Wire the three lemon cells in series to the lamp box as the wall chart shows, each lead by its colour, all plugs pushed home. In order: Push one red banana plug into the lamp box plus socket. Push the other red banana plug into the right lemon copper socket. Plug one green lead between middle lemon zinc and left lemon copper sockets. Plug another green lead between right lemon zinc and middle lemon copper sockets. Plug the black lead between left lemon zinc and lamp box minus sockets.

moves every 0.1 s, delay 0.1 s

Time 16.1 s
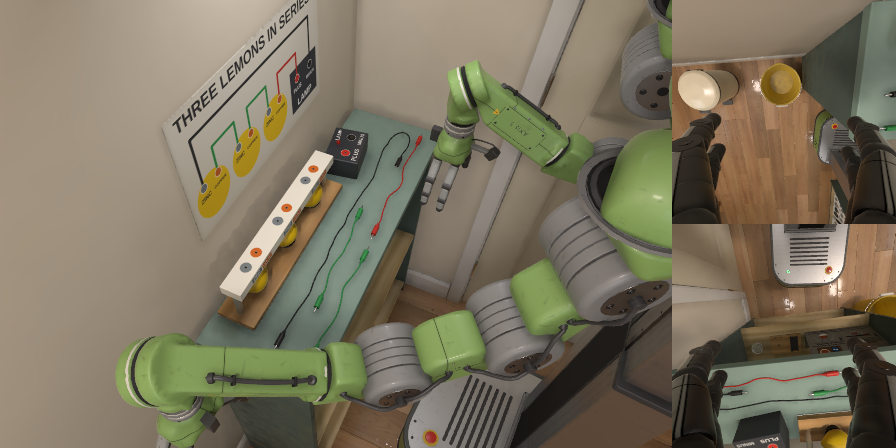C552 R557700438500600500449500414126t518426647i518574647m482574647r482426647e624664411 L445700304500600500550500586126t518574647i518426647m482426647r482574647e516665317

R501500500 L501499500
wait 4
R502499501
hold
hold
hold
R501500500
R500500499t500503501i500496501m500496501r500504501
R498501497t500508503i500488504m500488504r500512504
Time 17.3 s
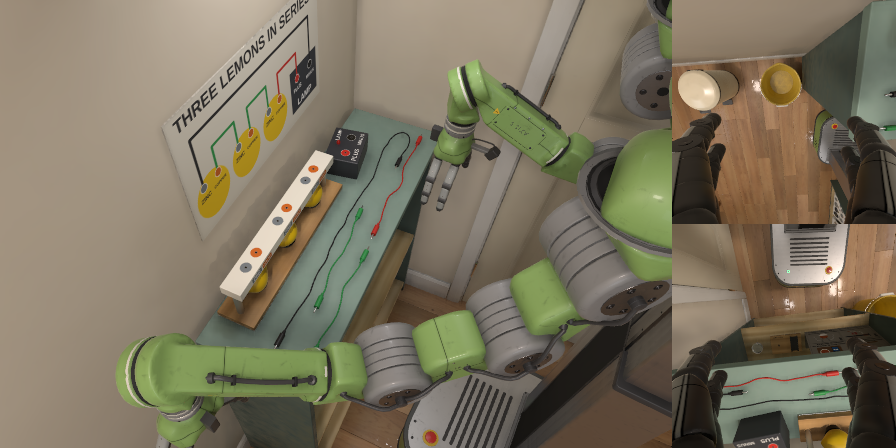C552 R557700438500600500449500414126t518426647i518574647m482574647r482426647e624664411 L445700304500600500550500586126t518574647i518426647m482426647r482574647e516665317

R495501495t500503500i500497500m500497500r500503500
R493501494t500507502i500488503m500488503r500512503
R493500494t500497498i500504498m500504498r500496498
R492499494t500501499i500501498m500501498r500499498
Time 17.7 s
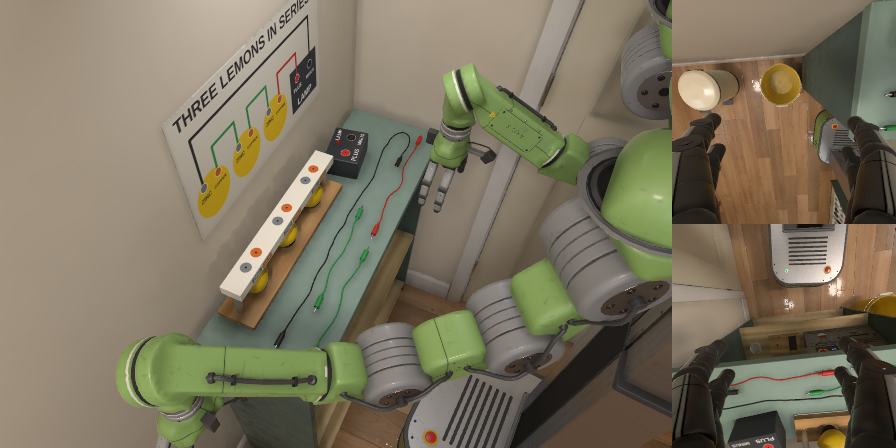C552 R554700436501600500449501414114t518433649i518563649m482563649r482437649e622664412 L445700304500600500550500586126t518574647i518426647m482426647r482574647e516665317

R492500494t500501498
R493501495t500504499i500499498m500499498r500501498
R493501495t500505499i500497499m500497499r500503499
R493501494t500505500i500496500m500496500r500504500
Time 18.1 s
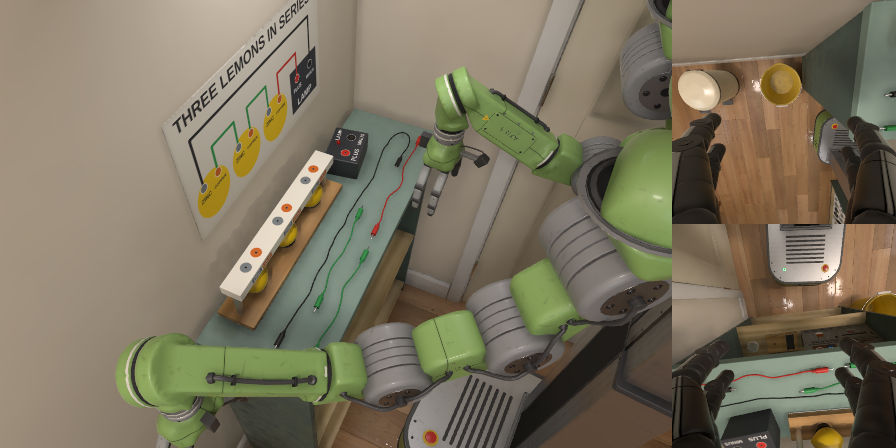C552 R551701434501600500449501414114t518435647i518565647m482565647r482435647e620665412 L445700304500600500550500586126t518574647i518426647m482426647r482574647e516665317

R492501494i500495500m500495500r500505500
R492500494t500502500i500495500m500495500r500505500
R493500494t500502500i500495500m500495500r500505500
R493501494t500504500i500495500m500495500r500505500
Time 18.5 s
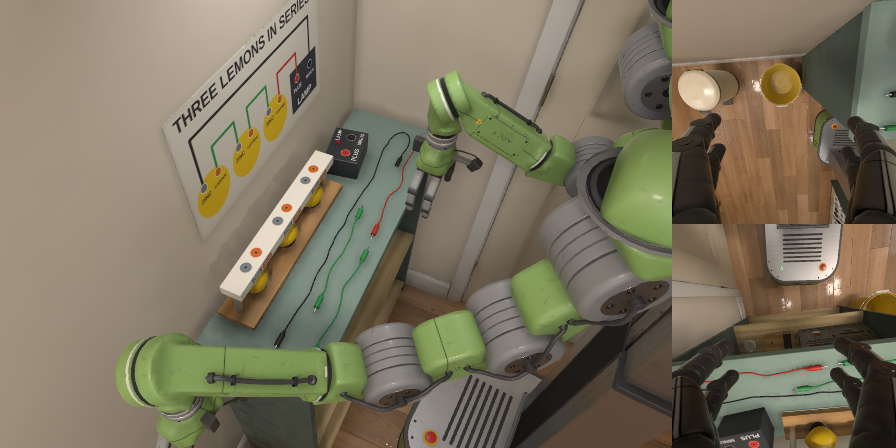C552 R547701431501600500449500414104t518440647i518559647m482559647r482441647e617666413 L445700304500600500550500586126t518574647i518426647m482426647r482574647e516665317

R493501494t500503500i500495500m500495500r500505500
R493500495t500505500i500495500m500495500r500505500
R493500494t500503500i500495500m500495500r500505500
R493500493t500505500i500495500m500495500r500505500
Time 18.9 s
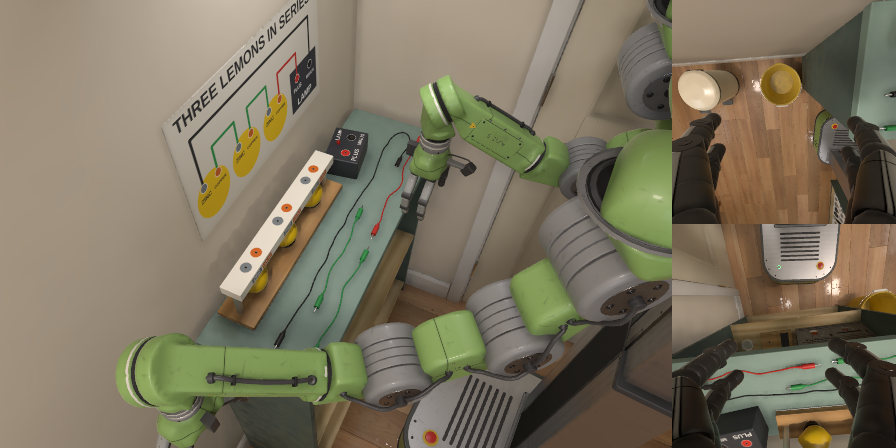C552 R543701428501600500449501414093t518445647i518554647m482554647r482446647e614666414 L445700304500600500550500586126t518574647i518426647m482426647r482574647e516665317

R493501493t500503500i500495500m500495500r500505500e494499500
R493501494t500505500i500495500m500495500r500505500e494499500
R493501494t500503500i500495500m500495500r500505500e493500500
R493501495t500505500i500495499m500495499r500505499e493501500 L502499501
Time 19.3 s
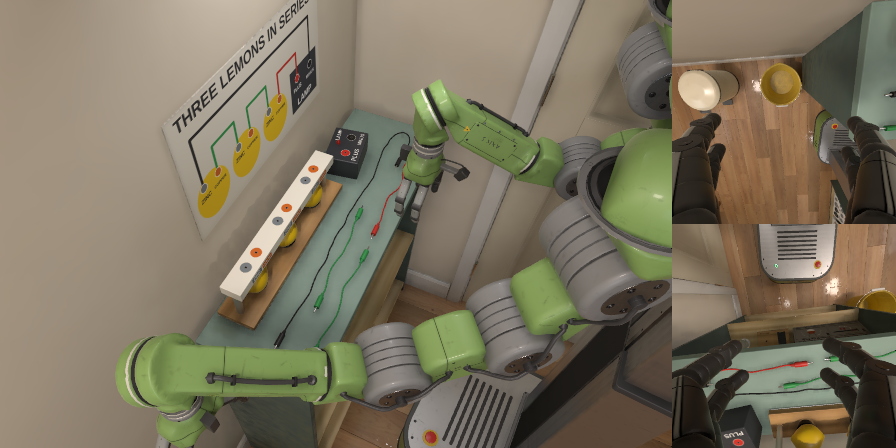C552 R539702425500600500449500414081t518450647i518547646m482547646r482453646e611666414 L445700304500600500550500586126t518574647i518426647m482426647r482574647e516665317

R492500495i500495497m500495497r500505497e493500500
R492500494t500506499i500494494m500494494r500506494e492500500
R492500494t500507495i500495496m500495496r500505496e492500500
R493500494t500508500i500488498m500488498r500512498e492500500
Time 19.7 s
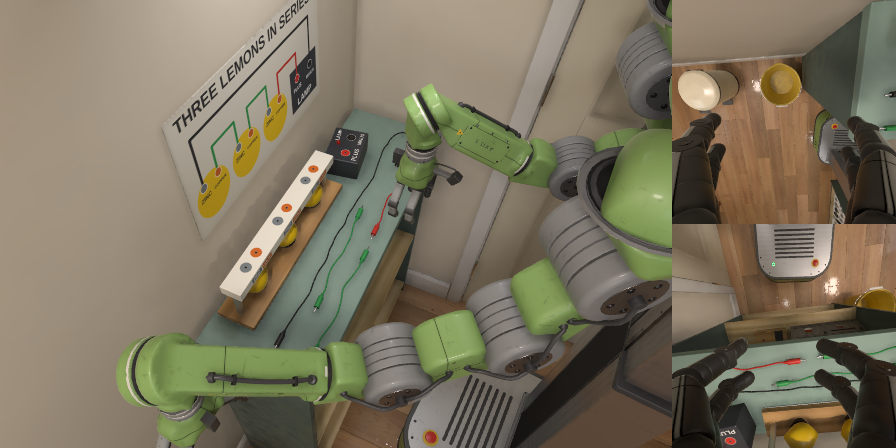C552 R536702423501600500449500414068t518456646i518540642m482540642r482460642e608666414 L445700305500600500550500586126t518574647i518426647m482426647r482574647e516665317

R492500495t500501498i500499497m500499497r500501497e492500500
R493501495t500503493i500498493m500498493r500502493e493500500
R492500494t500502493e493499500
R492500494t500504493i500498493m500498493r500502493e493498499
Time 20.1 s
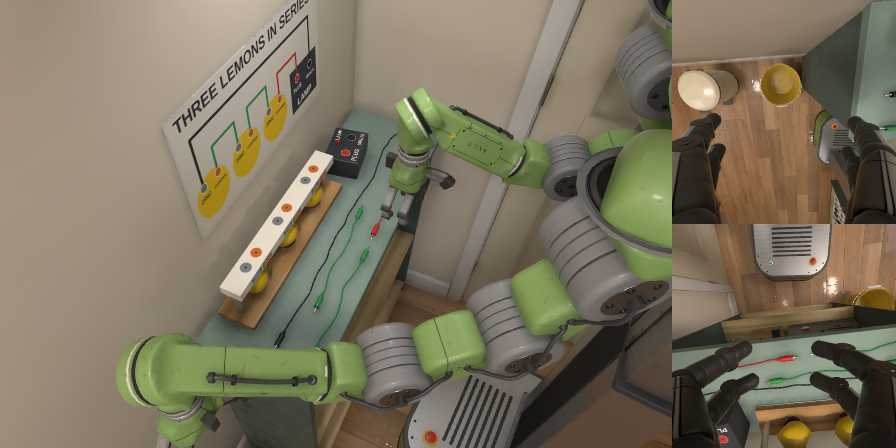C552 R532703421501600500449500414057t518462640i518535637m482535637r482465637e605665414 L445700305500600500550500586126t518574647i518426647m482426647r482574647e516665317

R492500494t500503496i500496495m500496495r500504495e492498499
R493501493t500504495i500496497m500496497r500504497e493498499
R492501494t500507495i500496499m500496499r500504499e492500499
R492501494t500505501i500493497m500493497r500507497e492501499
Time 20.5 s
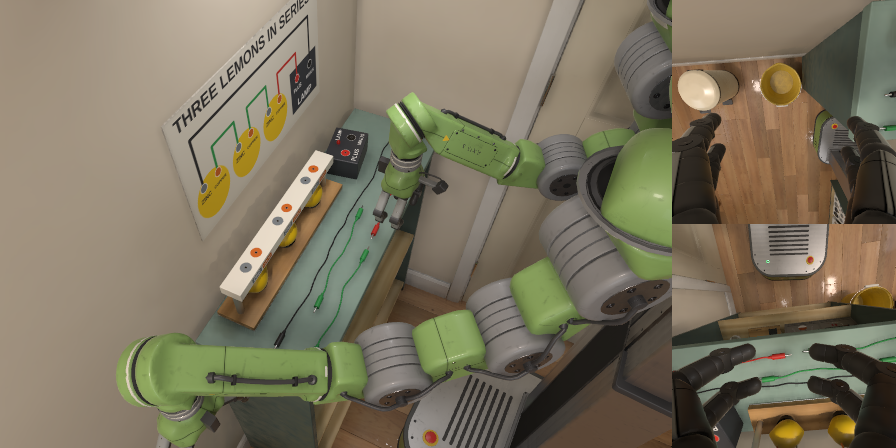C552 R529703418501600500449501414048t518467633i518531631m482531631r482469631e602664413 L445700305500600500550500586126t518574647i518426647m482426647r482574647e516665317

R493501494t500498501i500498499m500498499r500502499e492500499
R494501494t500502498i500495500m500495500r500505500e493499499
R493500494t500508496e493499499
R494501494t500510498i500496501m500496501r500504501e493500499
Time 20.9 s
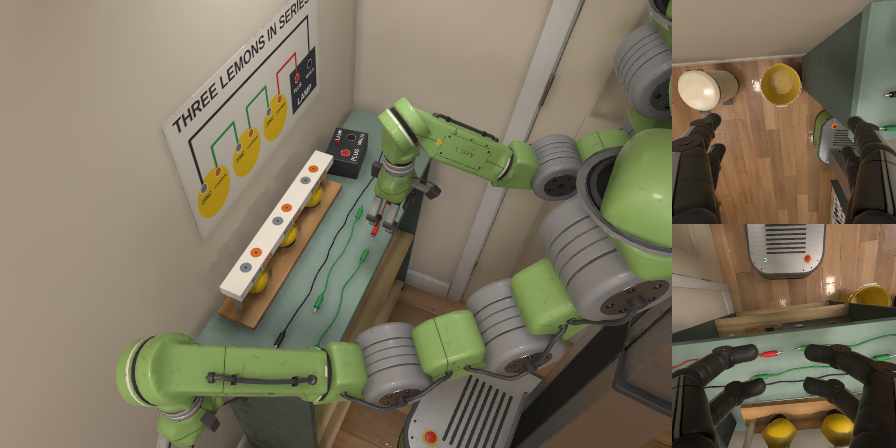C552 R525704415501600500449500414039t518470632i518526630m482526630r482474630e599664413 L445700305500600500550500586126t518574647i518426647m482426647r482574647e516665317

R494500495t500505499i500496500m500496500r500504500
R496501497t500502500
Rt500501500
Rt500501499i500494498m500494498r500506498
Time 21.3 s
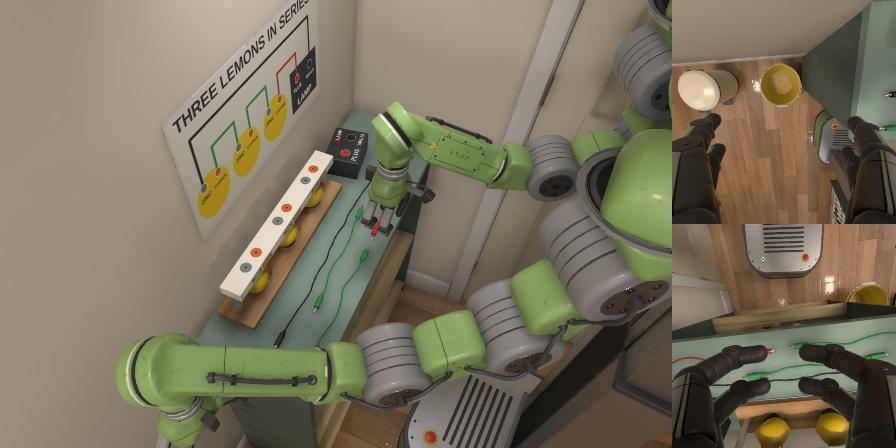C552 R522704414501600500449500414028t518478630i518521630m482521630r482479630e596664413 L445700305500600500550500586126t518574647i518426647m482426647r482574647e516665317

Rt500501500i500499500m500499500r500501500
Ri500501501m500501501r500499501
hold
hold
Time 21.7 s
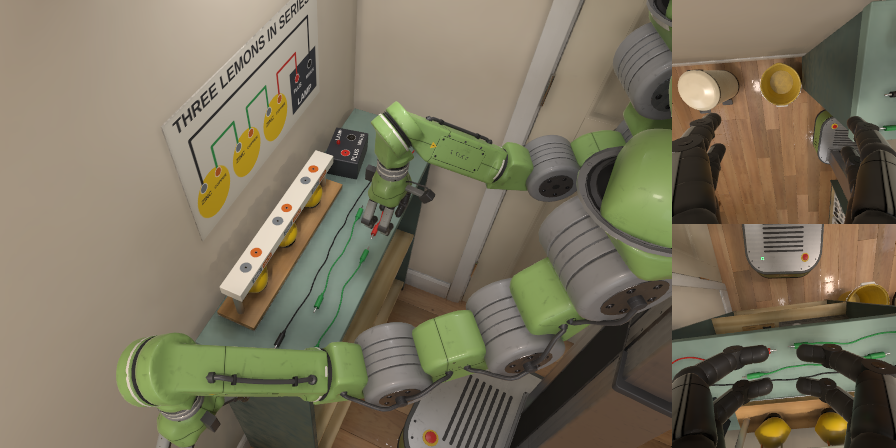C552 R522704414500600500449500414025t518479630i518520630m482520630r482480630e596664413 L445700305500600500550500586126t518574647i518426647m482426647r482574647e516665317

R502499501
hold
hold
R502499500
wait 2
R501500502500498500500
R501502503500495500500
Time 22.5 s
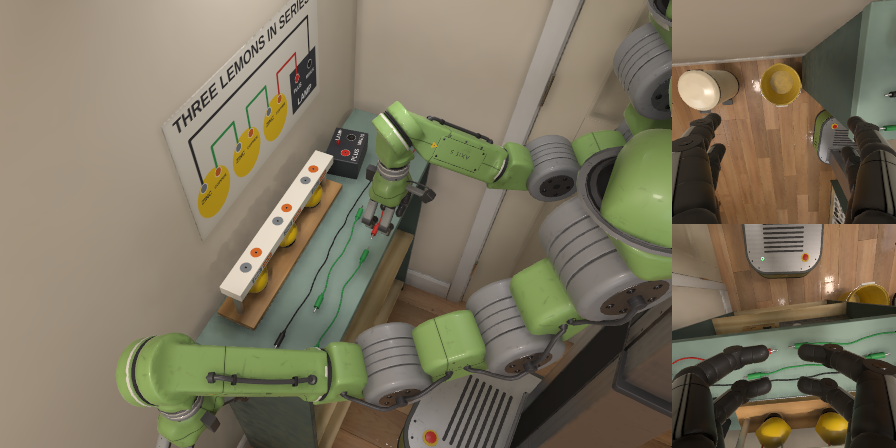C552 R523704414500600500449500414026t518479631i518521631m482521631r482479631e597664413 L445700305500600500550500586126t518574647i518426647m482426647r482574647e516665317

R501503504500492500500
R501505505500490500500
R501506506500487501500
R501508506500484501500
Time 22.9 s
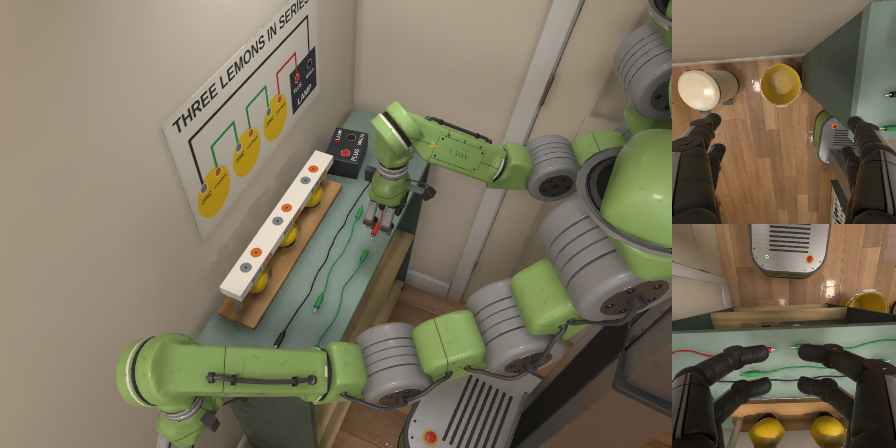C552 R523706415501600500458500409026t518479631i518521631m482521631r482479631e597664413 L445700305500600500550500586126t518574647i518426647m482426647r482574647e516665317

R501509507500483500500
R501510508500483500500
R501509507500483500500
R501508507500483500500
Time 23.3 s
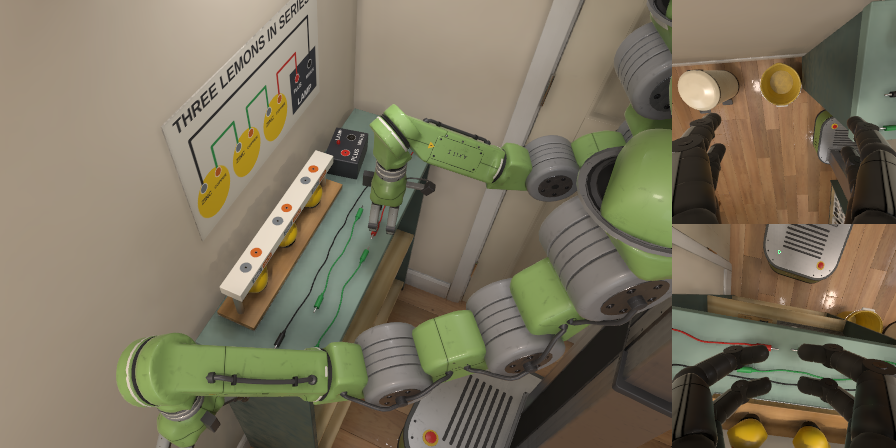C552 R522709418500600500480500402026t518479631i518521631m482521631r482479631e597665414 L445700305500600500550500586126t518574647i518426647m482426647r482574647e516665317

R501508506500483500500
R501508506500484501500t500501500
R501508507500484501500
R501508507500483500500
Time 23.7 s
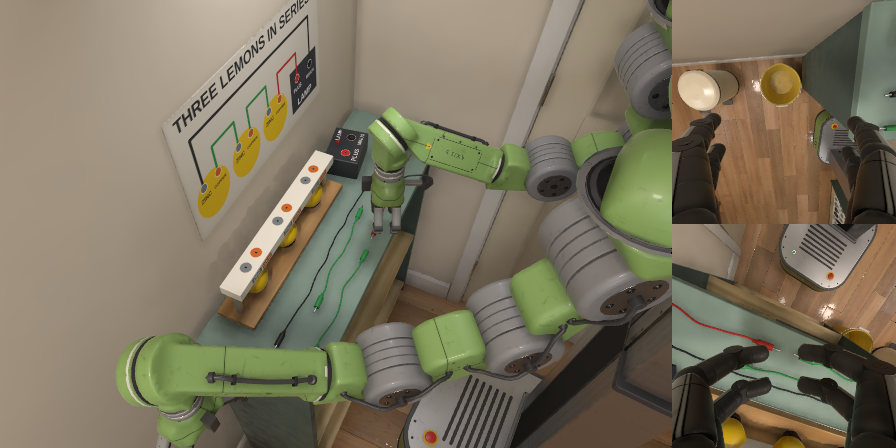C552 R522713420500600500504500400026t518479631i518521631m482521631r482479631e597666414 L445700305500600500550500586126t518574647i518426647m482426647r482574647e516665317

R501508507500483500500
R502508506500483500500
R502508507500483501500
R502508507500483501500i500499499m500499499r500501499
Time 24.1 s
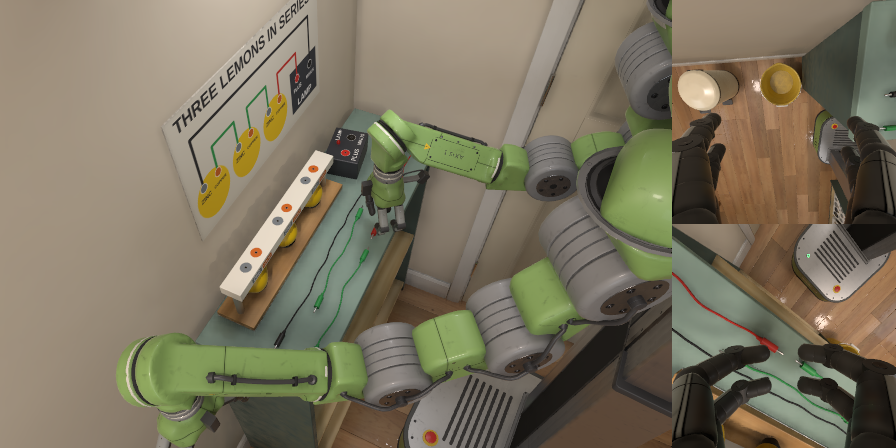C552 R522717423501600500531500405025t518480631i518521631m482521631r482479631e598667415 L445700305500600500550500586126t518574647i518426647m482426647r482574647e516665317

R501509507500484500500i500499500m500499500r500501500
R501509507500484500500
R501509508500483501500
R502509508500483501500e501499502
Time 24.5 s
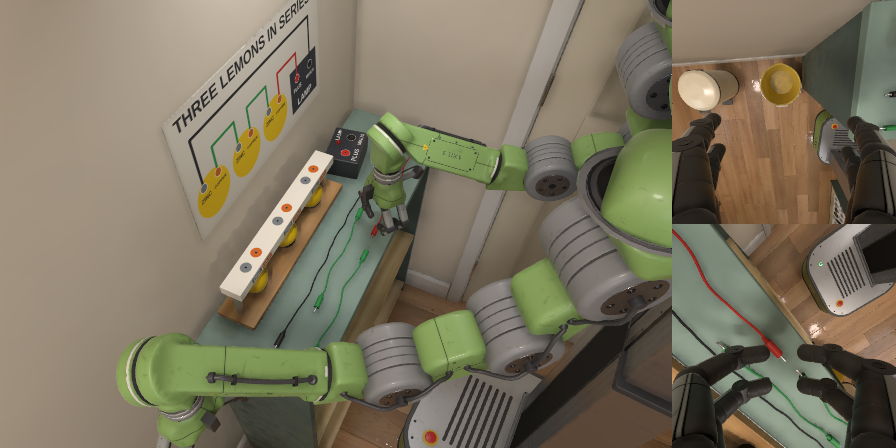C552 R522721426500600500552500415024t518480631i518520631m482520631r482480631e598667416 L445700305500600500550500586126t518574647i518426647m482426647r482574647e516665317

R502509507500483500500e500498502
R501508507501483500500e499499501
R501508507500483500500e499501502
R501508508500484500500e499500502
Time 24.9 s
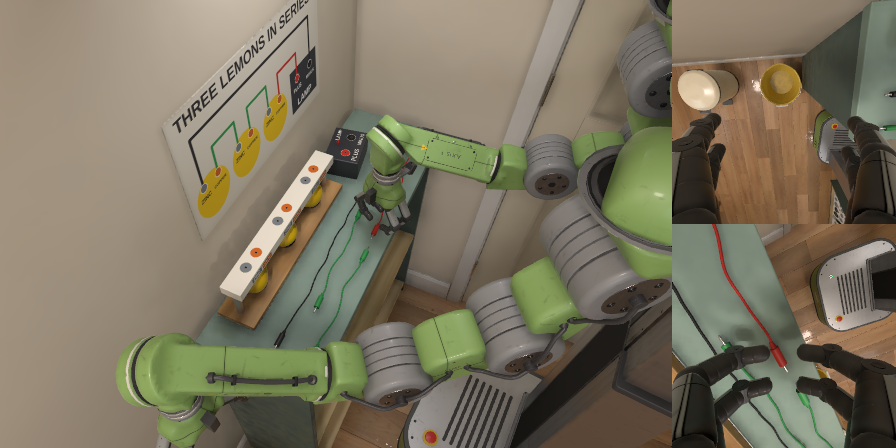C552 R522724429500600500569500428024t518480631i518520631m482520631r482480631e598667416 L445700305500600500550500586126t518574647i518426647m482426647r482574647e516665317

R501508508500484501500
R501508507500484501500
R501507506500485500500
R501506505500488500500
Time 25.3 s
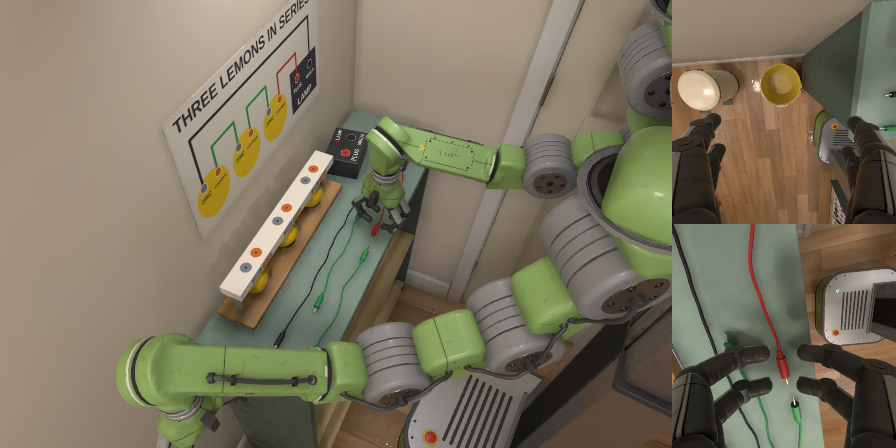C552 R522728432500600500584500446024t518480631i518520631m482520631r482480631e598667417 L445701305500600500550500586126t518574647i518426647m482426647r482574647e516665317

R501504504500491501500
R501503503500493501500
R501501501
hold
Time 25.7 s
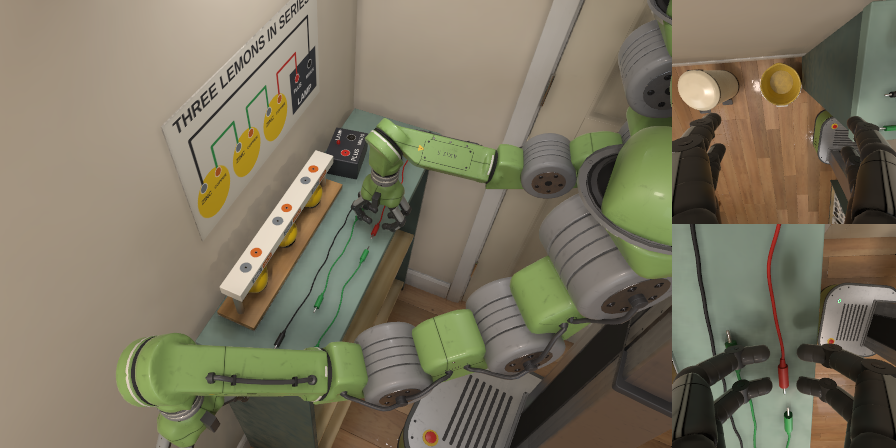C552 R522730433500600500591500459024t518480631i518520631m482520631r482480631e598667417 L445700305500600500550500586126t518574647i518426647m482426647r482574647e516665317

hold
R501501500
R501503500
R501505500
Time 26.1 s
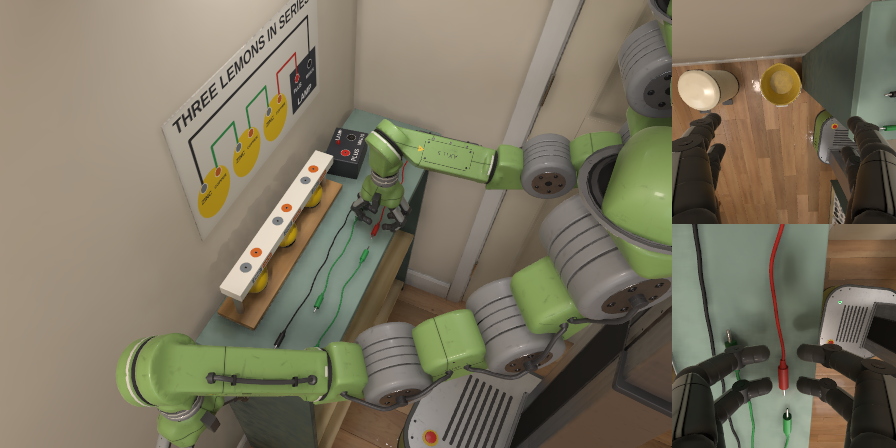C552 R522731433500600500591500460024t518480631i518520631m482520631r482480631e598667417 L445700305500600500550500586126t518574647i518426647m482426647r482574647e516665317

R501507500
R501508499
R501508499
R501506499
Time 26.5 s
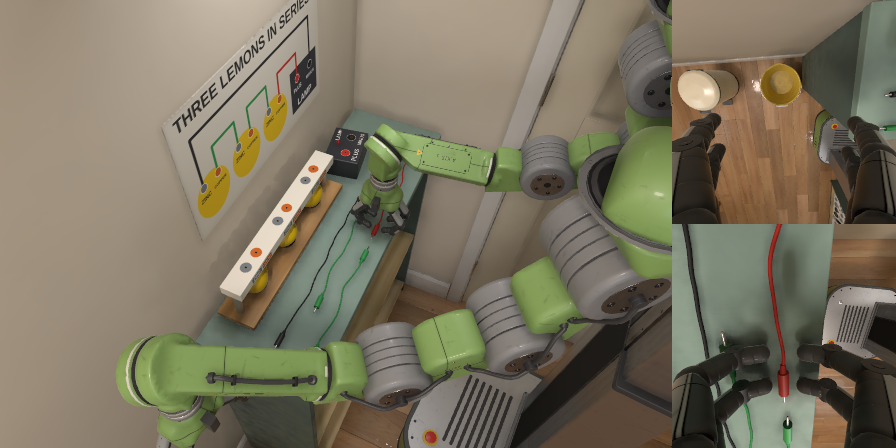C552 R522734433500600500592500460024t518480631i518520631m482520631r482480631e597668417 L445700305500600500550500586126t518574647i518426647m482426647r482574647e516665317

R501504499
hold
R501501500
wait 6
R501500500t500505500i500495500m500495500r500505500
Rt500510500
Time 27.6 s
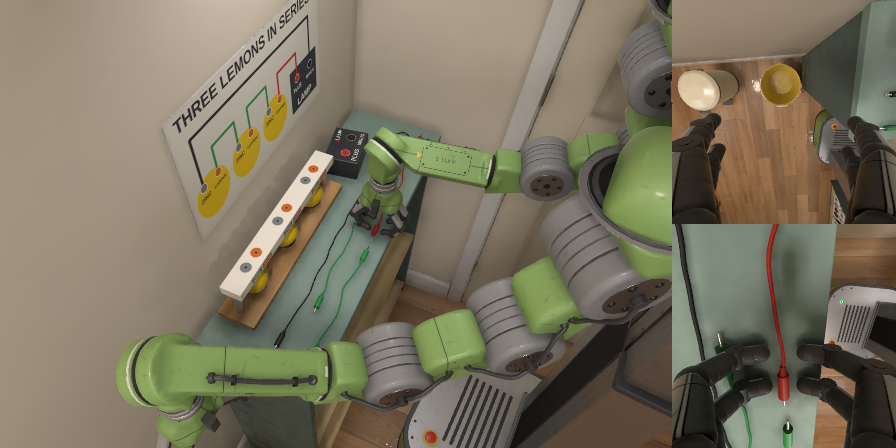C552 R521735433500600500591500460024t518480630i518520631m482520631r482480631e597669417 L445700305500600500550500586126t518574647i518426647m482426647r482574647e516665317

Rt500504500i500495500m500495500r500505500
R502500501t500502500i500495500m500495500r500505500
Rt500501500i500495500m500495500r500505500
R502501501t500502500
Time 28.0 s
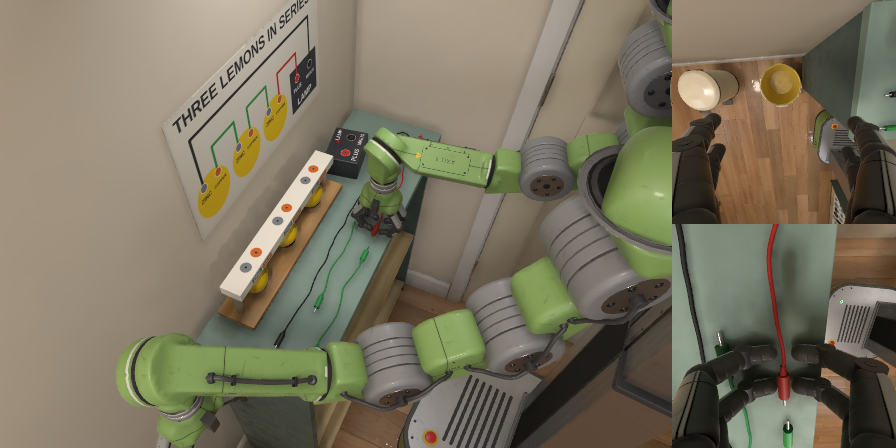C552 R521735433500600500591500460011t518487630i518513630m482513631r482487631e597669417 L445700304500600500550500586126t518574647i518426647m482426647r482574647e516665317

Rt500499499i500498499m500498499r500502499
Rt500502497i500494496m500492495r500507495
Rt500506496i500490493m500487492r500513492
R501500500t500507496i500489493m500486492r500514492
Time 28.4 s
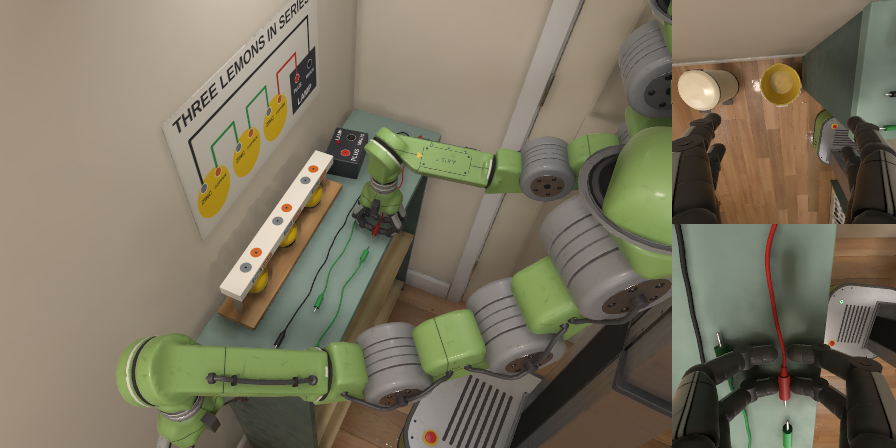C552 R522735433500600500591500460003t518489628i518508628m482512630r482488630e597669417 L445700304500600500550500586126t518574647i518426647m482426647r482574647e516665317

Rt500506498i500491496m500486493r500515493
Rr500514493
R501500500i500493497m500487494r500513494
R501501500t500504498i500494497m500488494r500512494
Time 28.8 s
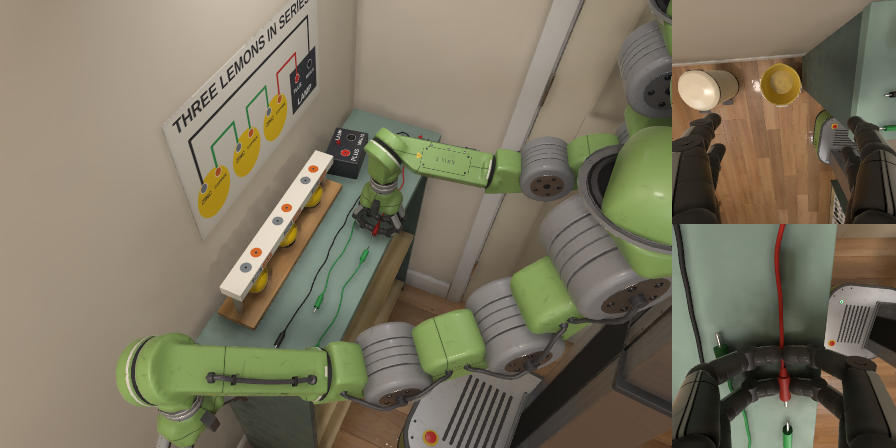C552 R522735433500600500591500460000t518491628i518506628m482511630r482489630e597669417 L445700305500600500550500586126t518574647i518426647m482426647r482574647e516665317

Rt500503499i500496498m500490496r500510496
Rt500502499i500498499m500492497r500508497
Rt500501500i500499500m500493498r500507498
Rt500500501i500500501m500494498r500506498
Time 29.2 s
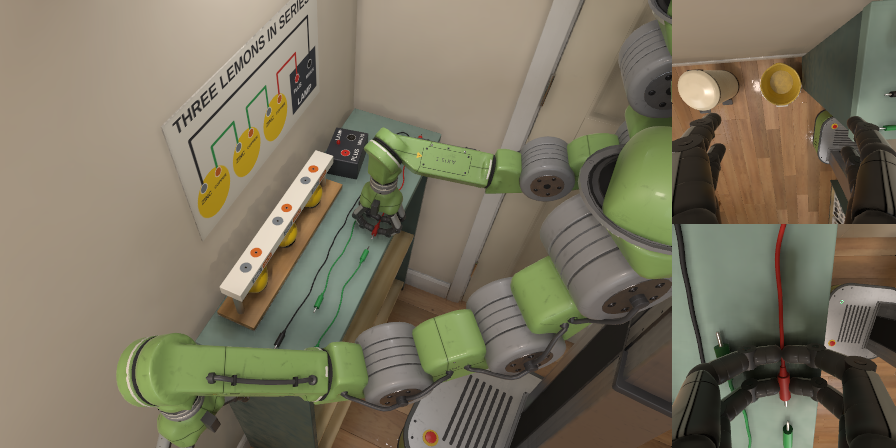C552 R521735433500600500591500460000t518491629i518506628m482511630r482489630e597669417 L445700305500600500550500586126t518574647i518426647m482426647r482574647e516665317

Ri500500501m500495499r500505499
hold
Rt500499500i500501500m500496499r500504499
hold
Ri500501500m500496499r500504499
hold
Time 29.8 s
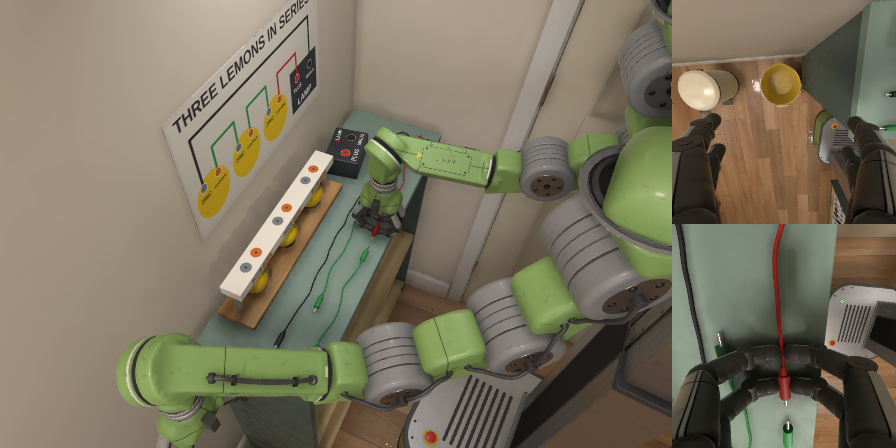C552 R521735433499600500591500460002t518490630i518508629m482512631r482488631e597669417 L445700304500600500550500586126t518574647i518426647m482426647r482574647e516665317

Ri500503501m500499500r500501500
R501499500r500502500
R502498500m500498500
hold
Rt500500501m500497499r500503499
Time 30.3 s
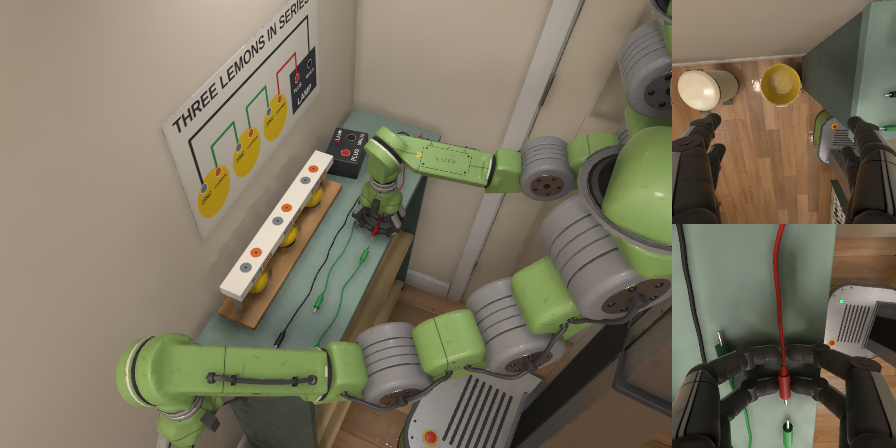C552 R521735432500600500591500460005t518490630i518510630m482513632r482488632e597669417 L445700305500600500550500586126t518574647i518426647m482426647r482574647e516665317

Rm500496498
Rr500504498
R501500500t500501500i500499500m500497498r500503498
R501501500t500505500i500495501m500498499r500502499
Ri500495500m500499499r500501499
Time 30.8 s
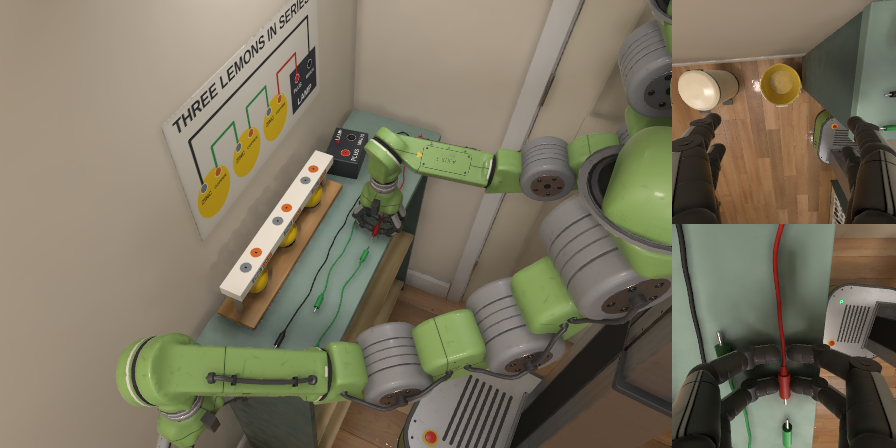C552 R522735432500600500591500460004t518490631i518510630m482512631r482488631e597669417 L445700304500600500550500586126t518574647i518426647m482426647r482574647e516665317

R501501501t500504500i500495500
Rt500505499i500494499
Rt500501499i500498499m500498499
Rt500504496i500492495m500492496r500508496
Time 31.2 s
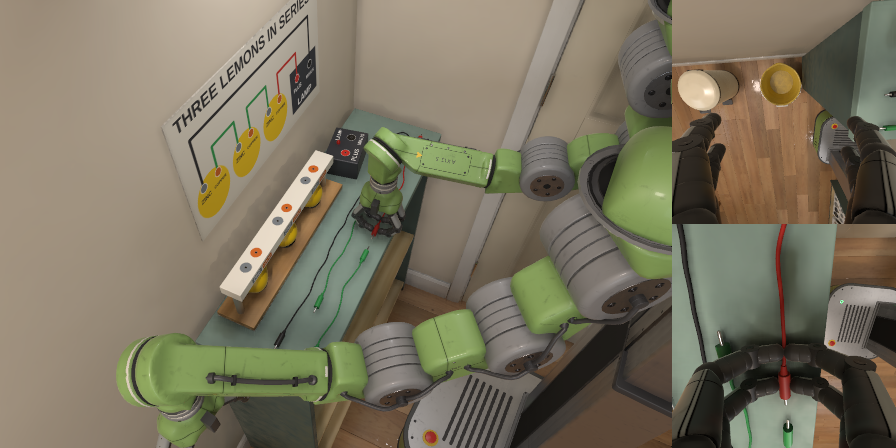C552 R521735432500600500591500460000t518493632i518508632m482513631r482487631e597669417 L445700304500600500550500586126t518574647i518426647m482426647r482574647e516665317

Rt500508494i500487492m500487493r500513493
Rt500510493i500484490m500484491r500516491
R502500500m500485491
R502500500
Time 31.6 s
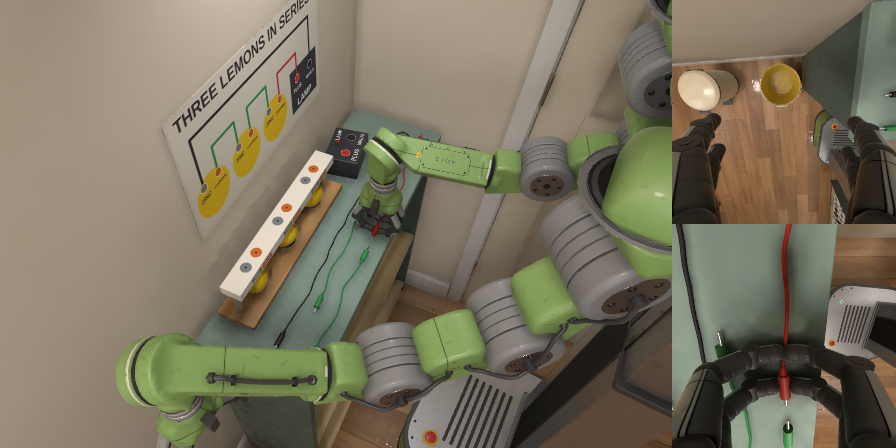C552 R521735433500600500591500460000t519494631i518506630m482511630r482489630e597669417 L445700305500600500550500586126t518574647i518426647m482426647r482574647e516665317

Ri500486491
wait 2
R501498500
R501497500
R501494500
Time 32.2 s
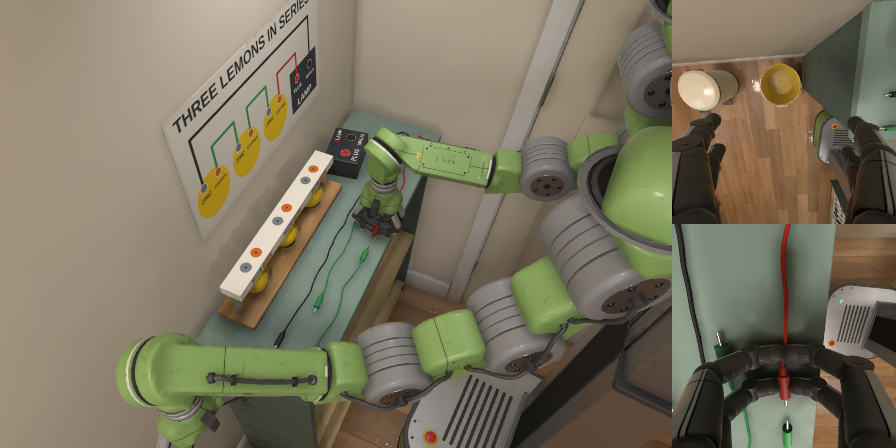C552 R521735432500600500591500460000t518494631i518506630m482511630r482489630e597669417 L445700305500600500550500586126t518574647i518426647m482426647r482574647e516665317

R501491500
R501490500
R501490501
R502490501
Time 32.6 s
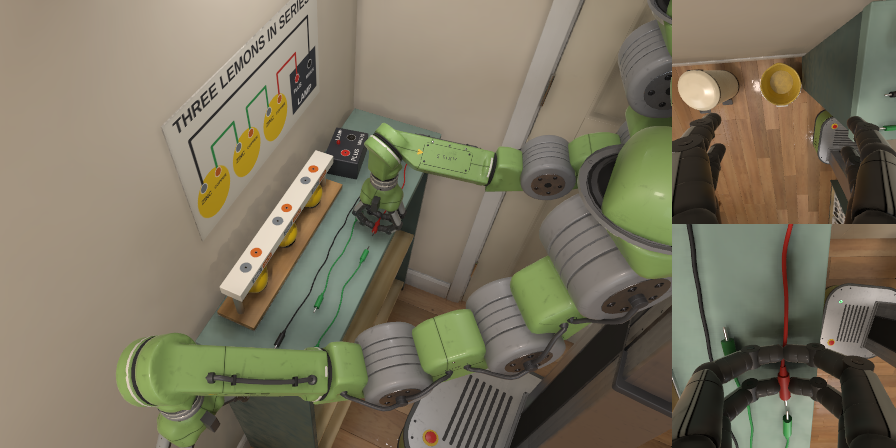C552 R521731432500600500592500460000t518494631i518506630m482511630r482489630e597668417 L445700305500600500550500586126t518574647i518426647m482426647r482574647e516665317

R502490500
R501492500
R501494501
R501497501
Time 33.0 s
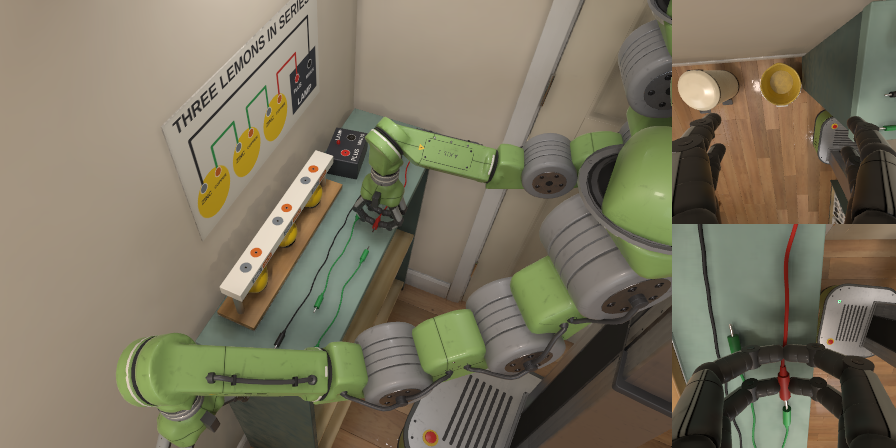C552 R522728432500600500591500460000t518494631i518506630m482511630r482489630e598667417 L445700305500600500550500586126t518574647i518426647m482426647r482574647e516665317

hold
hold
hold
R501498501502499501500
R500497503504497501500
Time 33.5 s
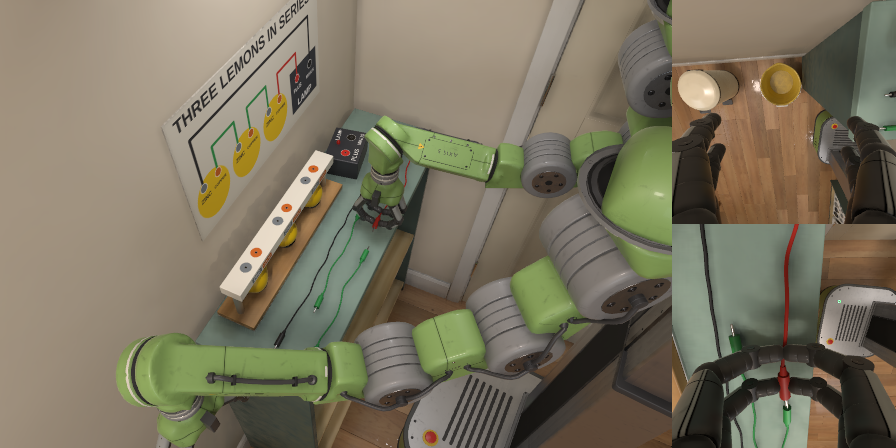C552 R521728433500600500592500460000t518494630i518506630m482511630r482489630e597667417 L445700305500600500550500586126t518574647i518426647m482426647r482574647e516665317

R499495505506496502500
R498494506508495502500
R498492508511493503500
R497491510514491504500
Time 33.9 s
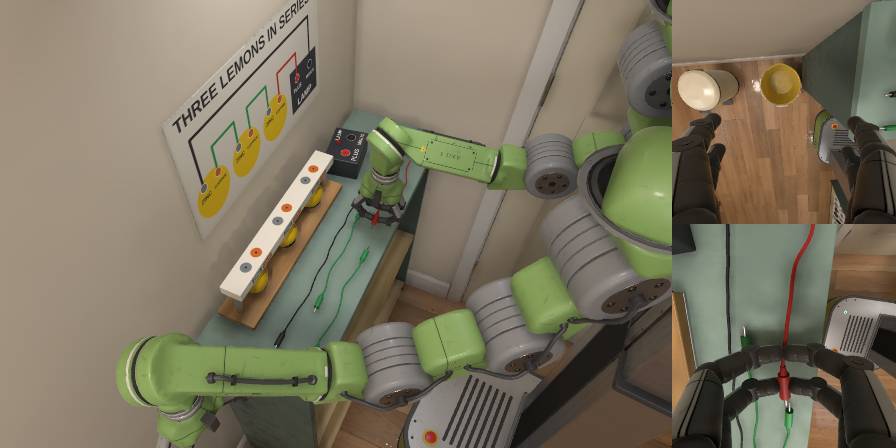C552 R520725435496599512594508467000t518494631i518506630m482511630r482489630e599667416 L445700305500600500550500586126t518574647i518426647m482426647r482574647e516665317

R497491511514491504500
R496491511514491504500
R496490511514491504500
R497490511515491504500
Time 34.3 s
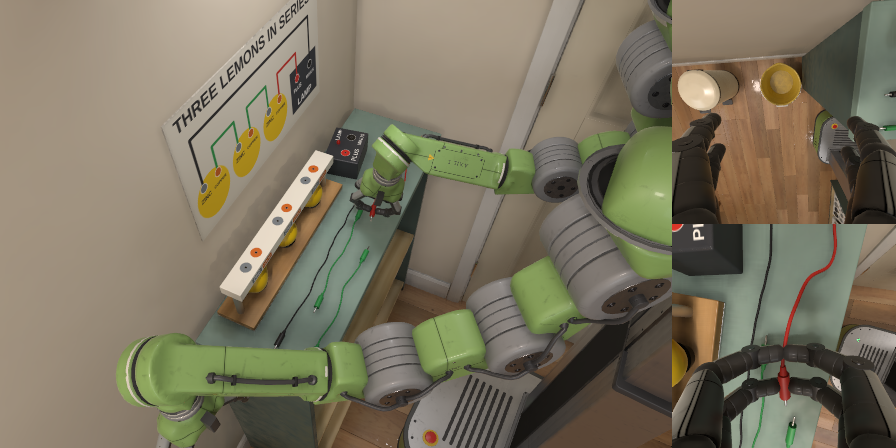C552 R518722440489595528597517480000t518494631i518506630m482511630r482489630e601667414 L445700304500600500550500586126t518574647i518426647m482426647r482574647e516665317

R497490511515491504500
R498492511515491504500
R498492511514491504500
R497492511514491504500
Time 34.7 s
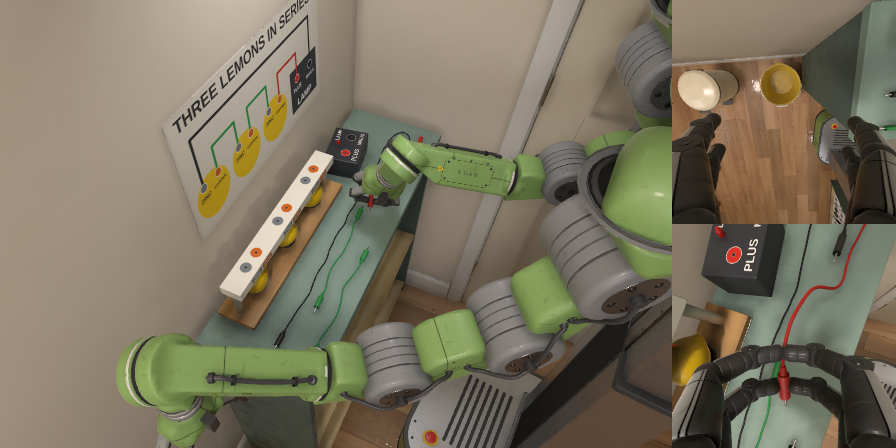C552 R516718445480587545597524497000t518494631i518506630m482511630r482489630e605668413 L445700305500600500550500586126t518574647i518426647m482426647r482574647e516665317

R496492511514491504500
R496492511515490504500
R497493511515490504500
R497492513514491504500
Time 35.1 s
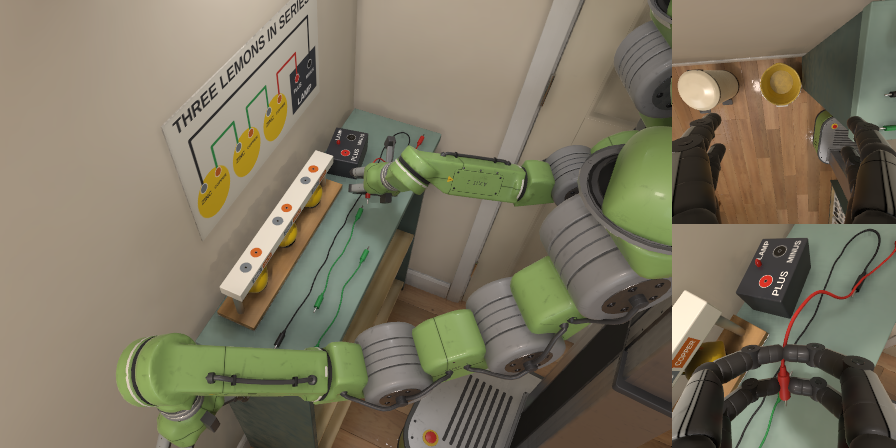C552 R514714450467574559594528518000t518494631i518506630m482511630r482489630e612671412 L445700305500600500550500586126t518574647i518426647m482426647r482574647e516665317

R497492514514491505500
R496492515514491505500
R496493516515491504500
R496494517515491504500
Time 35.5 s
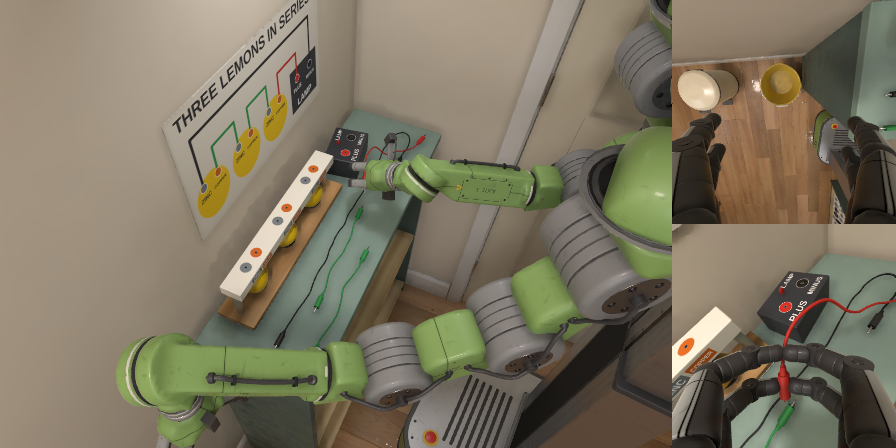C552 R511711455456561566590528533000t518494631i518506630m482511630r482489630e615673412 L445700305500600500550500586126t518574647i518426647m482426647r482574647e516665317

R496494516514491504500
R496494516514491504500
R496493516514491505500
R496493516515491505500
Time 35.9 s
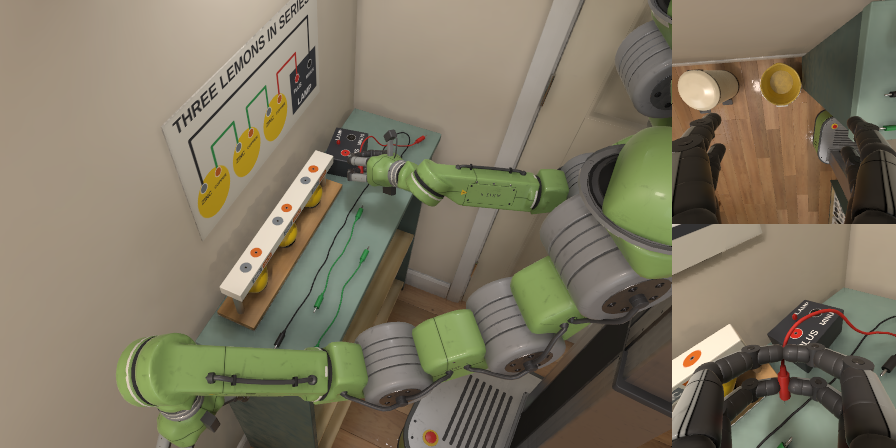C552 R509708462445545571584524549000t518494631i518506630m482511630r482489630e620675412 L445700305500600500550500586126t518574647i518426647m482426647r482574647e516665317

R496493517515491504500
R495493517514490504500
R495494518514490505500
R495494518514491505500
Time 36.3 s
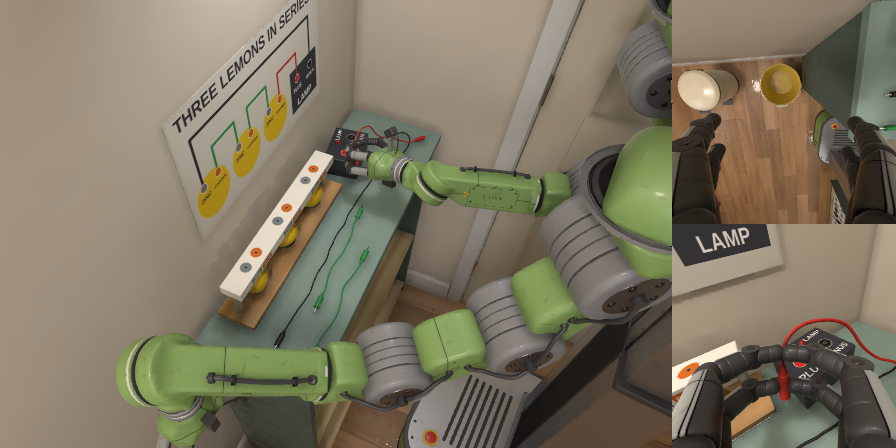C552 R506705469434527570575517564000t518494631i518506630m482511630r482489630e623678412 L445700305500600500550500586126t518574647i518426647m482426647r482574647e516665317

R496495517514491504500
R496495516514491504500
R496496514513492504500
R496497513511493503500
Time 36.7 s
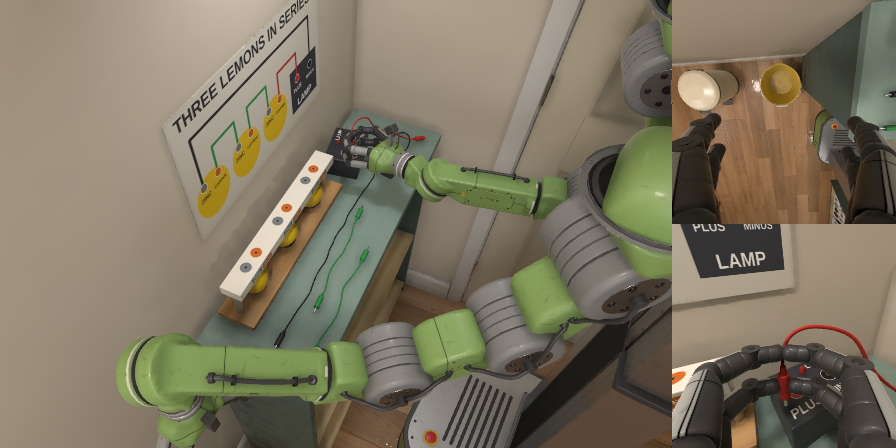C552 R503703476424510564565507575000t519494631i518506630m482511630r482489630e623682411 L445700305500600500550500586126t518574647i518426647m482426647r482574647e516665317

R496501511508495503500
R497505510506496502500
R497506507
R498506505
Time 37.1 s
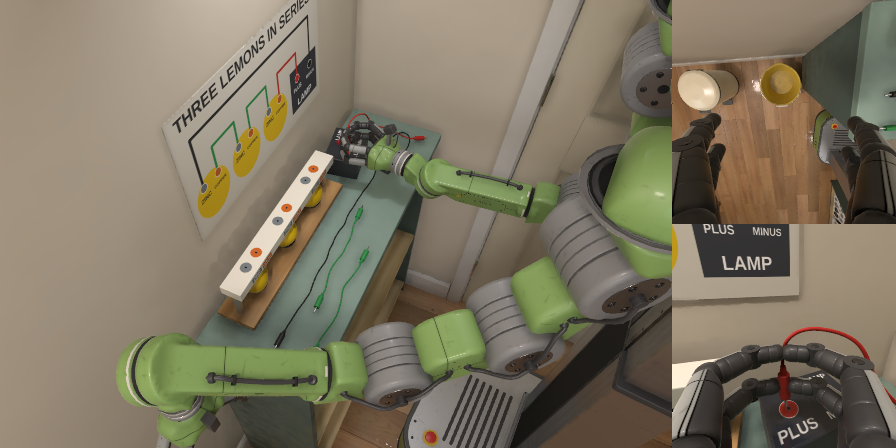C552 R501704480420501559559501580000t519494631i518506630m482511630r482489630e621688412 L445700305500600500550500586126t518574647i518426647m482426647r482574647e516665317

R498505503501500500500
R499504502
R500501502
hold
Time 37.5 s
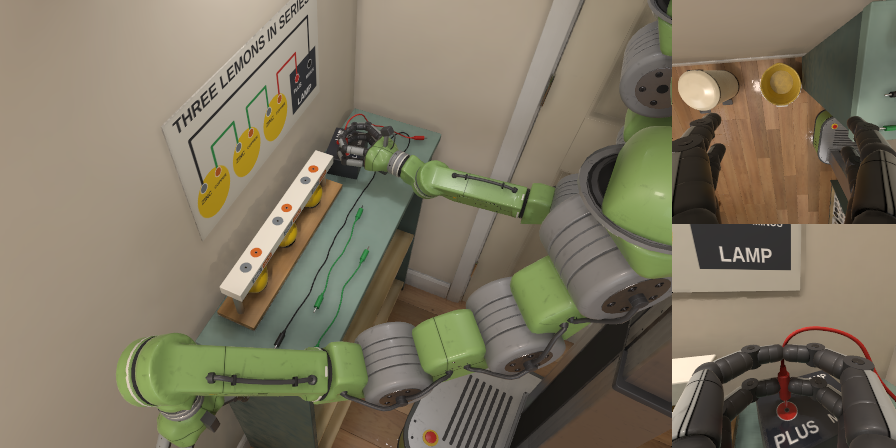C552 R500706481420500559559500580000t519494631i518506630m482511630r482489630e619690413 L445700305500600500550500586126t518574647i518426647m482426647r482574647e516665317

hold
hold
hold
hold
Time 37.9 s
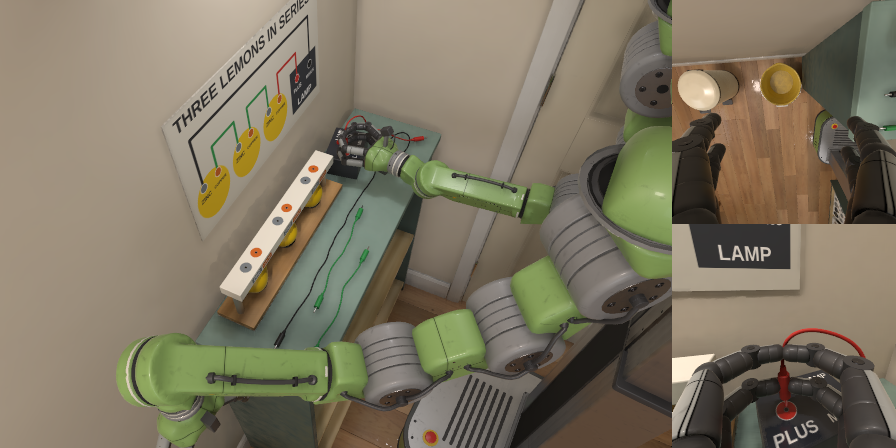C552 R500706481420501559559500580000t519494631i518506630m482511630r482489630e619690413 L445700305500600500550500586126t518574647i518426647m482426647r482574647e516665317

R502501501499500501500
R502501501498500502500
R501501502498500502500
R501501502498500502500i500486491
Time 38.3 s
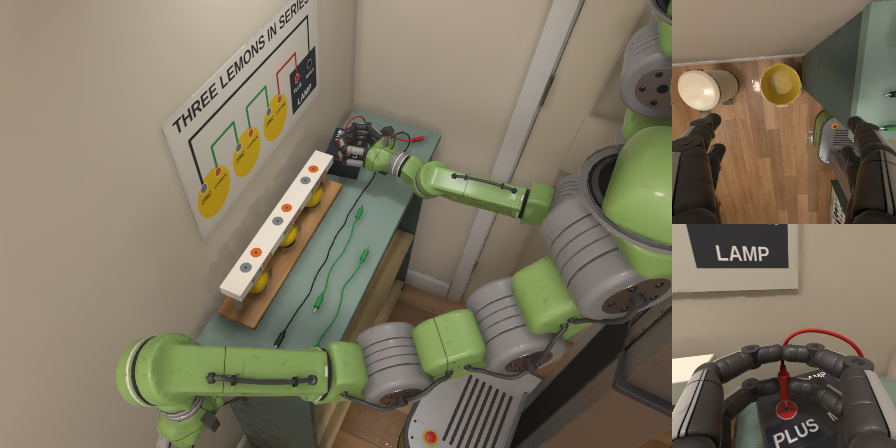C552 R500706481420500559559502580000t519494631i518506630m482511630r482489630e619691413 L445700305500600500550500586126t518574647i518426647m482426647r482574647e516665317

R502501501
R502501501
R502501501
R501501500
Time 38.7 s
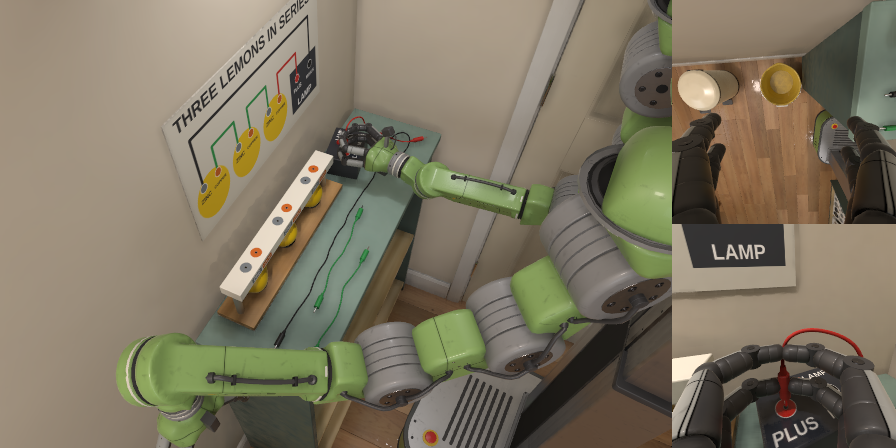C552 R500707482420500559559504580000t519494631i518506630m482511630r482489630e619691413 L445700305500600500550500586126t518574647i518426647m482426647r482574647e516665317

R501502500
R501502500
R501502500
R501501500
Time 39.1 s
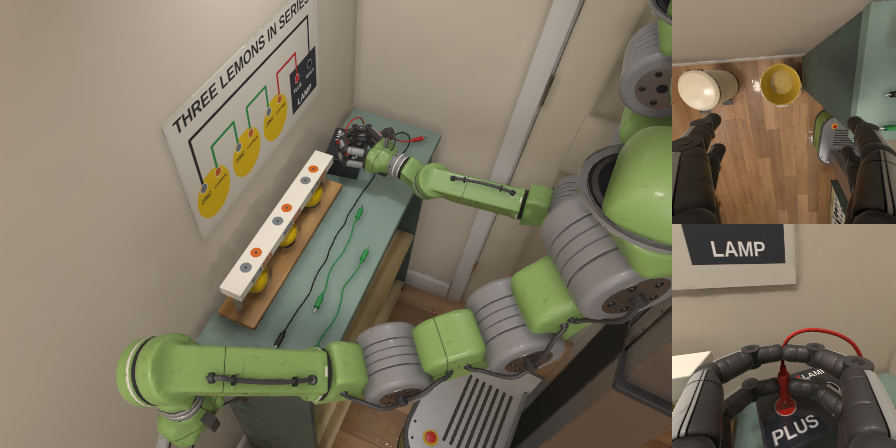C552 R500708482420500559559504580000t519494631i518506630m482511630r482489630e619691413 L445700305500600500550500586126t518574647i518426647m482426647r482574647e516665317

R501501500
hold
hold
hold
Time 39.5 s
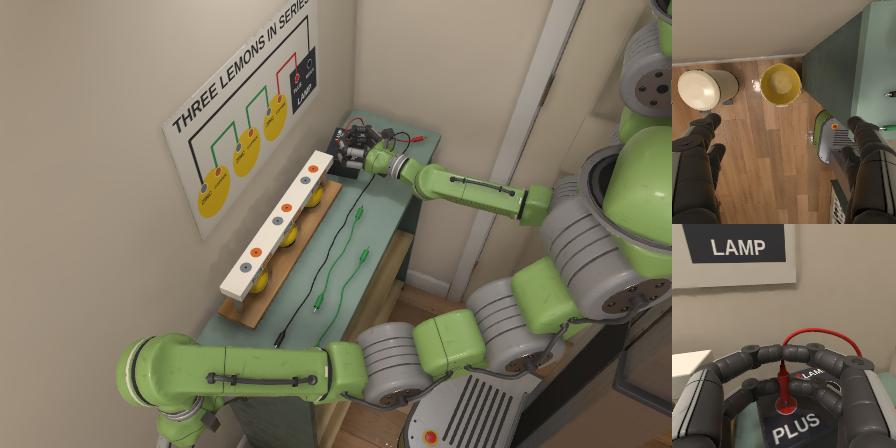C552 R500708481420500559559504580000t519494631i518506630m482511630r482489630e619692413 L445700304500600500550500586126t518574647i518426647m482426647r482574647e516665317

hold
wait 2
R502500500
R502501500
R501501500
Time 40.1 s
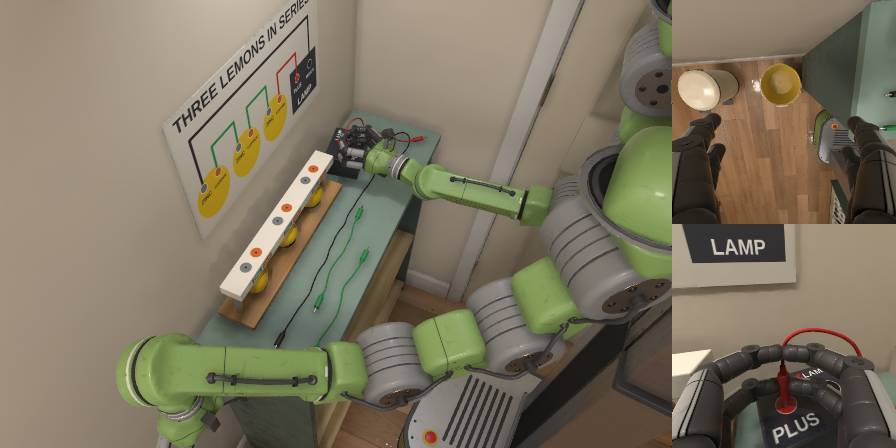C552 R500708481420500559559504580000t519494631i518506630m482511630r482489630e619692413 L445700305500600500550500586126t518574647i518426647m482426647r482574647e516665317

R500502500
R501502500
R502502501
R502502501
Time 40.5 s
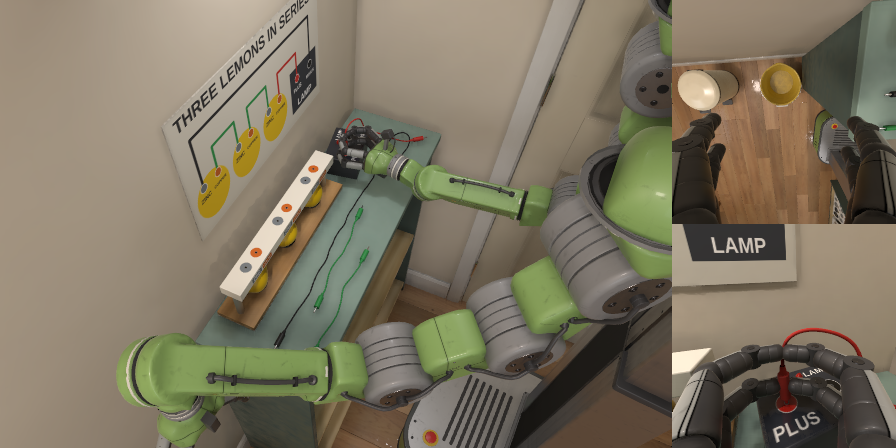C552 R500709481420500559559504580000t519494631i518506630m482511630r482489630e619692413 L445700305500600500550500586126t518574647i518426647m482426647r482574647e516665317

R501502501
R501502501
R502503501
hold
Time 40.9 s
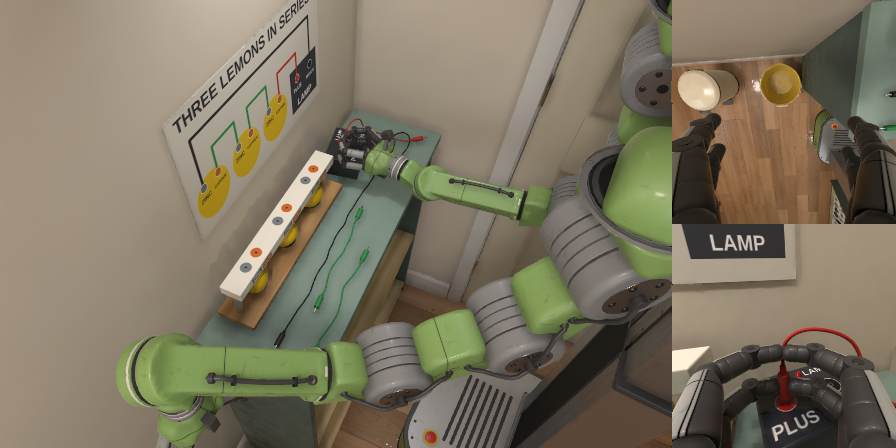C552 R500709482419500559559504580000t519494631i518506630m482511630r482489630e619692413 L445700304500600500550500586126t518574647i518426647m482426647r482574647e516665317

R502503500
hold
R502504500
hold
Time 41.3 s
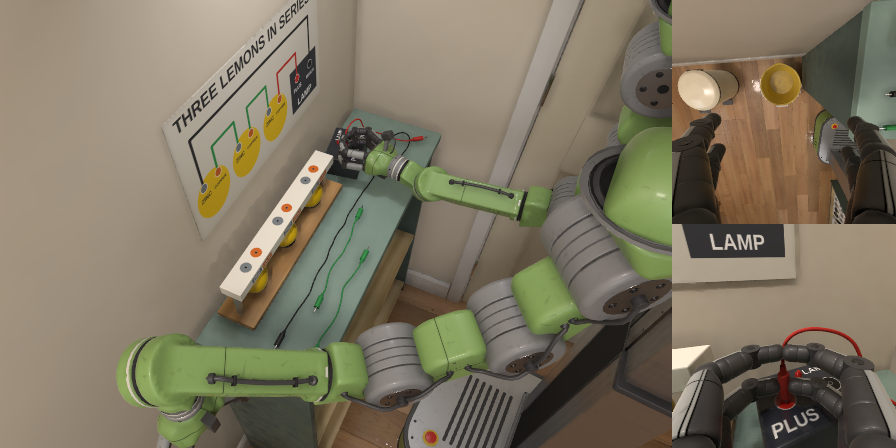C552 R500710481420500559559504580000t519494631i518506630m482511630r482489630e619692413 L445700304500600500550500586126t518574647i518426647m482426647r482574647e516665317

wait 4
Rt500512491i500483488m500483489r500518489
Rt500514489i500480485m500479486r500521486
Ri500479484r500522485
Rt500514489
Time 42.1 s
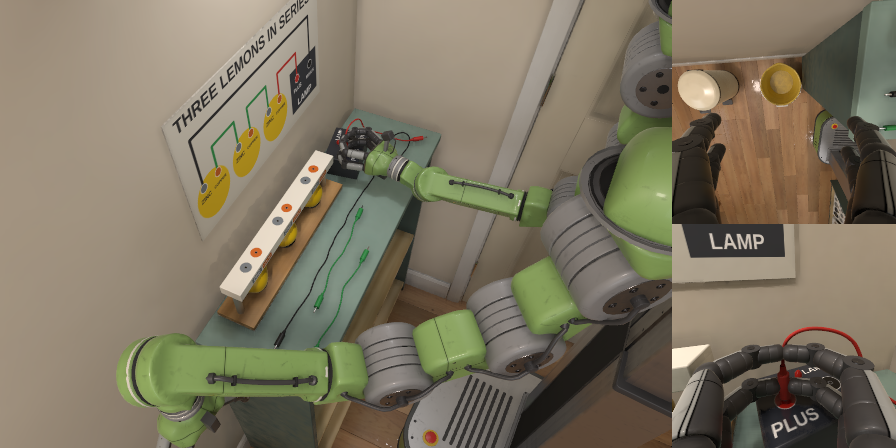C552 R500710482420500559559504580000t519494631i518506630m482510630r482489630e619692413 L445700304500600500550500586126t518574647i518426647m482426647r482574647e516665317

R501504500m500479486
hold
hold
R502505500
hold
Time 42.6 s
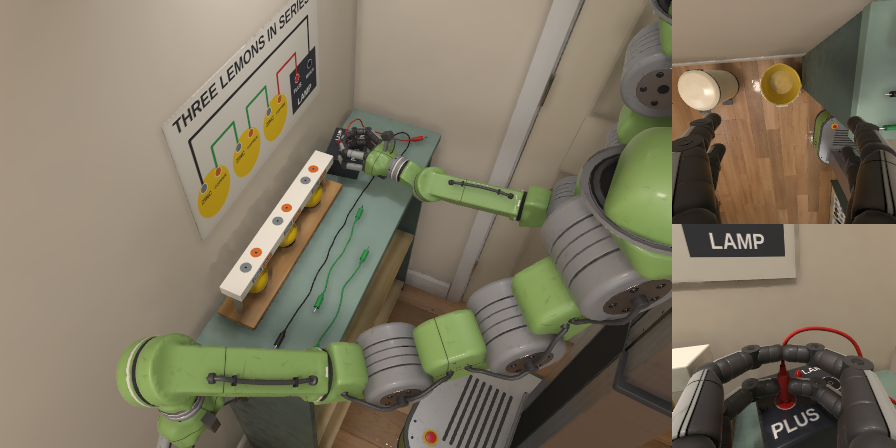C552 R500710482420500559559504580000t519494631i518506630m482510630r482489630e618692413 L445700304500600500550500586126t518574647i518426647m482426647r482574647e516665317

R502506500
R502507500
hold
hold
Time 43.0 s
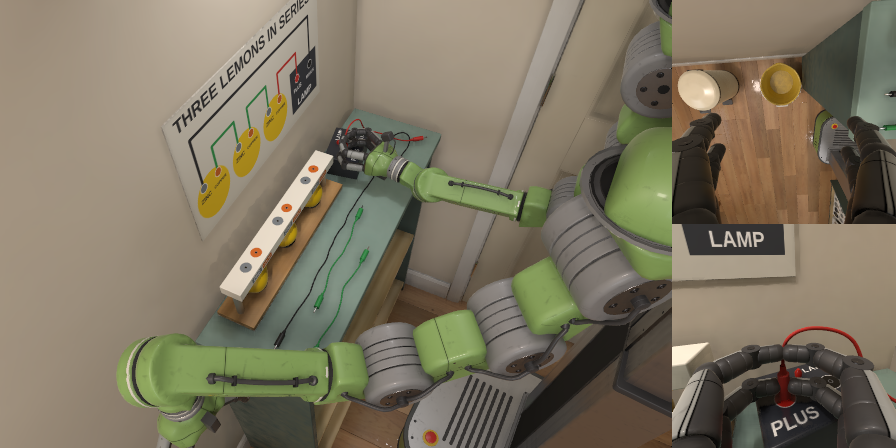C552 R500711482420500559559504580000t519494631i518506630m482510630r482489630e618692413 L445700304500600500550500586126t518574647i518426647m482426647r482574647e516665317

R502504500
R502504500
hold
hold
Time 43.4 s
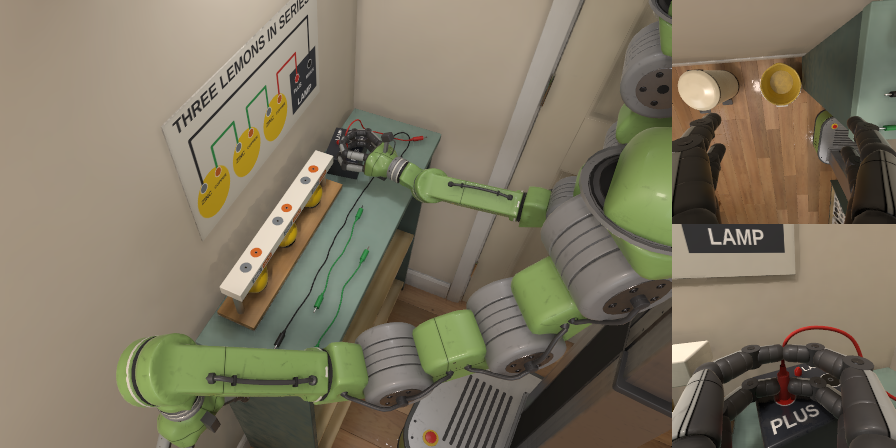C552 R500711482420500559559504580000t519494631i518506630m482510630r482489630e618692413 L445700304500600500550500586126t518574647i518426647m482426647r482574647e516665317

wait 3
R502503500
R501502500
R501501500
R502499500
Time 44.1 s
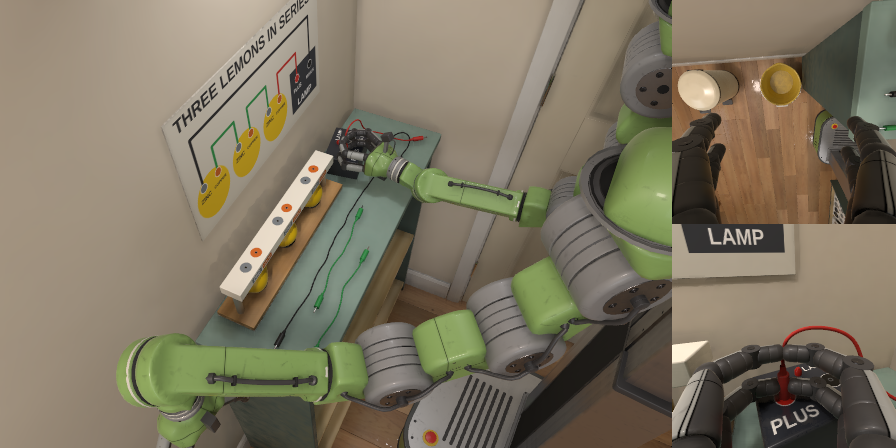C552 R500711482420500559559504580000t519494630i518506630m482510630r482489630e618692413 L445700304500600500550500586126t518574647i518426647m482426647r482574647e516665317

R501498500
R501497500
hold
hold
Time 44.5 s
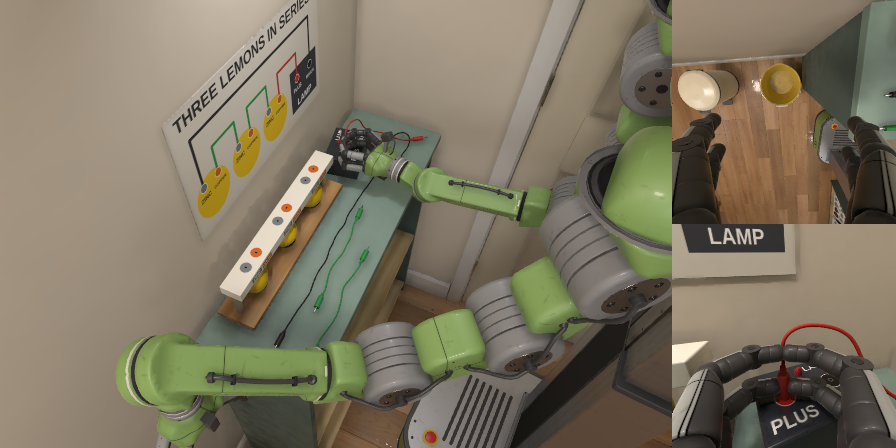C552 R500711482420500559559504580000t519494630i518506630m482510630r482489630e619692413 L445700305500600500550500586126t518574647i518426647m482426647r482574647e516665317

hold
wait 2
R501497501
hold
hold
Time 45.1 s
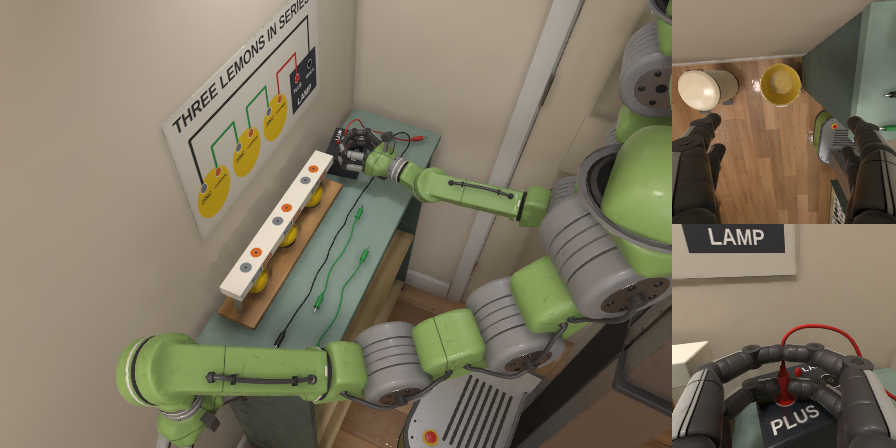C552 R500711482419500559559504580000t519494630i518506630m482510630r482489630e619692413 L445700305500600500550500586126t518574647i518426647m482426647r482574647e516664317

R501497500
R501498500
R501500500
R502501500t500512491i500482487m500481488r500519488
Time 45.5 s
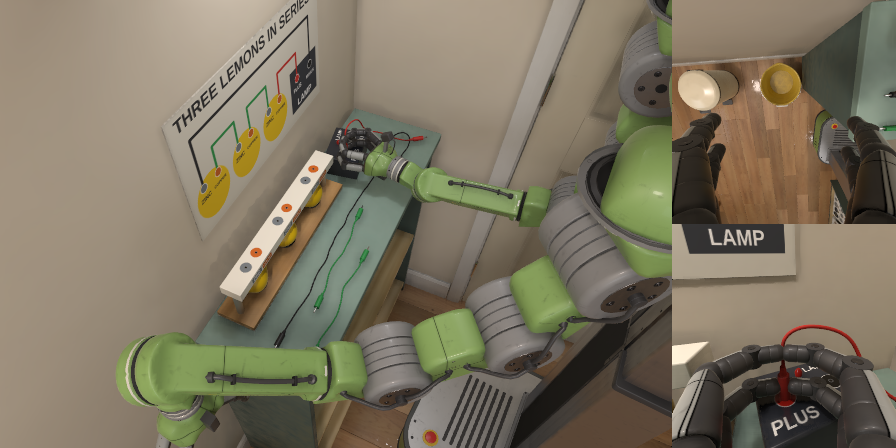C552 R500711482420500559559504580000t519494630i518506630m482510630r482489630e619692413 L445700305500600500550500586126t518574647i518426647m482426647r482574647e516664317

Rt500501496i500494494m500492494r500508494
Rt500490500i500510500m500506500r500495500
R501501500t500485502i500515501m500510501r500490501
Rt500485502i500517501m500511501r500490501
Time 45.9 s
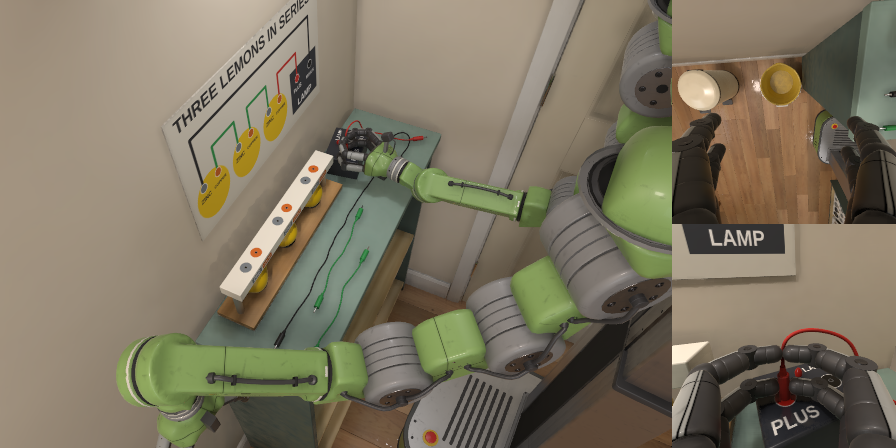C552 R500711482420500559559504580005t519489629i518509629m482513630r482487630e619692413 L445700304500600500550500586126t518574647i518426647m482426647r482574647e516665317

Rt500493501i500509501
Rt500499499i500503500m500503500r500498500
hold
Rm500499500
hold
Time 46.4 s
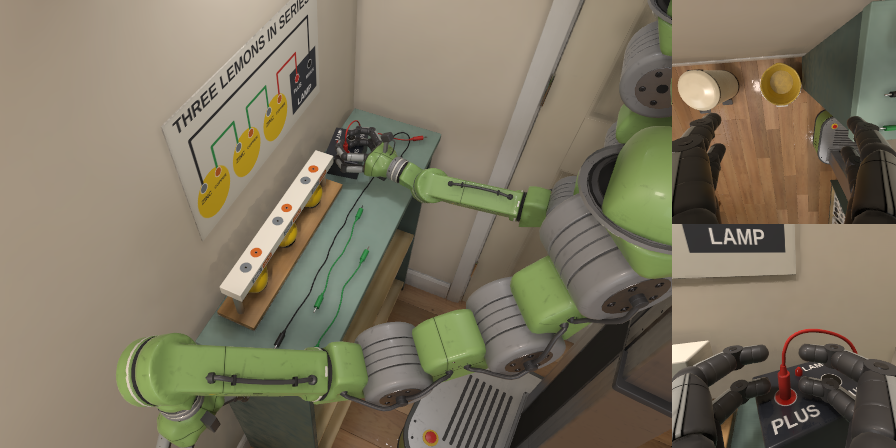C552 R500711481420500559559504580027t519479630i518522631m482522631r482479631e619692413 L445700305500600500550500586126t518574647i518426647m482426647r482574647e516665317

R504500499
R507499497500499500500
R511497495500498500500
R515495494500498500500
R519494494499496498500
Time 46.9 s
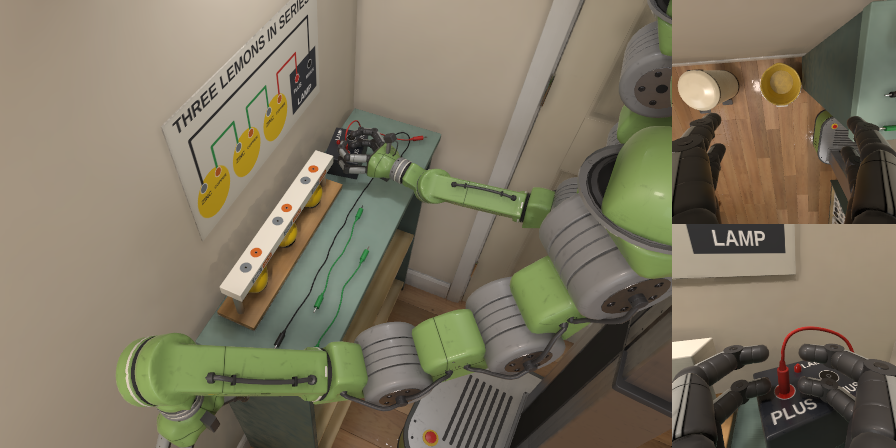C552 R502711480419500558558504581026t519479630i518522631m482521631r482479631e621692412 L445700305500600500550500586126t518574647i518426647m482426647r482574647e516665317

R522493496499493497500
R520494498499494497500
R511496499
R503498500500499500500
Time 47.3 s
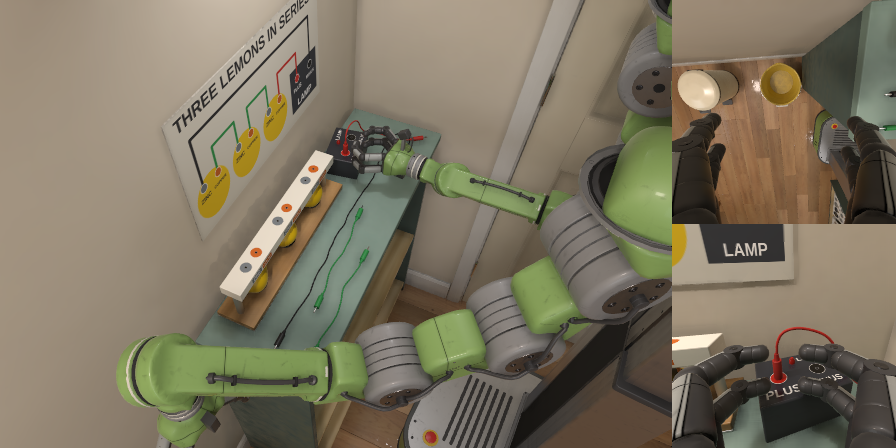C552 R510709478415504552552503585026t519479630i518522631m482521631r482479631e629693408 L445700304500600500550500586126t518574647i518426647m482426647r482574647e516665317

hold
hold
hold
R509499502499496498500
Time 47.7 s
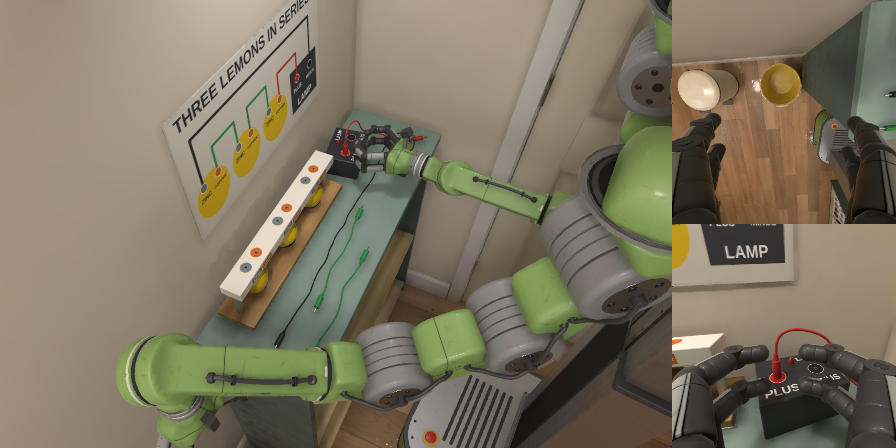C552 R510709478415504552552503585026t519479630i518522631m482521631r482479631e629693407 L445700305500600500550500586126t518574647i518426647m482426647r482574647e516665317

R515494504499492496500
R518490505499489495500i500499500
R519490506499488494500
R520492508499488491500
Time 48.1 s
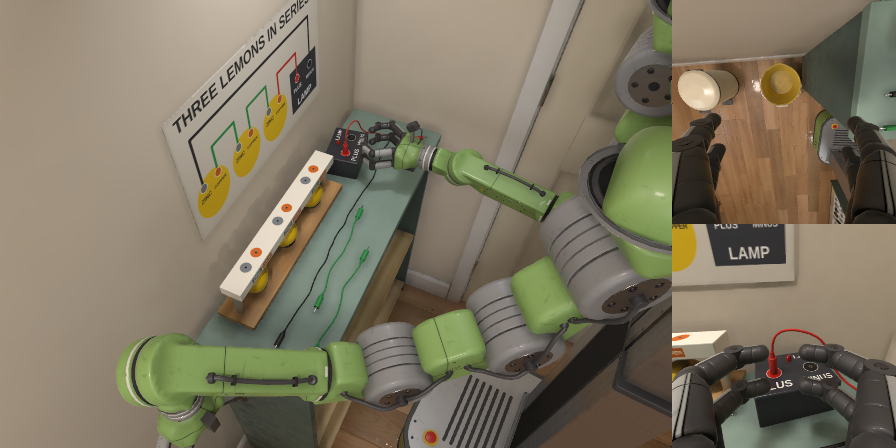C552 R514707479410509544544501590026t519479630i518521631m482521631r482479631e631693404 L445700305500600500550500586126t518574647i518426647m482426647r482574647e516665317

R519494509499489489500
R516498509499491487500m500499500r500501500
R513502510498493486500
R511503511499494485500
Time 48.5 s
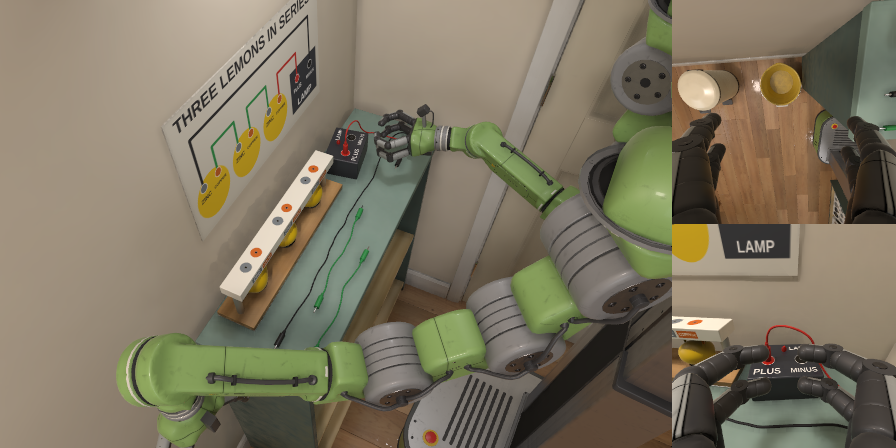C552 R522705482407525528528497596025t519479630i518521631m482521631r482479631e627693404 L445700305500600500550500586126t518574647i518426647m482426647r482574647e516665317

R510503511499494484500e486504517
R510503511499495484500t500501500i500499500e485503520
R510504512499495484500
R509504512499495484500
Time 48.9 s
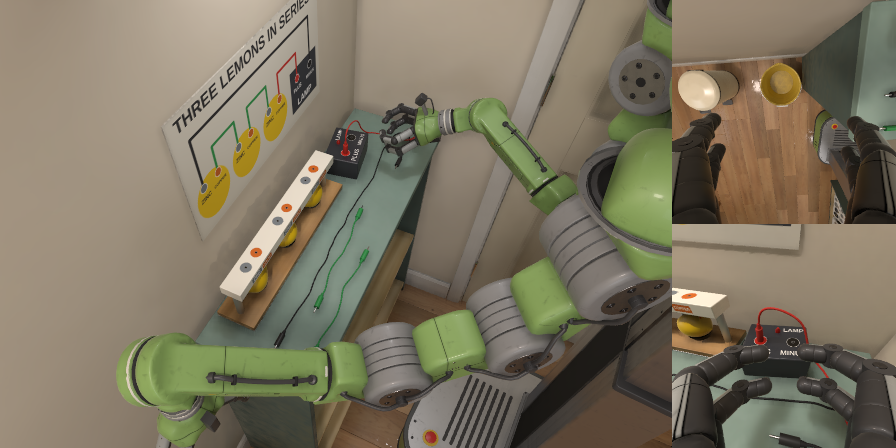C552 R526707486413545521520493598025t519480630i518520630m482520630r482480631e622694411 L445700305500600500550500586126t518574647i518426647m482426647r482574647e516665317

R509505511499495483500
R509506510499495483500m500499500r500501500
R510506511500495484500
R510506511499495484500
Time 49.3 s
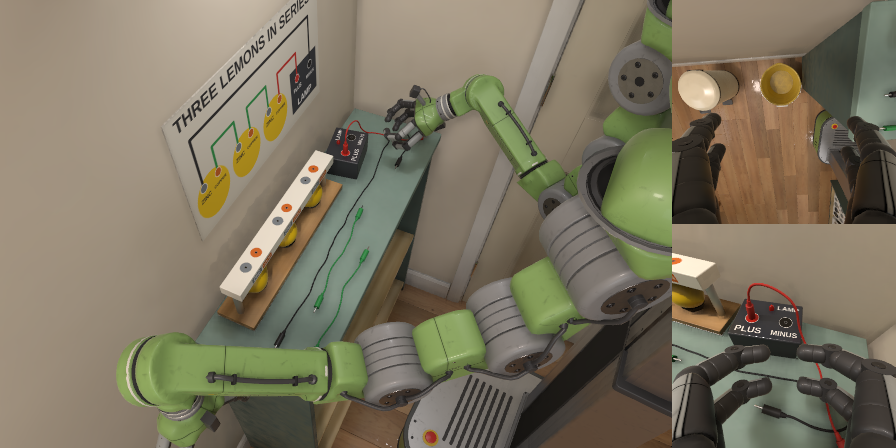C552 R529710490423562515512491599024t519480630i518520630m482520630r482480631e617693418 L445700305500600500550500586126t518574647i518426647m482426647r482574647e516665317

R510505510499495484500
R510505510499494483500
R510505510499494483500
R509506510499495484500t500501500i500499500
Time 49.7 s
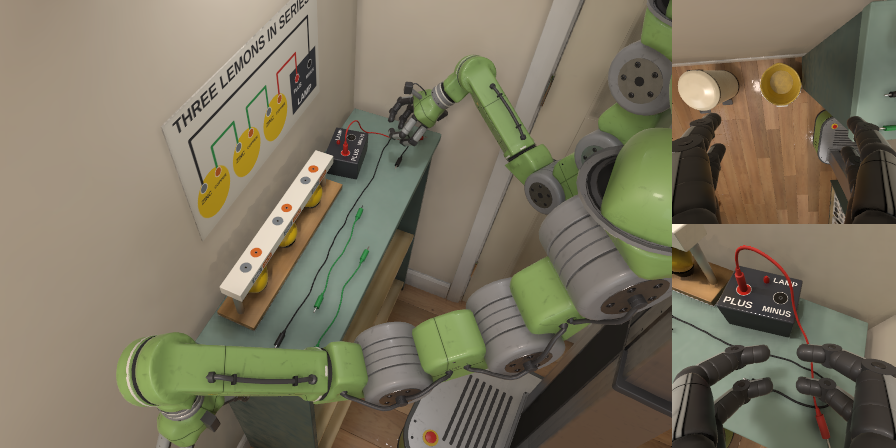C552 R533713494437577510502490599024t519480630i518520630m482519630r482481630e612691427 L445700305500600500550500586126t518574647i518426647m482426647r482574647e516665317

R509506510500495484500
R509507511500495484500
R510506511500495484500
R510507511499495484500m500499500r500501500
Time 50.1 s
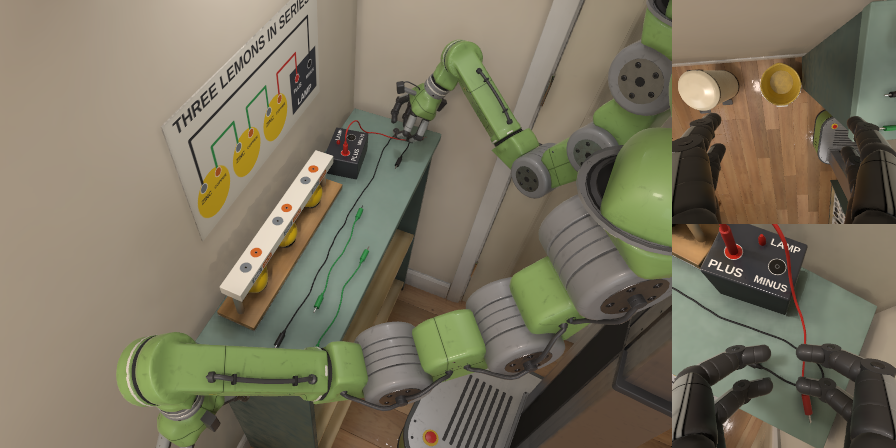C552 R537716498456590505493491599022t519481630i518519630m482519630r482481630e605688435 L445700305500600500550500586126t518574647i518426647m482426647r482574647e516665317

R510509511499495484500
R511513511499495484500
R512518510500496484500
R512520510500496484500t500501500i500499500
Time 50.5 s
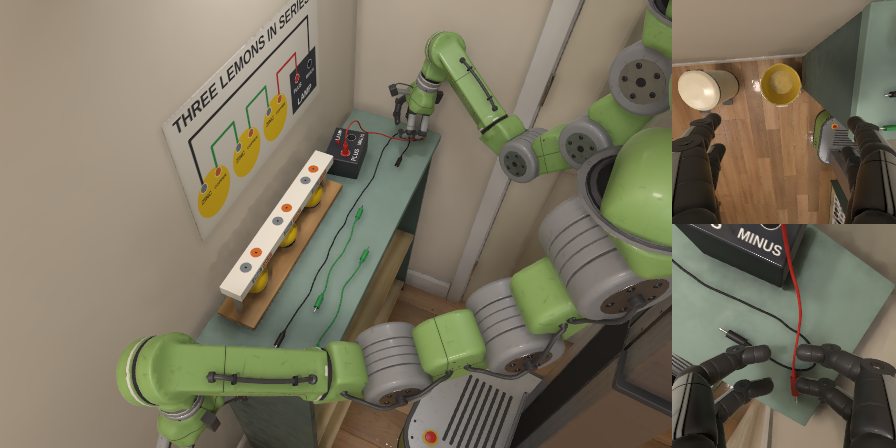C552 R542720503477597501484495599022t519481630i518519630m482518630r482481630e599684442 L445700305500600500550500586126t518574647i518426647m482426647r482574647e516665317

R510518509500496486500
R508515507500497490500
R507512505500498493500
R505508503500499495500
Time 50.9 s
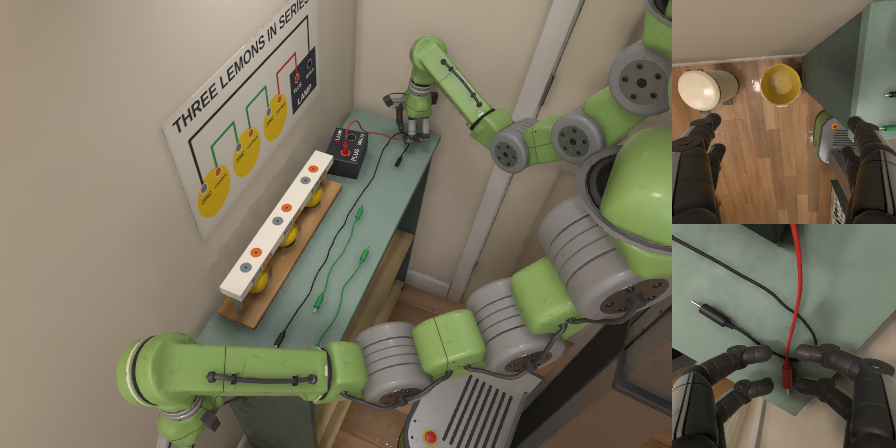C552 R546729507497600500478500598020t519482630i518518630m482518630r482482630e594681447 L445700305500600500550500586126t518574647i518426647m482426647r482574647e516665317

hold
hold
hold
hold
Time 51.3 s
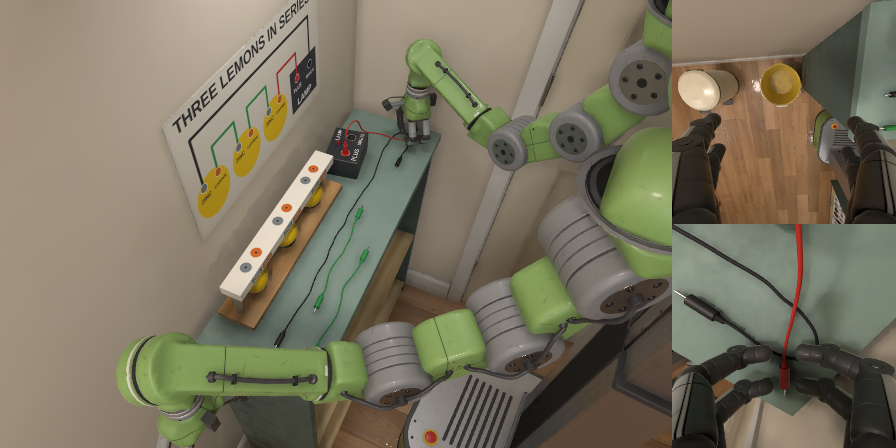C552 R547730507500600500477500597020t519482630i518518630m482518630r482482630e594681447 L445700305500600500550500586126t518574647i518426647m482426647r482574647e516665317

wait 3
R501501499
R502503499500501500500
R502505500
R502506501500501500500
R502507501
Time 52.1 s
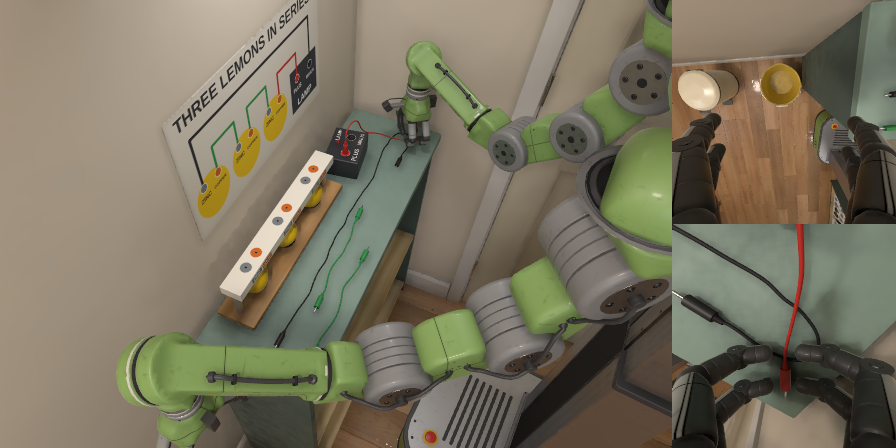C552 R547732507500600500478500598020t519482630i518518630m482518630r482482630e594681447 L445700305500600500550500586126t518574647i518426647m482426647r482574647e516665317

R502508501
R502506501
R501504500
R501503500
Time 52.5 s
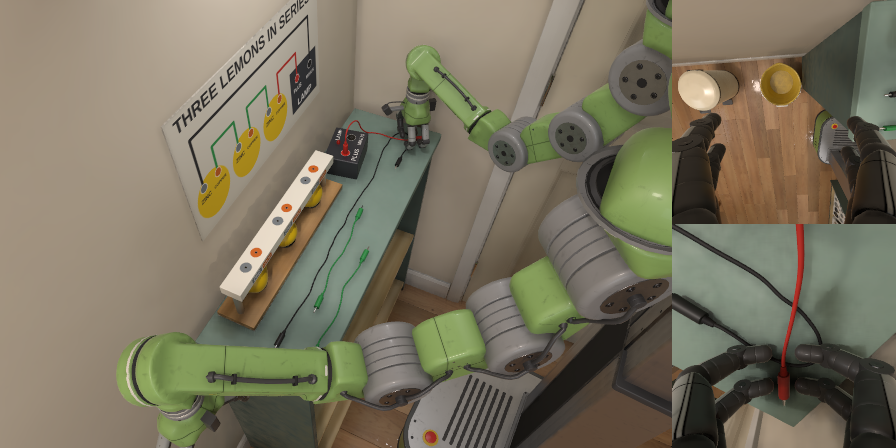C552 R547734508500600500479500598020t519482630i518518630m482518630r482482630e594681447 L445700305500600500550500586126t518574647i518426647m482426647r482574647e516665317

hold
Rt500500501
R501502500500501500500
hold
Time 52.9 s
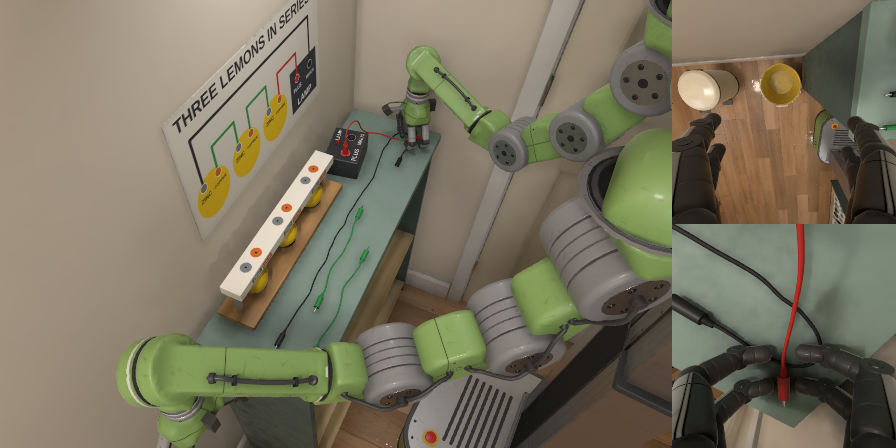C552 R547735508500600500478500598020t519482630i518518630m482518630r482482630e594681447 L445700304500600500550500586126t518574647i518426647m482426647r482574647e516665317

hold
Rt500500502
hold
R501501500t500502501i500498500m500498500r500503500
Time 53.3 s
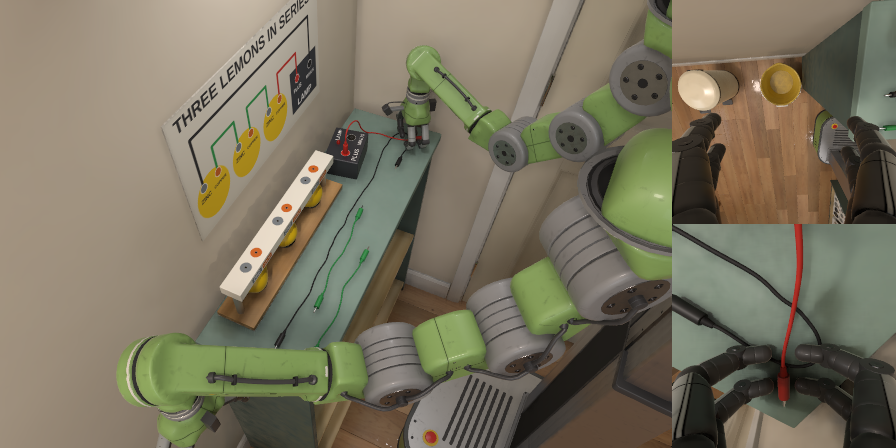C552 R547735508500600500479500598020t518482630i518518630m482518630r482482630e594681447 L445700304500600500550500586126t518574647i518426647m482426647r482574647e516665317

Rt500505500i500495500m500495500r500505500
R501501500
Rt500499500i500495500m500495500r500505500
Ri500495500m500495500r500505500
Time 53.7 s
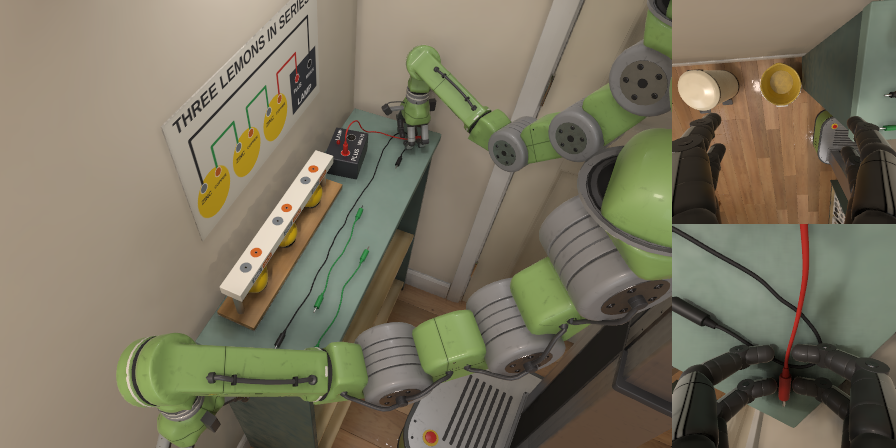C552 R547734508500600500479500598013t518485630i518514630m482514630r482486630e594681447 L445700305500600500550500586126t518574647i518426647m482426647r482574647e516665317

Ri500495500m500495500r500505500
Ri500495500m500501500r500499500
R502500499i500495500
Ri500495500
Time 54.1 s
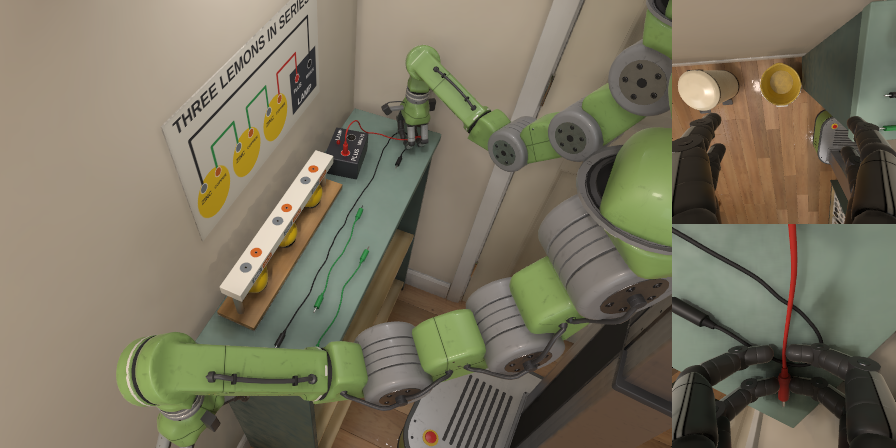C552 R547735508500600500479500598010t518483630i518509631m482512631r482487631e594681447 L445700305500600500550500586126t518574647i518426647m482426647r482574647e516665317

Ri500495500
Ri500495500
Rt500501501i500499500m500499500r500501500
Rt500504499i500497497m500495497r500505497
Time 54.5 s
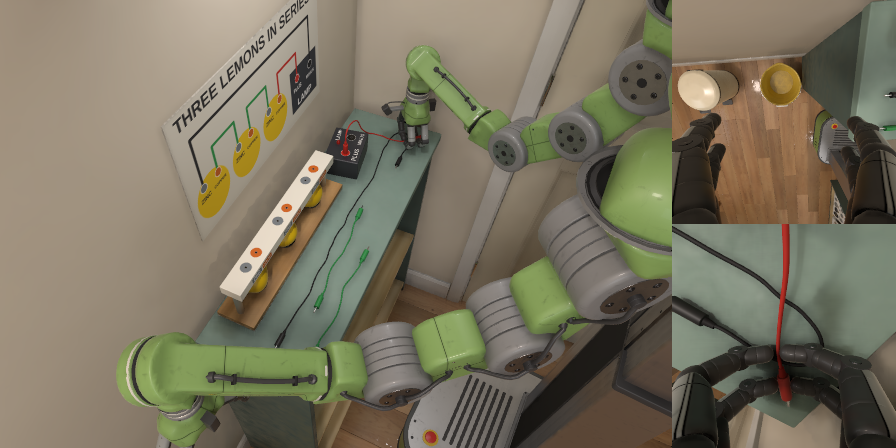C552 R547735508500600500479500598004t518483630i518504631m482514631r482486631e594681447 L445700305500600500550500586126t518574647i518426647m482426647r482574647e516665317

Rt500508498i500492494m500490495r500510495
Rt500510496i500488491m500485492r500515492
Rt500509496i500488492
R501500500i500487492m500486492r500515492
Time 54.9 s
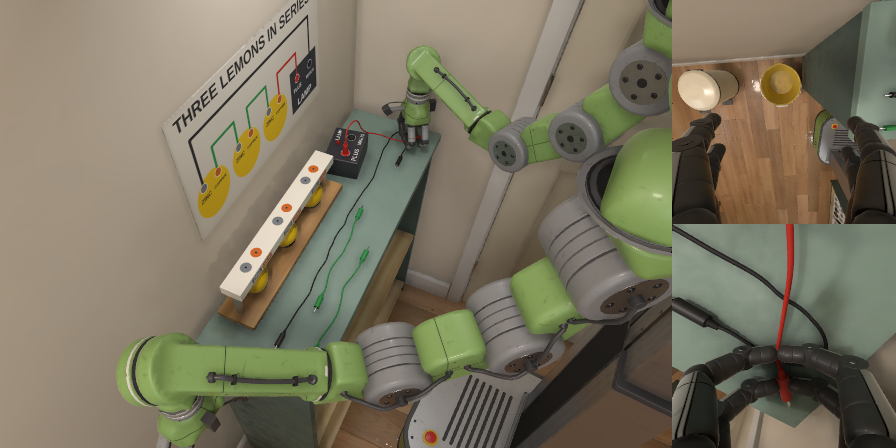C552 R547735508500600500479500598000t518488629i518502629m482511630r482488630e594681447 L445700305500600500550500586126t518574647i518426647m482426647r482574647e516665317

R501501500t500508496
Rm500485492
hold
Ri500487491r500515492
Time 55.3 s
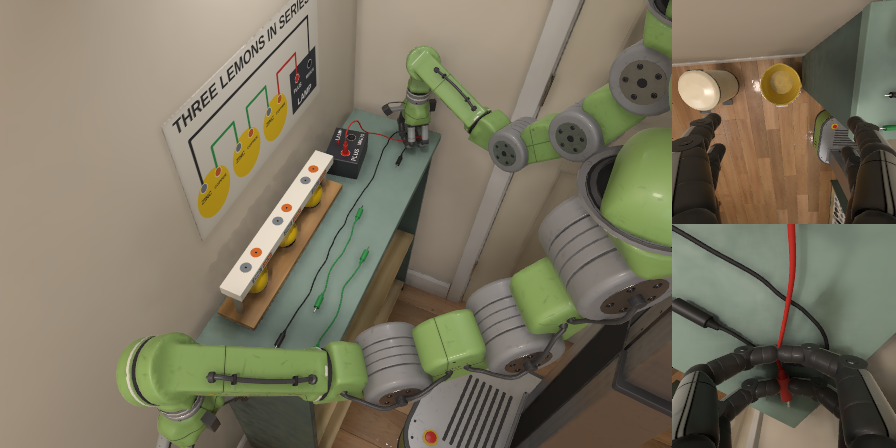C552 R547735508500600500479500598000t518488629i518501630m482511630r482489630e594681447 L445700305500600500550500586126t518574647i518426647m482426647r482574647e516665317

Rt500509496
hold
hold
Ri500486491r500516492
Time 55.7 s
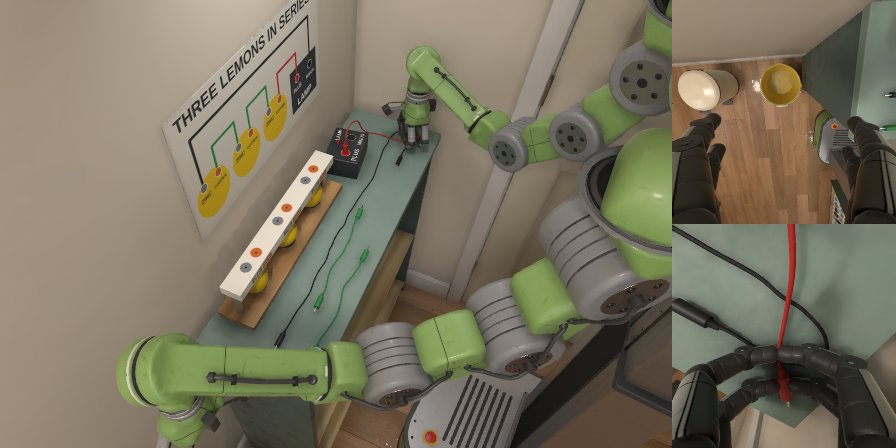C552 R547735508500600500479500598000t518489630i518502630m482511630r482489630e594681447 L445700305500600500550500586126t518574647i518426647m482426647r482574647e516665317

hold
Rt500509495m500484491
Rr500516491
R501500500m500484491
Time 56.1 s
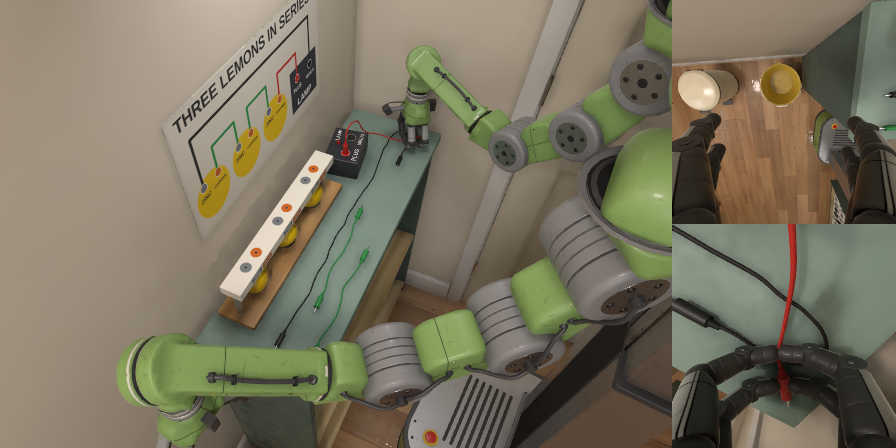C552 R547735508500600500479500598000t518489630i518502630m482511630r482489630e594681447 L445700305500600500550500586126t518574647i518426647m482426647r482574647e516665317

R501499500
R501498500
R501496500i500485490
R501493500
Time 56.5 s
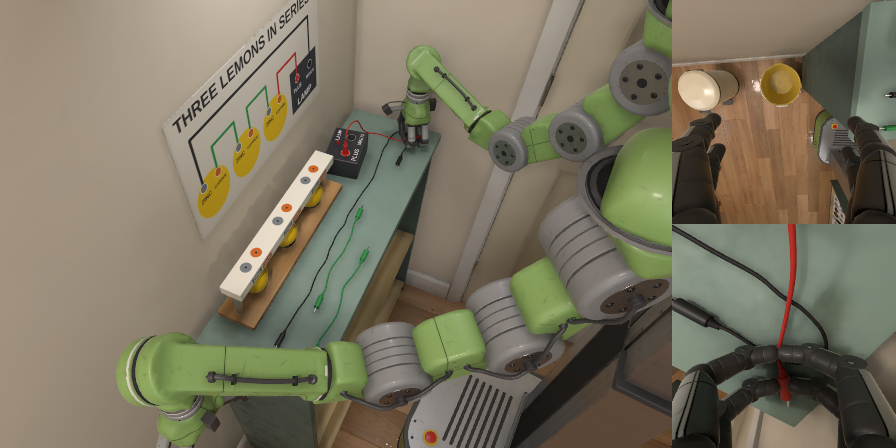C552 R547734508500600500479500598000t519488630i518502631m482511630r482489630e594681447 L445700305500600500550500586126t518574647i518426647m482426647r482574647e516665317

R501491501
R501490500
R500491500
R500491500t500510494
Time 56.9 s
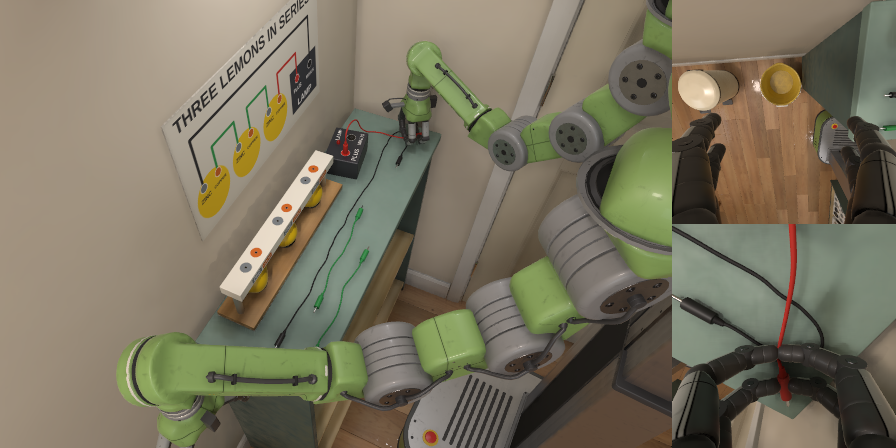C552 R547731508500600500479500598000t519488630i518502631m482511630r482489630e594681447 L445700305500600500550500586126t518574647i518426647m482426647r482574647e516665317

R500492501
R501493501
R501496500
hold
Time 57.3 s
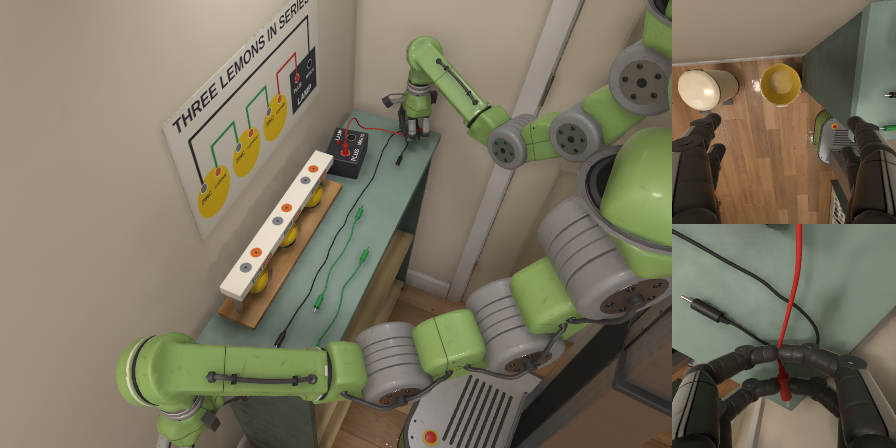C552 R547728508500600500479500598000t519489630i518502631m482511630r482489630e594680448 L445700305500600500550500586126t518574647i518426647m482426647r482574647e516665317

hold
R501499499
R500495498500500501500
R499491495501501503500
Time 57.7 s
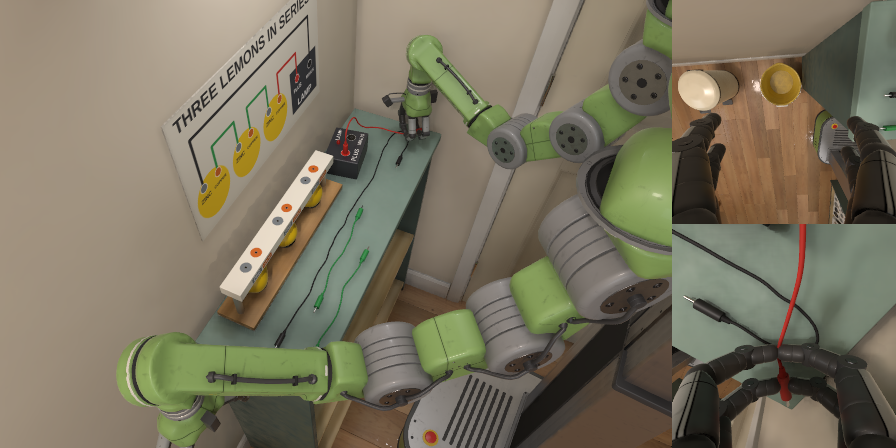C552 R547727508500600500479500598000t519488631i518502631m482511630r482489631e594680448 L445700305500600500550500586126t518574647i518426647m482426647r482574647e516665317

R498486492501502505500
R496482489501502507500
R494477488501503510500
R492474487501503512500
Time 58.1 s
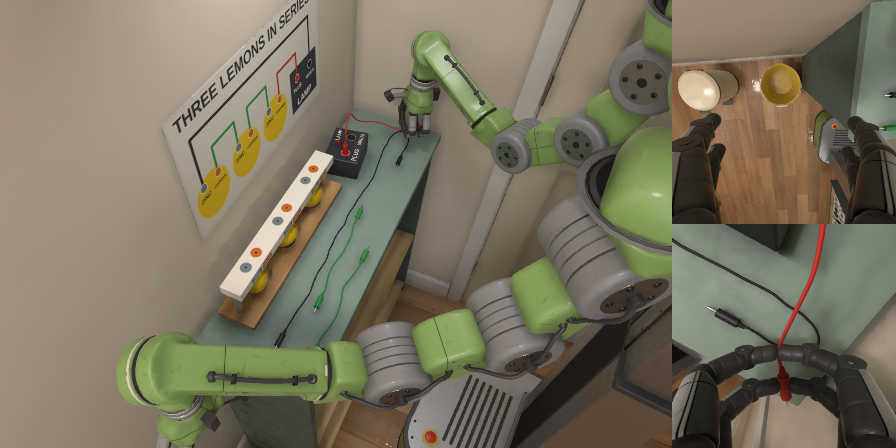C552 R545722505492600502482497598000t519488631i518502631m482511630r482489631e595681445 L445700305500600500550500586126t518574647i518426647m482426647r482574647e516665317

R491473485500504513500
R489474483500504513500
R487477482500504514500
R486479481500504515500
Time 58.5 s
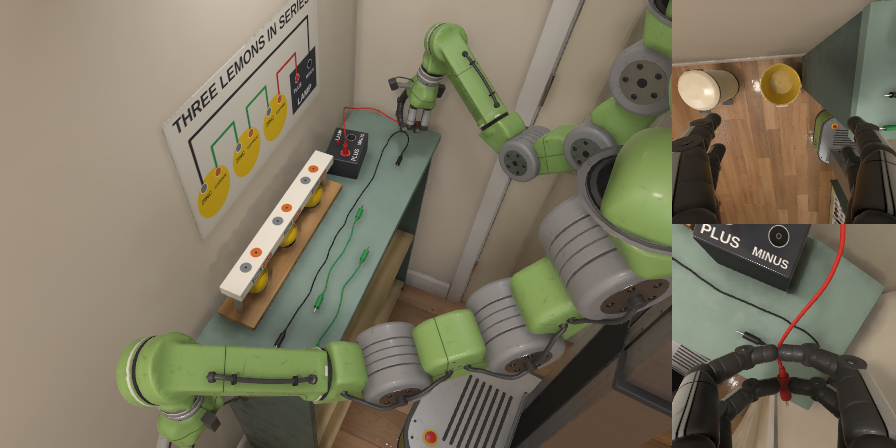C552 R540711498474597504488493599000t519488631i518502631m482511630r482489631e599682441 L445700305500600500550500586126t518574647i518426647m482426647r482574647e516665317

R485480479500504516500
R485480478500505516500
R485481479500505516500
R484481479500504516500
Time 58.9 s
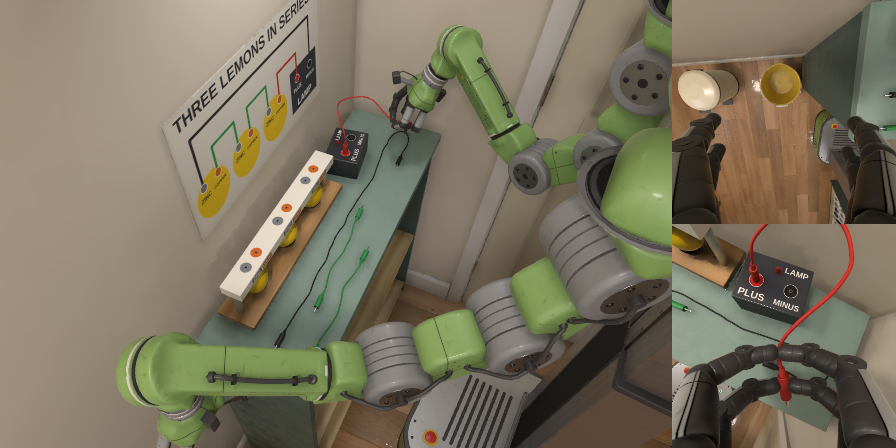C552 R533703490454589507497490599000t519488631i518502631m482511630r482489630e603685434 L445700305500600500550500586126t518574647i518426647m482426647r482574647e516665317

R483481479500504517500
R482481479499504517500
R482483478499504517500
R481485477500503516500
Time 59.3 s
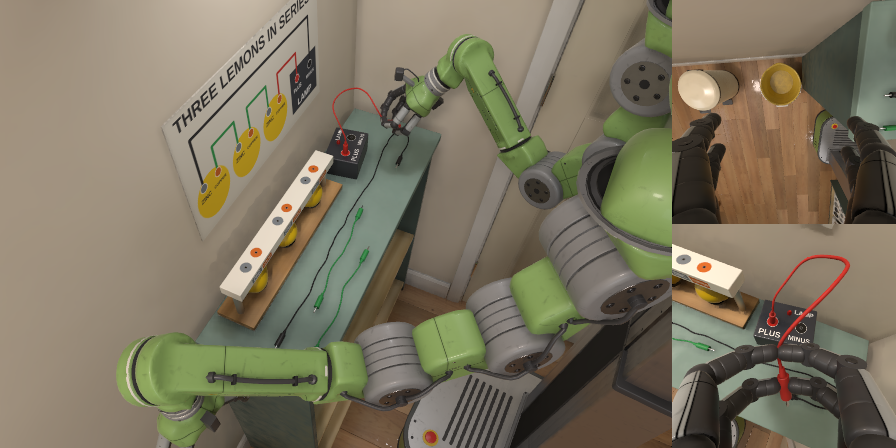C552 R525694482436576510505491599000t519488631i518502631m482511630r482489630e608688427 L445700305500600500550500586126t518574647i518426647m482426647r482574647e516665317

R480487477500503517500
R479489479499503517500r500517491
R477494480498503517500
R476496481498502517500
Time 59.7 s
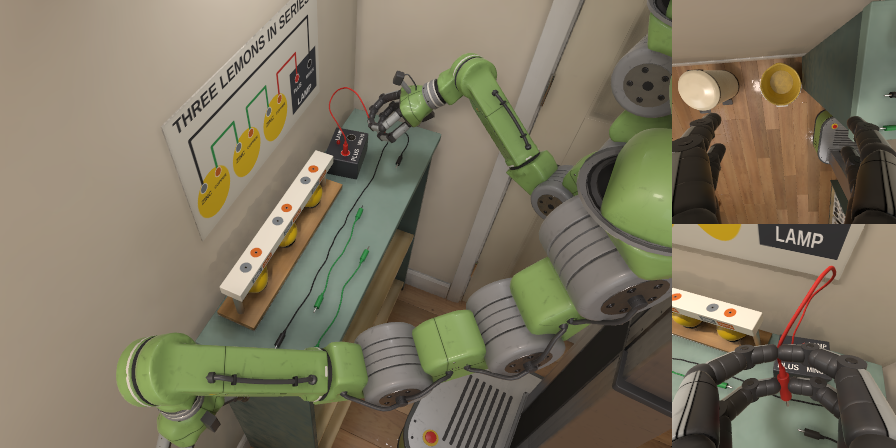C552 R516689472421560513512493599000t519488631i518502631m482511631r482489631e613690419 L445700305500600500550500586126t518574647i518426647m482426647r482574647e516665317

R475498481498502518500m500483491
R475497481498502518500
R476497480498502517500m500483490
R476497479498502517500i500484489
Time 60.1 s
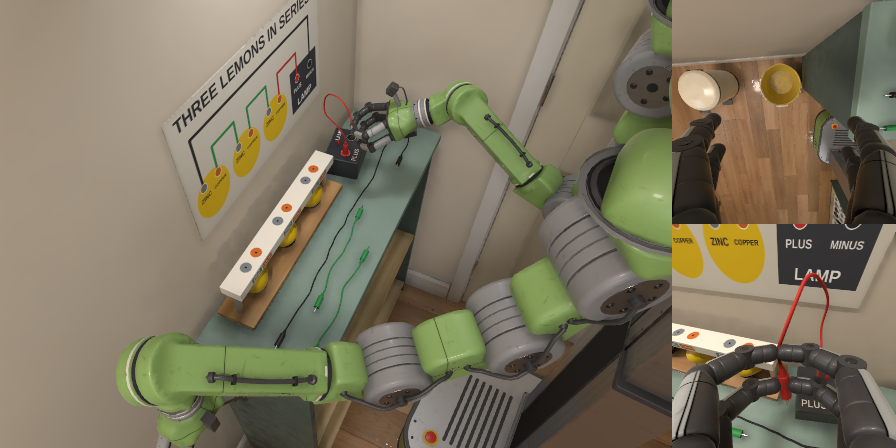C552 R504687465410540514516500599000t519488631i518502631m482511631r482489631e618692414 L445700305500600500550500586126t518574647i518426647m482426647r482574647e516665317

R476498480498502517500
R476499482498501517500
R475500483498501516500
R475501484498502515500
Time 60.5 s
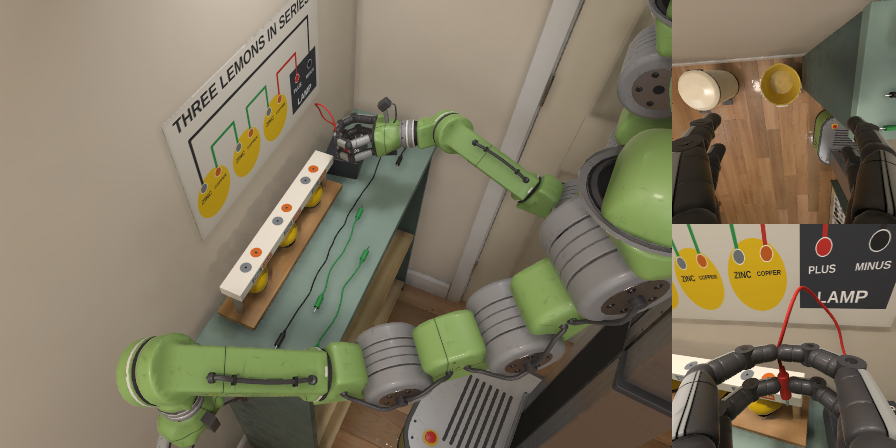C552 R494686457403519516517506598000t519488631i518502631m482511631r482489631e621693412 L445700304500600500550500586126t518574647i518426647m482426647r482574647e516665317

R477503487499501512500
R481506492499501509500
R486507496499501506500
R489507498500500504500
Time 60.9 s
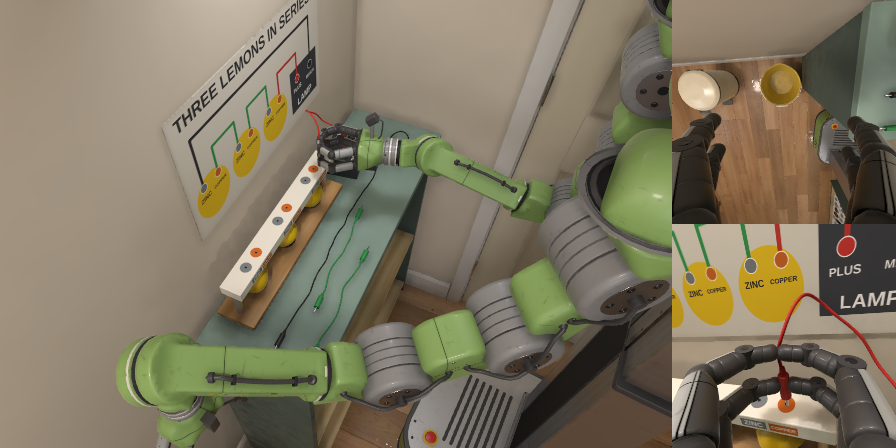C552 R484687452402504518518510598000t519488631i518502631m482511631r482489631e618694413 L445700305500600500550500586126t518574647i518426647m482426647r482574647e516665317

R492507500500500502500
R494506500
R496504500r500517490
R498503500
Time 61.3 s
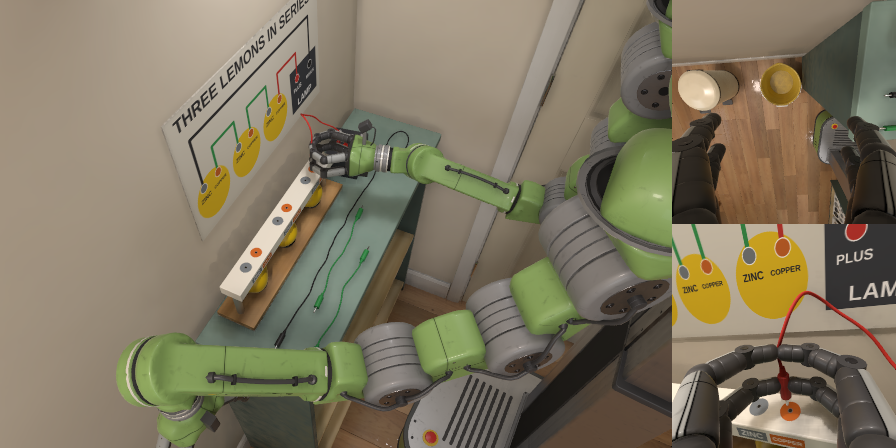C552 R481690452402502518518511598000t519488631i518502631m482511631r482489631e615694414 L445700305500600500550500586126t518574647i518426647m482426647r482574647e516665317

R500502501
hold
hold
hold
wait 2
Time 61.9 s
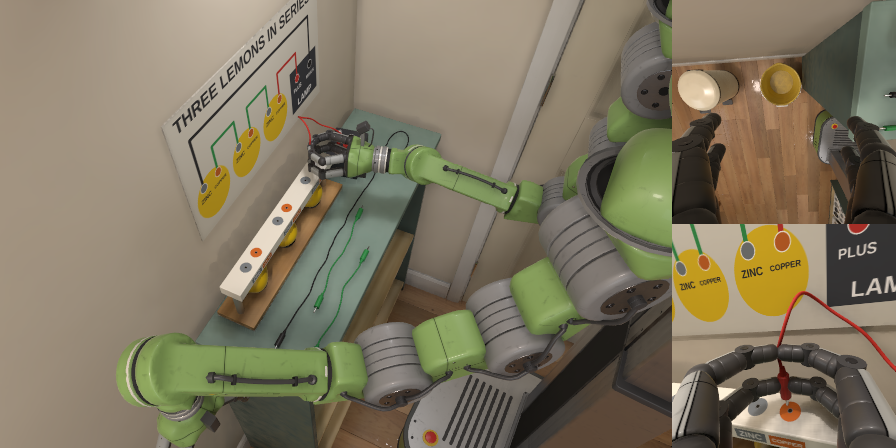C552 R480691452402502518518511598000t519488631i518502631m482511631r482489631e614694415 L445700305500600500550500586126t518574647i518426647m482426647r482574647e516665317

R502499500
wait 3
R502499501
hold
R503500501
R503501501501500500500
R503501500
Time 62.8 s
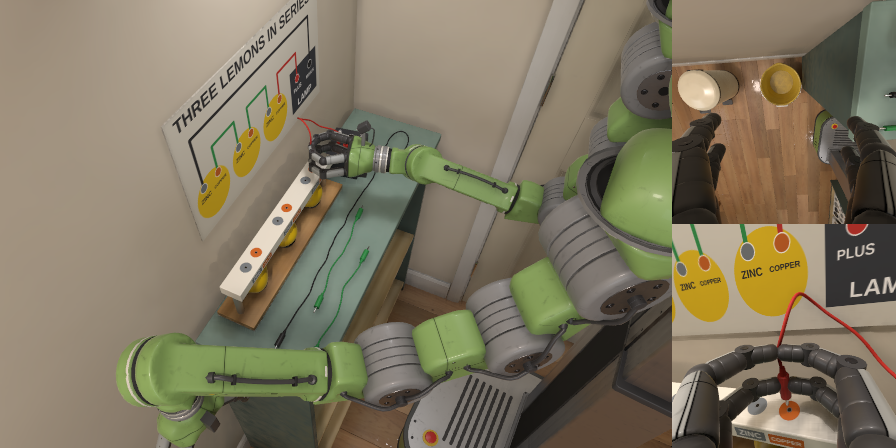C552 R481691452402502518518511598000t519488631i518502631m482511631r482489631e615694414 L445700305500600500550500586126t518574647i518426647m482426647r482574647e516665317

R503500500
R503500500
R502501501
R502502501
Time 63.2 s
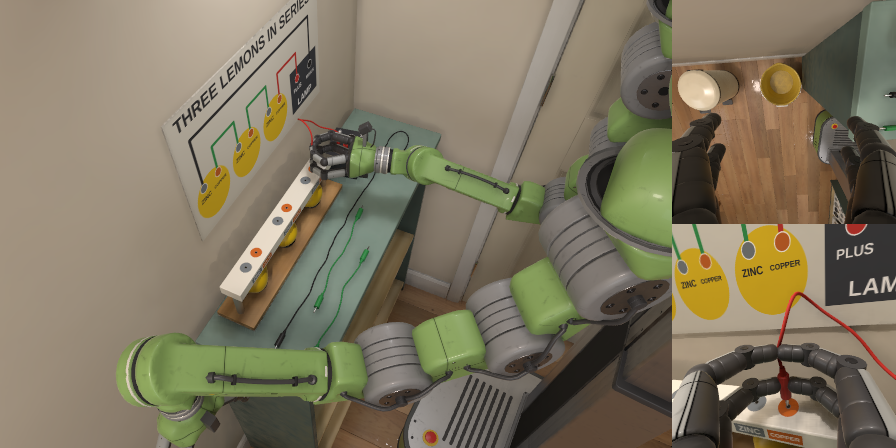C552 R481692452402502518518510598000t519488631i518502631m482511631r482489631e615694414 L445700305500600500550500586126t518574647i518426647m482426647r482574647e516665317

hold
R501501501
hold
R501501500
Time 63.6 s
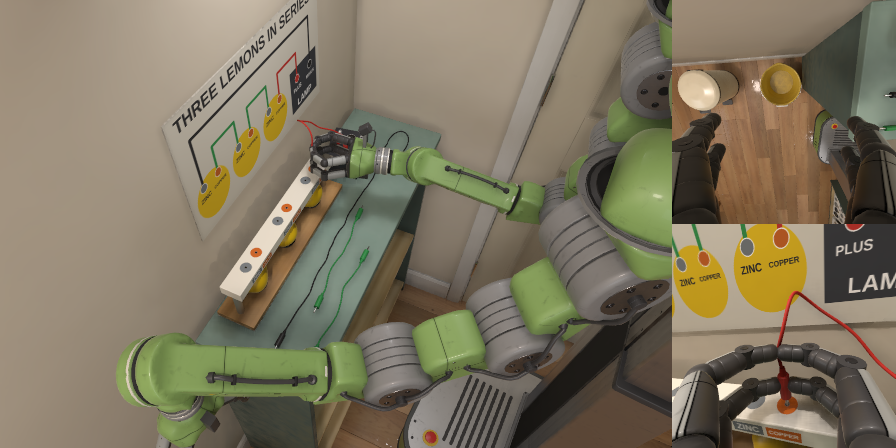C552 R481693452402502518518510598000t519488631i518502631m482511631r482489631e615694414 L445700305500600500550500586126t518574647i518426647m482426647r482574647e516665317

R502500500
hold
hold
hold
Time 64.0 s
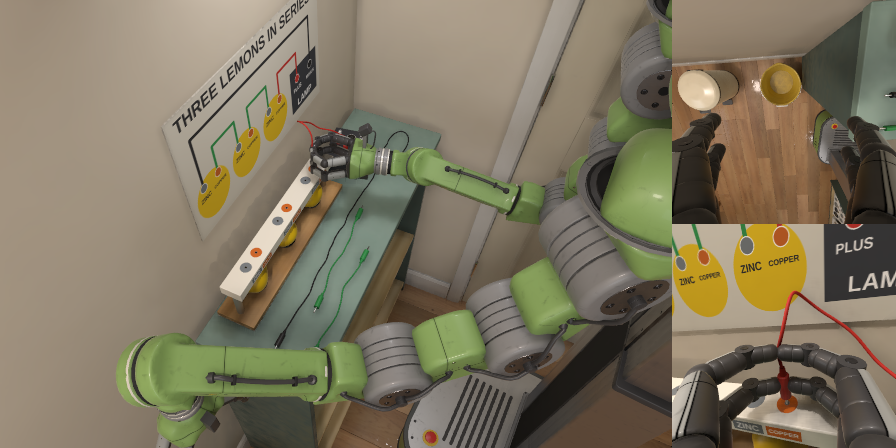C552 R481693452402502518518510598000t519488631i518502631m482511631r482489631e615694414 L445700304500600500550500586126t518574647i518426647m482426647r482574647e516665317

Rt500514490i500479484m500478485r500522485
R501500500t500515490i500478483m500477484r500524484
R502501500t500516489i500478482m500476483r500524483
R502502500
R502502501
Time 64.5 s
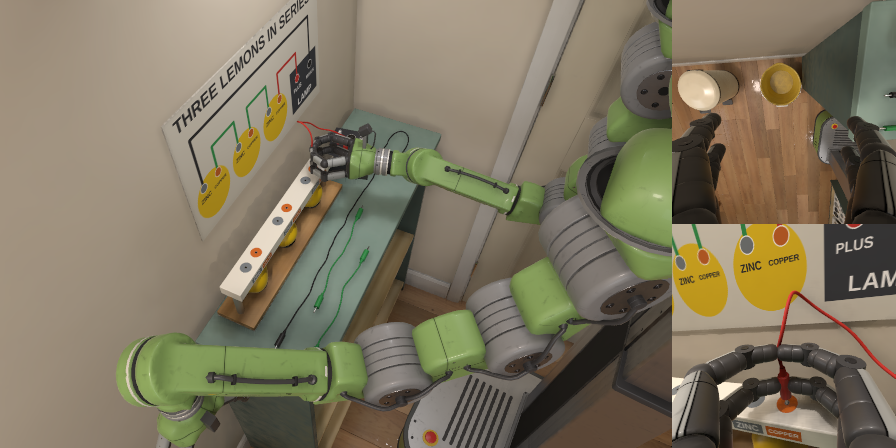C552 R481693452402502518518510598000t519488631i518501631m482511631r482489631e615694414 L445700305500600500550500586126t518574647i518426647m482426647r482574647e516665317

R501503500
R501503500
hold
R502503500
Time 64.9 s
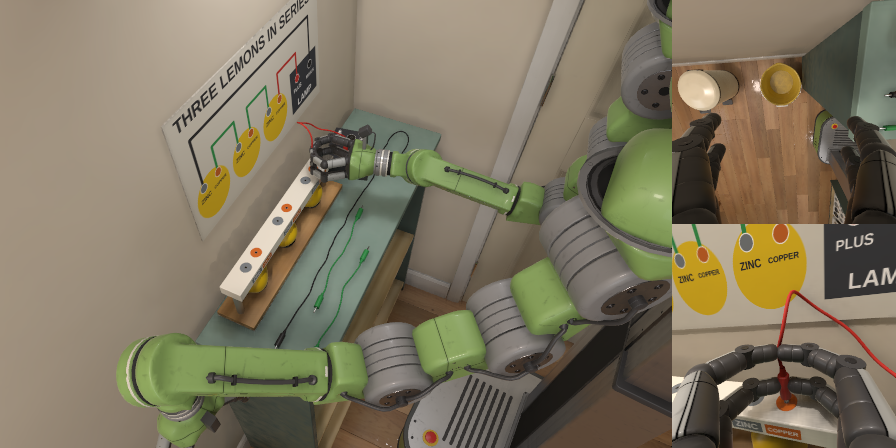C552 R481694452402502518518510598000t519488631i518501631m482511631r482489631e615694414 L445700304500600500550500586126t518574647i518426647m482426647r482574647e516665317

hold
R502503500
R502503500
R502504500
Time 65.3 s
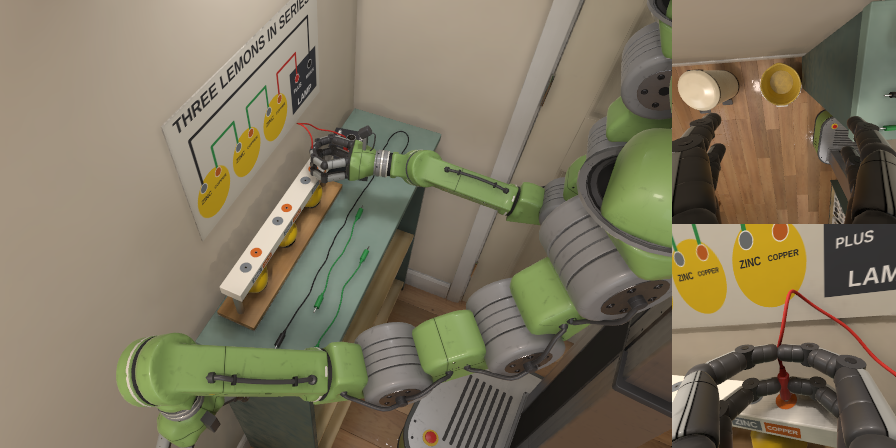C552 R481694452402502518518510598000t519488631i518501631m482511631r482489631e615694414 L445700304500600500550500586126t518574647i518426647m482426647r482574647e516665317

R502505500
R502506500
R502506500
R503507500
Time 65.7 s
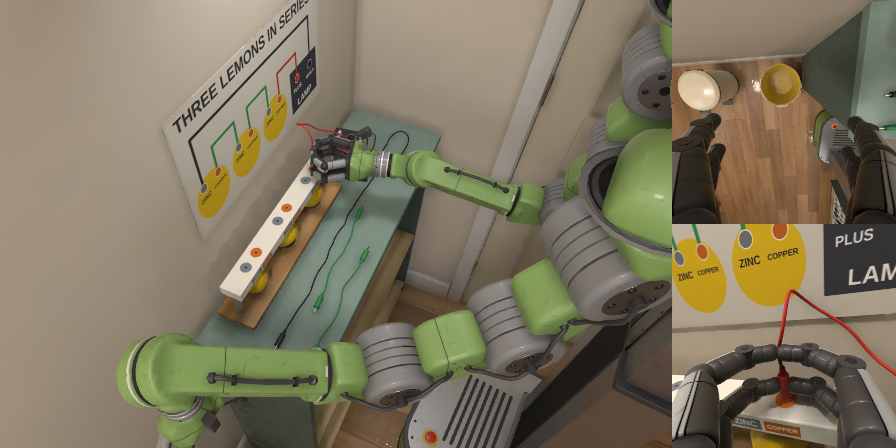C552 R481695452402501518518510598000t519488631i518501631m482511631r482489631e615694414 L445700304500600500550500586126t518574647i518426647m482426647r482574647e516665317

hold
R502507500
hold
hold
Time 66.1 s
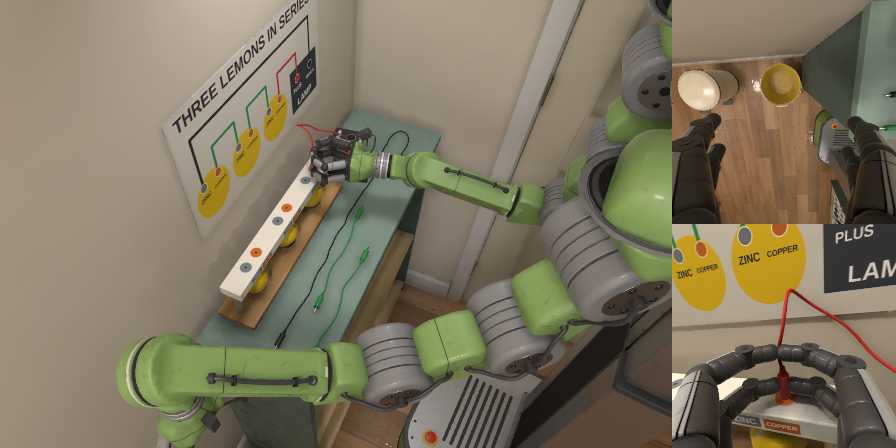C552 R481696452402501518518510598000t519488631i518501631m482510631r482489631e615694414 L445700304500600500550500586126t518574647i518426647m482426647r482574647e516665317

hold
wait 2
R502502500
R502501500
R502499500
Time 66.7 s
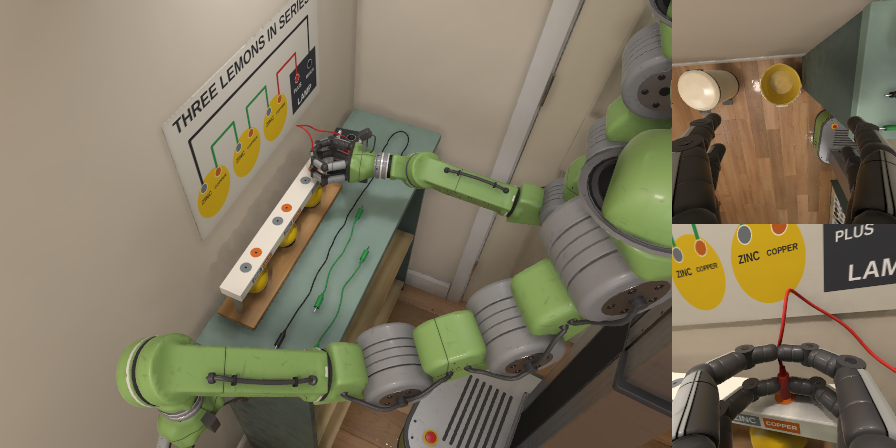C552 R481696452402502518518510598000t519488631i518501631m482510631r482489631e615695414 L445700304500600500550500586126t518574647i518426647m482426647r482574647e516665317

R502498500
hold
hold
hold
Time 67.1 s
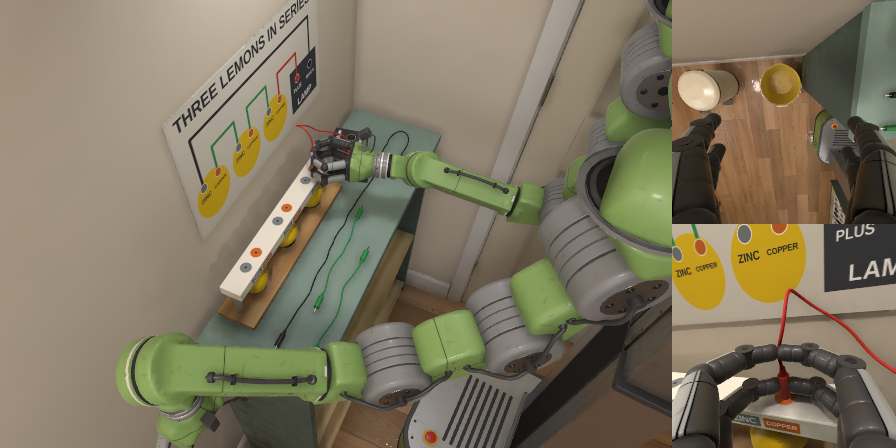C552 R481696452402502518518510598000t519488631i518501631m482510631r482489631e615695414 L445700305500600500550500586126t518574647i518426647m482426647r482574647e516665317

hold
R502498500
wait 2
R502499500
Rt500510493i500487489m500483489r500517489
Rt500500497i500504497m500498496r500503496
Rt500492500i500517499m500508499r500492499
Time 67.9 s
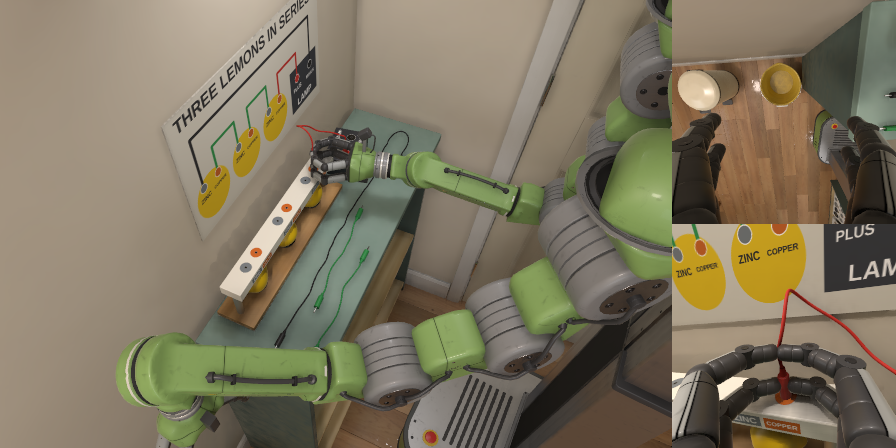C552 R481696452402502518518510598000t519488631i518501631m482511631r482489631e615694414 L445700305500600500550500586126t518574647i518426647m482426647r482574647e516665317

Rt499491500i500519500m500510499r500490499
Ri500516501m500510500r500490500
Ri500507501m500504501r500495501
Ri500501500r500499500
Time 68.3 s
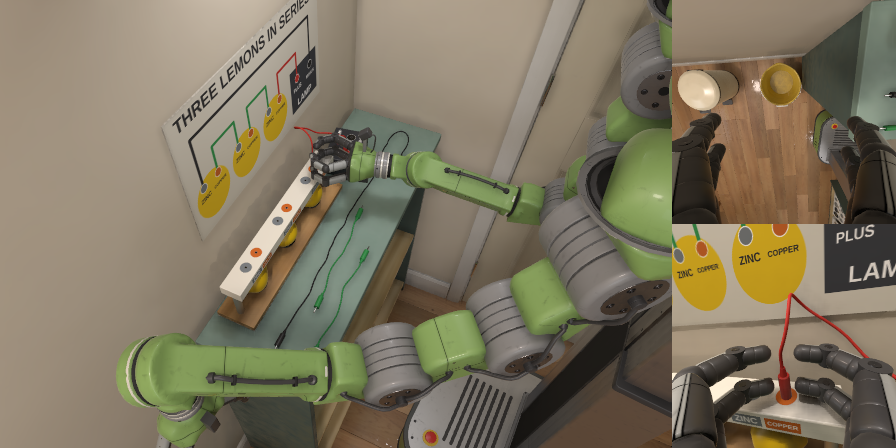C552 R481696452402502518518510598023t518480630i518519630m482519630r482481630e615694414 L445700304500600500550500586126t518574647i518426647m482426647r482574647e516665317

R502500500m500499500r500501500
R506499500i500499500r500501500
R512498499
R518496497
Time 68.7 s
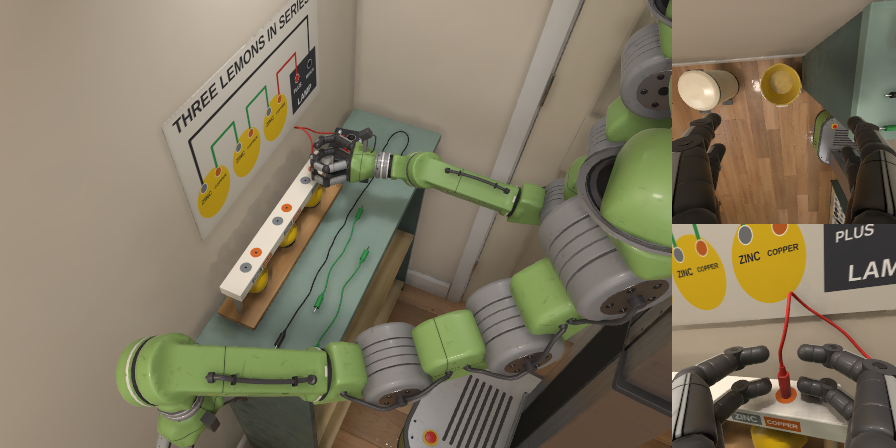C552 R482696452402502518518510598025t518479630i518520630m482520631r482480630e616695414 L445700305500600500550500586126t518574647i518426647m482426647r482574647e516665317

R521496496
R515497498
hold
R501499500
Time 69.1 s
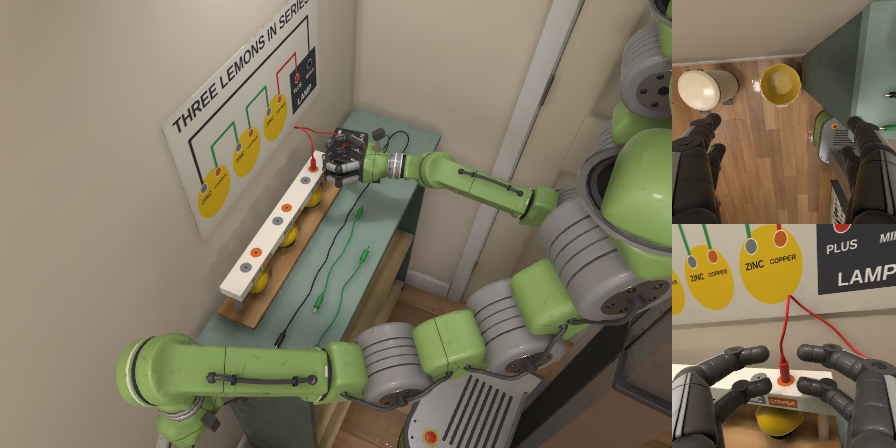C552 R489695451402502518518510598025t518479630i518520630m482520630r482480630e622695412 L445700304500600500550500586126t518574647i518426647m482426647r482574647e516665317

hold
hold
hold
hold
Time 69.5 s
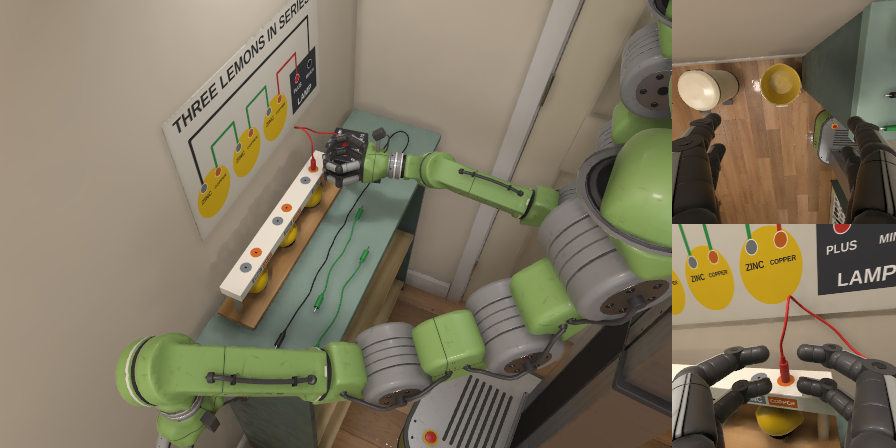C552 R489695451402502518518510598025t518479630i518520630m482520630r482480630e622695412 L445700305500600500550500586126t518574647i518426647m482426647r482574647e516665317

hold
hold
hold
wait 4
R502499500501500499500 L502499502497503500500t500498500i500502500m500502500r500498500
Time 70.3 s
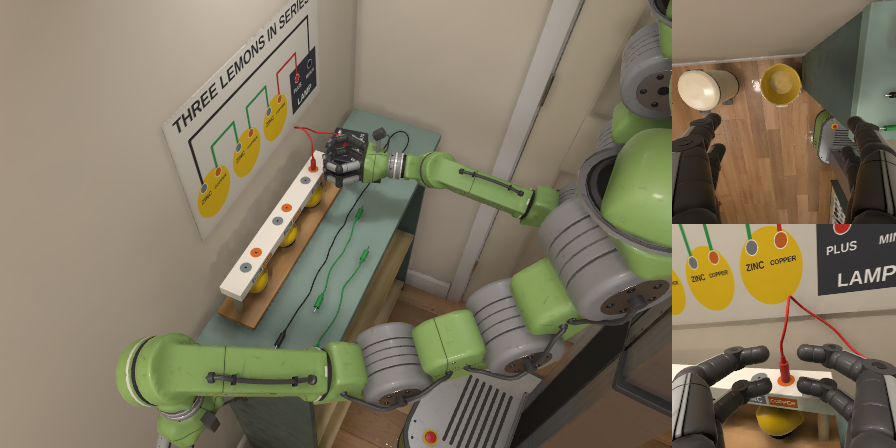C552 R489695451402502518518510598025t518479630i518520630m482520630r482480630e622695412 L445700305500600500550500586126t518574647i518426647m482426647r482574647e516665317

R502499499 L502500503494507500500t500494502i500509503m500509503r500491503
R502500498501499498500 L502500505491511499500t500498500i500502500m500502500r500498500
R503500498501499498500 L502500505488513499500t500497501i500505502m500505502r500495502
R503500497502499497500 L502500506487515499500t500486503i500521504m500521504r500479504
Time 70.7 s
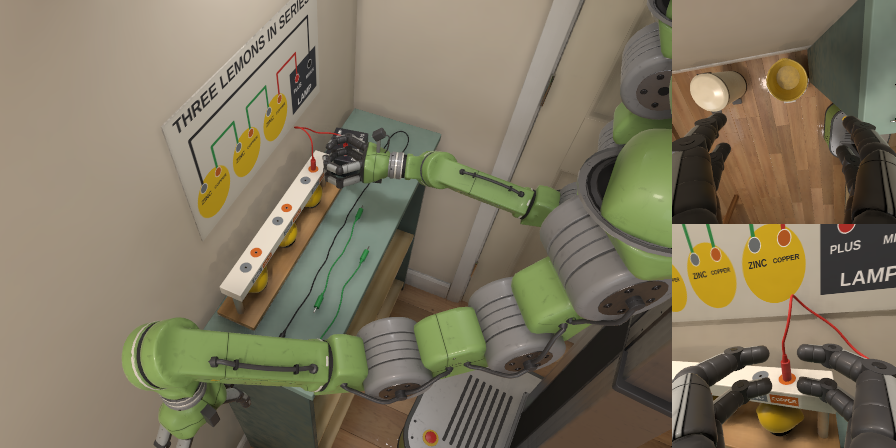C552 R489695450402504517518508598025t518479630i518520630m482520630r482480630e623694411 L445701305501600491560507580123t518570647i518431648m482431648r482569648e517665319

R504500496503499496500 L503501505486515499500t500497499i500502499m500502499r500498499
R504500495503499496500 L503500505486515498500t500500498i500497497m500497497r500503497
R504501496503499495500 L504500505487515498500t500503497i500493496m500493496r500507496
R503500496503499495500 L504500505487515498500t500498499i500499498m500499498r500501498
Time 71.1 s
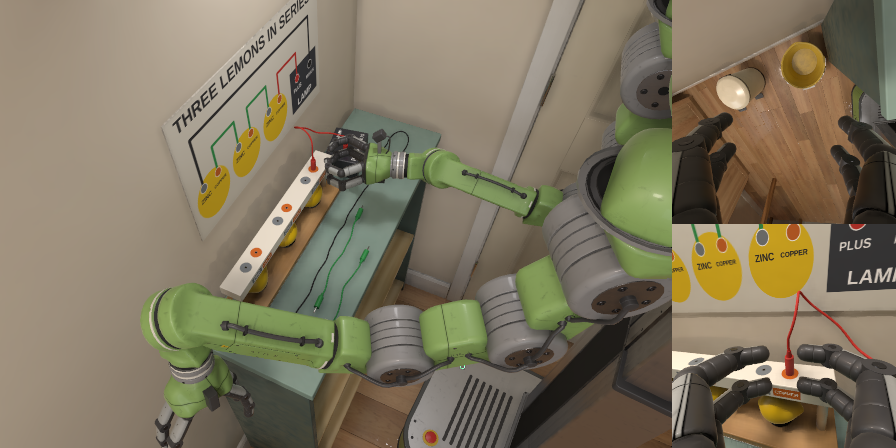C552 R490695448402509516517504599025t518479630i518520630m482520630r482480630e624694411 L446701307499596472575519563113t518565647i518436648m482436648r482564648e519667325

R503501495503498494500 L503501505487515498500t500491502i500512502m500512502r500488502
R503501494503498495500 L503501505486515497500t500479502i500530502m500530502r500470502
R503501495504499495500 L504501505486515497500t500497499i500502499m500502499r500498499
R504501495504499495500 L504500505486515497500t500500499i500501499m500501499r500499499
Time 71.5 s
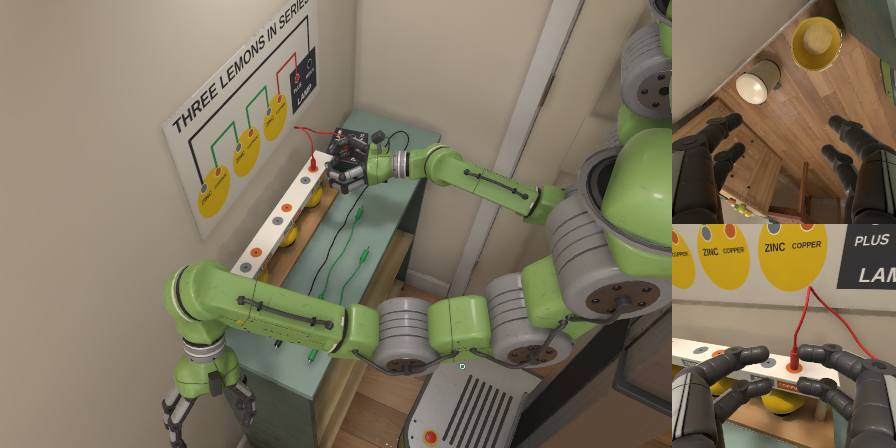C552 R491696446402515515515498599025t518479630i518520630m482520630r482480630e624694411 L446702308494589455588526541081t518551649i518454649m482454649r482546649e523670330

R504500494503499494500 L504500505487515497500t500497499i500504499m500504499r500496499
R504500494503498494500 L504500504487515497500t500502500i500496499m500496499r500504499
R504500495503498495500 L504500504486515497500t500499499i500501499m500501499r500499499
R504500495503499495500 L503500505486515497500t500502499i500494499m500494499r500506499
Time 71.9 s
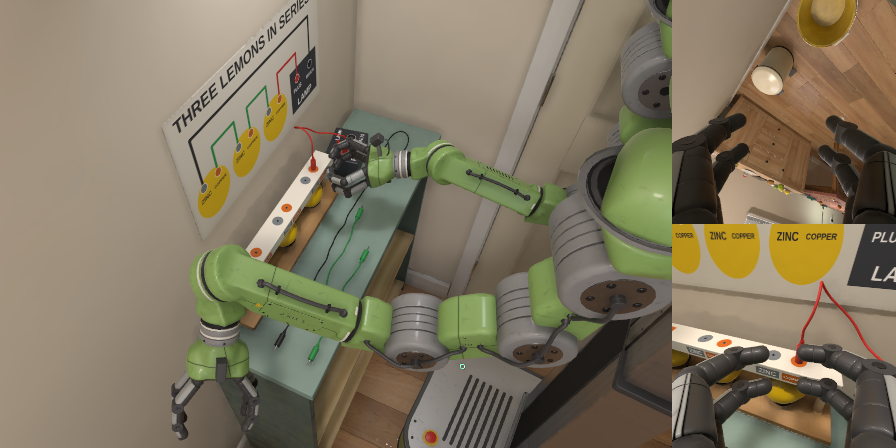C552 R492697444404523514512491599025t518479630i518520630m482520630r482480630e625693411 L447702310485579440595527512089t518554647i518449647m482449647r482551647e529675334

R504500495503499494500 L503500505486515497500t500498499i500498499m500498499r500502499
R503501494504499494500 L503500504487515497500i500499500m500499500r500501500
R503501494504498495500 L503500504487515497500t500497500i500502500m500502500r500498500
R503500494503498495500 L504500505486514496500t500495500i500505500m500505500r500495500
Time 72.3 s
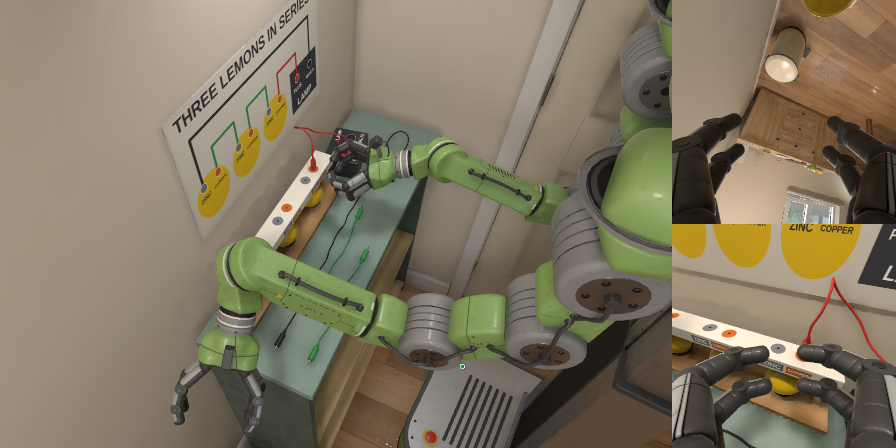C552 R493698442406530514510485598025t518479630i518520630m482520630r482480630e625693411 L448702311475567430596523487087t518551646i518448647m482448647r482552647e536679336

R504500494503499495500 L504500505486514496500t500488500i500515500m500515500r500485500
R504500493503499494500 L504500505486514496500t500497500i500503500m500503500r500497500
R503500493503499494500 L504501504486515497500t500496500i500509499m500509499r500491499
R503499494503498495500 L504500504486515497500t500488499i500520497m500520497r500480497
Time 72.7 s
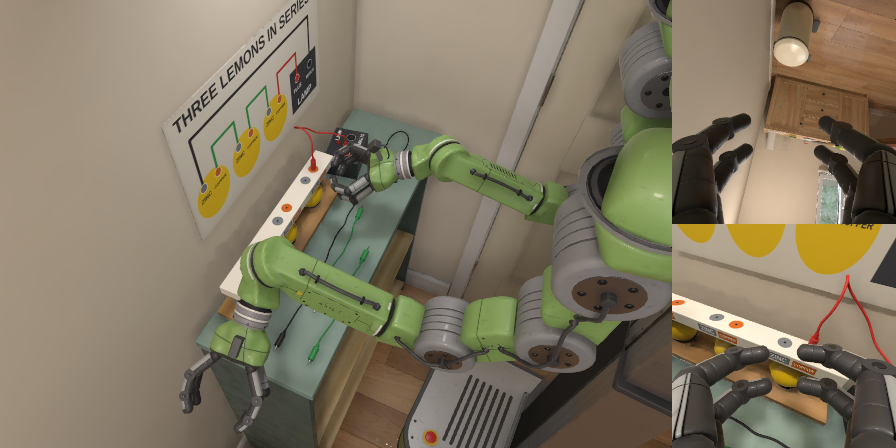C552 R494698439408536513507481598025t518479630i518520630m482520630r482480630e625693411 L448702313465556425593514467072t518544646i518457647m482457647r482543647e541681336

R503500493504498495500e497502501 L503499504486514497500t500501500i500500498m500500498r500500498
R504500493504498495500e496502501 L503499505486514496500t500501500i500497500m500497500r500504500e518504497
R503500494503499494500e496502501 L503501505486514496500t500503496i500492496m500492496r500508496
R503500495503499494500e496499501 L504501505486514496500t500498500i500500499m500500499r500500499
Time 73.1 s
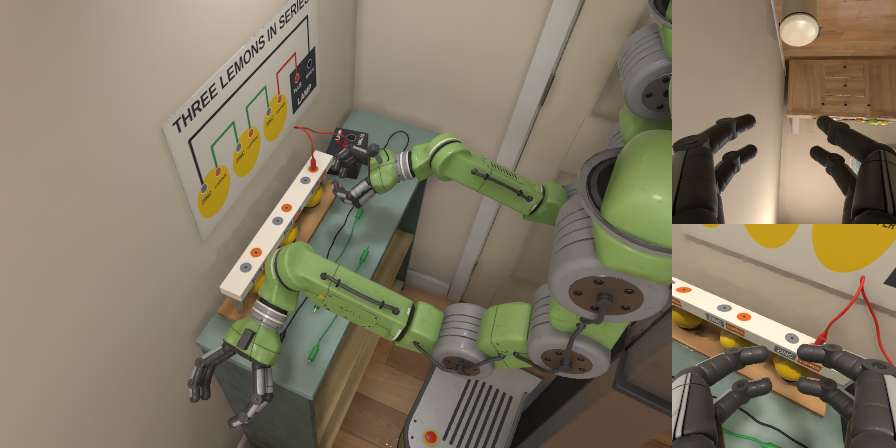C552 R495698437410542513503476597025t518479630i518520630m482520630r482480630e624694411 L449701315452544424585500447064t518542646i518462645m482462645r482539645e549685335

R503501495503499495500e496500501 L505501504485514497500t500491499i500512498m500512498r500488498
R503501495503498495500 L504500503485514497500t500498495i500501496m500501496r500499496
R504501495503498495500 L504501503486514496500t500497499i500504499m500504499r500495499
R504501495503498495500 L503500504486514496500t500489497i500515495m500515495r500485495
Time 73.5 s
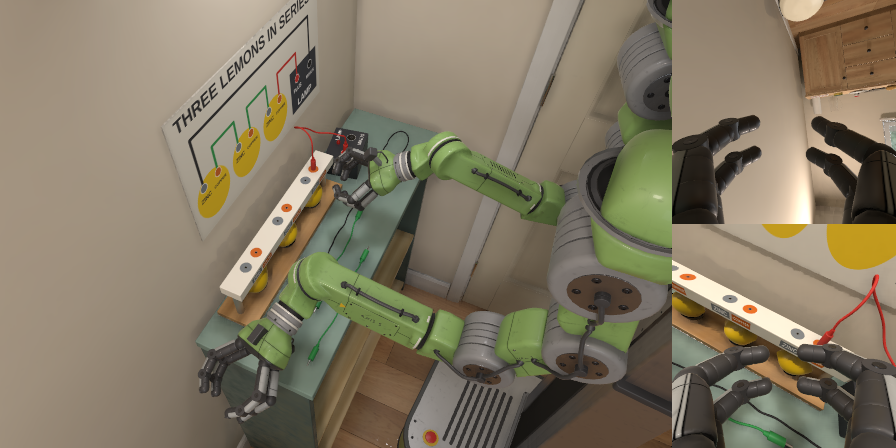C552 R496699435413548514499471596025t518479630i518520630m482520630r482480630e622693412 L450702317439531427572484433053t518536642i518467641m482467641r482533641e558687333

R504502495503497494500 L503501505485514496500t500501496i500498494m500498494r500502494
R503502495502497494500 L503500505485514497500t500503494i500495494m500495494r500505494
R503502494502497495500 L504500504486514497500t500506495i500492494m500492494r500508494
R503502494502497495500 L504500504486514496500t500501496i500499494m500499494r500501494
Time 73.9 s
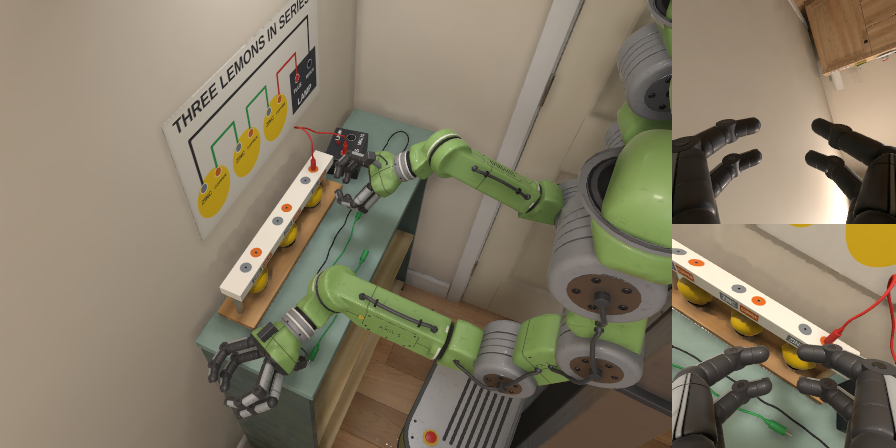C552 R497700433417554512493468595025t518479630i518520630m482520630r482480630e621693412 L450702319427521435557465425051t518535638i518468636m482468636r482532636e566688329

R503502495502497495500 L504500504485514496500t500498495i500503496m500503496r500497496
R503502495502497495500 L504499505485514497500t500492496i500503499m500503499r500497499
R503503495502496495500 L503500505485514497500t500493500i500511496m500511496r500489496
R503503495502496495500 L503500505485513497500t500502501i500502500m500502500r500498500
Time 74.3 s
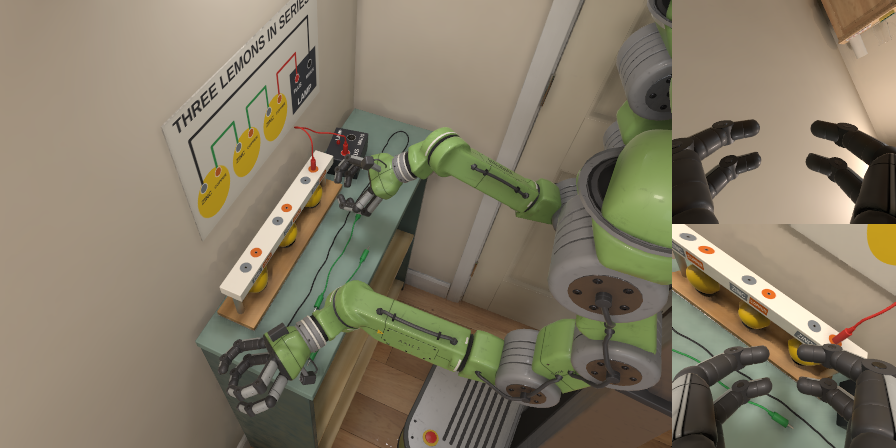C552 R498702430421560510486466593025t518479630i518520630m482520630r482480630e619693412 L451701322415512449537445426041t518529633i518472630m482472630r482528630e576689325

R502503495501496495500 L504500505485513497500t500500498i500503500m500503500r500497500
R502503495501496495500 L504499506485513497500t500498497
R503502496501496495500 L505499506485514496500t500494497i500504500m500504500r500496500
R504502496502496495500 L505499506485513497500t500499498i500505499m500505499r500495499
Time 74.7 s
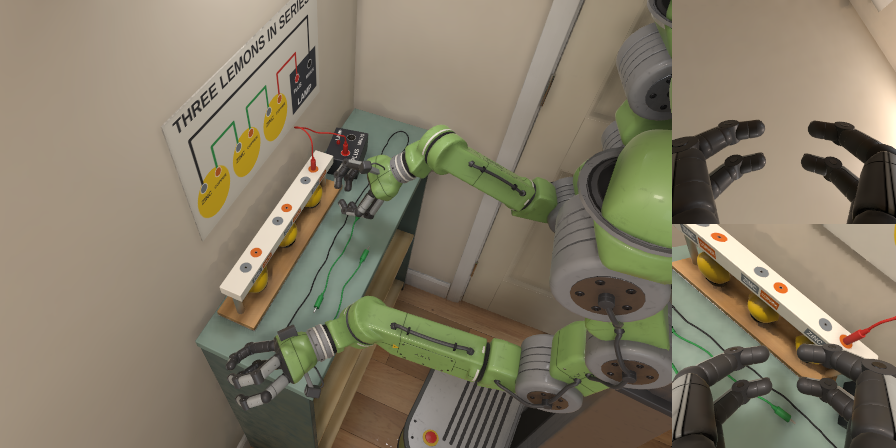C552 R499703428424565507479465591025t518479630i518520630m482520630r482480630e617693413 L452701324408507461523430432038t518529631i518475630m482475630r482525630e581688323

R503502495502496495500 L505499505485513497500t500495498i500512496m500512496r500488496
R503503494501496495500 L505500505484513498500t500495501i500503501m500503501r500497501
R502504495501496495500 L505500506484513498500t500495501
R503504496501496495500 L506500507484513498500t500496501
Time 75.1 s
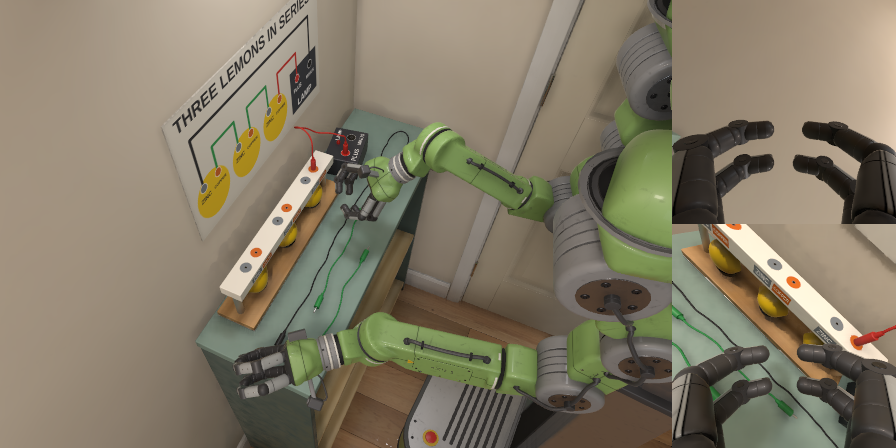C552 R500705426429570505472465589025t518479630i518520630m482520630r482480630e615692413 L453702327403505477508416447025t518523630i518482629m482482629r482518629e587687322

R503503496502496495500 L505498506484513498500t500499499i500502499m500502499r500498499
R503503495501496495500 L506499506484513499500t500497498i500507497m500507497r500493497
R503503495501496495500 L505499507484512500500t500499500i500499500m500499500r500501500
R503503495501496495500 L506501507484512500500i500497501m500497501r500503501
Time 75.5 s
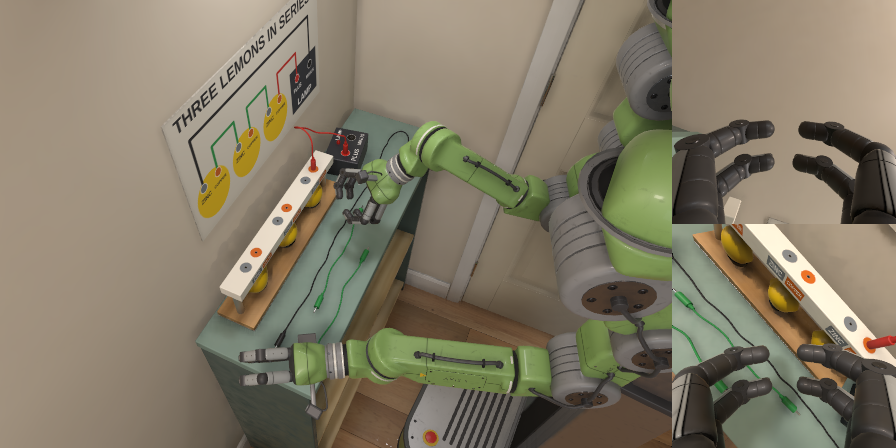C552 R501707424433575502464465587025t518479630i518520630m482520630r482480630e612692413 L455702330400504494498406467019t518520629i518484629m482484629r482515629e592686324

R503503495502495495500 L506500507484512501500
R502503495502495495500 L506500507484512501500
R502503495501496495500 L505500507484512501500
R503503495501496495500 L505500507484512502500
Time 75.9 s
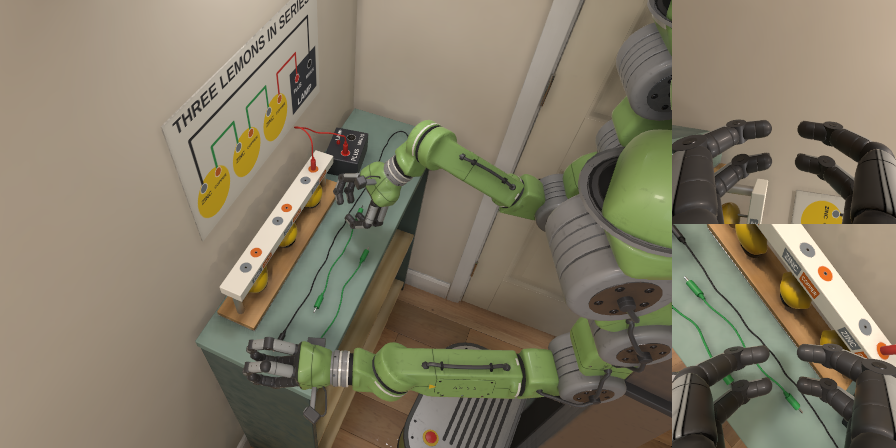C552 R502708422439579500456466583025t518479630i518520630m482520630r482480630e610691414 L457702333401504509495401490023t518520630i518481630m482481630r482519630e596689326

R504503495501496495500 L505500507484512502500
R503503496501496495500 L505500506483512502500
R503504496501496495500 L504500506483512503500
R503504496502496495500 L504500506484512503500
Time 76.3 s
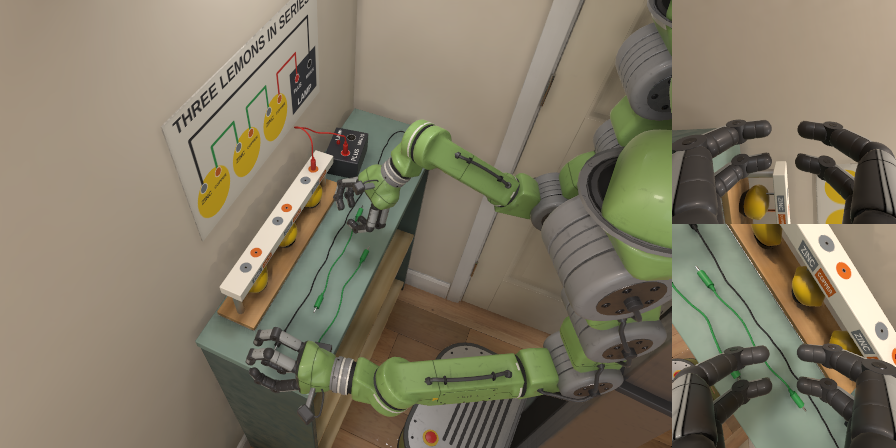C552 R503710420445584498449469580025t518479630i518520630m482520630r482480630e607690414 L459703337404505527499401517023t518520630i518480630m482480630r482519630e596691330

R503503495502496495500 L504500506484513502500
R503503495501496495500 L504499505484513502500
R503503496501496495500 L505500505484512502500
R503503496501496495500 L506500505484512502500
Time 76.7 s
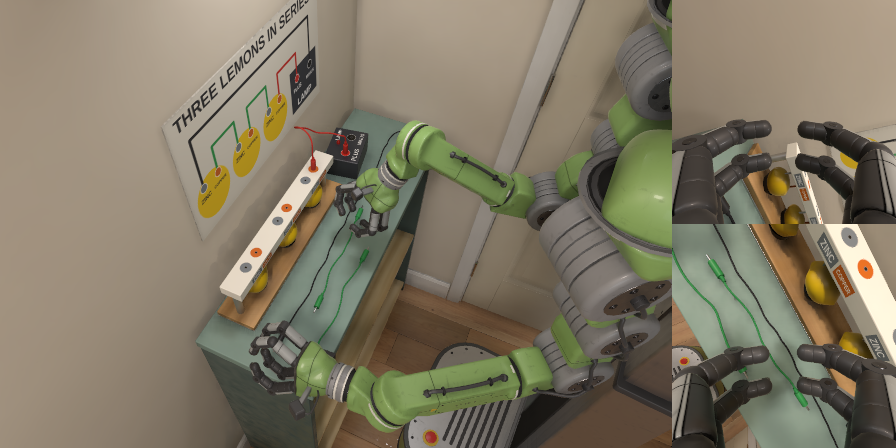C552 R504712419451587497443470576025t518479630i518520630m482520630r482480630e605690414 L460703340409509540506407536023t518520630i518480630m482480630r482519630e593692332

R503503495501496495500 L506499505484513503500
R503503494502496496500 L506499505485513503500
R503503494502495495500 L506499505485513502500
R503503495501495495500 L506499506485513502500
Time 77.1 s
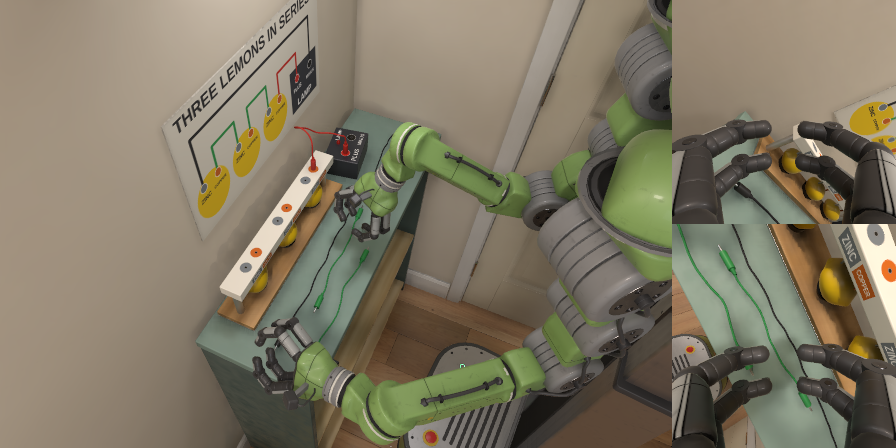C552 R505713417457590496437472572025t518479630i518520630m482520630r482480630e602689414 L463703342416516552518417554023t518520630i518480630m482480630r482519630e589692332

R503503496501496495500 L506499506484514503500
R503503496501496495500 L506499506485514503500
R502502496502496495500 L506500505485513502500
R503503495502496495500e491501499 L507503504485513502500e492500497
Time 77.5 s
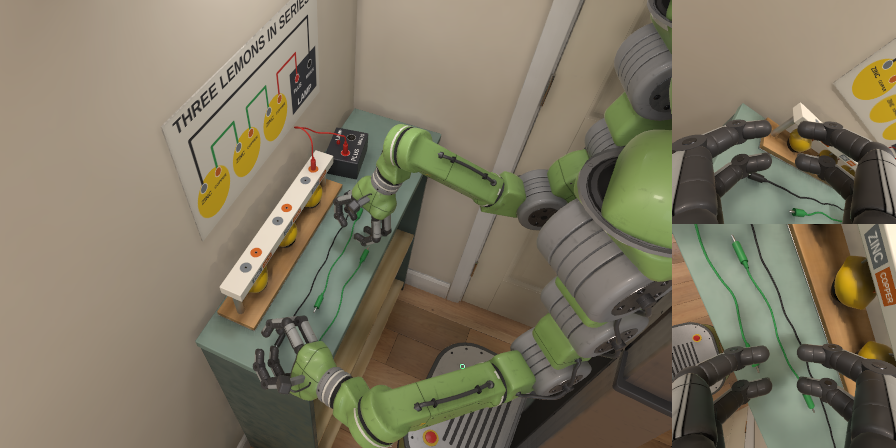C552 R505715415464593495430476568025t518479630i518520630m482520630r482480630e599688413 L465703345426526563532431566023t518520630i518480630m482480630r482519630e584693332

R503503495501496495500 L506504504484514502500e485501495
R503503496501496495500 L506506504485514502500e484501494
R502503496501496496500 L506506504486513502500e486501495
R502502497 L505504502491509501500e491500497
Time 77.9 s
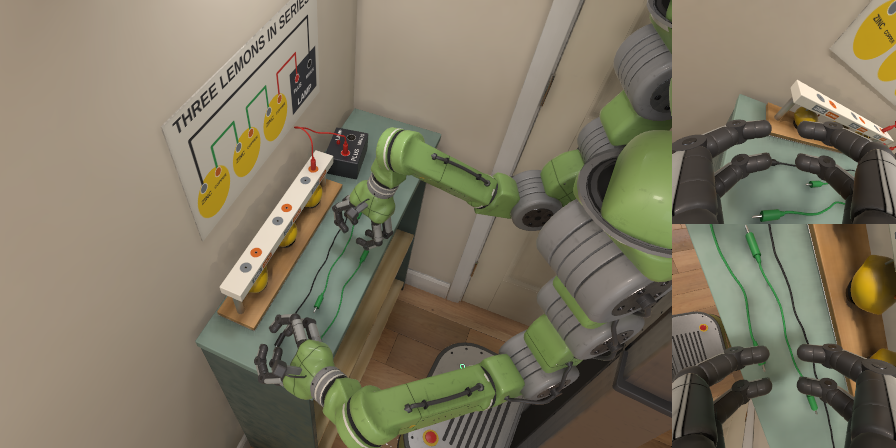C552 R506717413471595495425480563025t518479630i518520630m482520630r482480630e596688413 L468706347438538568547448571023t518520630i518480630m482480630r482519630e579694330

R502500499500499499500 L503501501e495500498
Le498500499
R501499500
hold
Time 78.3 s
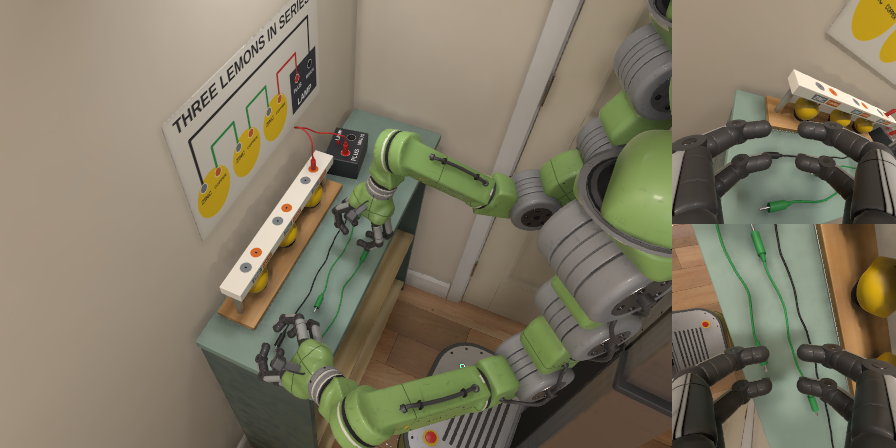C552 R507717412472596495424481562025t518479630i518520630m482520630r482480630e595687413 L469707347441541570551452571023t518520630i518480630m482480630r482519630e577693329

hold
R501500500
hold
R501500500
L502498501
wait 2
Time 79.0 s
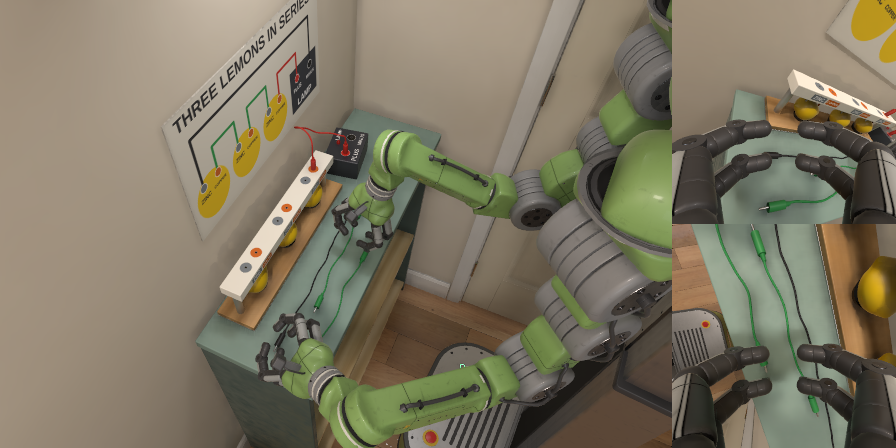C552 R506717412472596495424481562025t518479630i518520630m482520630r482480630e595687413 L469707347441541570551452571023t518520630i518480630m482480630r482519630e577693329

R501501498501498498500 L503503502494505501500
R502503496501497496500 L505506503489511502500
R503504495501496495500 L505506504486514502500
R503504495502496495500 L505506503485514502500
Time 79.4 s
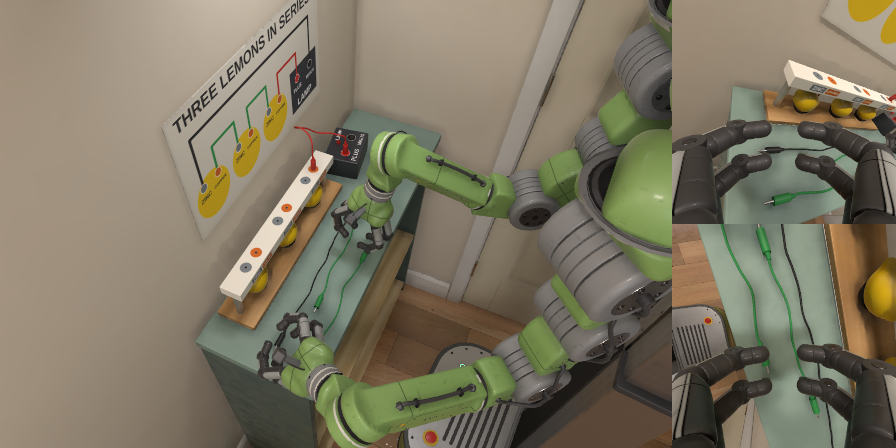C552 R507718411476597495421483560025t518479630i518520630m482520630r482480630e594687413 L470709348447547571558460571023t518520630i518480630m482480630r482519630e576694328

R503503496502496496500 L506506503485515502500
R503503496501496496500 L507506503486515502500
R503503496501496495500 L507506505486515502500
R503503496501496495500 L508508505486515502500
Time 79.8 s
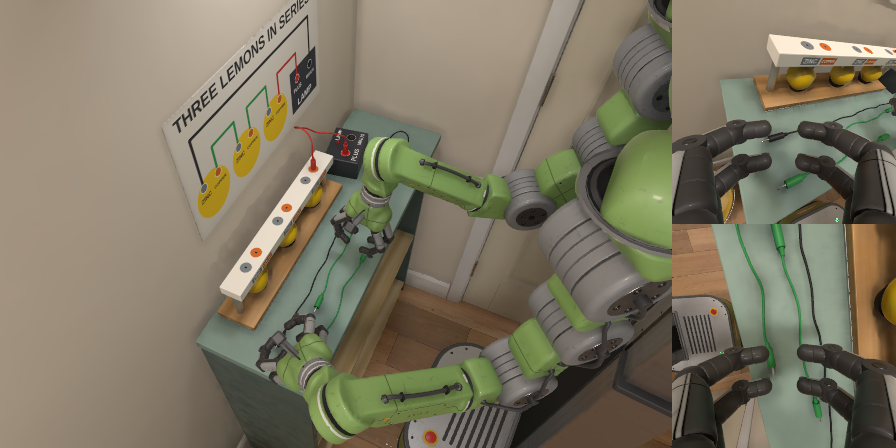C552 R508720409482598496417487554025t518479630i518520630m482520630r482480630e592686412 L472712349460560569573476564023t518520630i518480630m482480630r482519630e570693326

R503503496501496495500 L507508505486515501500
R502504496501496496500 L506506505486515501500
R501503496502496496500 L506506505486515502500
R502504496501497496500 L507507504486515502500
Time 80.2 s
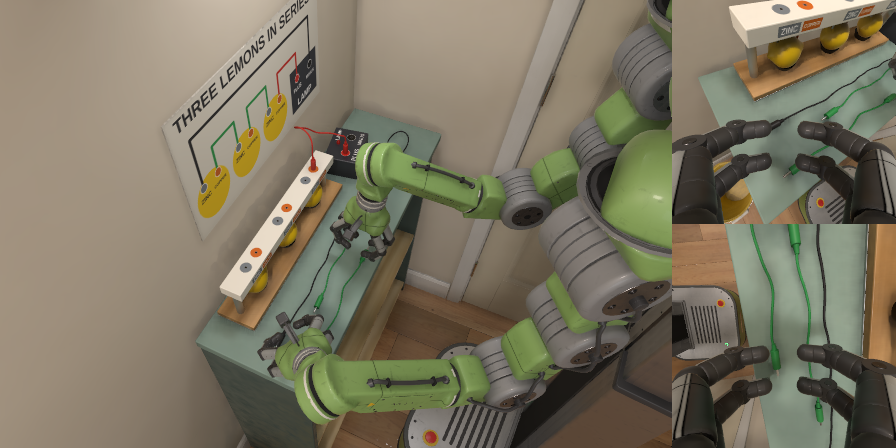C552 R508722408489599497413492549025t518479630i518520630m482520630r482480630e589685411 L475716351472573563586489550023t518520630i518480630m482480630r482519630e565693326

R503503497501497496500 L507507503486515501500
R503504497501497496500 L507506503486515501500
R502504496501497497500 L508506504487515501500
R502505496501497497500 L508506505487516501500
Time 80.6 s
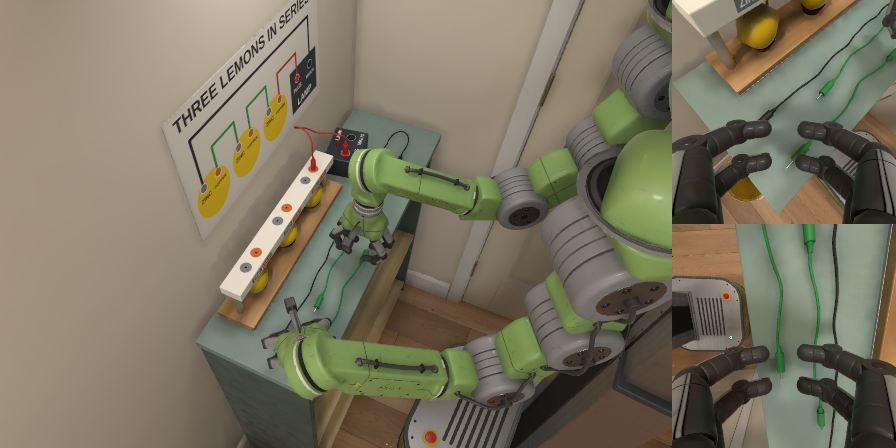C552 R509723406495600499411496545025t518479630i518520630m482520630r482480630e586684411 L478719352483583552595499532023t518520630i518480630m482480630r482519630e561692326

R502505497 L508506504487516501500
R502505498500498498500 L507506504487515501500
R502505499e498499500 L507507504487515501500e492502504
R502506499501499499500e498501499 L507506505487516501500e494502503
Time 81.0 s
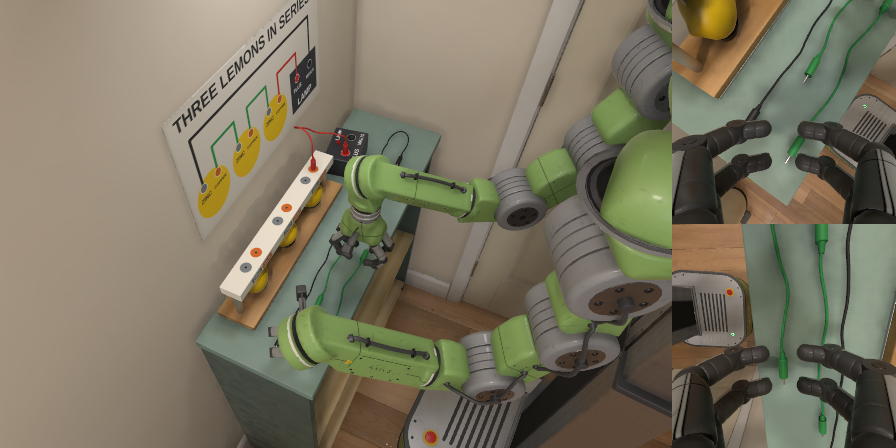C552 R509726405498600499409499542025t518479630i518520630m482520630r482480630e585683410 L481722353492592539599505510023t518520630i518480630m482480630r482519630e559691327

R502506500501499499500t501501500 L508506505487516501500
R501505500 L508506504487516501500
R501505500t500501500 L508506503487515501500
R501505500500500499500 L508506504487515500500
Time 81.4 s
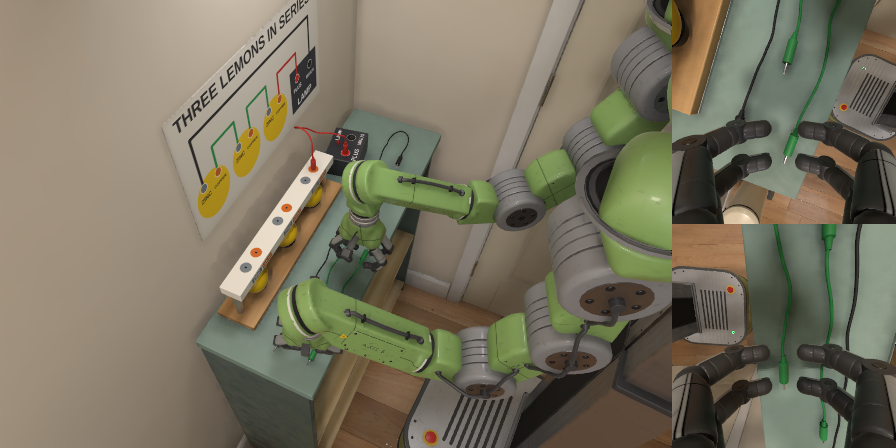C552 R509728405500600500409500542024t519480630i518520630m482520630r482480630e585684410 L483725355497597523599506486023t518520630i518480630m482480630r482519630e557692329

R502503500 L508507504487516500500
R502502501 L508507503487516500500
R502502500 L507506503490513500500
L506504503493509500500
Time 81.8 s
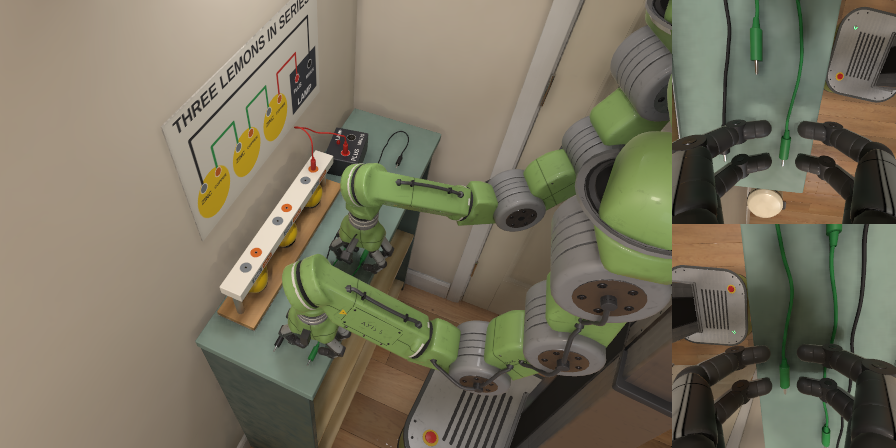C552 R510730405501600500409500542024t518480630i518520630m482520630r482480630e585684410 L486729355500600505593502464023t518520630i518480630m482480630r482519630e556692331

L503502502496505500500
R501500500
L501499500
hold
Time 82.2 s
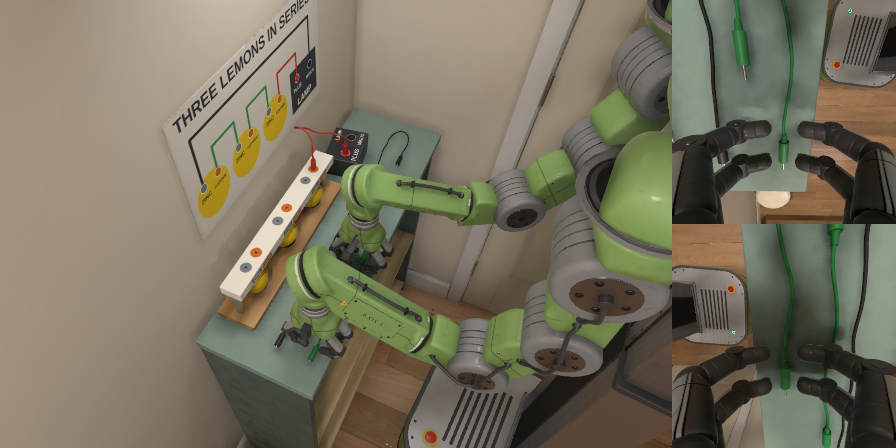C552 R510730404501600500409500541024t518480630i518520630m482520630r482480630e585684410 L487730356500600500591500458023t518520630i518480630m482480630r482519630e556692332

hold
R502501501 L502501500
R502502501 L502503500
R502505501 L501505499
R502506502 L500507499
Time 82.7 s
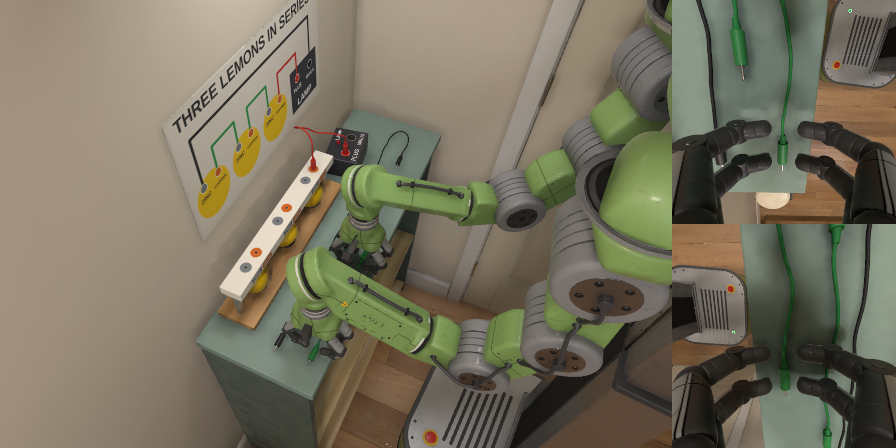C552 R510731405501600500409500542024t518480630i518520630m482520630r482480630e585684410 L487730356500600500591500459023t518520630i518480630m482480630r482519630e556692332

R502507502 L501508500
R501506501 L501507500
R501506500 L501505500
R501505500 L501504500
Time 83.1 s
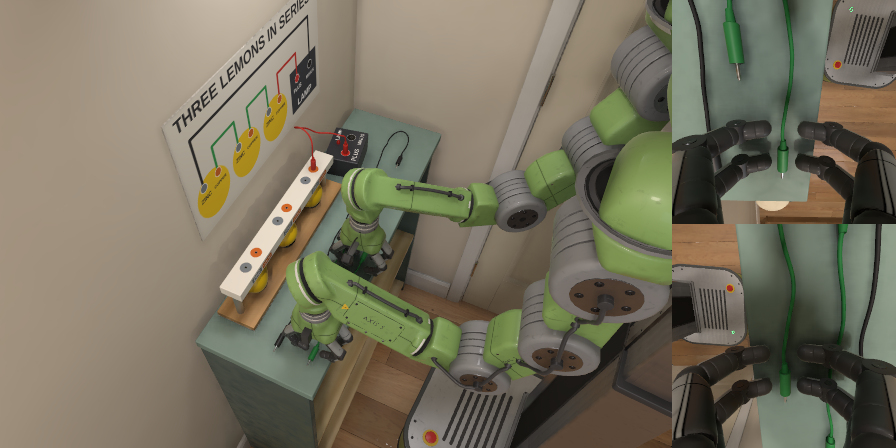C552 R510734405501600500409501542024t518480630i518520630m482520630r482480630e586685410 L487734356501600500591500459023t518520630i518480630m482480630r482519630e557693332

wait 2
Ri500500501
hold
Rt500500501m500500501
Rr500501501 L501500500
hold
Rt501499501 L501501500
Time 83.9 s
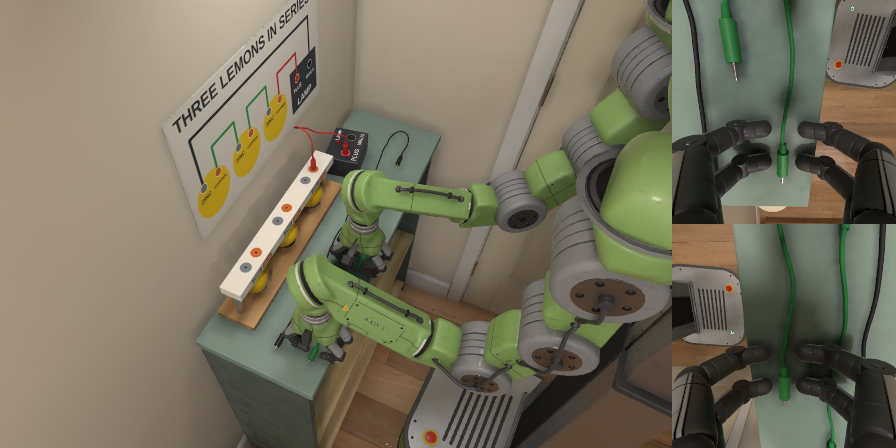C552 R510735405500600500409500541023t518481631i518519630m482520631r482480631e586685410 L487735355500600500591500459023t518520630i518480630m482480630r482519630e557693332

R502500500t500502500i500497500m500497500r500503500 Lt500496500i500502500m500502500r500498500
Rt500505500i500495500m500495500r500505500 Lt500494500i500505500m500505500r500495500
Ri500495500m500495500r500505500
R501501500i500495500m500495500r500505500 Lt500497500i500505500m500505500r500495500
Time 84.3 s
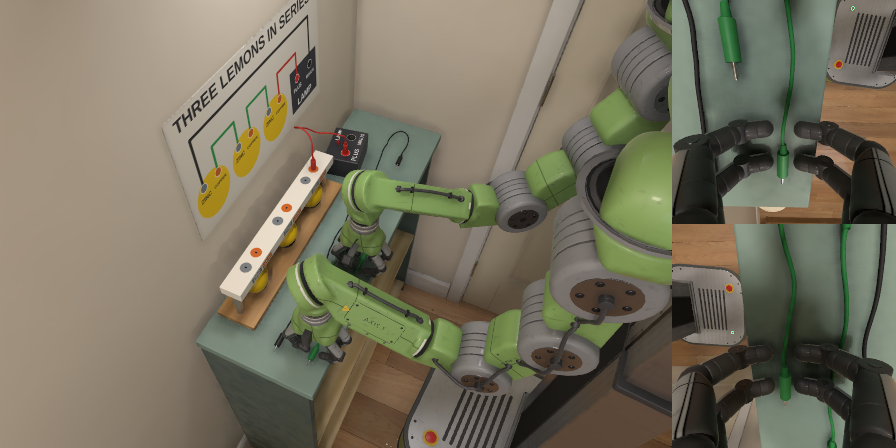C552 R510735405500600500409500541016t518484631i518516630m482517631r482484631e586685410 L487735355500600500591500459016t518515630i518483630m482483630r482517630e557693332

Rt500503500i500495500m500495500r500505500 L501501500t500498500i500505500m500505500r500495500
Ri500495500m500495500r500505500 Lt500498500i500505500
R501500500t500503500i500495500m500500501r500501500 L501500500t500497500i500504500m500502500r500498500
Rt500504500i500495500m500501500 Lt500497500i500504500m500499500r500501500
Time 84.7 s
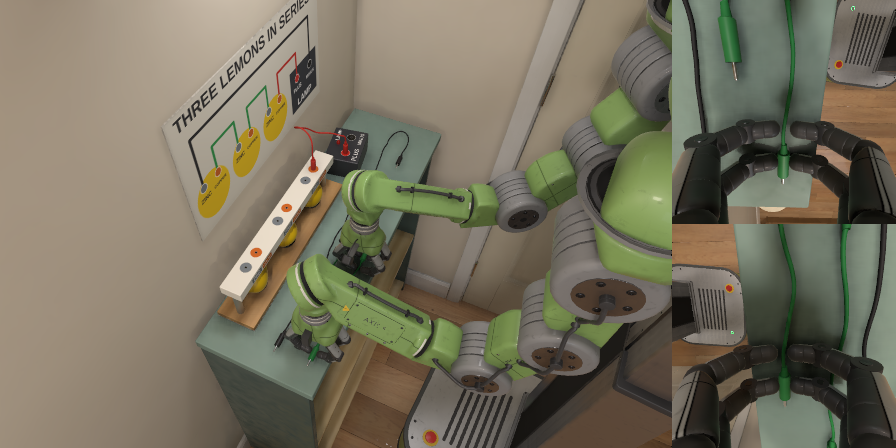C552 R510735405500600500409500541007t518487631i518511630m482513631r482488631e586685410 L487735355500600500591500459007t518512630i518489630m482487630r482513630e557693332

Rt500504500i500495500r500499499 Lt500496500i500505500
Rt500504500i500495500 Lt500496500
Rt500504500i500495500 Lt500496500i500505500
Rt500504500i500495500 Lt500496500i500505500
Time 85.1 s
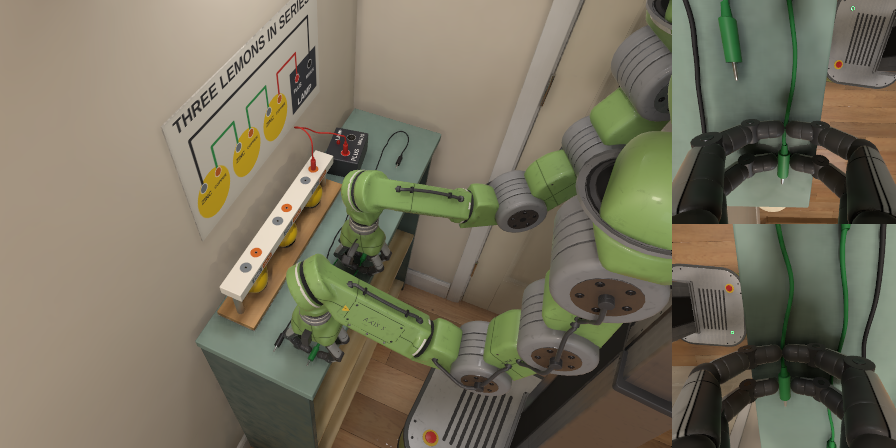C552 R510735405500600500409500542000t518491631i518506631m482514631r482487630e586685410 L487735355500600500591500459000t518508631i518493631m482486630r482514630e557693332

Rt500500499i500499499 L501501500t500496500i500505500
Rt500504497i500493496m500493497r500506498 Lt500499498i500504498m500503499r500497499
Rt500507495i500488492m500488494r500511495 L501501500t500495496i500509494m500509496r500491496
Rt500510493i500484489m500485491r500514492 Lt500491493i500514490m500513493r500487493
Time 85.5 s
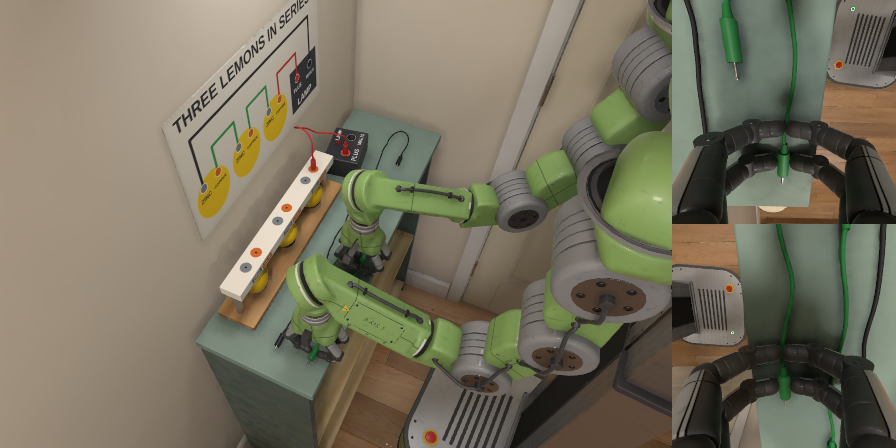C552 R510735405500600500409500542000t518491631i518506631m482512630r482488630e586685410 L487735355500600501591500459000t518508631i518493631m482487630r482513630e557693332

Ri500485490m500487492 L502500500i500515490m500513492r500487492
Lt500490494m500512493r500487493
hold
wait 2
R502498500 L501498500
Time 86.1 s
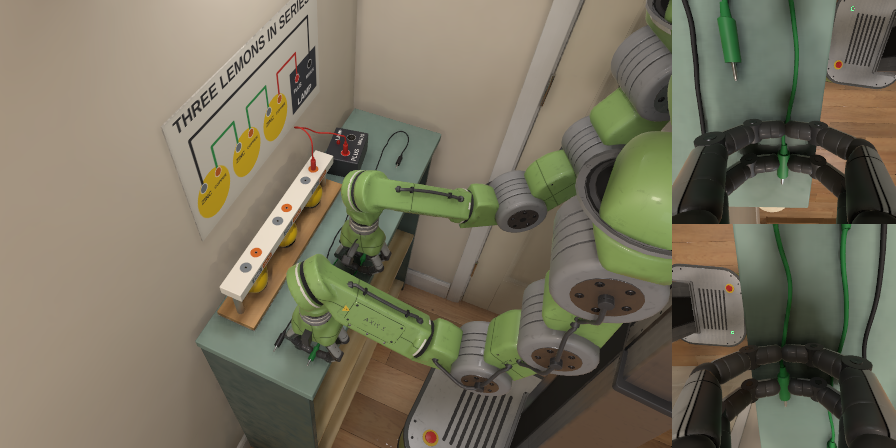C552 R510735405501600500409500542000t518492630i518505630m482511629r482489629e586685410 L487735355500600500591500459000t518507630i518494630m482489629r482511629e557693331

R502497500 L501497500
R501495500 L501494500
R501493500 L501492500
R501491500 L501490501
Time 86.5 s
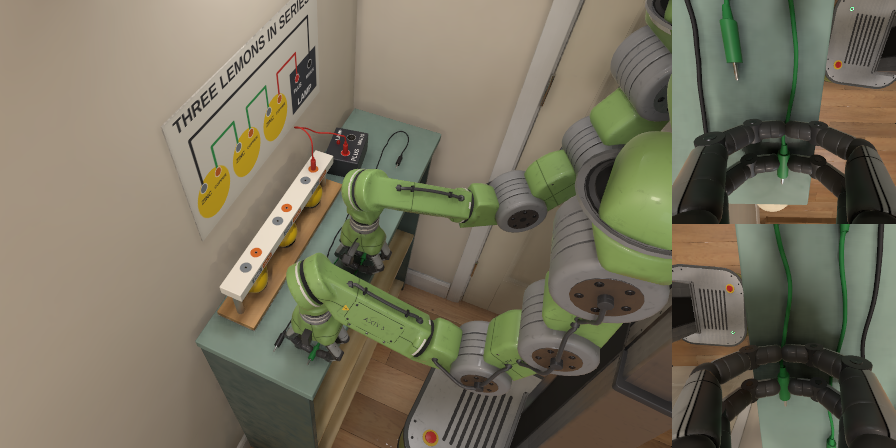C552 R510734405501600500409500542000t518492630i518505630m482511629r482489629e586685410 L487734355500600500591500459000t518507630i518494630m482489629r482511629e557693332

R501490501 L501489501500500501500
R500488501500500501500 L501488501501499501500
R500487501499501502500 L500488501502499501500
R499486501498503504500 L498486502504498501500
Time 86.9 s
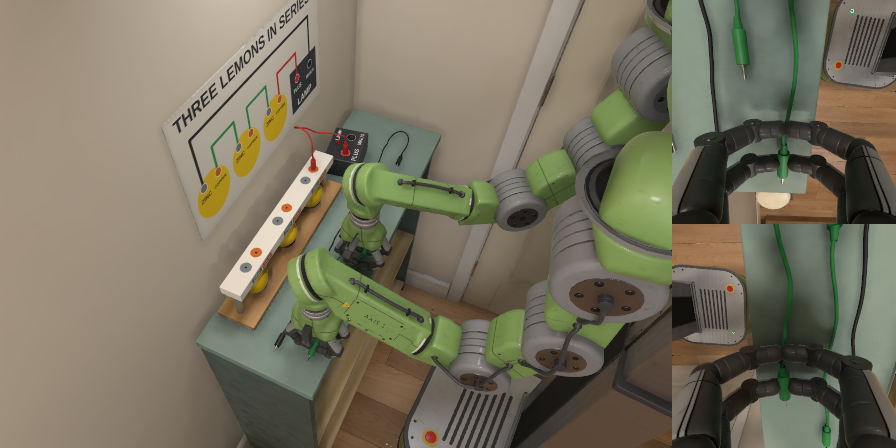C552 R510729405499600500409499542000t518492630i518505630m482511629r482489629e586684410 L487730356499600501591501459000t518507630i518494630m482489629r482511629e557692332

R498485502498504506500 L497485503506496502500
R495483503497506509500 L496483504508494503500
R493482504497507510500 L495481506510493505500
R490481505496508512500 L493480507512492505500
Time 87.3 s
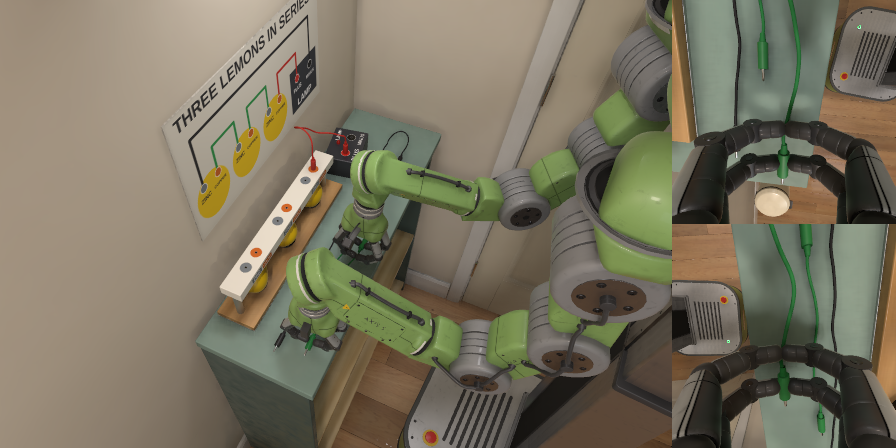C552 R508723406490599497413492548000t518492630i518505630m482511629r482489629e588684411 L485723357496599510593508465000t518507630i518494630m482489629r482511629e556691331

R489481504496508513500 L492481508513492505500
R490481504495508513500 L491481509513492505500
R491481503495508513500 L491481509513492506500
R490481504494508514500 L491481509514492505500
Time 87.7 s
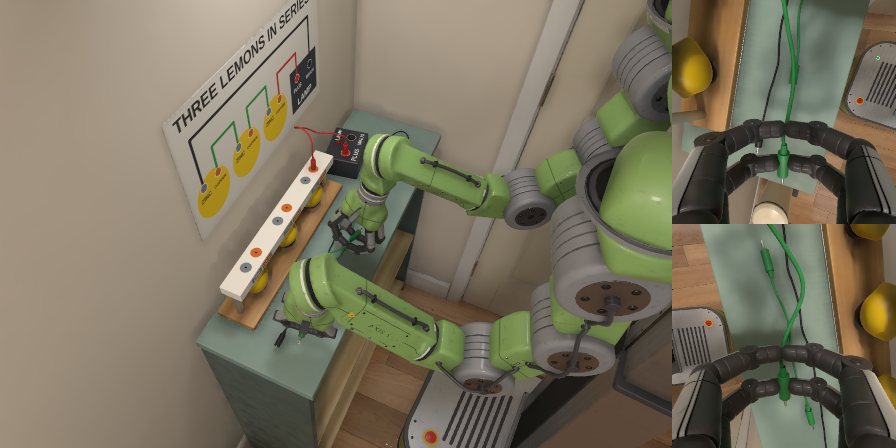C552 R502714408470595493422480560000t518492630i518505630m482511629r482489629e592686412 L480715362485595529596521481000t518507630i518494630m482489629r482511629e557691330

R489482505494508514500 L491481510514492504500
R488483506493508514500 L490482509514492504500
R489484505493508513500 L490483508515492504500
R489485504493508513500 L491484508515492504500
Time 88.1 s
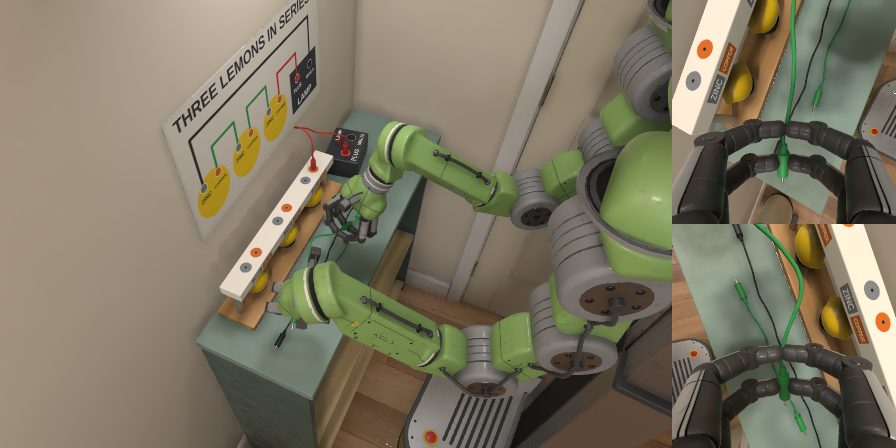C552 R497708409453588489433473569000t518492630i518505630m482511629r482489629e595687413 L476708365477588543596528495000t518507630i518494630m482489629r482511629e557691329

R488485503493508513500 L493484509515493503500
R488485503492507513500 L493485510515493503500
R488486502492507513500 L493486510515493503500
R488487502491506514500 L492486511516493502500
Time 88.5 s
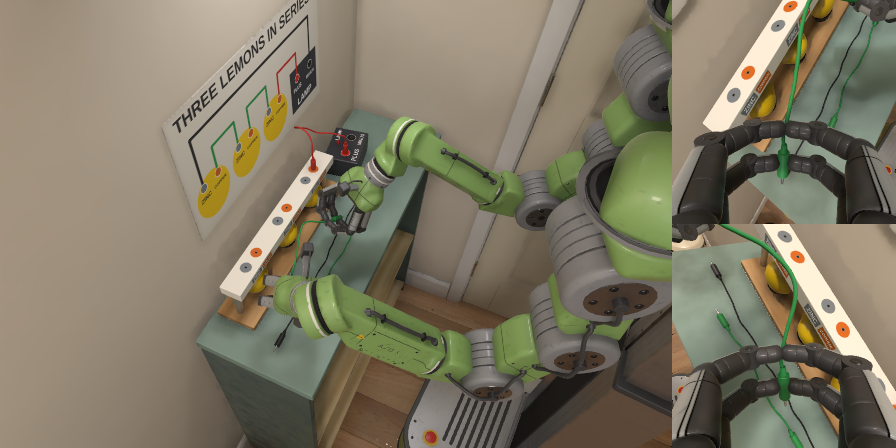C552 R491702411438577486446470578000t518492630i518505630m482511629r482489629e599689414 L472702370469576557594531511000t519507630i518494630m482489629r482511629e559692328

R488487502491506514500 L493487512516494502500
R489488503490506513500 L493489512516495502500
R489488502490506513500 L493490512516495502500
R488489502490505513500 L492490512516495501500
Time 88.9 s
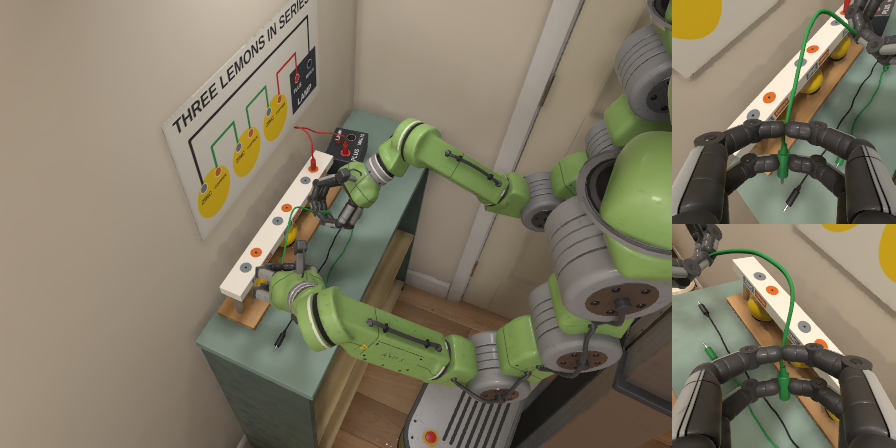C552 R485697411424562483458473587000t518492630i518505630m482511629r482489629e602690414 L469697375462561570592529525000t519507630i518494630m482489629r482511629e561692327

R488490501490505513500 L492490512516495501500
R488491501490505513500 L492489512517495501500
R488492500490504513500 L494490512517496501500m500513494
R488492500489503513500 L494491513517496501500
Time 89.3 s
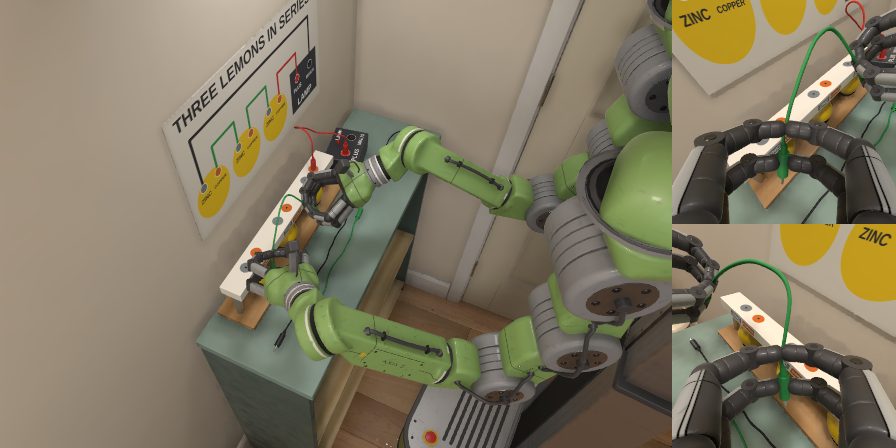C552 R480692412413545481469479593000t518493630i518505630m482511629r482489629e605692414 L465692380457543579590522537000t519507630i518494630m482489629r482511629e563693327

R489493501489503513500 L493492513516497500500
R488494501489503512500 L493494513517497500500
R487494500489503512500 L493494513517498500500
R487494500489502512500 L493495512516498500500m500513493
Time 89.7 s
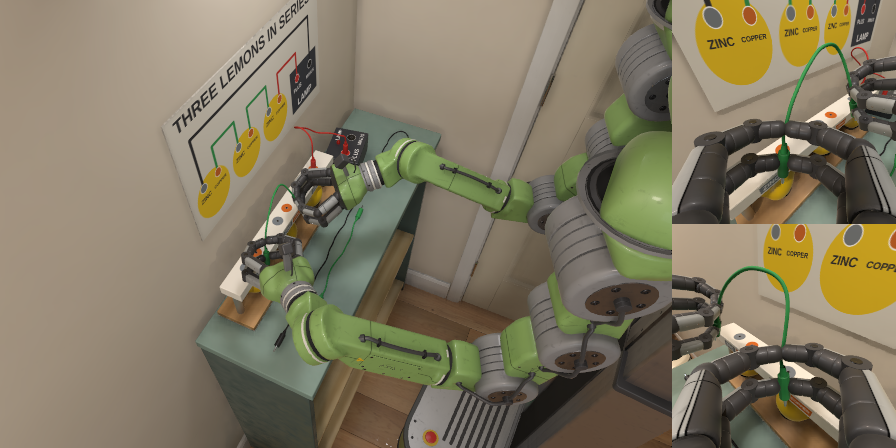C552 R474689412406527479475489596000t518493630i518505630m482511629r482489629e607693414 L461689386453524585588512545000t519507630i518494630m482489630r482511629e565694327

R488495500489502512500 L493493512516498500500
R488498501490502511500t500509495 L494497512514498500500
R489500501492501509500 L494499512512499500500
R490502501494501507500 L495502510509499501500
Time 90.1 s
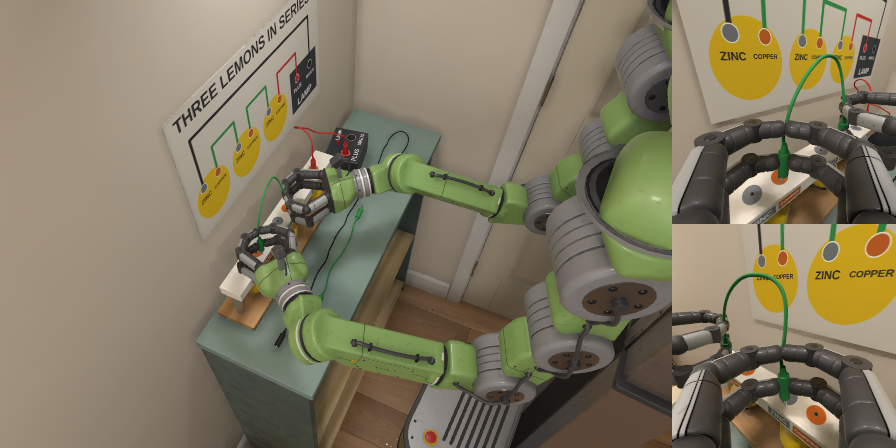C552 R468688412403509479479500598000t518493630i518505630m482511629r482489629e605693414 L458687391451507587587502549000t519507630i518494630m482489630r482511629e564694328

R490504501496501505500m500487493 L495505508506499501500i500515491
R493507500r500513493 L496507505504499500500
R496507500499500501500 L497506503
R498506500499500501500 L498505502t500490494r500487493
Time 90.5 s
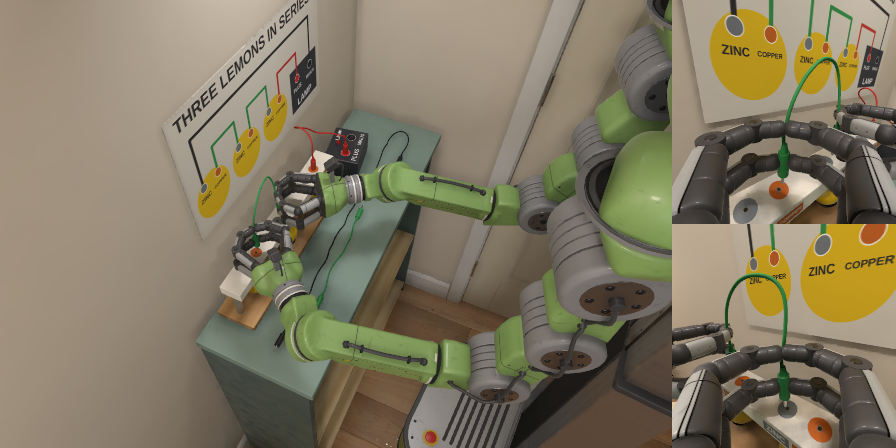C552 R464690413402502480480503598000t518493630i518505631m482511629r482489629e602693415 L455689394450499587587498550000t519507631i518495631m482489630r482511629e563695328

R499504500 L499503502
R500501500 L500501501
R500500500 Li500515490
R501500500
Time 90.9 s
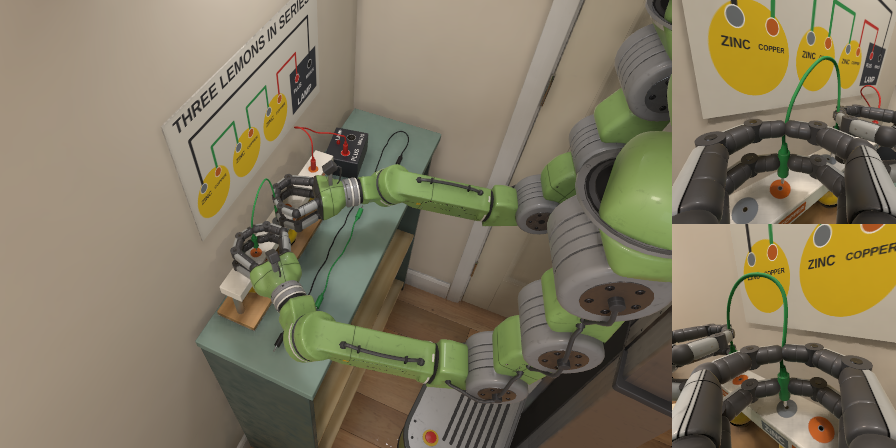C552 R463691413402501480480504598000t518493630i518505631m482511629r482489629e601693415 L455690394450499587587498550000t519507631i518494631m482489630r482511630e562695328

Lt500490493
hold
hold
R502498500
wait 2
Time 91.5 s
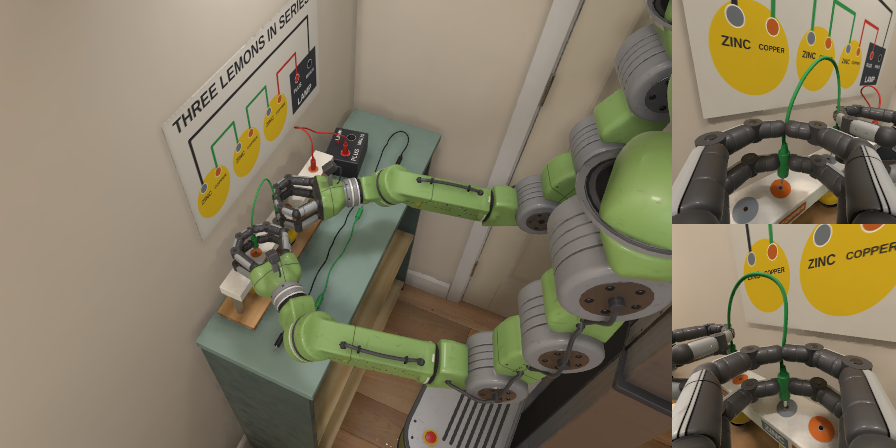C552 R463691413402501480480504598000t518493630i518505631m482511629r482489629e601693415 L455690394450499587587498550000t518507631i518494631m482489630r482511630e562695328

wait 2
R500499500 L501500500
R499500500501500501500
L500501500
R500501500 L500501500
L500501500
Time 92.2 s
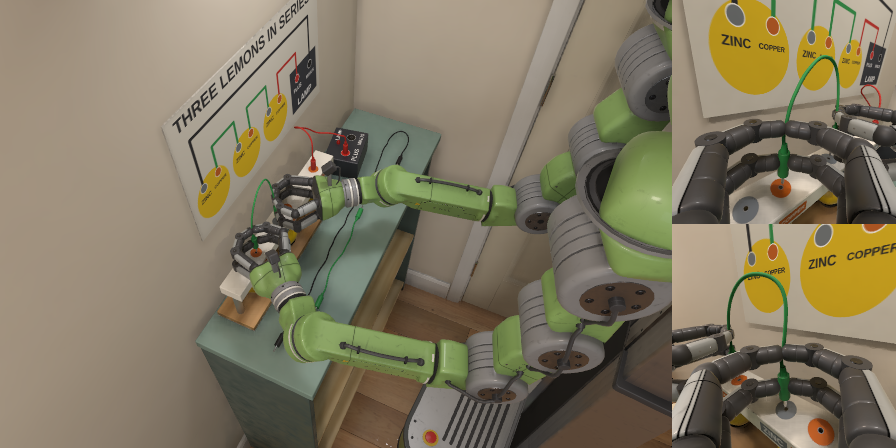C552 R463691413402501480480503598000t518493630i518505631m482511629r482489629e601693415 L454691394450499587587498550000t518507631i518494631m482489630r482511630e562695328

R500500500 L501501500
L501502500
R501500500 L501502500
R501501500 L501501501
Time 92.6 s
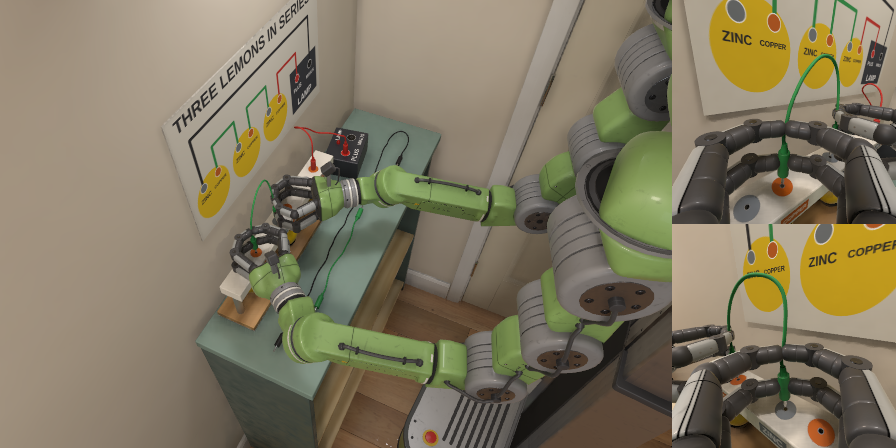C552 R462692413402501480480503598000t518493630i518505631m482511629r482489629e600693415 L454692394450499587587498550000t518507631i518494631m482489630r482511630e562695328

R501502501 L501501501
L502501500
R501500500 L502501500
hold
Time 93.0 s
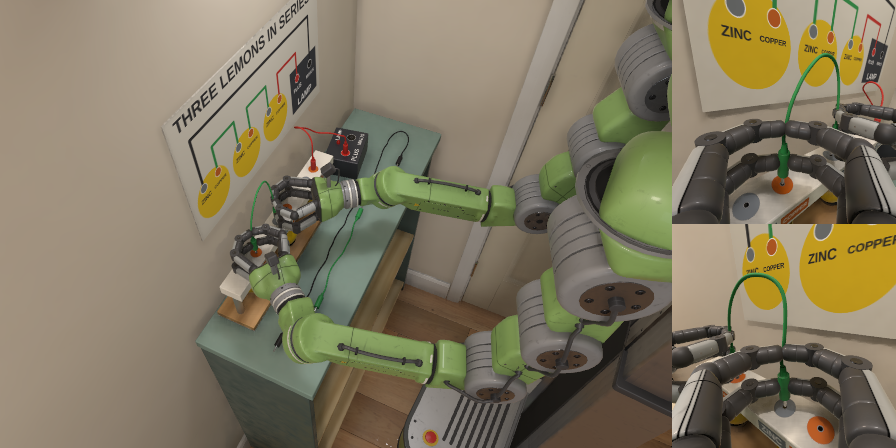C552 R462693413402501480480503598000t518493630i518505631m482511629r482489629e600693415 L454693394450499587587498550000t518507631i518494631m482489630r482511630e562695328

R501499500
L501499500
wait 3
R502500500 L501499499
hold
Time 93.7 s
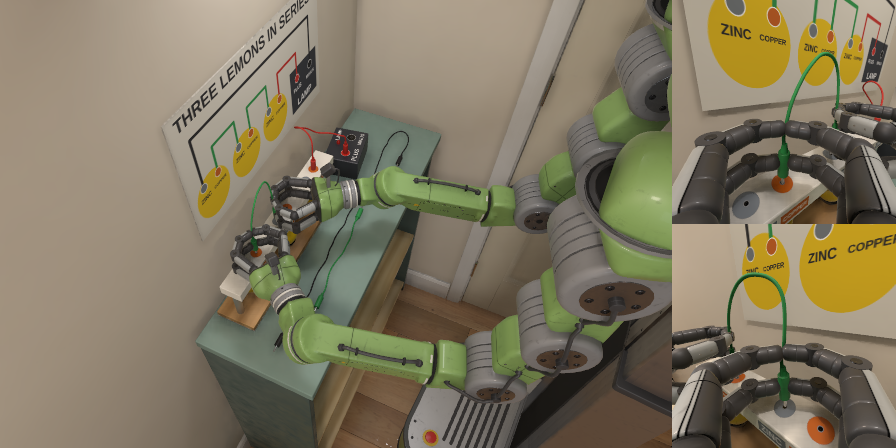C552 R462693413402501480480503598000t518493630i518505631m482511629r482489629e600693415 L454693394450499587587498550000t518507631i518494631m482489630r482511630e562695328

R503500500
R502500500
R502501500
L501500500
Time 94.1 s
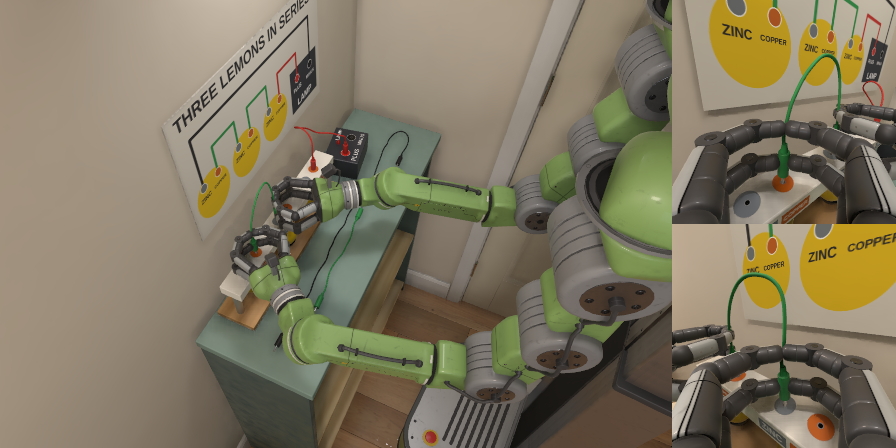C552 R463693413402501480480503598000t518493630i518505631m482511629r482489629e601693415 L454693394450499587587498550000t518507631i518494631m482489630r482511630e562695328

R502501500
hold
R501501500
R501501500 L501500499
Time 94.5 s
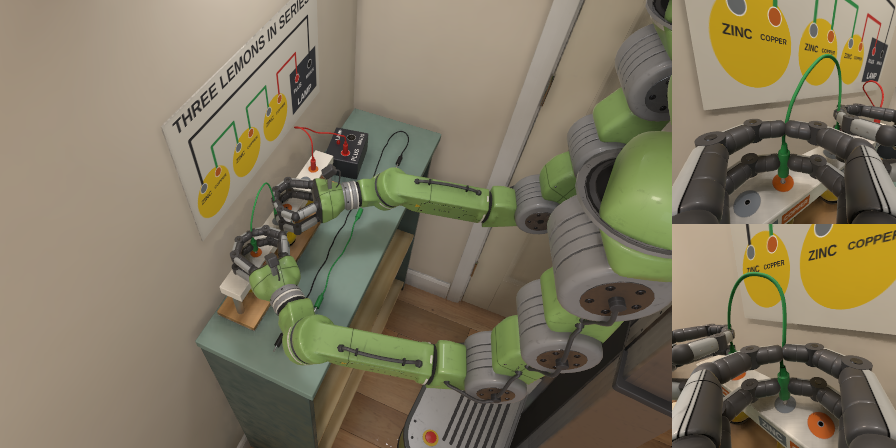C552 R463694413402501480480503598000t518493630i518505631m482511630r482489629e601693415 L454693394450499587587498550000t518507631i518494631m482489630r482511630e562695328

hold
hold
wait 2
Rt500513491i500479484m500482488r500519488 Lt500486490i500521485m500518488r500481488
R501501500i500478483m500480487r500520487 L501501501t500485489i500522484m500520487r500480487
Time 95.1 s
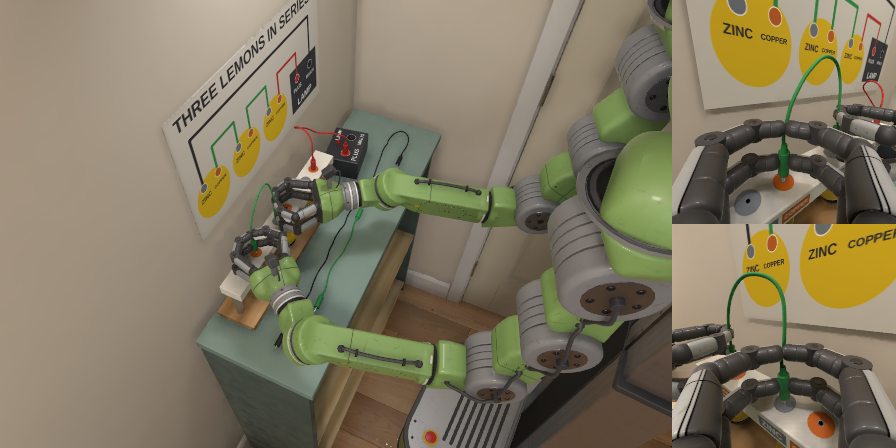C552 R463694413402501480480503598000t518493630i518505631m482511630r482489629e601693415 L454693394450499587587498550000t518507631i518494631m482489630r482511630e561695328

R501502500 L501502501i500522483r500479487
R502503500t500513491r500520487 L501502500
R502504500t500514490i500478483 L502503500i500523483
R502504500 L502503499
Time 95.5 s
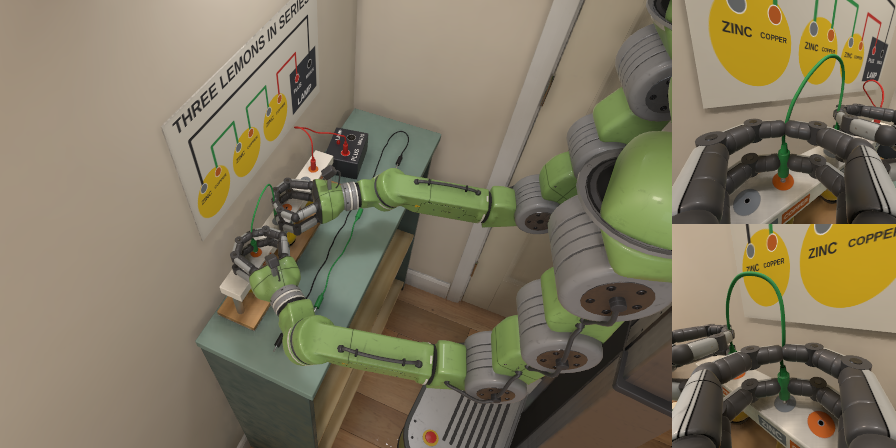C552 R463694413402501480480503598000t518493630i518505631m482510629r482489629e600693415 L454693394450499587587498550000t518507631i518494631m482490630r482511630e561695328

R502504499 L501504500r500479486
R502504499 Li500523482m500521486
R501505499 L501503500t500484488
R501505499 L501504500
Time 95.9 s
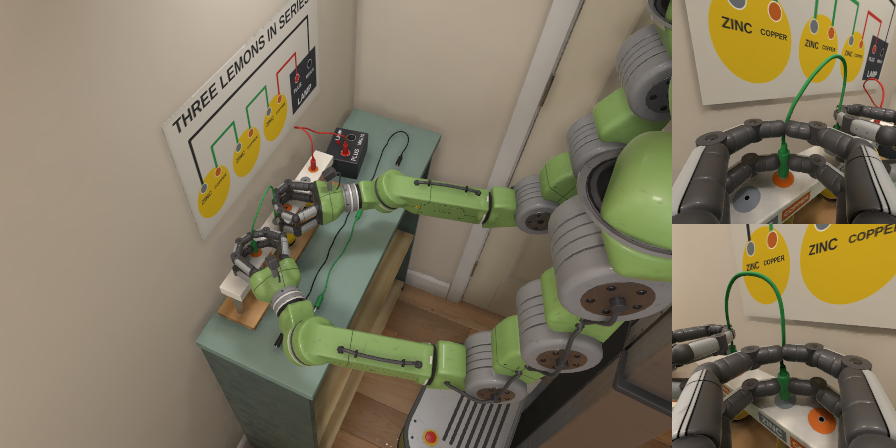C552 R463695413402500480480503598000t518493630i518505631m482511630r482489629e600693415 L454694394450499587587498550000t518507631i518494631m482489630r482511630e561695328

R502506499 L501505500
R502506500 L501505500500500500500
R502507500 L501506500
R502507500 L501506501
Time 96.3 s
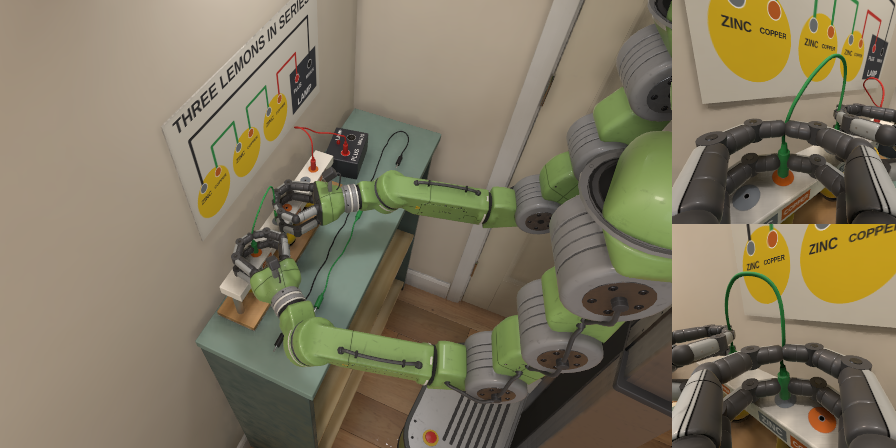C552 R463695413402500480480503598000t518493630i518505631m482511630r482489629e600693415 L454695394450499587587498550000t518507631i518494631m482490630r482511630e561695328

R501508500 L501506501
R501508501 L502507500
hold
hold
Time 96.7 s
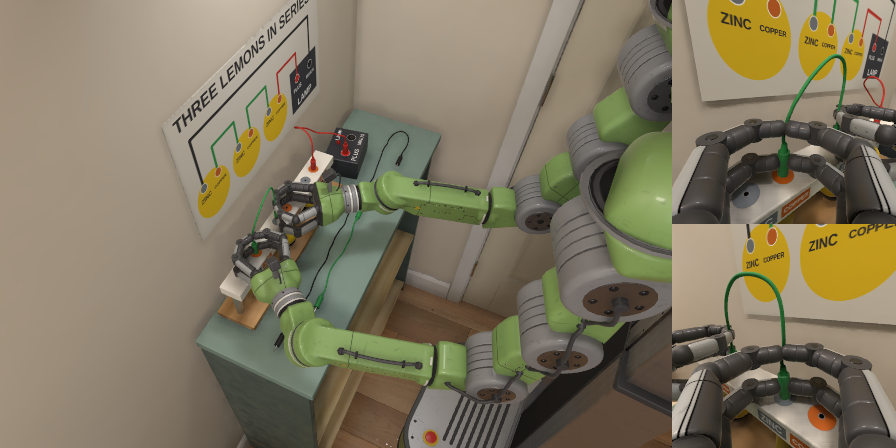C552 R463696413402500480480503598000t518493630i518505631m482510630r482489629e600693415 L454696394450499587587498550000t518507631i518494631m482489630r482511630e561695328

R502505500r500521487
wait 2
Ri500477483
hold
Rm500480486
Ri500477482r500521486
hold
R502504500
R502502500 L502502501
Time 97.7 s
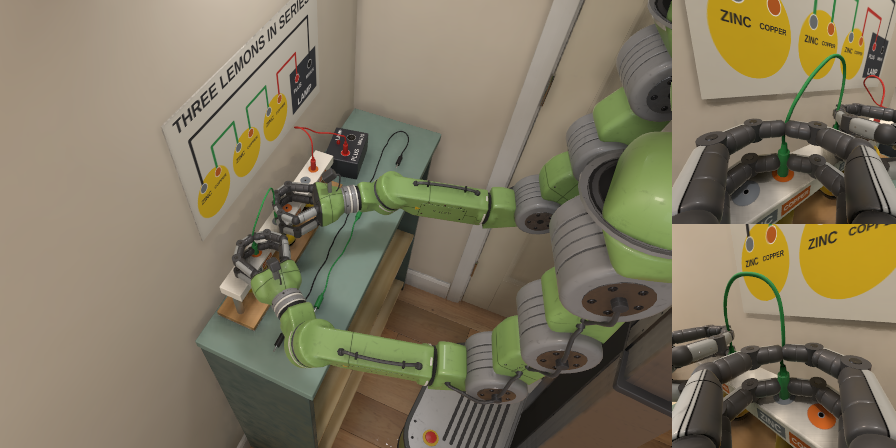C552 R463697413402500480480503598000t518493630i518505631m482510630r482489630e600693415 L454696394450499587587498550000t518507631i518494631m482489630r482511630e561695328

R502500500 L502500501
R502499500 L501499500
R502498500
L502499500
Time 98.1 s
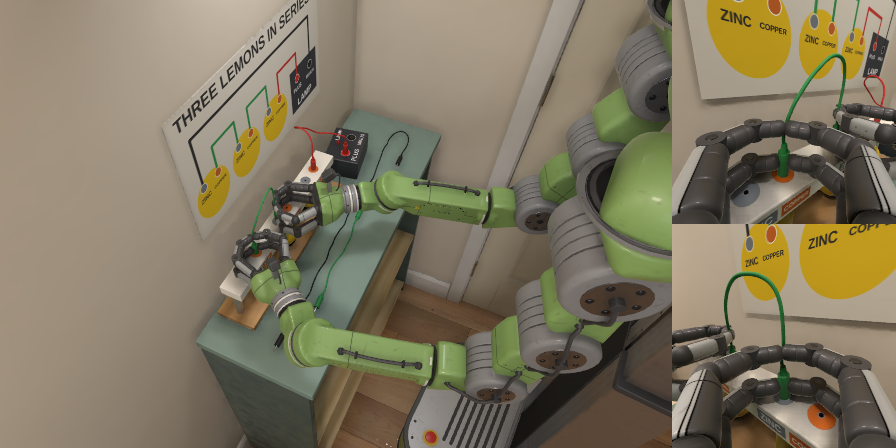C552 R463696413402501480480503598000t518493630i518505631m482510630r482489630e600693415 L454696394450499587587498550000t518507631i518494631m482490630r482511630e562695328

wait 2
R502498500 L502497500
L501496501
R502497500 L501496501
hold
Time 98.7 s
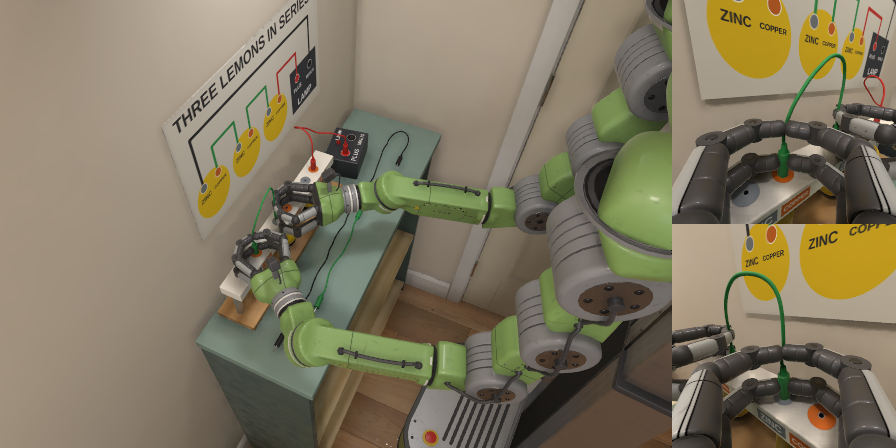C552 R463696413402501480480503598000t518493630i518505631m482510630r482489630e601693415 L454696394450499587587498550000t518507631i518494631m482489630r482511630e562695328

L502496500
hold
hold
R502499500 L501498500
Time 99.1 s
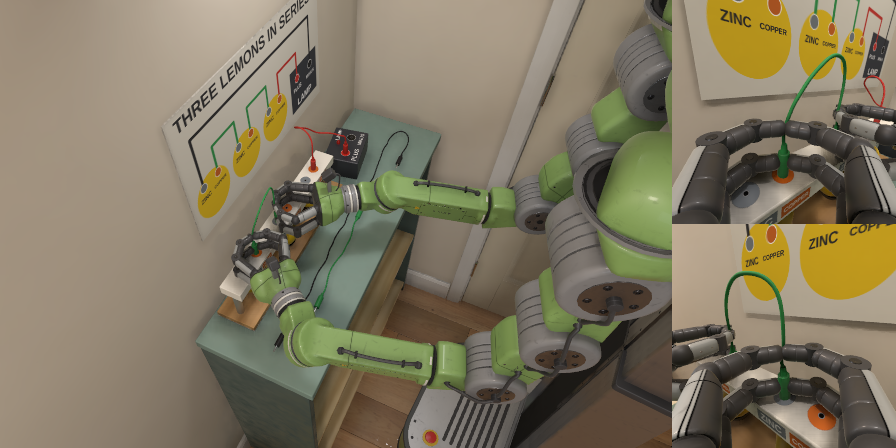C552 R463696413402501480480503598000t518493630i518505631m482510630r482489630e601693415 L454696394450499587587498550000t518507631i518494631m482489630r482511630e562695328

R502500500i500478483m500480487r500520487 L501500500t500485488m500520486
Rt500508493i500485488m500486491r500514491 Lt500491492i500515488m500514491r500486491
Rt500497498i500501496m500498498r500502498 Lt500503497i500499496m500502498r500498498
Rt500489501i500513499m500507501r500493501 Lt500511499i500488499m500493500r500507500
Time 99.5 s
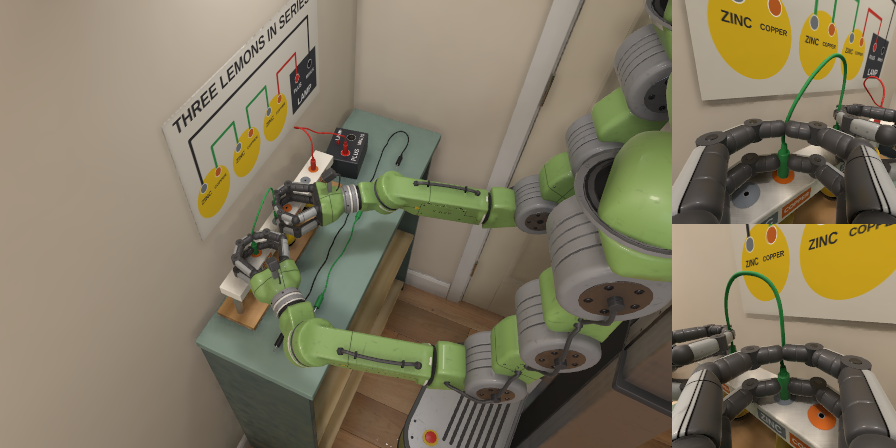C552 R463696413402500480480503598000t518493630i518505631m482511630r482489630e601693415 L454696394450499587587498550000t518508631i518495631m482489630r482511630e562695328

Rt500488502i500515501m500509501r500492501 Lt500512501i500485501m500491501r500508501
Ri500513502m500509501r500492501 Lt500510501i500487501m500491501r500508501
Rt500497500i500506501m500504500r500496500 Lt500503501i500494501m500496501r500504501
Ri500501500r500499500 Li500499500r500501500
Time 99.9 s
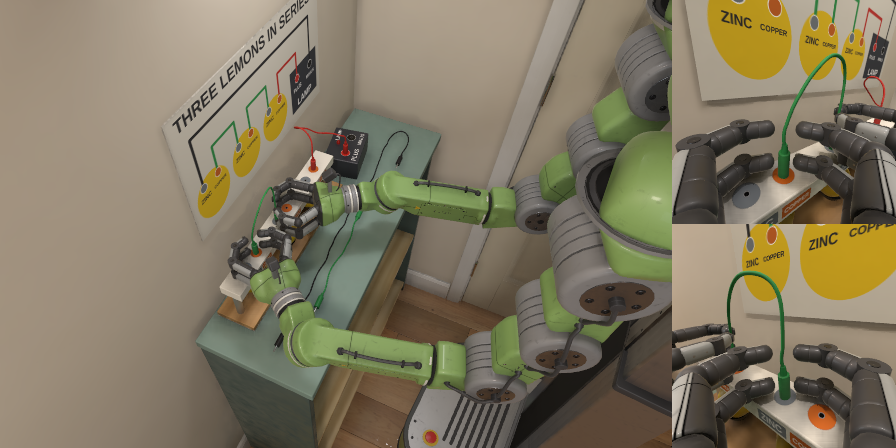C552 R463696413402501480480503598022t518481631i518519631m482520631r482481631e601693415 L454696394450499587587498550023t518520631i518481630m482481630r482519631e562695328

R502500500m500499500 L502500500t500499500
R506499501 L504499496m500501500
R512497503 L507498491
R518496505 L510497485
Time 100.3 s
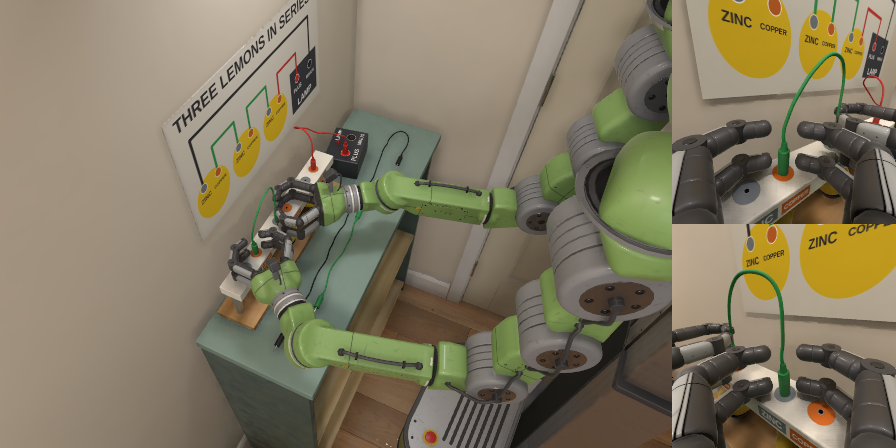C552 R464697413402501480480503598022t518481631i518519631m482519631r482481631e601693415 L454696393450499587587498550023t518519631i518481630m482481631r482519631e562695328

R520496505 L511497482
R515497503 L508498488
L504499495
hold
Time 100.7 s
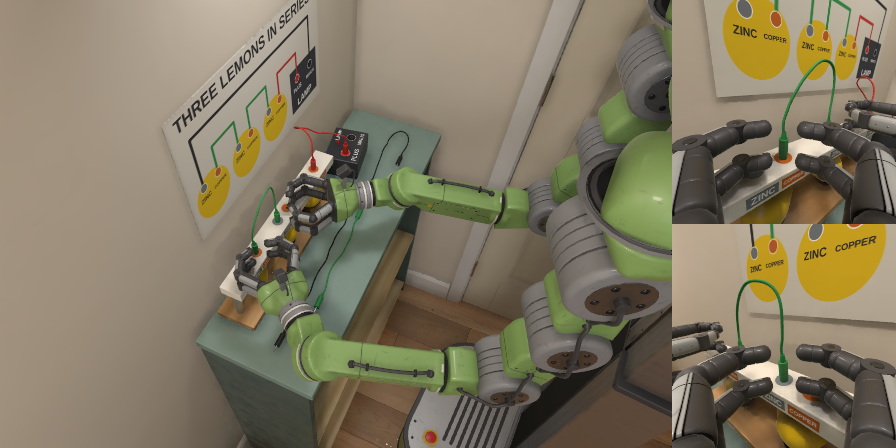C552 R470695415402501480480503598022t518481631i518519631m482519631r482481631e607695414 L458695388450499587587498550023t518519631i518481630m482481631r482519631e566695327

hold
hold
hold
hold
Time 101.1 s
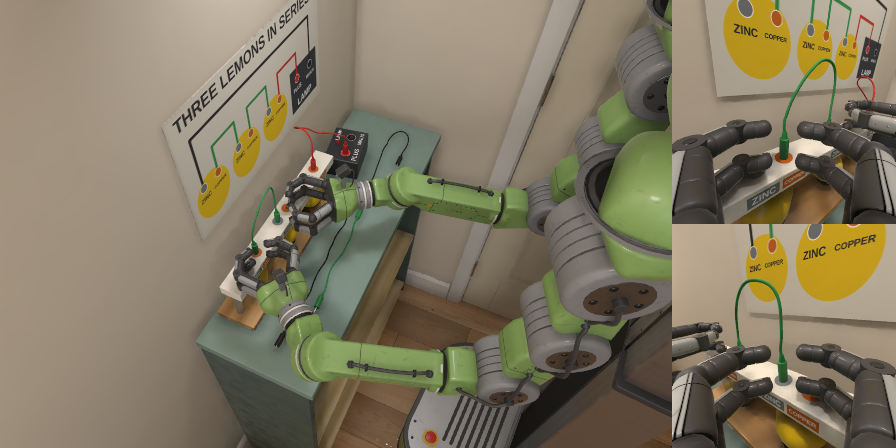C552 R470696415402501480480503598022t518481631i518519631m482519631r482481631e607695414 L458695388450499587587498550023t518519631i518481630m482481631r482519631e566695327

hold
hold
R501500500 L501499500
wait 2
R504499500502500499500 L504499500498500500500
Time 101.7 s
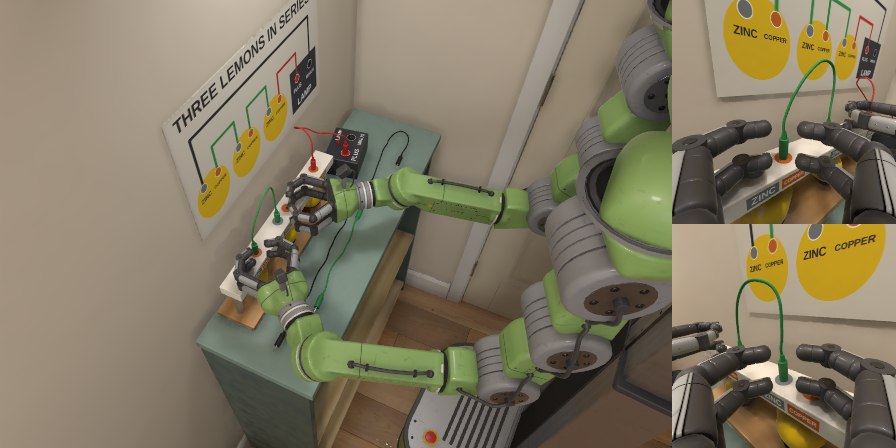C552 R470696415402501480480503598022t518481631i518519631m482519631r482481631e608695414 L458695387450499587587498550023t518519631i518481630m482481631r482519631e566695327

R506499501504499497500 L506499499495501500500
R509499503505498495500 L509500499492501500500
R511499504507498493500 L511500499490501500500
R515501505510498490500 L513500499487502500500
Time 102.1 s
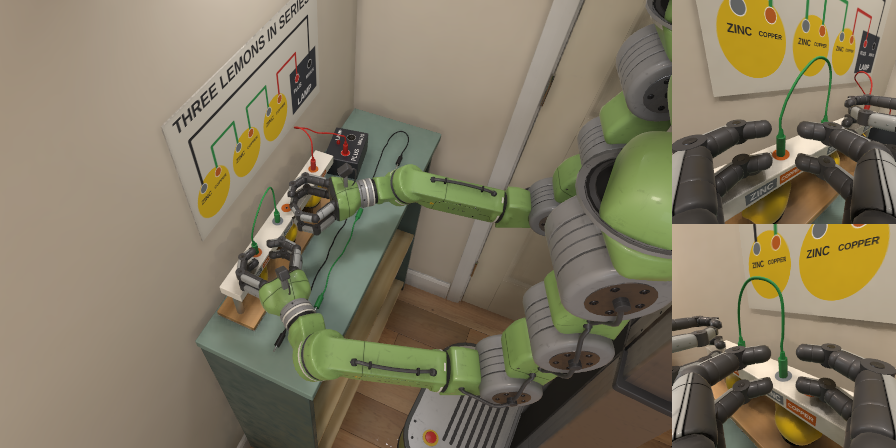C552 R472696415403505478478499598022t518481631i518519631m482519631r482481631e609695414 L459695387451504587587501549023t518519631i518481630m482481631r482519631e567695327

R517501505511498488500 L514500498484503500500
R518501507512498488500 L515501498483503500500
R518501507512497488500 L515502498483502500500
R518501507512497487500 L515501498483502500500
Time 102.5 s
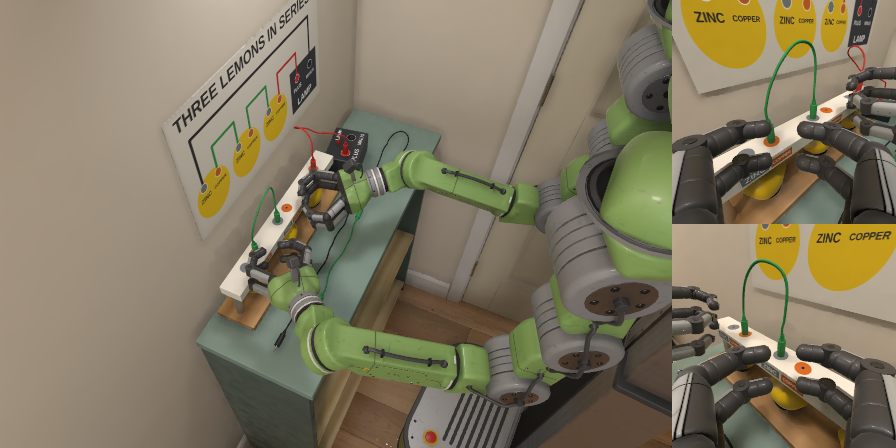C552 R478697417405523478475488596022t518481631i518519631m482519631r482481631e612694414 L465696387454522586589511545023t518519631i518481630m482481631r482519631e570695327

R517500506512497487500 L515501497483503499500
R517501506512497487500 L515502498483503499500
R516501506511496488500 L515503499484504499500
R515505506511495487500 L513504500484505499500
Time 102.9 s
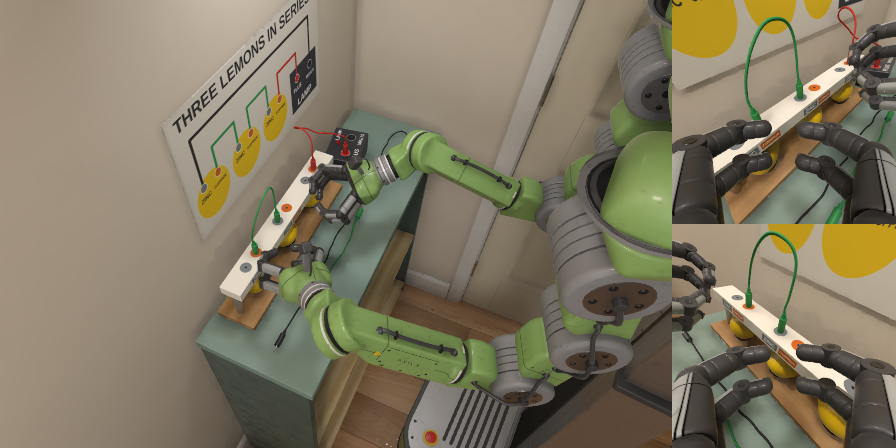C552 R485698420412543480468477592022t518481631i518519631m482519631r482481631e612693414 L471698385456542579590520539023t518519631i518481630m482481631r482519631e571694327

R514507506510494487500 L512505499484505498500
R512508507509493487500e486499505 L510507500484506497500
R510509508508492487500e483498506 L509509500485507497500
R509509508508491487500e481496507 L508510500485508497500
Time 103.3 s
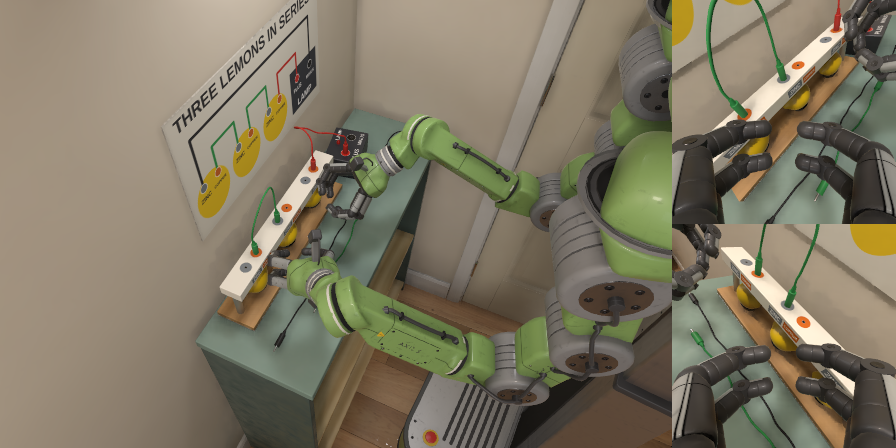C552 R491701423423560480456471585022t518481631i518519631m482519631r482481631e609692416 L476701385463560571593526527023t518519631i518481630m482481631r482519631e569693327

R509510507508491487500e481495506 L507510500485508496500
R510510507508491486500 L508511501485508496500
R510510507508491486500 L508510502485508496500
R509509508508491487500 L509509502485508496500
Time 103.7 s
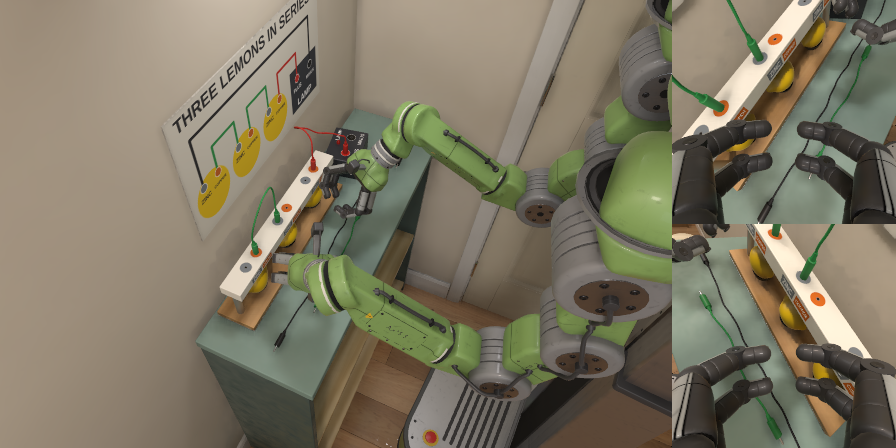C552 R496706426440577480439472574022t518481631i518519631m482519631r482481631e599690419 L479707385474577558596525509023t518519631i518481630m482481631r482519630e561692330

R509510507508491487500 L508508502485508496500
R509510507508492487500 L508509502485508497500
R509511506508492486500 L507510502485507497500
R508511506508491486500 L508511502485507496500
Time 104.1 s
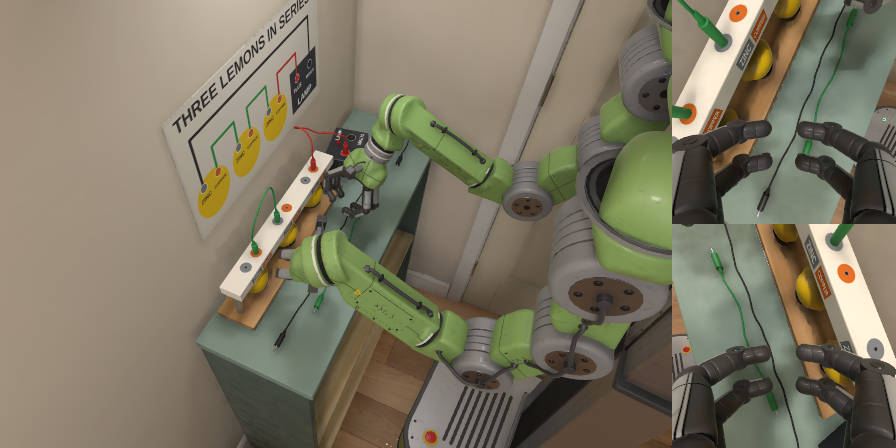C552 R499711429455587482427476564022t518481631i518519631m482519631r482481631e595688420 L482710385483588545598521495023t518519631i518481630m482481631r482519630e557690332

R508509506507491487500 L507510502485508496500
R508510506507491487500 L507511501485508496500
R508510507508491487500 L507511501486507497500
R509511507508492487500 L509512501486507497500
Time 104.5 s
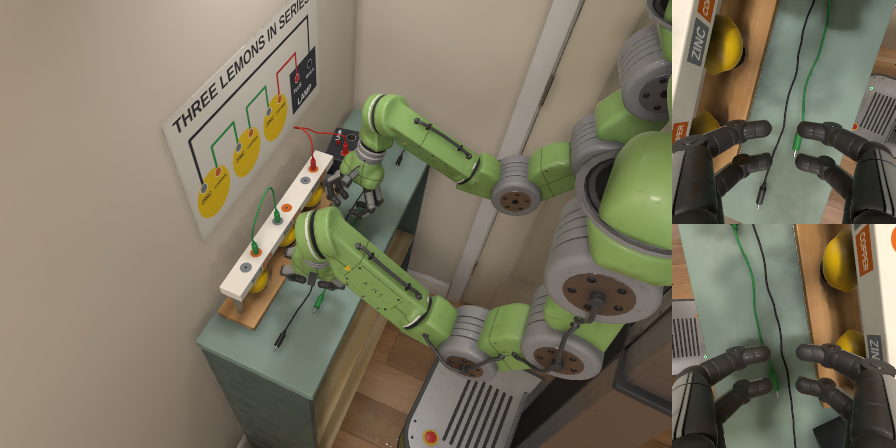C552 R502715432474596487416484552022t518481631i518519631m482519631r482481631e588685421 L485715385492596527597514481023t518519631i518481630m482481631r482519630e552688337

R510511506508492488500i500499500m500499500r500501500 L509512501486507497500m500501500
R510512505507493489500t500501500 L507512501488507497500i500501500m500501500r500499500
R508513505506494491500t500502500i500498500m500499500r500502500 L506513501490506497500i500501500r500499500
R506514503504495493500t500502499i500497499m500497499r500503499 L505514500492504498500t500498499i500504499m500503499r500496499
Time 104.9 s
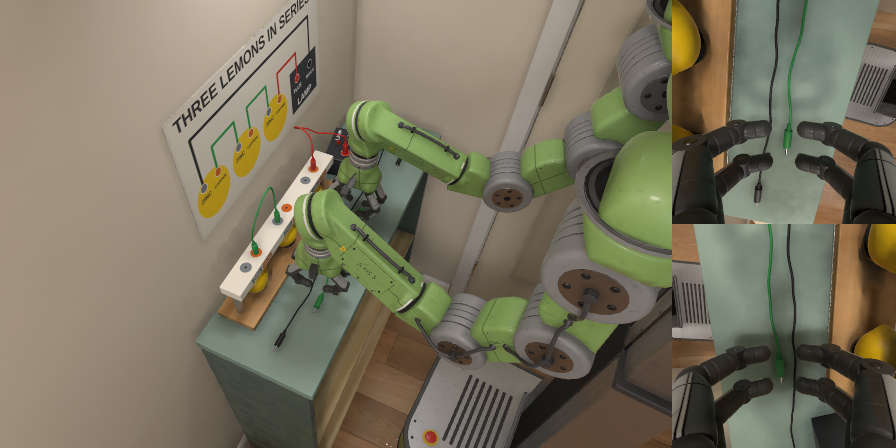C552 R506721435492600496409494541021t518481631i518519631m482518631r482481631e583683421 L488721385498600509595505470022t518519631i518481630m482482631r482519630e550686341

R504514501503496495500t500501500i500498500m500498500r500502500 L504515500494502499500t500498500i500501500m500501500r500498500
R503514500t500501499i500497499m500497499r500503499 L503514500497501500500t500498499i500503499m500503499r500497499
R502511500t500504498i500494497m500494497r500506497 L503512501499501500500t500500501i500500501m500499500r500500501
R501509500501500500500t501500500i500499500m500499500r500501500 L502509500
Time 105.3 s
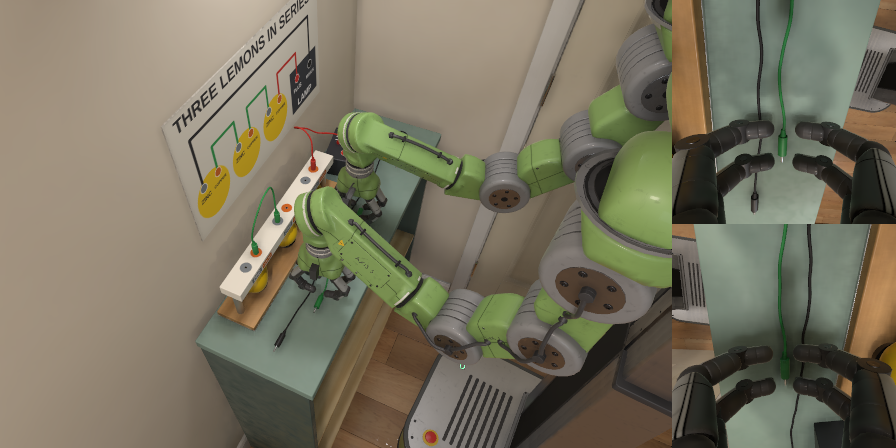C552 R508727436500600500407500536017t518483630i518516630m482516630r482484630e582683420 L489727385500600500594500466018t518517630i518483630m482484630r482516630e549687342

R501506499t500500501i500502501m500502501r500498501 L501506500
R501504499500500500500m500503502r500497502 L500502499r500501500
Rt500500501
hold
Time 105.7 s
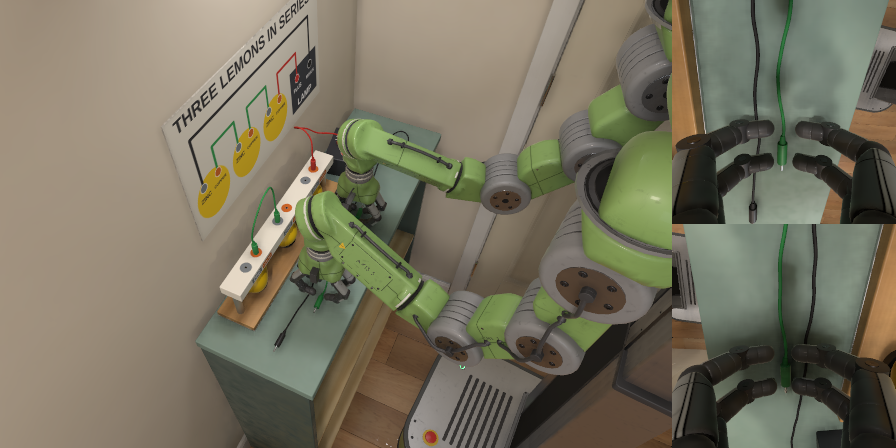C552 R508730435500600500407500536016t518484630i518516630m482516630r482484630e582683420 L489730385500600500594500465019t518518631i518483631m482483630r482517631e550687342

hold
R501500500 L501501500
R501502500 L500503499
R501505501 L499505498500501500500
R501507501 L499506498
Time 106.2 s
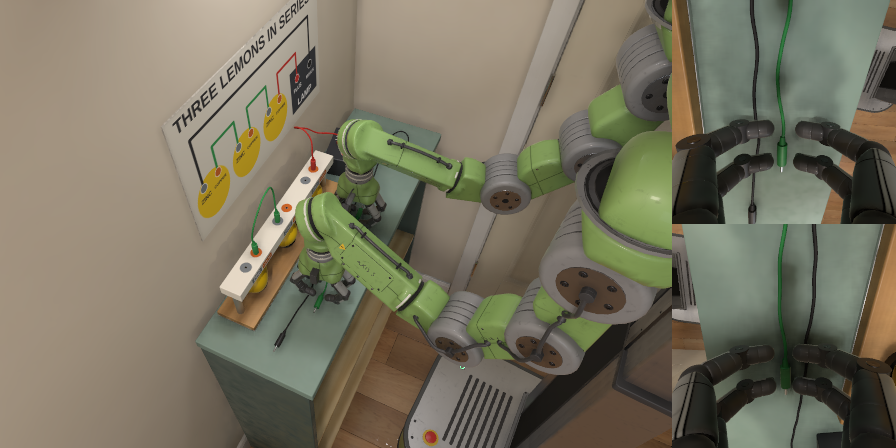C552 R508730435500600500407500536016t519484631i518516630m482516631r482484630e582683420 L489731385500600500594500465019t518518631i518483631m482482630r482517631e550688342

R501508500 L500507499
R502508499 L500507499
R501507500 L500505500
R501505500 L501504500
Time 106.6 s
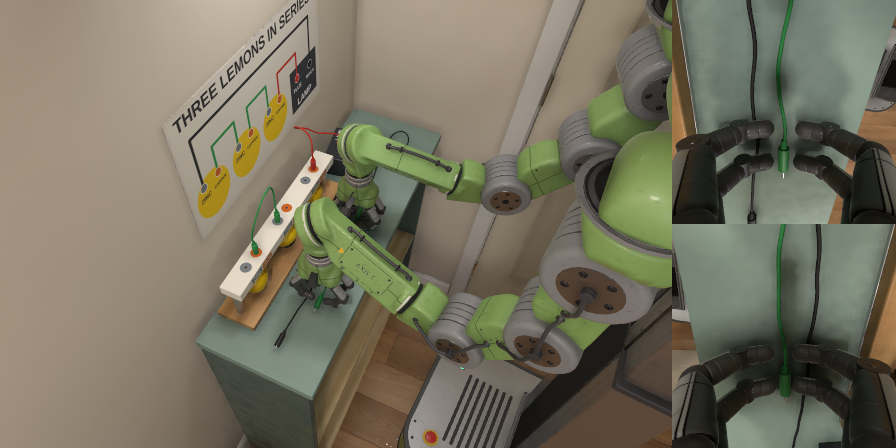C552 R508734436500600500407500536016t519484631i518516630m482516631r482484630e583684420 L488734385500600500593500464019t518518631i518483631m482482630r482517631e550688342

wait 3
R501501500i500500501
hold
hold
L500500500
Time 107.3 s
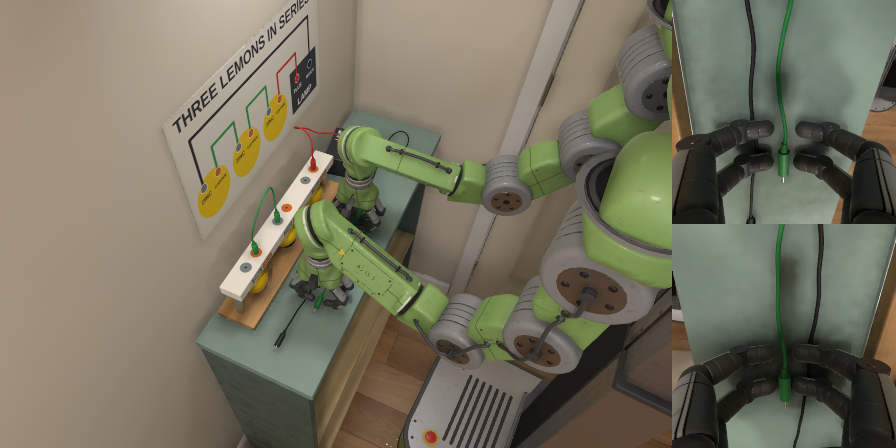C552 R508735436500600500407500536016t519484631i518516630m482516630r482484630e583684420 L488735385500600500593500465019t518518631i518483631m482482630r482517631e550689341

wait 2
Ri500501501
Rm500501501
Lt500499499i500499499
L501500500
L501501500
Rt500503500i500498500m500498500r500503500 Lt500497500i500503500m500502500r500497500
R501500500t500505500i500495500m500495500r500505500 Lt500496500i500504500m500504500r500495500
Lt500496500i500504500
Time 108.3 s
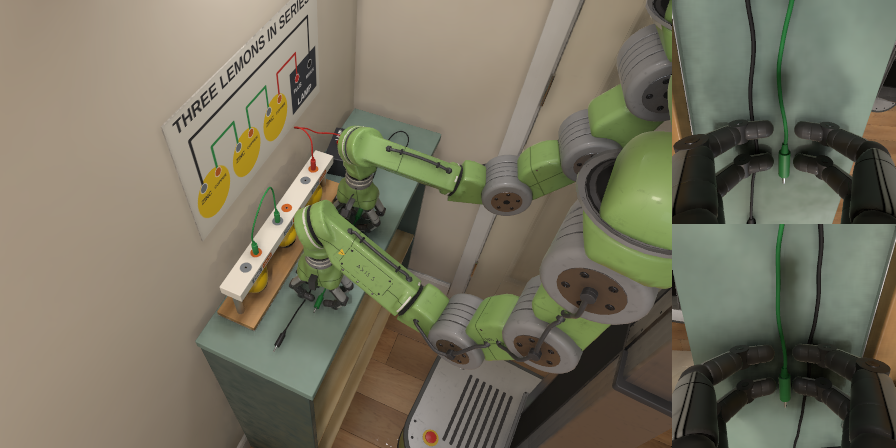C552 R508735436500600500407500536015t519485631i518516631m482515631r482485630e583684420 L488735385500600500593500465017t518516630i518483630m482483630r482517630e550689342

R502501499t500504500i500495500m500495500r500505500 Lt500497500i500504500m500504500r500495500
R502501499t500503500i500495500m500500499r500499500 Lt500497500i500504500m500504500r500495500
Rt500503500i500495500r500499500 Li500504500m500504500r500498500
Rt500504500i500495500 Lt500497500i500504500m500499500r500501500
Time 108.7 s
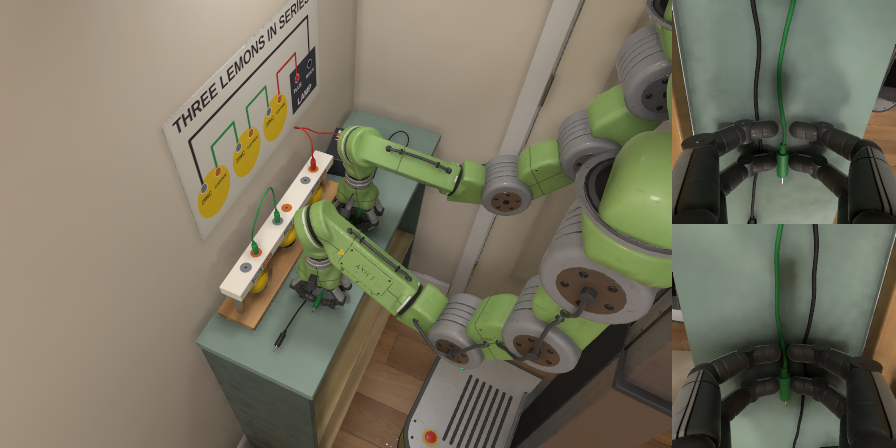C552 R508735436500600500407500536003t519491631i518510631m482513631r482487631e583684420 L488735385500600500593500465007t518511630i518488630m482486631r482512631e550689342

Rt500504500i500495500 L501501500t500497500i500504500m500499500
Rt500504500i500494500 Lt500496500i500504500
Rt500505499i500499499 Li500505500
R502501500t500502498i500496497m500498499r500503498 Lt500496500
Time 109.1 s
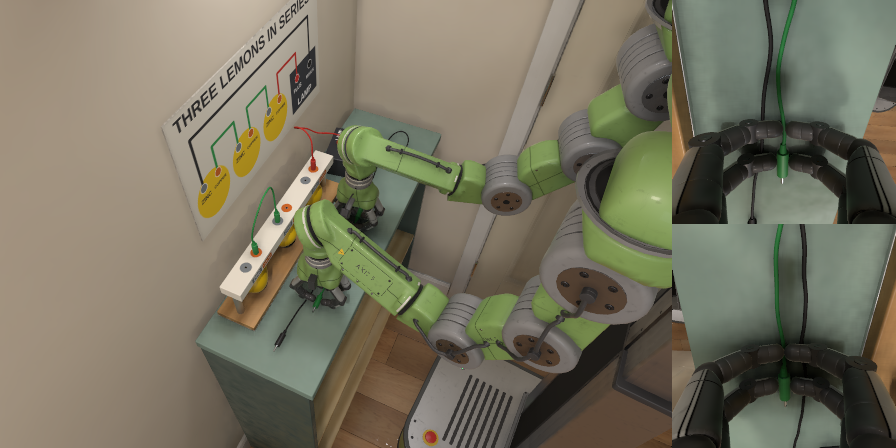C552 R508735436500600500407500536000t519493632i518508632m482513630r482486631e583684420 L488735385500600500594500465001t518508630i518491630m482486630r482513630e550689342

Rt500505496i500490494m500492497r500509496 Li500505500
R501500500t500508493i500484490m500487493r500514492 Lt500500499i500501499
Rt500509493i500483490m500486492r500514492 Lt500497497i500507496m500506497r500494497
R501501499m500487493 L502501499t500493495i500512492m500512494r500489494
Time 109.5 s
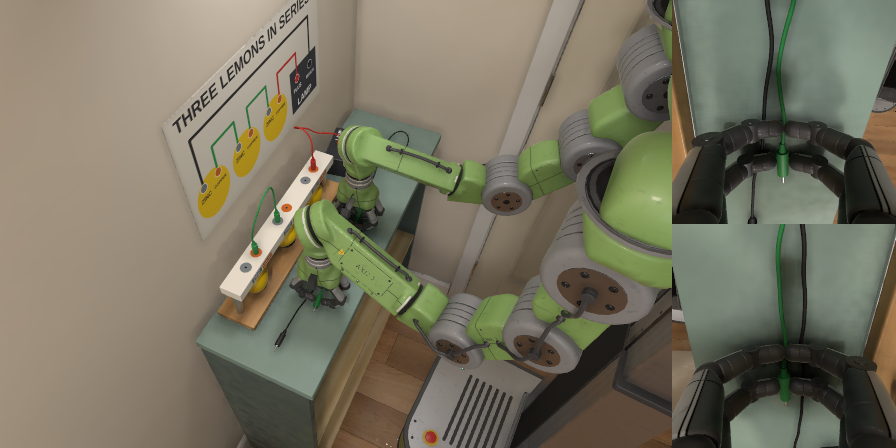C552 R508735436500600500407500536000t519494631i518508631m482512630r482489630e583684420 L488735385500600500594500465000t518507631i518492631m482485631r482513630e550689342

L502500499t500490494i500515490m500515492r500486492
hold
L501500500m500513493
Lr500487493
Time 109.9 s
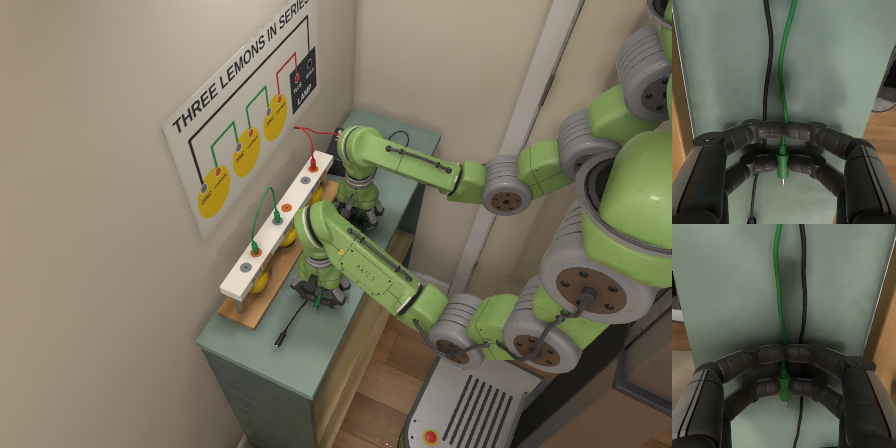C552 R508735436500600500407500536000t519494631i518507631m482511629r482489630e583684420 L488735385500600500594500465000t518506630i518493630m482488629r482510629e550689341

R501500500 Li500515491
L501501500
hold
L501500500
R501501500
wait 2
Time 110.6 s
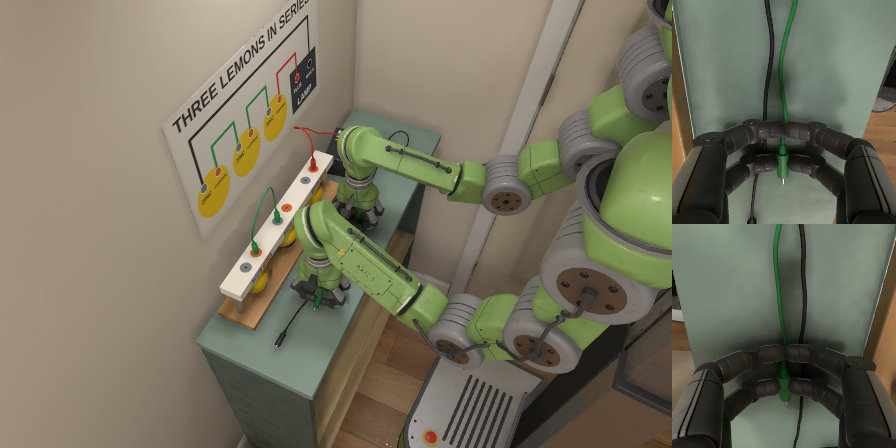C552 R508735436500600500407500536000t519494631i518507631m482511629r482489630e583684420 L488735385500600500594500465000t518506631i518493630m482488629r482510629e550689342

hold
hold
Re500494500 Le499501501
hold
hold
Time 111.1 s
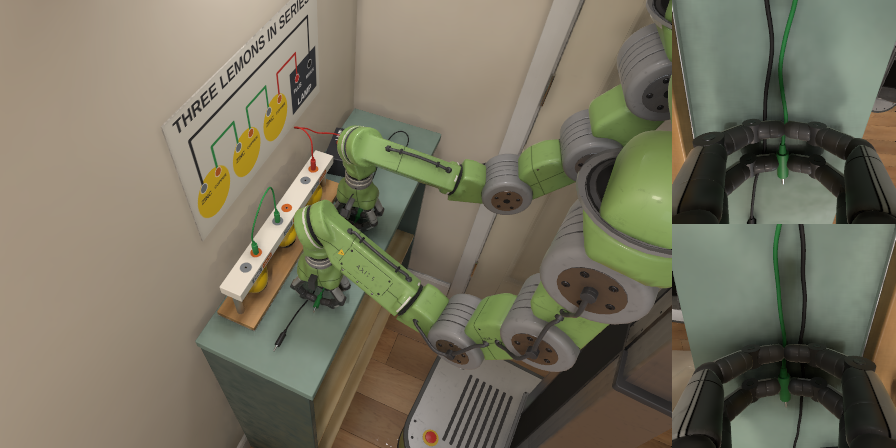C552 R508735436500600500407500536000t519494631i518507631m482511629r482489630e583684420 L488735385500600500594500465000t518506631i518493630m482488629r482510629e550689342

hold
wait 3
R502499499
R502497500 L501498500
R501495500 L501495500
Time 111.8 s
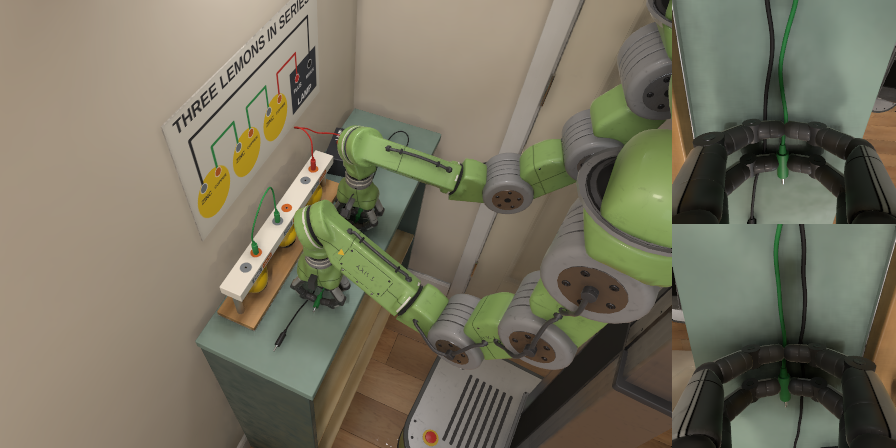C552 R508735436500600500407500536000t519494631i518507631m482511629r482489630e583683420 L488735385500600500594500465000t518506631i518493630m482488629r482510629e550689342

R500493500 L501493500
R500490499 L501491499
R500488499 L502490499
R500487500500501501500 L501488500501500501500
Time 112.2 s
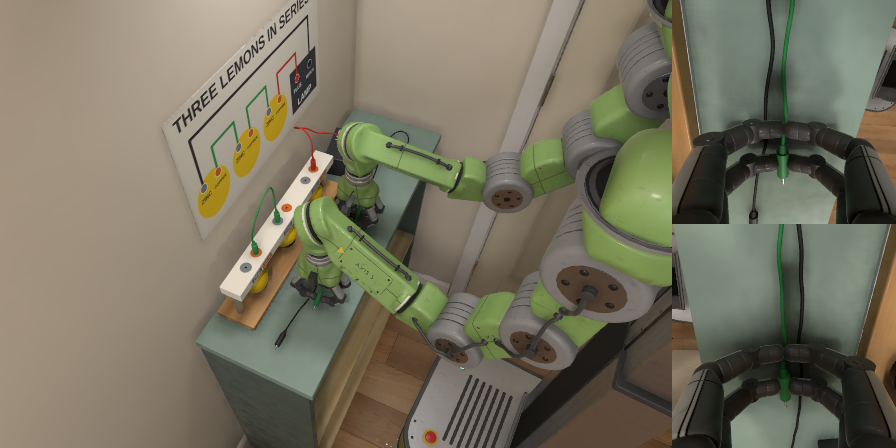C552 R508731436500600500407500536000t519494631i518507631m482511629r482489630e583682420 L488732385500600500593500464000t518506631i518494630m482488629r482510629e550688342

R500488500500502502500 L501488501501499501500
R501487500500504504500 L500486501503498502500
R501485500499505507500 L501486500504497502500
R501484500499507510500 L501485501507495504500
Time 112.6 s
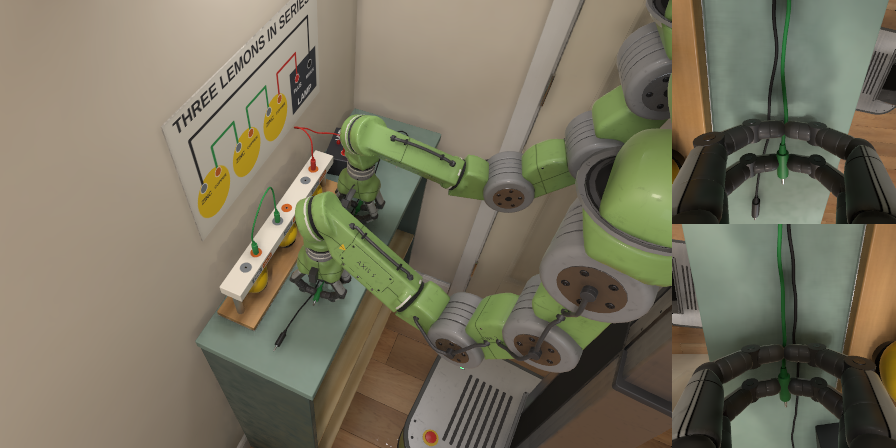C552 R508726436494600500409495540000t519494631i518507631m482511629r482489630e585682420 L488727385498600504594504467000t518506631i518494630m482488629r482510629e550688341

R501483500499508511500 L501484502508494505500
R500483499499509512500 L501483503510493506500
R499483498498510513500 L501483503511492506500
R499484498498510514500 L500484502511491506500
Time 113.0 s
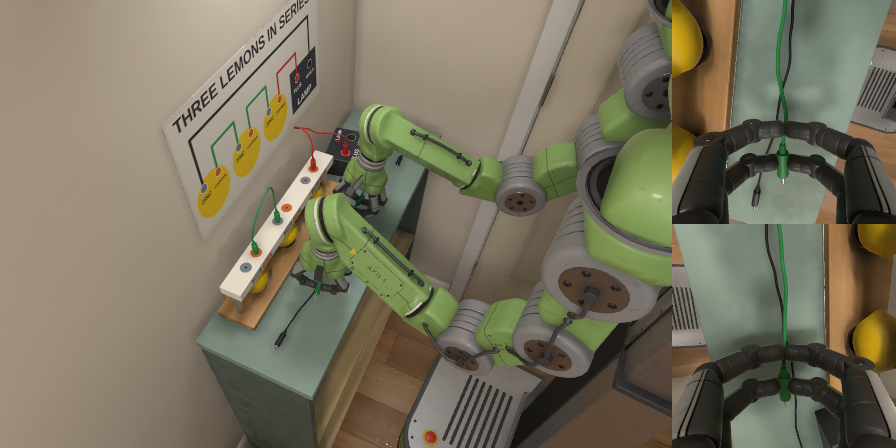C552 R507720436480598500415483550000t519494631i518507631m482511629r482489630e590684419 L488721387490598515596513476000t518506631i518494630m482488629r482510629e553689339

R499483499498510514500 L500484502511491506500
R499483499498510514500 L499484503512492507500
R498483498497510514500 L500484504513492506500
R498485498496509515500 L500484503513492506500
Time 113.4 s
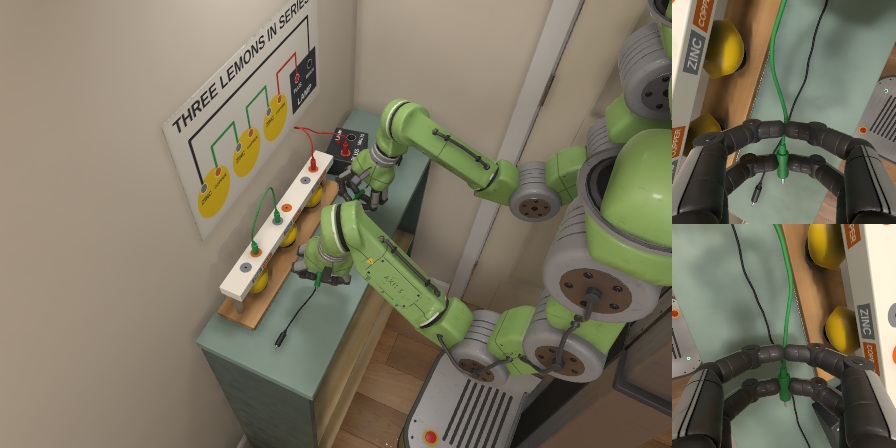C552 R506713435461592501428469562000t519494631i518507631m482511629r482489630e597687418 L487714388479593529596525491000t518506631i518494630m482488629r482510629e558690335

R498486498496508515500 L499485503513492505500
R498487498495508514500 L499486503513493505500
R498486498495509514500 L499485504513493505500
R498487499495509514500 L499485504514493505500
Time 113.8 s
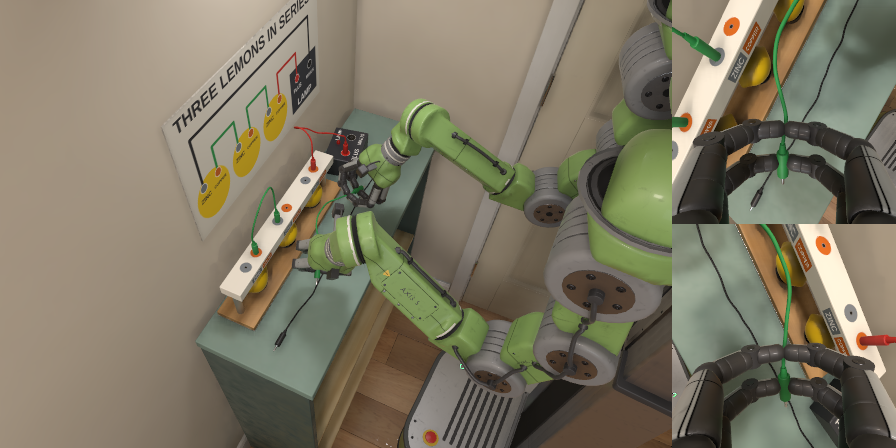C552 R504707434444583501443460572000t519494631i518507631m482511629r482489630e605689416 L486708390469585542595531506000t518506631i518494630m482488629r482510629e564691331

R499486499495508515500t500510493 L498486504514493504500
R498487499494508515500 L498487504514493504500
R498488499494507515500 L499488505514493504500
R497490500493507514500 L499489504515494504500
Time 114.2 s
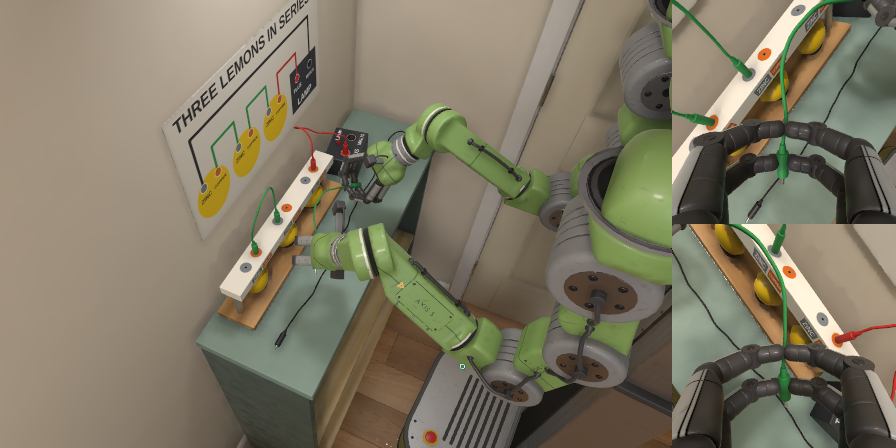C552 R502701434429570503461457581000t519494631i518507631m482511629r482489630e613691414 L485702392460574554592534522000t518506631i518494630m482488629r482510629e570692328

R496490501493506515500 L498490504515494504500
R496491500492506515500 L498491504515494503500
R496490500492506515500 L497491505515495503500
R497491499492505515500 L497492504515495503500
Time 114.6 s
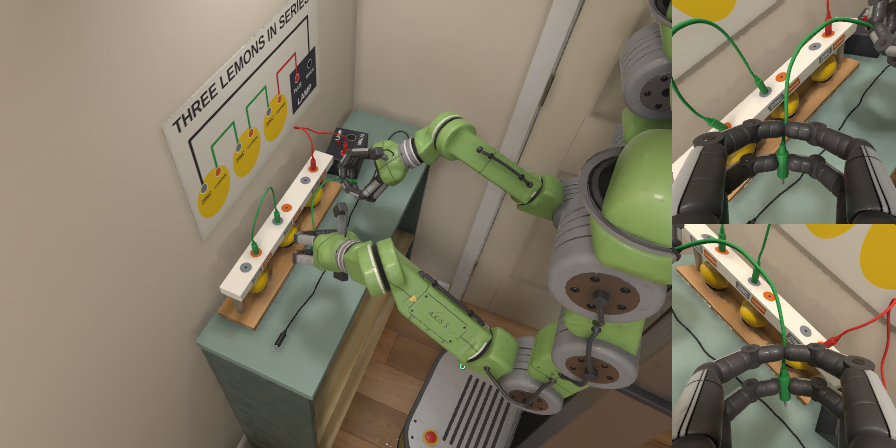C552 R500697434416554503477460589000t519494631i518507631m482511629r482489630e620692412 L484698394452560564588531537000t518506631i518494630m482488629r482510629e576693324

R496491499492505515500 L497492505515495503500
R496492499492505515500 L497493505516496502500
R496493499491504515500 L497493504516496502500
R496495500491503515500 L497494504516496503500
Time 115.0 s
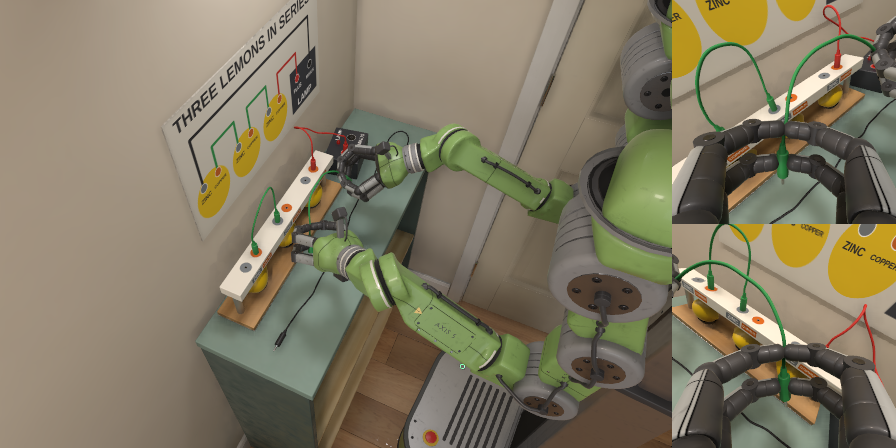C552 R498693434407537504491467594000t519494631i518507631m482511629r482489630e626693411 L482694397446543572584525548000t518506631i518494631m482488629r482510629e581693322

R495494501491503515500 L497494504516497503500
R494494500491502515500 L496495504516498502500
R494495500491502514500 L495495505516498502500
R493496500491502514500 L495496506515498502500
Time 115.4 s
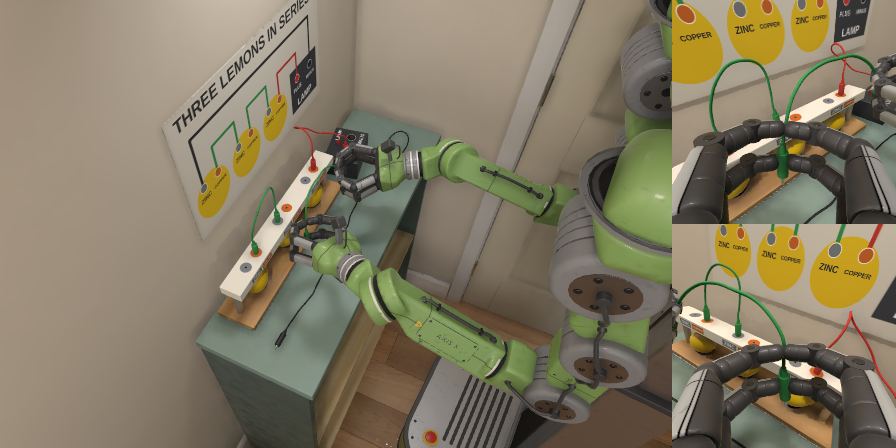C552 R495691435402518504500479598000t519494631i518507631m482511629r482489630e629693410 L480692399442525578581515556000t518506631i518493631m482488629r482510629e585693321

R493496500491501515500 L496497506515498501500
R493496501491502514500e497492501 L497496505514498501500e500502499
R494496502492504513500 L497496504512499501500e498504500
R494496501493506510500 L497494504509499502500
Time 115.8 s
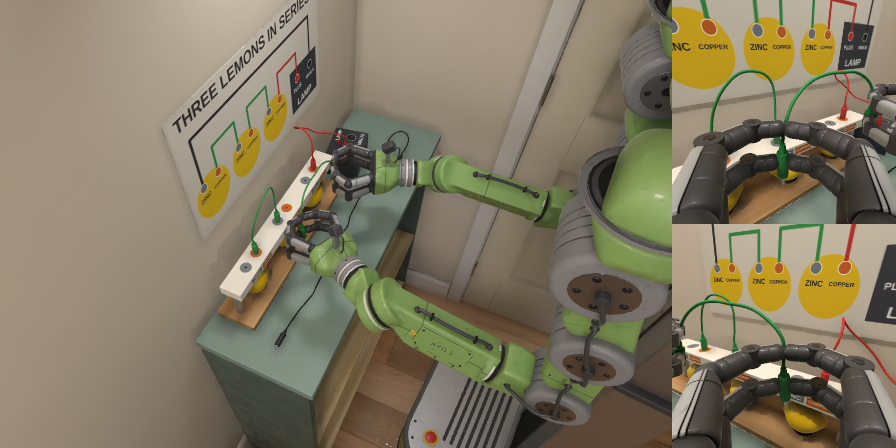C552 R492689435400497507507494600000t519494631i518507631m482511629r482489630e628692410 L477690401439507579580504560000t518506631i518493631m482488629r482510629e585694321

R492497501495508508500 L497497504507499501500
R490497502496512505500 L497497503
R490498503497514503500 L497499502502500500500
R491497504498516501500 L498499501
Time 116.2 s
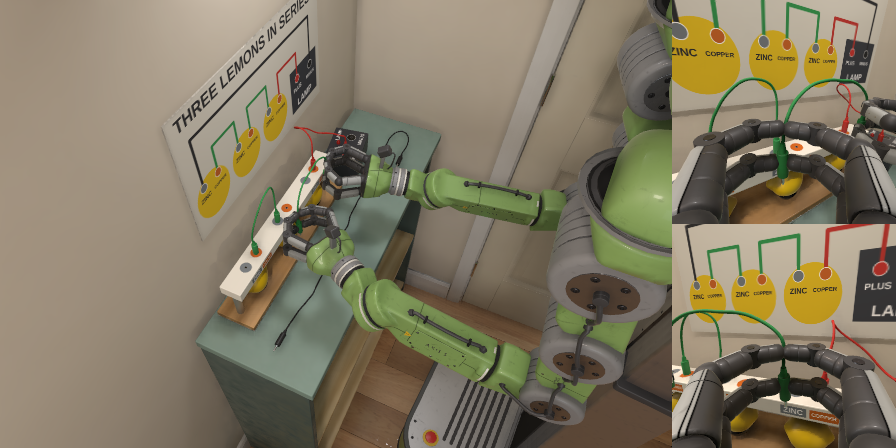C552 R488688437402490519520501598000t519494631i518507631m482511629r482489630e626693411 L476689403439501579579501561000t518506631i518493631m482488629r482510629e584694321

R490497505499517499500 L498500501501500500500
R490499505499517498500 L498499501
R490500505499517498500 L498499501
R490500505498516498500 L498500501
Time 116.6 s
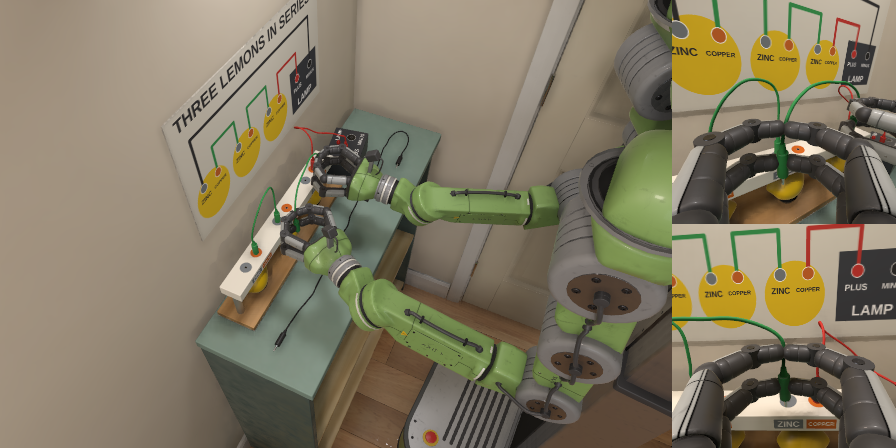C552 R484688439409492541541502591000t519494631i518507631m482511629r482489630e618686412 L475689403439500579579500561000t518506631i518493631m482488629r482510629e583695321

R490500505498515498500 L498500501
R491502504498513498500 L498500500
R492503504498511497500 L498499500
R493505503497507497500 L498499501
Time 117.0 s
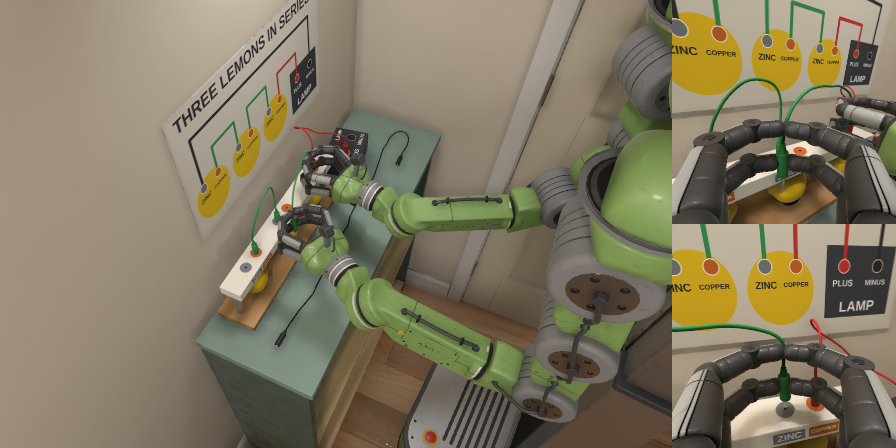C552 R479689442420496560560502580000t519494631i518507631m482511629r482489630e606684411 L473689404439500579579500561000t518506631i518493631m482488629r482510629e581695322

R495505503497504497500
R497505503498502498500 L500499501
R499503502499501498500 L500499501
hold
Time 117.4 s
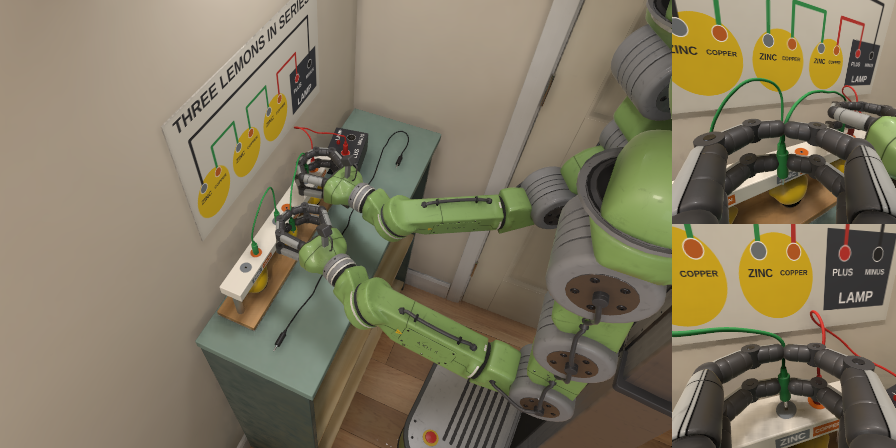C552 R477691443422500563563503577000t519494631i518507631m482511629r482489630e603683410 L472689404439500579579500561000t518506631i518493631m482488629r482510629e581695322

hold
R501499500
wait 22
Rr500514492
hold
hold
hold
hold
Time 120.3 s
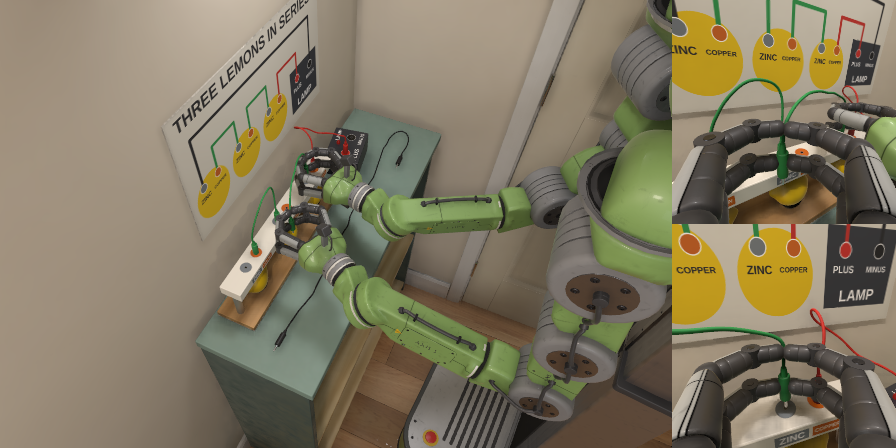C552 R477691443423501563563502577000t519494631i518507631m482511629r482489630e602683410 L472689404439500579579500561000t518506631i518493631m482488629r482510629e580695323

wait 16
R501500500
R500501500
hold
R499501501
hold
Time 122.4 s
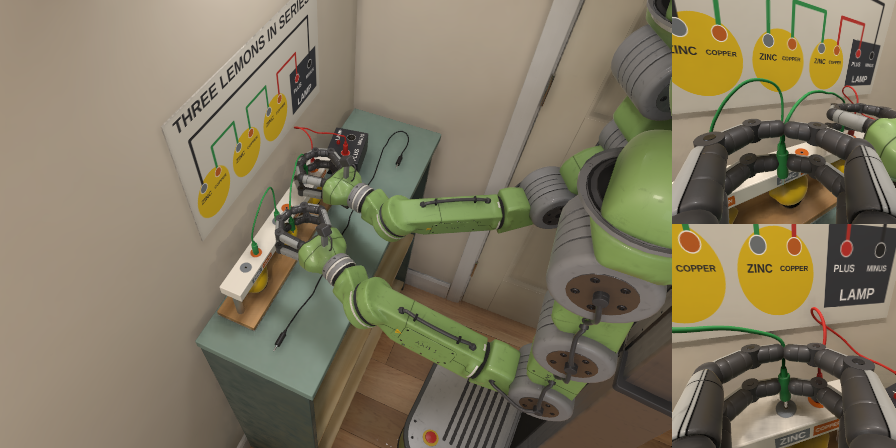C552 R477692443423501563563502577000t519494631i518507631m482511629r482489630e602683410 L472689404439500579579500561000t518506631i518493631m482488629r482510629e580695323

R500501500
R501502500
R501502500
R501502500
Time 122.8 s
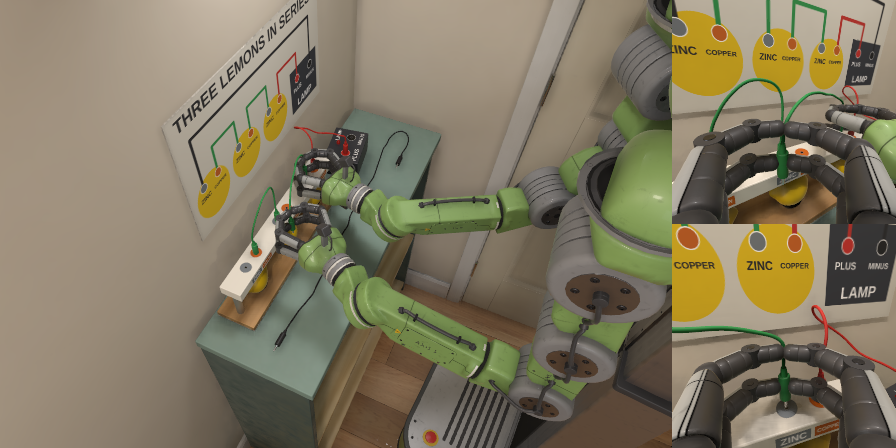C552 R477692444423501563563502577000t519494631i518507631m482511629r482489630e601683410 L472689404439500579579500561000t518506631i518493631m482488629r482510629e580695323

hold
hold
R501500500
hold
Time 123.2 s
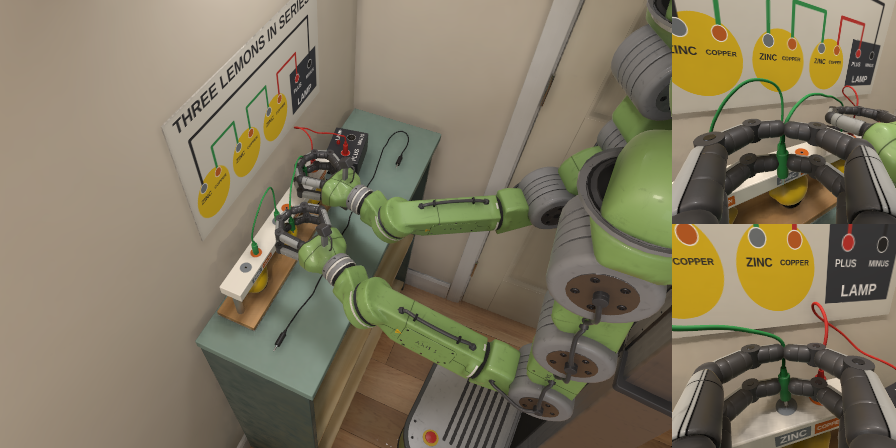C552 R477693444423501563563502577000t519494631i518507631m482511629r482489630e601683410 L472689404439500579579500561000t518506631i518493631m482488629r482510629e580695323

hold
Rt499511492i500483488m500485491r500515491
R501500500t499514489i500478483m500481487r500520487
R501501500t500515489m500480487
R501502500
R501502500
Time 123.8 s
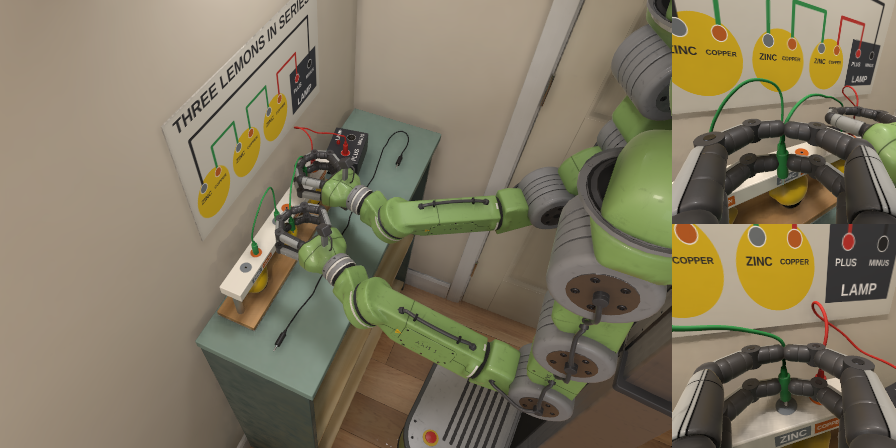C552 R477693444423501563563502577000t519494631i518507631m482511629r482490629e601683410 L472689404439500579579500561000t518506631i518493631m482488629r482510629e580695323

R501503500i500477483
hold
R502503500
R502502501
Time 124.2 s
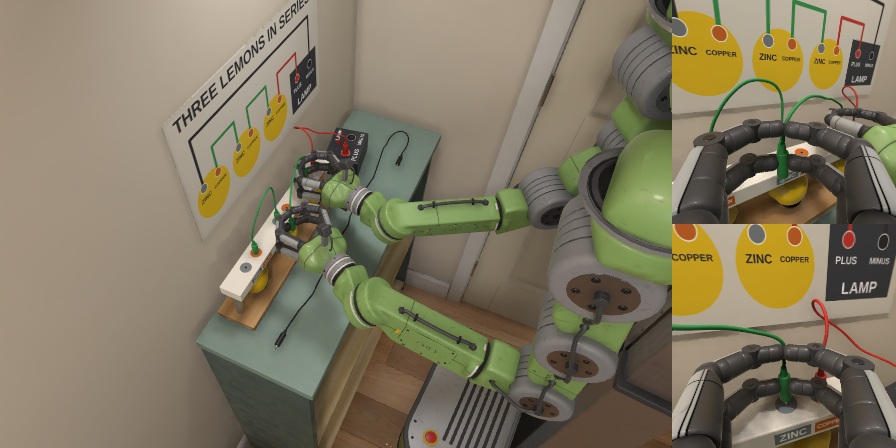C552 R477694444423501563563502577000t519494631i518507631m482511629r482490629e601683410 L472689404439500579579500561000t518506631i518493631m482488629r482510629e580695323

R502503500
R501503500
R501504500
R501504500
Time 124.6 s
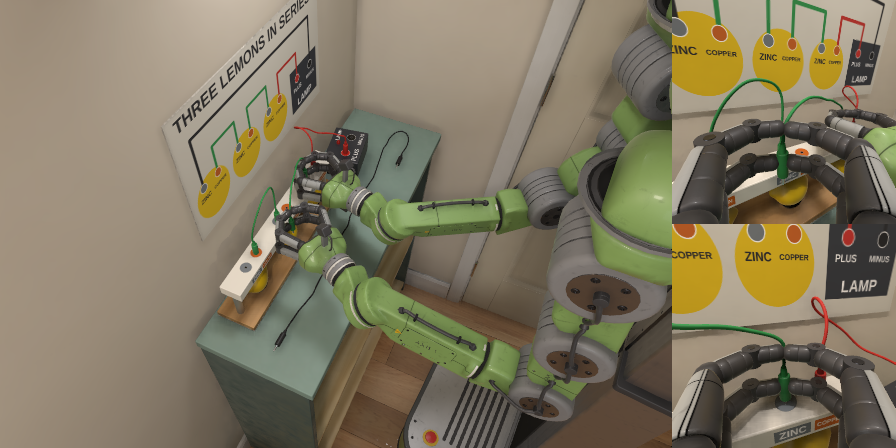C552 R477695444423500563563502577000t519494631i518507631m482511629r482489629e601683410 L472689404439500579579500561000t518506631i518493631m482488629r482510629e580695323

R501505499
R501505499
R501506500
R501506500
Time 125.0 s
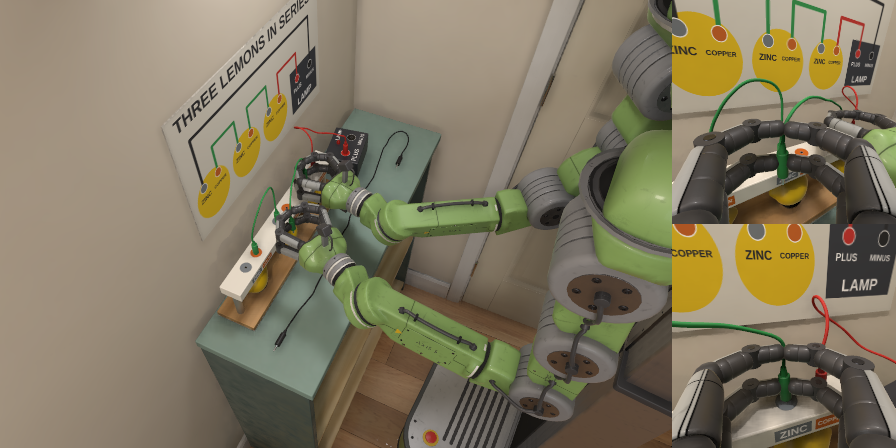C552 R477695444423500563563502577000t519494631i518507631m482511629r482490629e601683410 L472689404439500579579500561000t518506631i518493631m482488629r482510629e580695323

R502507500
R502507500
hold
R501505500
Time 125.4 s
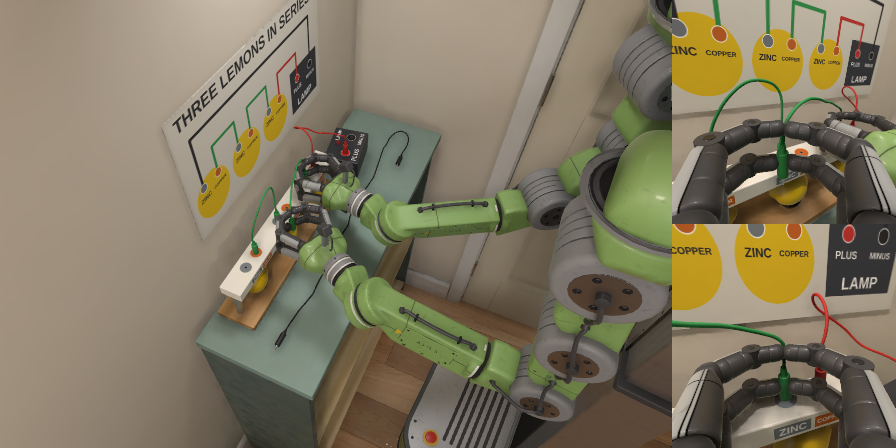C552 R477696444423500563563502577000t519494631i518507631m482511629r482490629e601684410 L472689404439500579579500561000t518506631i518493631m482488629r482510629e580695323

hold
hold
hold
hold
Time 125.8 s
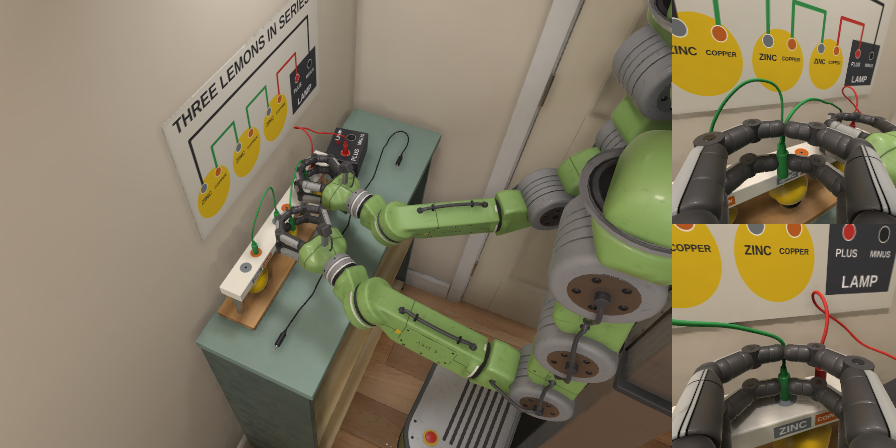C552 R477696444423500563563502577000t519494631i518507631m482511629r482490629e601684410 L472689404439500579579500561000t518506631i518493631m482488629r482510629e580695323

R501502500
R501500500
R501498500
R501497500
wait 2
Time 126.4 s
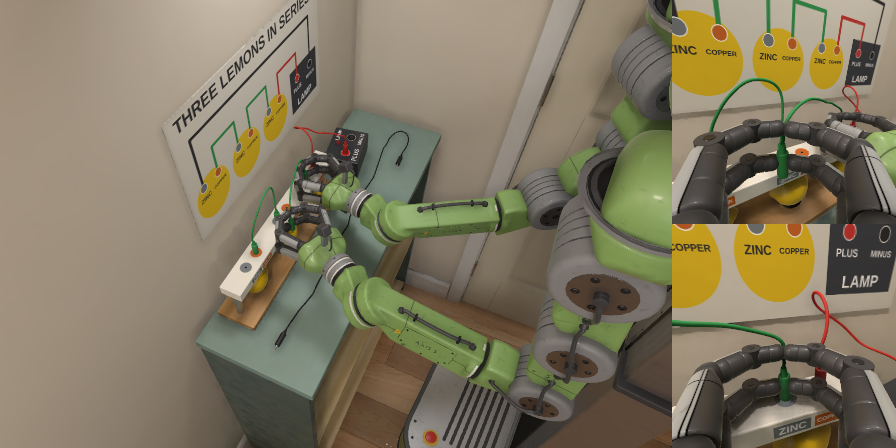C552 R477696444423501563563502577000t519494631i518507631m482511629r482490629e601683410 L472689404439500579579500561000t518506631i518493631m482488629r482510629e580695323

L502499500
hold
hold
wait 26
R502499499i500478483
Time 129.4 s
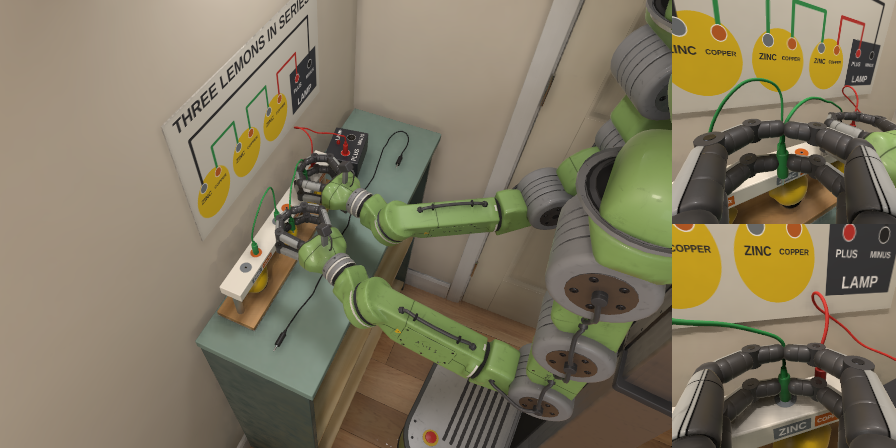C552 R477696444423501563563502577000t519494631i518507631m482511629r482490629e601684410 L472689404439500579579500561000t518506631i518493631m482488629r482510629e581695322

Rt500509492i500485488m500486491r500514491
Rt500497498i500499496m500498498r500502498
R501500500t500489500i500510499m500506501r500494501
Rt500488500i500512500m500507501r500492501
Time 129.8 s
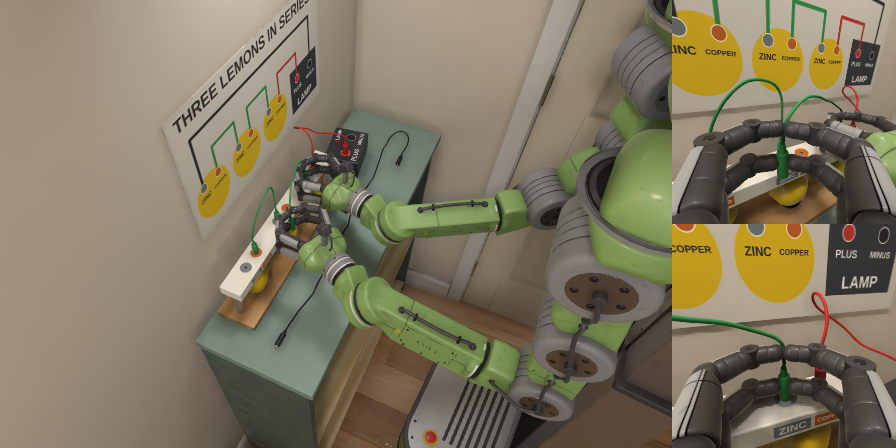C552 R477696444423500563563502577002t519490630i518508629m482513630r482488630e601684410 L472689404439500579579500561000t518506631i518493631m482488629r482510629e581695322

R501500500m500507501r500492501
Ri500505501m500504501r500496501
Rt500500501m500501500r500499500
R502500500r500501500
R505499497t500501500
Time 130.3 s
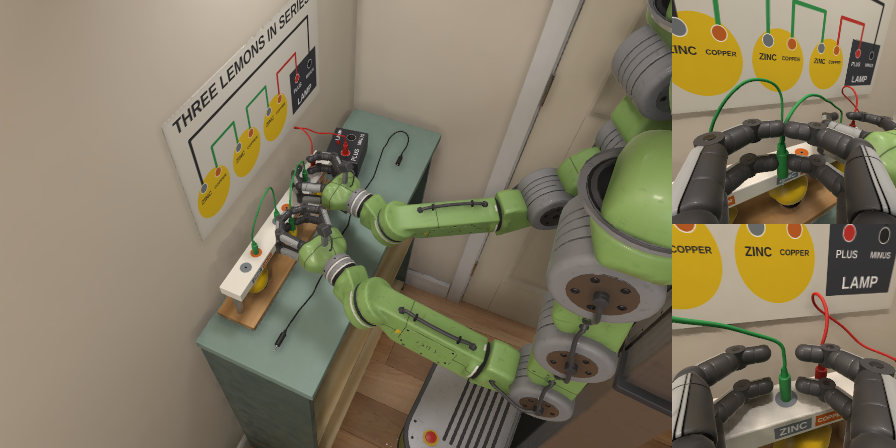C552 R477696444423501563563502577021t519481630i518518630m482519631r482481631e601683410 L472689404439500579579500561000t518506631i518493631m482488629r482510629e581695322

R509498493
R514497488
R516496486
R512497491
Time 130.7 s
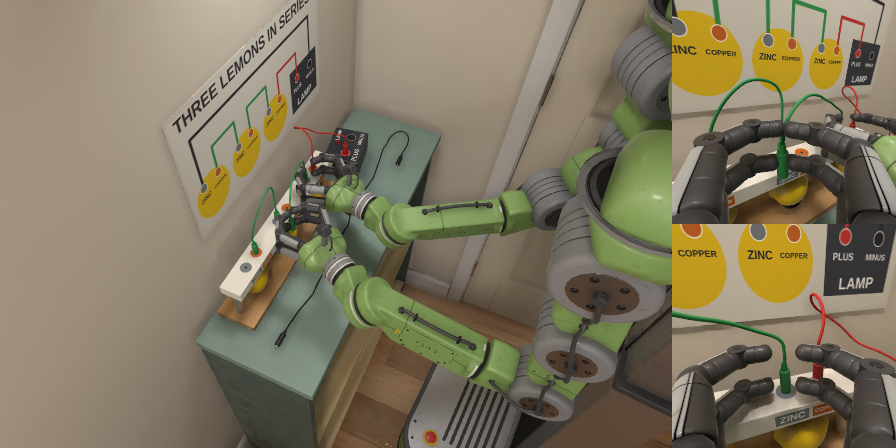C552 R480695441422501563563502577020t519482630i518518631m482519630r482482631e604684410 L472689404439500579579500561000t518506631i518493631m482488629r482510629e581695322

L501499500
R501499500
hold
hold
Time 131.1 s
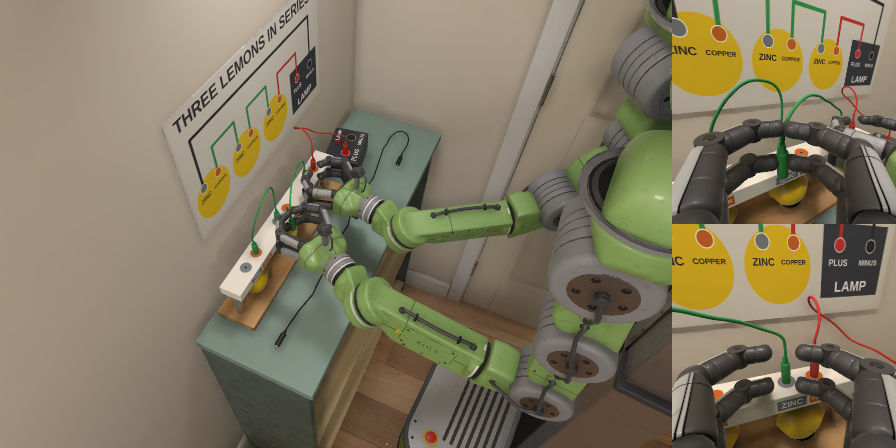C552 R482695439422501563563502577020t519482630i518518631m482519630r482482631e606684410 L472689404439500579579500561000t518506631i518493631m482488629r482510629e580695323

hold
hold
hold
hold
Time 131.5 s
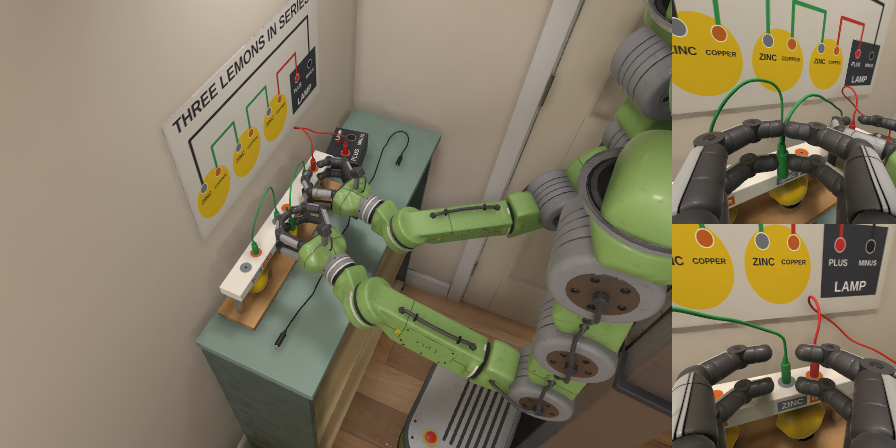C552 R482695439423501563563502577020t519482630i518518631m482519630r482482631e606684410 L472689404439500579579500561000t518506631i518493631m482488629r482510629e581695323

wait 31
R505500503498501500500
R510501506496502499500
R515501509493504498500
R517502512491505498500
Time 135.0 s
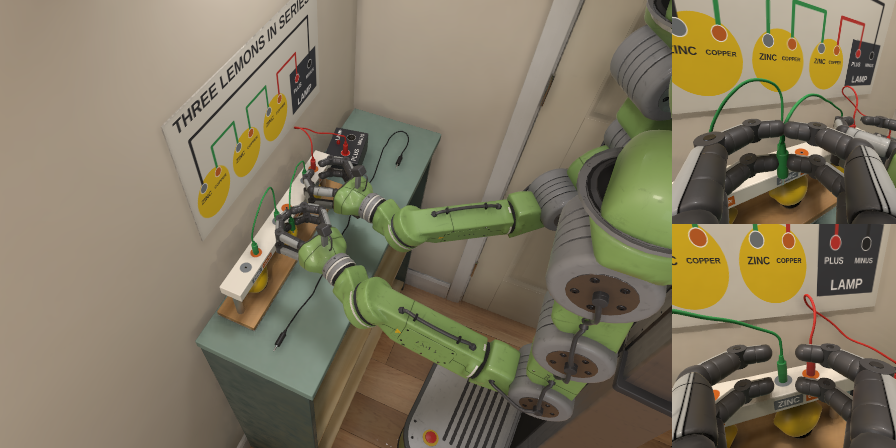C552 R484695440423503564564504577020t519482630i518518631m482519630r482482631e608684410 L472689404439500579579500561000t518506630i518493631m482488629r482510630e581695323

R522502514489507497500
R526502516487508496500
R527501517486509496500
R527503518486509496500
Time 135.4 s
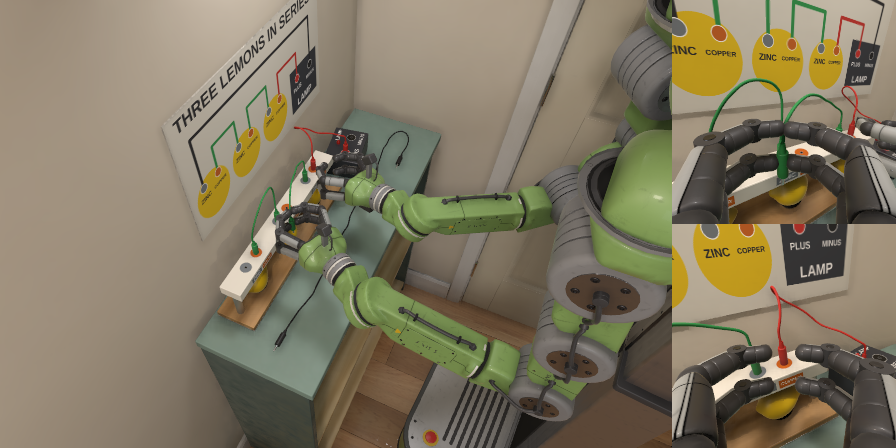C552 R494697446431518570572513568020t519482630i518518631m482519630r482482631e614681411 L472689404439500579579500561000t518506630i518493631m482488629r482510630e580695323

R528504518486509496500
R529504518486509496500
R528504519486509496500
R526505519486509496500
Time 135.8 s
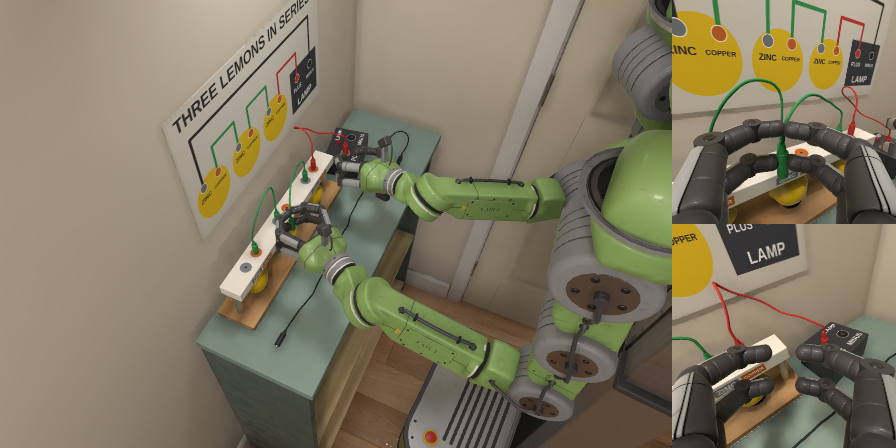C552 R504699453439534572579521557020t519482630i518518631m482519630r482482631e619680412 L472689404439500579579500561000t518506630i518493631m482488629r482510630e580695323

R524506519486509496500
R521506518486509496500
R518507516486509496500
R515508515486509495500
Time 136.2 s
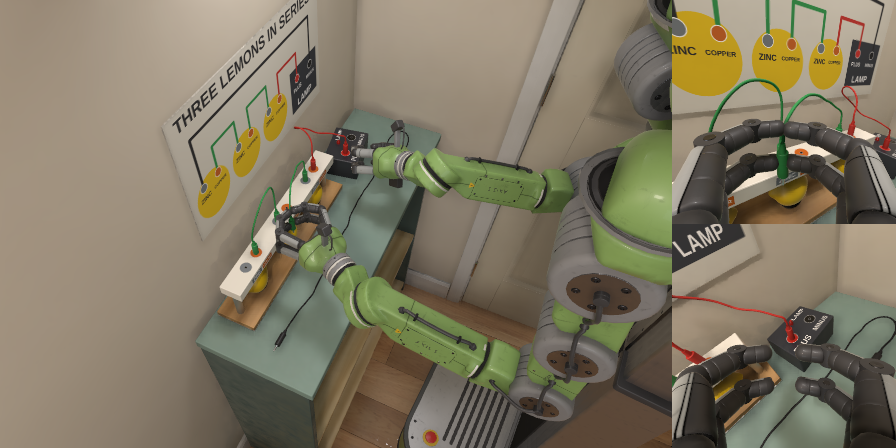C552 R514702461450551570587526542020t519482630i518518631m482519630r482482631e621677412 L472689404439500579579500561000t518506630i518493631m482488629r482510630e580695323

R514508515486509495500 L501500500501499501500
R513508515486509496500 L501500501501497502500
R513508515486509496500 L502500503501495502500
R513507514486508496500 L502499505502494502500
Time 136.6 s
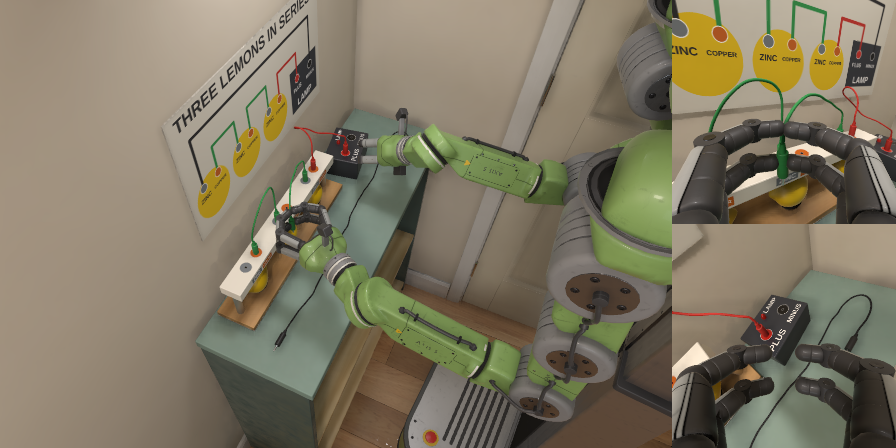C552 R520706467462567563593528526020t519482630i518518631m482519630r482482631e618675413 L472689405437499578578500563000t518506630i518493631m482488629r482510630e581695322

R514507514486508496500 L502499506503493503500
R514508515486508496500 L501499507503491504500
R513509515486509496500 L501501508502490503500
R512509515487509496500 L501501508502490503500
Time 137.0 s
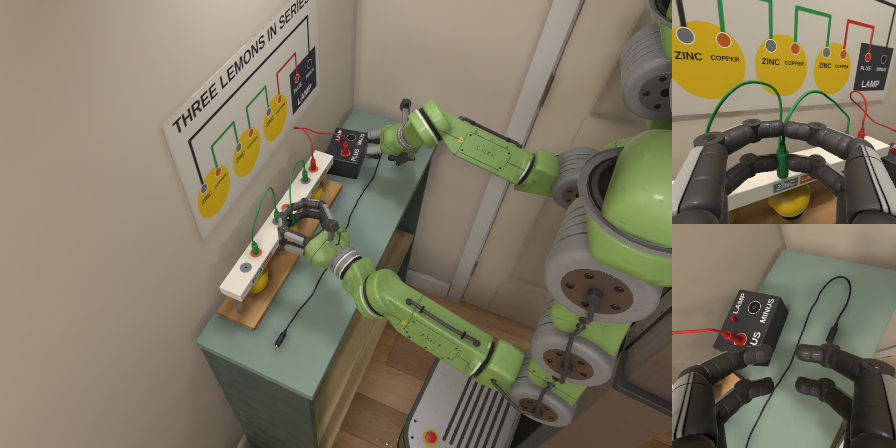C552 R525710473473581552596526510020t519482630i518518631m482519630r482482631e613673415 L472689407430494571571501570000t518506630i518493631m482488629r482510630e581695321

R509506512490507497500 L501501506502492502500
R507504509492504497500 L501499505501494501500
R506503506494503498500 L502496504501495500500
R506502506494504498500 L502495504500495500500
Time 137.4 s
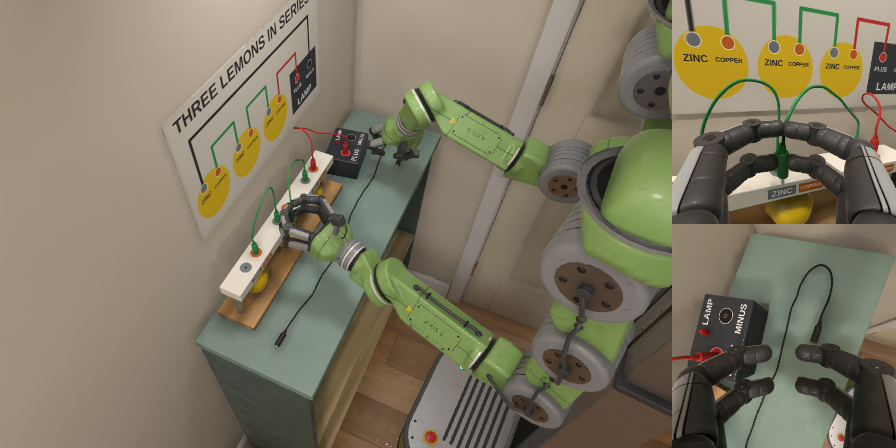C552 R529713478482590540598521496020t519482630i518518631m482519630r482482631e608671419 L472689410422490562562501578000t518506630i518493632m482488629r482510630e579692320

R507503507494505498500 L501496504500494501500
R508506512491506497500 L500497507500492501500
R510509515488507496500 L499499509500490500500
R511509517486508496500 L499499510500489499500
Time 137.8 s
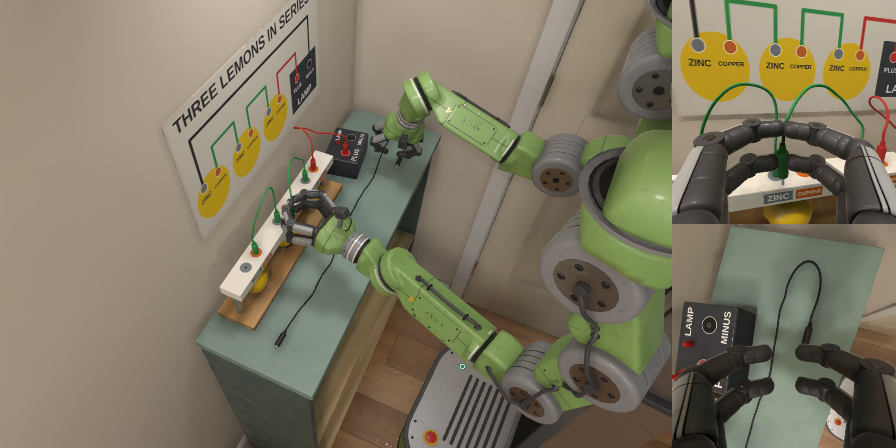C552 R532715481487593533598518488020t519482630i518518631m482519630r482482631e605670421 L472688411418489556556501583000t518506630i518493632m482488629r482510630e577690321

R512509515486508496500 L499498510500489500500
R512509514486508497500 L500498510499489500500
R512510513487508497500 L500498509499489499500
R511510512489507497500 L500498509499489499500
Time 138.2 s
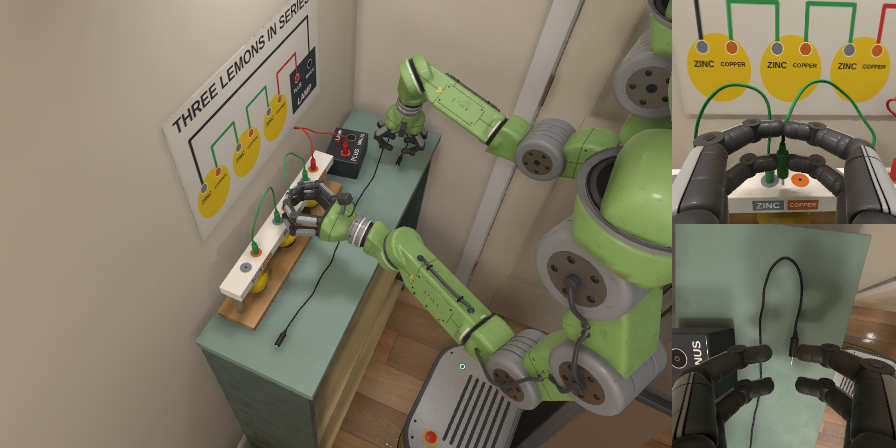C552 R536720487495599515596509474020t519482630i518518631m482519630r482482631e599667429 L471688415410490542542502591000t518506630i518493632m482488629r482510630e572688326

R509512511491506497500 L499498510500489499500
R506513508494504498500 L499499510500489499500
R504513505496502499500 L499500509500490499500i500516489
R503512502498501499500 L499501507499491499500
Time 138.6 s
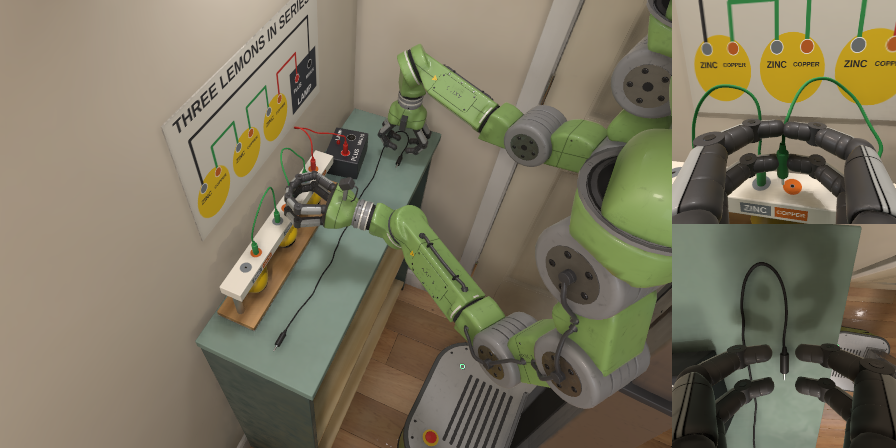C552 R540726491500600501594501465020t519482630i518518631m482519630r482482631e595666437 L470688420404492526526502597000t518506630i518493632m482488629r482510630e566687336

R502510501 L498501506499493499500
R501507500 L497501505499495498500
R500504499 L496503504500497498500
L496503502500498498500
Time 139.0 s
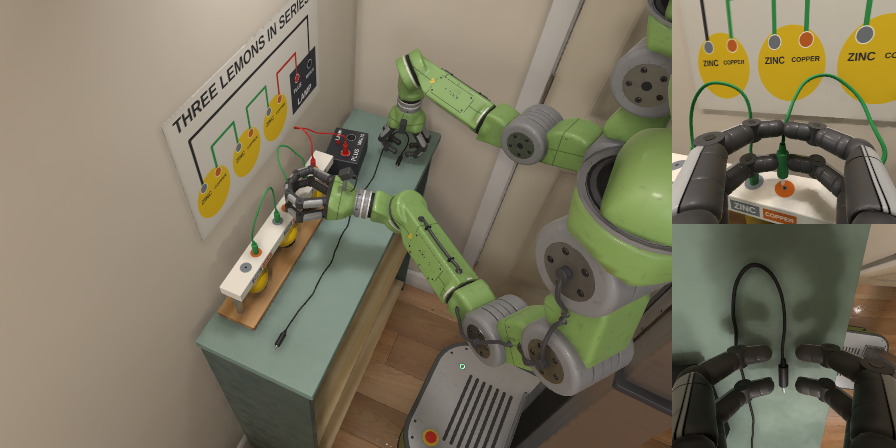C552 R540729492500600499594500465020t519482630i518518631m482519630r482482631e595666438 L469689422402493518518503598000t518506630i518493632m482488629r482510630e564686341

L497504501500499498500
L497502500
L498502499500500499500
L499501499
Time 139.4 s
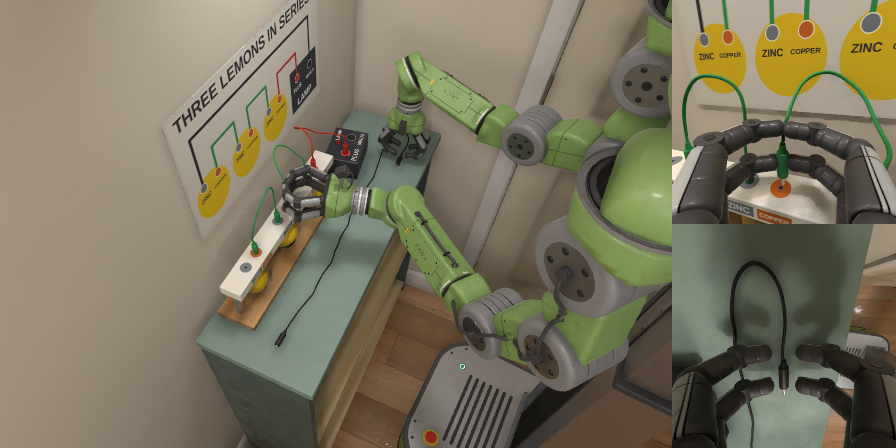C552 R540730492500600500594500465020t519482630i518518631m482519630r482482631e595667438 L467691423401496516516502599000t518506630i518493632m482488629r482510630e563686344

hold
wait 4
R500499498 L501499498
hold
L500499498
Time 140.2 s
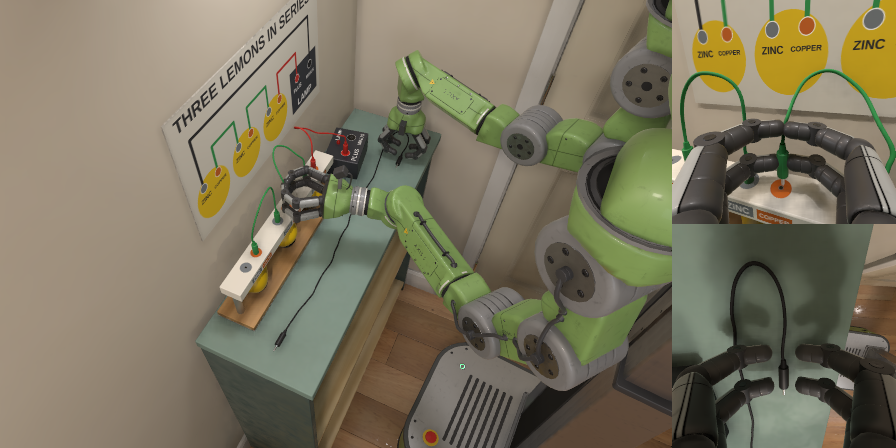C552 R540730492500600500594500465020t519482630i518518631m482519630r482482631e595667438 L467691423401496516516502599000t518506630i518493632m482488629r482510630e563686344

hold
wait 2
L501500499
L501501498
hold
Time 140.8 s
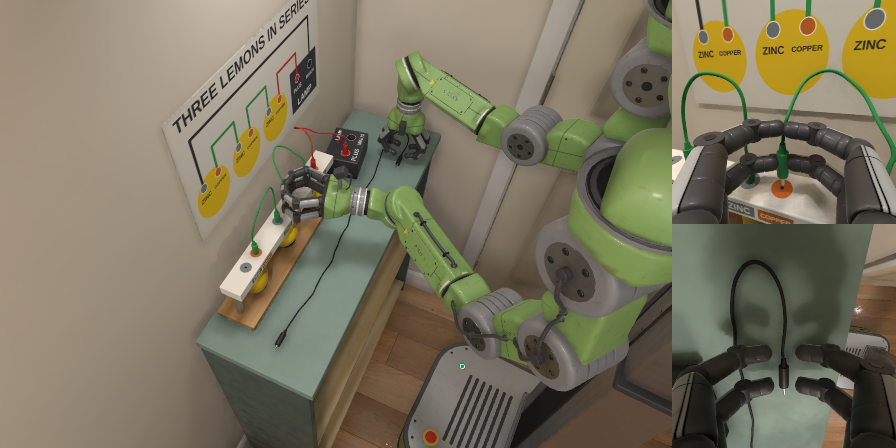C552 R540730492500600500594500465020t519482630i518518631m482519630r482482631e595667438 L467691423401496516516502599000t518506630i518493632m482488629r482510630e563686343

L500501498
L499501499
L500501499
L501501499
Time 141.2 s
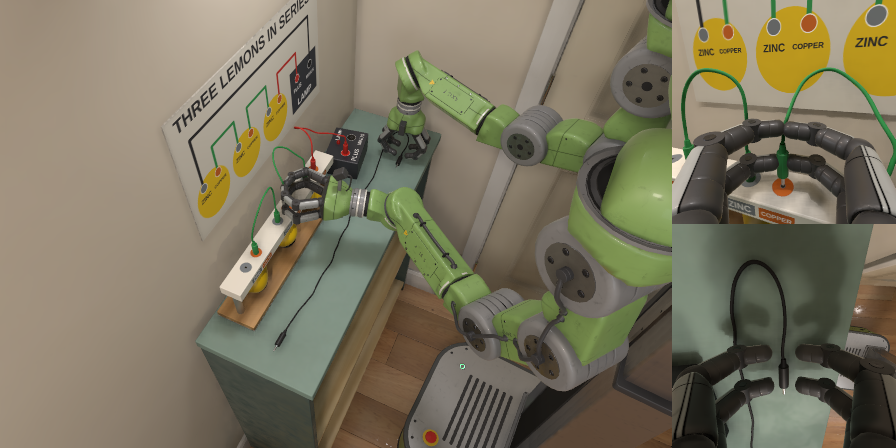C552 R540730492500600500594500465020t519482630i518518631m482519630r482482631e595667438 L467692423401496516516502599000t518506630i518493632m482488629r482510630e563686344

hold
L500500499
L500500499
L501501499
hold
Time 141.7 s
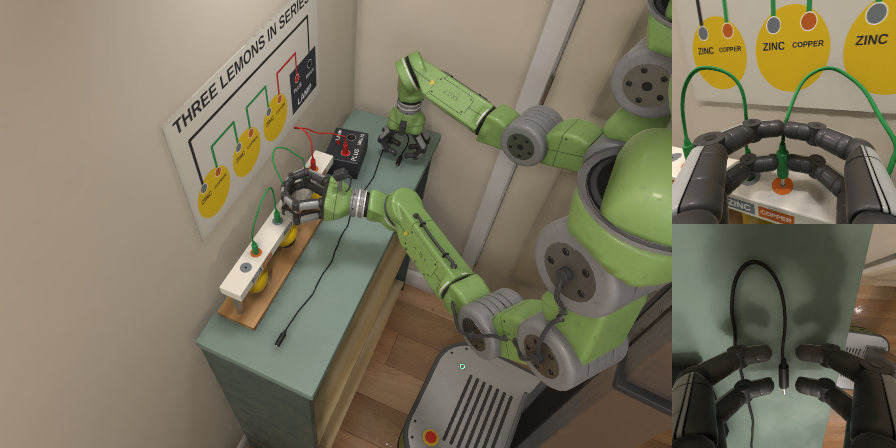C552 R540730492500600500594500465020t519482630i518518631m482519630r482482631e595667438 L467692422401496516516502599000t518506630i518493632m482488629r482510630e563686343

hold
hold
L500500499
L499500499
hold
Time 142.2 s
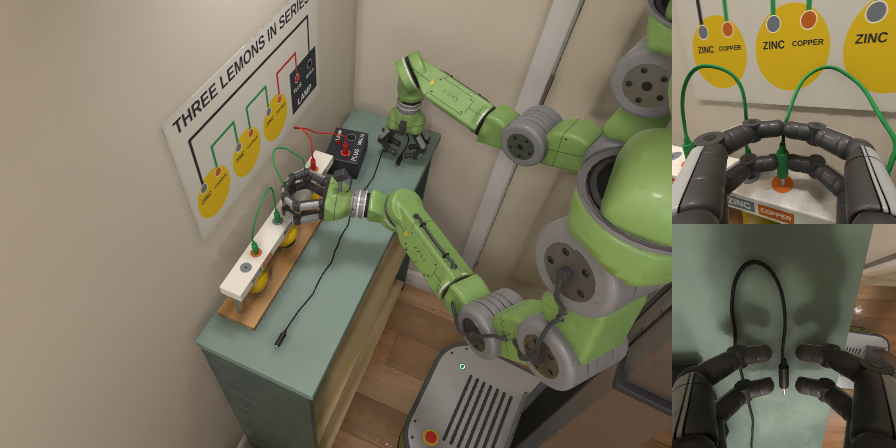C552 R540730492500600500594500465020t519482630i518518631m482519630r482482631e595667438 L467693423401496516516502599000t518506630i518493632m482488629r482510630e563686344

L500500499
L500500498
L500500498
L500501499
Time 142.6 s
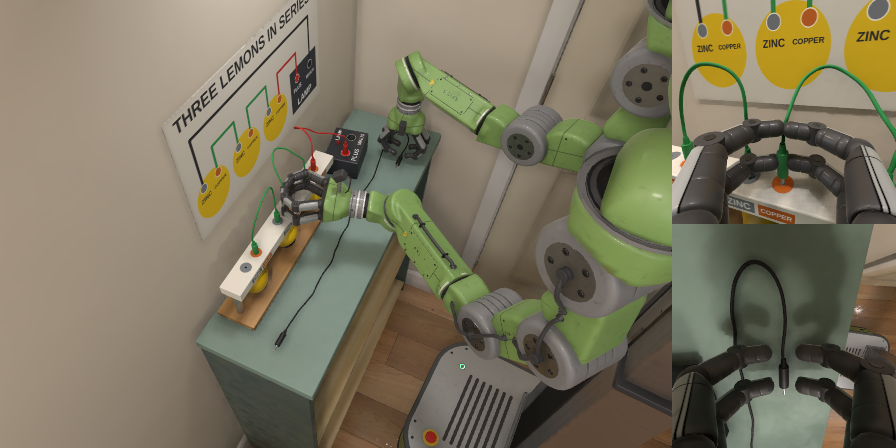C552 R540730492500600500594500465020t519482630i518518631m482519630r482482631e595667438 L467693422401496516516503599000t518506630i518493632m482488629r482510630e563686344

Lm500513493
hold
hold
hold
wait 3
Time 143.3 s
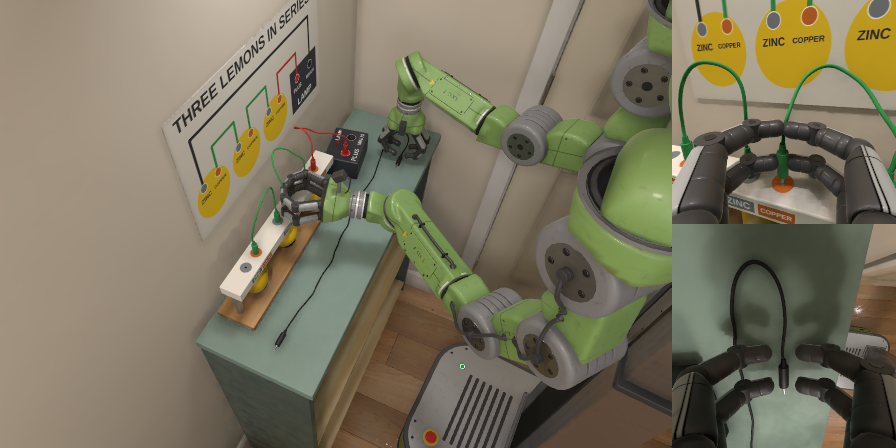C552 R540730492500600500594500465020t519482630i518518631m482519630r482482631e595667438 L467693423401496516516503599000t518506630i518493632m482488629r482510630e563686344

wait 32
L500500499t501489493i500519486m500516491r500484490
L500501499t501487491i500522483m500520488r500480487
L501502499t500486490i500522482m500520487
L501503498t500486490i500523482
L500503498r500480487
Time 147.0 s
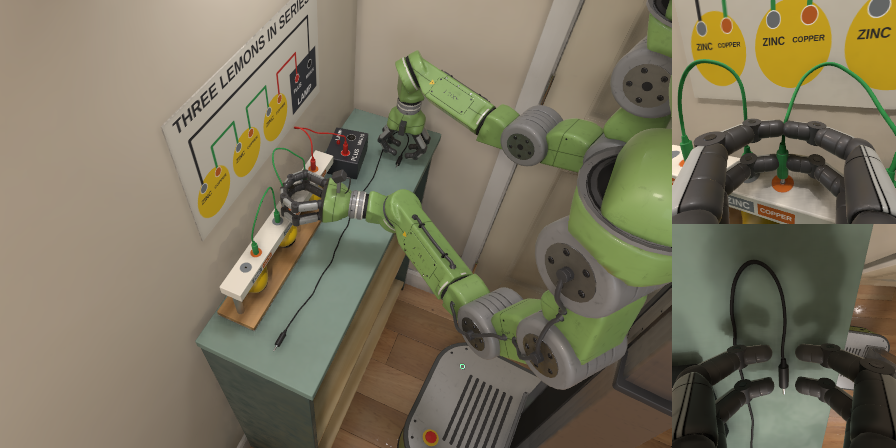C552 R540730492500600500594500465020t519482630i518518631m482519630r482482631e595667438 L467694423401496516516502599000t518506630i518493632m482488629r482510629e563686344

R500500499 L500504498499500500500
hold
L501503499
L500504499
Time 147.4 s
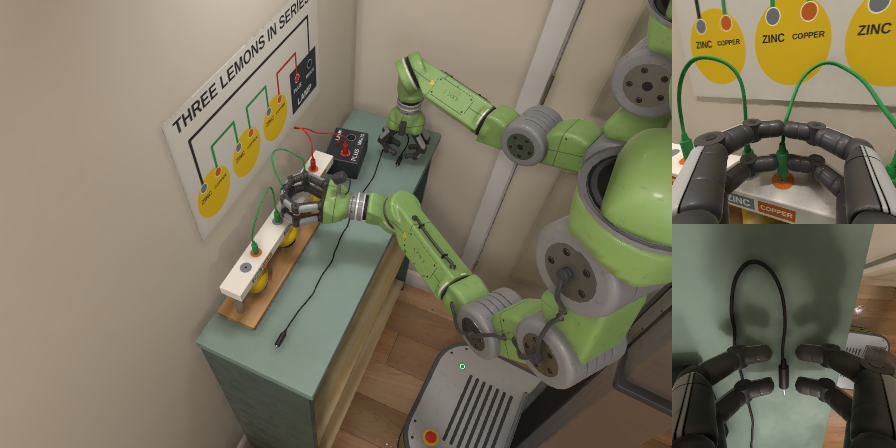C552 R540730492500600500594500465020t519482630i518518631m482519630r482482631e595667438 L467694423401496516516503599000t518506630i518493632m482488629r482510629e563686344

L500504498
L500505498500500500500
hold
L500506498
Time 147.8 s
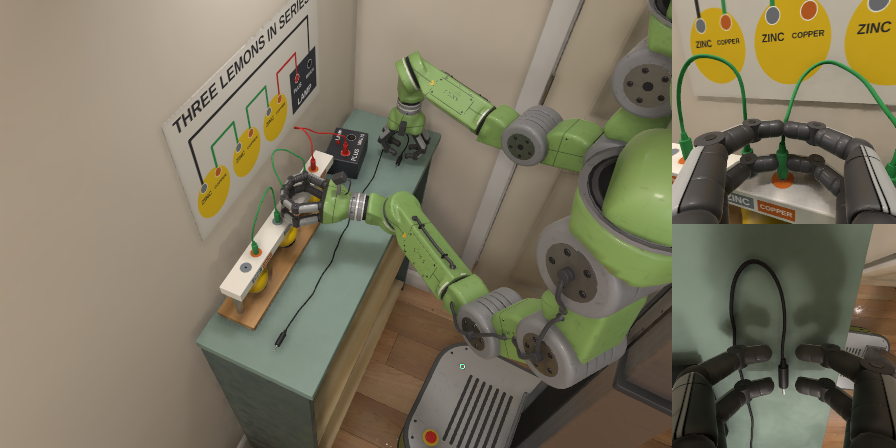C552 R540730492500600500594500465020t519482630i518518631m482519630r482482631e595667438 L467695423401496516516503599000t518506630i518493632m482488629r482510629e562686344

L500506498
L501507498
L501507499
L501507499
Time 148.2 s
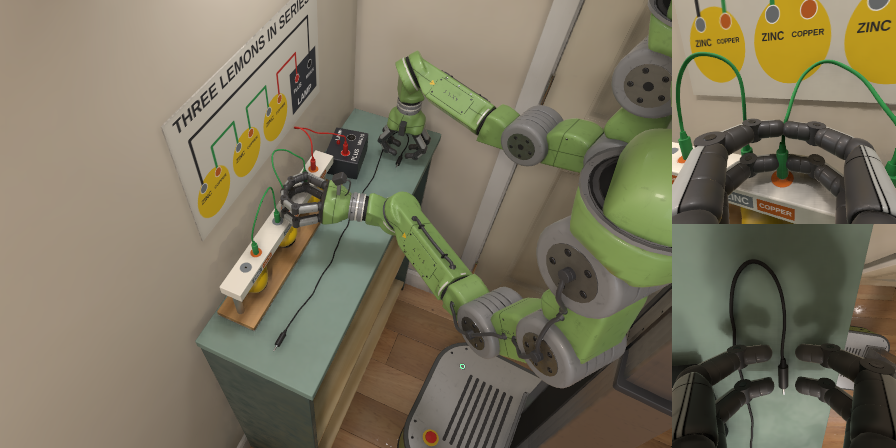C552 R540730492500600500594500465020t519482630i518518631m482519630r482482631e595667438 L467695423401495516516503599000t518506630i518493632m482488629r482510629e562687344

L500505499
Lm500521487
hold
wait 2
L501502498
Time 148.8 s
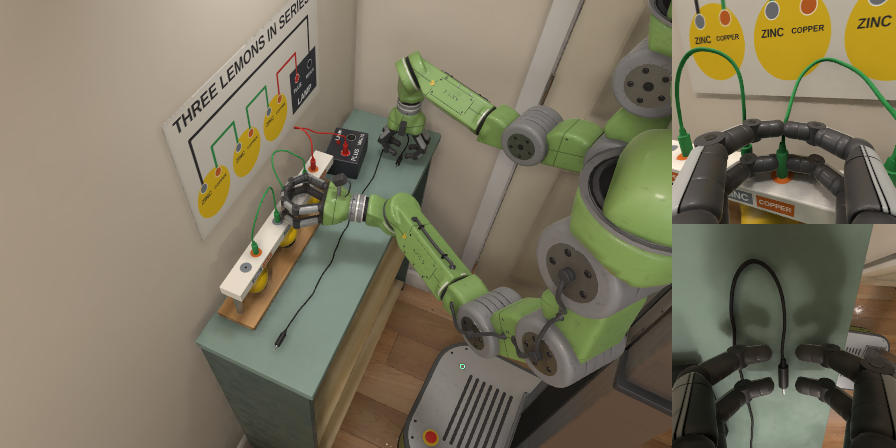C552 R540730492500600500594500465020t519482630i518518631m482519630r482482631e595667438 L467696423401496516516503599000t518506630i518493632m482488629r482510629e562687345

L500500498
L500498498
L500497499
L500497499
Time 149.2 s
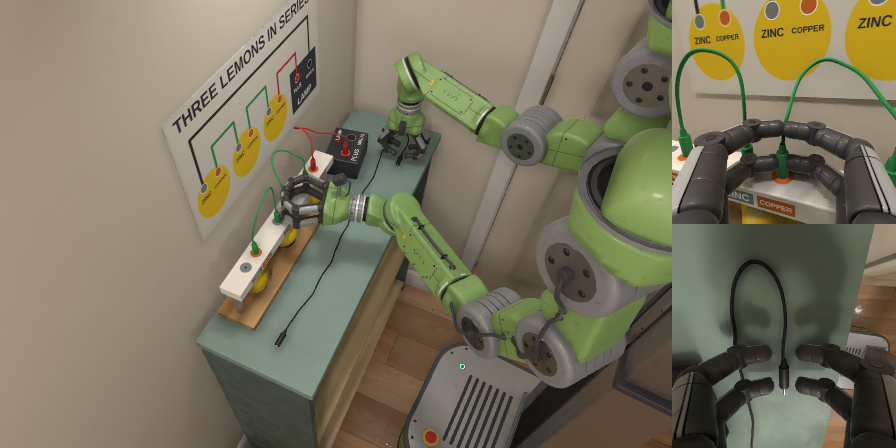C552 R540730492500600500594500465020t519482630i518518631m482519630r482482631e595667438 L467696423401496516516503599000t518506630i518493632m482488629r482510629e563687344

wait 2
L500498499
L501499499m500520488
Lt500492493i500515487m500515491r500486491
Lt500503498i500501495m500503498r500498498
Lt500511501i500490499m500495501r500507501
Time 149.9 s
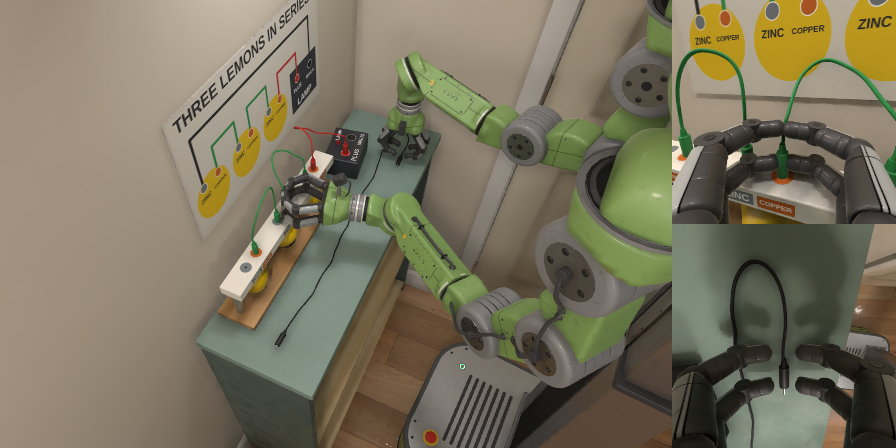C552 R540730492500600500594500465020t519482630i518518631m482519630r482482631e595667438 L467696423401496516516503599000t518506630i518493631m482488629r482510630e563687344

Lt500512502i500488500m500493502r500508501
Lm500493502r500508501
Lt500503500i500495501m500496501r500504501
Li500499500m500499500r500501500
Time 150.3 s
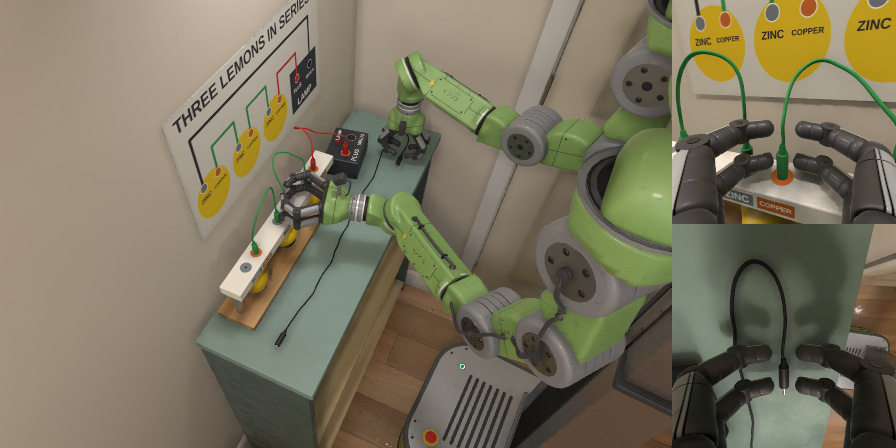C552 R540730492500600500594500465020t519482630i518518631m482519630r482482631e595667438 L467696423401496516516503599020t518518631i518482631m482482631r482518631e563687344

Lm500501500
L505500497
L511499496
L518498495
L520498495
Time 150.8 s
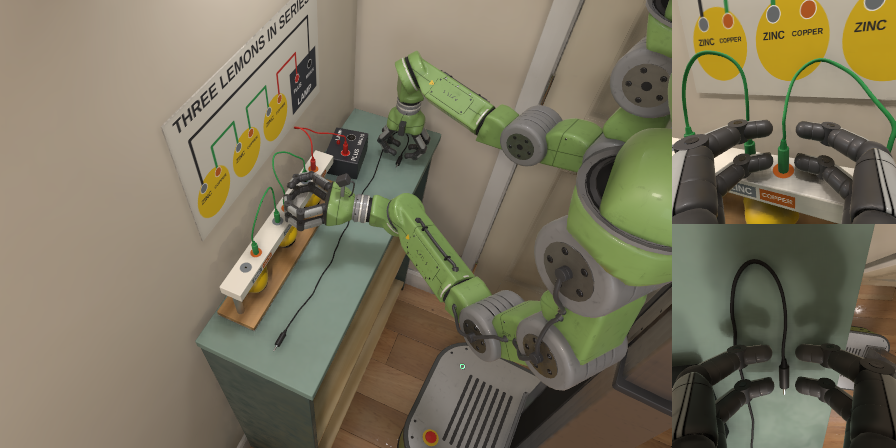C552 R540730492500600500594500465020t519482630i518518631m482519630r482482631e595667438 L469696422401496516516503599020t518518631i518482631m482482631r482519631e563687343

L514499496
L506499498
hold
hold
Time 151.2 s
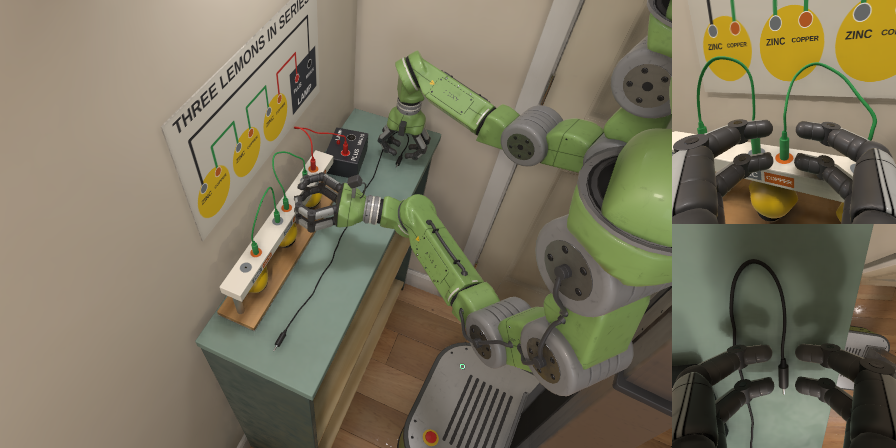C552 R540730492500600500594500465020t519482630i518518631m482519630r482482631e595667438 L474695421401496516516503599020t518518631i518482631m482482631r482519631e566687340

L500499499
Le499497501
hold
hold
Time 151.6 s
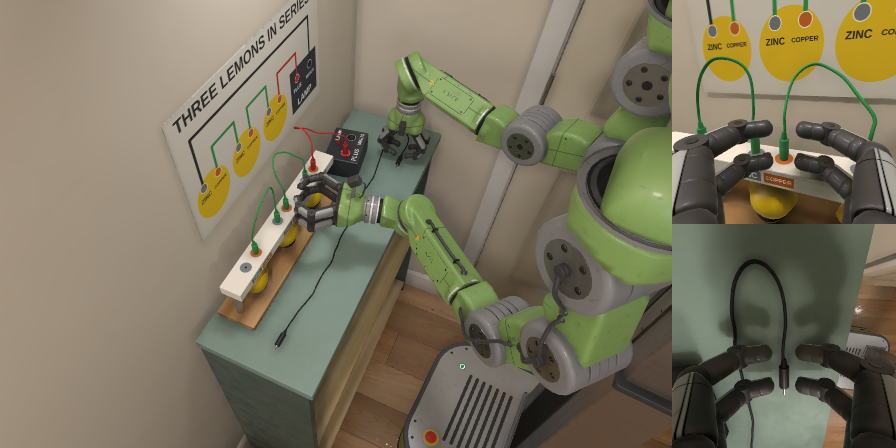C552 R540730492500600500594500465020t519482630i518518631m482519630r482482631e595667438 L474695421401496516516503599020t518518631i518482631m482482631r482519631e566687340

hold
L500500496500502500500
L500500493500505500500
L501500490500508499500
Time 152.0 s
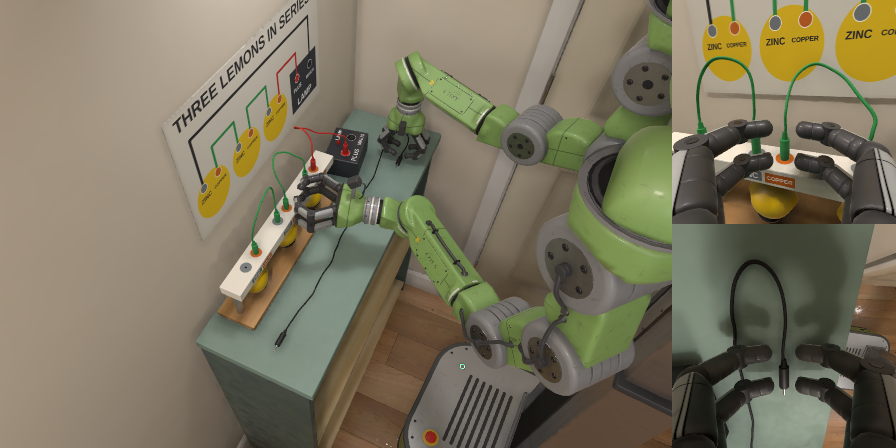C552 R540730492500600500594500465020t519482630i518518631m482519630r482482631e595666438 L474696421402496518518503598020t518518631i518482631m482482631r482519631e566687340

L502499487501510499500
L503499483501513499500
L503500481500516499500
L503500480500517499500
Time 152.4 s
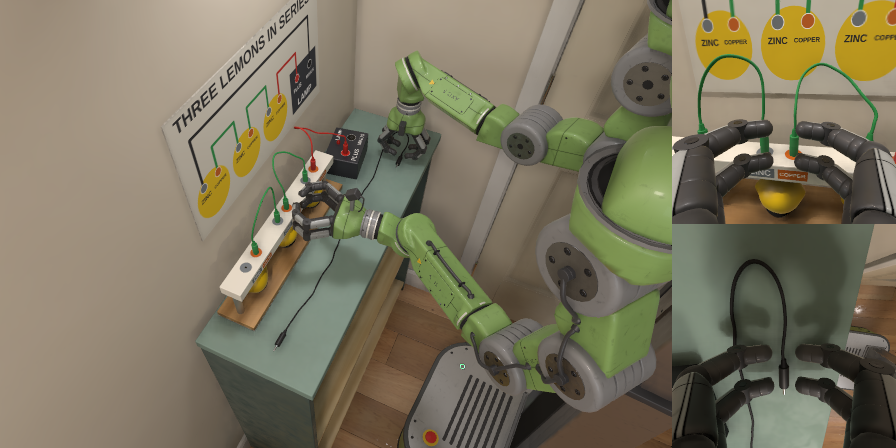C552 R540730492500600500594500465020t519482630i518518631m482519630r482482631e595666438 L475696415407498536536502593020t518518631i518482631m482482631r482519631e572687326

L503500480501517499500
L502500481500517499500
L502501481499517499500
L502501481498516499500
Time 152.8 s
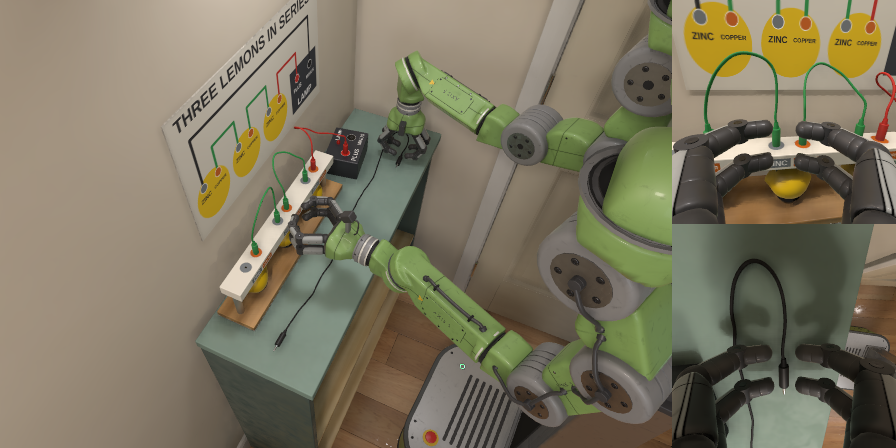C552 R540730492500600500594500465020t519482630i518518631m482519630r482482631e595666438 L475696409416500554554501584020t518518631i518482631m482482631r482519631e578686318

L502502481497515499500e518505500
L501502481494513498500
L500503482491511498500
L500501483488510498500
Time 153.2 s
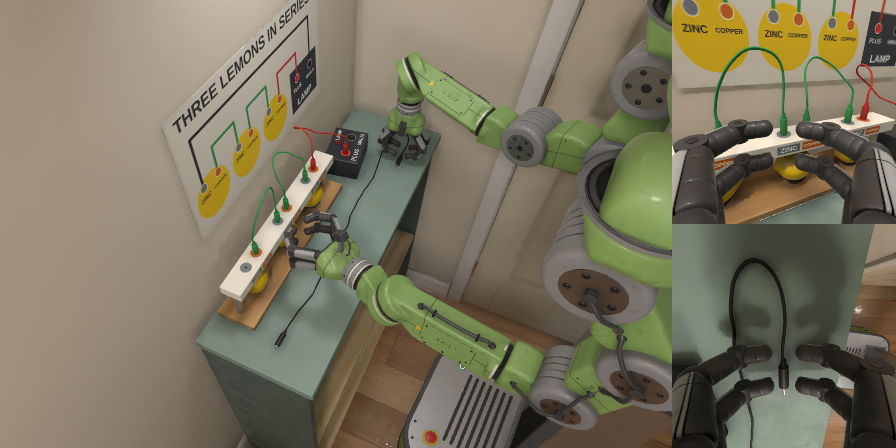C552 R540730492500600500594500465020t519482630i518518631m482519630r482482631e595668438 L476697401428506570570504571020t518518631i518482631m482482631r482519631e586686317

L501503483486509498500
L501499499500500500500
hold
hold
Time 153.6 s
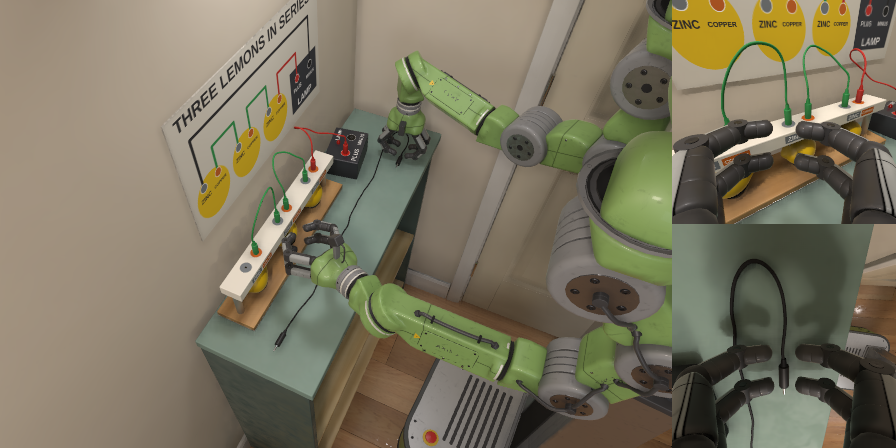C552 R540730492500600500594500465020t519482630i518518631m482519630r482482631e595667438 L476698399433512573574509567020t518518631i518482631m482482631r482519631e588683319

hold
hold
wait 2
Re500499500 Le499505500
hold
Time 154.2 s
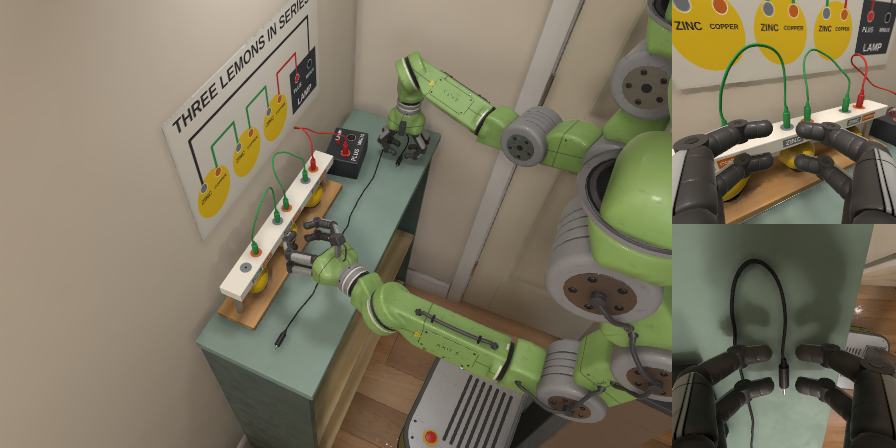C552 R540730492500600500594500465020t519482630i518518631m482519630r482482631e595667438 L476697399432511573574508567020t518518631i518482631m482482631r482519631e587684319

L500500499499500500500
L500499499497501500500
L500500498494502499500
L500501496491502499500
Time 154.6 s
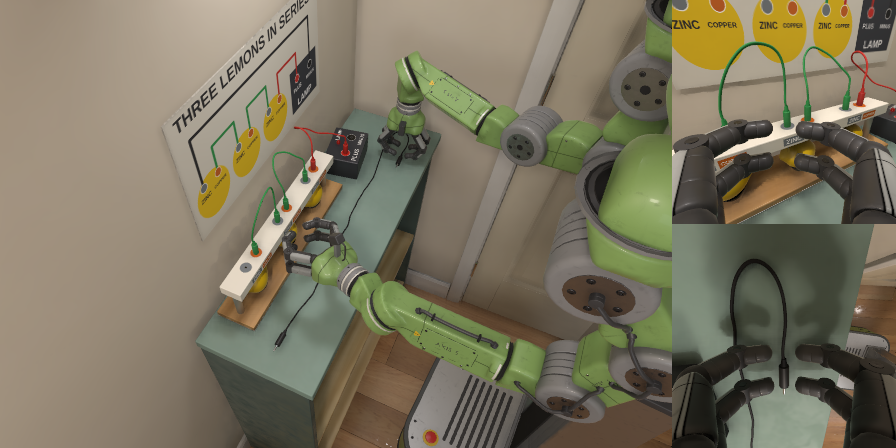C552 R540730492500600500594500465020t519482630i518518631m482519630r482482631e595667438 L476698399433514573574511566020t518518631i518482631m482482631r482519631e587684319

L501502495489503499500
L501503495486504498500
L500502495484504498500
L500502494483504498500
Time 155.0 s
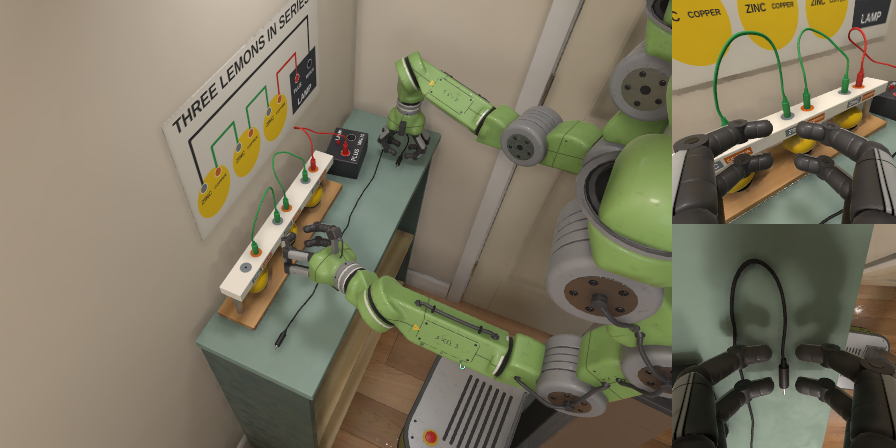C552 R540730492500600500594500465020t519482630i518518631m482519630r482482631e595667438 L476699397437529572578521559020t518518631i518482631m482482631r482519631e586681320

L500502493483504498500
L501502493483504497500
L500502494483504497500
L500503494484504497500
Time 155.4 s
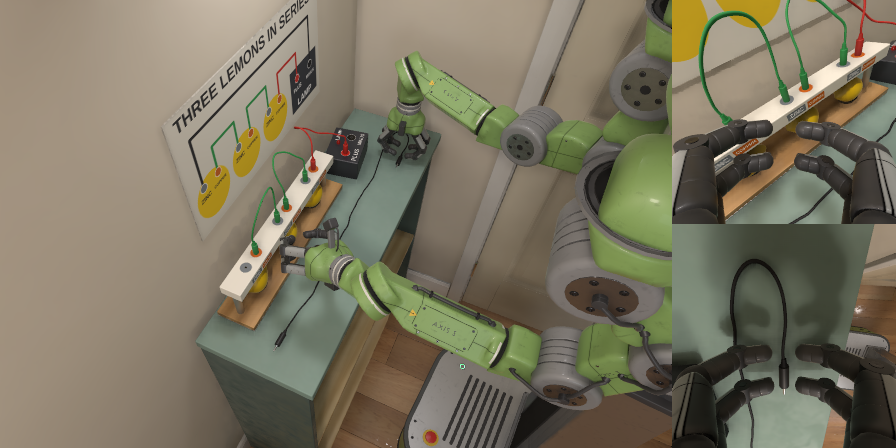C552 R540730492500600500594500465020t519482630i518518631m482519630r482482631e595667438 L476701395442545568581530550020t518518631i518482631m482482631r482519631e584678321

L500504493484504498500
L499504492484505497500
L498504490485506497500
L498505488485507496500
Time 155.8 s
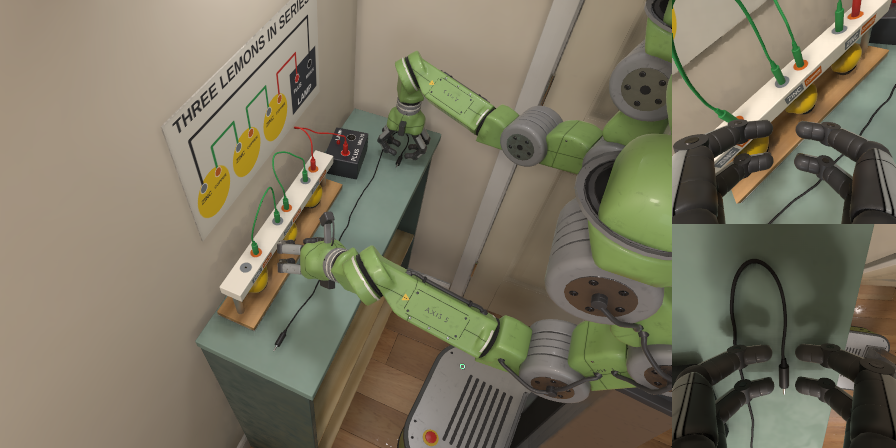C552 R540730492500600500594500465020t519482630i518518631m482519630r482482631e595667438 L476703391449563558586537535020t518518631i518482631m482482631r482519631e578675324

L501499499500500500500
hold
L502498503
hold
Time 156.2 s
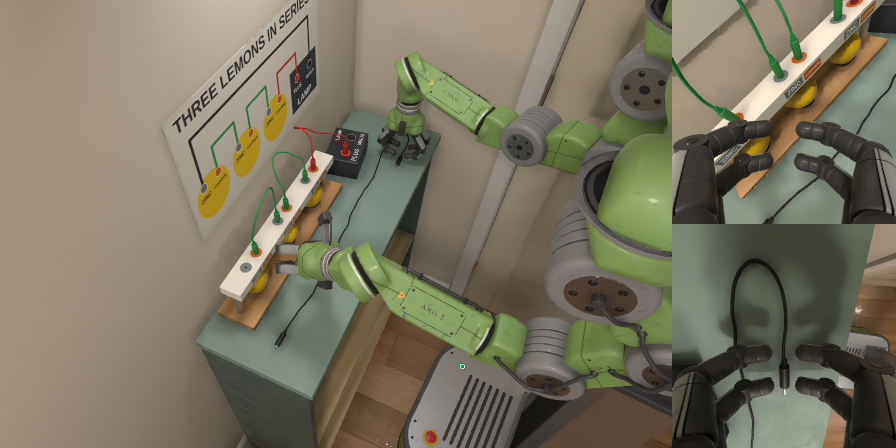C552 R540730492500600500594500465020t519482630i518518631m482519630r482482631e595667438 L476703391449563558586538535020t518518631i518482631m482482631r482519631e578675324

hold
hold
Re499499500 Le499505500
hold
hold
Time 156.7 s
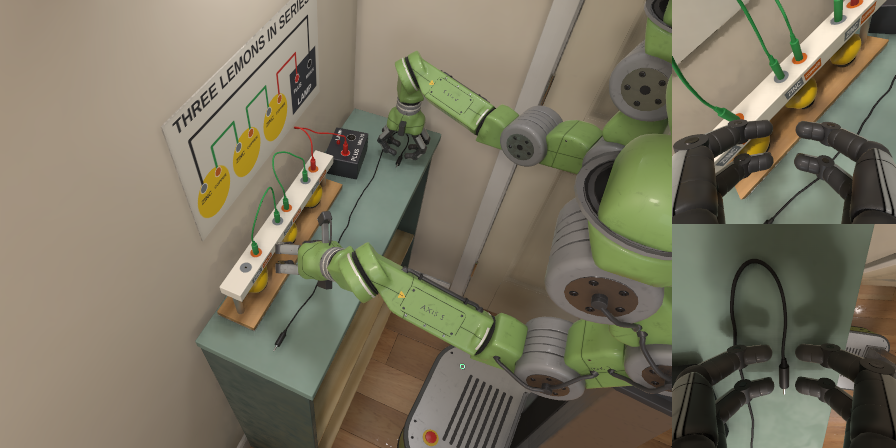C552 R540730492500600500594500465020t519482630i518518631m482519630r482482631e595667438 L476704391449563558586537535020t518518631i518482631m482482631r482519631e578676324

hold
hold
hold
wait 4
Re500499500 Le499505501
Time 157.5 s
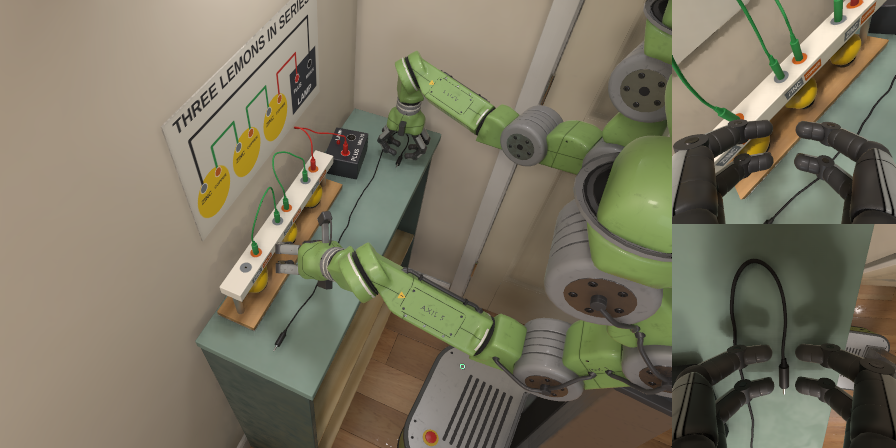C552 R540730492500600500594500465020t519482630i518518631m482519630r482482631e595667438 L476704391449563558586537535020t518518631i518482631m482482631r482519631e577677324

hold
hold
L500500498499501500500
L500503497497502499500
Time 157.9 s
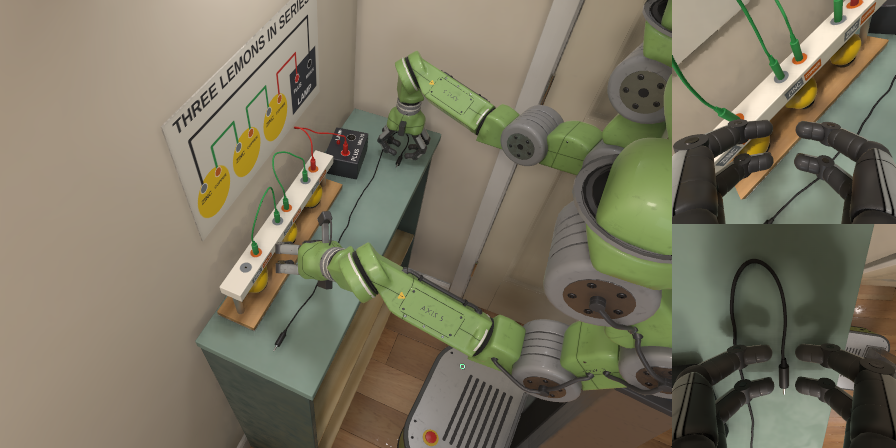C552 R540730492500600500594500465020t519482630i518518631m482519630r482482631e595667438 L476704391449563558586538535020t518518631i518482631m482482631r482519631e577678324

L500505496495503498500
L500506495493504498500
L500507494491505498500
L499508493489505497500
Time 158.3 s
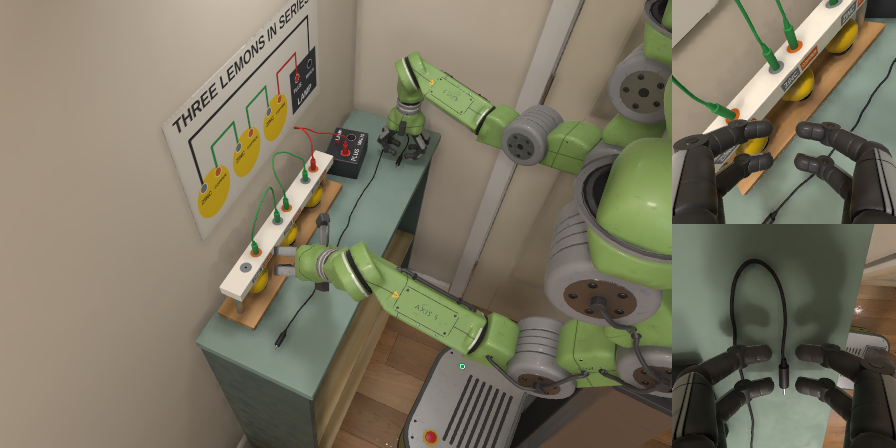C552 R540730492500600500594500465020t519482630i518518631m482519630r482482631e595667438 L475706389454570555589538526020t518518631i518482631m482482631r482519631e574677326

L499510492488505497500
L498509492489506497500
L500510492489506497500
L500510492489506497500
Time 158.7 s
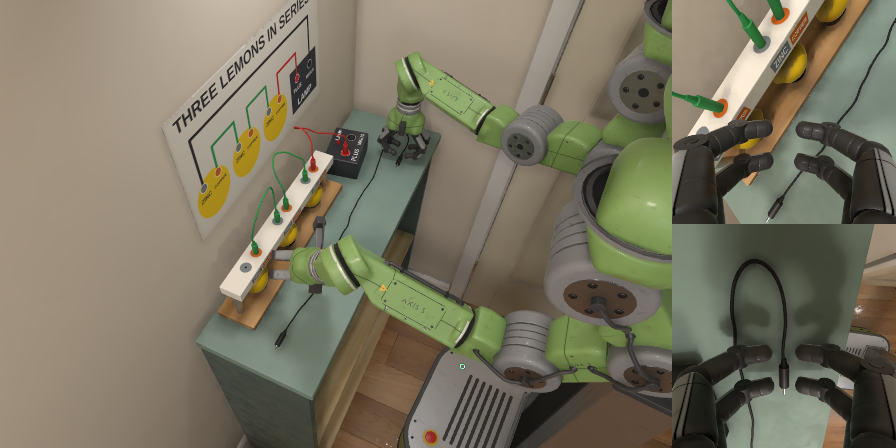C552 R540730492500600500594500465020t519482630i518518631m482519630r482482631e595667438 L475710386460579547592538514020t518518631i518482631m482482631r482519631e570676327

L500510492489506496500
L498508493489507496500
L498507492489507496500
L498507492490507496500
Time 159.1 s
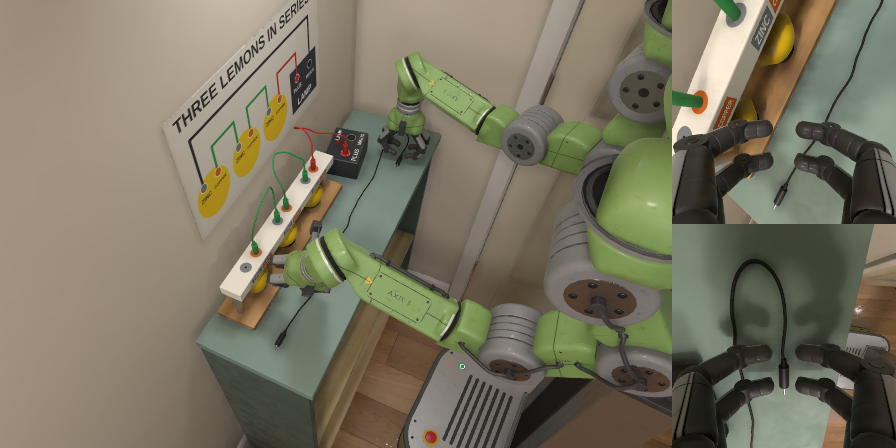C552 R540730492500600500594500465020t519482630i518518631m482519630r482482631e595667438 L474715383468587538594534500020t518518631i518482631m482482631r482519631e565675330

L498506491490506495500
L499505490490507495500
L500505490490507495500
L500506489490507495500
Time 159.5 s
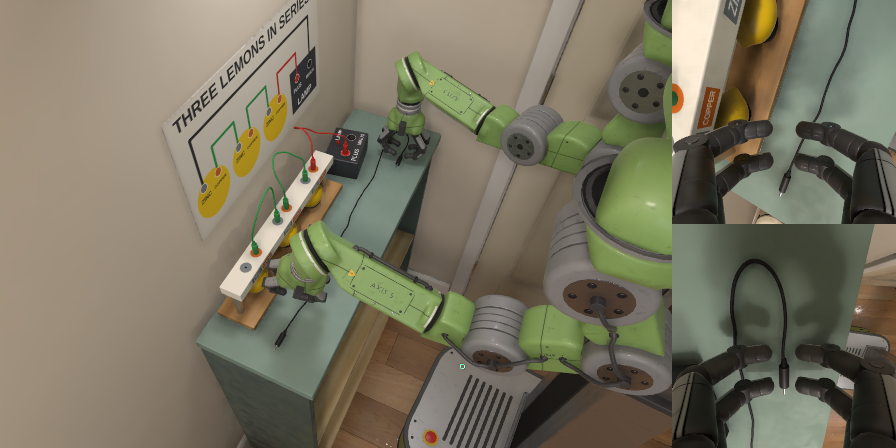C552 R540730492500600500594500465020t519482630i518518631m482519630r482482631e595667438 L474718379479594526595526485020t518518631i518482631m482482631r482519631e557673333

L499506488490507495500
L497506487491507495500
L496507484491508495500
L495508482491508495500
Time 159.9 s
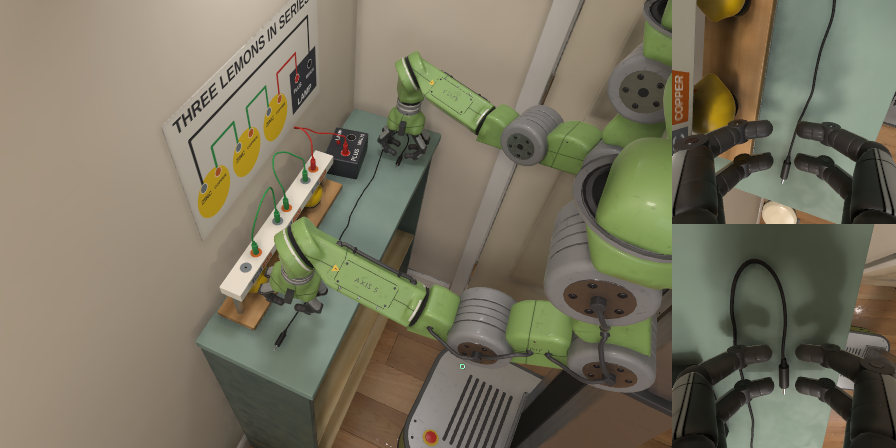C552 R540730492500600500594500465020t519482630i518518631m482519630r482482631e595667438 L473721374487598517595518474020t518518631i518482631m482482631r482519631e553671334

L495509481492507495500
L495508482492506495500
L496509484493506495500
L496510487494505496500
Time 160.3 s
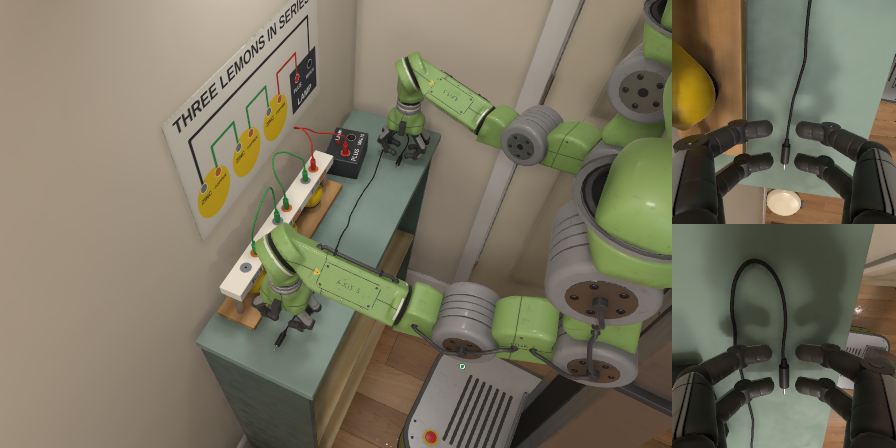C552 R540730492500600500594500465020t519482630i518518631m482519630r482482631e595667438 L471724367495600506592507463020t518518631i518482631m482482631r482519631e547670336

L497510490496504497500
L498509493497502498500
L500508495498501499500
L500505497499501500500
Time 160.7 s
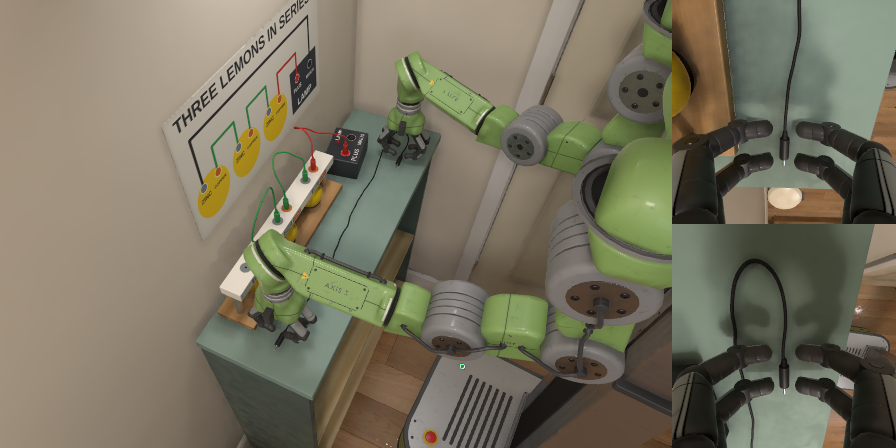C552 R540730492500600500594500465020t519482630i518518631m482519630r482482631e595667438 L470729363500600501591500458020t518518631i518482631m482482631r482519631e543670337

L500502499
hold
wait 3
R501501499 L501501499
R501503498 L501503499
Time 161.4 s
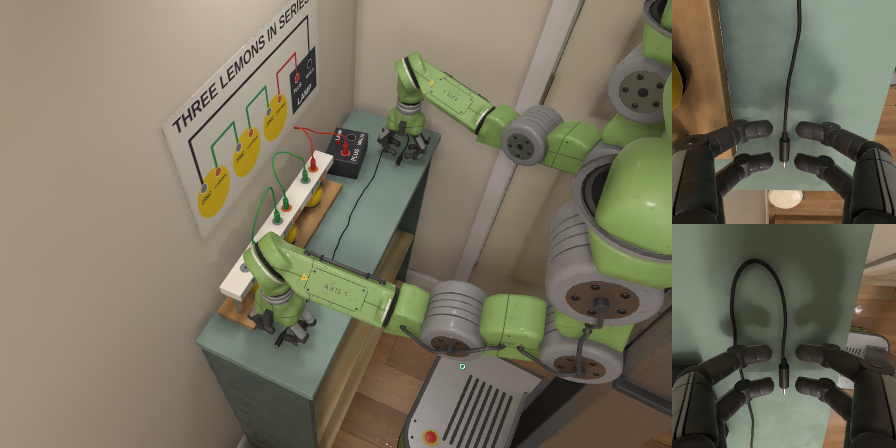C552 R540730492500600500594500465020t519482630i518518631m482519630r482482631e595667438 L469730363500600500590500457020t518518631i518482631m482482631r482519631e543670337

R501506498500501500500 L501505499
R501507499 L501507500
R502507499 L501508500
R502507500 L501509501
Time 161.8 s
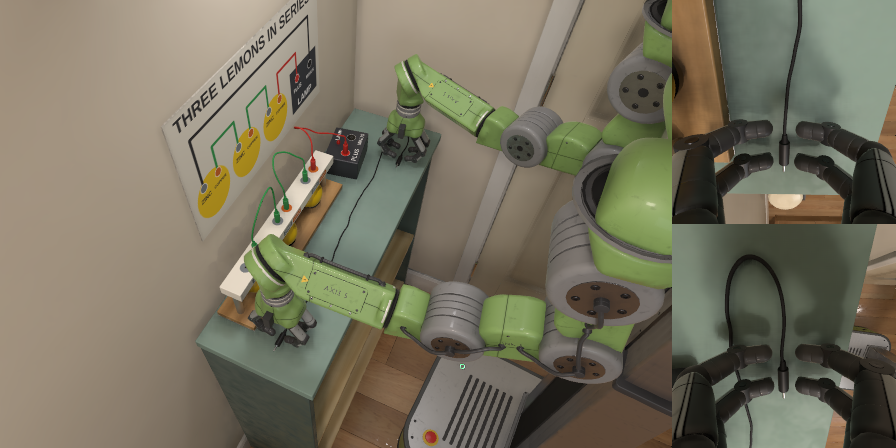C552 R540732491500600500593499464020t519482630i518518631m482519630r482482631e595668437 L469732363500600500590500457020t518518631i518482631m482482631r482519631e543671337

R501505500 L501507500
R501503500 L501505499
R501502500
hold
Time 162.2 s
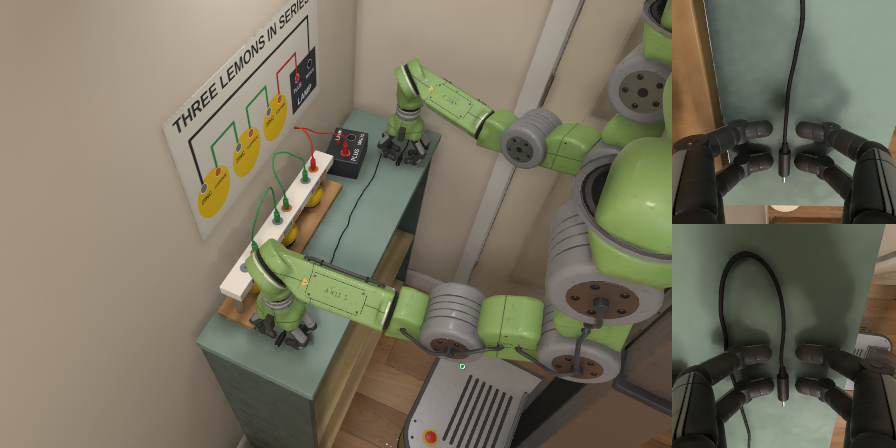C552 R540735492500600500593500464020t519482630i518518631m482519630r482482631e595669438 L469735363500600500590500457020t518518631i518482631m482482631r482518631e543672337

R501500499
L501501500
Ri500499500 Lm500499500r500499500
L501500500
hold
R500501500
Rt500502500i500498500m500497500r500502500 L501501500t500498500i500503500m500502500r500497500
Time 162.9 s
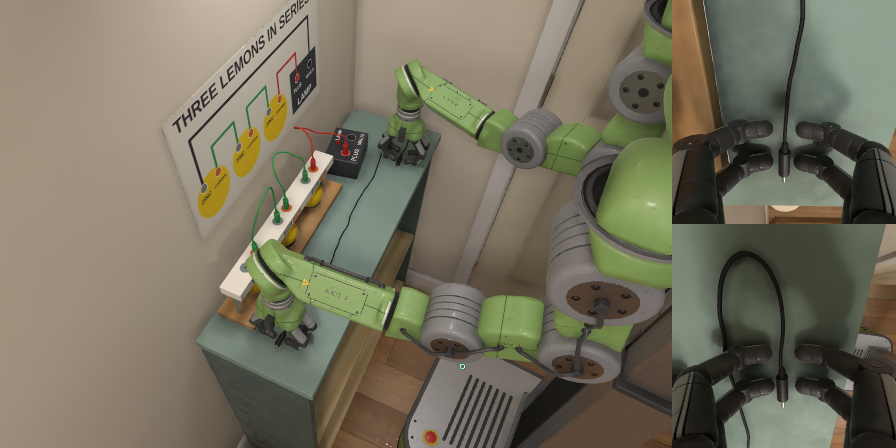C552 R540735492500600500593500464019t519482630i518518630m482519630r482482630e595669437 L470735363500600500590500457020t518518630i518482631m482482630r482518630e543672337

Rt500504500i500495500m500495500r500505500 Lt500495500i500505500m500505500r500495500
R501500499
Rt500503500i500495500m500495500r500504500 Li500505500m500505500r500495500
Rt500503500i500495500m500495500r500504500 L501500499t500497500i500505500m500505500r500496500
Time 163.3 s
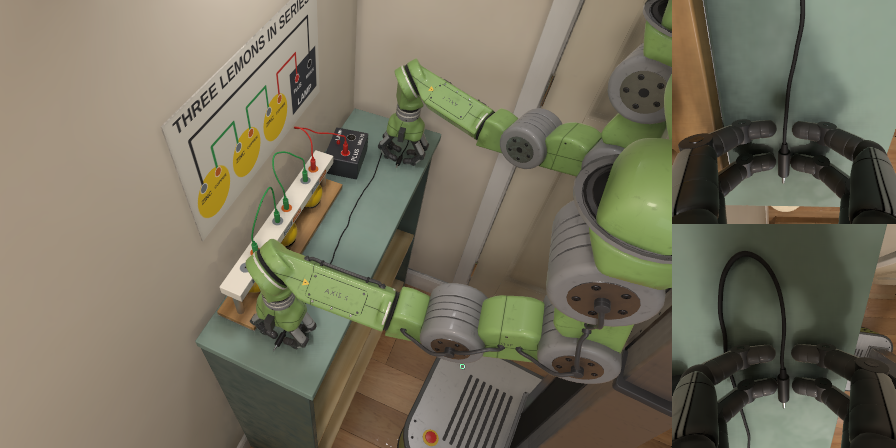C552 R540735492500600500593500464012t519486630i518514630m482515630r482486630e595669438 L470735363500600500590501457012t518514630i518486630m482485630r482514630e543672337

Rr500504500 Li500505500m500500501r500501500
R501501500t500503500i500495500m500501500r500499500 Lt500497500i500505500m500499500r500501500
Rt500504500i500495500r500499500 Lt500496500i500505500
Ri500495500 Li500505500
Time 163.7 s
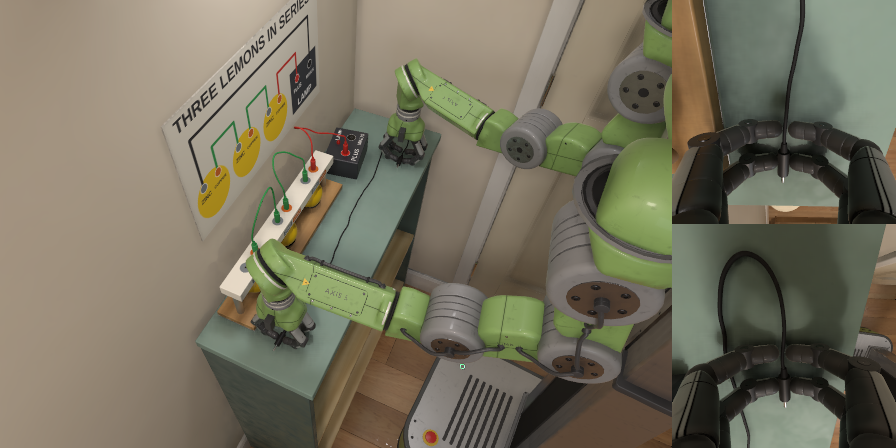C552 R540735492500600500593500464004t519489630i518509630m482513631r482488631e595669438 L470735363500600500590500457004t518511630i518491630m482487631r482513630e543672337

R501500499t500504500i500495500 Lt500496500i500505500
Rt500504500i500495500 L500501500t500496500i500505500
Rt500504500i500495500 Lt500498500i500503500
Rt500502498i500496497m500496498r500504498 Lt500497497i500506496m500506497r500494497
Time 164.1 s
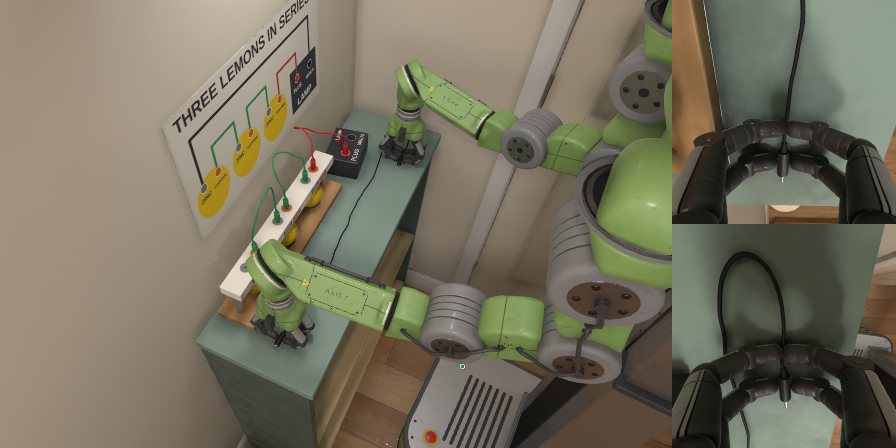C552 R540735492500600500593500464000t519491631i518506632m482514630r482486631e595669437 L470735363500600500590501457000t518508631i518494632m482486631r482513630e542672337

Rt500506495i500490493m500491495r500510495 L501501499t500493494i500511492m500511494r500489494
Rt500509493i500485489m500486492r500514492 Lt500490493i500515489m500515492r500486492
R500500500t500510494i500485490m500487493r500514493 Lm500513493
Rr500513493 Li500514491
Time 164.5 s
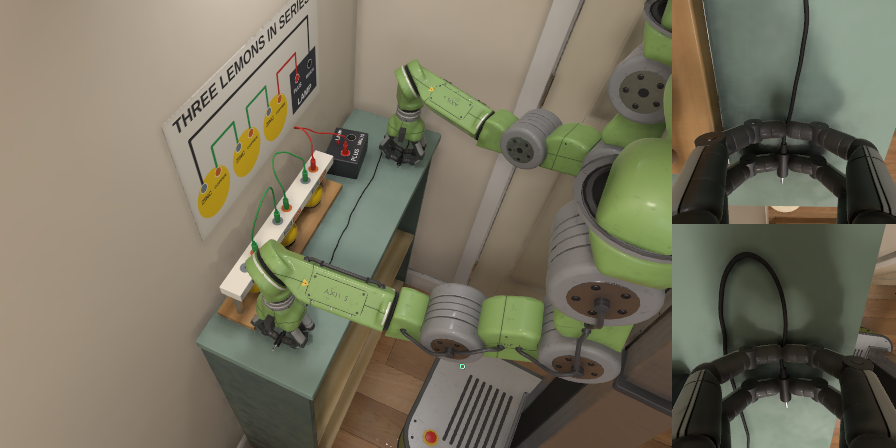C552 R540735492500600500593500464000t519492630i518505630m482511629r482489629e595669437 L470735363500600500590500457000t518508630i518495630m482488629r482511629e543672337

hold
hold
L500500500
hold
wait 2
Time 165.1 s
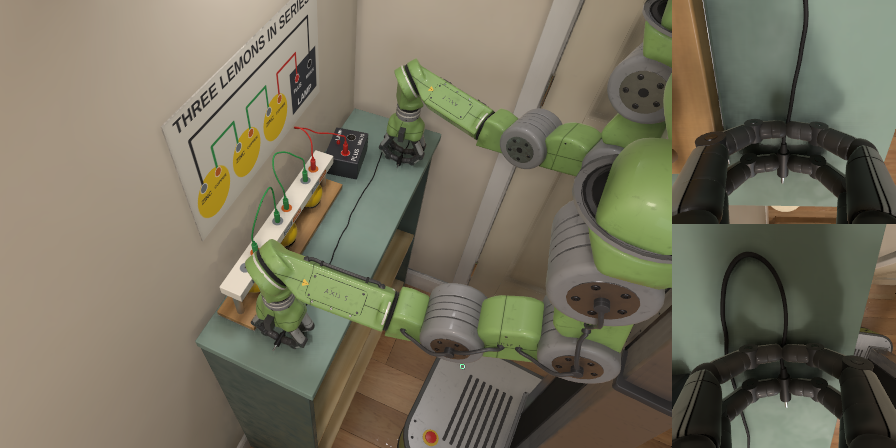C552 R540735492500600500593500464000t519492631i518506631m482511629r482489629e595669438 L469735363500600500590500457000t518508630i518495630m482489629r482511629e543672337

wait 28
R501499499 L501499500
R501497500 L501497500
R500495500m500487493 L501496500
R500493500 L500494499
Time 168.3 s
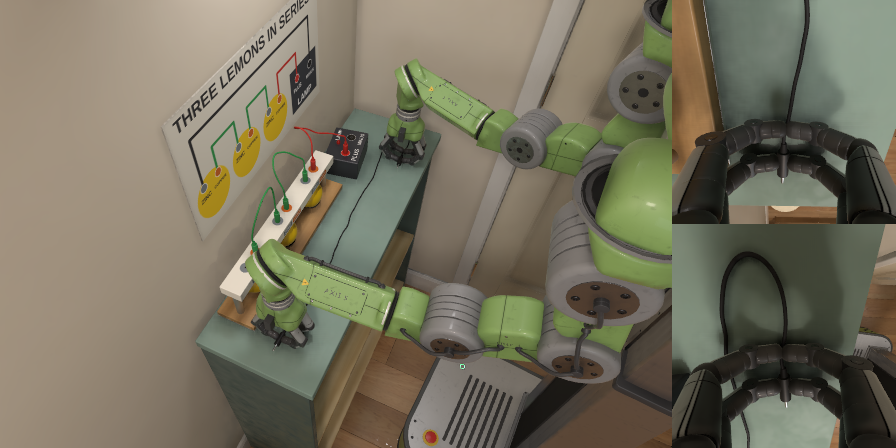C552 R540734492500600500593500464000t519492631i518506631m482511629r482489629e595668438 L469735363500600500590500457000t518508630i518495630m482489629r482511629e543672337

R500491499 L501493499
R500489499 L501491498
R499488500501499501500 L501490498
R500488500503499501500 L499489498501499500500
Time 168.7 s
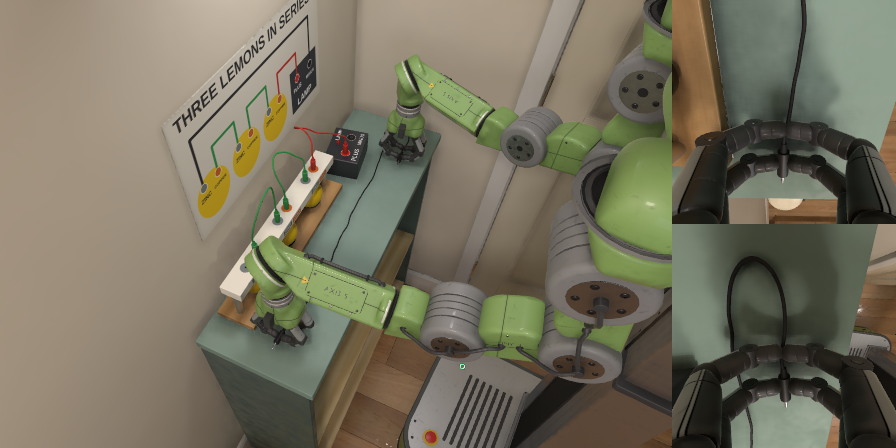C552 R540731492500600500593500464000t519492631i518506631m482511629r482489629e595667437 L469732363500600500590501457000t518508630i518495630m482489629r482511629e543671337

R499487500505498501500 L499489497502499500500
R497487500507496501500 L497489495503498501500
R495485501509494502500 L495488493505497502500
R494485502511493503500 L493487491507496502500
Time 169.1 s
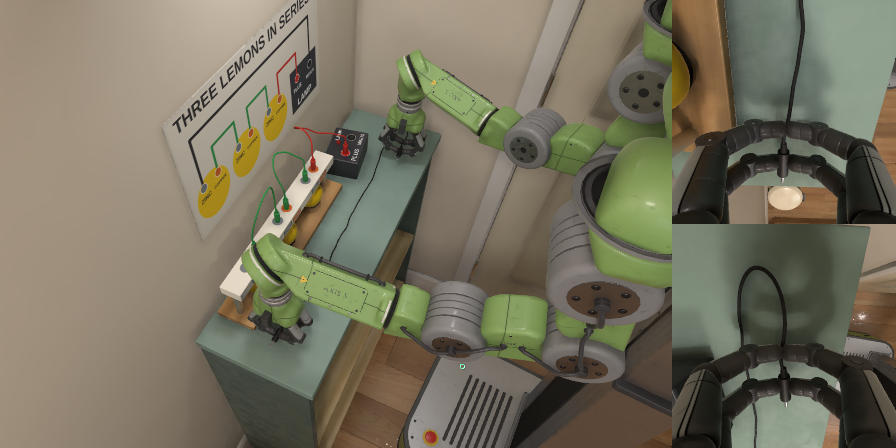C552 R539726492499600506594504467000t519492631i518505631m482511629r482489629e596667435 L469728362499600503591502459000t518508630i518495630m482489629r482511629e543670336

R494484503513492503500 L492484489509496502500
R493484502514491503500 L491484488510495503500
R493484501515491503500 L491483487511494504500
R493484501515491503500 L492484488512493503500
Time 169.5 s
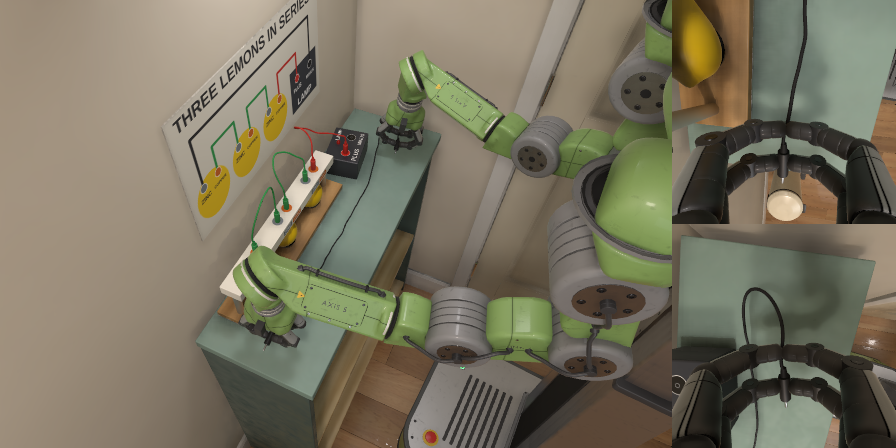C552 R536720494493597523597512479000t519492631i518505631m482511629r482489629e599668430 L465722358495599514593510465000t518508630i518495630m482489629r482511629e543669333

R493484501515491504500 L491484489512494503500
R492484502514491504500 L489484491512494503500
R493485503514492504500 L489485494513494503500
R493484504515492504500r500513493 L489485497513494502500
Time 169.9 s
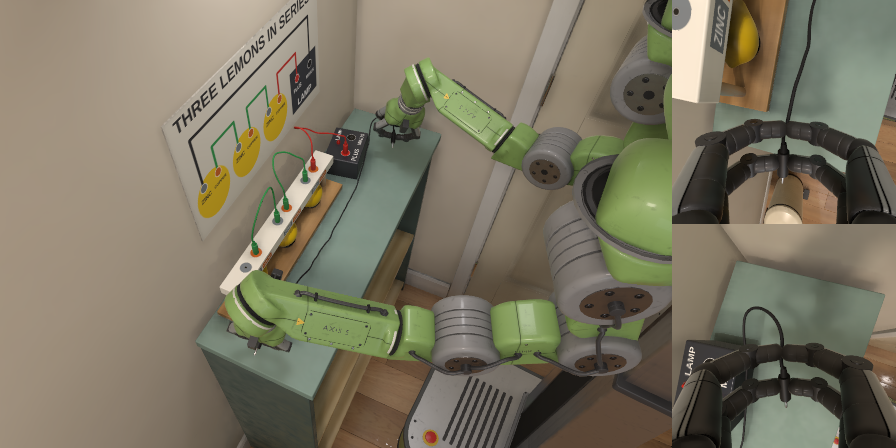C552 R532713495484590541598519495000t519492631i518505631m482511629r482489629e604670425 L461716354489595530595519476000t518508630i518495630m482489629r482511629e544668329

R494486504515491504500i500485490 L490485500513494502500
R494486504515491503500 L490484502513494502500
R494488503515491503500 L491484503513494502500
R494488503515492504500 L491484503513494502500
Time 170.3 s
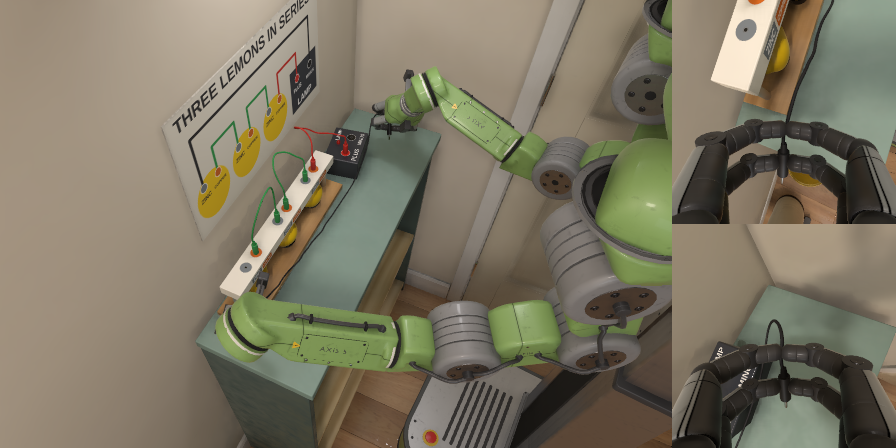C552 R529707497474579556597523511000t519492631i518505631m482511629r482489629e608673420 L456710355483587546596525488000t518508630i518495630m482489629r482511629e543667327

R494491503514491504500 L491485504513494501500
R493493502514491504500i500485490 L491486504513495501500
R493496502515491504500 L492486505514495501500
R493496501515491504500 L494486507514495501500m500513493
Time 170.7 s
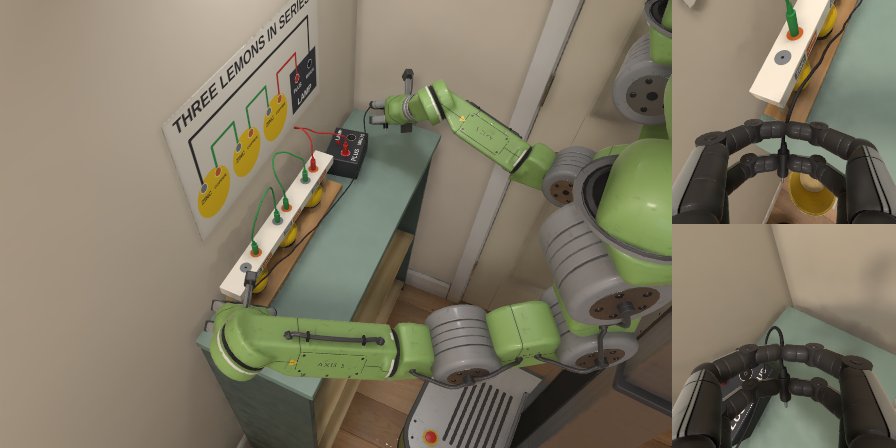C552 R526703499463565567593524528000t519492631i518505631m482511629r482489629e613676417 L451703357478578559596527501000t518508630i518495630m482489629r482511629e541666325

R494497501515491504500 L495486509514495501500
R494497501515491504500 L496487510513495501500
R495498501515492504500 L497488511514496500500
R495498501515492504500 L498489513514496500500
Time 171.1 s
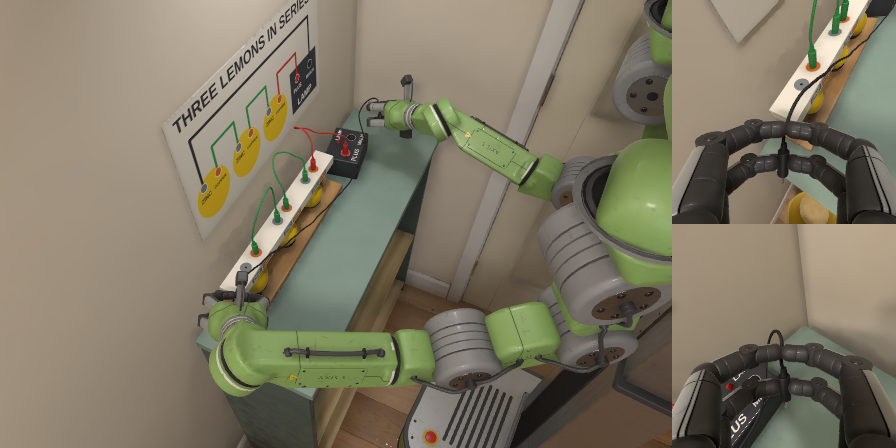C552 R522701499452548573587521544000t519492631i518505631m482511629r482489629e618680414 L448698360472565571596527513000t518508630i518495630m482489629r482511629e542667324

R494499501515491504500 L498489513514496500500
R494499502514491504500 L498489513514497500500
R494498503514491504500 L498488513514497499500
R494498502514491504500 L499489514514497499500
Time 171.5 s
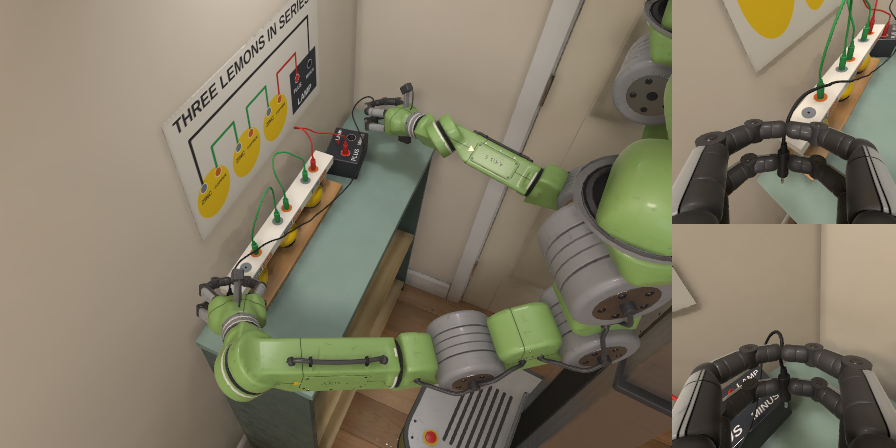C552 R519700500440528574579514559000t519492631i518505630m482511629r482489629e621684412 L447692366469548582595522523000t518508630i518495630m482489629r482511629e543669324

R493499501514490504500 L501491514514497499500
R492499501513490504500 L502492513515497500500
R492499500511489504500 L503493513515497500500
R492500500509488503500 L504496514514498499500
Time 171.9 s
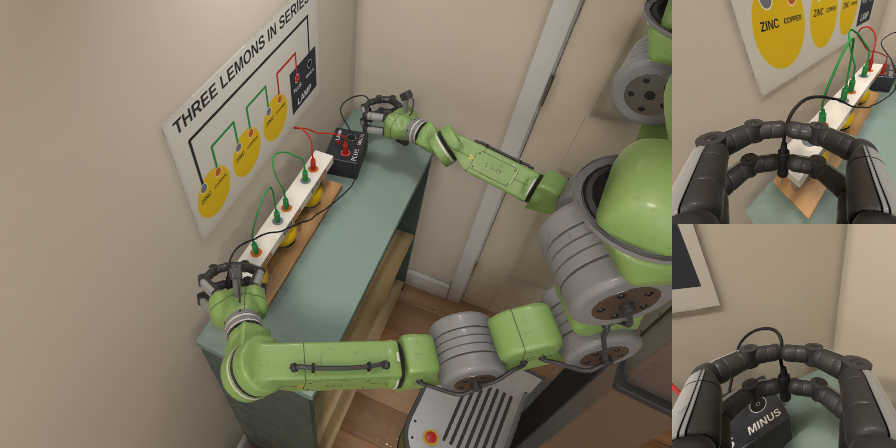C552 R515699500430513570571506570000t519492631i518505630m482511629r482489629e622686412 L446689372466534588594516530000t518508630i518495630m482489629r482511629e545670324

R493501498507487503500 L505498515514499499500
R493501496504485503500e489470510 L505498515514499499500e503506502
R492502493501484503500e493484506 L506500514514499499500e507508503
R491504492500483502500 L506500513513499499500
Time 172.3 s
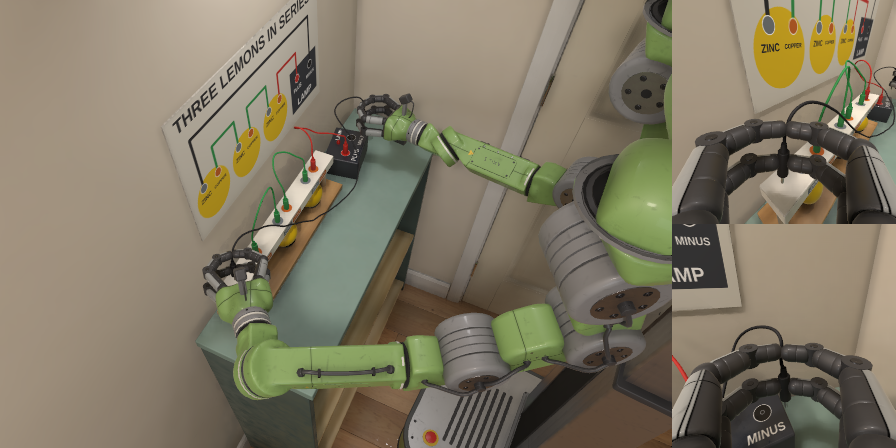C552 R511699500418503557558501582000t519492631i518505630m482511629r482489629e619678414 L448687378464517592593508535000t518508630i518495630m482489629r482511629e547673325

R492506493500485502500 L506503512511499499500
R493503495500487502500 L504502510509499500500
R493505496499490501500 L503505508506499500500
R494506496499492500500 L502505505504499500500i500514491
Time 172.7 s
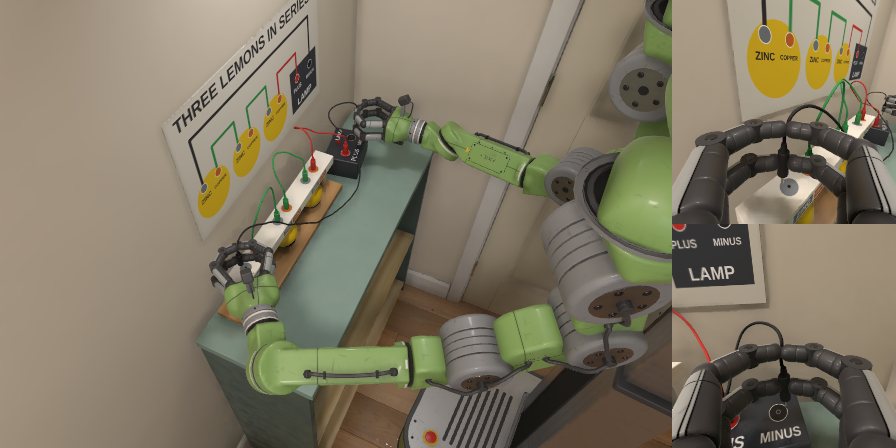C552 R507701496408501539539502592000t519492631i518505630m482511629r482489629e615676418 L450688383463503593593501537000t518508630i518495630m482489629r482511629e549676326

R495506497500495500500 L502505504503500500500
R496505498 L501505502
R497504499500499500500 L501504501
R498503500 L501503501
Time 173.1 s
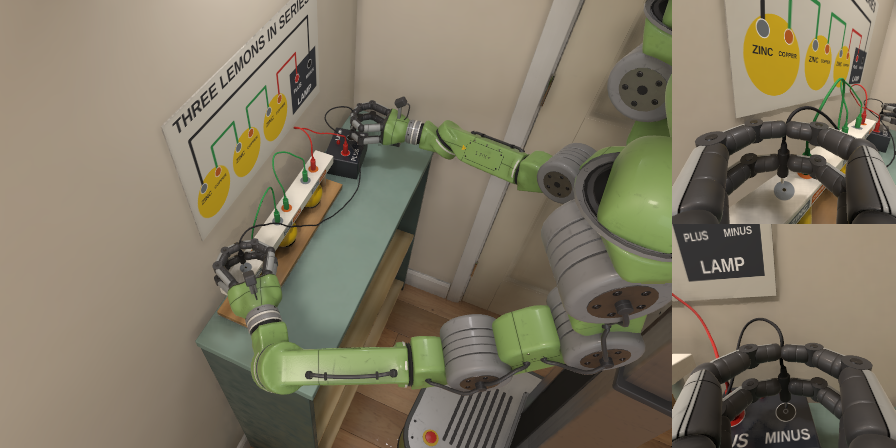C552 R505704495405501532532503595000t519492631i518505630m482511629r482489629e613677421 L450690385463499593593499537000t518508630i518495630m482489629r482511629e549677327

R500501500
hold
hold
hold
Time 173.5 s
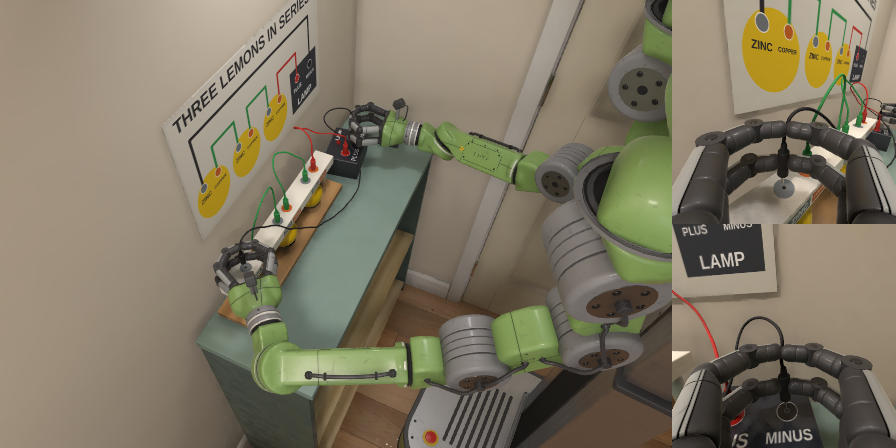C552 R504705495405501531532503595000t519492631i518505630m482511629r482489629e612677422 L450691385463499593593499537000t518508630i518495630m482489629r482511629e549678327

hold
hold
hold
R502499500
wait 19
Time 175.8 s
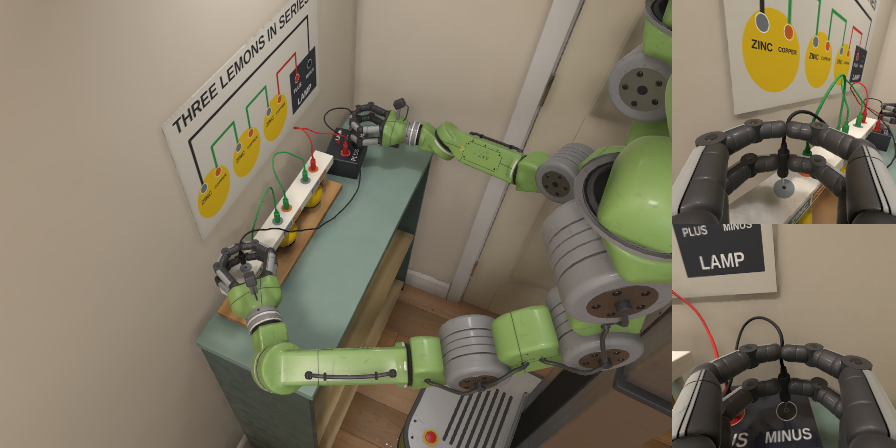C552 R504705495405501532532503595000t519492631i518505630m482511629r482489629e612677422 L450691385463499593593499537000t518508630i518495630m482489629r482511629e549678327

hold
hold
hold
hold
hold
hold
hold
hold
hold
hold
Ri500485490
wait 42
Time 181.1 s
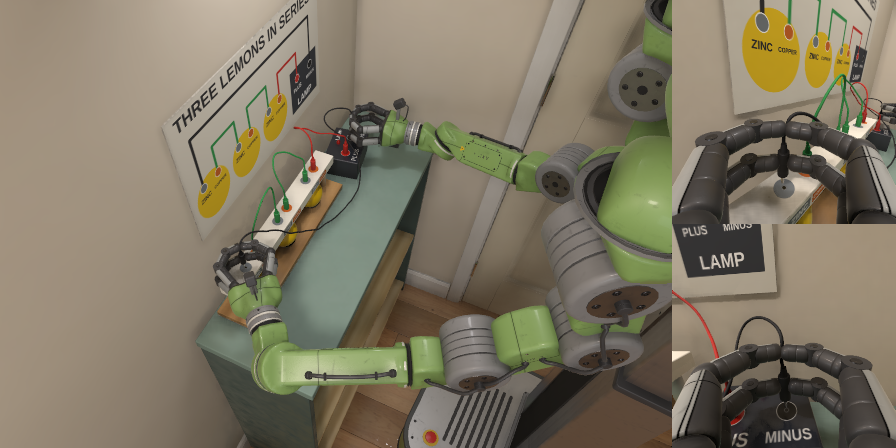C552 R504705495405501532532503595000t519492631i518505631m482511629r482489630e612677422 L450691385463499593593499537000t518507630i518495631m482489629r482511629e549678327

Li500515490
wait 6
R500500500
R500501499500500501500 L502500500
R500502499 L502501500500500499500
R501502499500500502500 L502502499
R501501500
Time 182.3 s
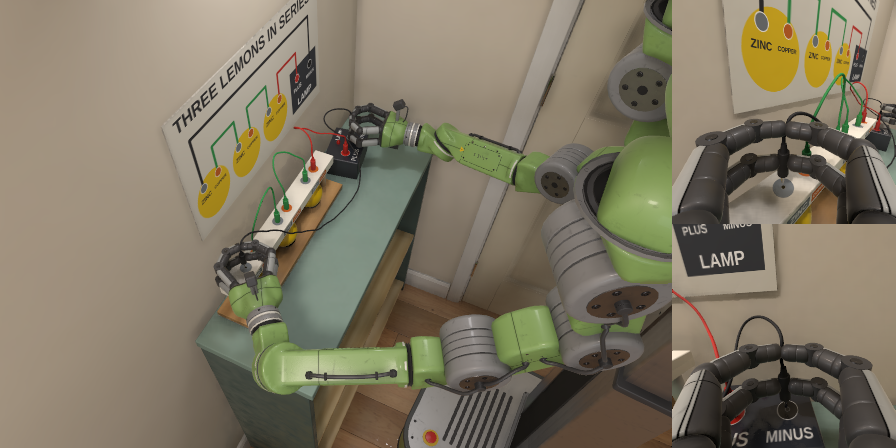C552 R504706495405500532531503595000t519492631i518505631m482511629r482489630e612678422 L450691385463499593593498537000t518507630i518495631m482489629r482511629e549678327

R501502500 L501502499
R500501501
hold
R501501501 L501500499
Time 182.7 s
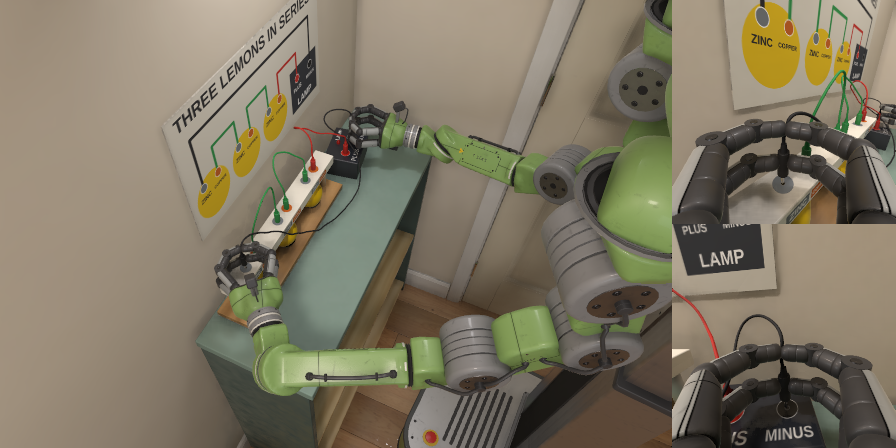C552 R504707495405499531531504595000t519492631i518505631m482511629r482489630e611679423 L450692385463499593593498537000t518507630i518495631m482489629r482511629e549678327

R502501500 L502501499
R502501500
R502501499 L501501500
R501501499 L501501500
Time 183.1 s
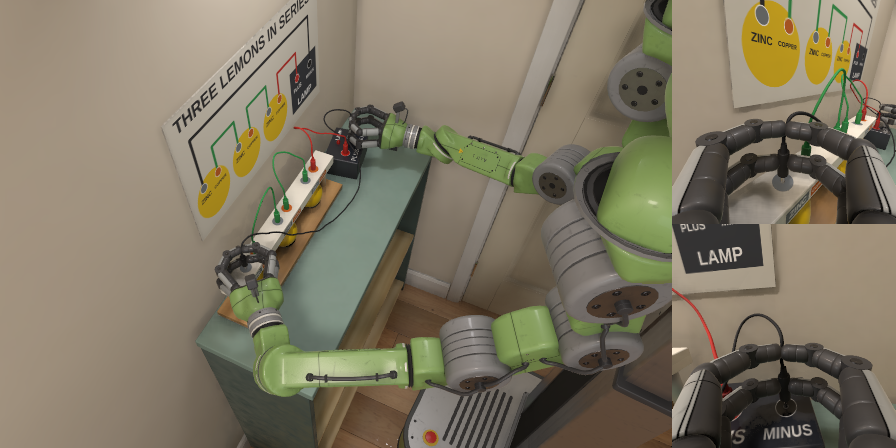C552 R504707495405499532531504595000t519492631i518505631m482511629r482489630e612679423 L450693385463499593593498537000t518507630i518495631m482489629r482511629e549678327

hold
hold
hold
hold
Rt499512491i500483488m500485491r500515491 Lt500490494i500516489m500515492r500486492
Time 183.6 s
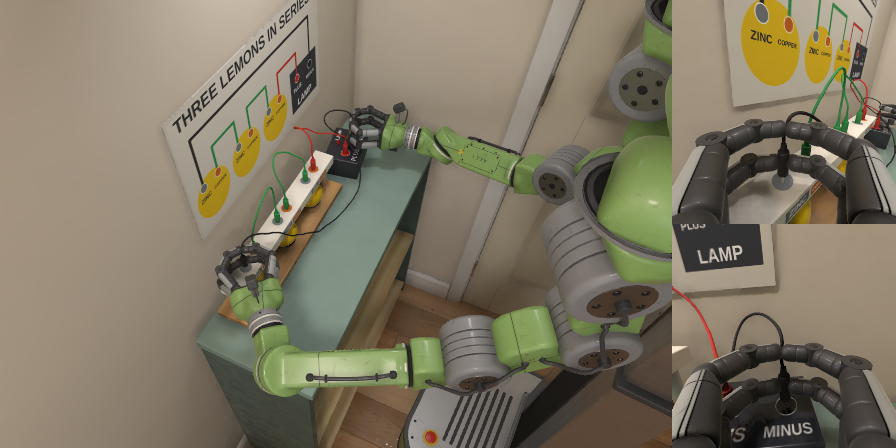C552 R504708495405499532531504595000t519492631i518505631m482511629r482489630e612679423 L450693385463499593593498537000t518507630i518495631m482489629r482511629e549678327

R501500500t499515489i500479484m500480488r500520487 L501500499t500487491i500521484m500519488r500481488
R501501500i500478483m500480487 L501501499
R501502500 L501502499m500520488r500480488
R501503500t500515489m500480487 L501503499t501487491i500521484
R501503500 L501503499m500520487
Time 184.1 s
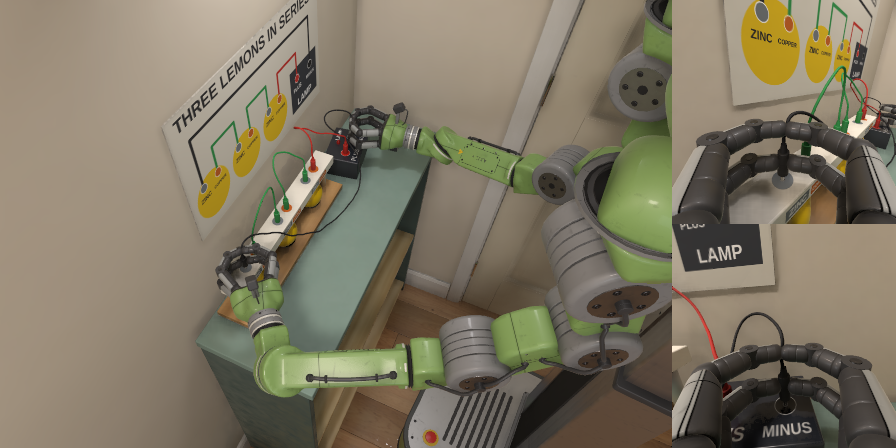C552 R504708495405499532531504595000t518492631i518505631m482511629r482489630e611679423 L450694385463499593593498537000t518507630i518495630m482489629r482510629e549678327

R501503500r500521486 L501503499r500480487
R501503500 L500504500t500487491i500521484
R500503500
R500503500 L501503500
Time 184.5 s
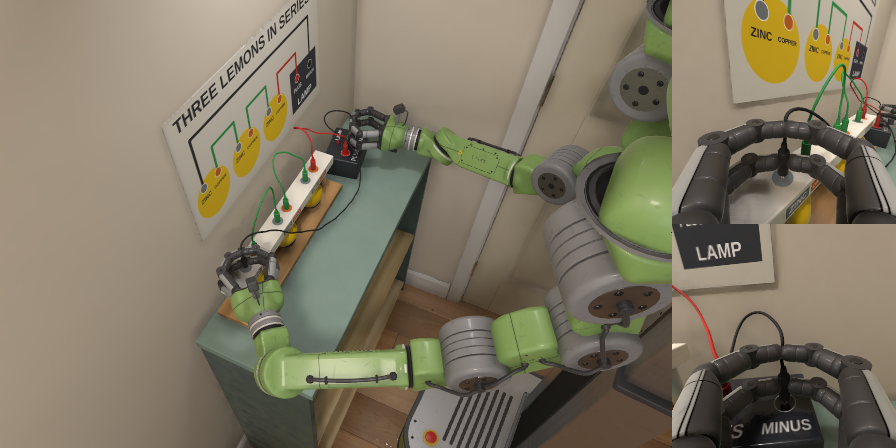C552 R504709496405499531531504595000t519492631i518505631m482511629r482489630e611680423 L450694385463499593593498537000t519506629i518497630m482489630r482511630e549679327

R501504499 L501503500
Rm500480487 L501504500
R501505500 L500505500
R501505500500500500500 L501506500
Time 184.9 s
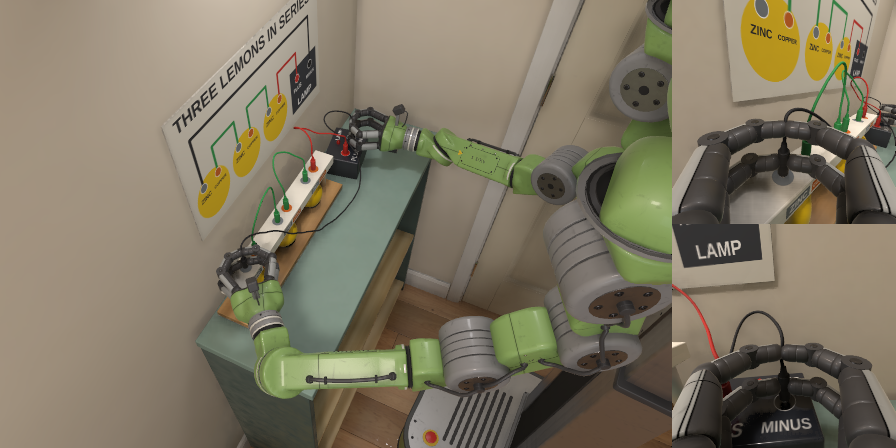C552 R504709496405499532531504595000t519492631i518505631m482511629r482489630e611680423 L450695385463499593593499537000t519506629i518496630m482489630r482511630e548679327

R501506499 L501506500
R501507499 L501507500
R500508499
R500508500 L501508499
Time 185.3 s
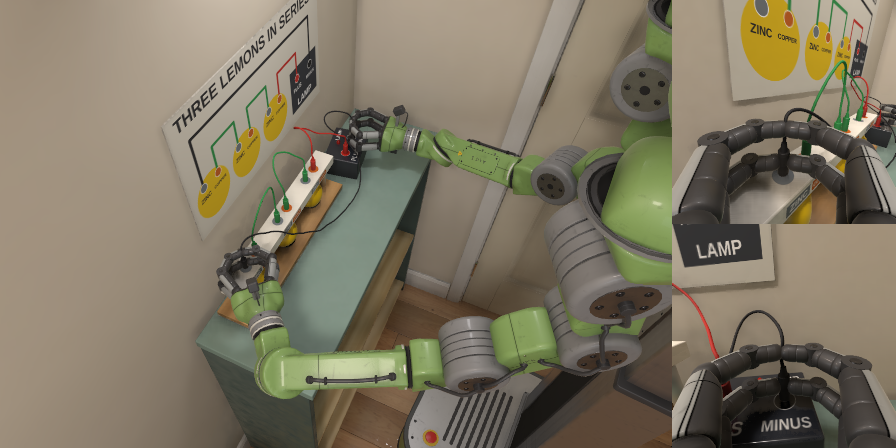C552 R504710496405498531531504595000t519492631i518505631m482511629r482489630e611680424 L450695385463499593593499537000t519506629i518496630m482489630r482511630e548679327

R501508500 L501508499
L501508499
hold
hold
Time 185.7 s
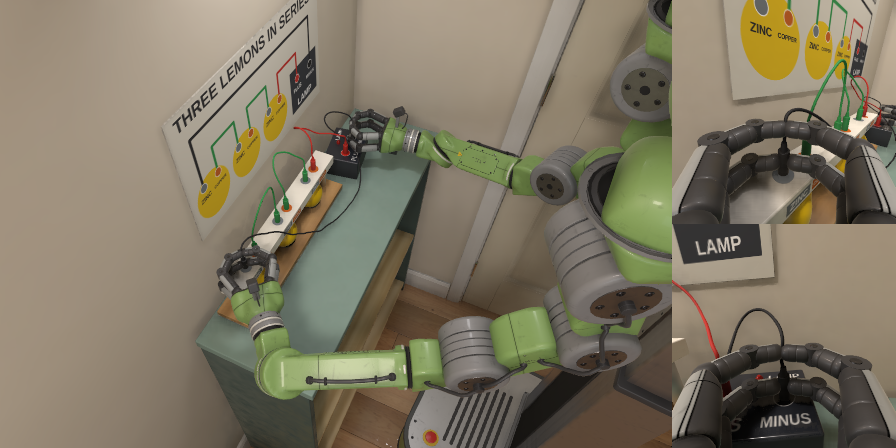C552 R504711496405498531531504595000t519492631i518505631m482510629r482489630e610681424 L450695385463499593593499537000t519506629i518496630m482489630r482511630e548679327

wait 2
Lt499485489i500524480m500524483r500476483
L501508500t499484489i500525479m500524482r500475482
Lt500484488r500475481
L501509500m500525481
Li500526478
hold
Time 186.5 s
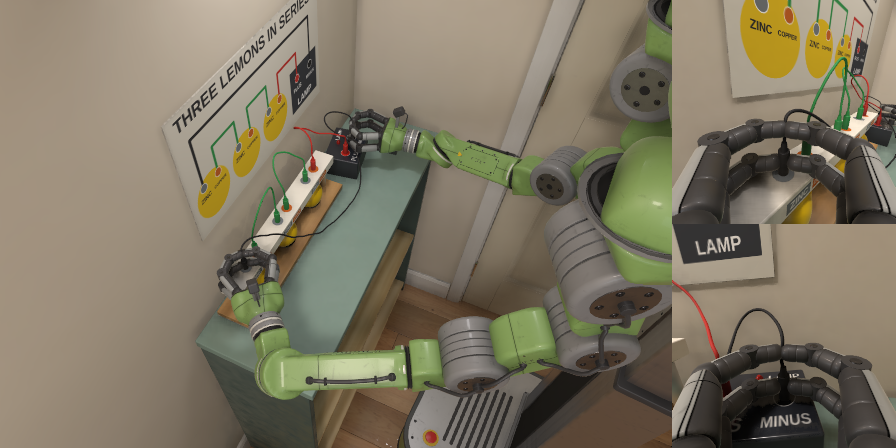C552 R504711496405498531531504595000t519492631i518505631m482510629r482489630e610681424 L450696385463499593593499537000t519506629i518496630m482490630r482511630e548679327

L501506499
L501507499
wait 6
R500503500 L501505500
R501502500 L502503500
R501500500 L501500500
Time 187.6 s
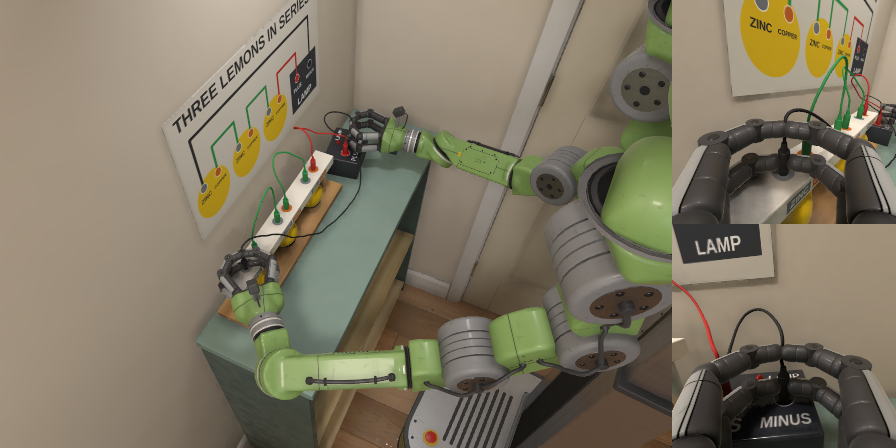C552 R504711496405498531531504595000t519492631i518505631m482511629r482489630e611681424 L450696385463499593593499537000t519506629i518496630m482489630r482511630e548679327

R500498500 L501498500
L501498500
hold
hold
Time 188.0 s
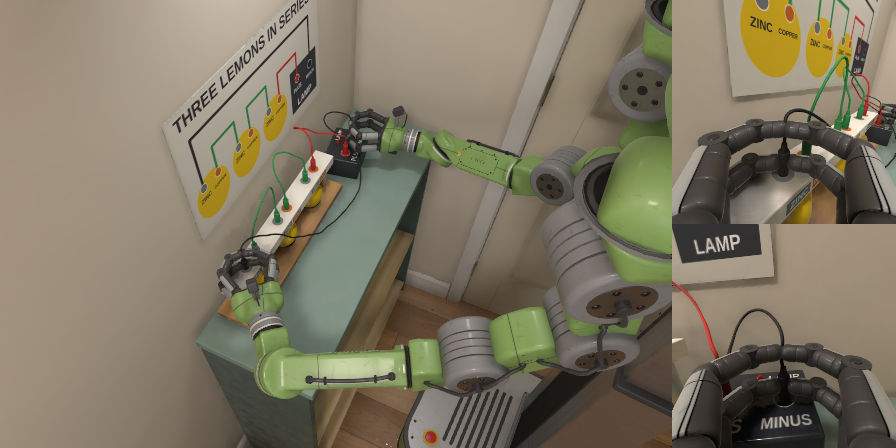C552 R504711496405499532531504595000t519492631i518505631m482511629r482489630e611680423 L450696385463500593593498537000t519506629i518496630m482490629r482511629e549679327

Lm500525482
hold
R501499499
L502500499i500525479m500524482r500475482
Rt500509492i500486489m500486491r500515491 Lt500490493i500517486m500518488r500482488
Rt500498497i500501497m500498498r500502498 Lt500503499i500500496m500504497r500496497
Rt500490500i500513500m500507501r500493501 Lt500512502i500487500m500493501r500507501
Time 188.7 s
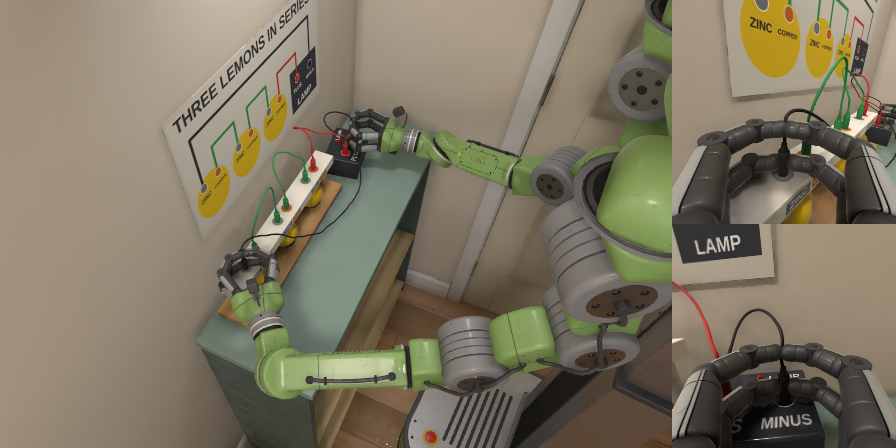C552 R504710495405499532531504595000t519492631i518505631m482511629r482489630e611680423 L450696385463499593593498537000t519506629i518496630m482489630r482511630e549679327

Rt500489501i500515501m500509501r500492501 L501500500t500514502i500484500m500491501r500509501
Rt500491501m500509501r500491501 Lt500512502i500484501m500491501r500509501
Rt500497500m500504501r500496501 Lt500504501i500492501m500495501r500504501
Ri500501500r500499500 Lt499500500i500499501m500499500r500501500
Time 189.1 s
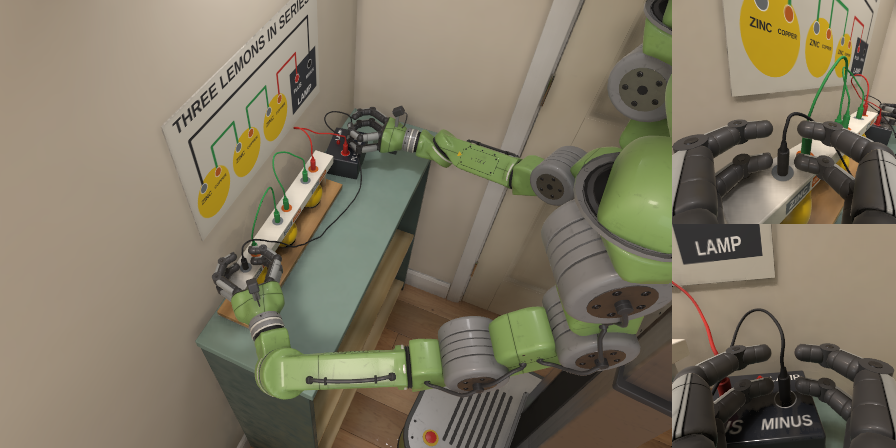C552 R504710495405499531531504595022t519481631i518519631m482520630r482481631e611680423 L450696385463499593593498537024t519520631i518480630m482480631r482519631e549679327

R502500499m500499500 L501499499t500498500i500502500m500501500
R506499498 L503499495
R511499497 L505499490
R516498494 L508498483
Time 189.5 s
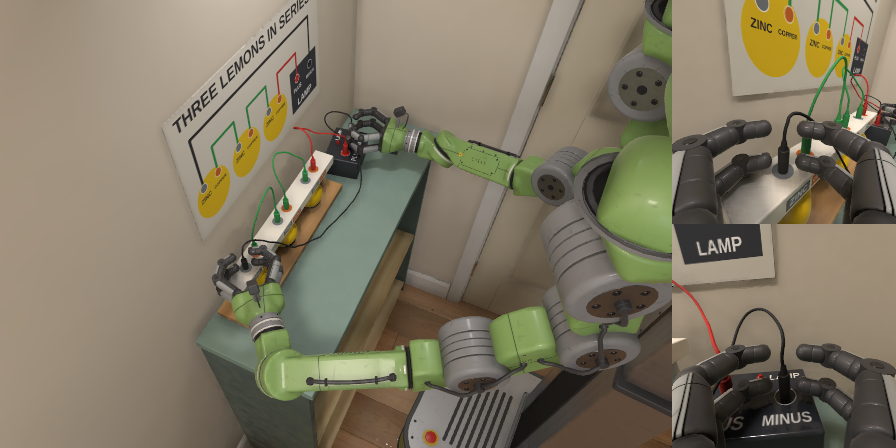C552 R505710495405499532531504595023t519481631i518519631m482519631r482480631e611680423 L451696384463499593593498537022t519519631i518481631m482481631r482520631e549679327

R519498491 L509497480
R514497493 L506498486
hold
L500499500
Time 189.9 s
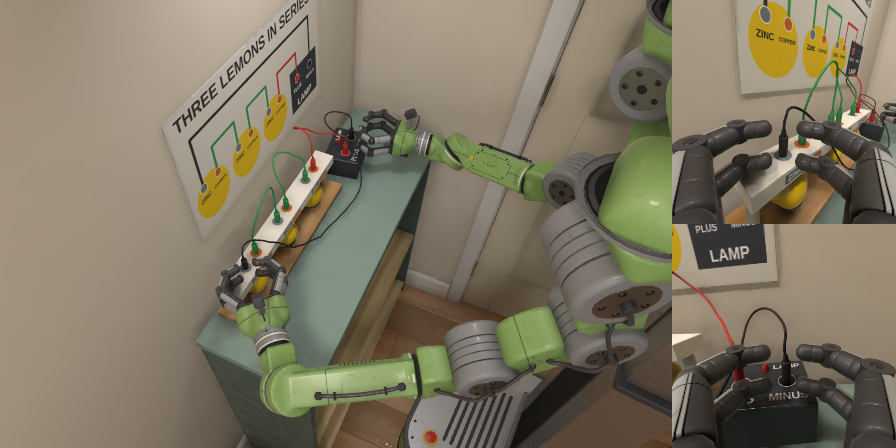C552 R511710492405499532532504595022t519481631i518519631m482519631r482480631e616680418 L453696378463499593593498537022t519519631i518481630m482481631r482520631e552679325

hold
hold
hold
hold
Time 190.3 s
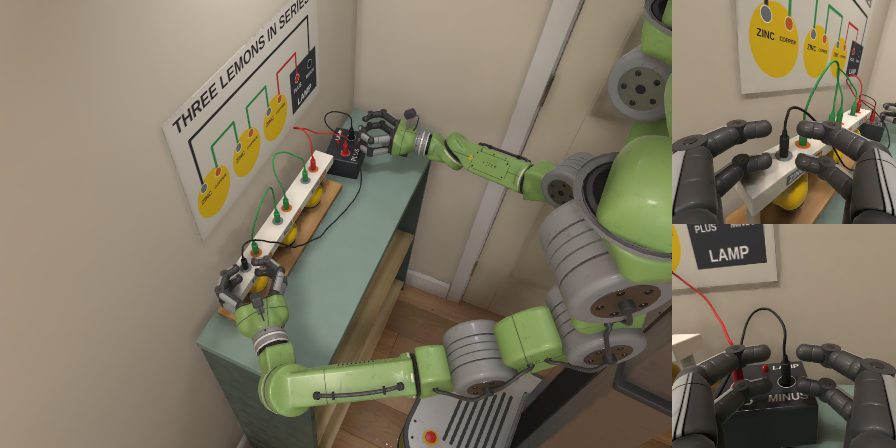C552 R511710493405499532531504595022t519481631i518519631m482519631r482480631e616680418 L453696378463499593593498537022t519519631i518481630m482481631r482520631e551679325

L502499500
L502499500
hold
hold
hold
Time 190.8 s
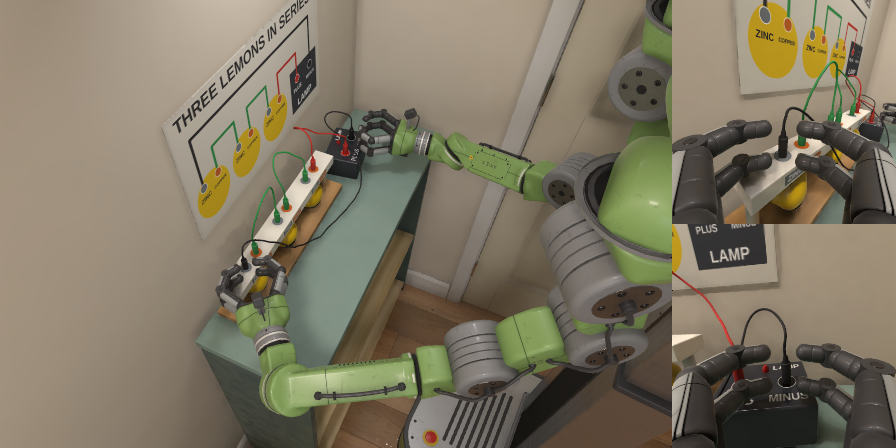C552 R511710493405499532531504595022t519481631i518519631m482519631r482480631e616680418 L453696378463499593593498537022t519519631i518481630m482481631r482520631e552679325

B496500500
B484500500
B467500500
B453500500
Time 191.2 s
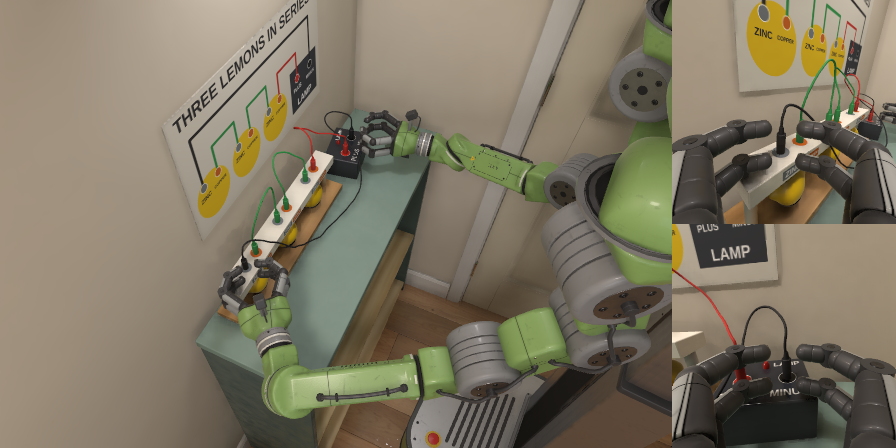C552 R513711491405499531531504595022t519481631i518519631m482519631r482480631e618680417 L455697377463500593593498537022t519519631i518481630m482481631r482520631e554679324

B446500500
B447500500
B456500500
B471500501
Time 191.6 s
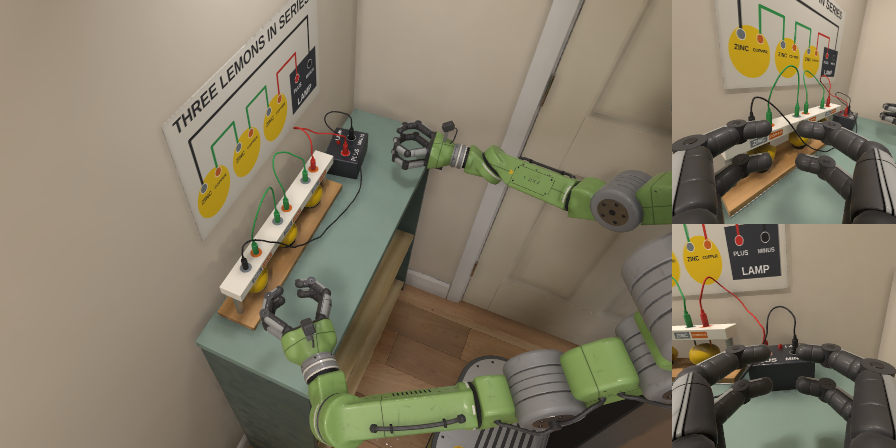C552 R534709479405498532531504595022t519481631i518519631m482519631r482480631e636680407 L476694364463499593593499537022t519519631i518481630m482481631r482520631e572679314

hold
hold
hold
hold
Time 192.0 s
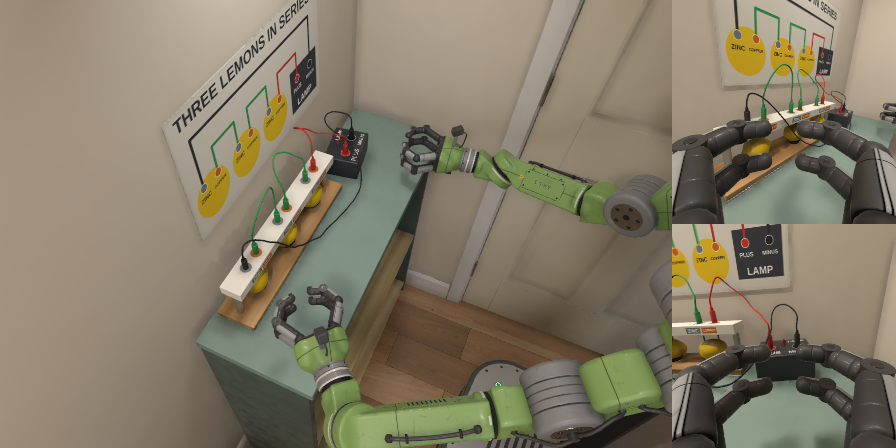C552 R536710477405499531531504595022t519481631i518519631m482519631r482480631e641680404 L479696363463499593593498537022t519519631i518481630m482481631r482520631e577679310

hold
hold
hold
hold
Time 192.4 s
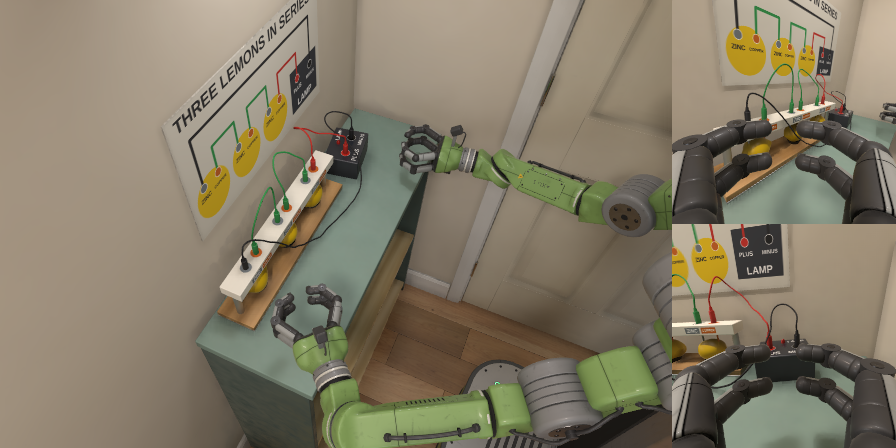C552 R537709477405498531531504595022t519481631i518519631m482519631r482480631e641680403 L479695362463499593593498537022t519519631i518481630m482481631r482520631e578679310

hold
hold
Rt500499500i500501500m500501500r500499500 Lt500502500i500499500m500499500r500501500
Rt500493500i500507500m500507500r500494500 Lt500507500i500493500m500493500r500507500
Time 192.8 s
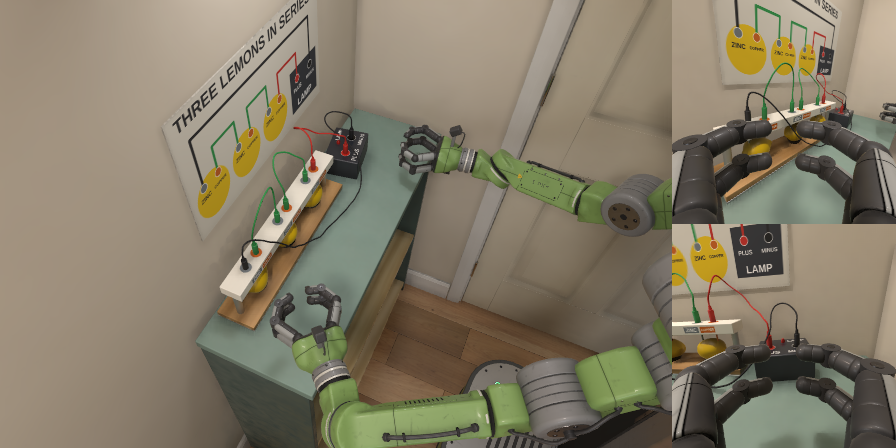C552 R536710478405499531531504595023t519481631i518519631m482519631r482480631e641680404 L478696363463499593593498537022t519519631i518481630m482481631r482520631e577679310

Rt500488500i500512500m500512500r500488500 Lt500513500i500488500m500488500r500512500
Rt500486505i500516507m500516507r500484507 Lt500514505i500484507m500484507r500516507
Rt500487511i500515511m500515511r500485511 Lt500514510i500486511m500485511r500514511
Rt500490510r500490509 Lt500509509i500490509r500510509
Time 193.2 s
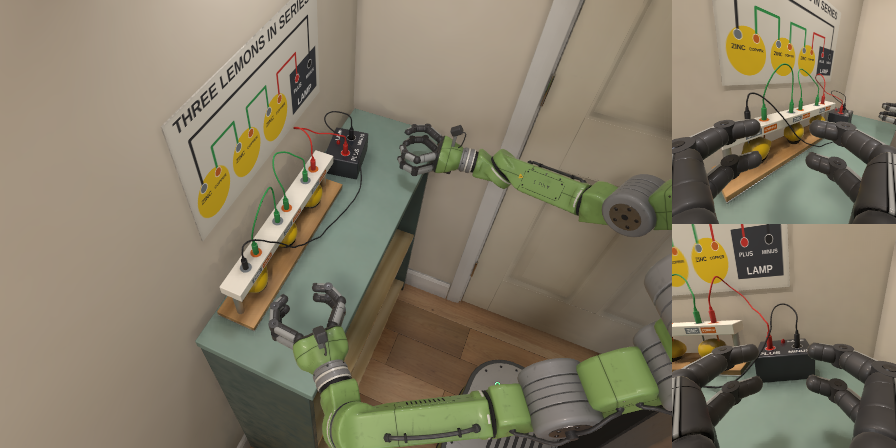C552 R536710477405499531531504595050t519467634i518533635m482533635r482467635e641680403 L479695363463499593593498537050t519533634i518467635m482467635r482533635e577679310

Li500495505
Rt500496502i500501501 Lt500503502m500499501
Rt500499500 Lt500502502
Rt500501499 Lt499500500
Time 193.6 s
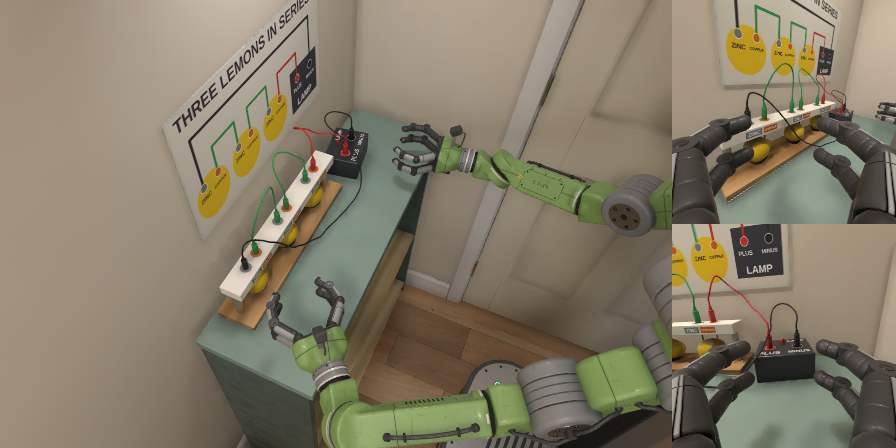C552 R536710477405499531531504595066t519458643i518540642m482540642r482460642e641680403 L479696363463499593593498537066t519541642i518459642m482460642r482541641e577679310

hold
Lt500499499
hold
hold
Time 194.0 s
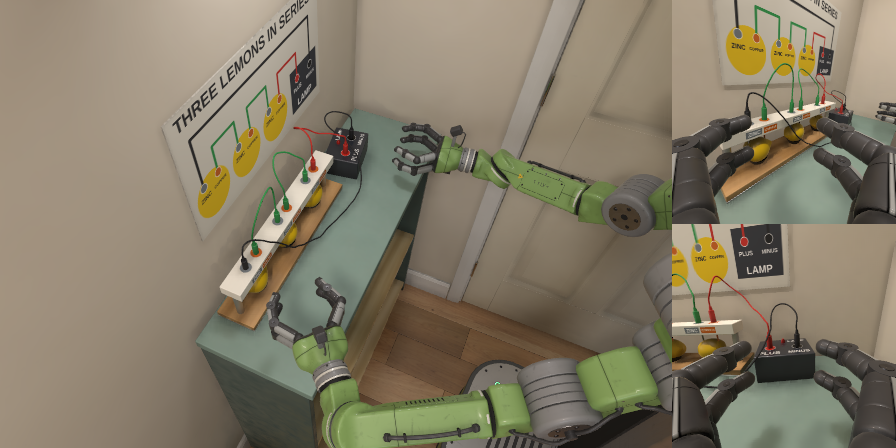C552 R536710477405499531531504595064t519460641i518540642m482540642r482460642e641680403 L479696363463499593593498537065t518540642i518459642m482460642r482541641e577679310

hold
hold
hold
hold
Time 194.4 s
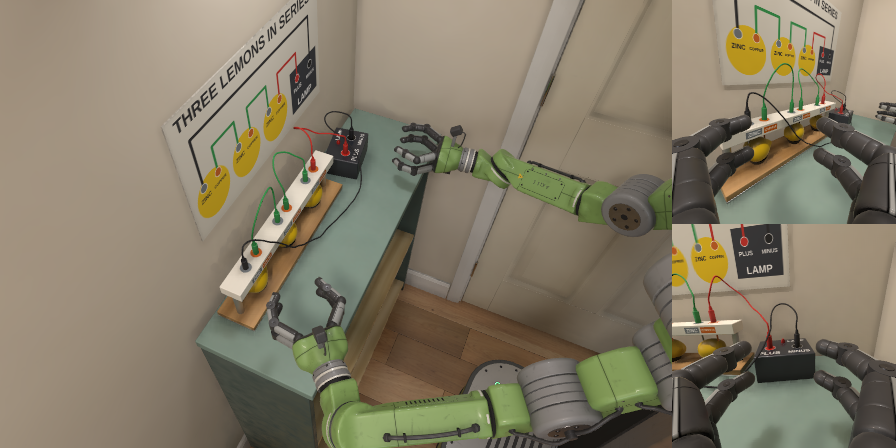C552 R536710477405499531531504595064t519460641i518540642m482540642r482460642e641680403 L479696363463499593593498537065t518540642i518459642m482460642r482541641e577679310

hold
hold
hold
hold
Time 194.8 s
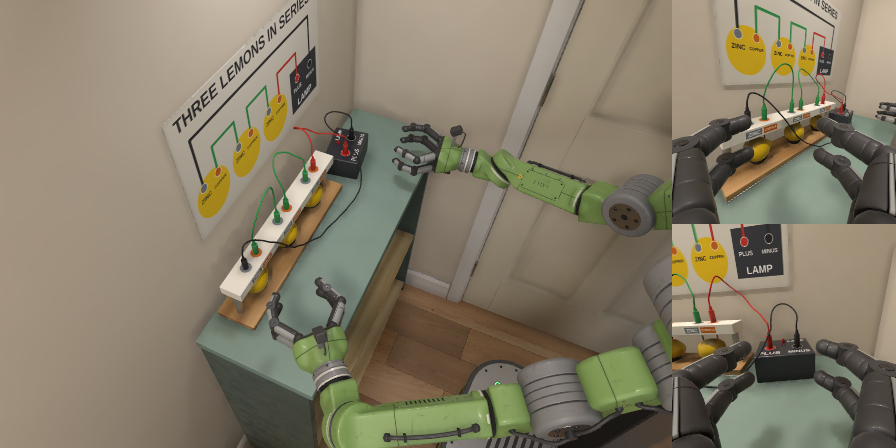C552 R536710477405499531531504595064t519460641i518540642m482540642r482460642e641680403 L479696363463499593593498537065t518540642i518459642m482460642r482541641e577679310

done
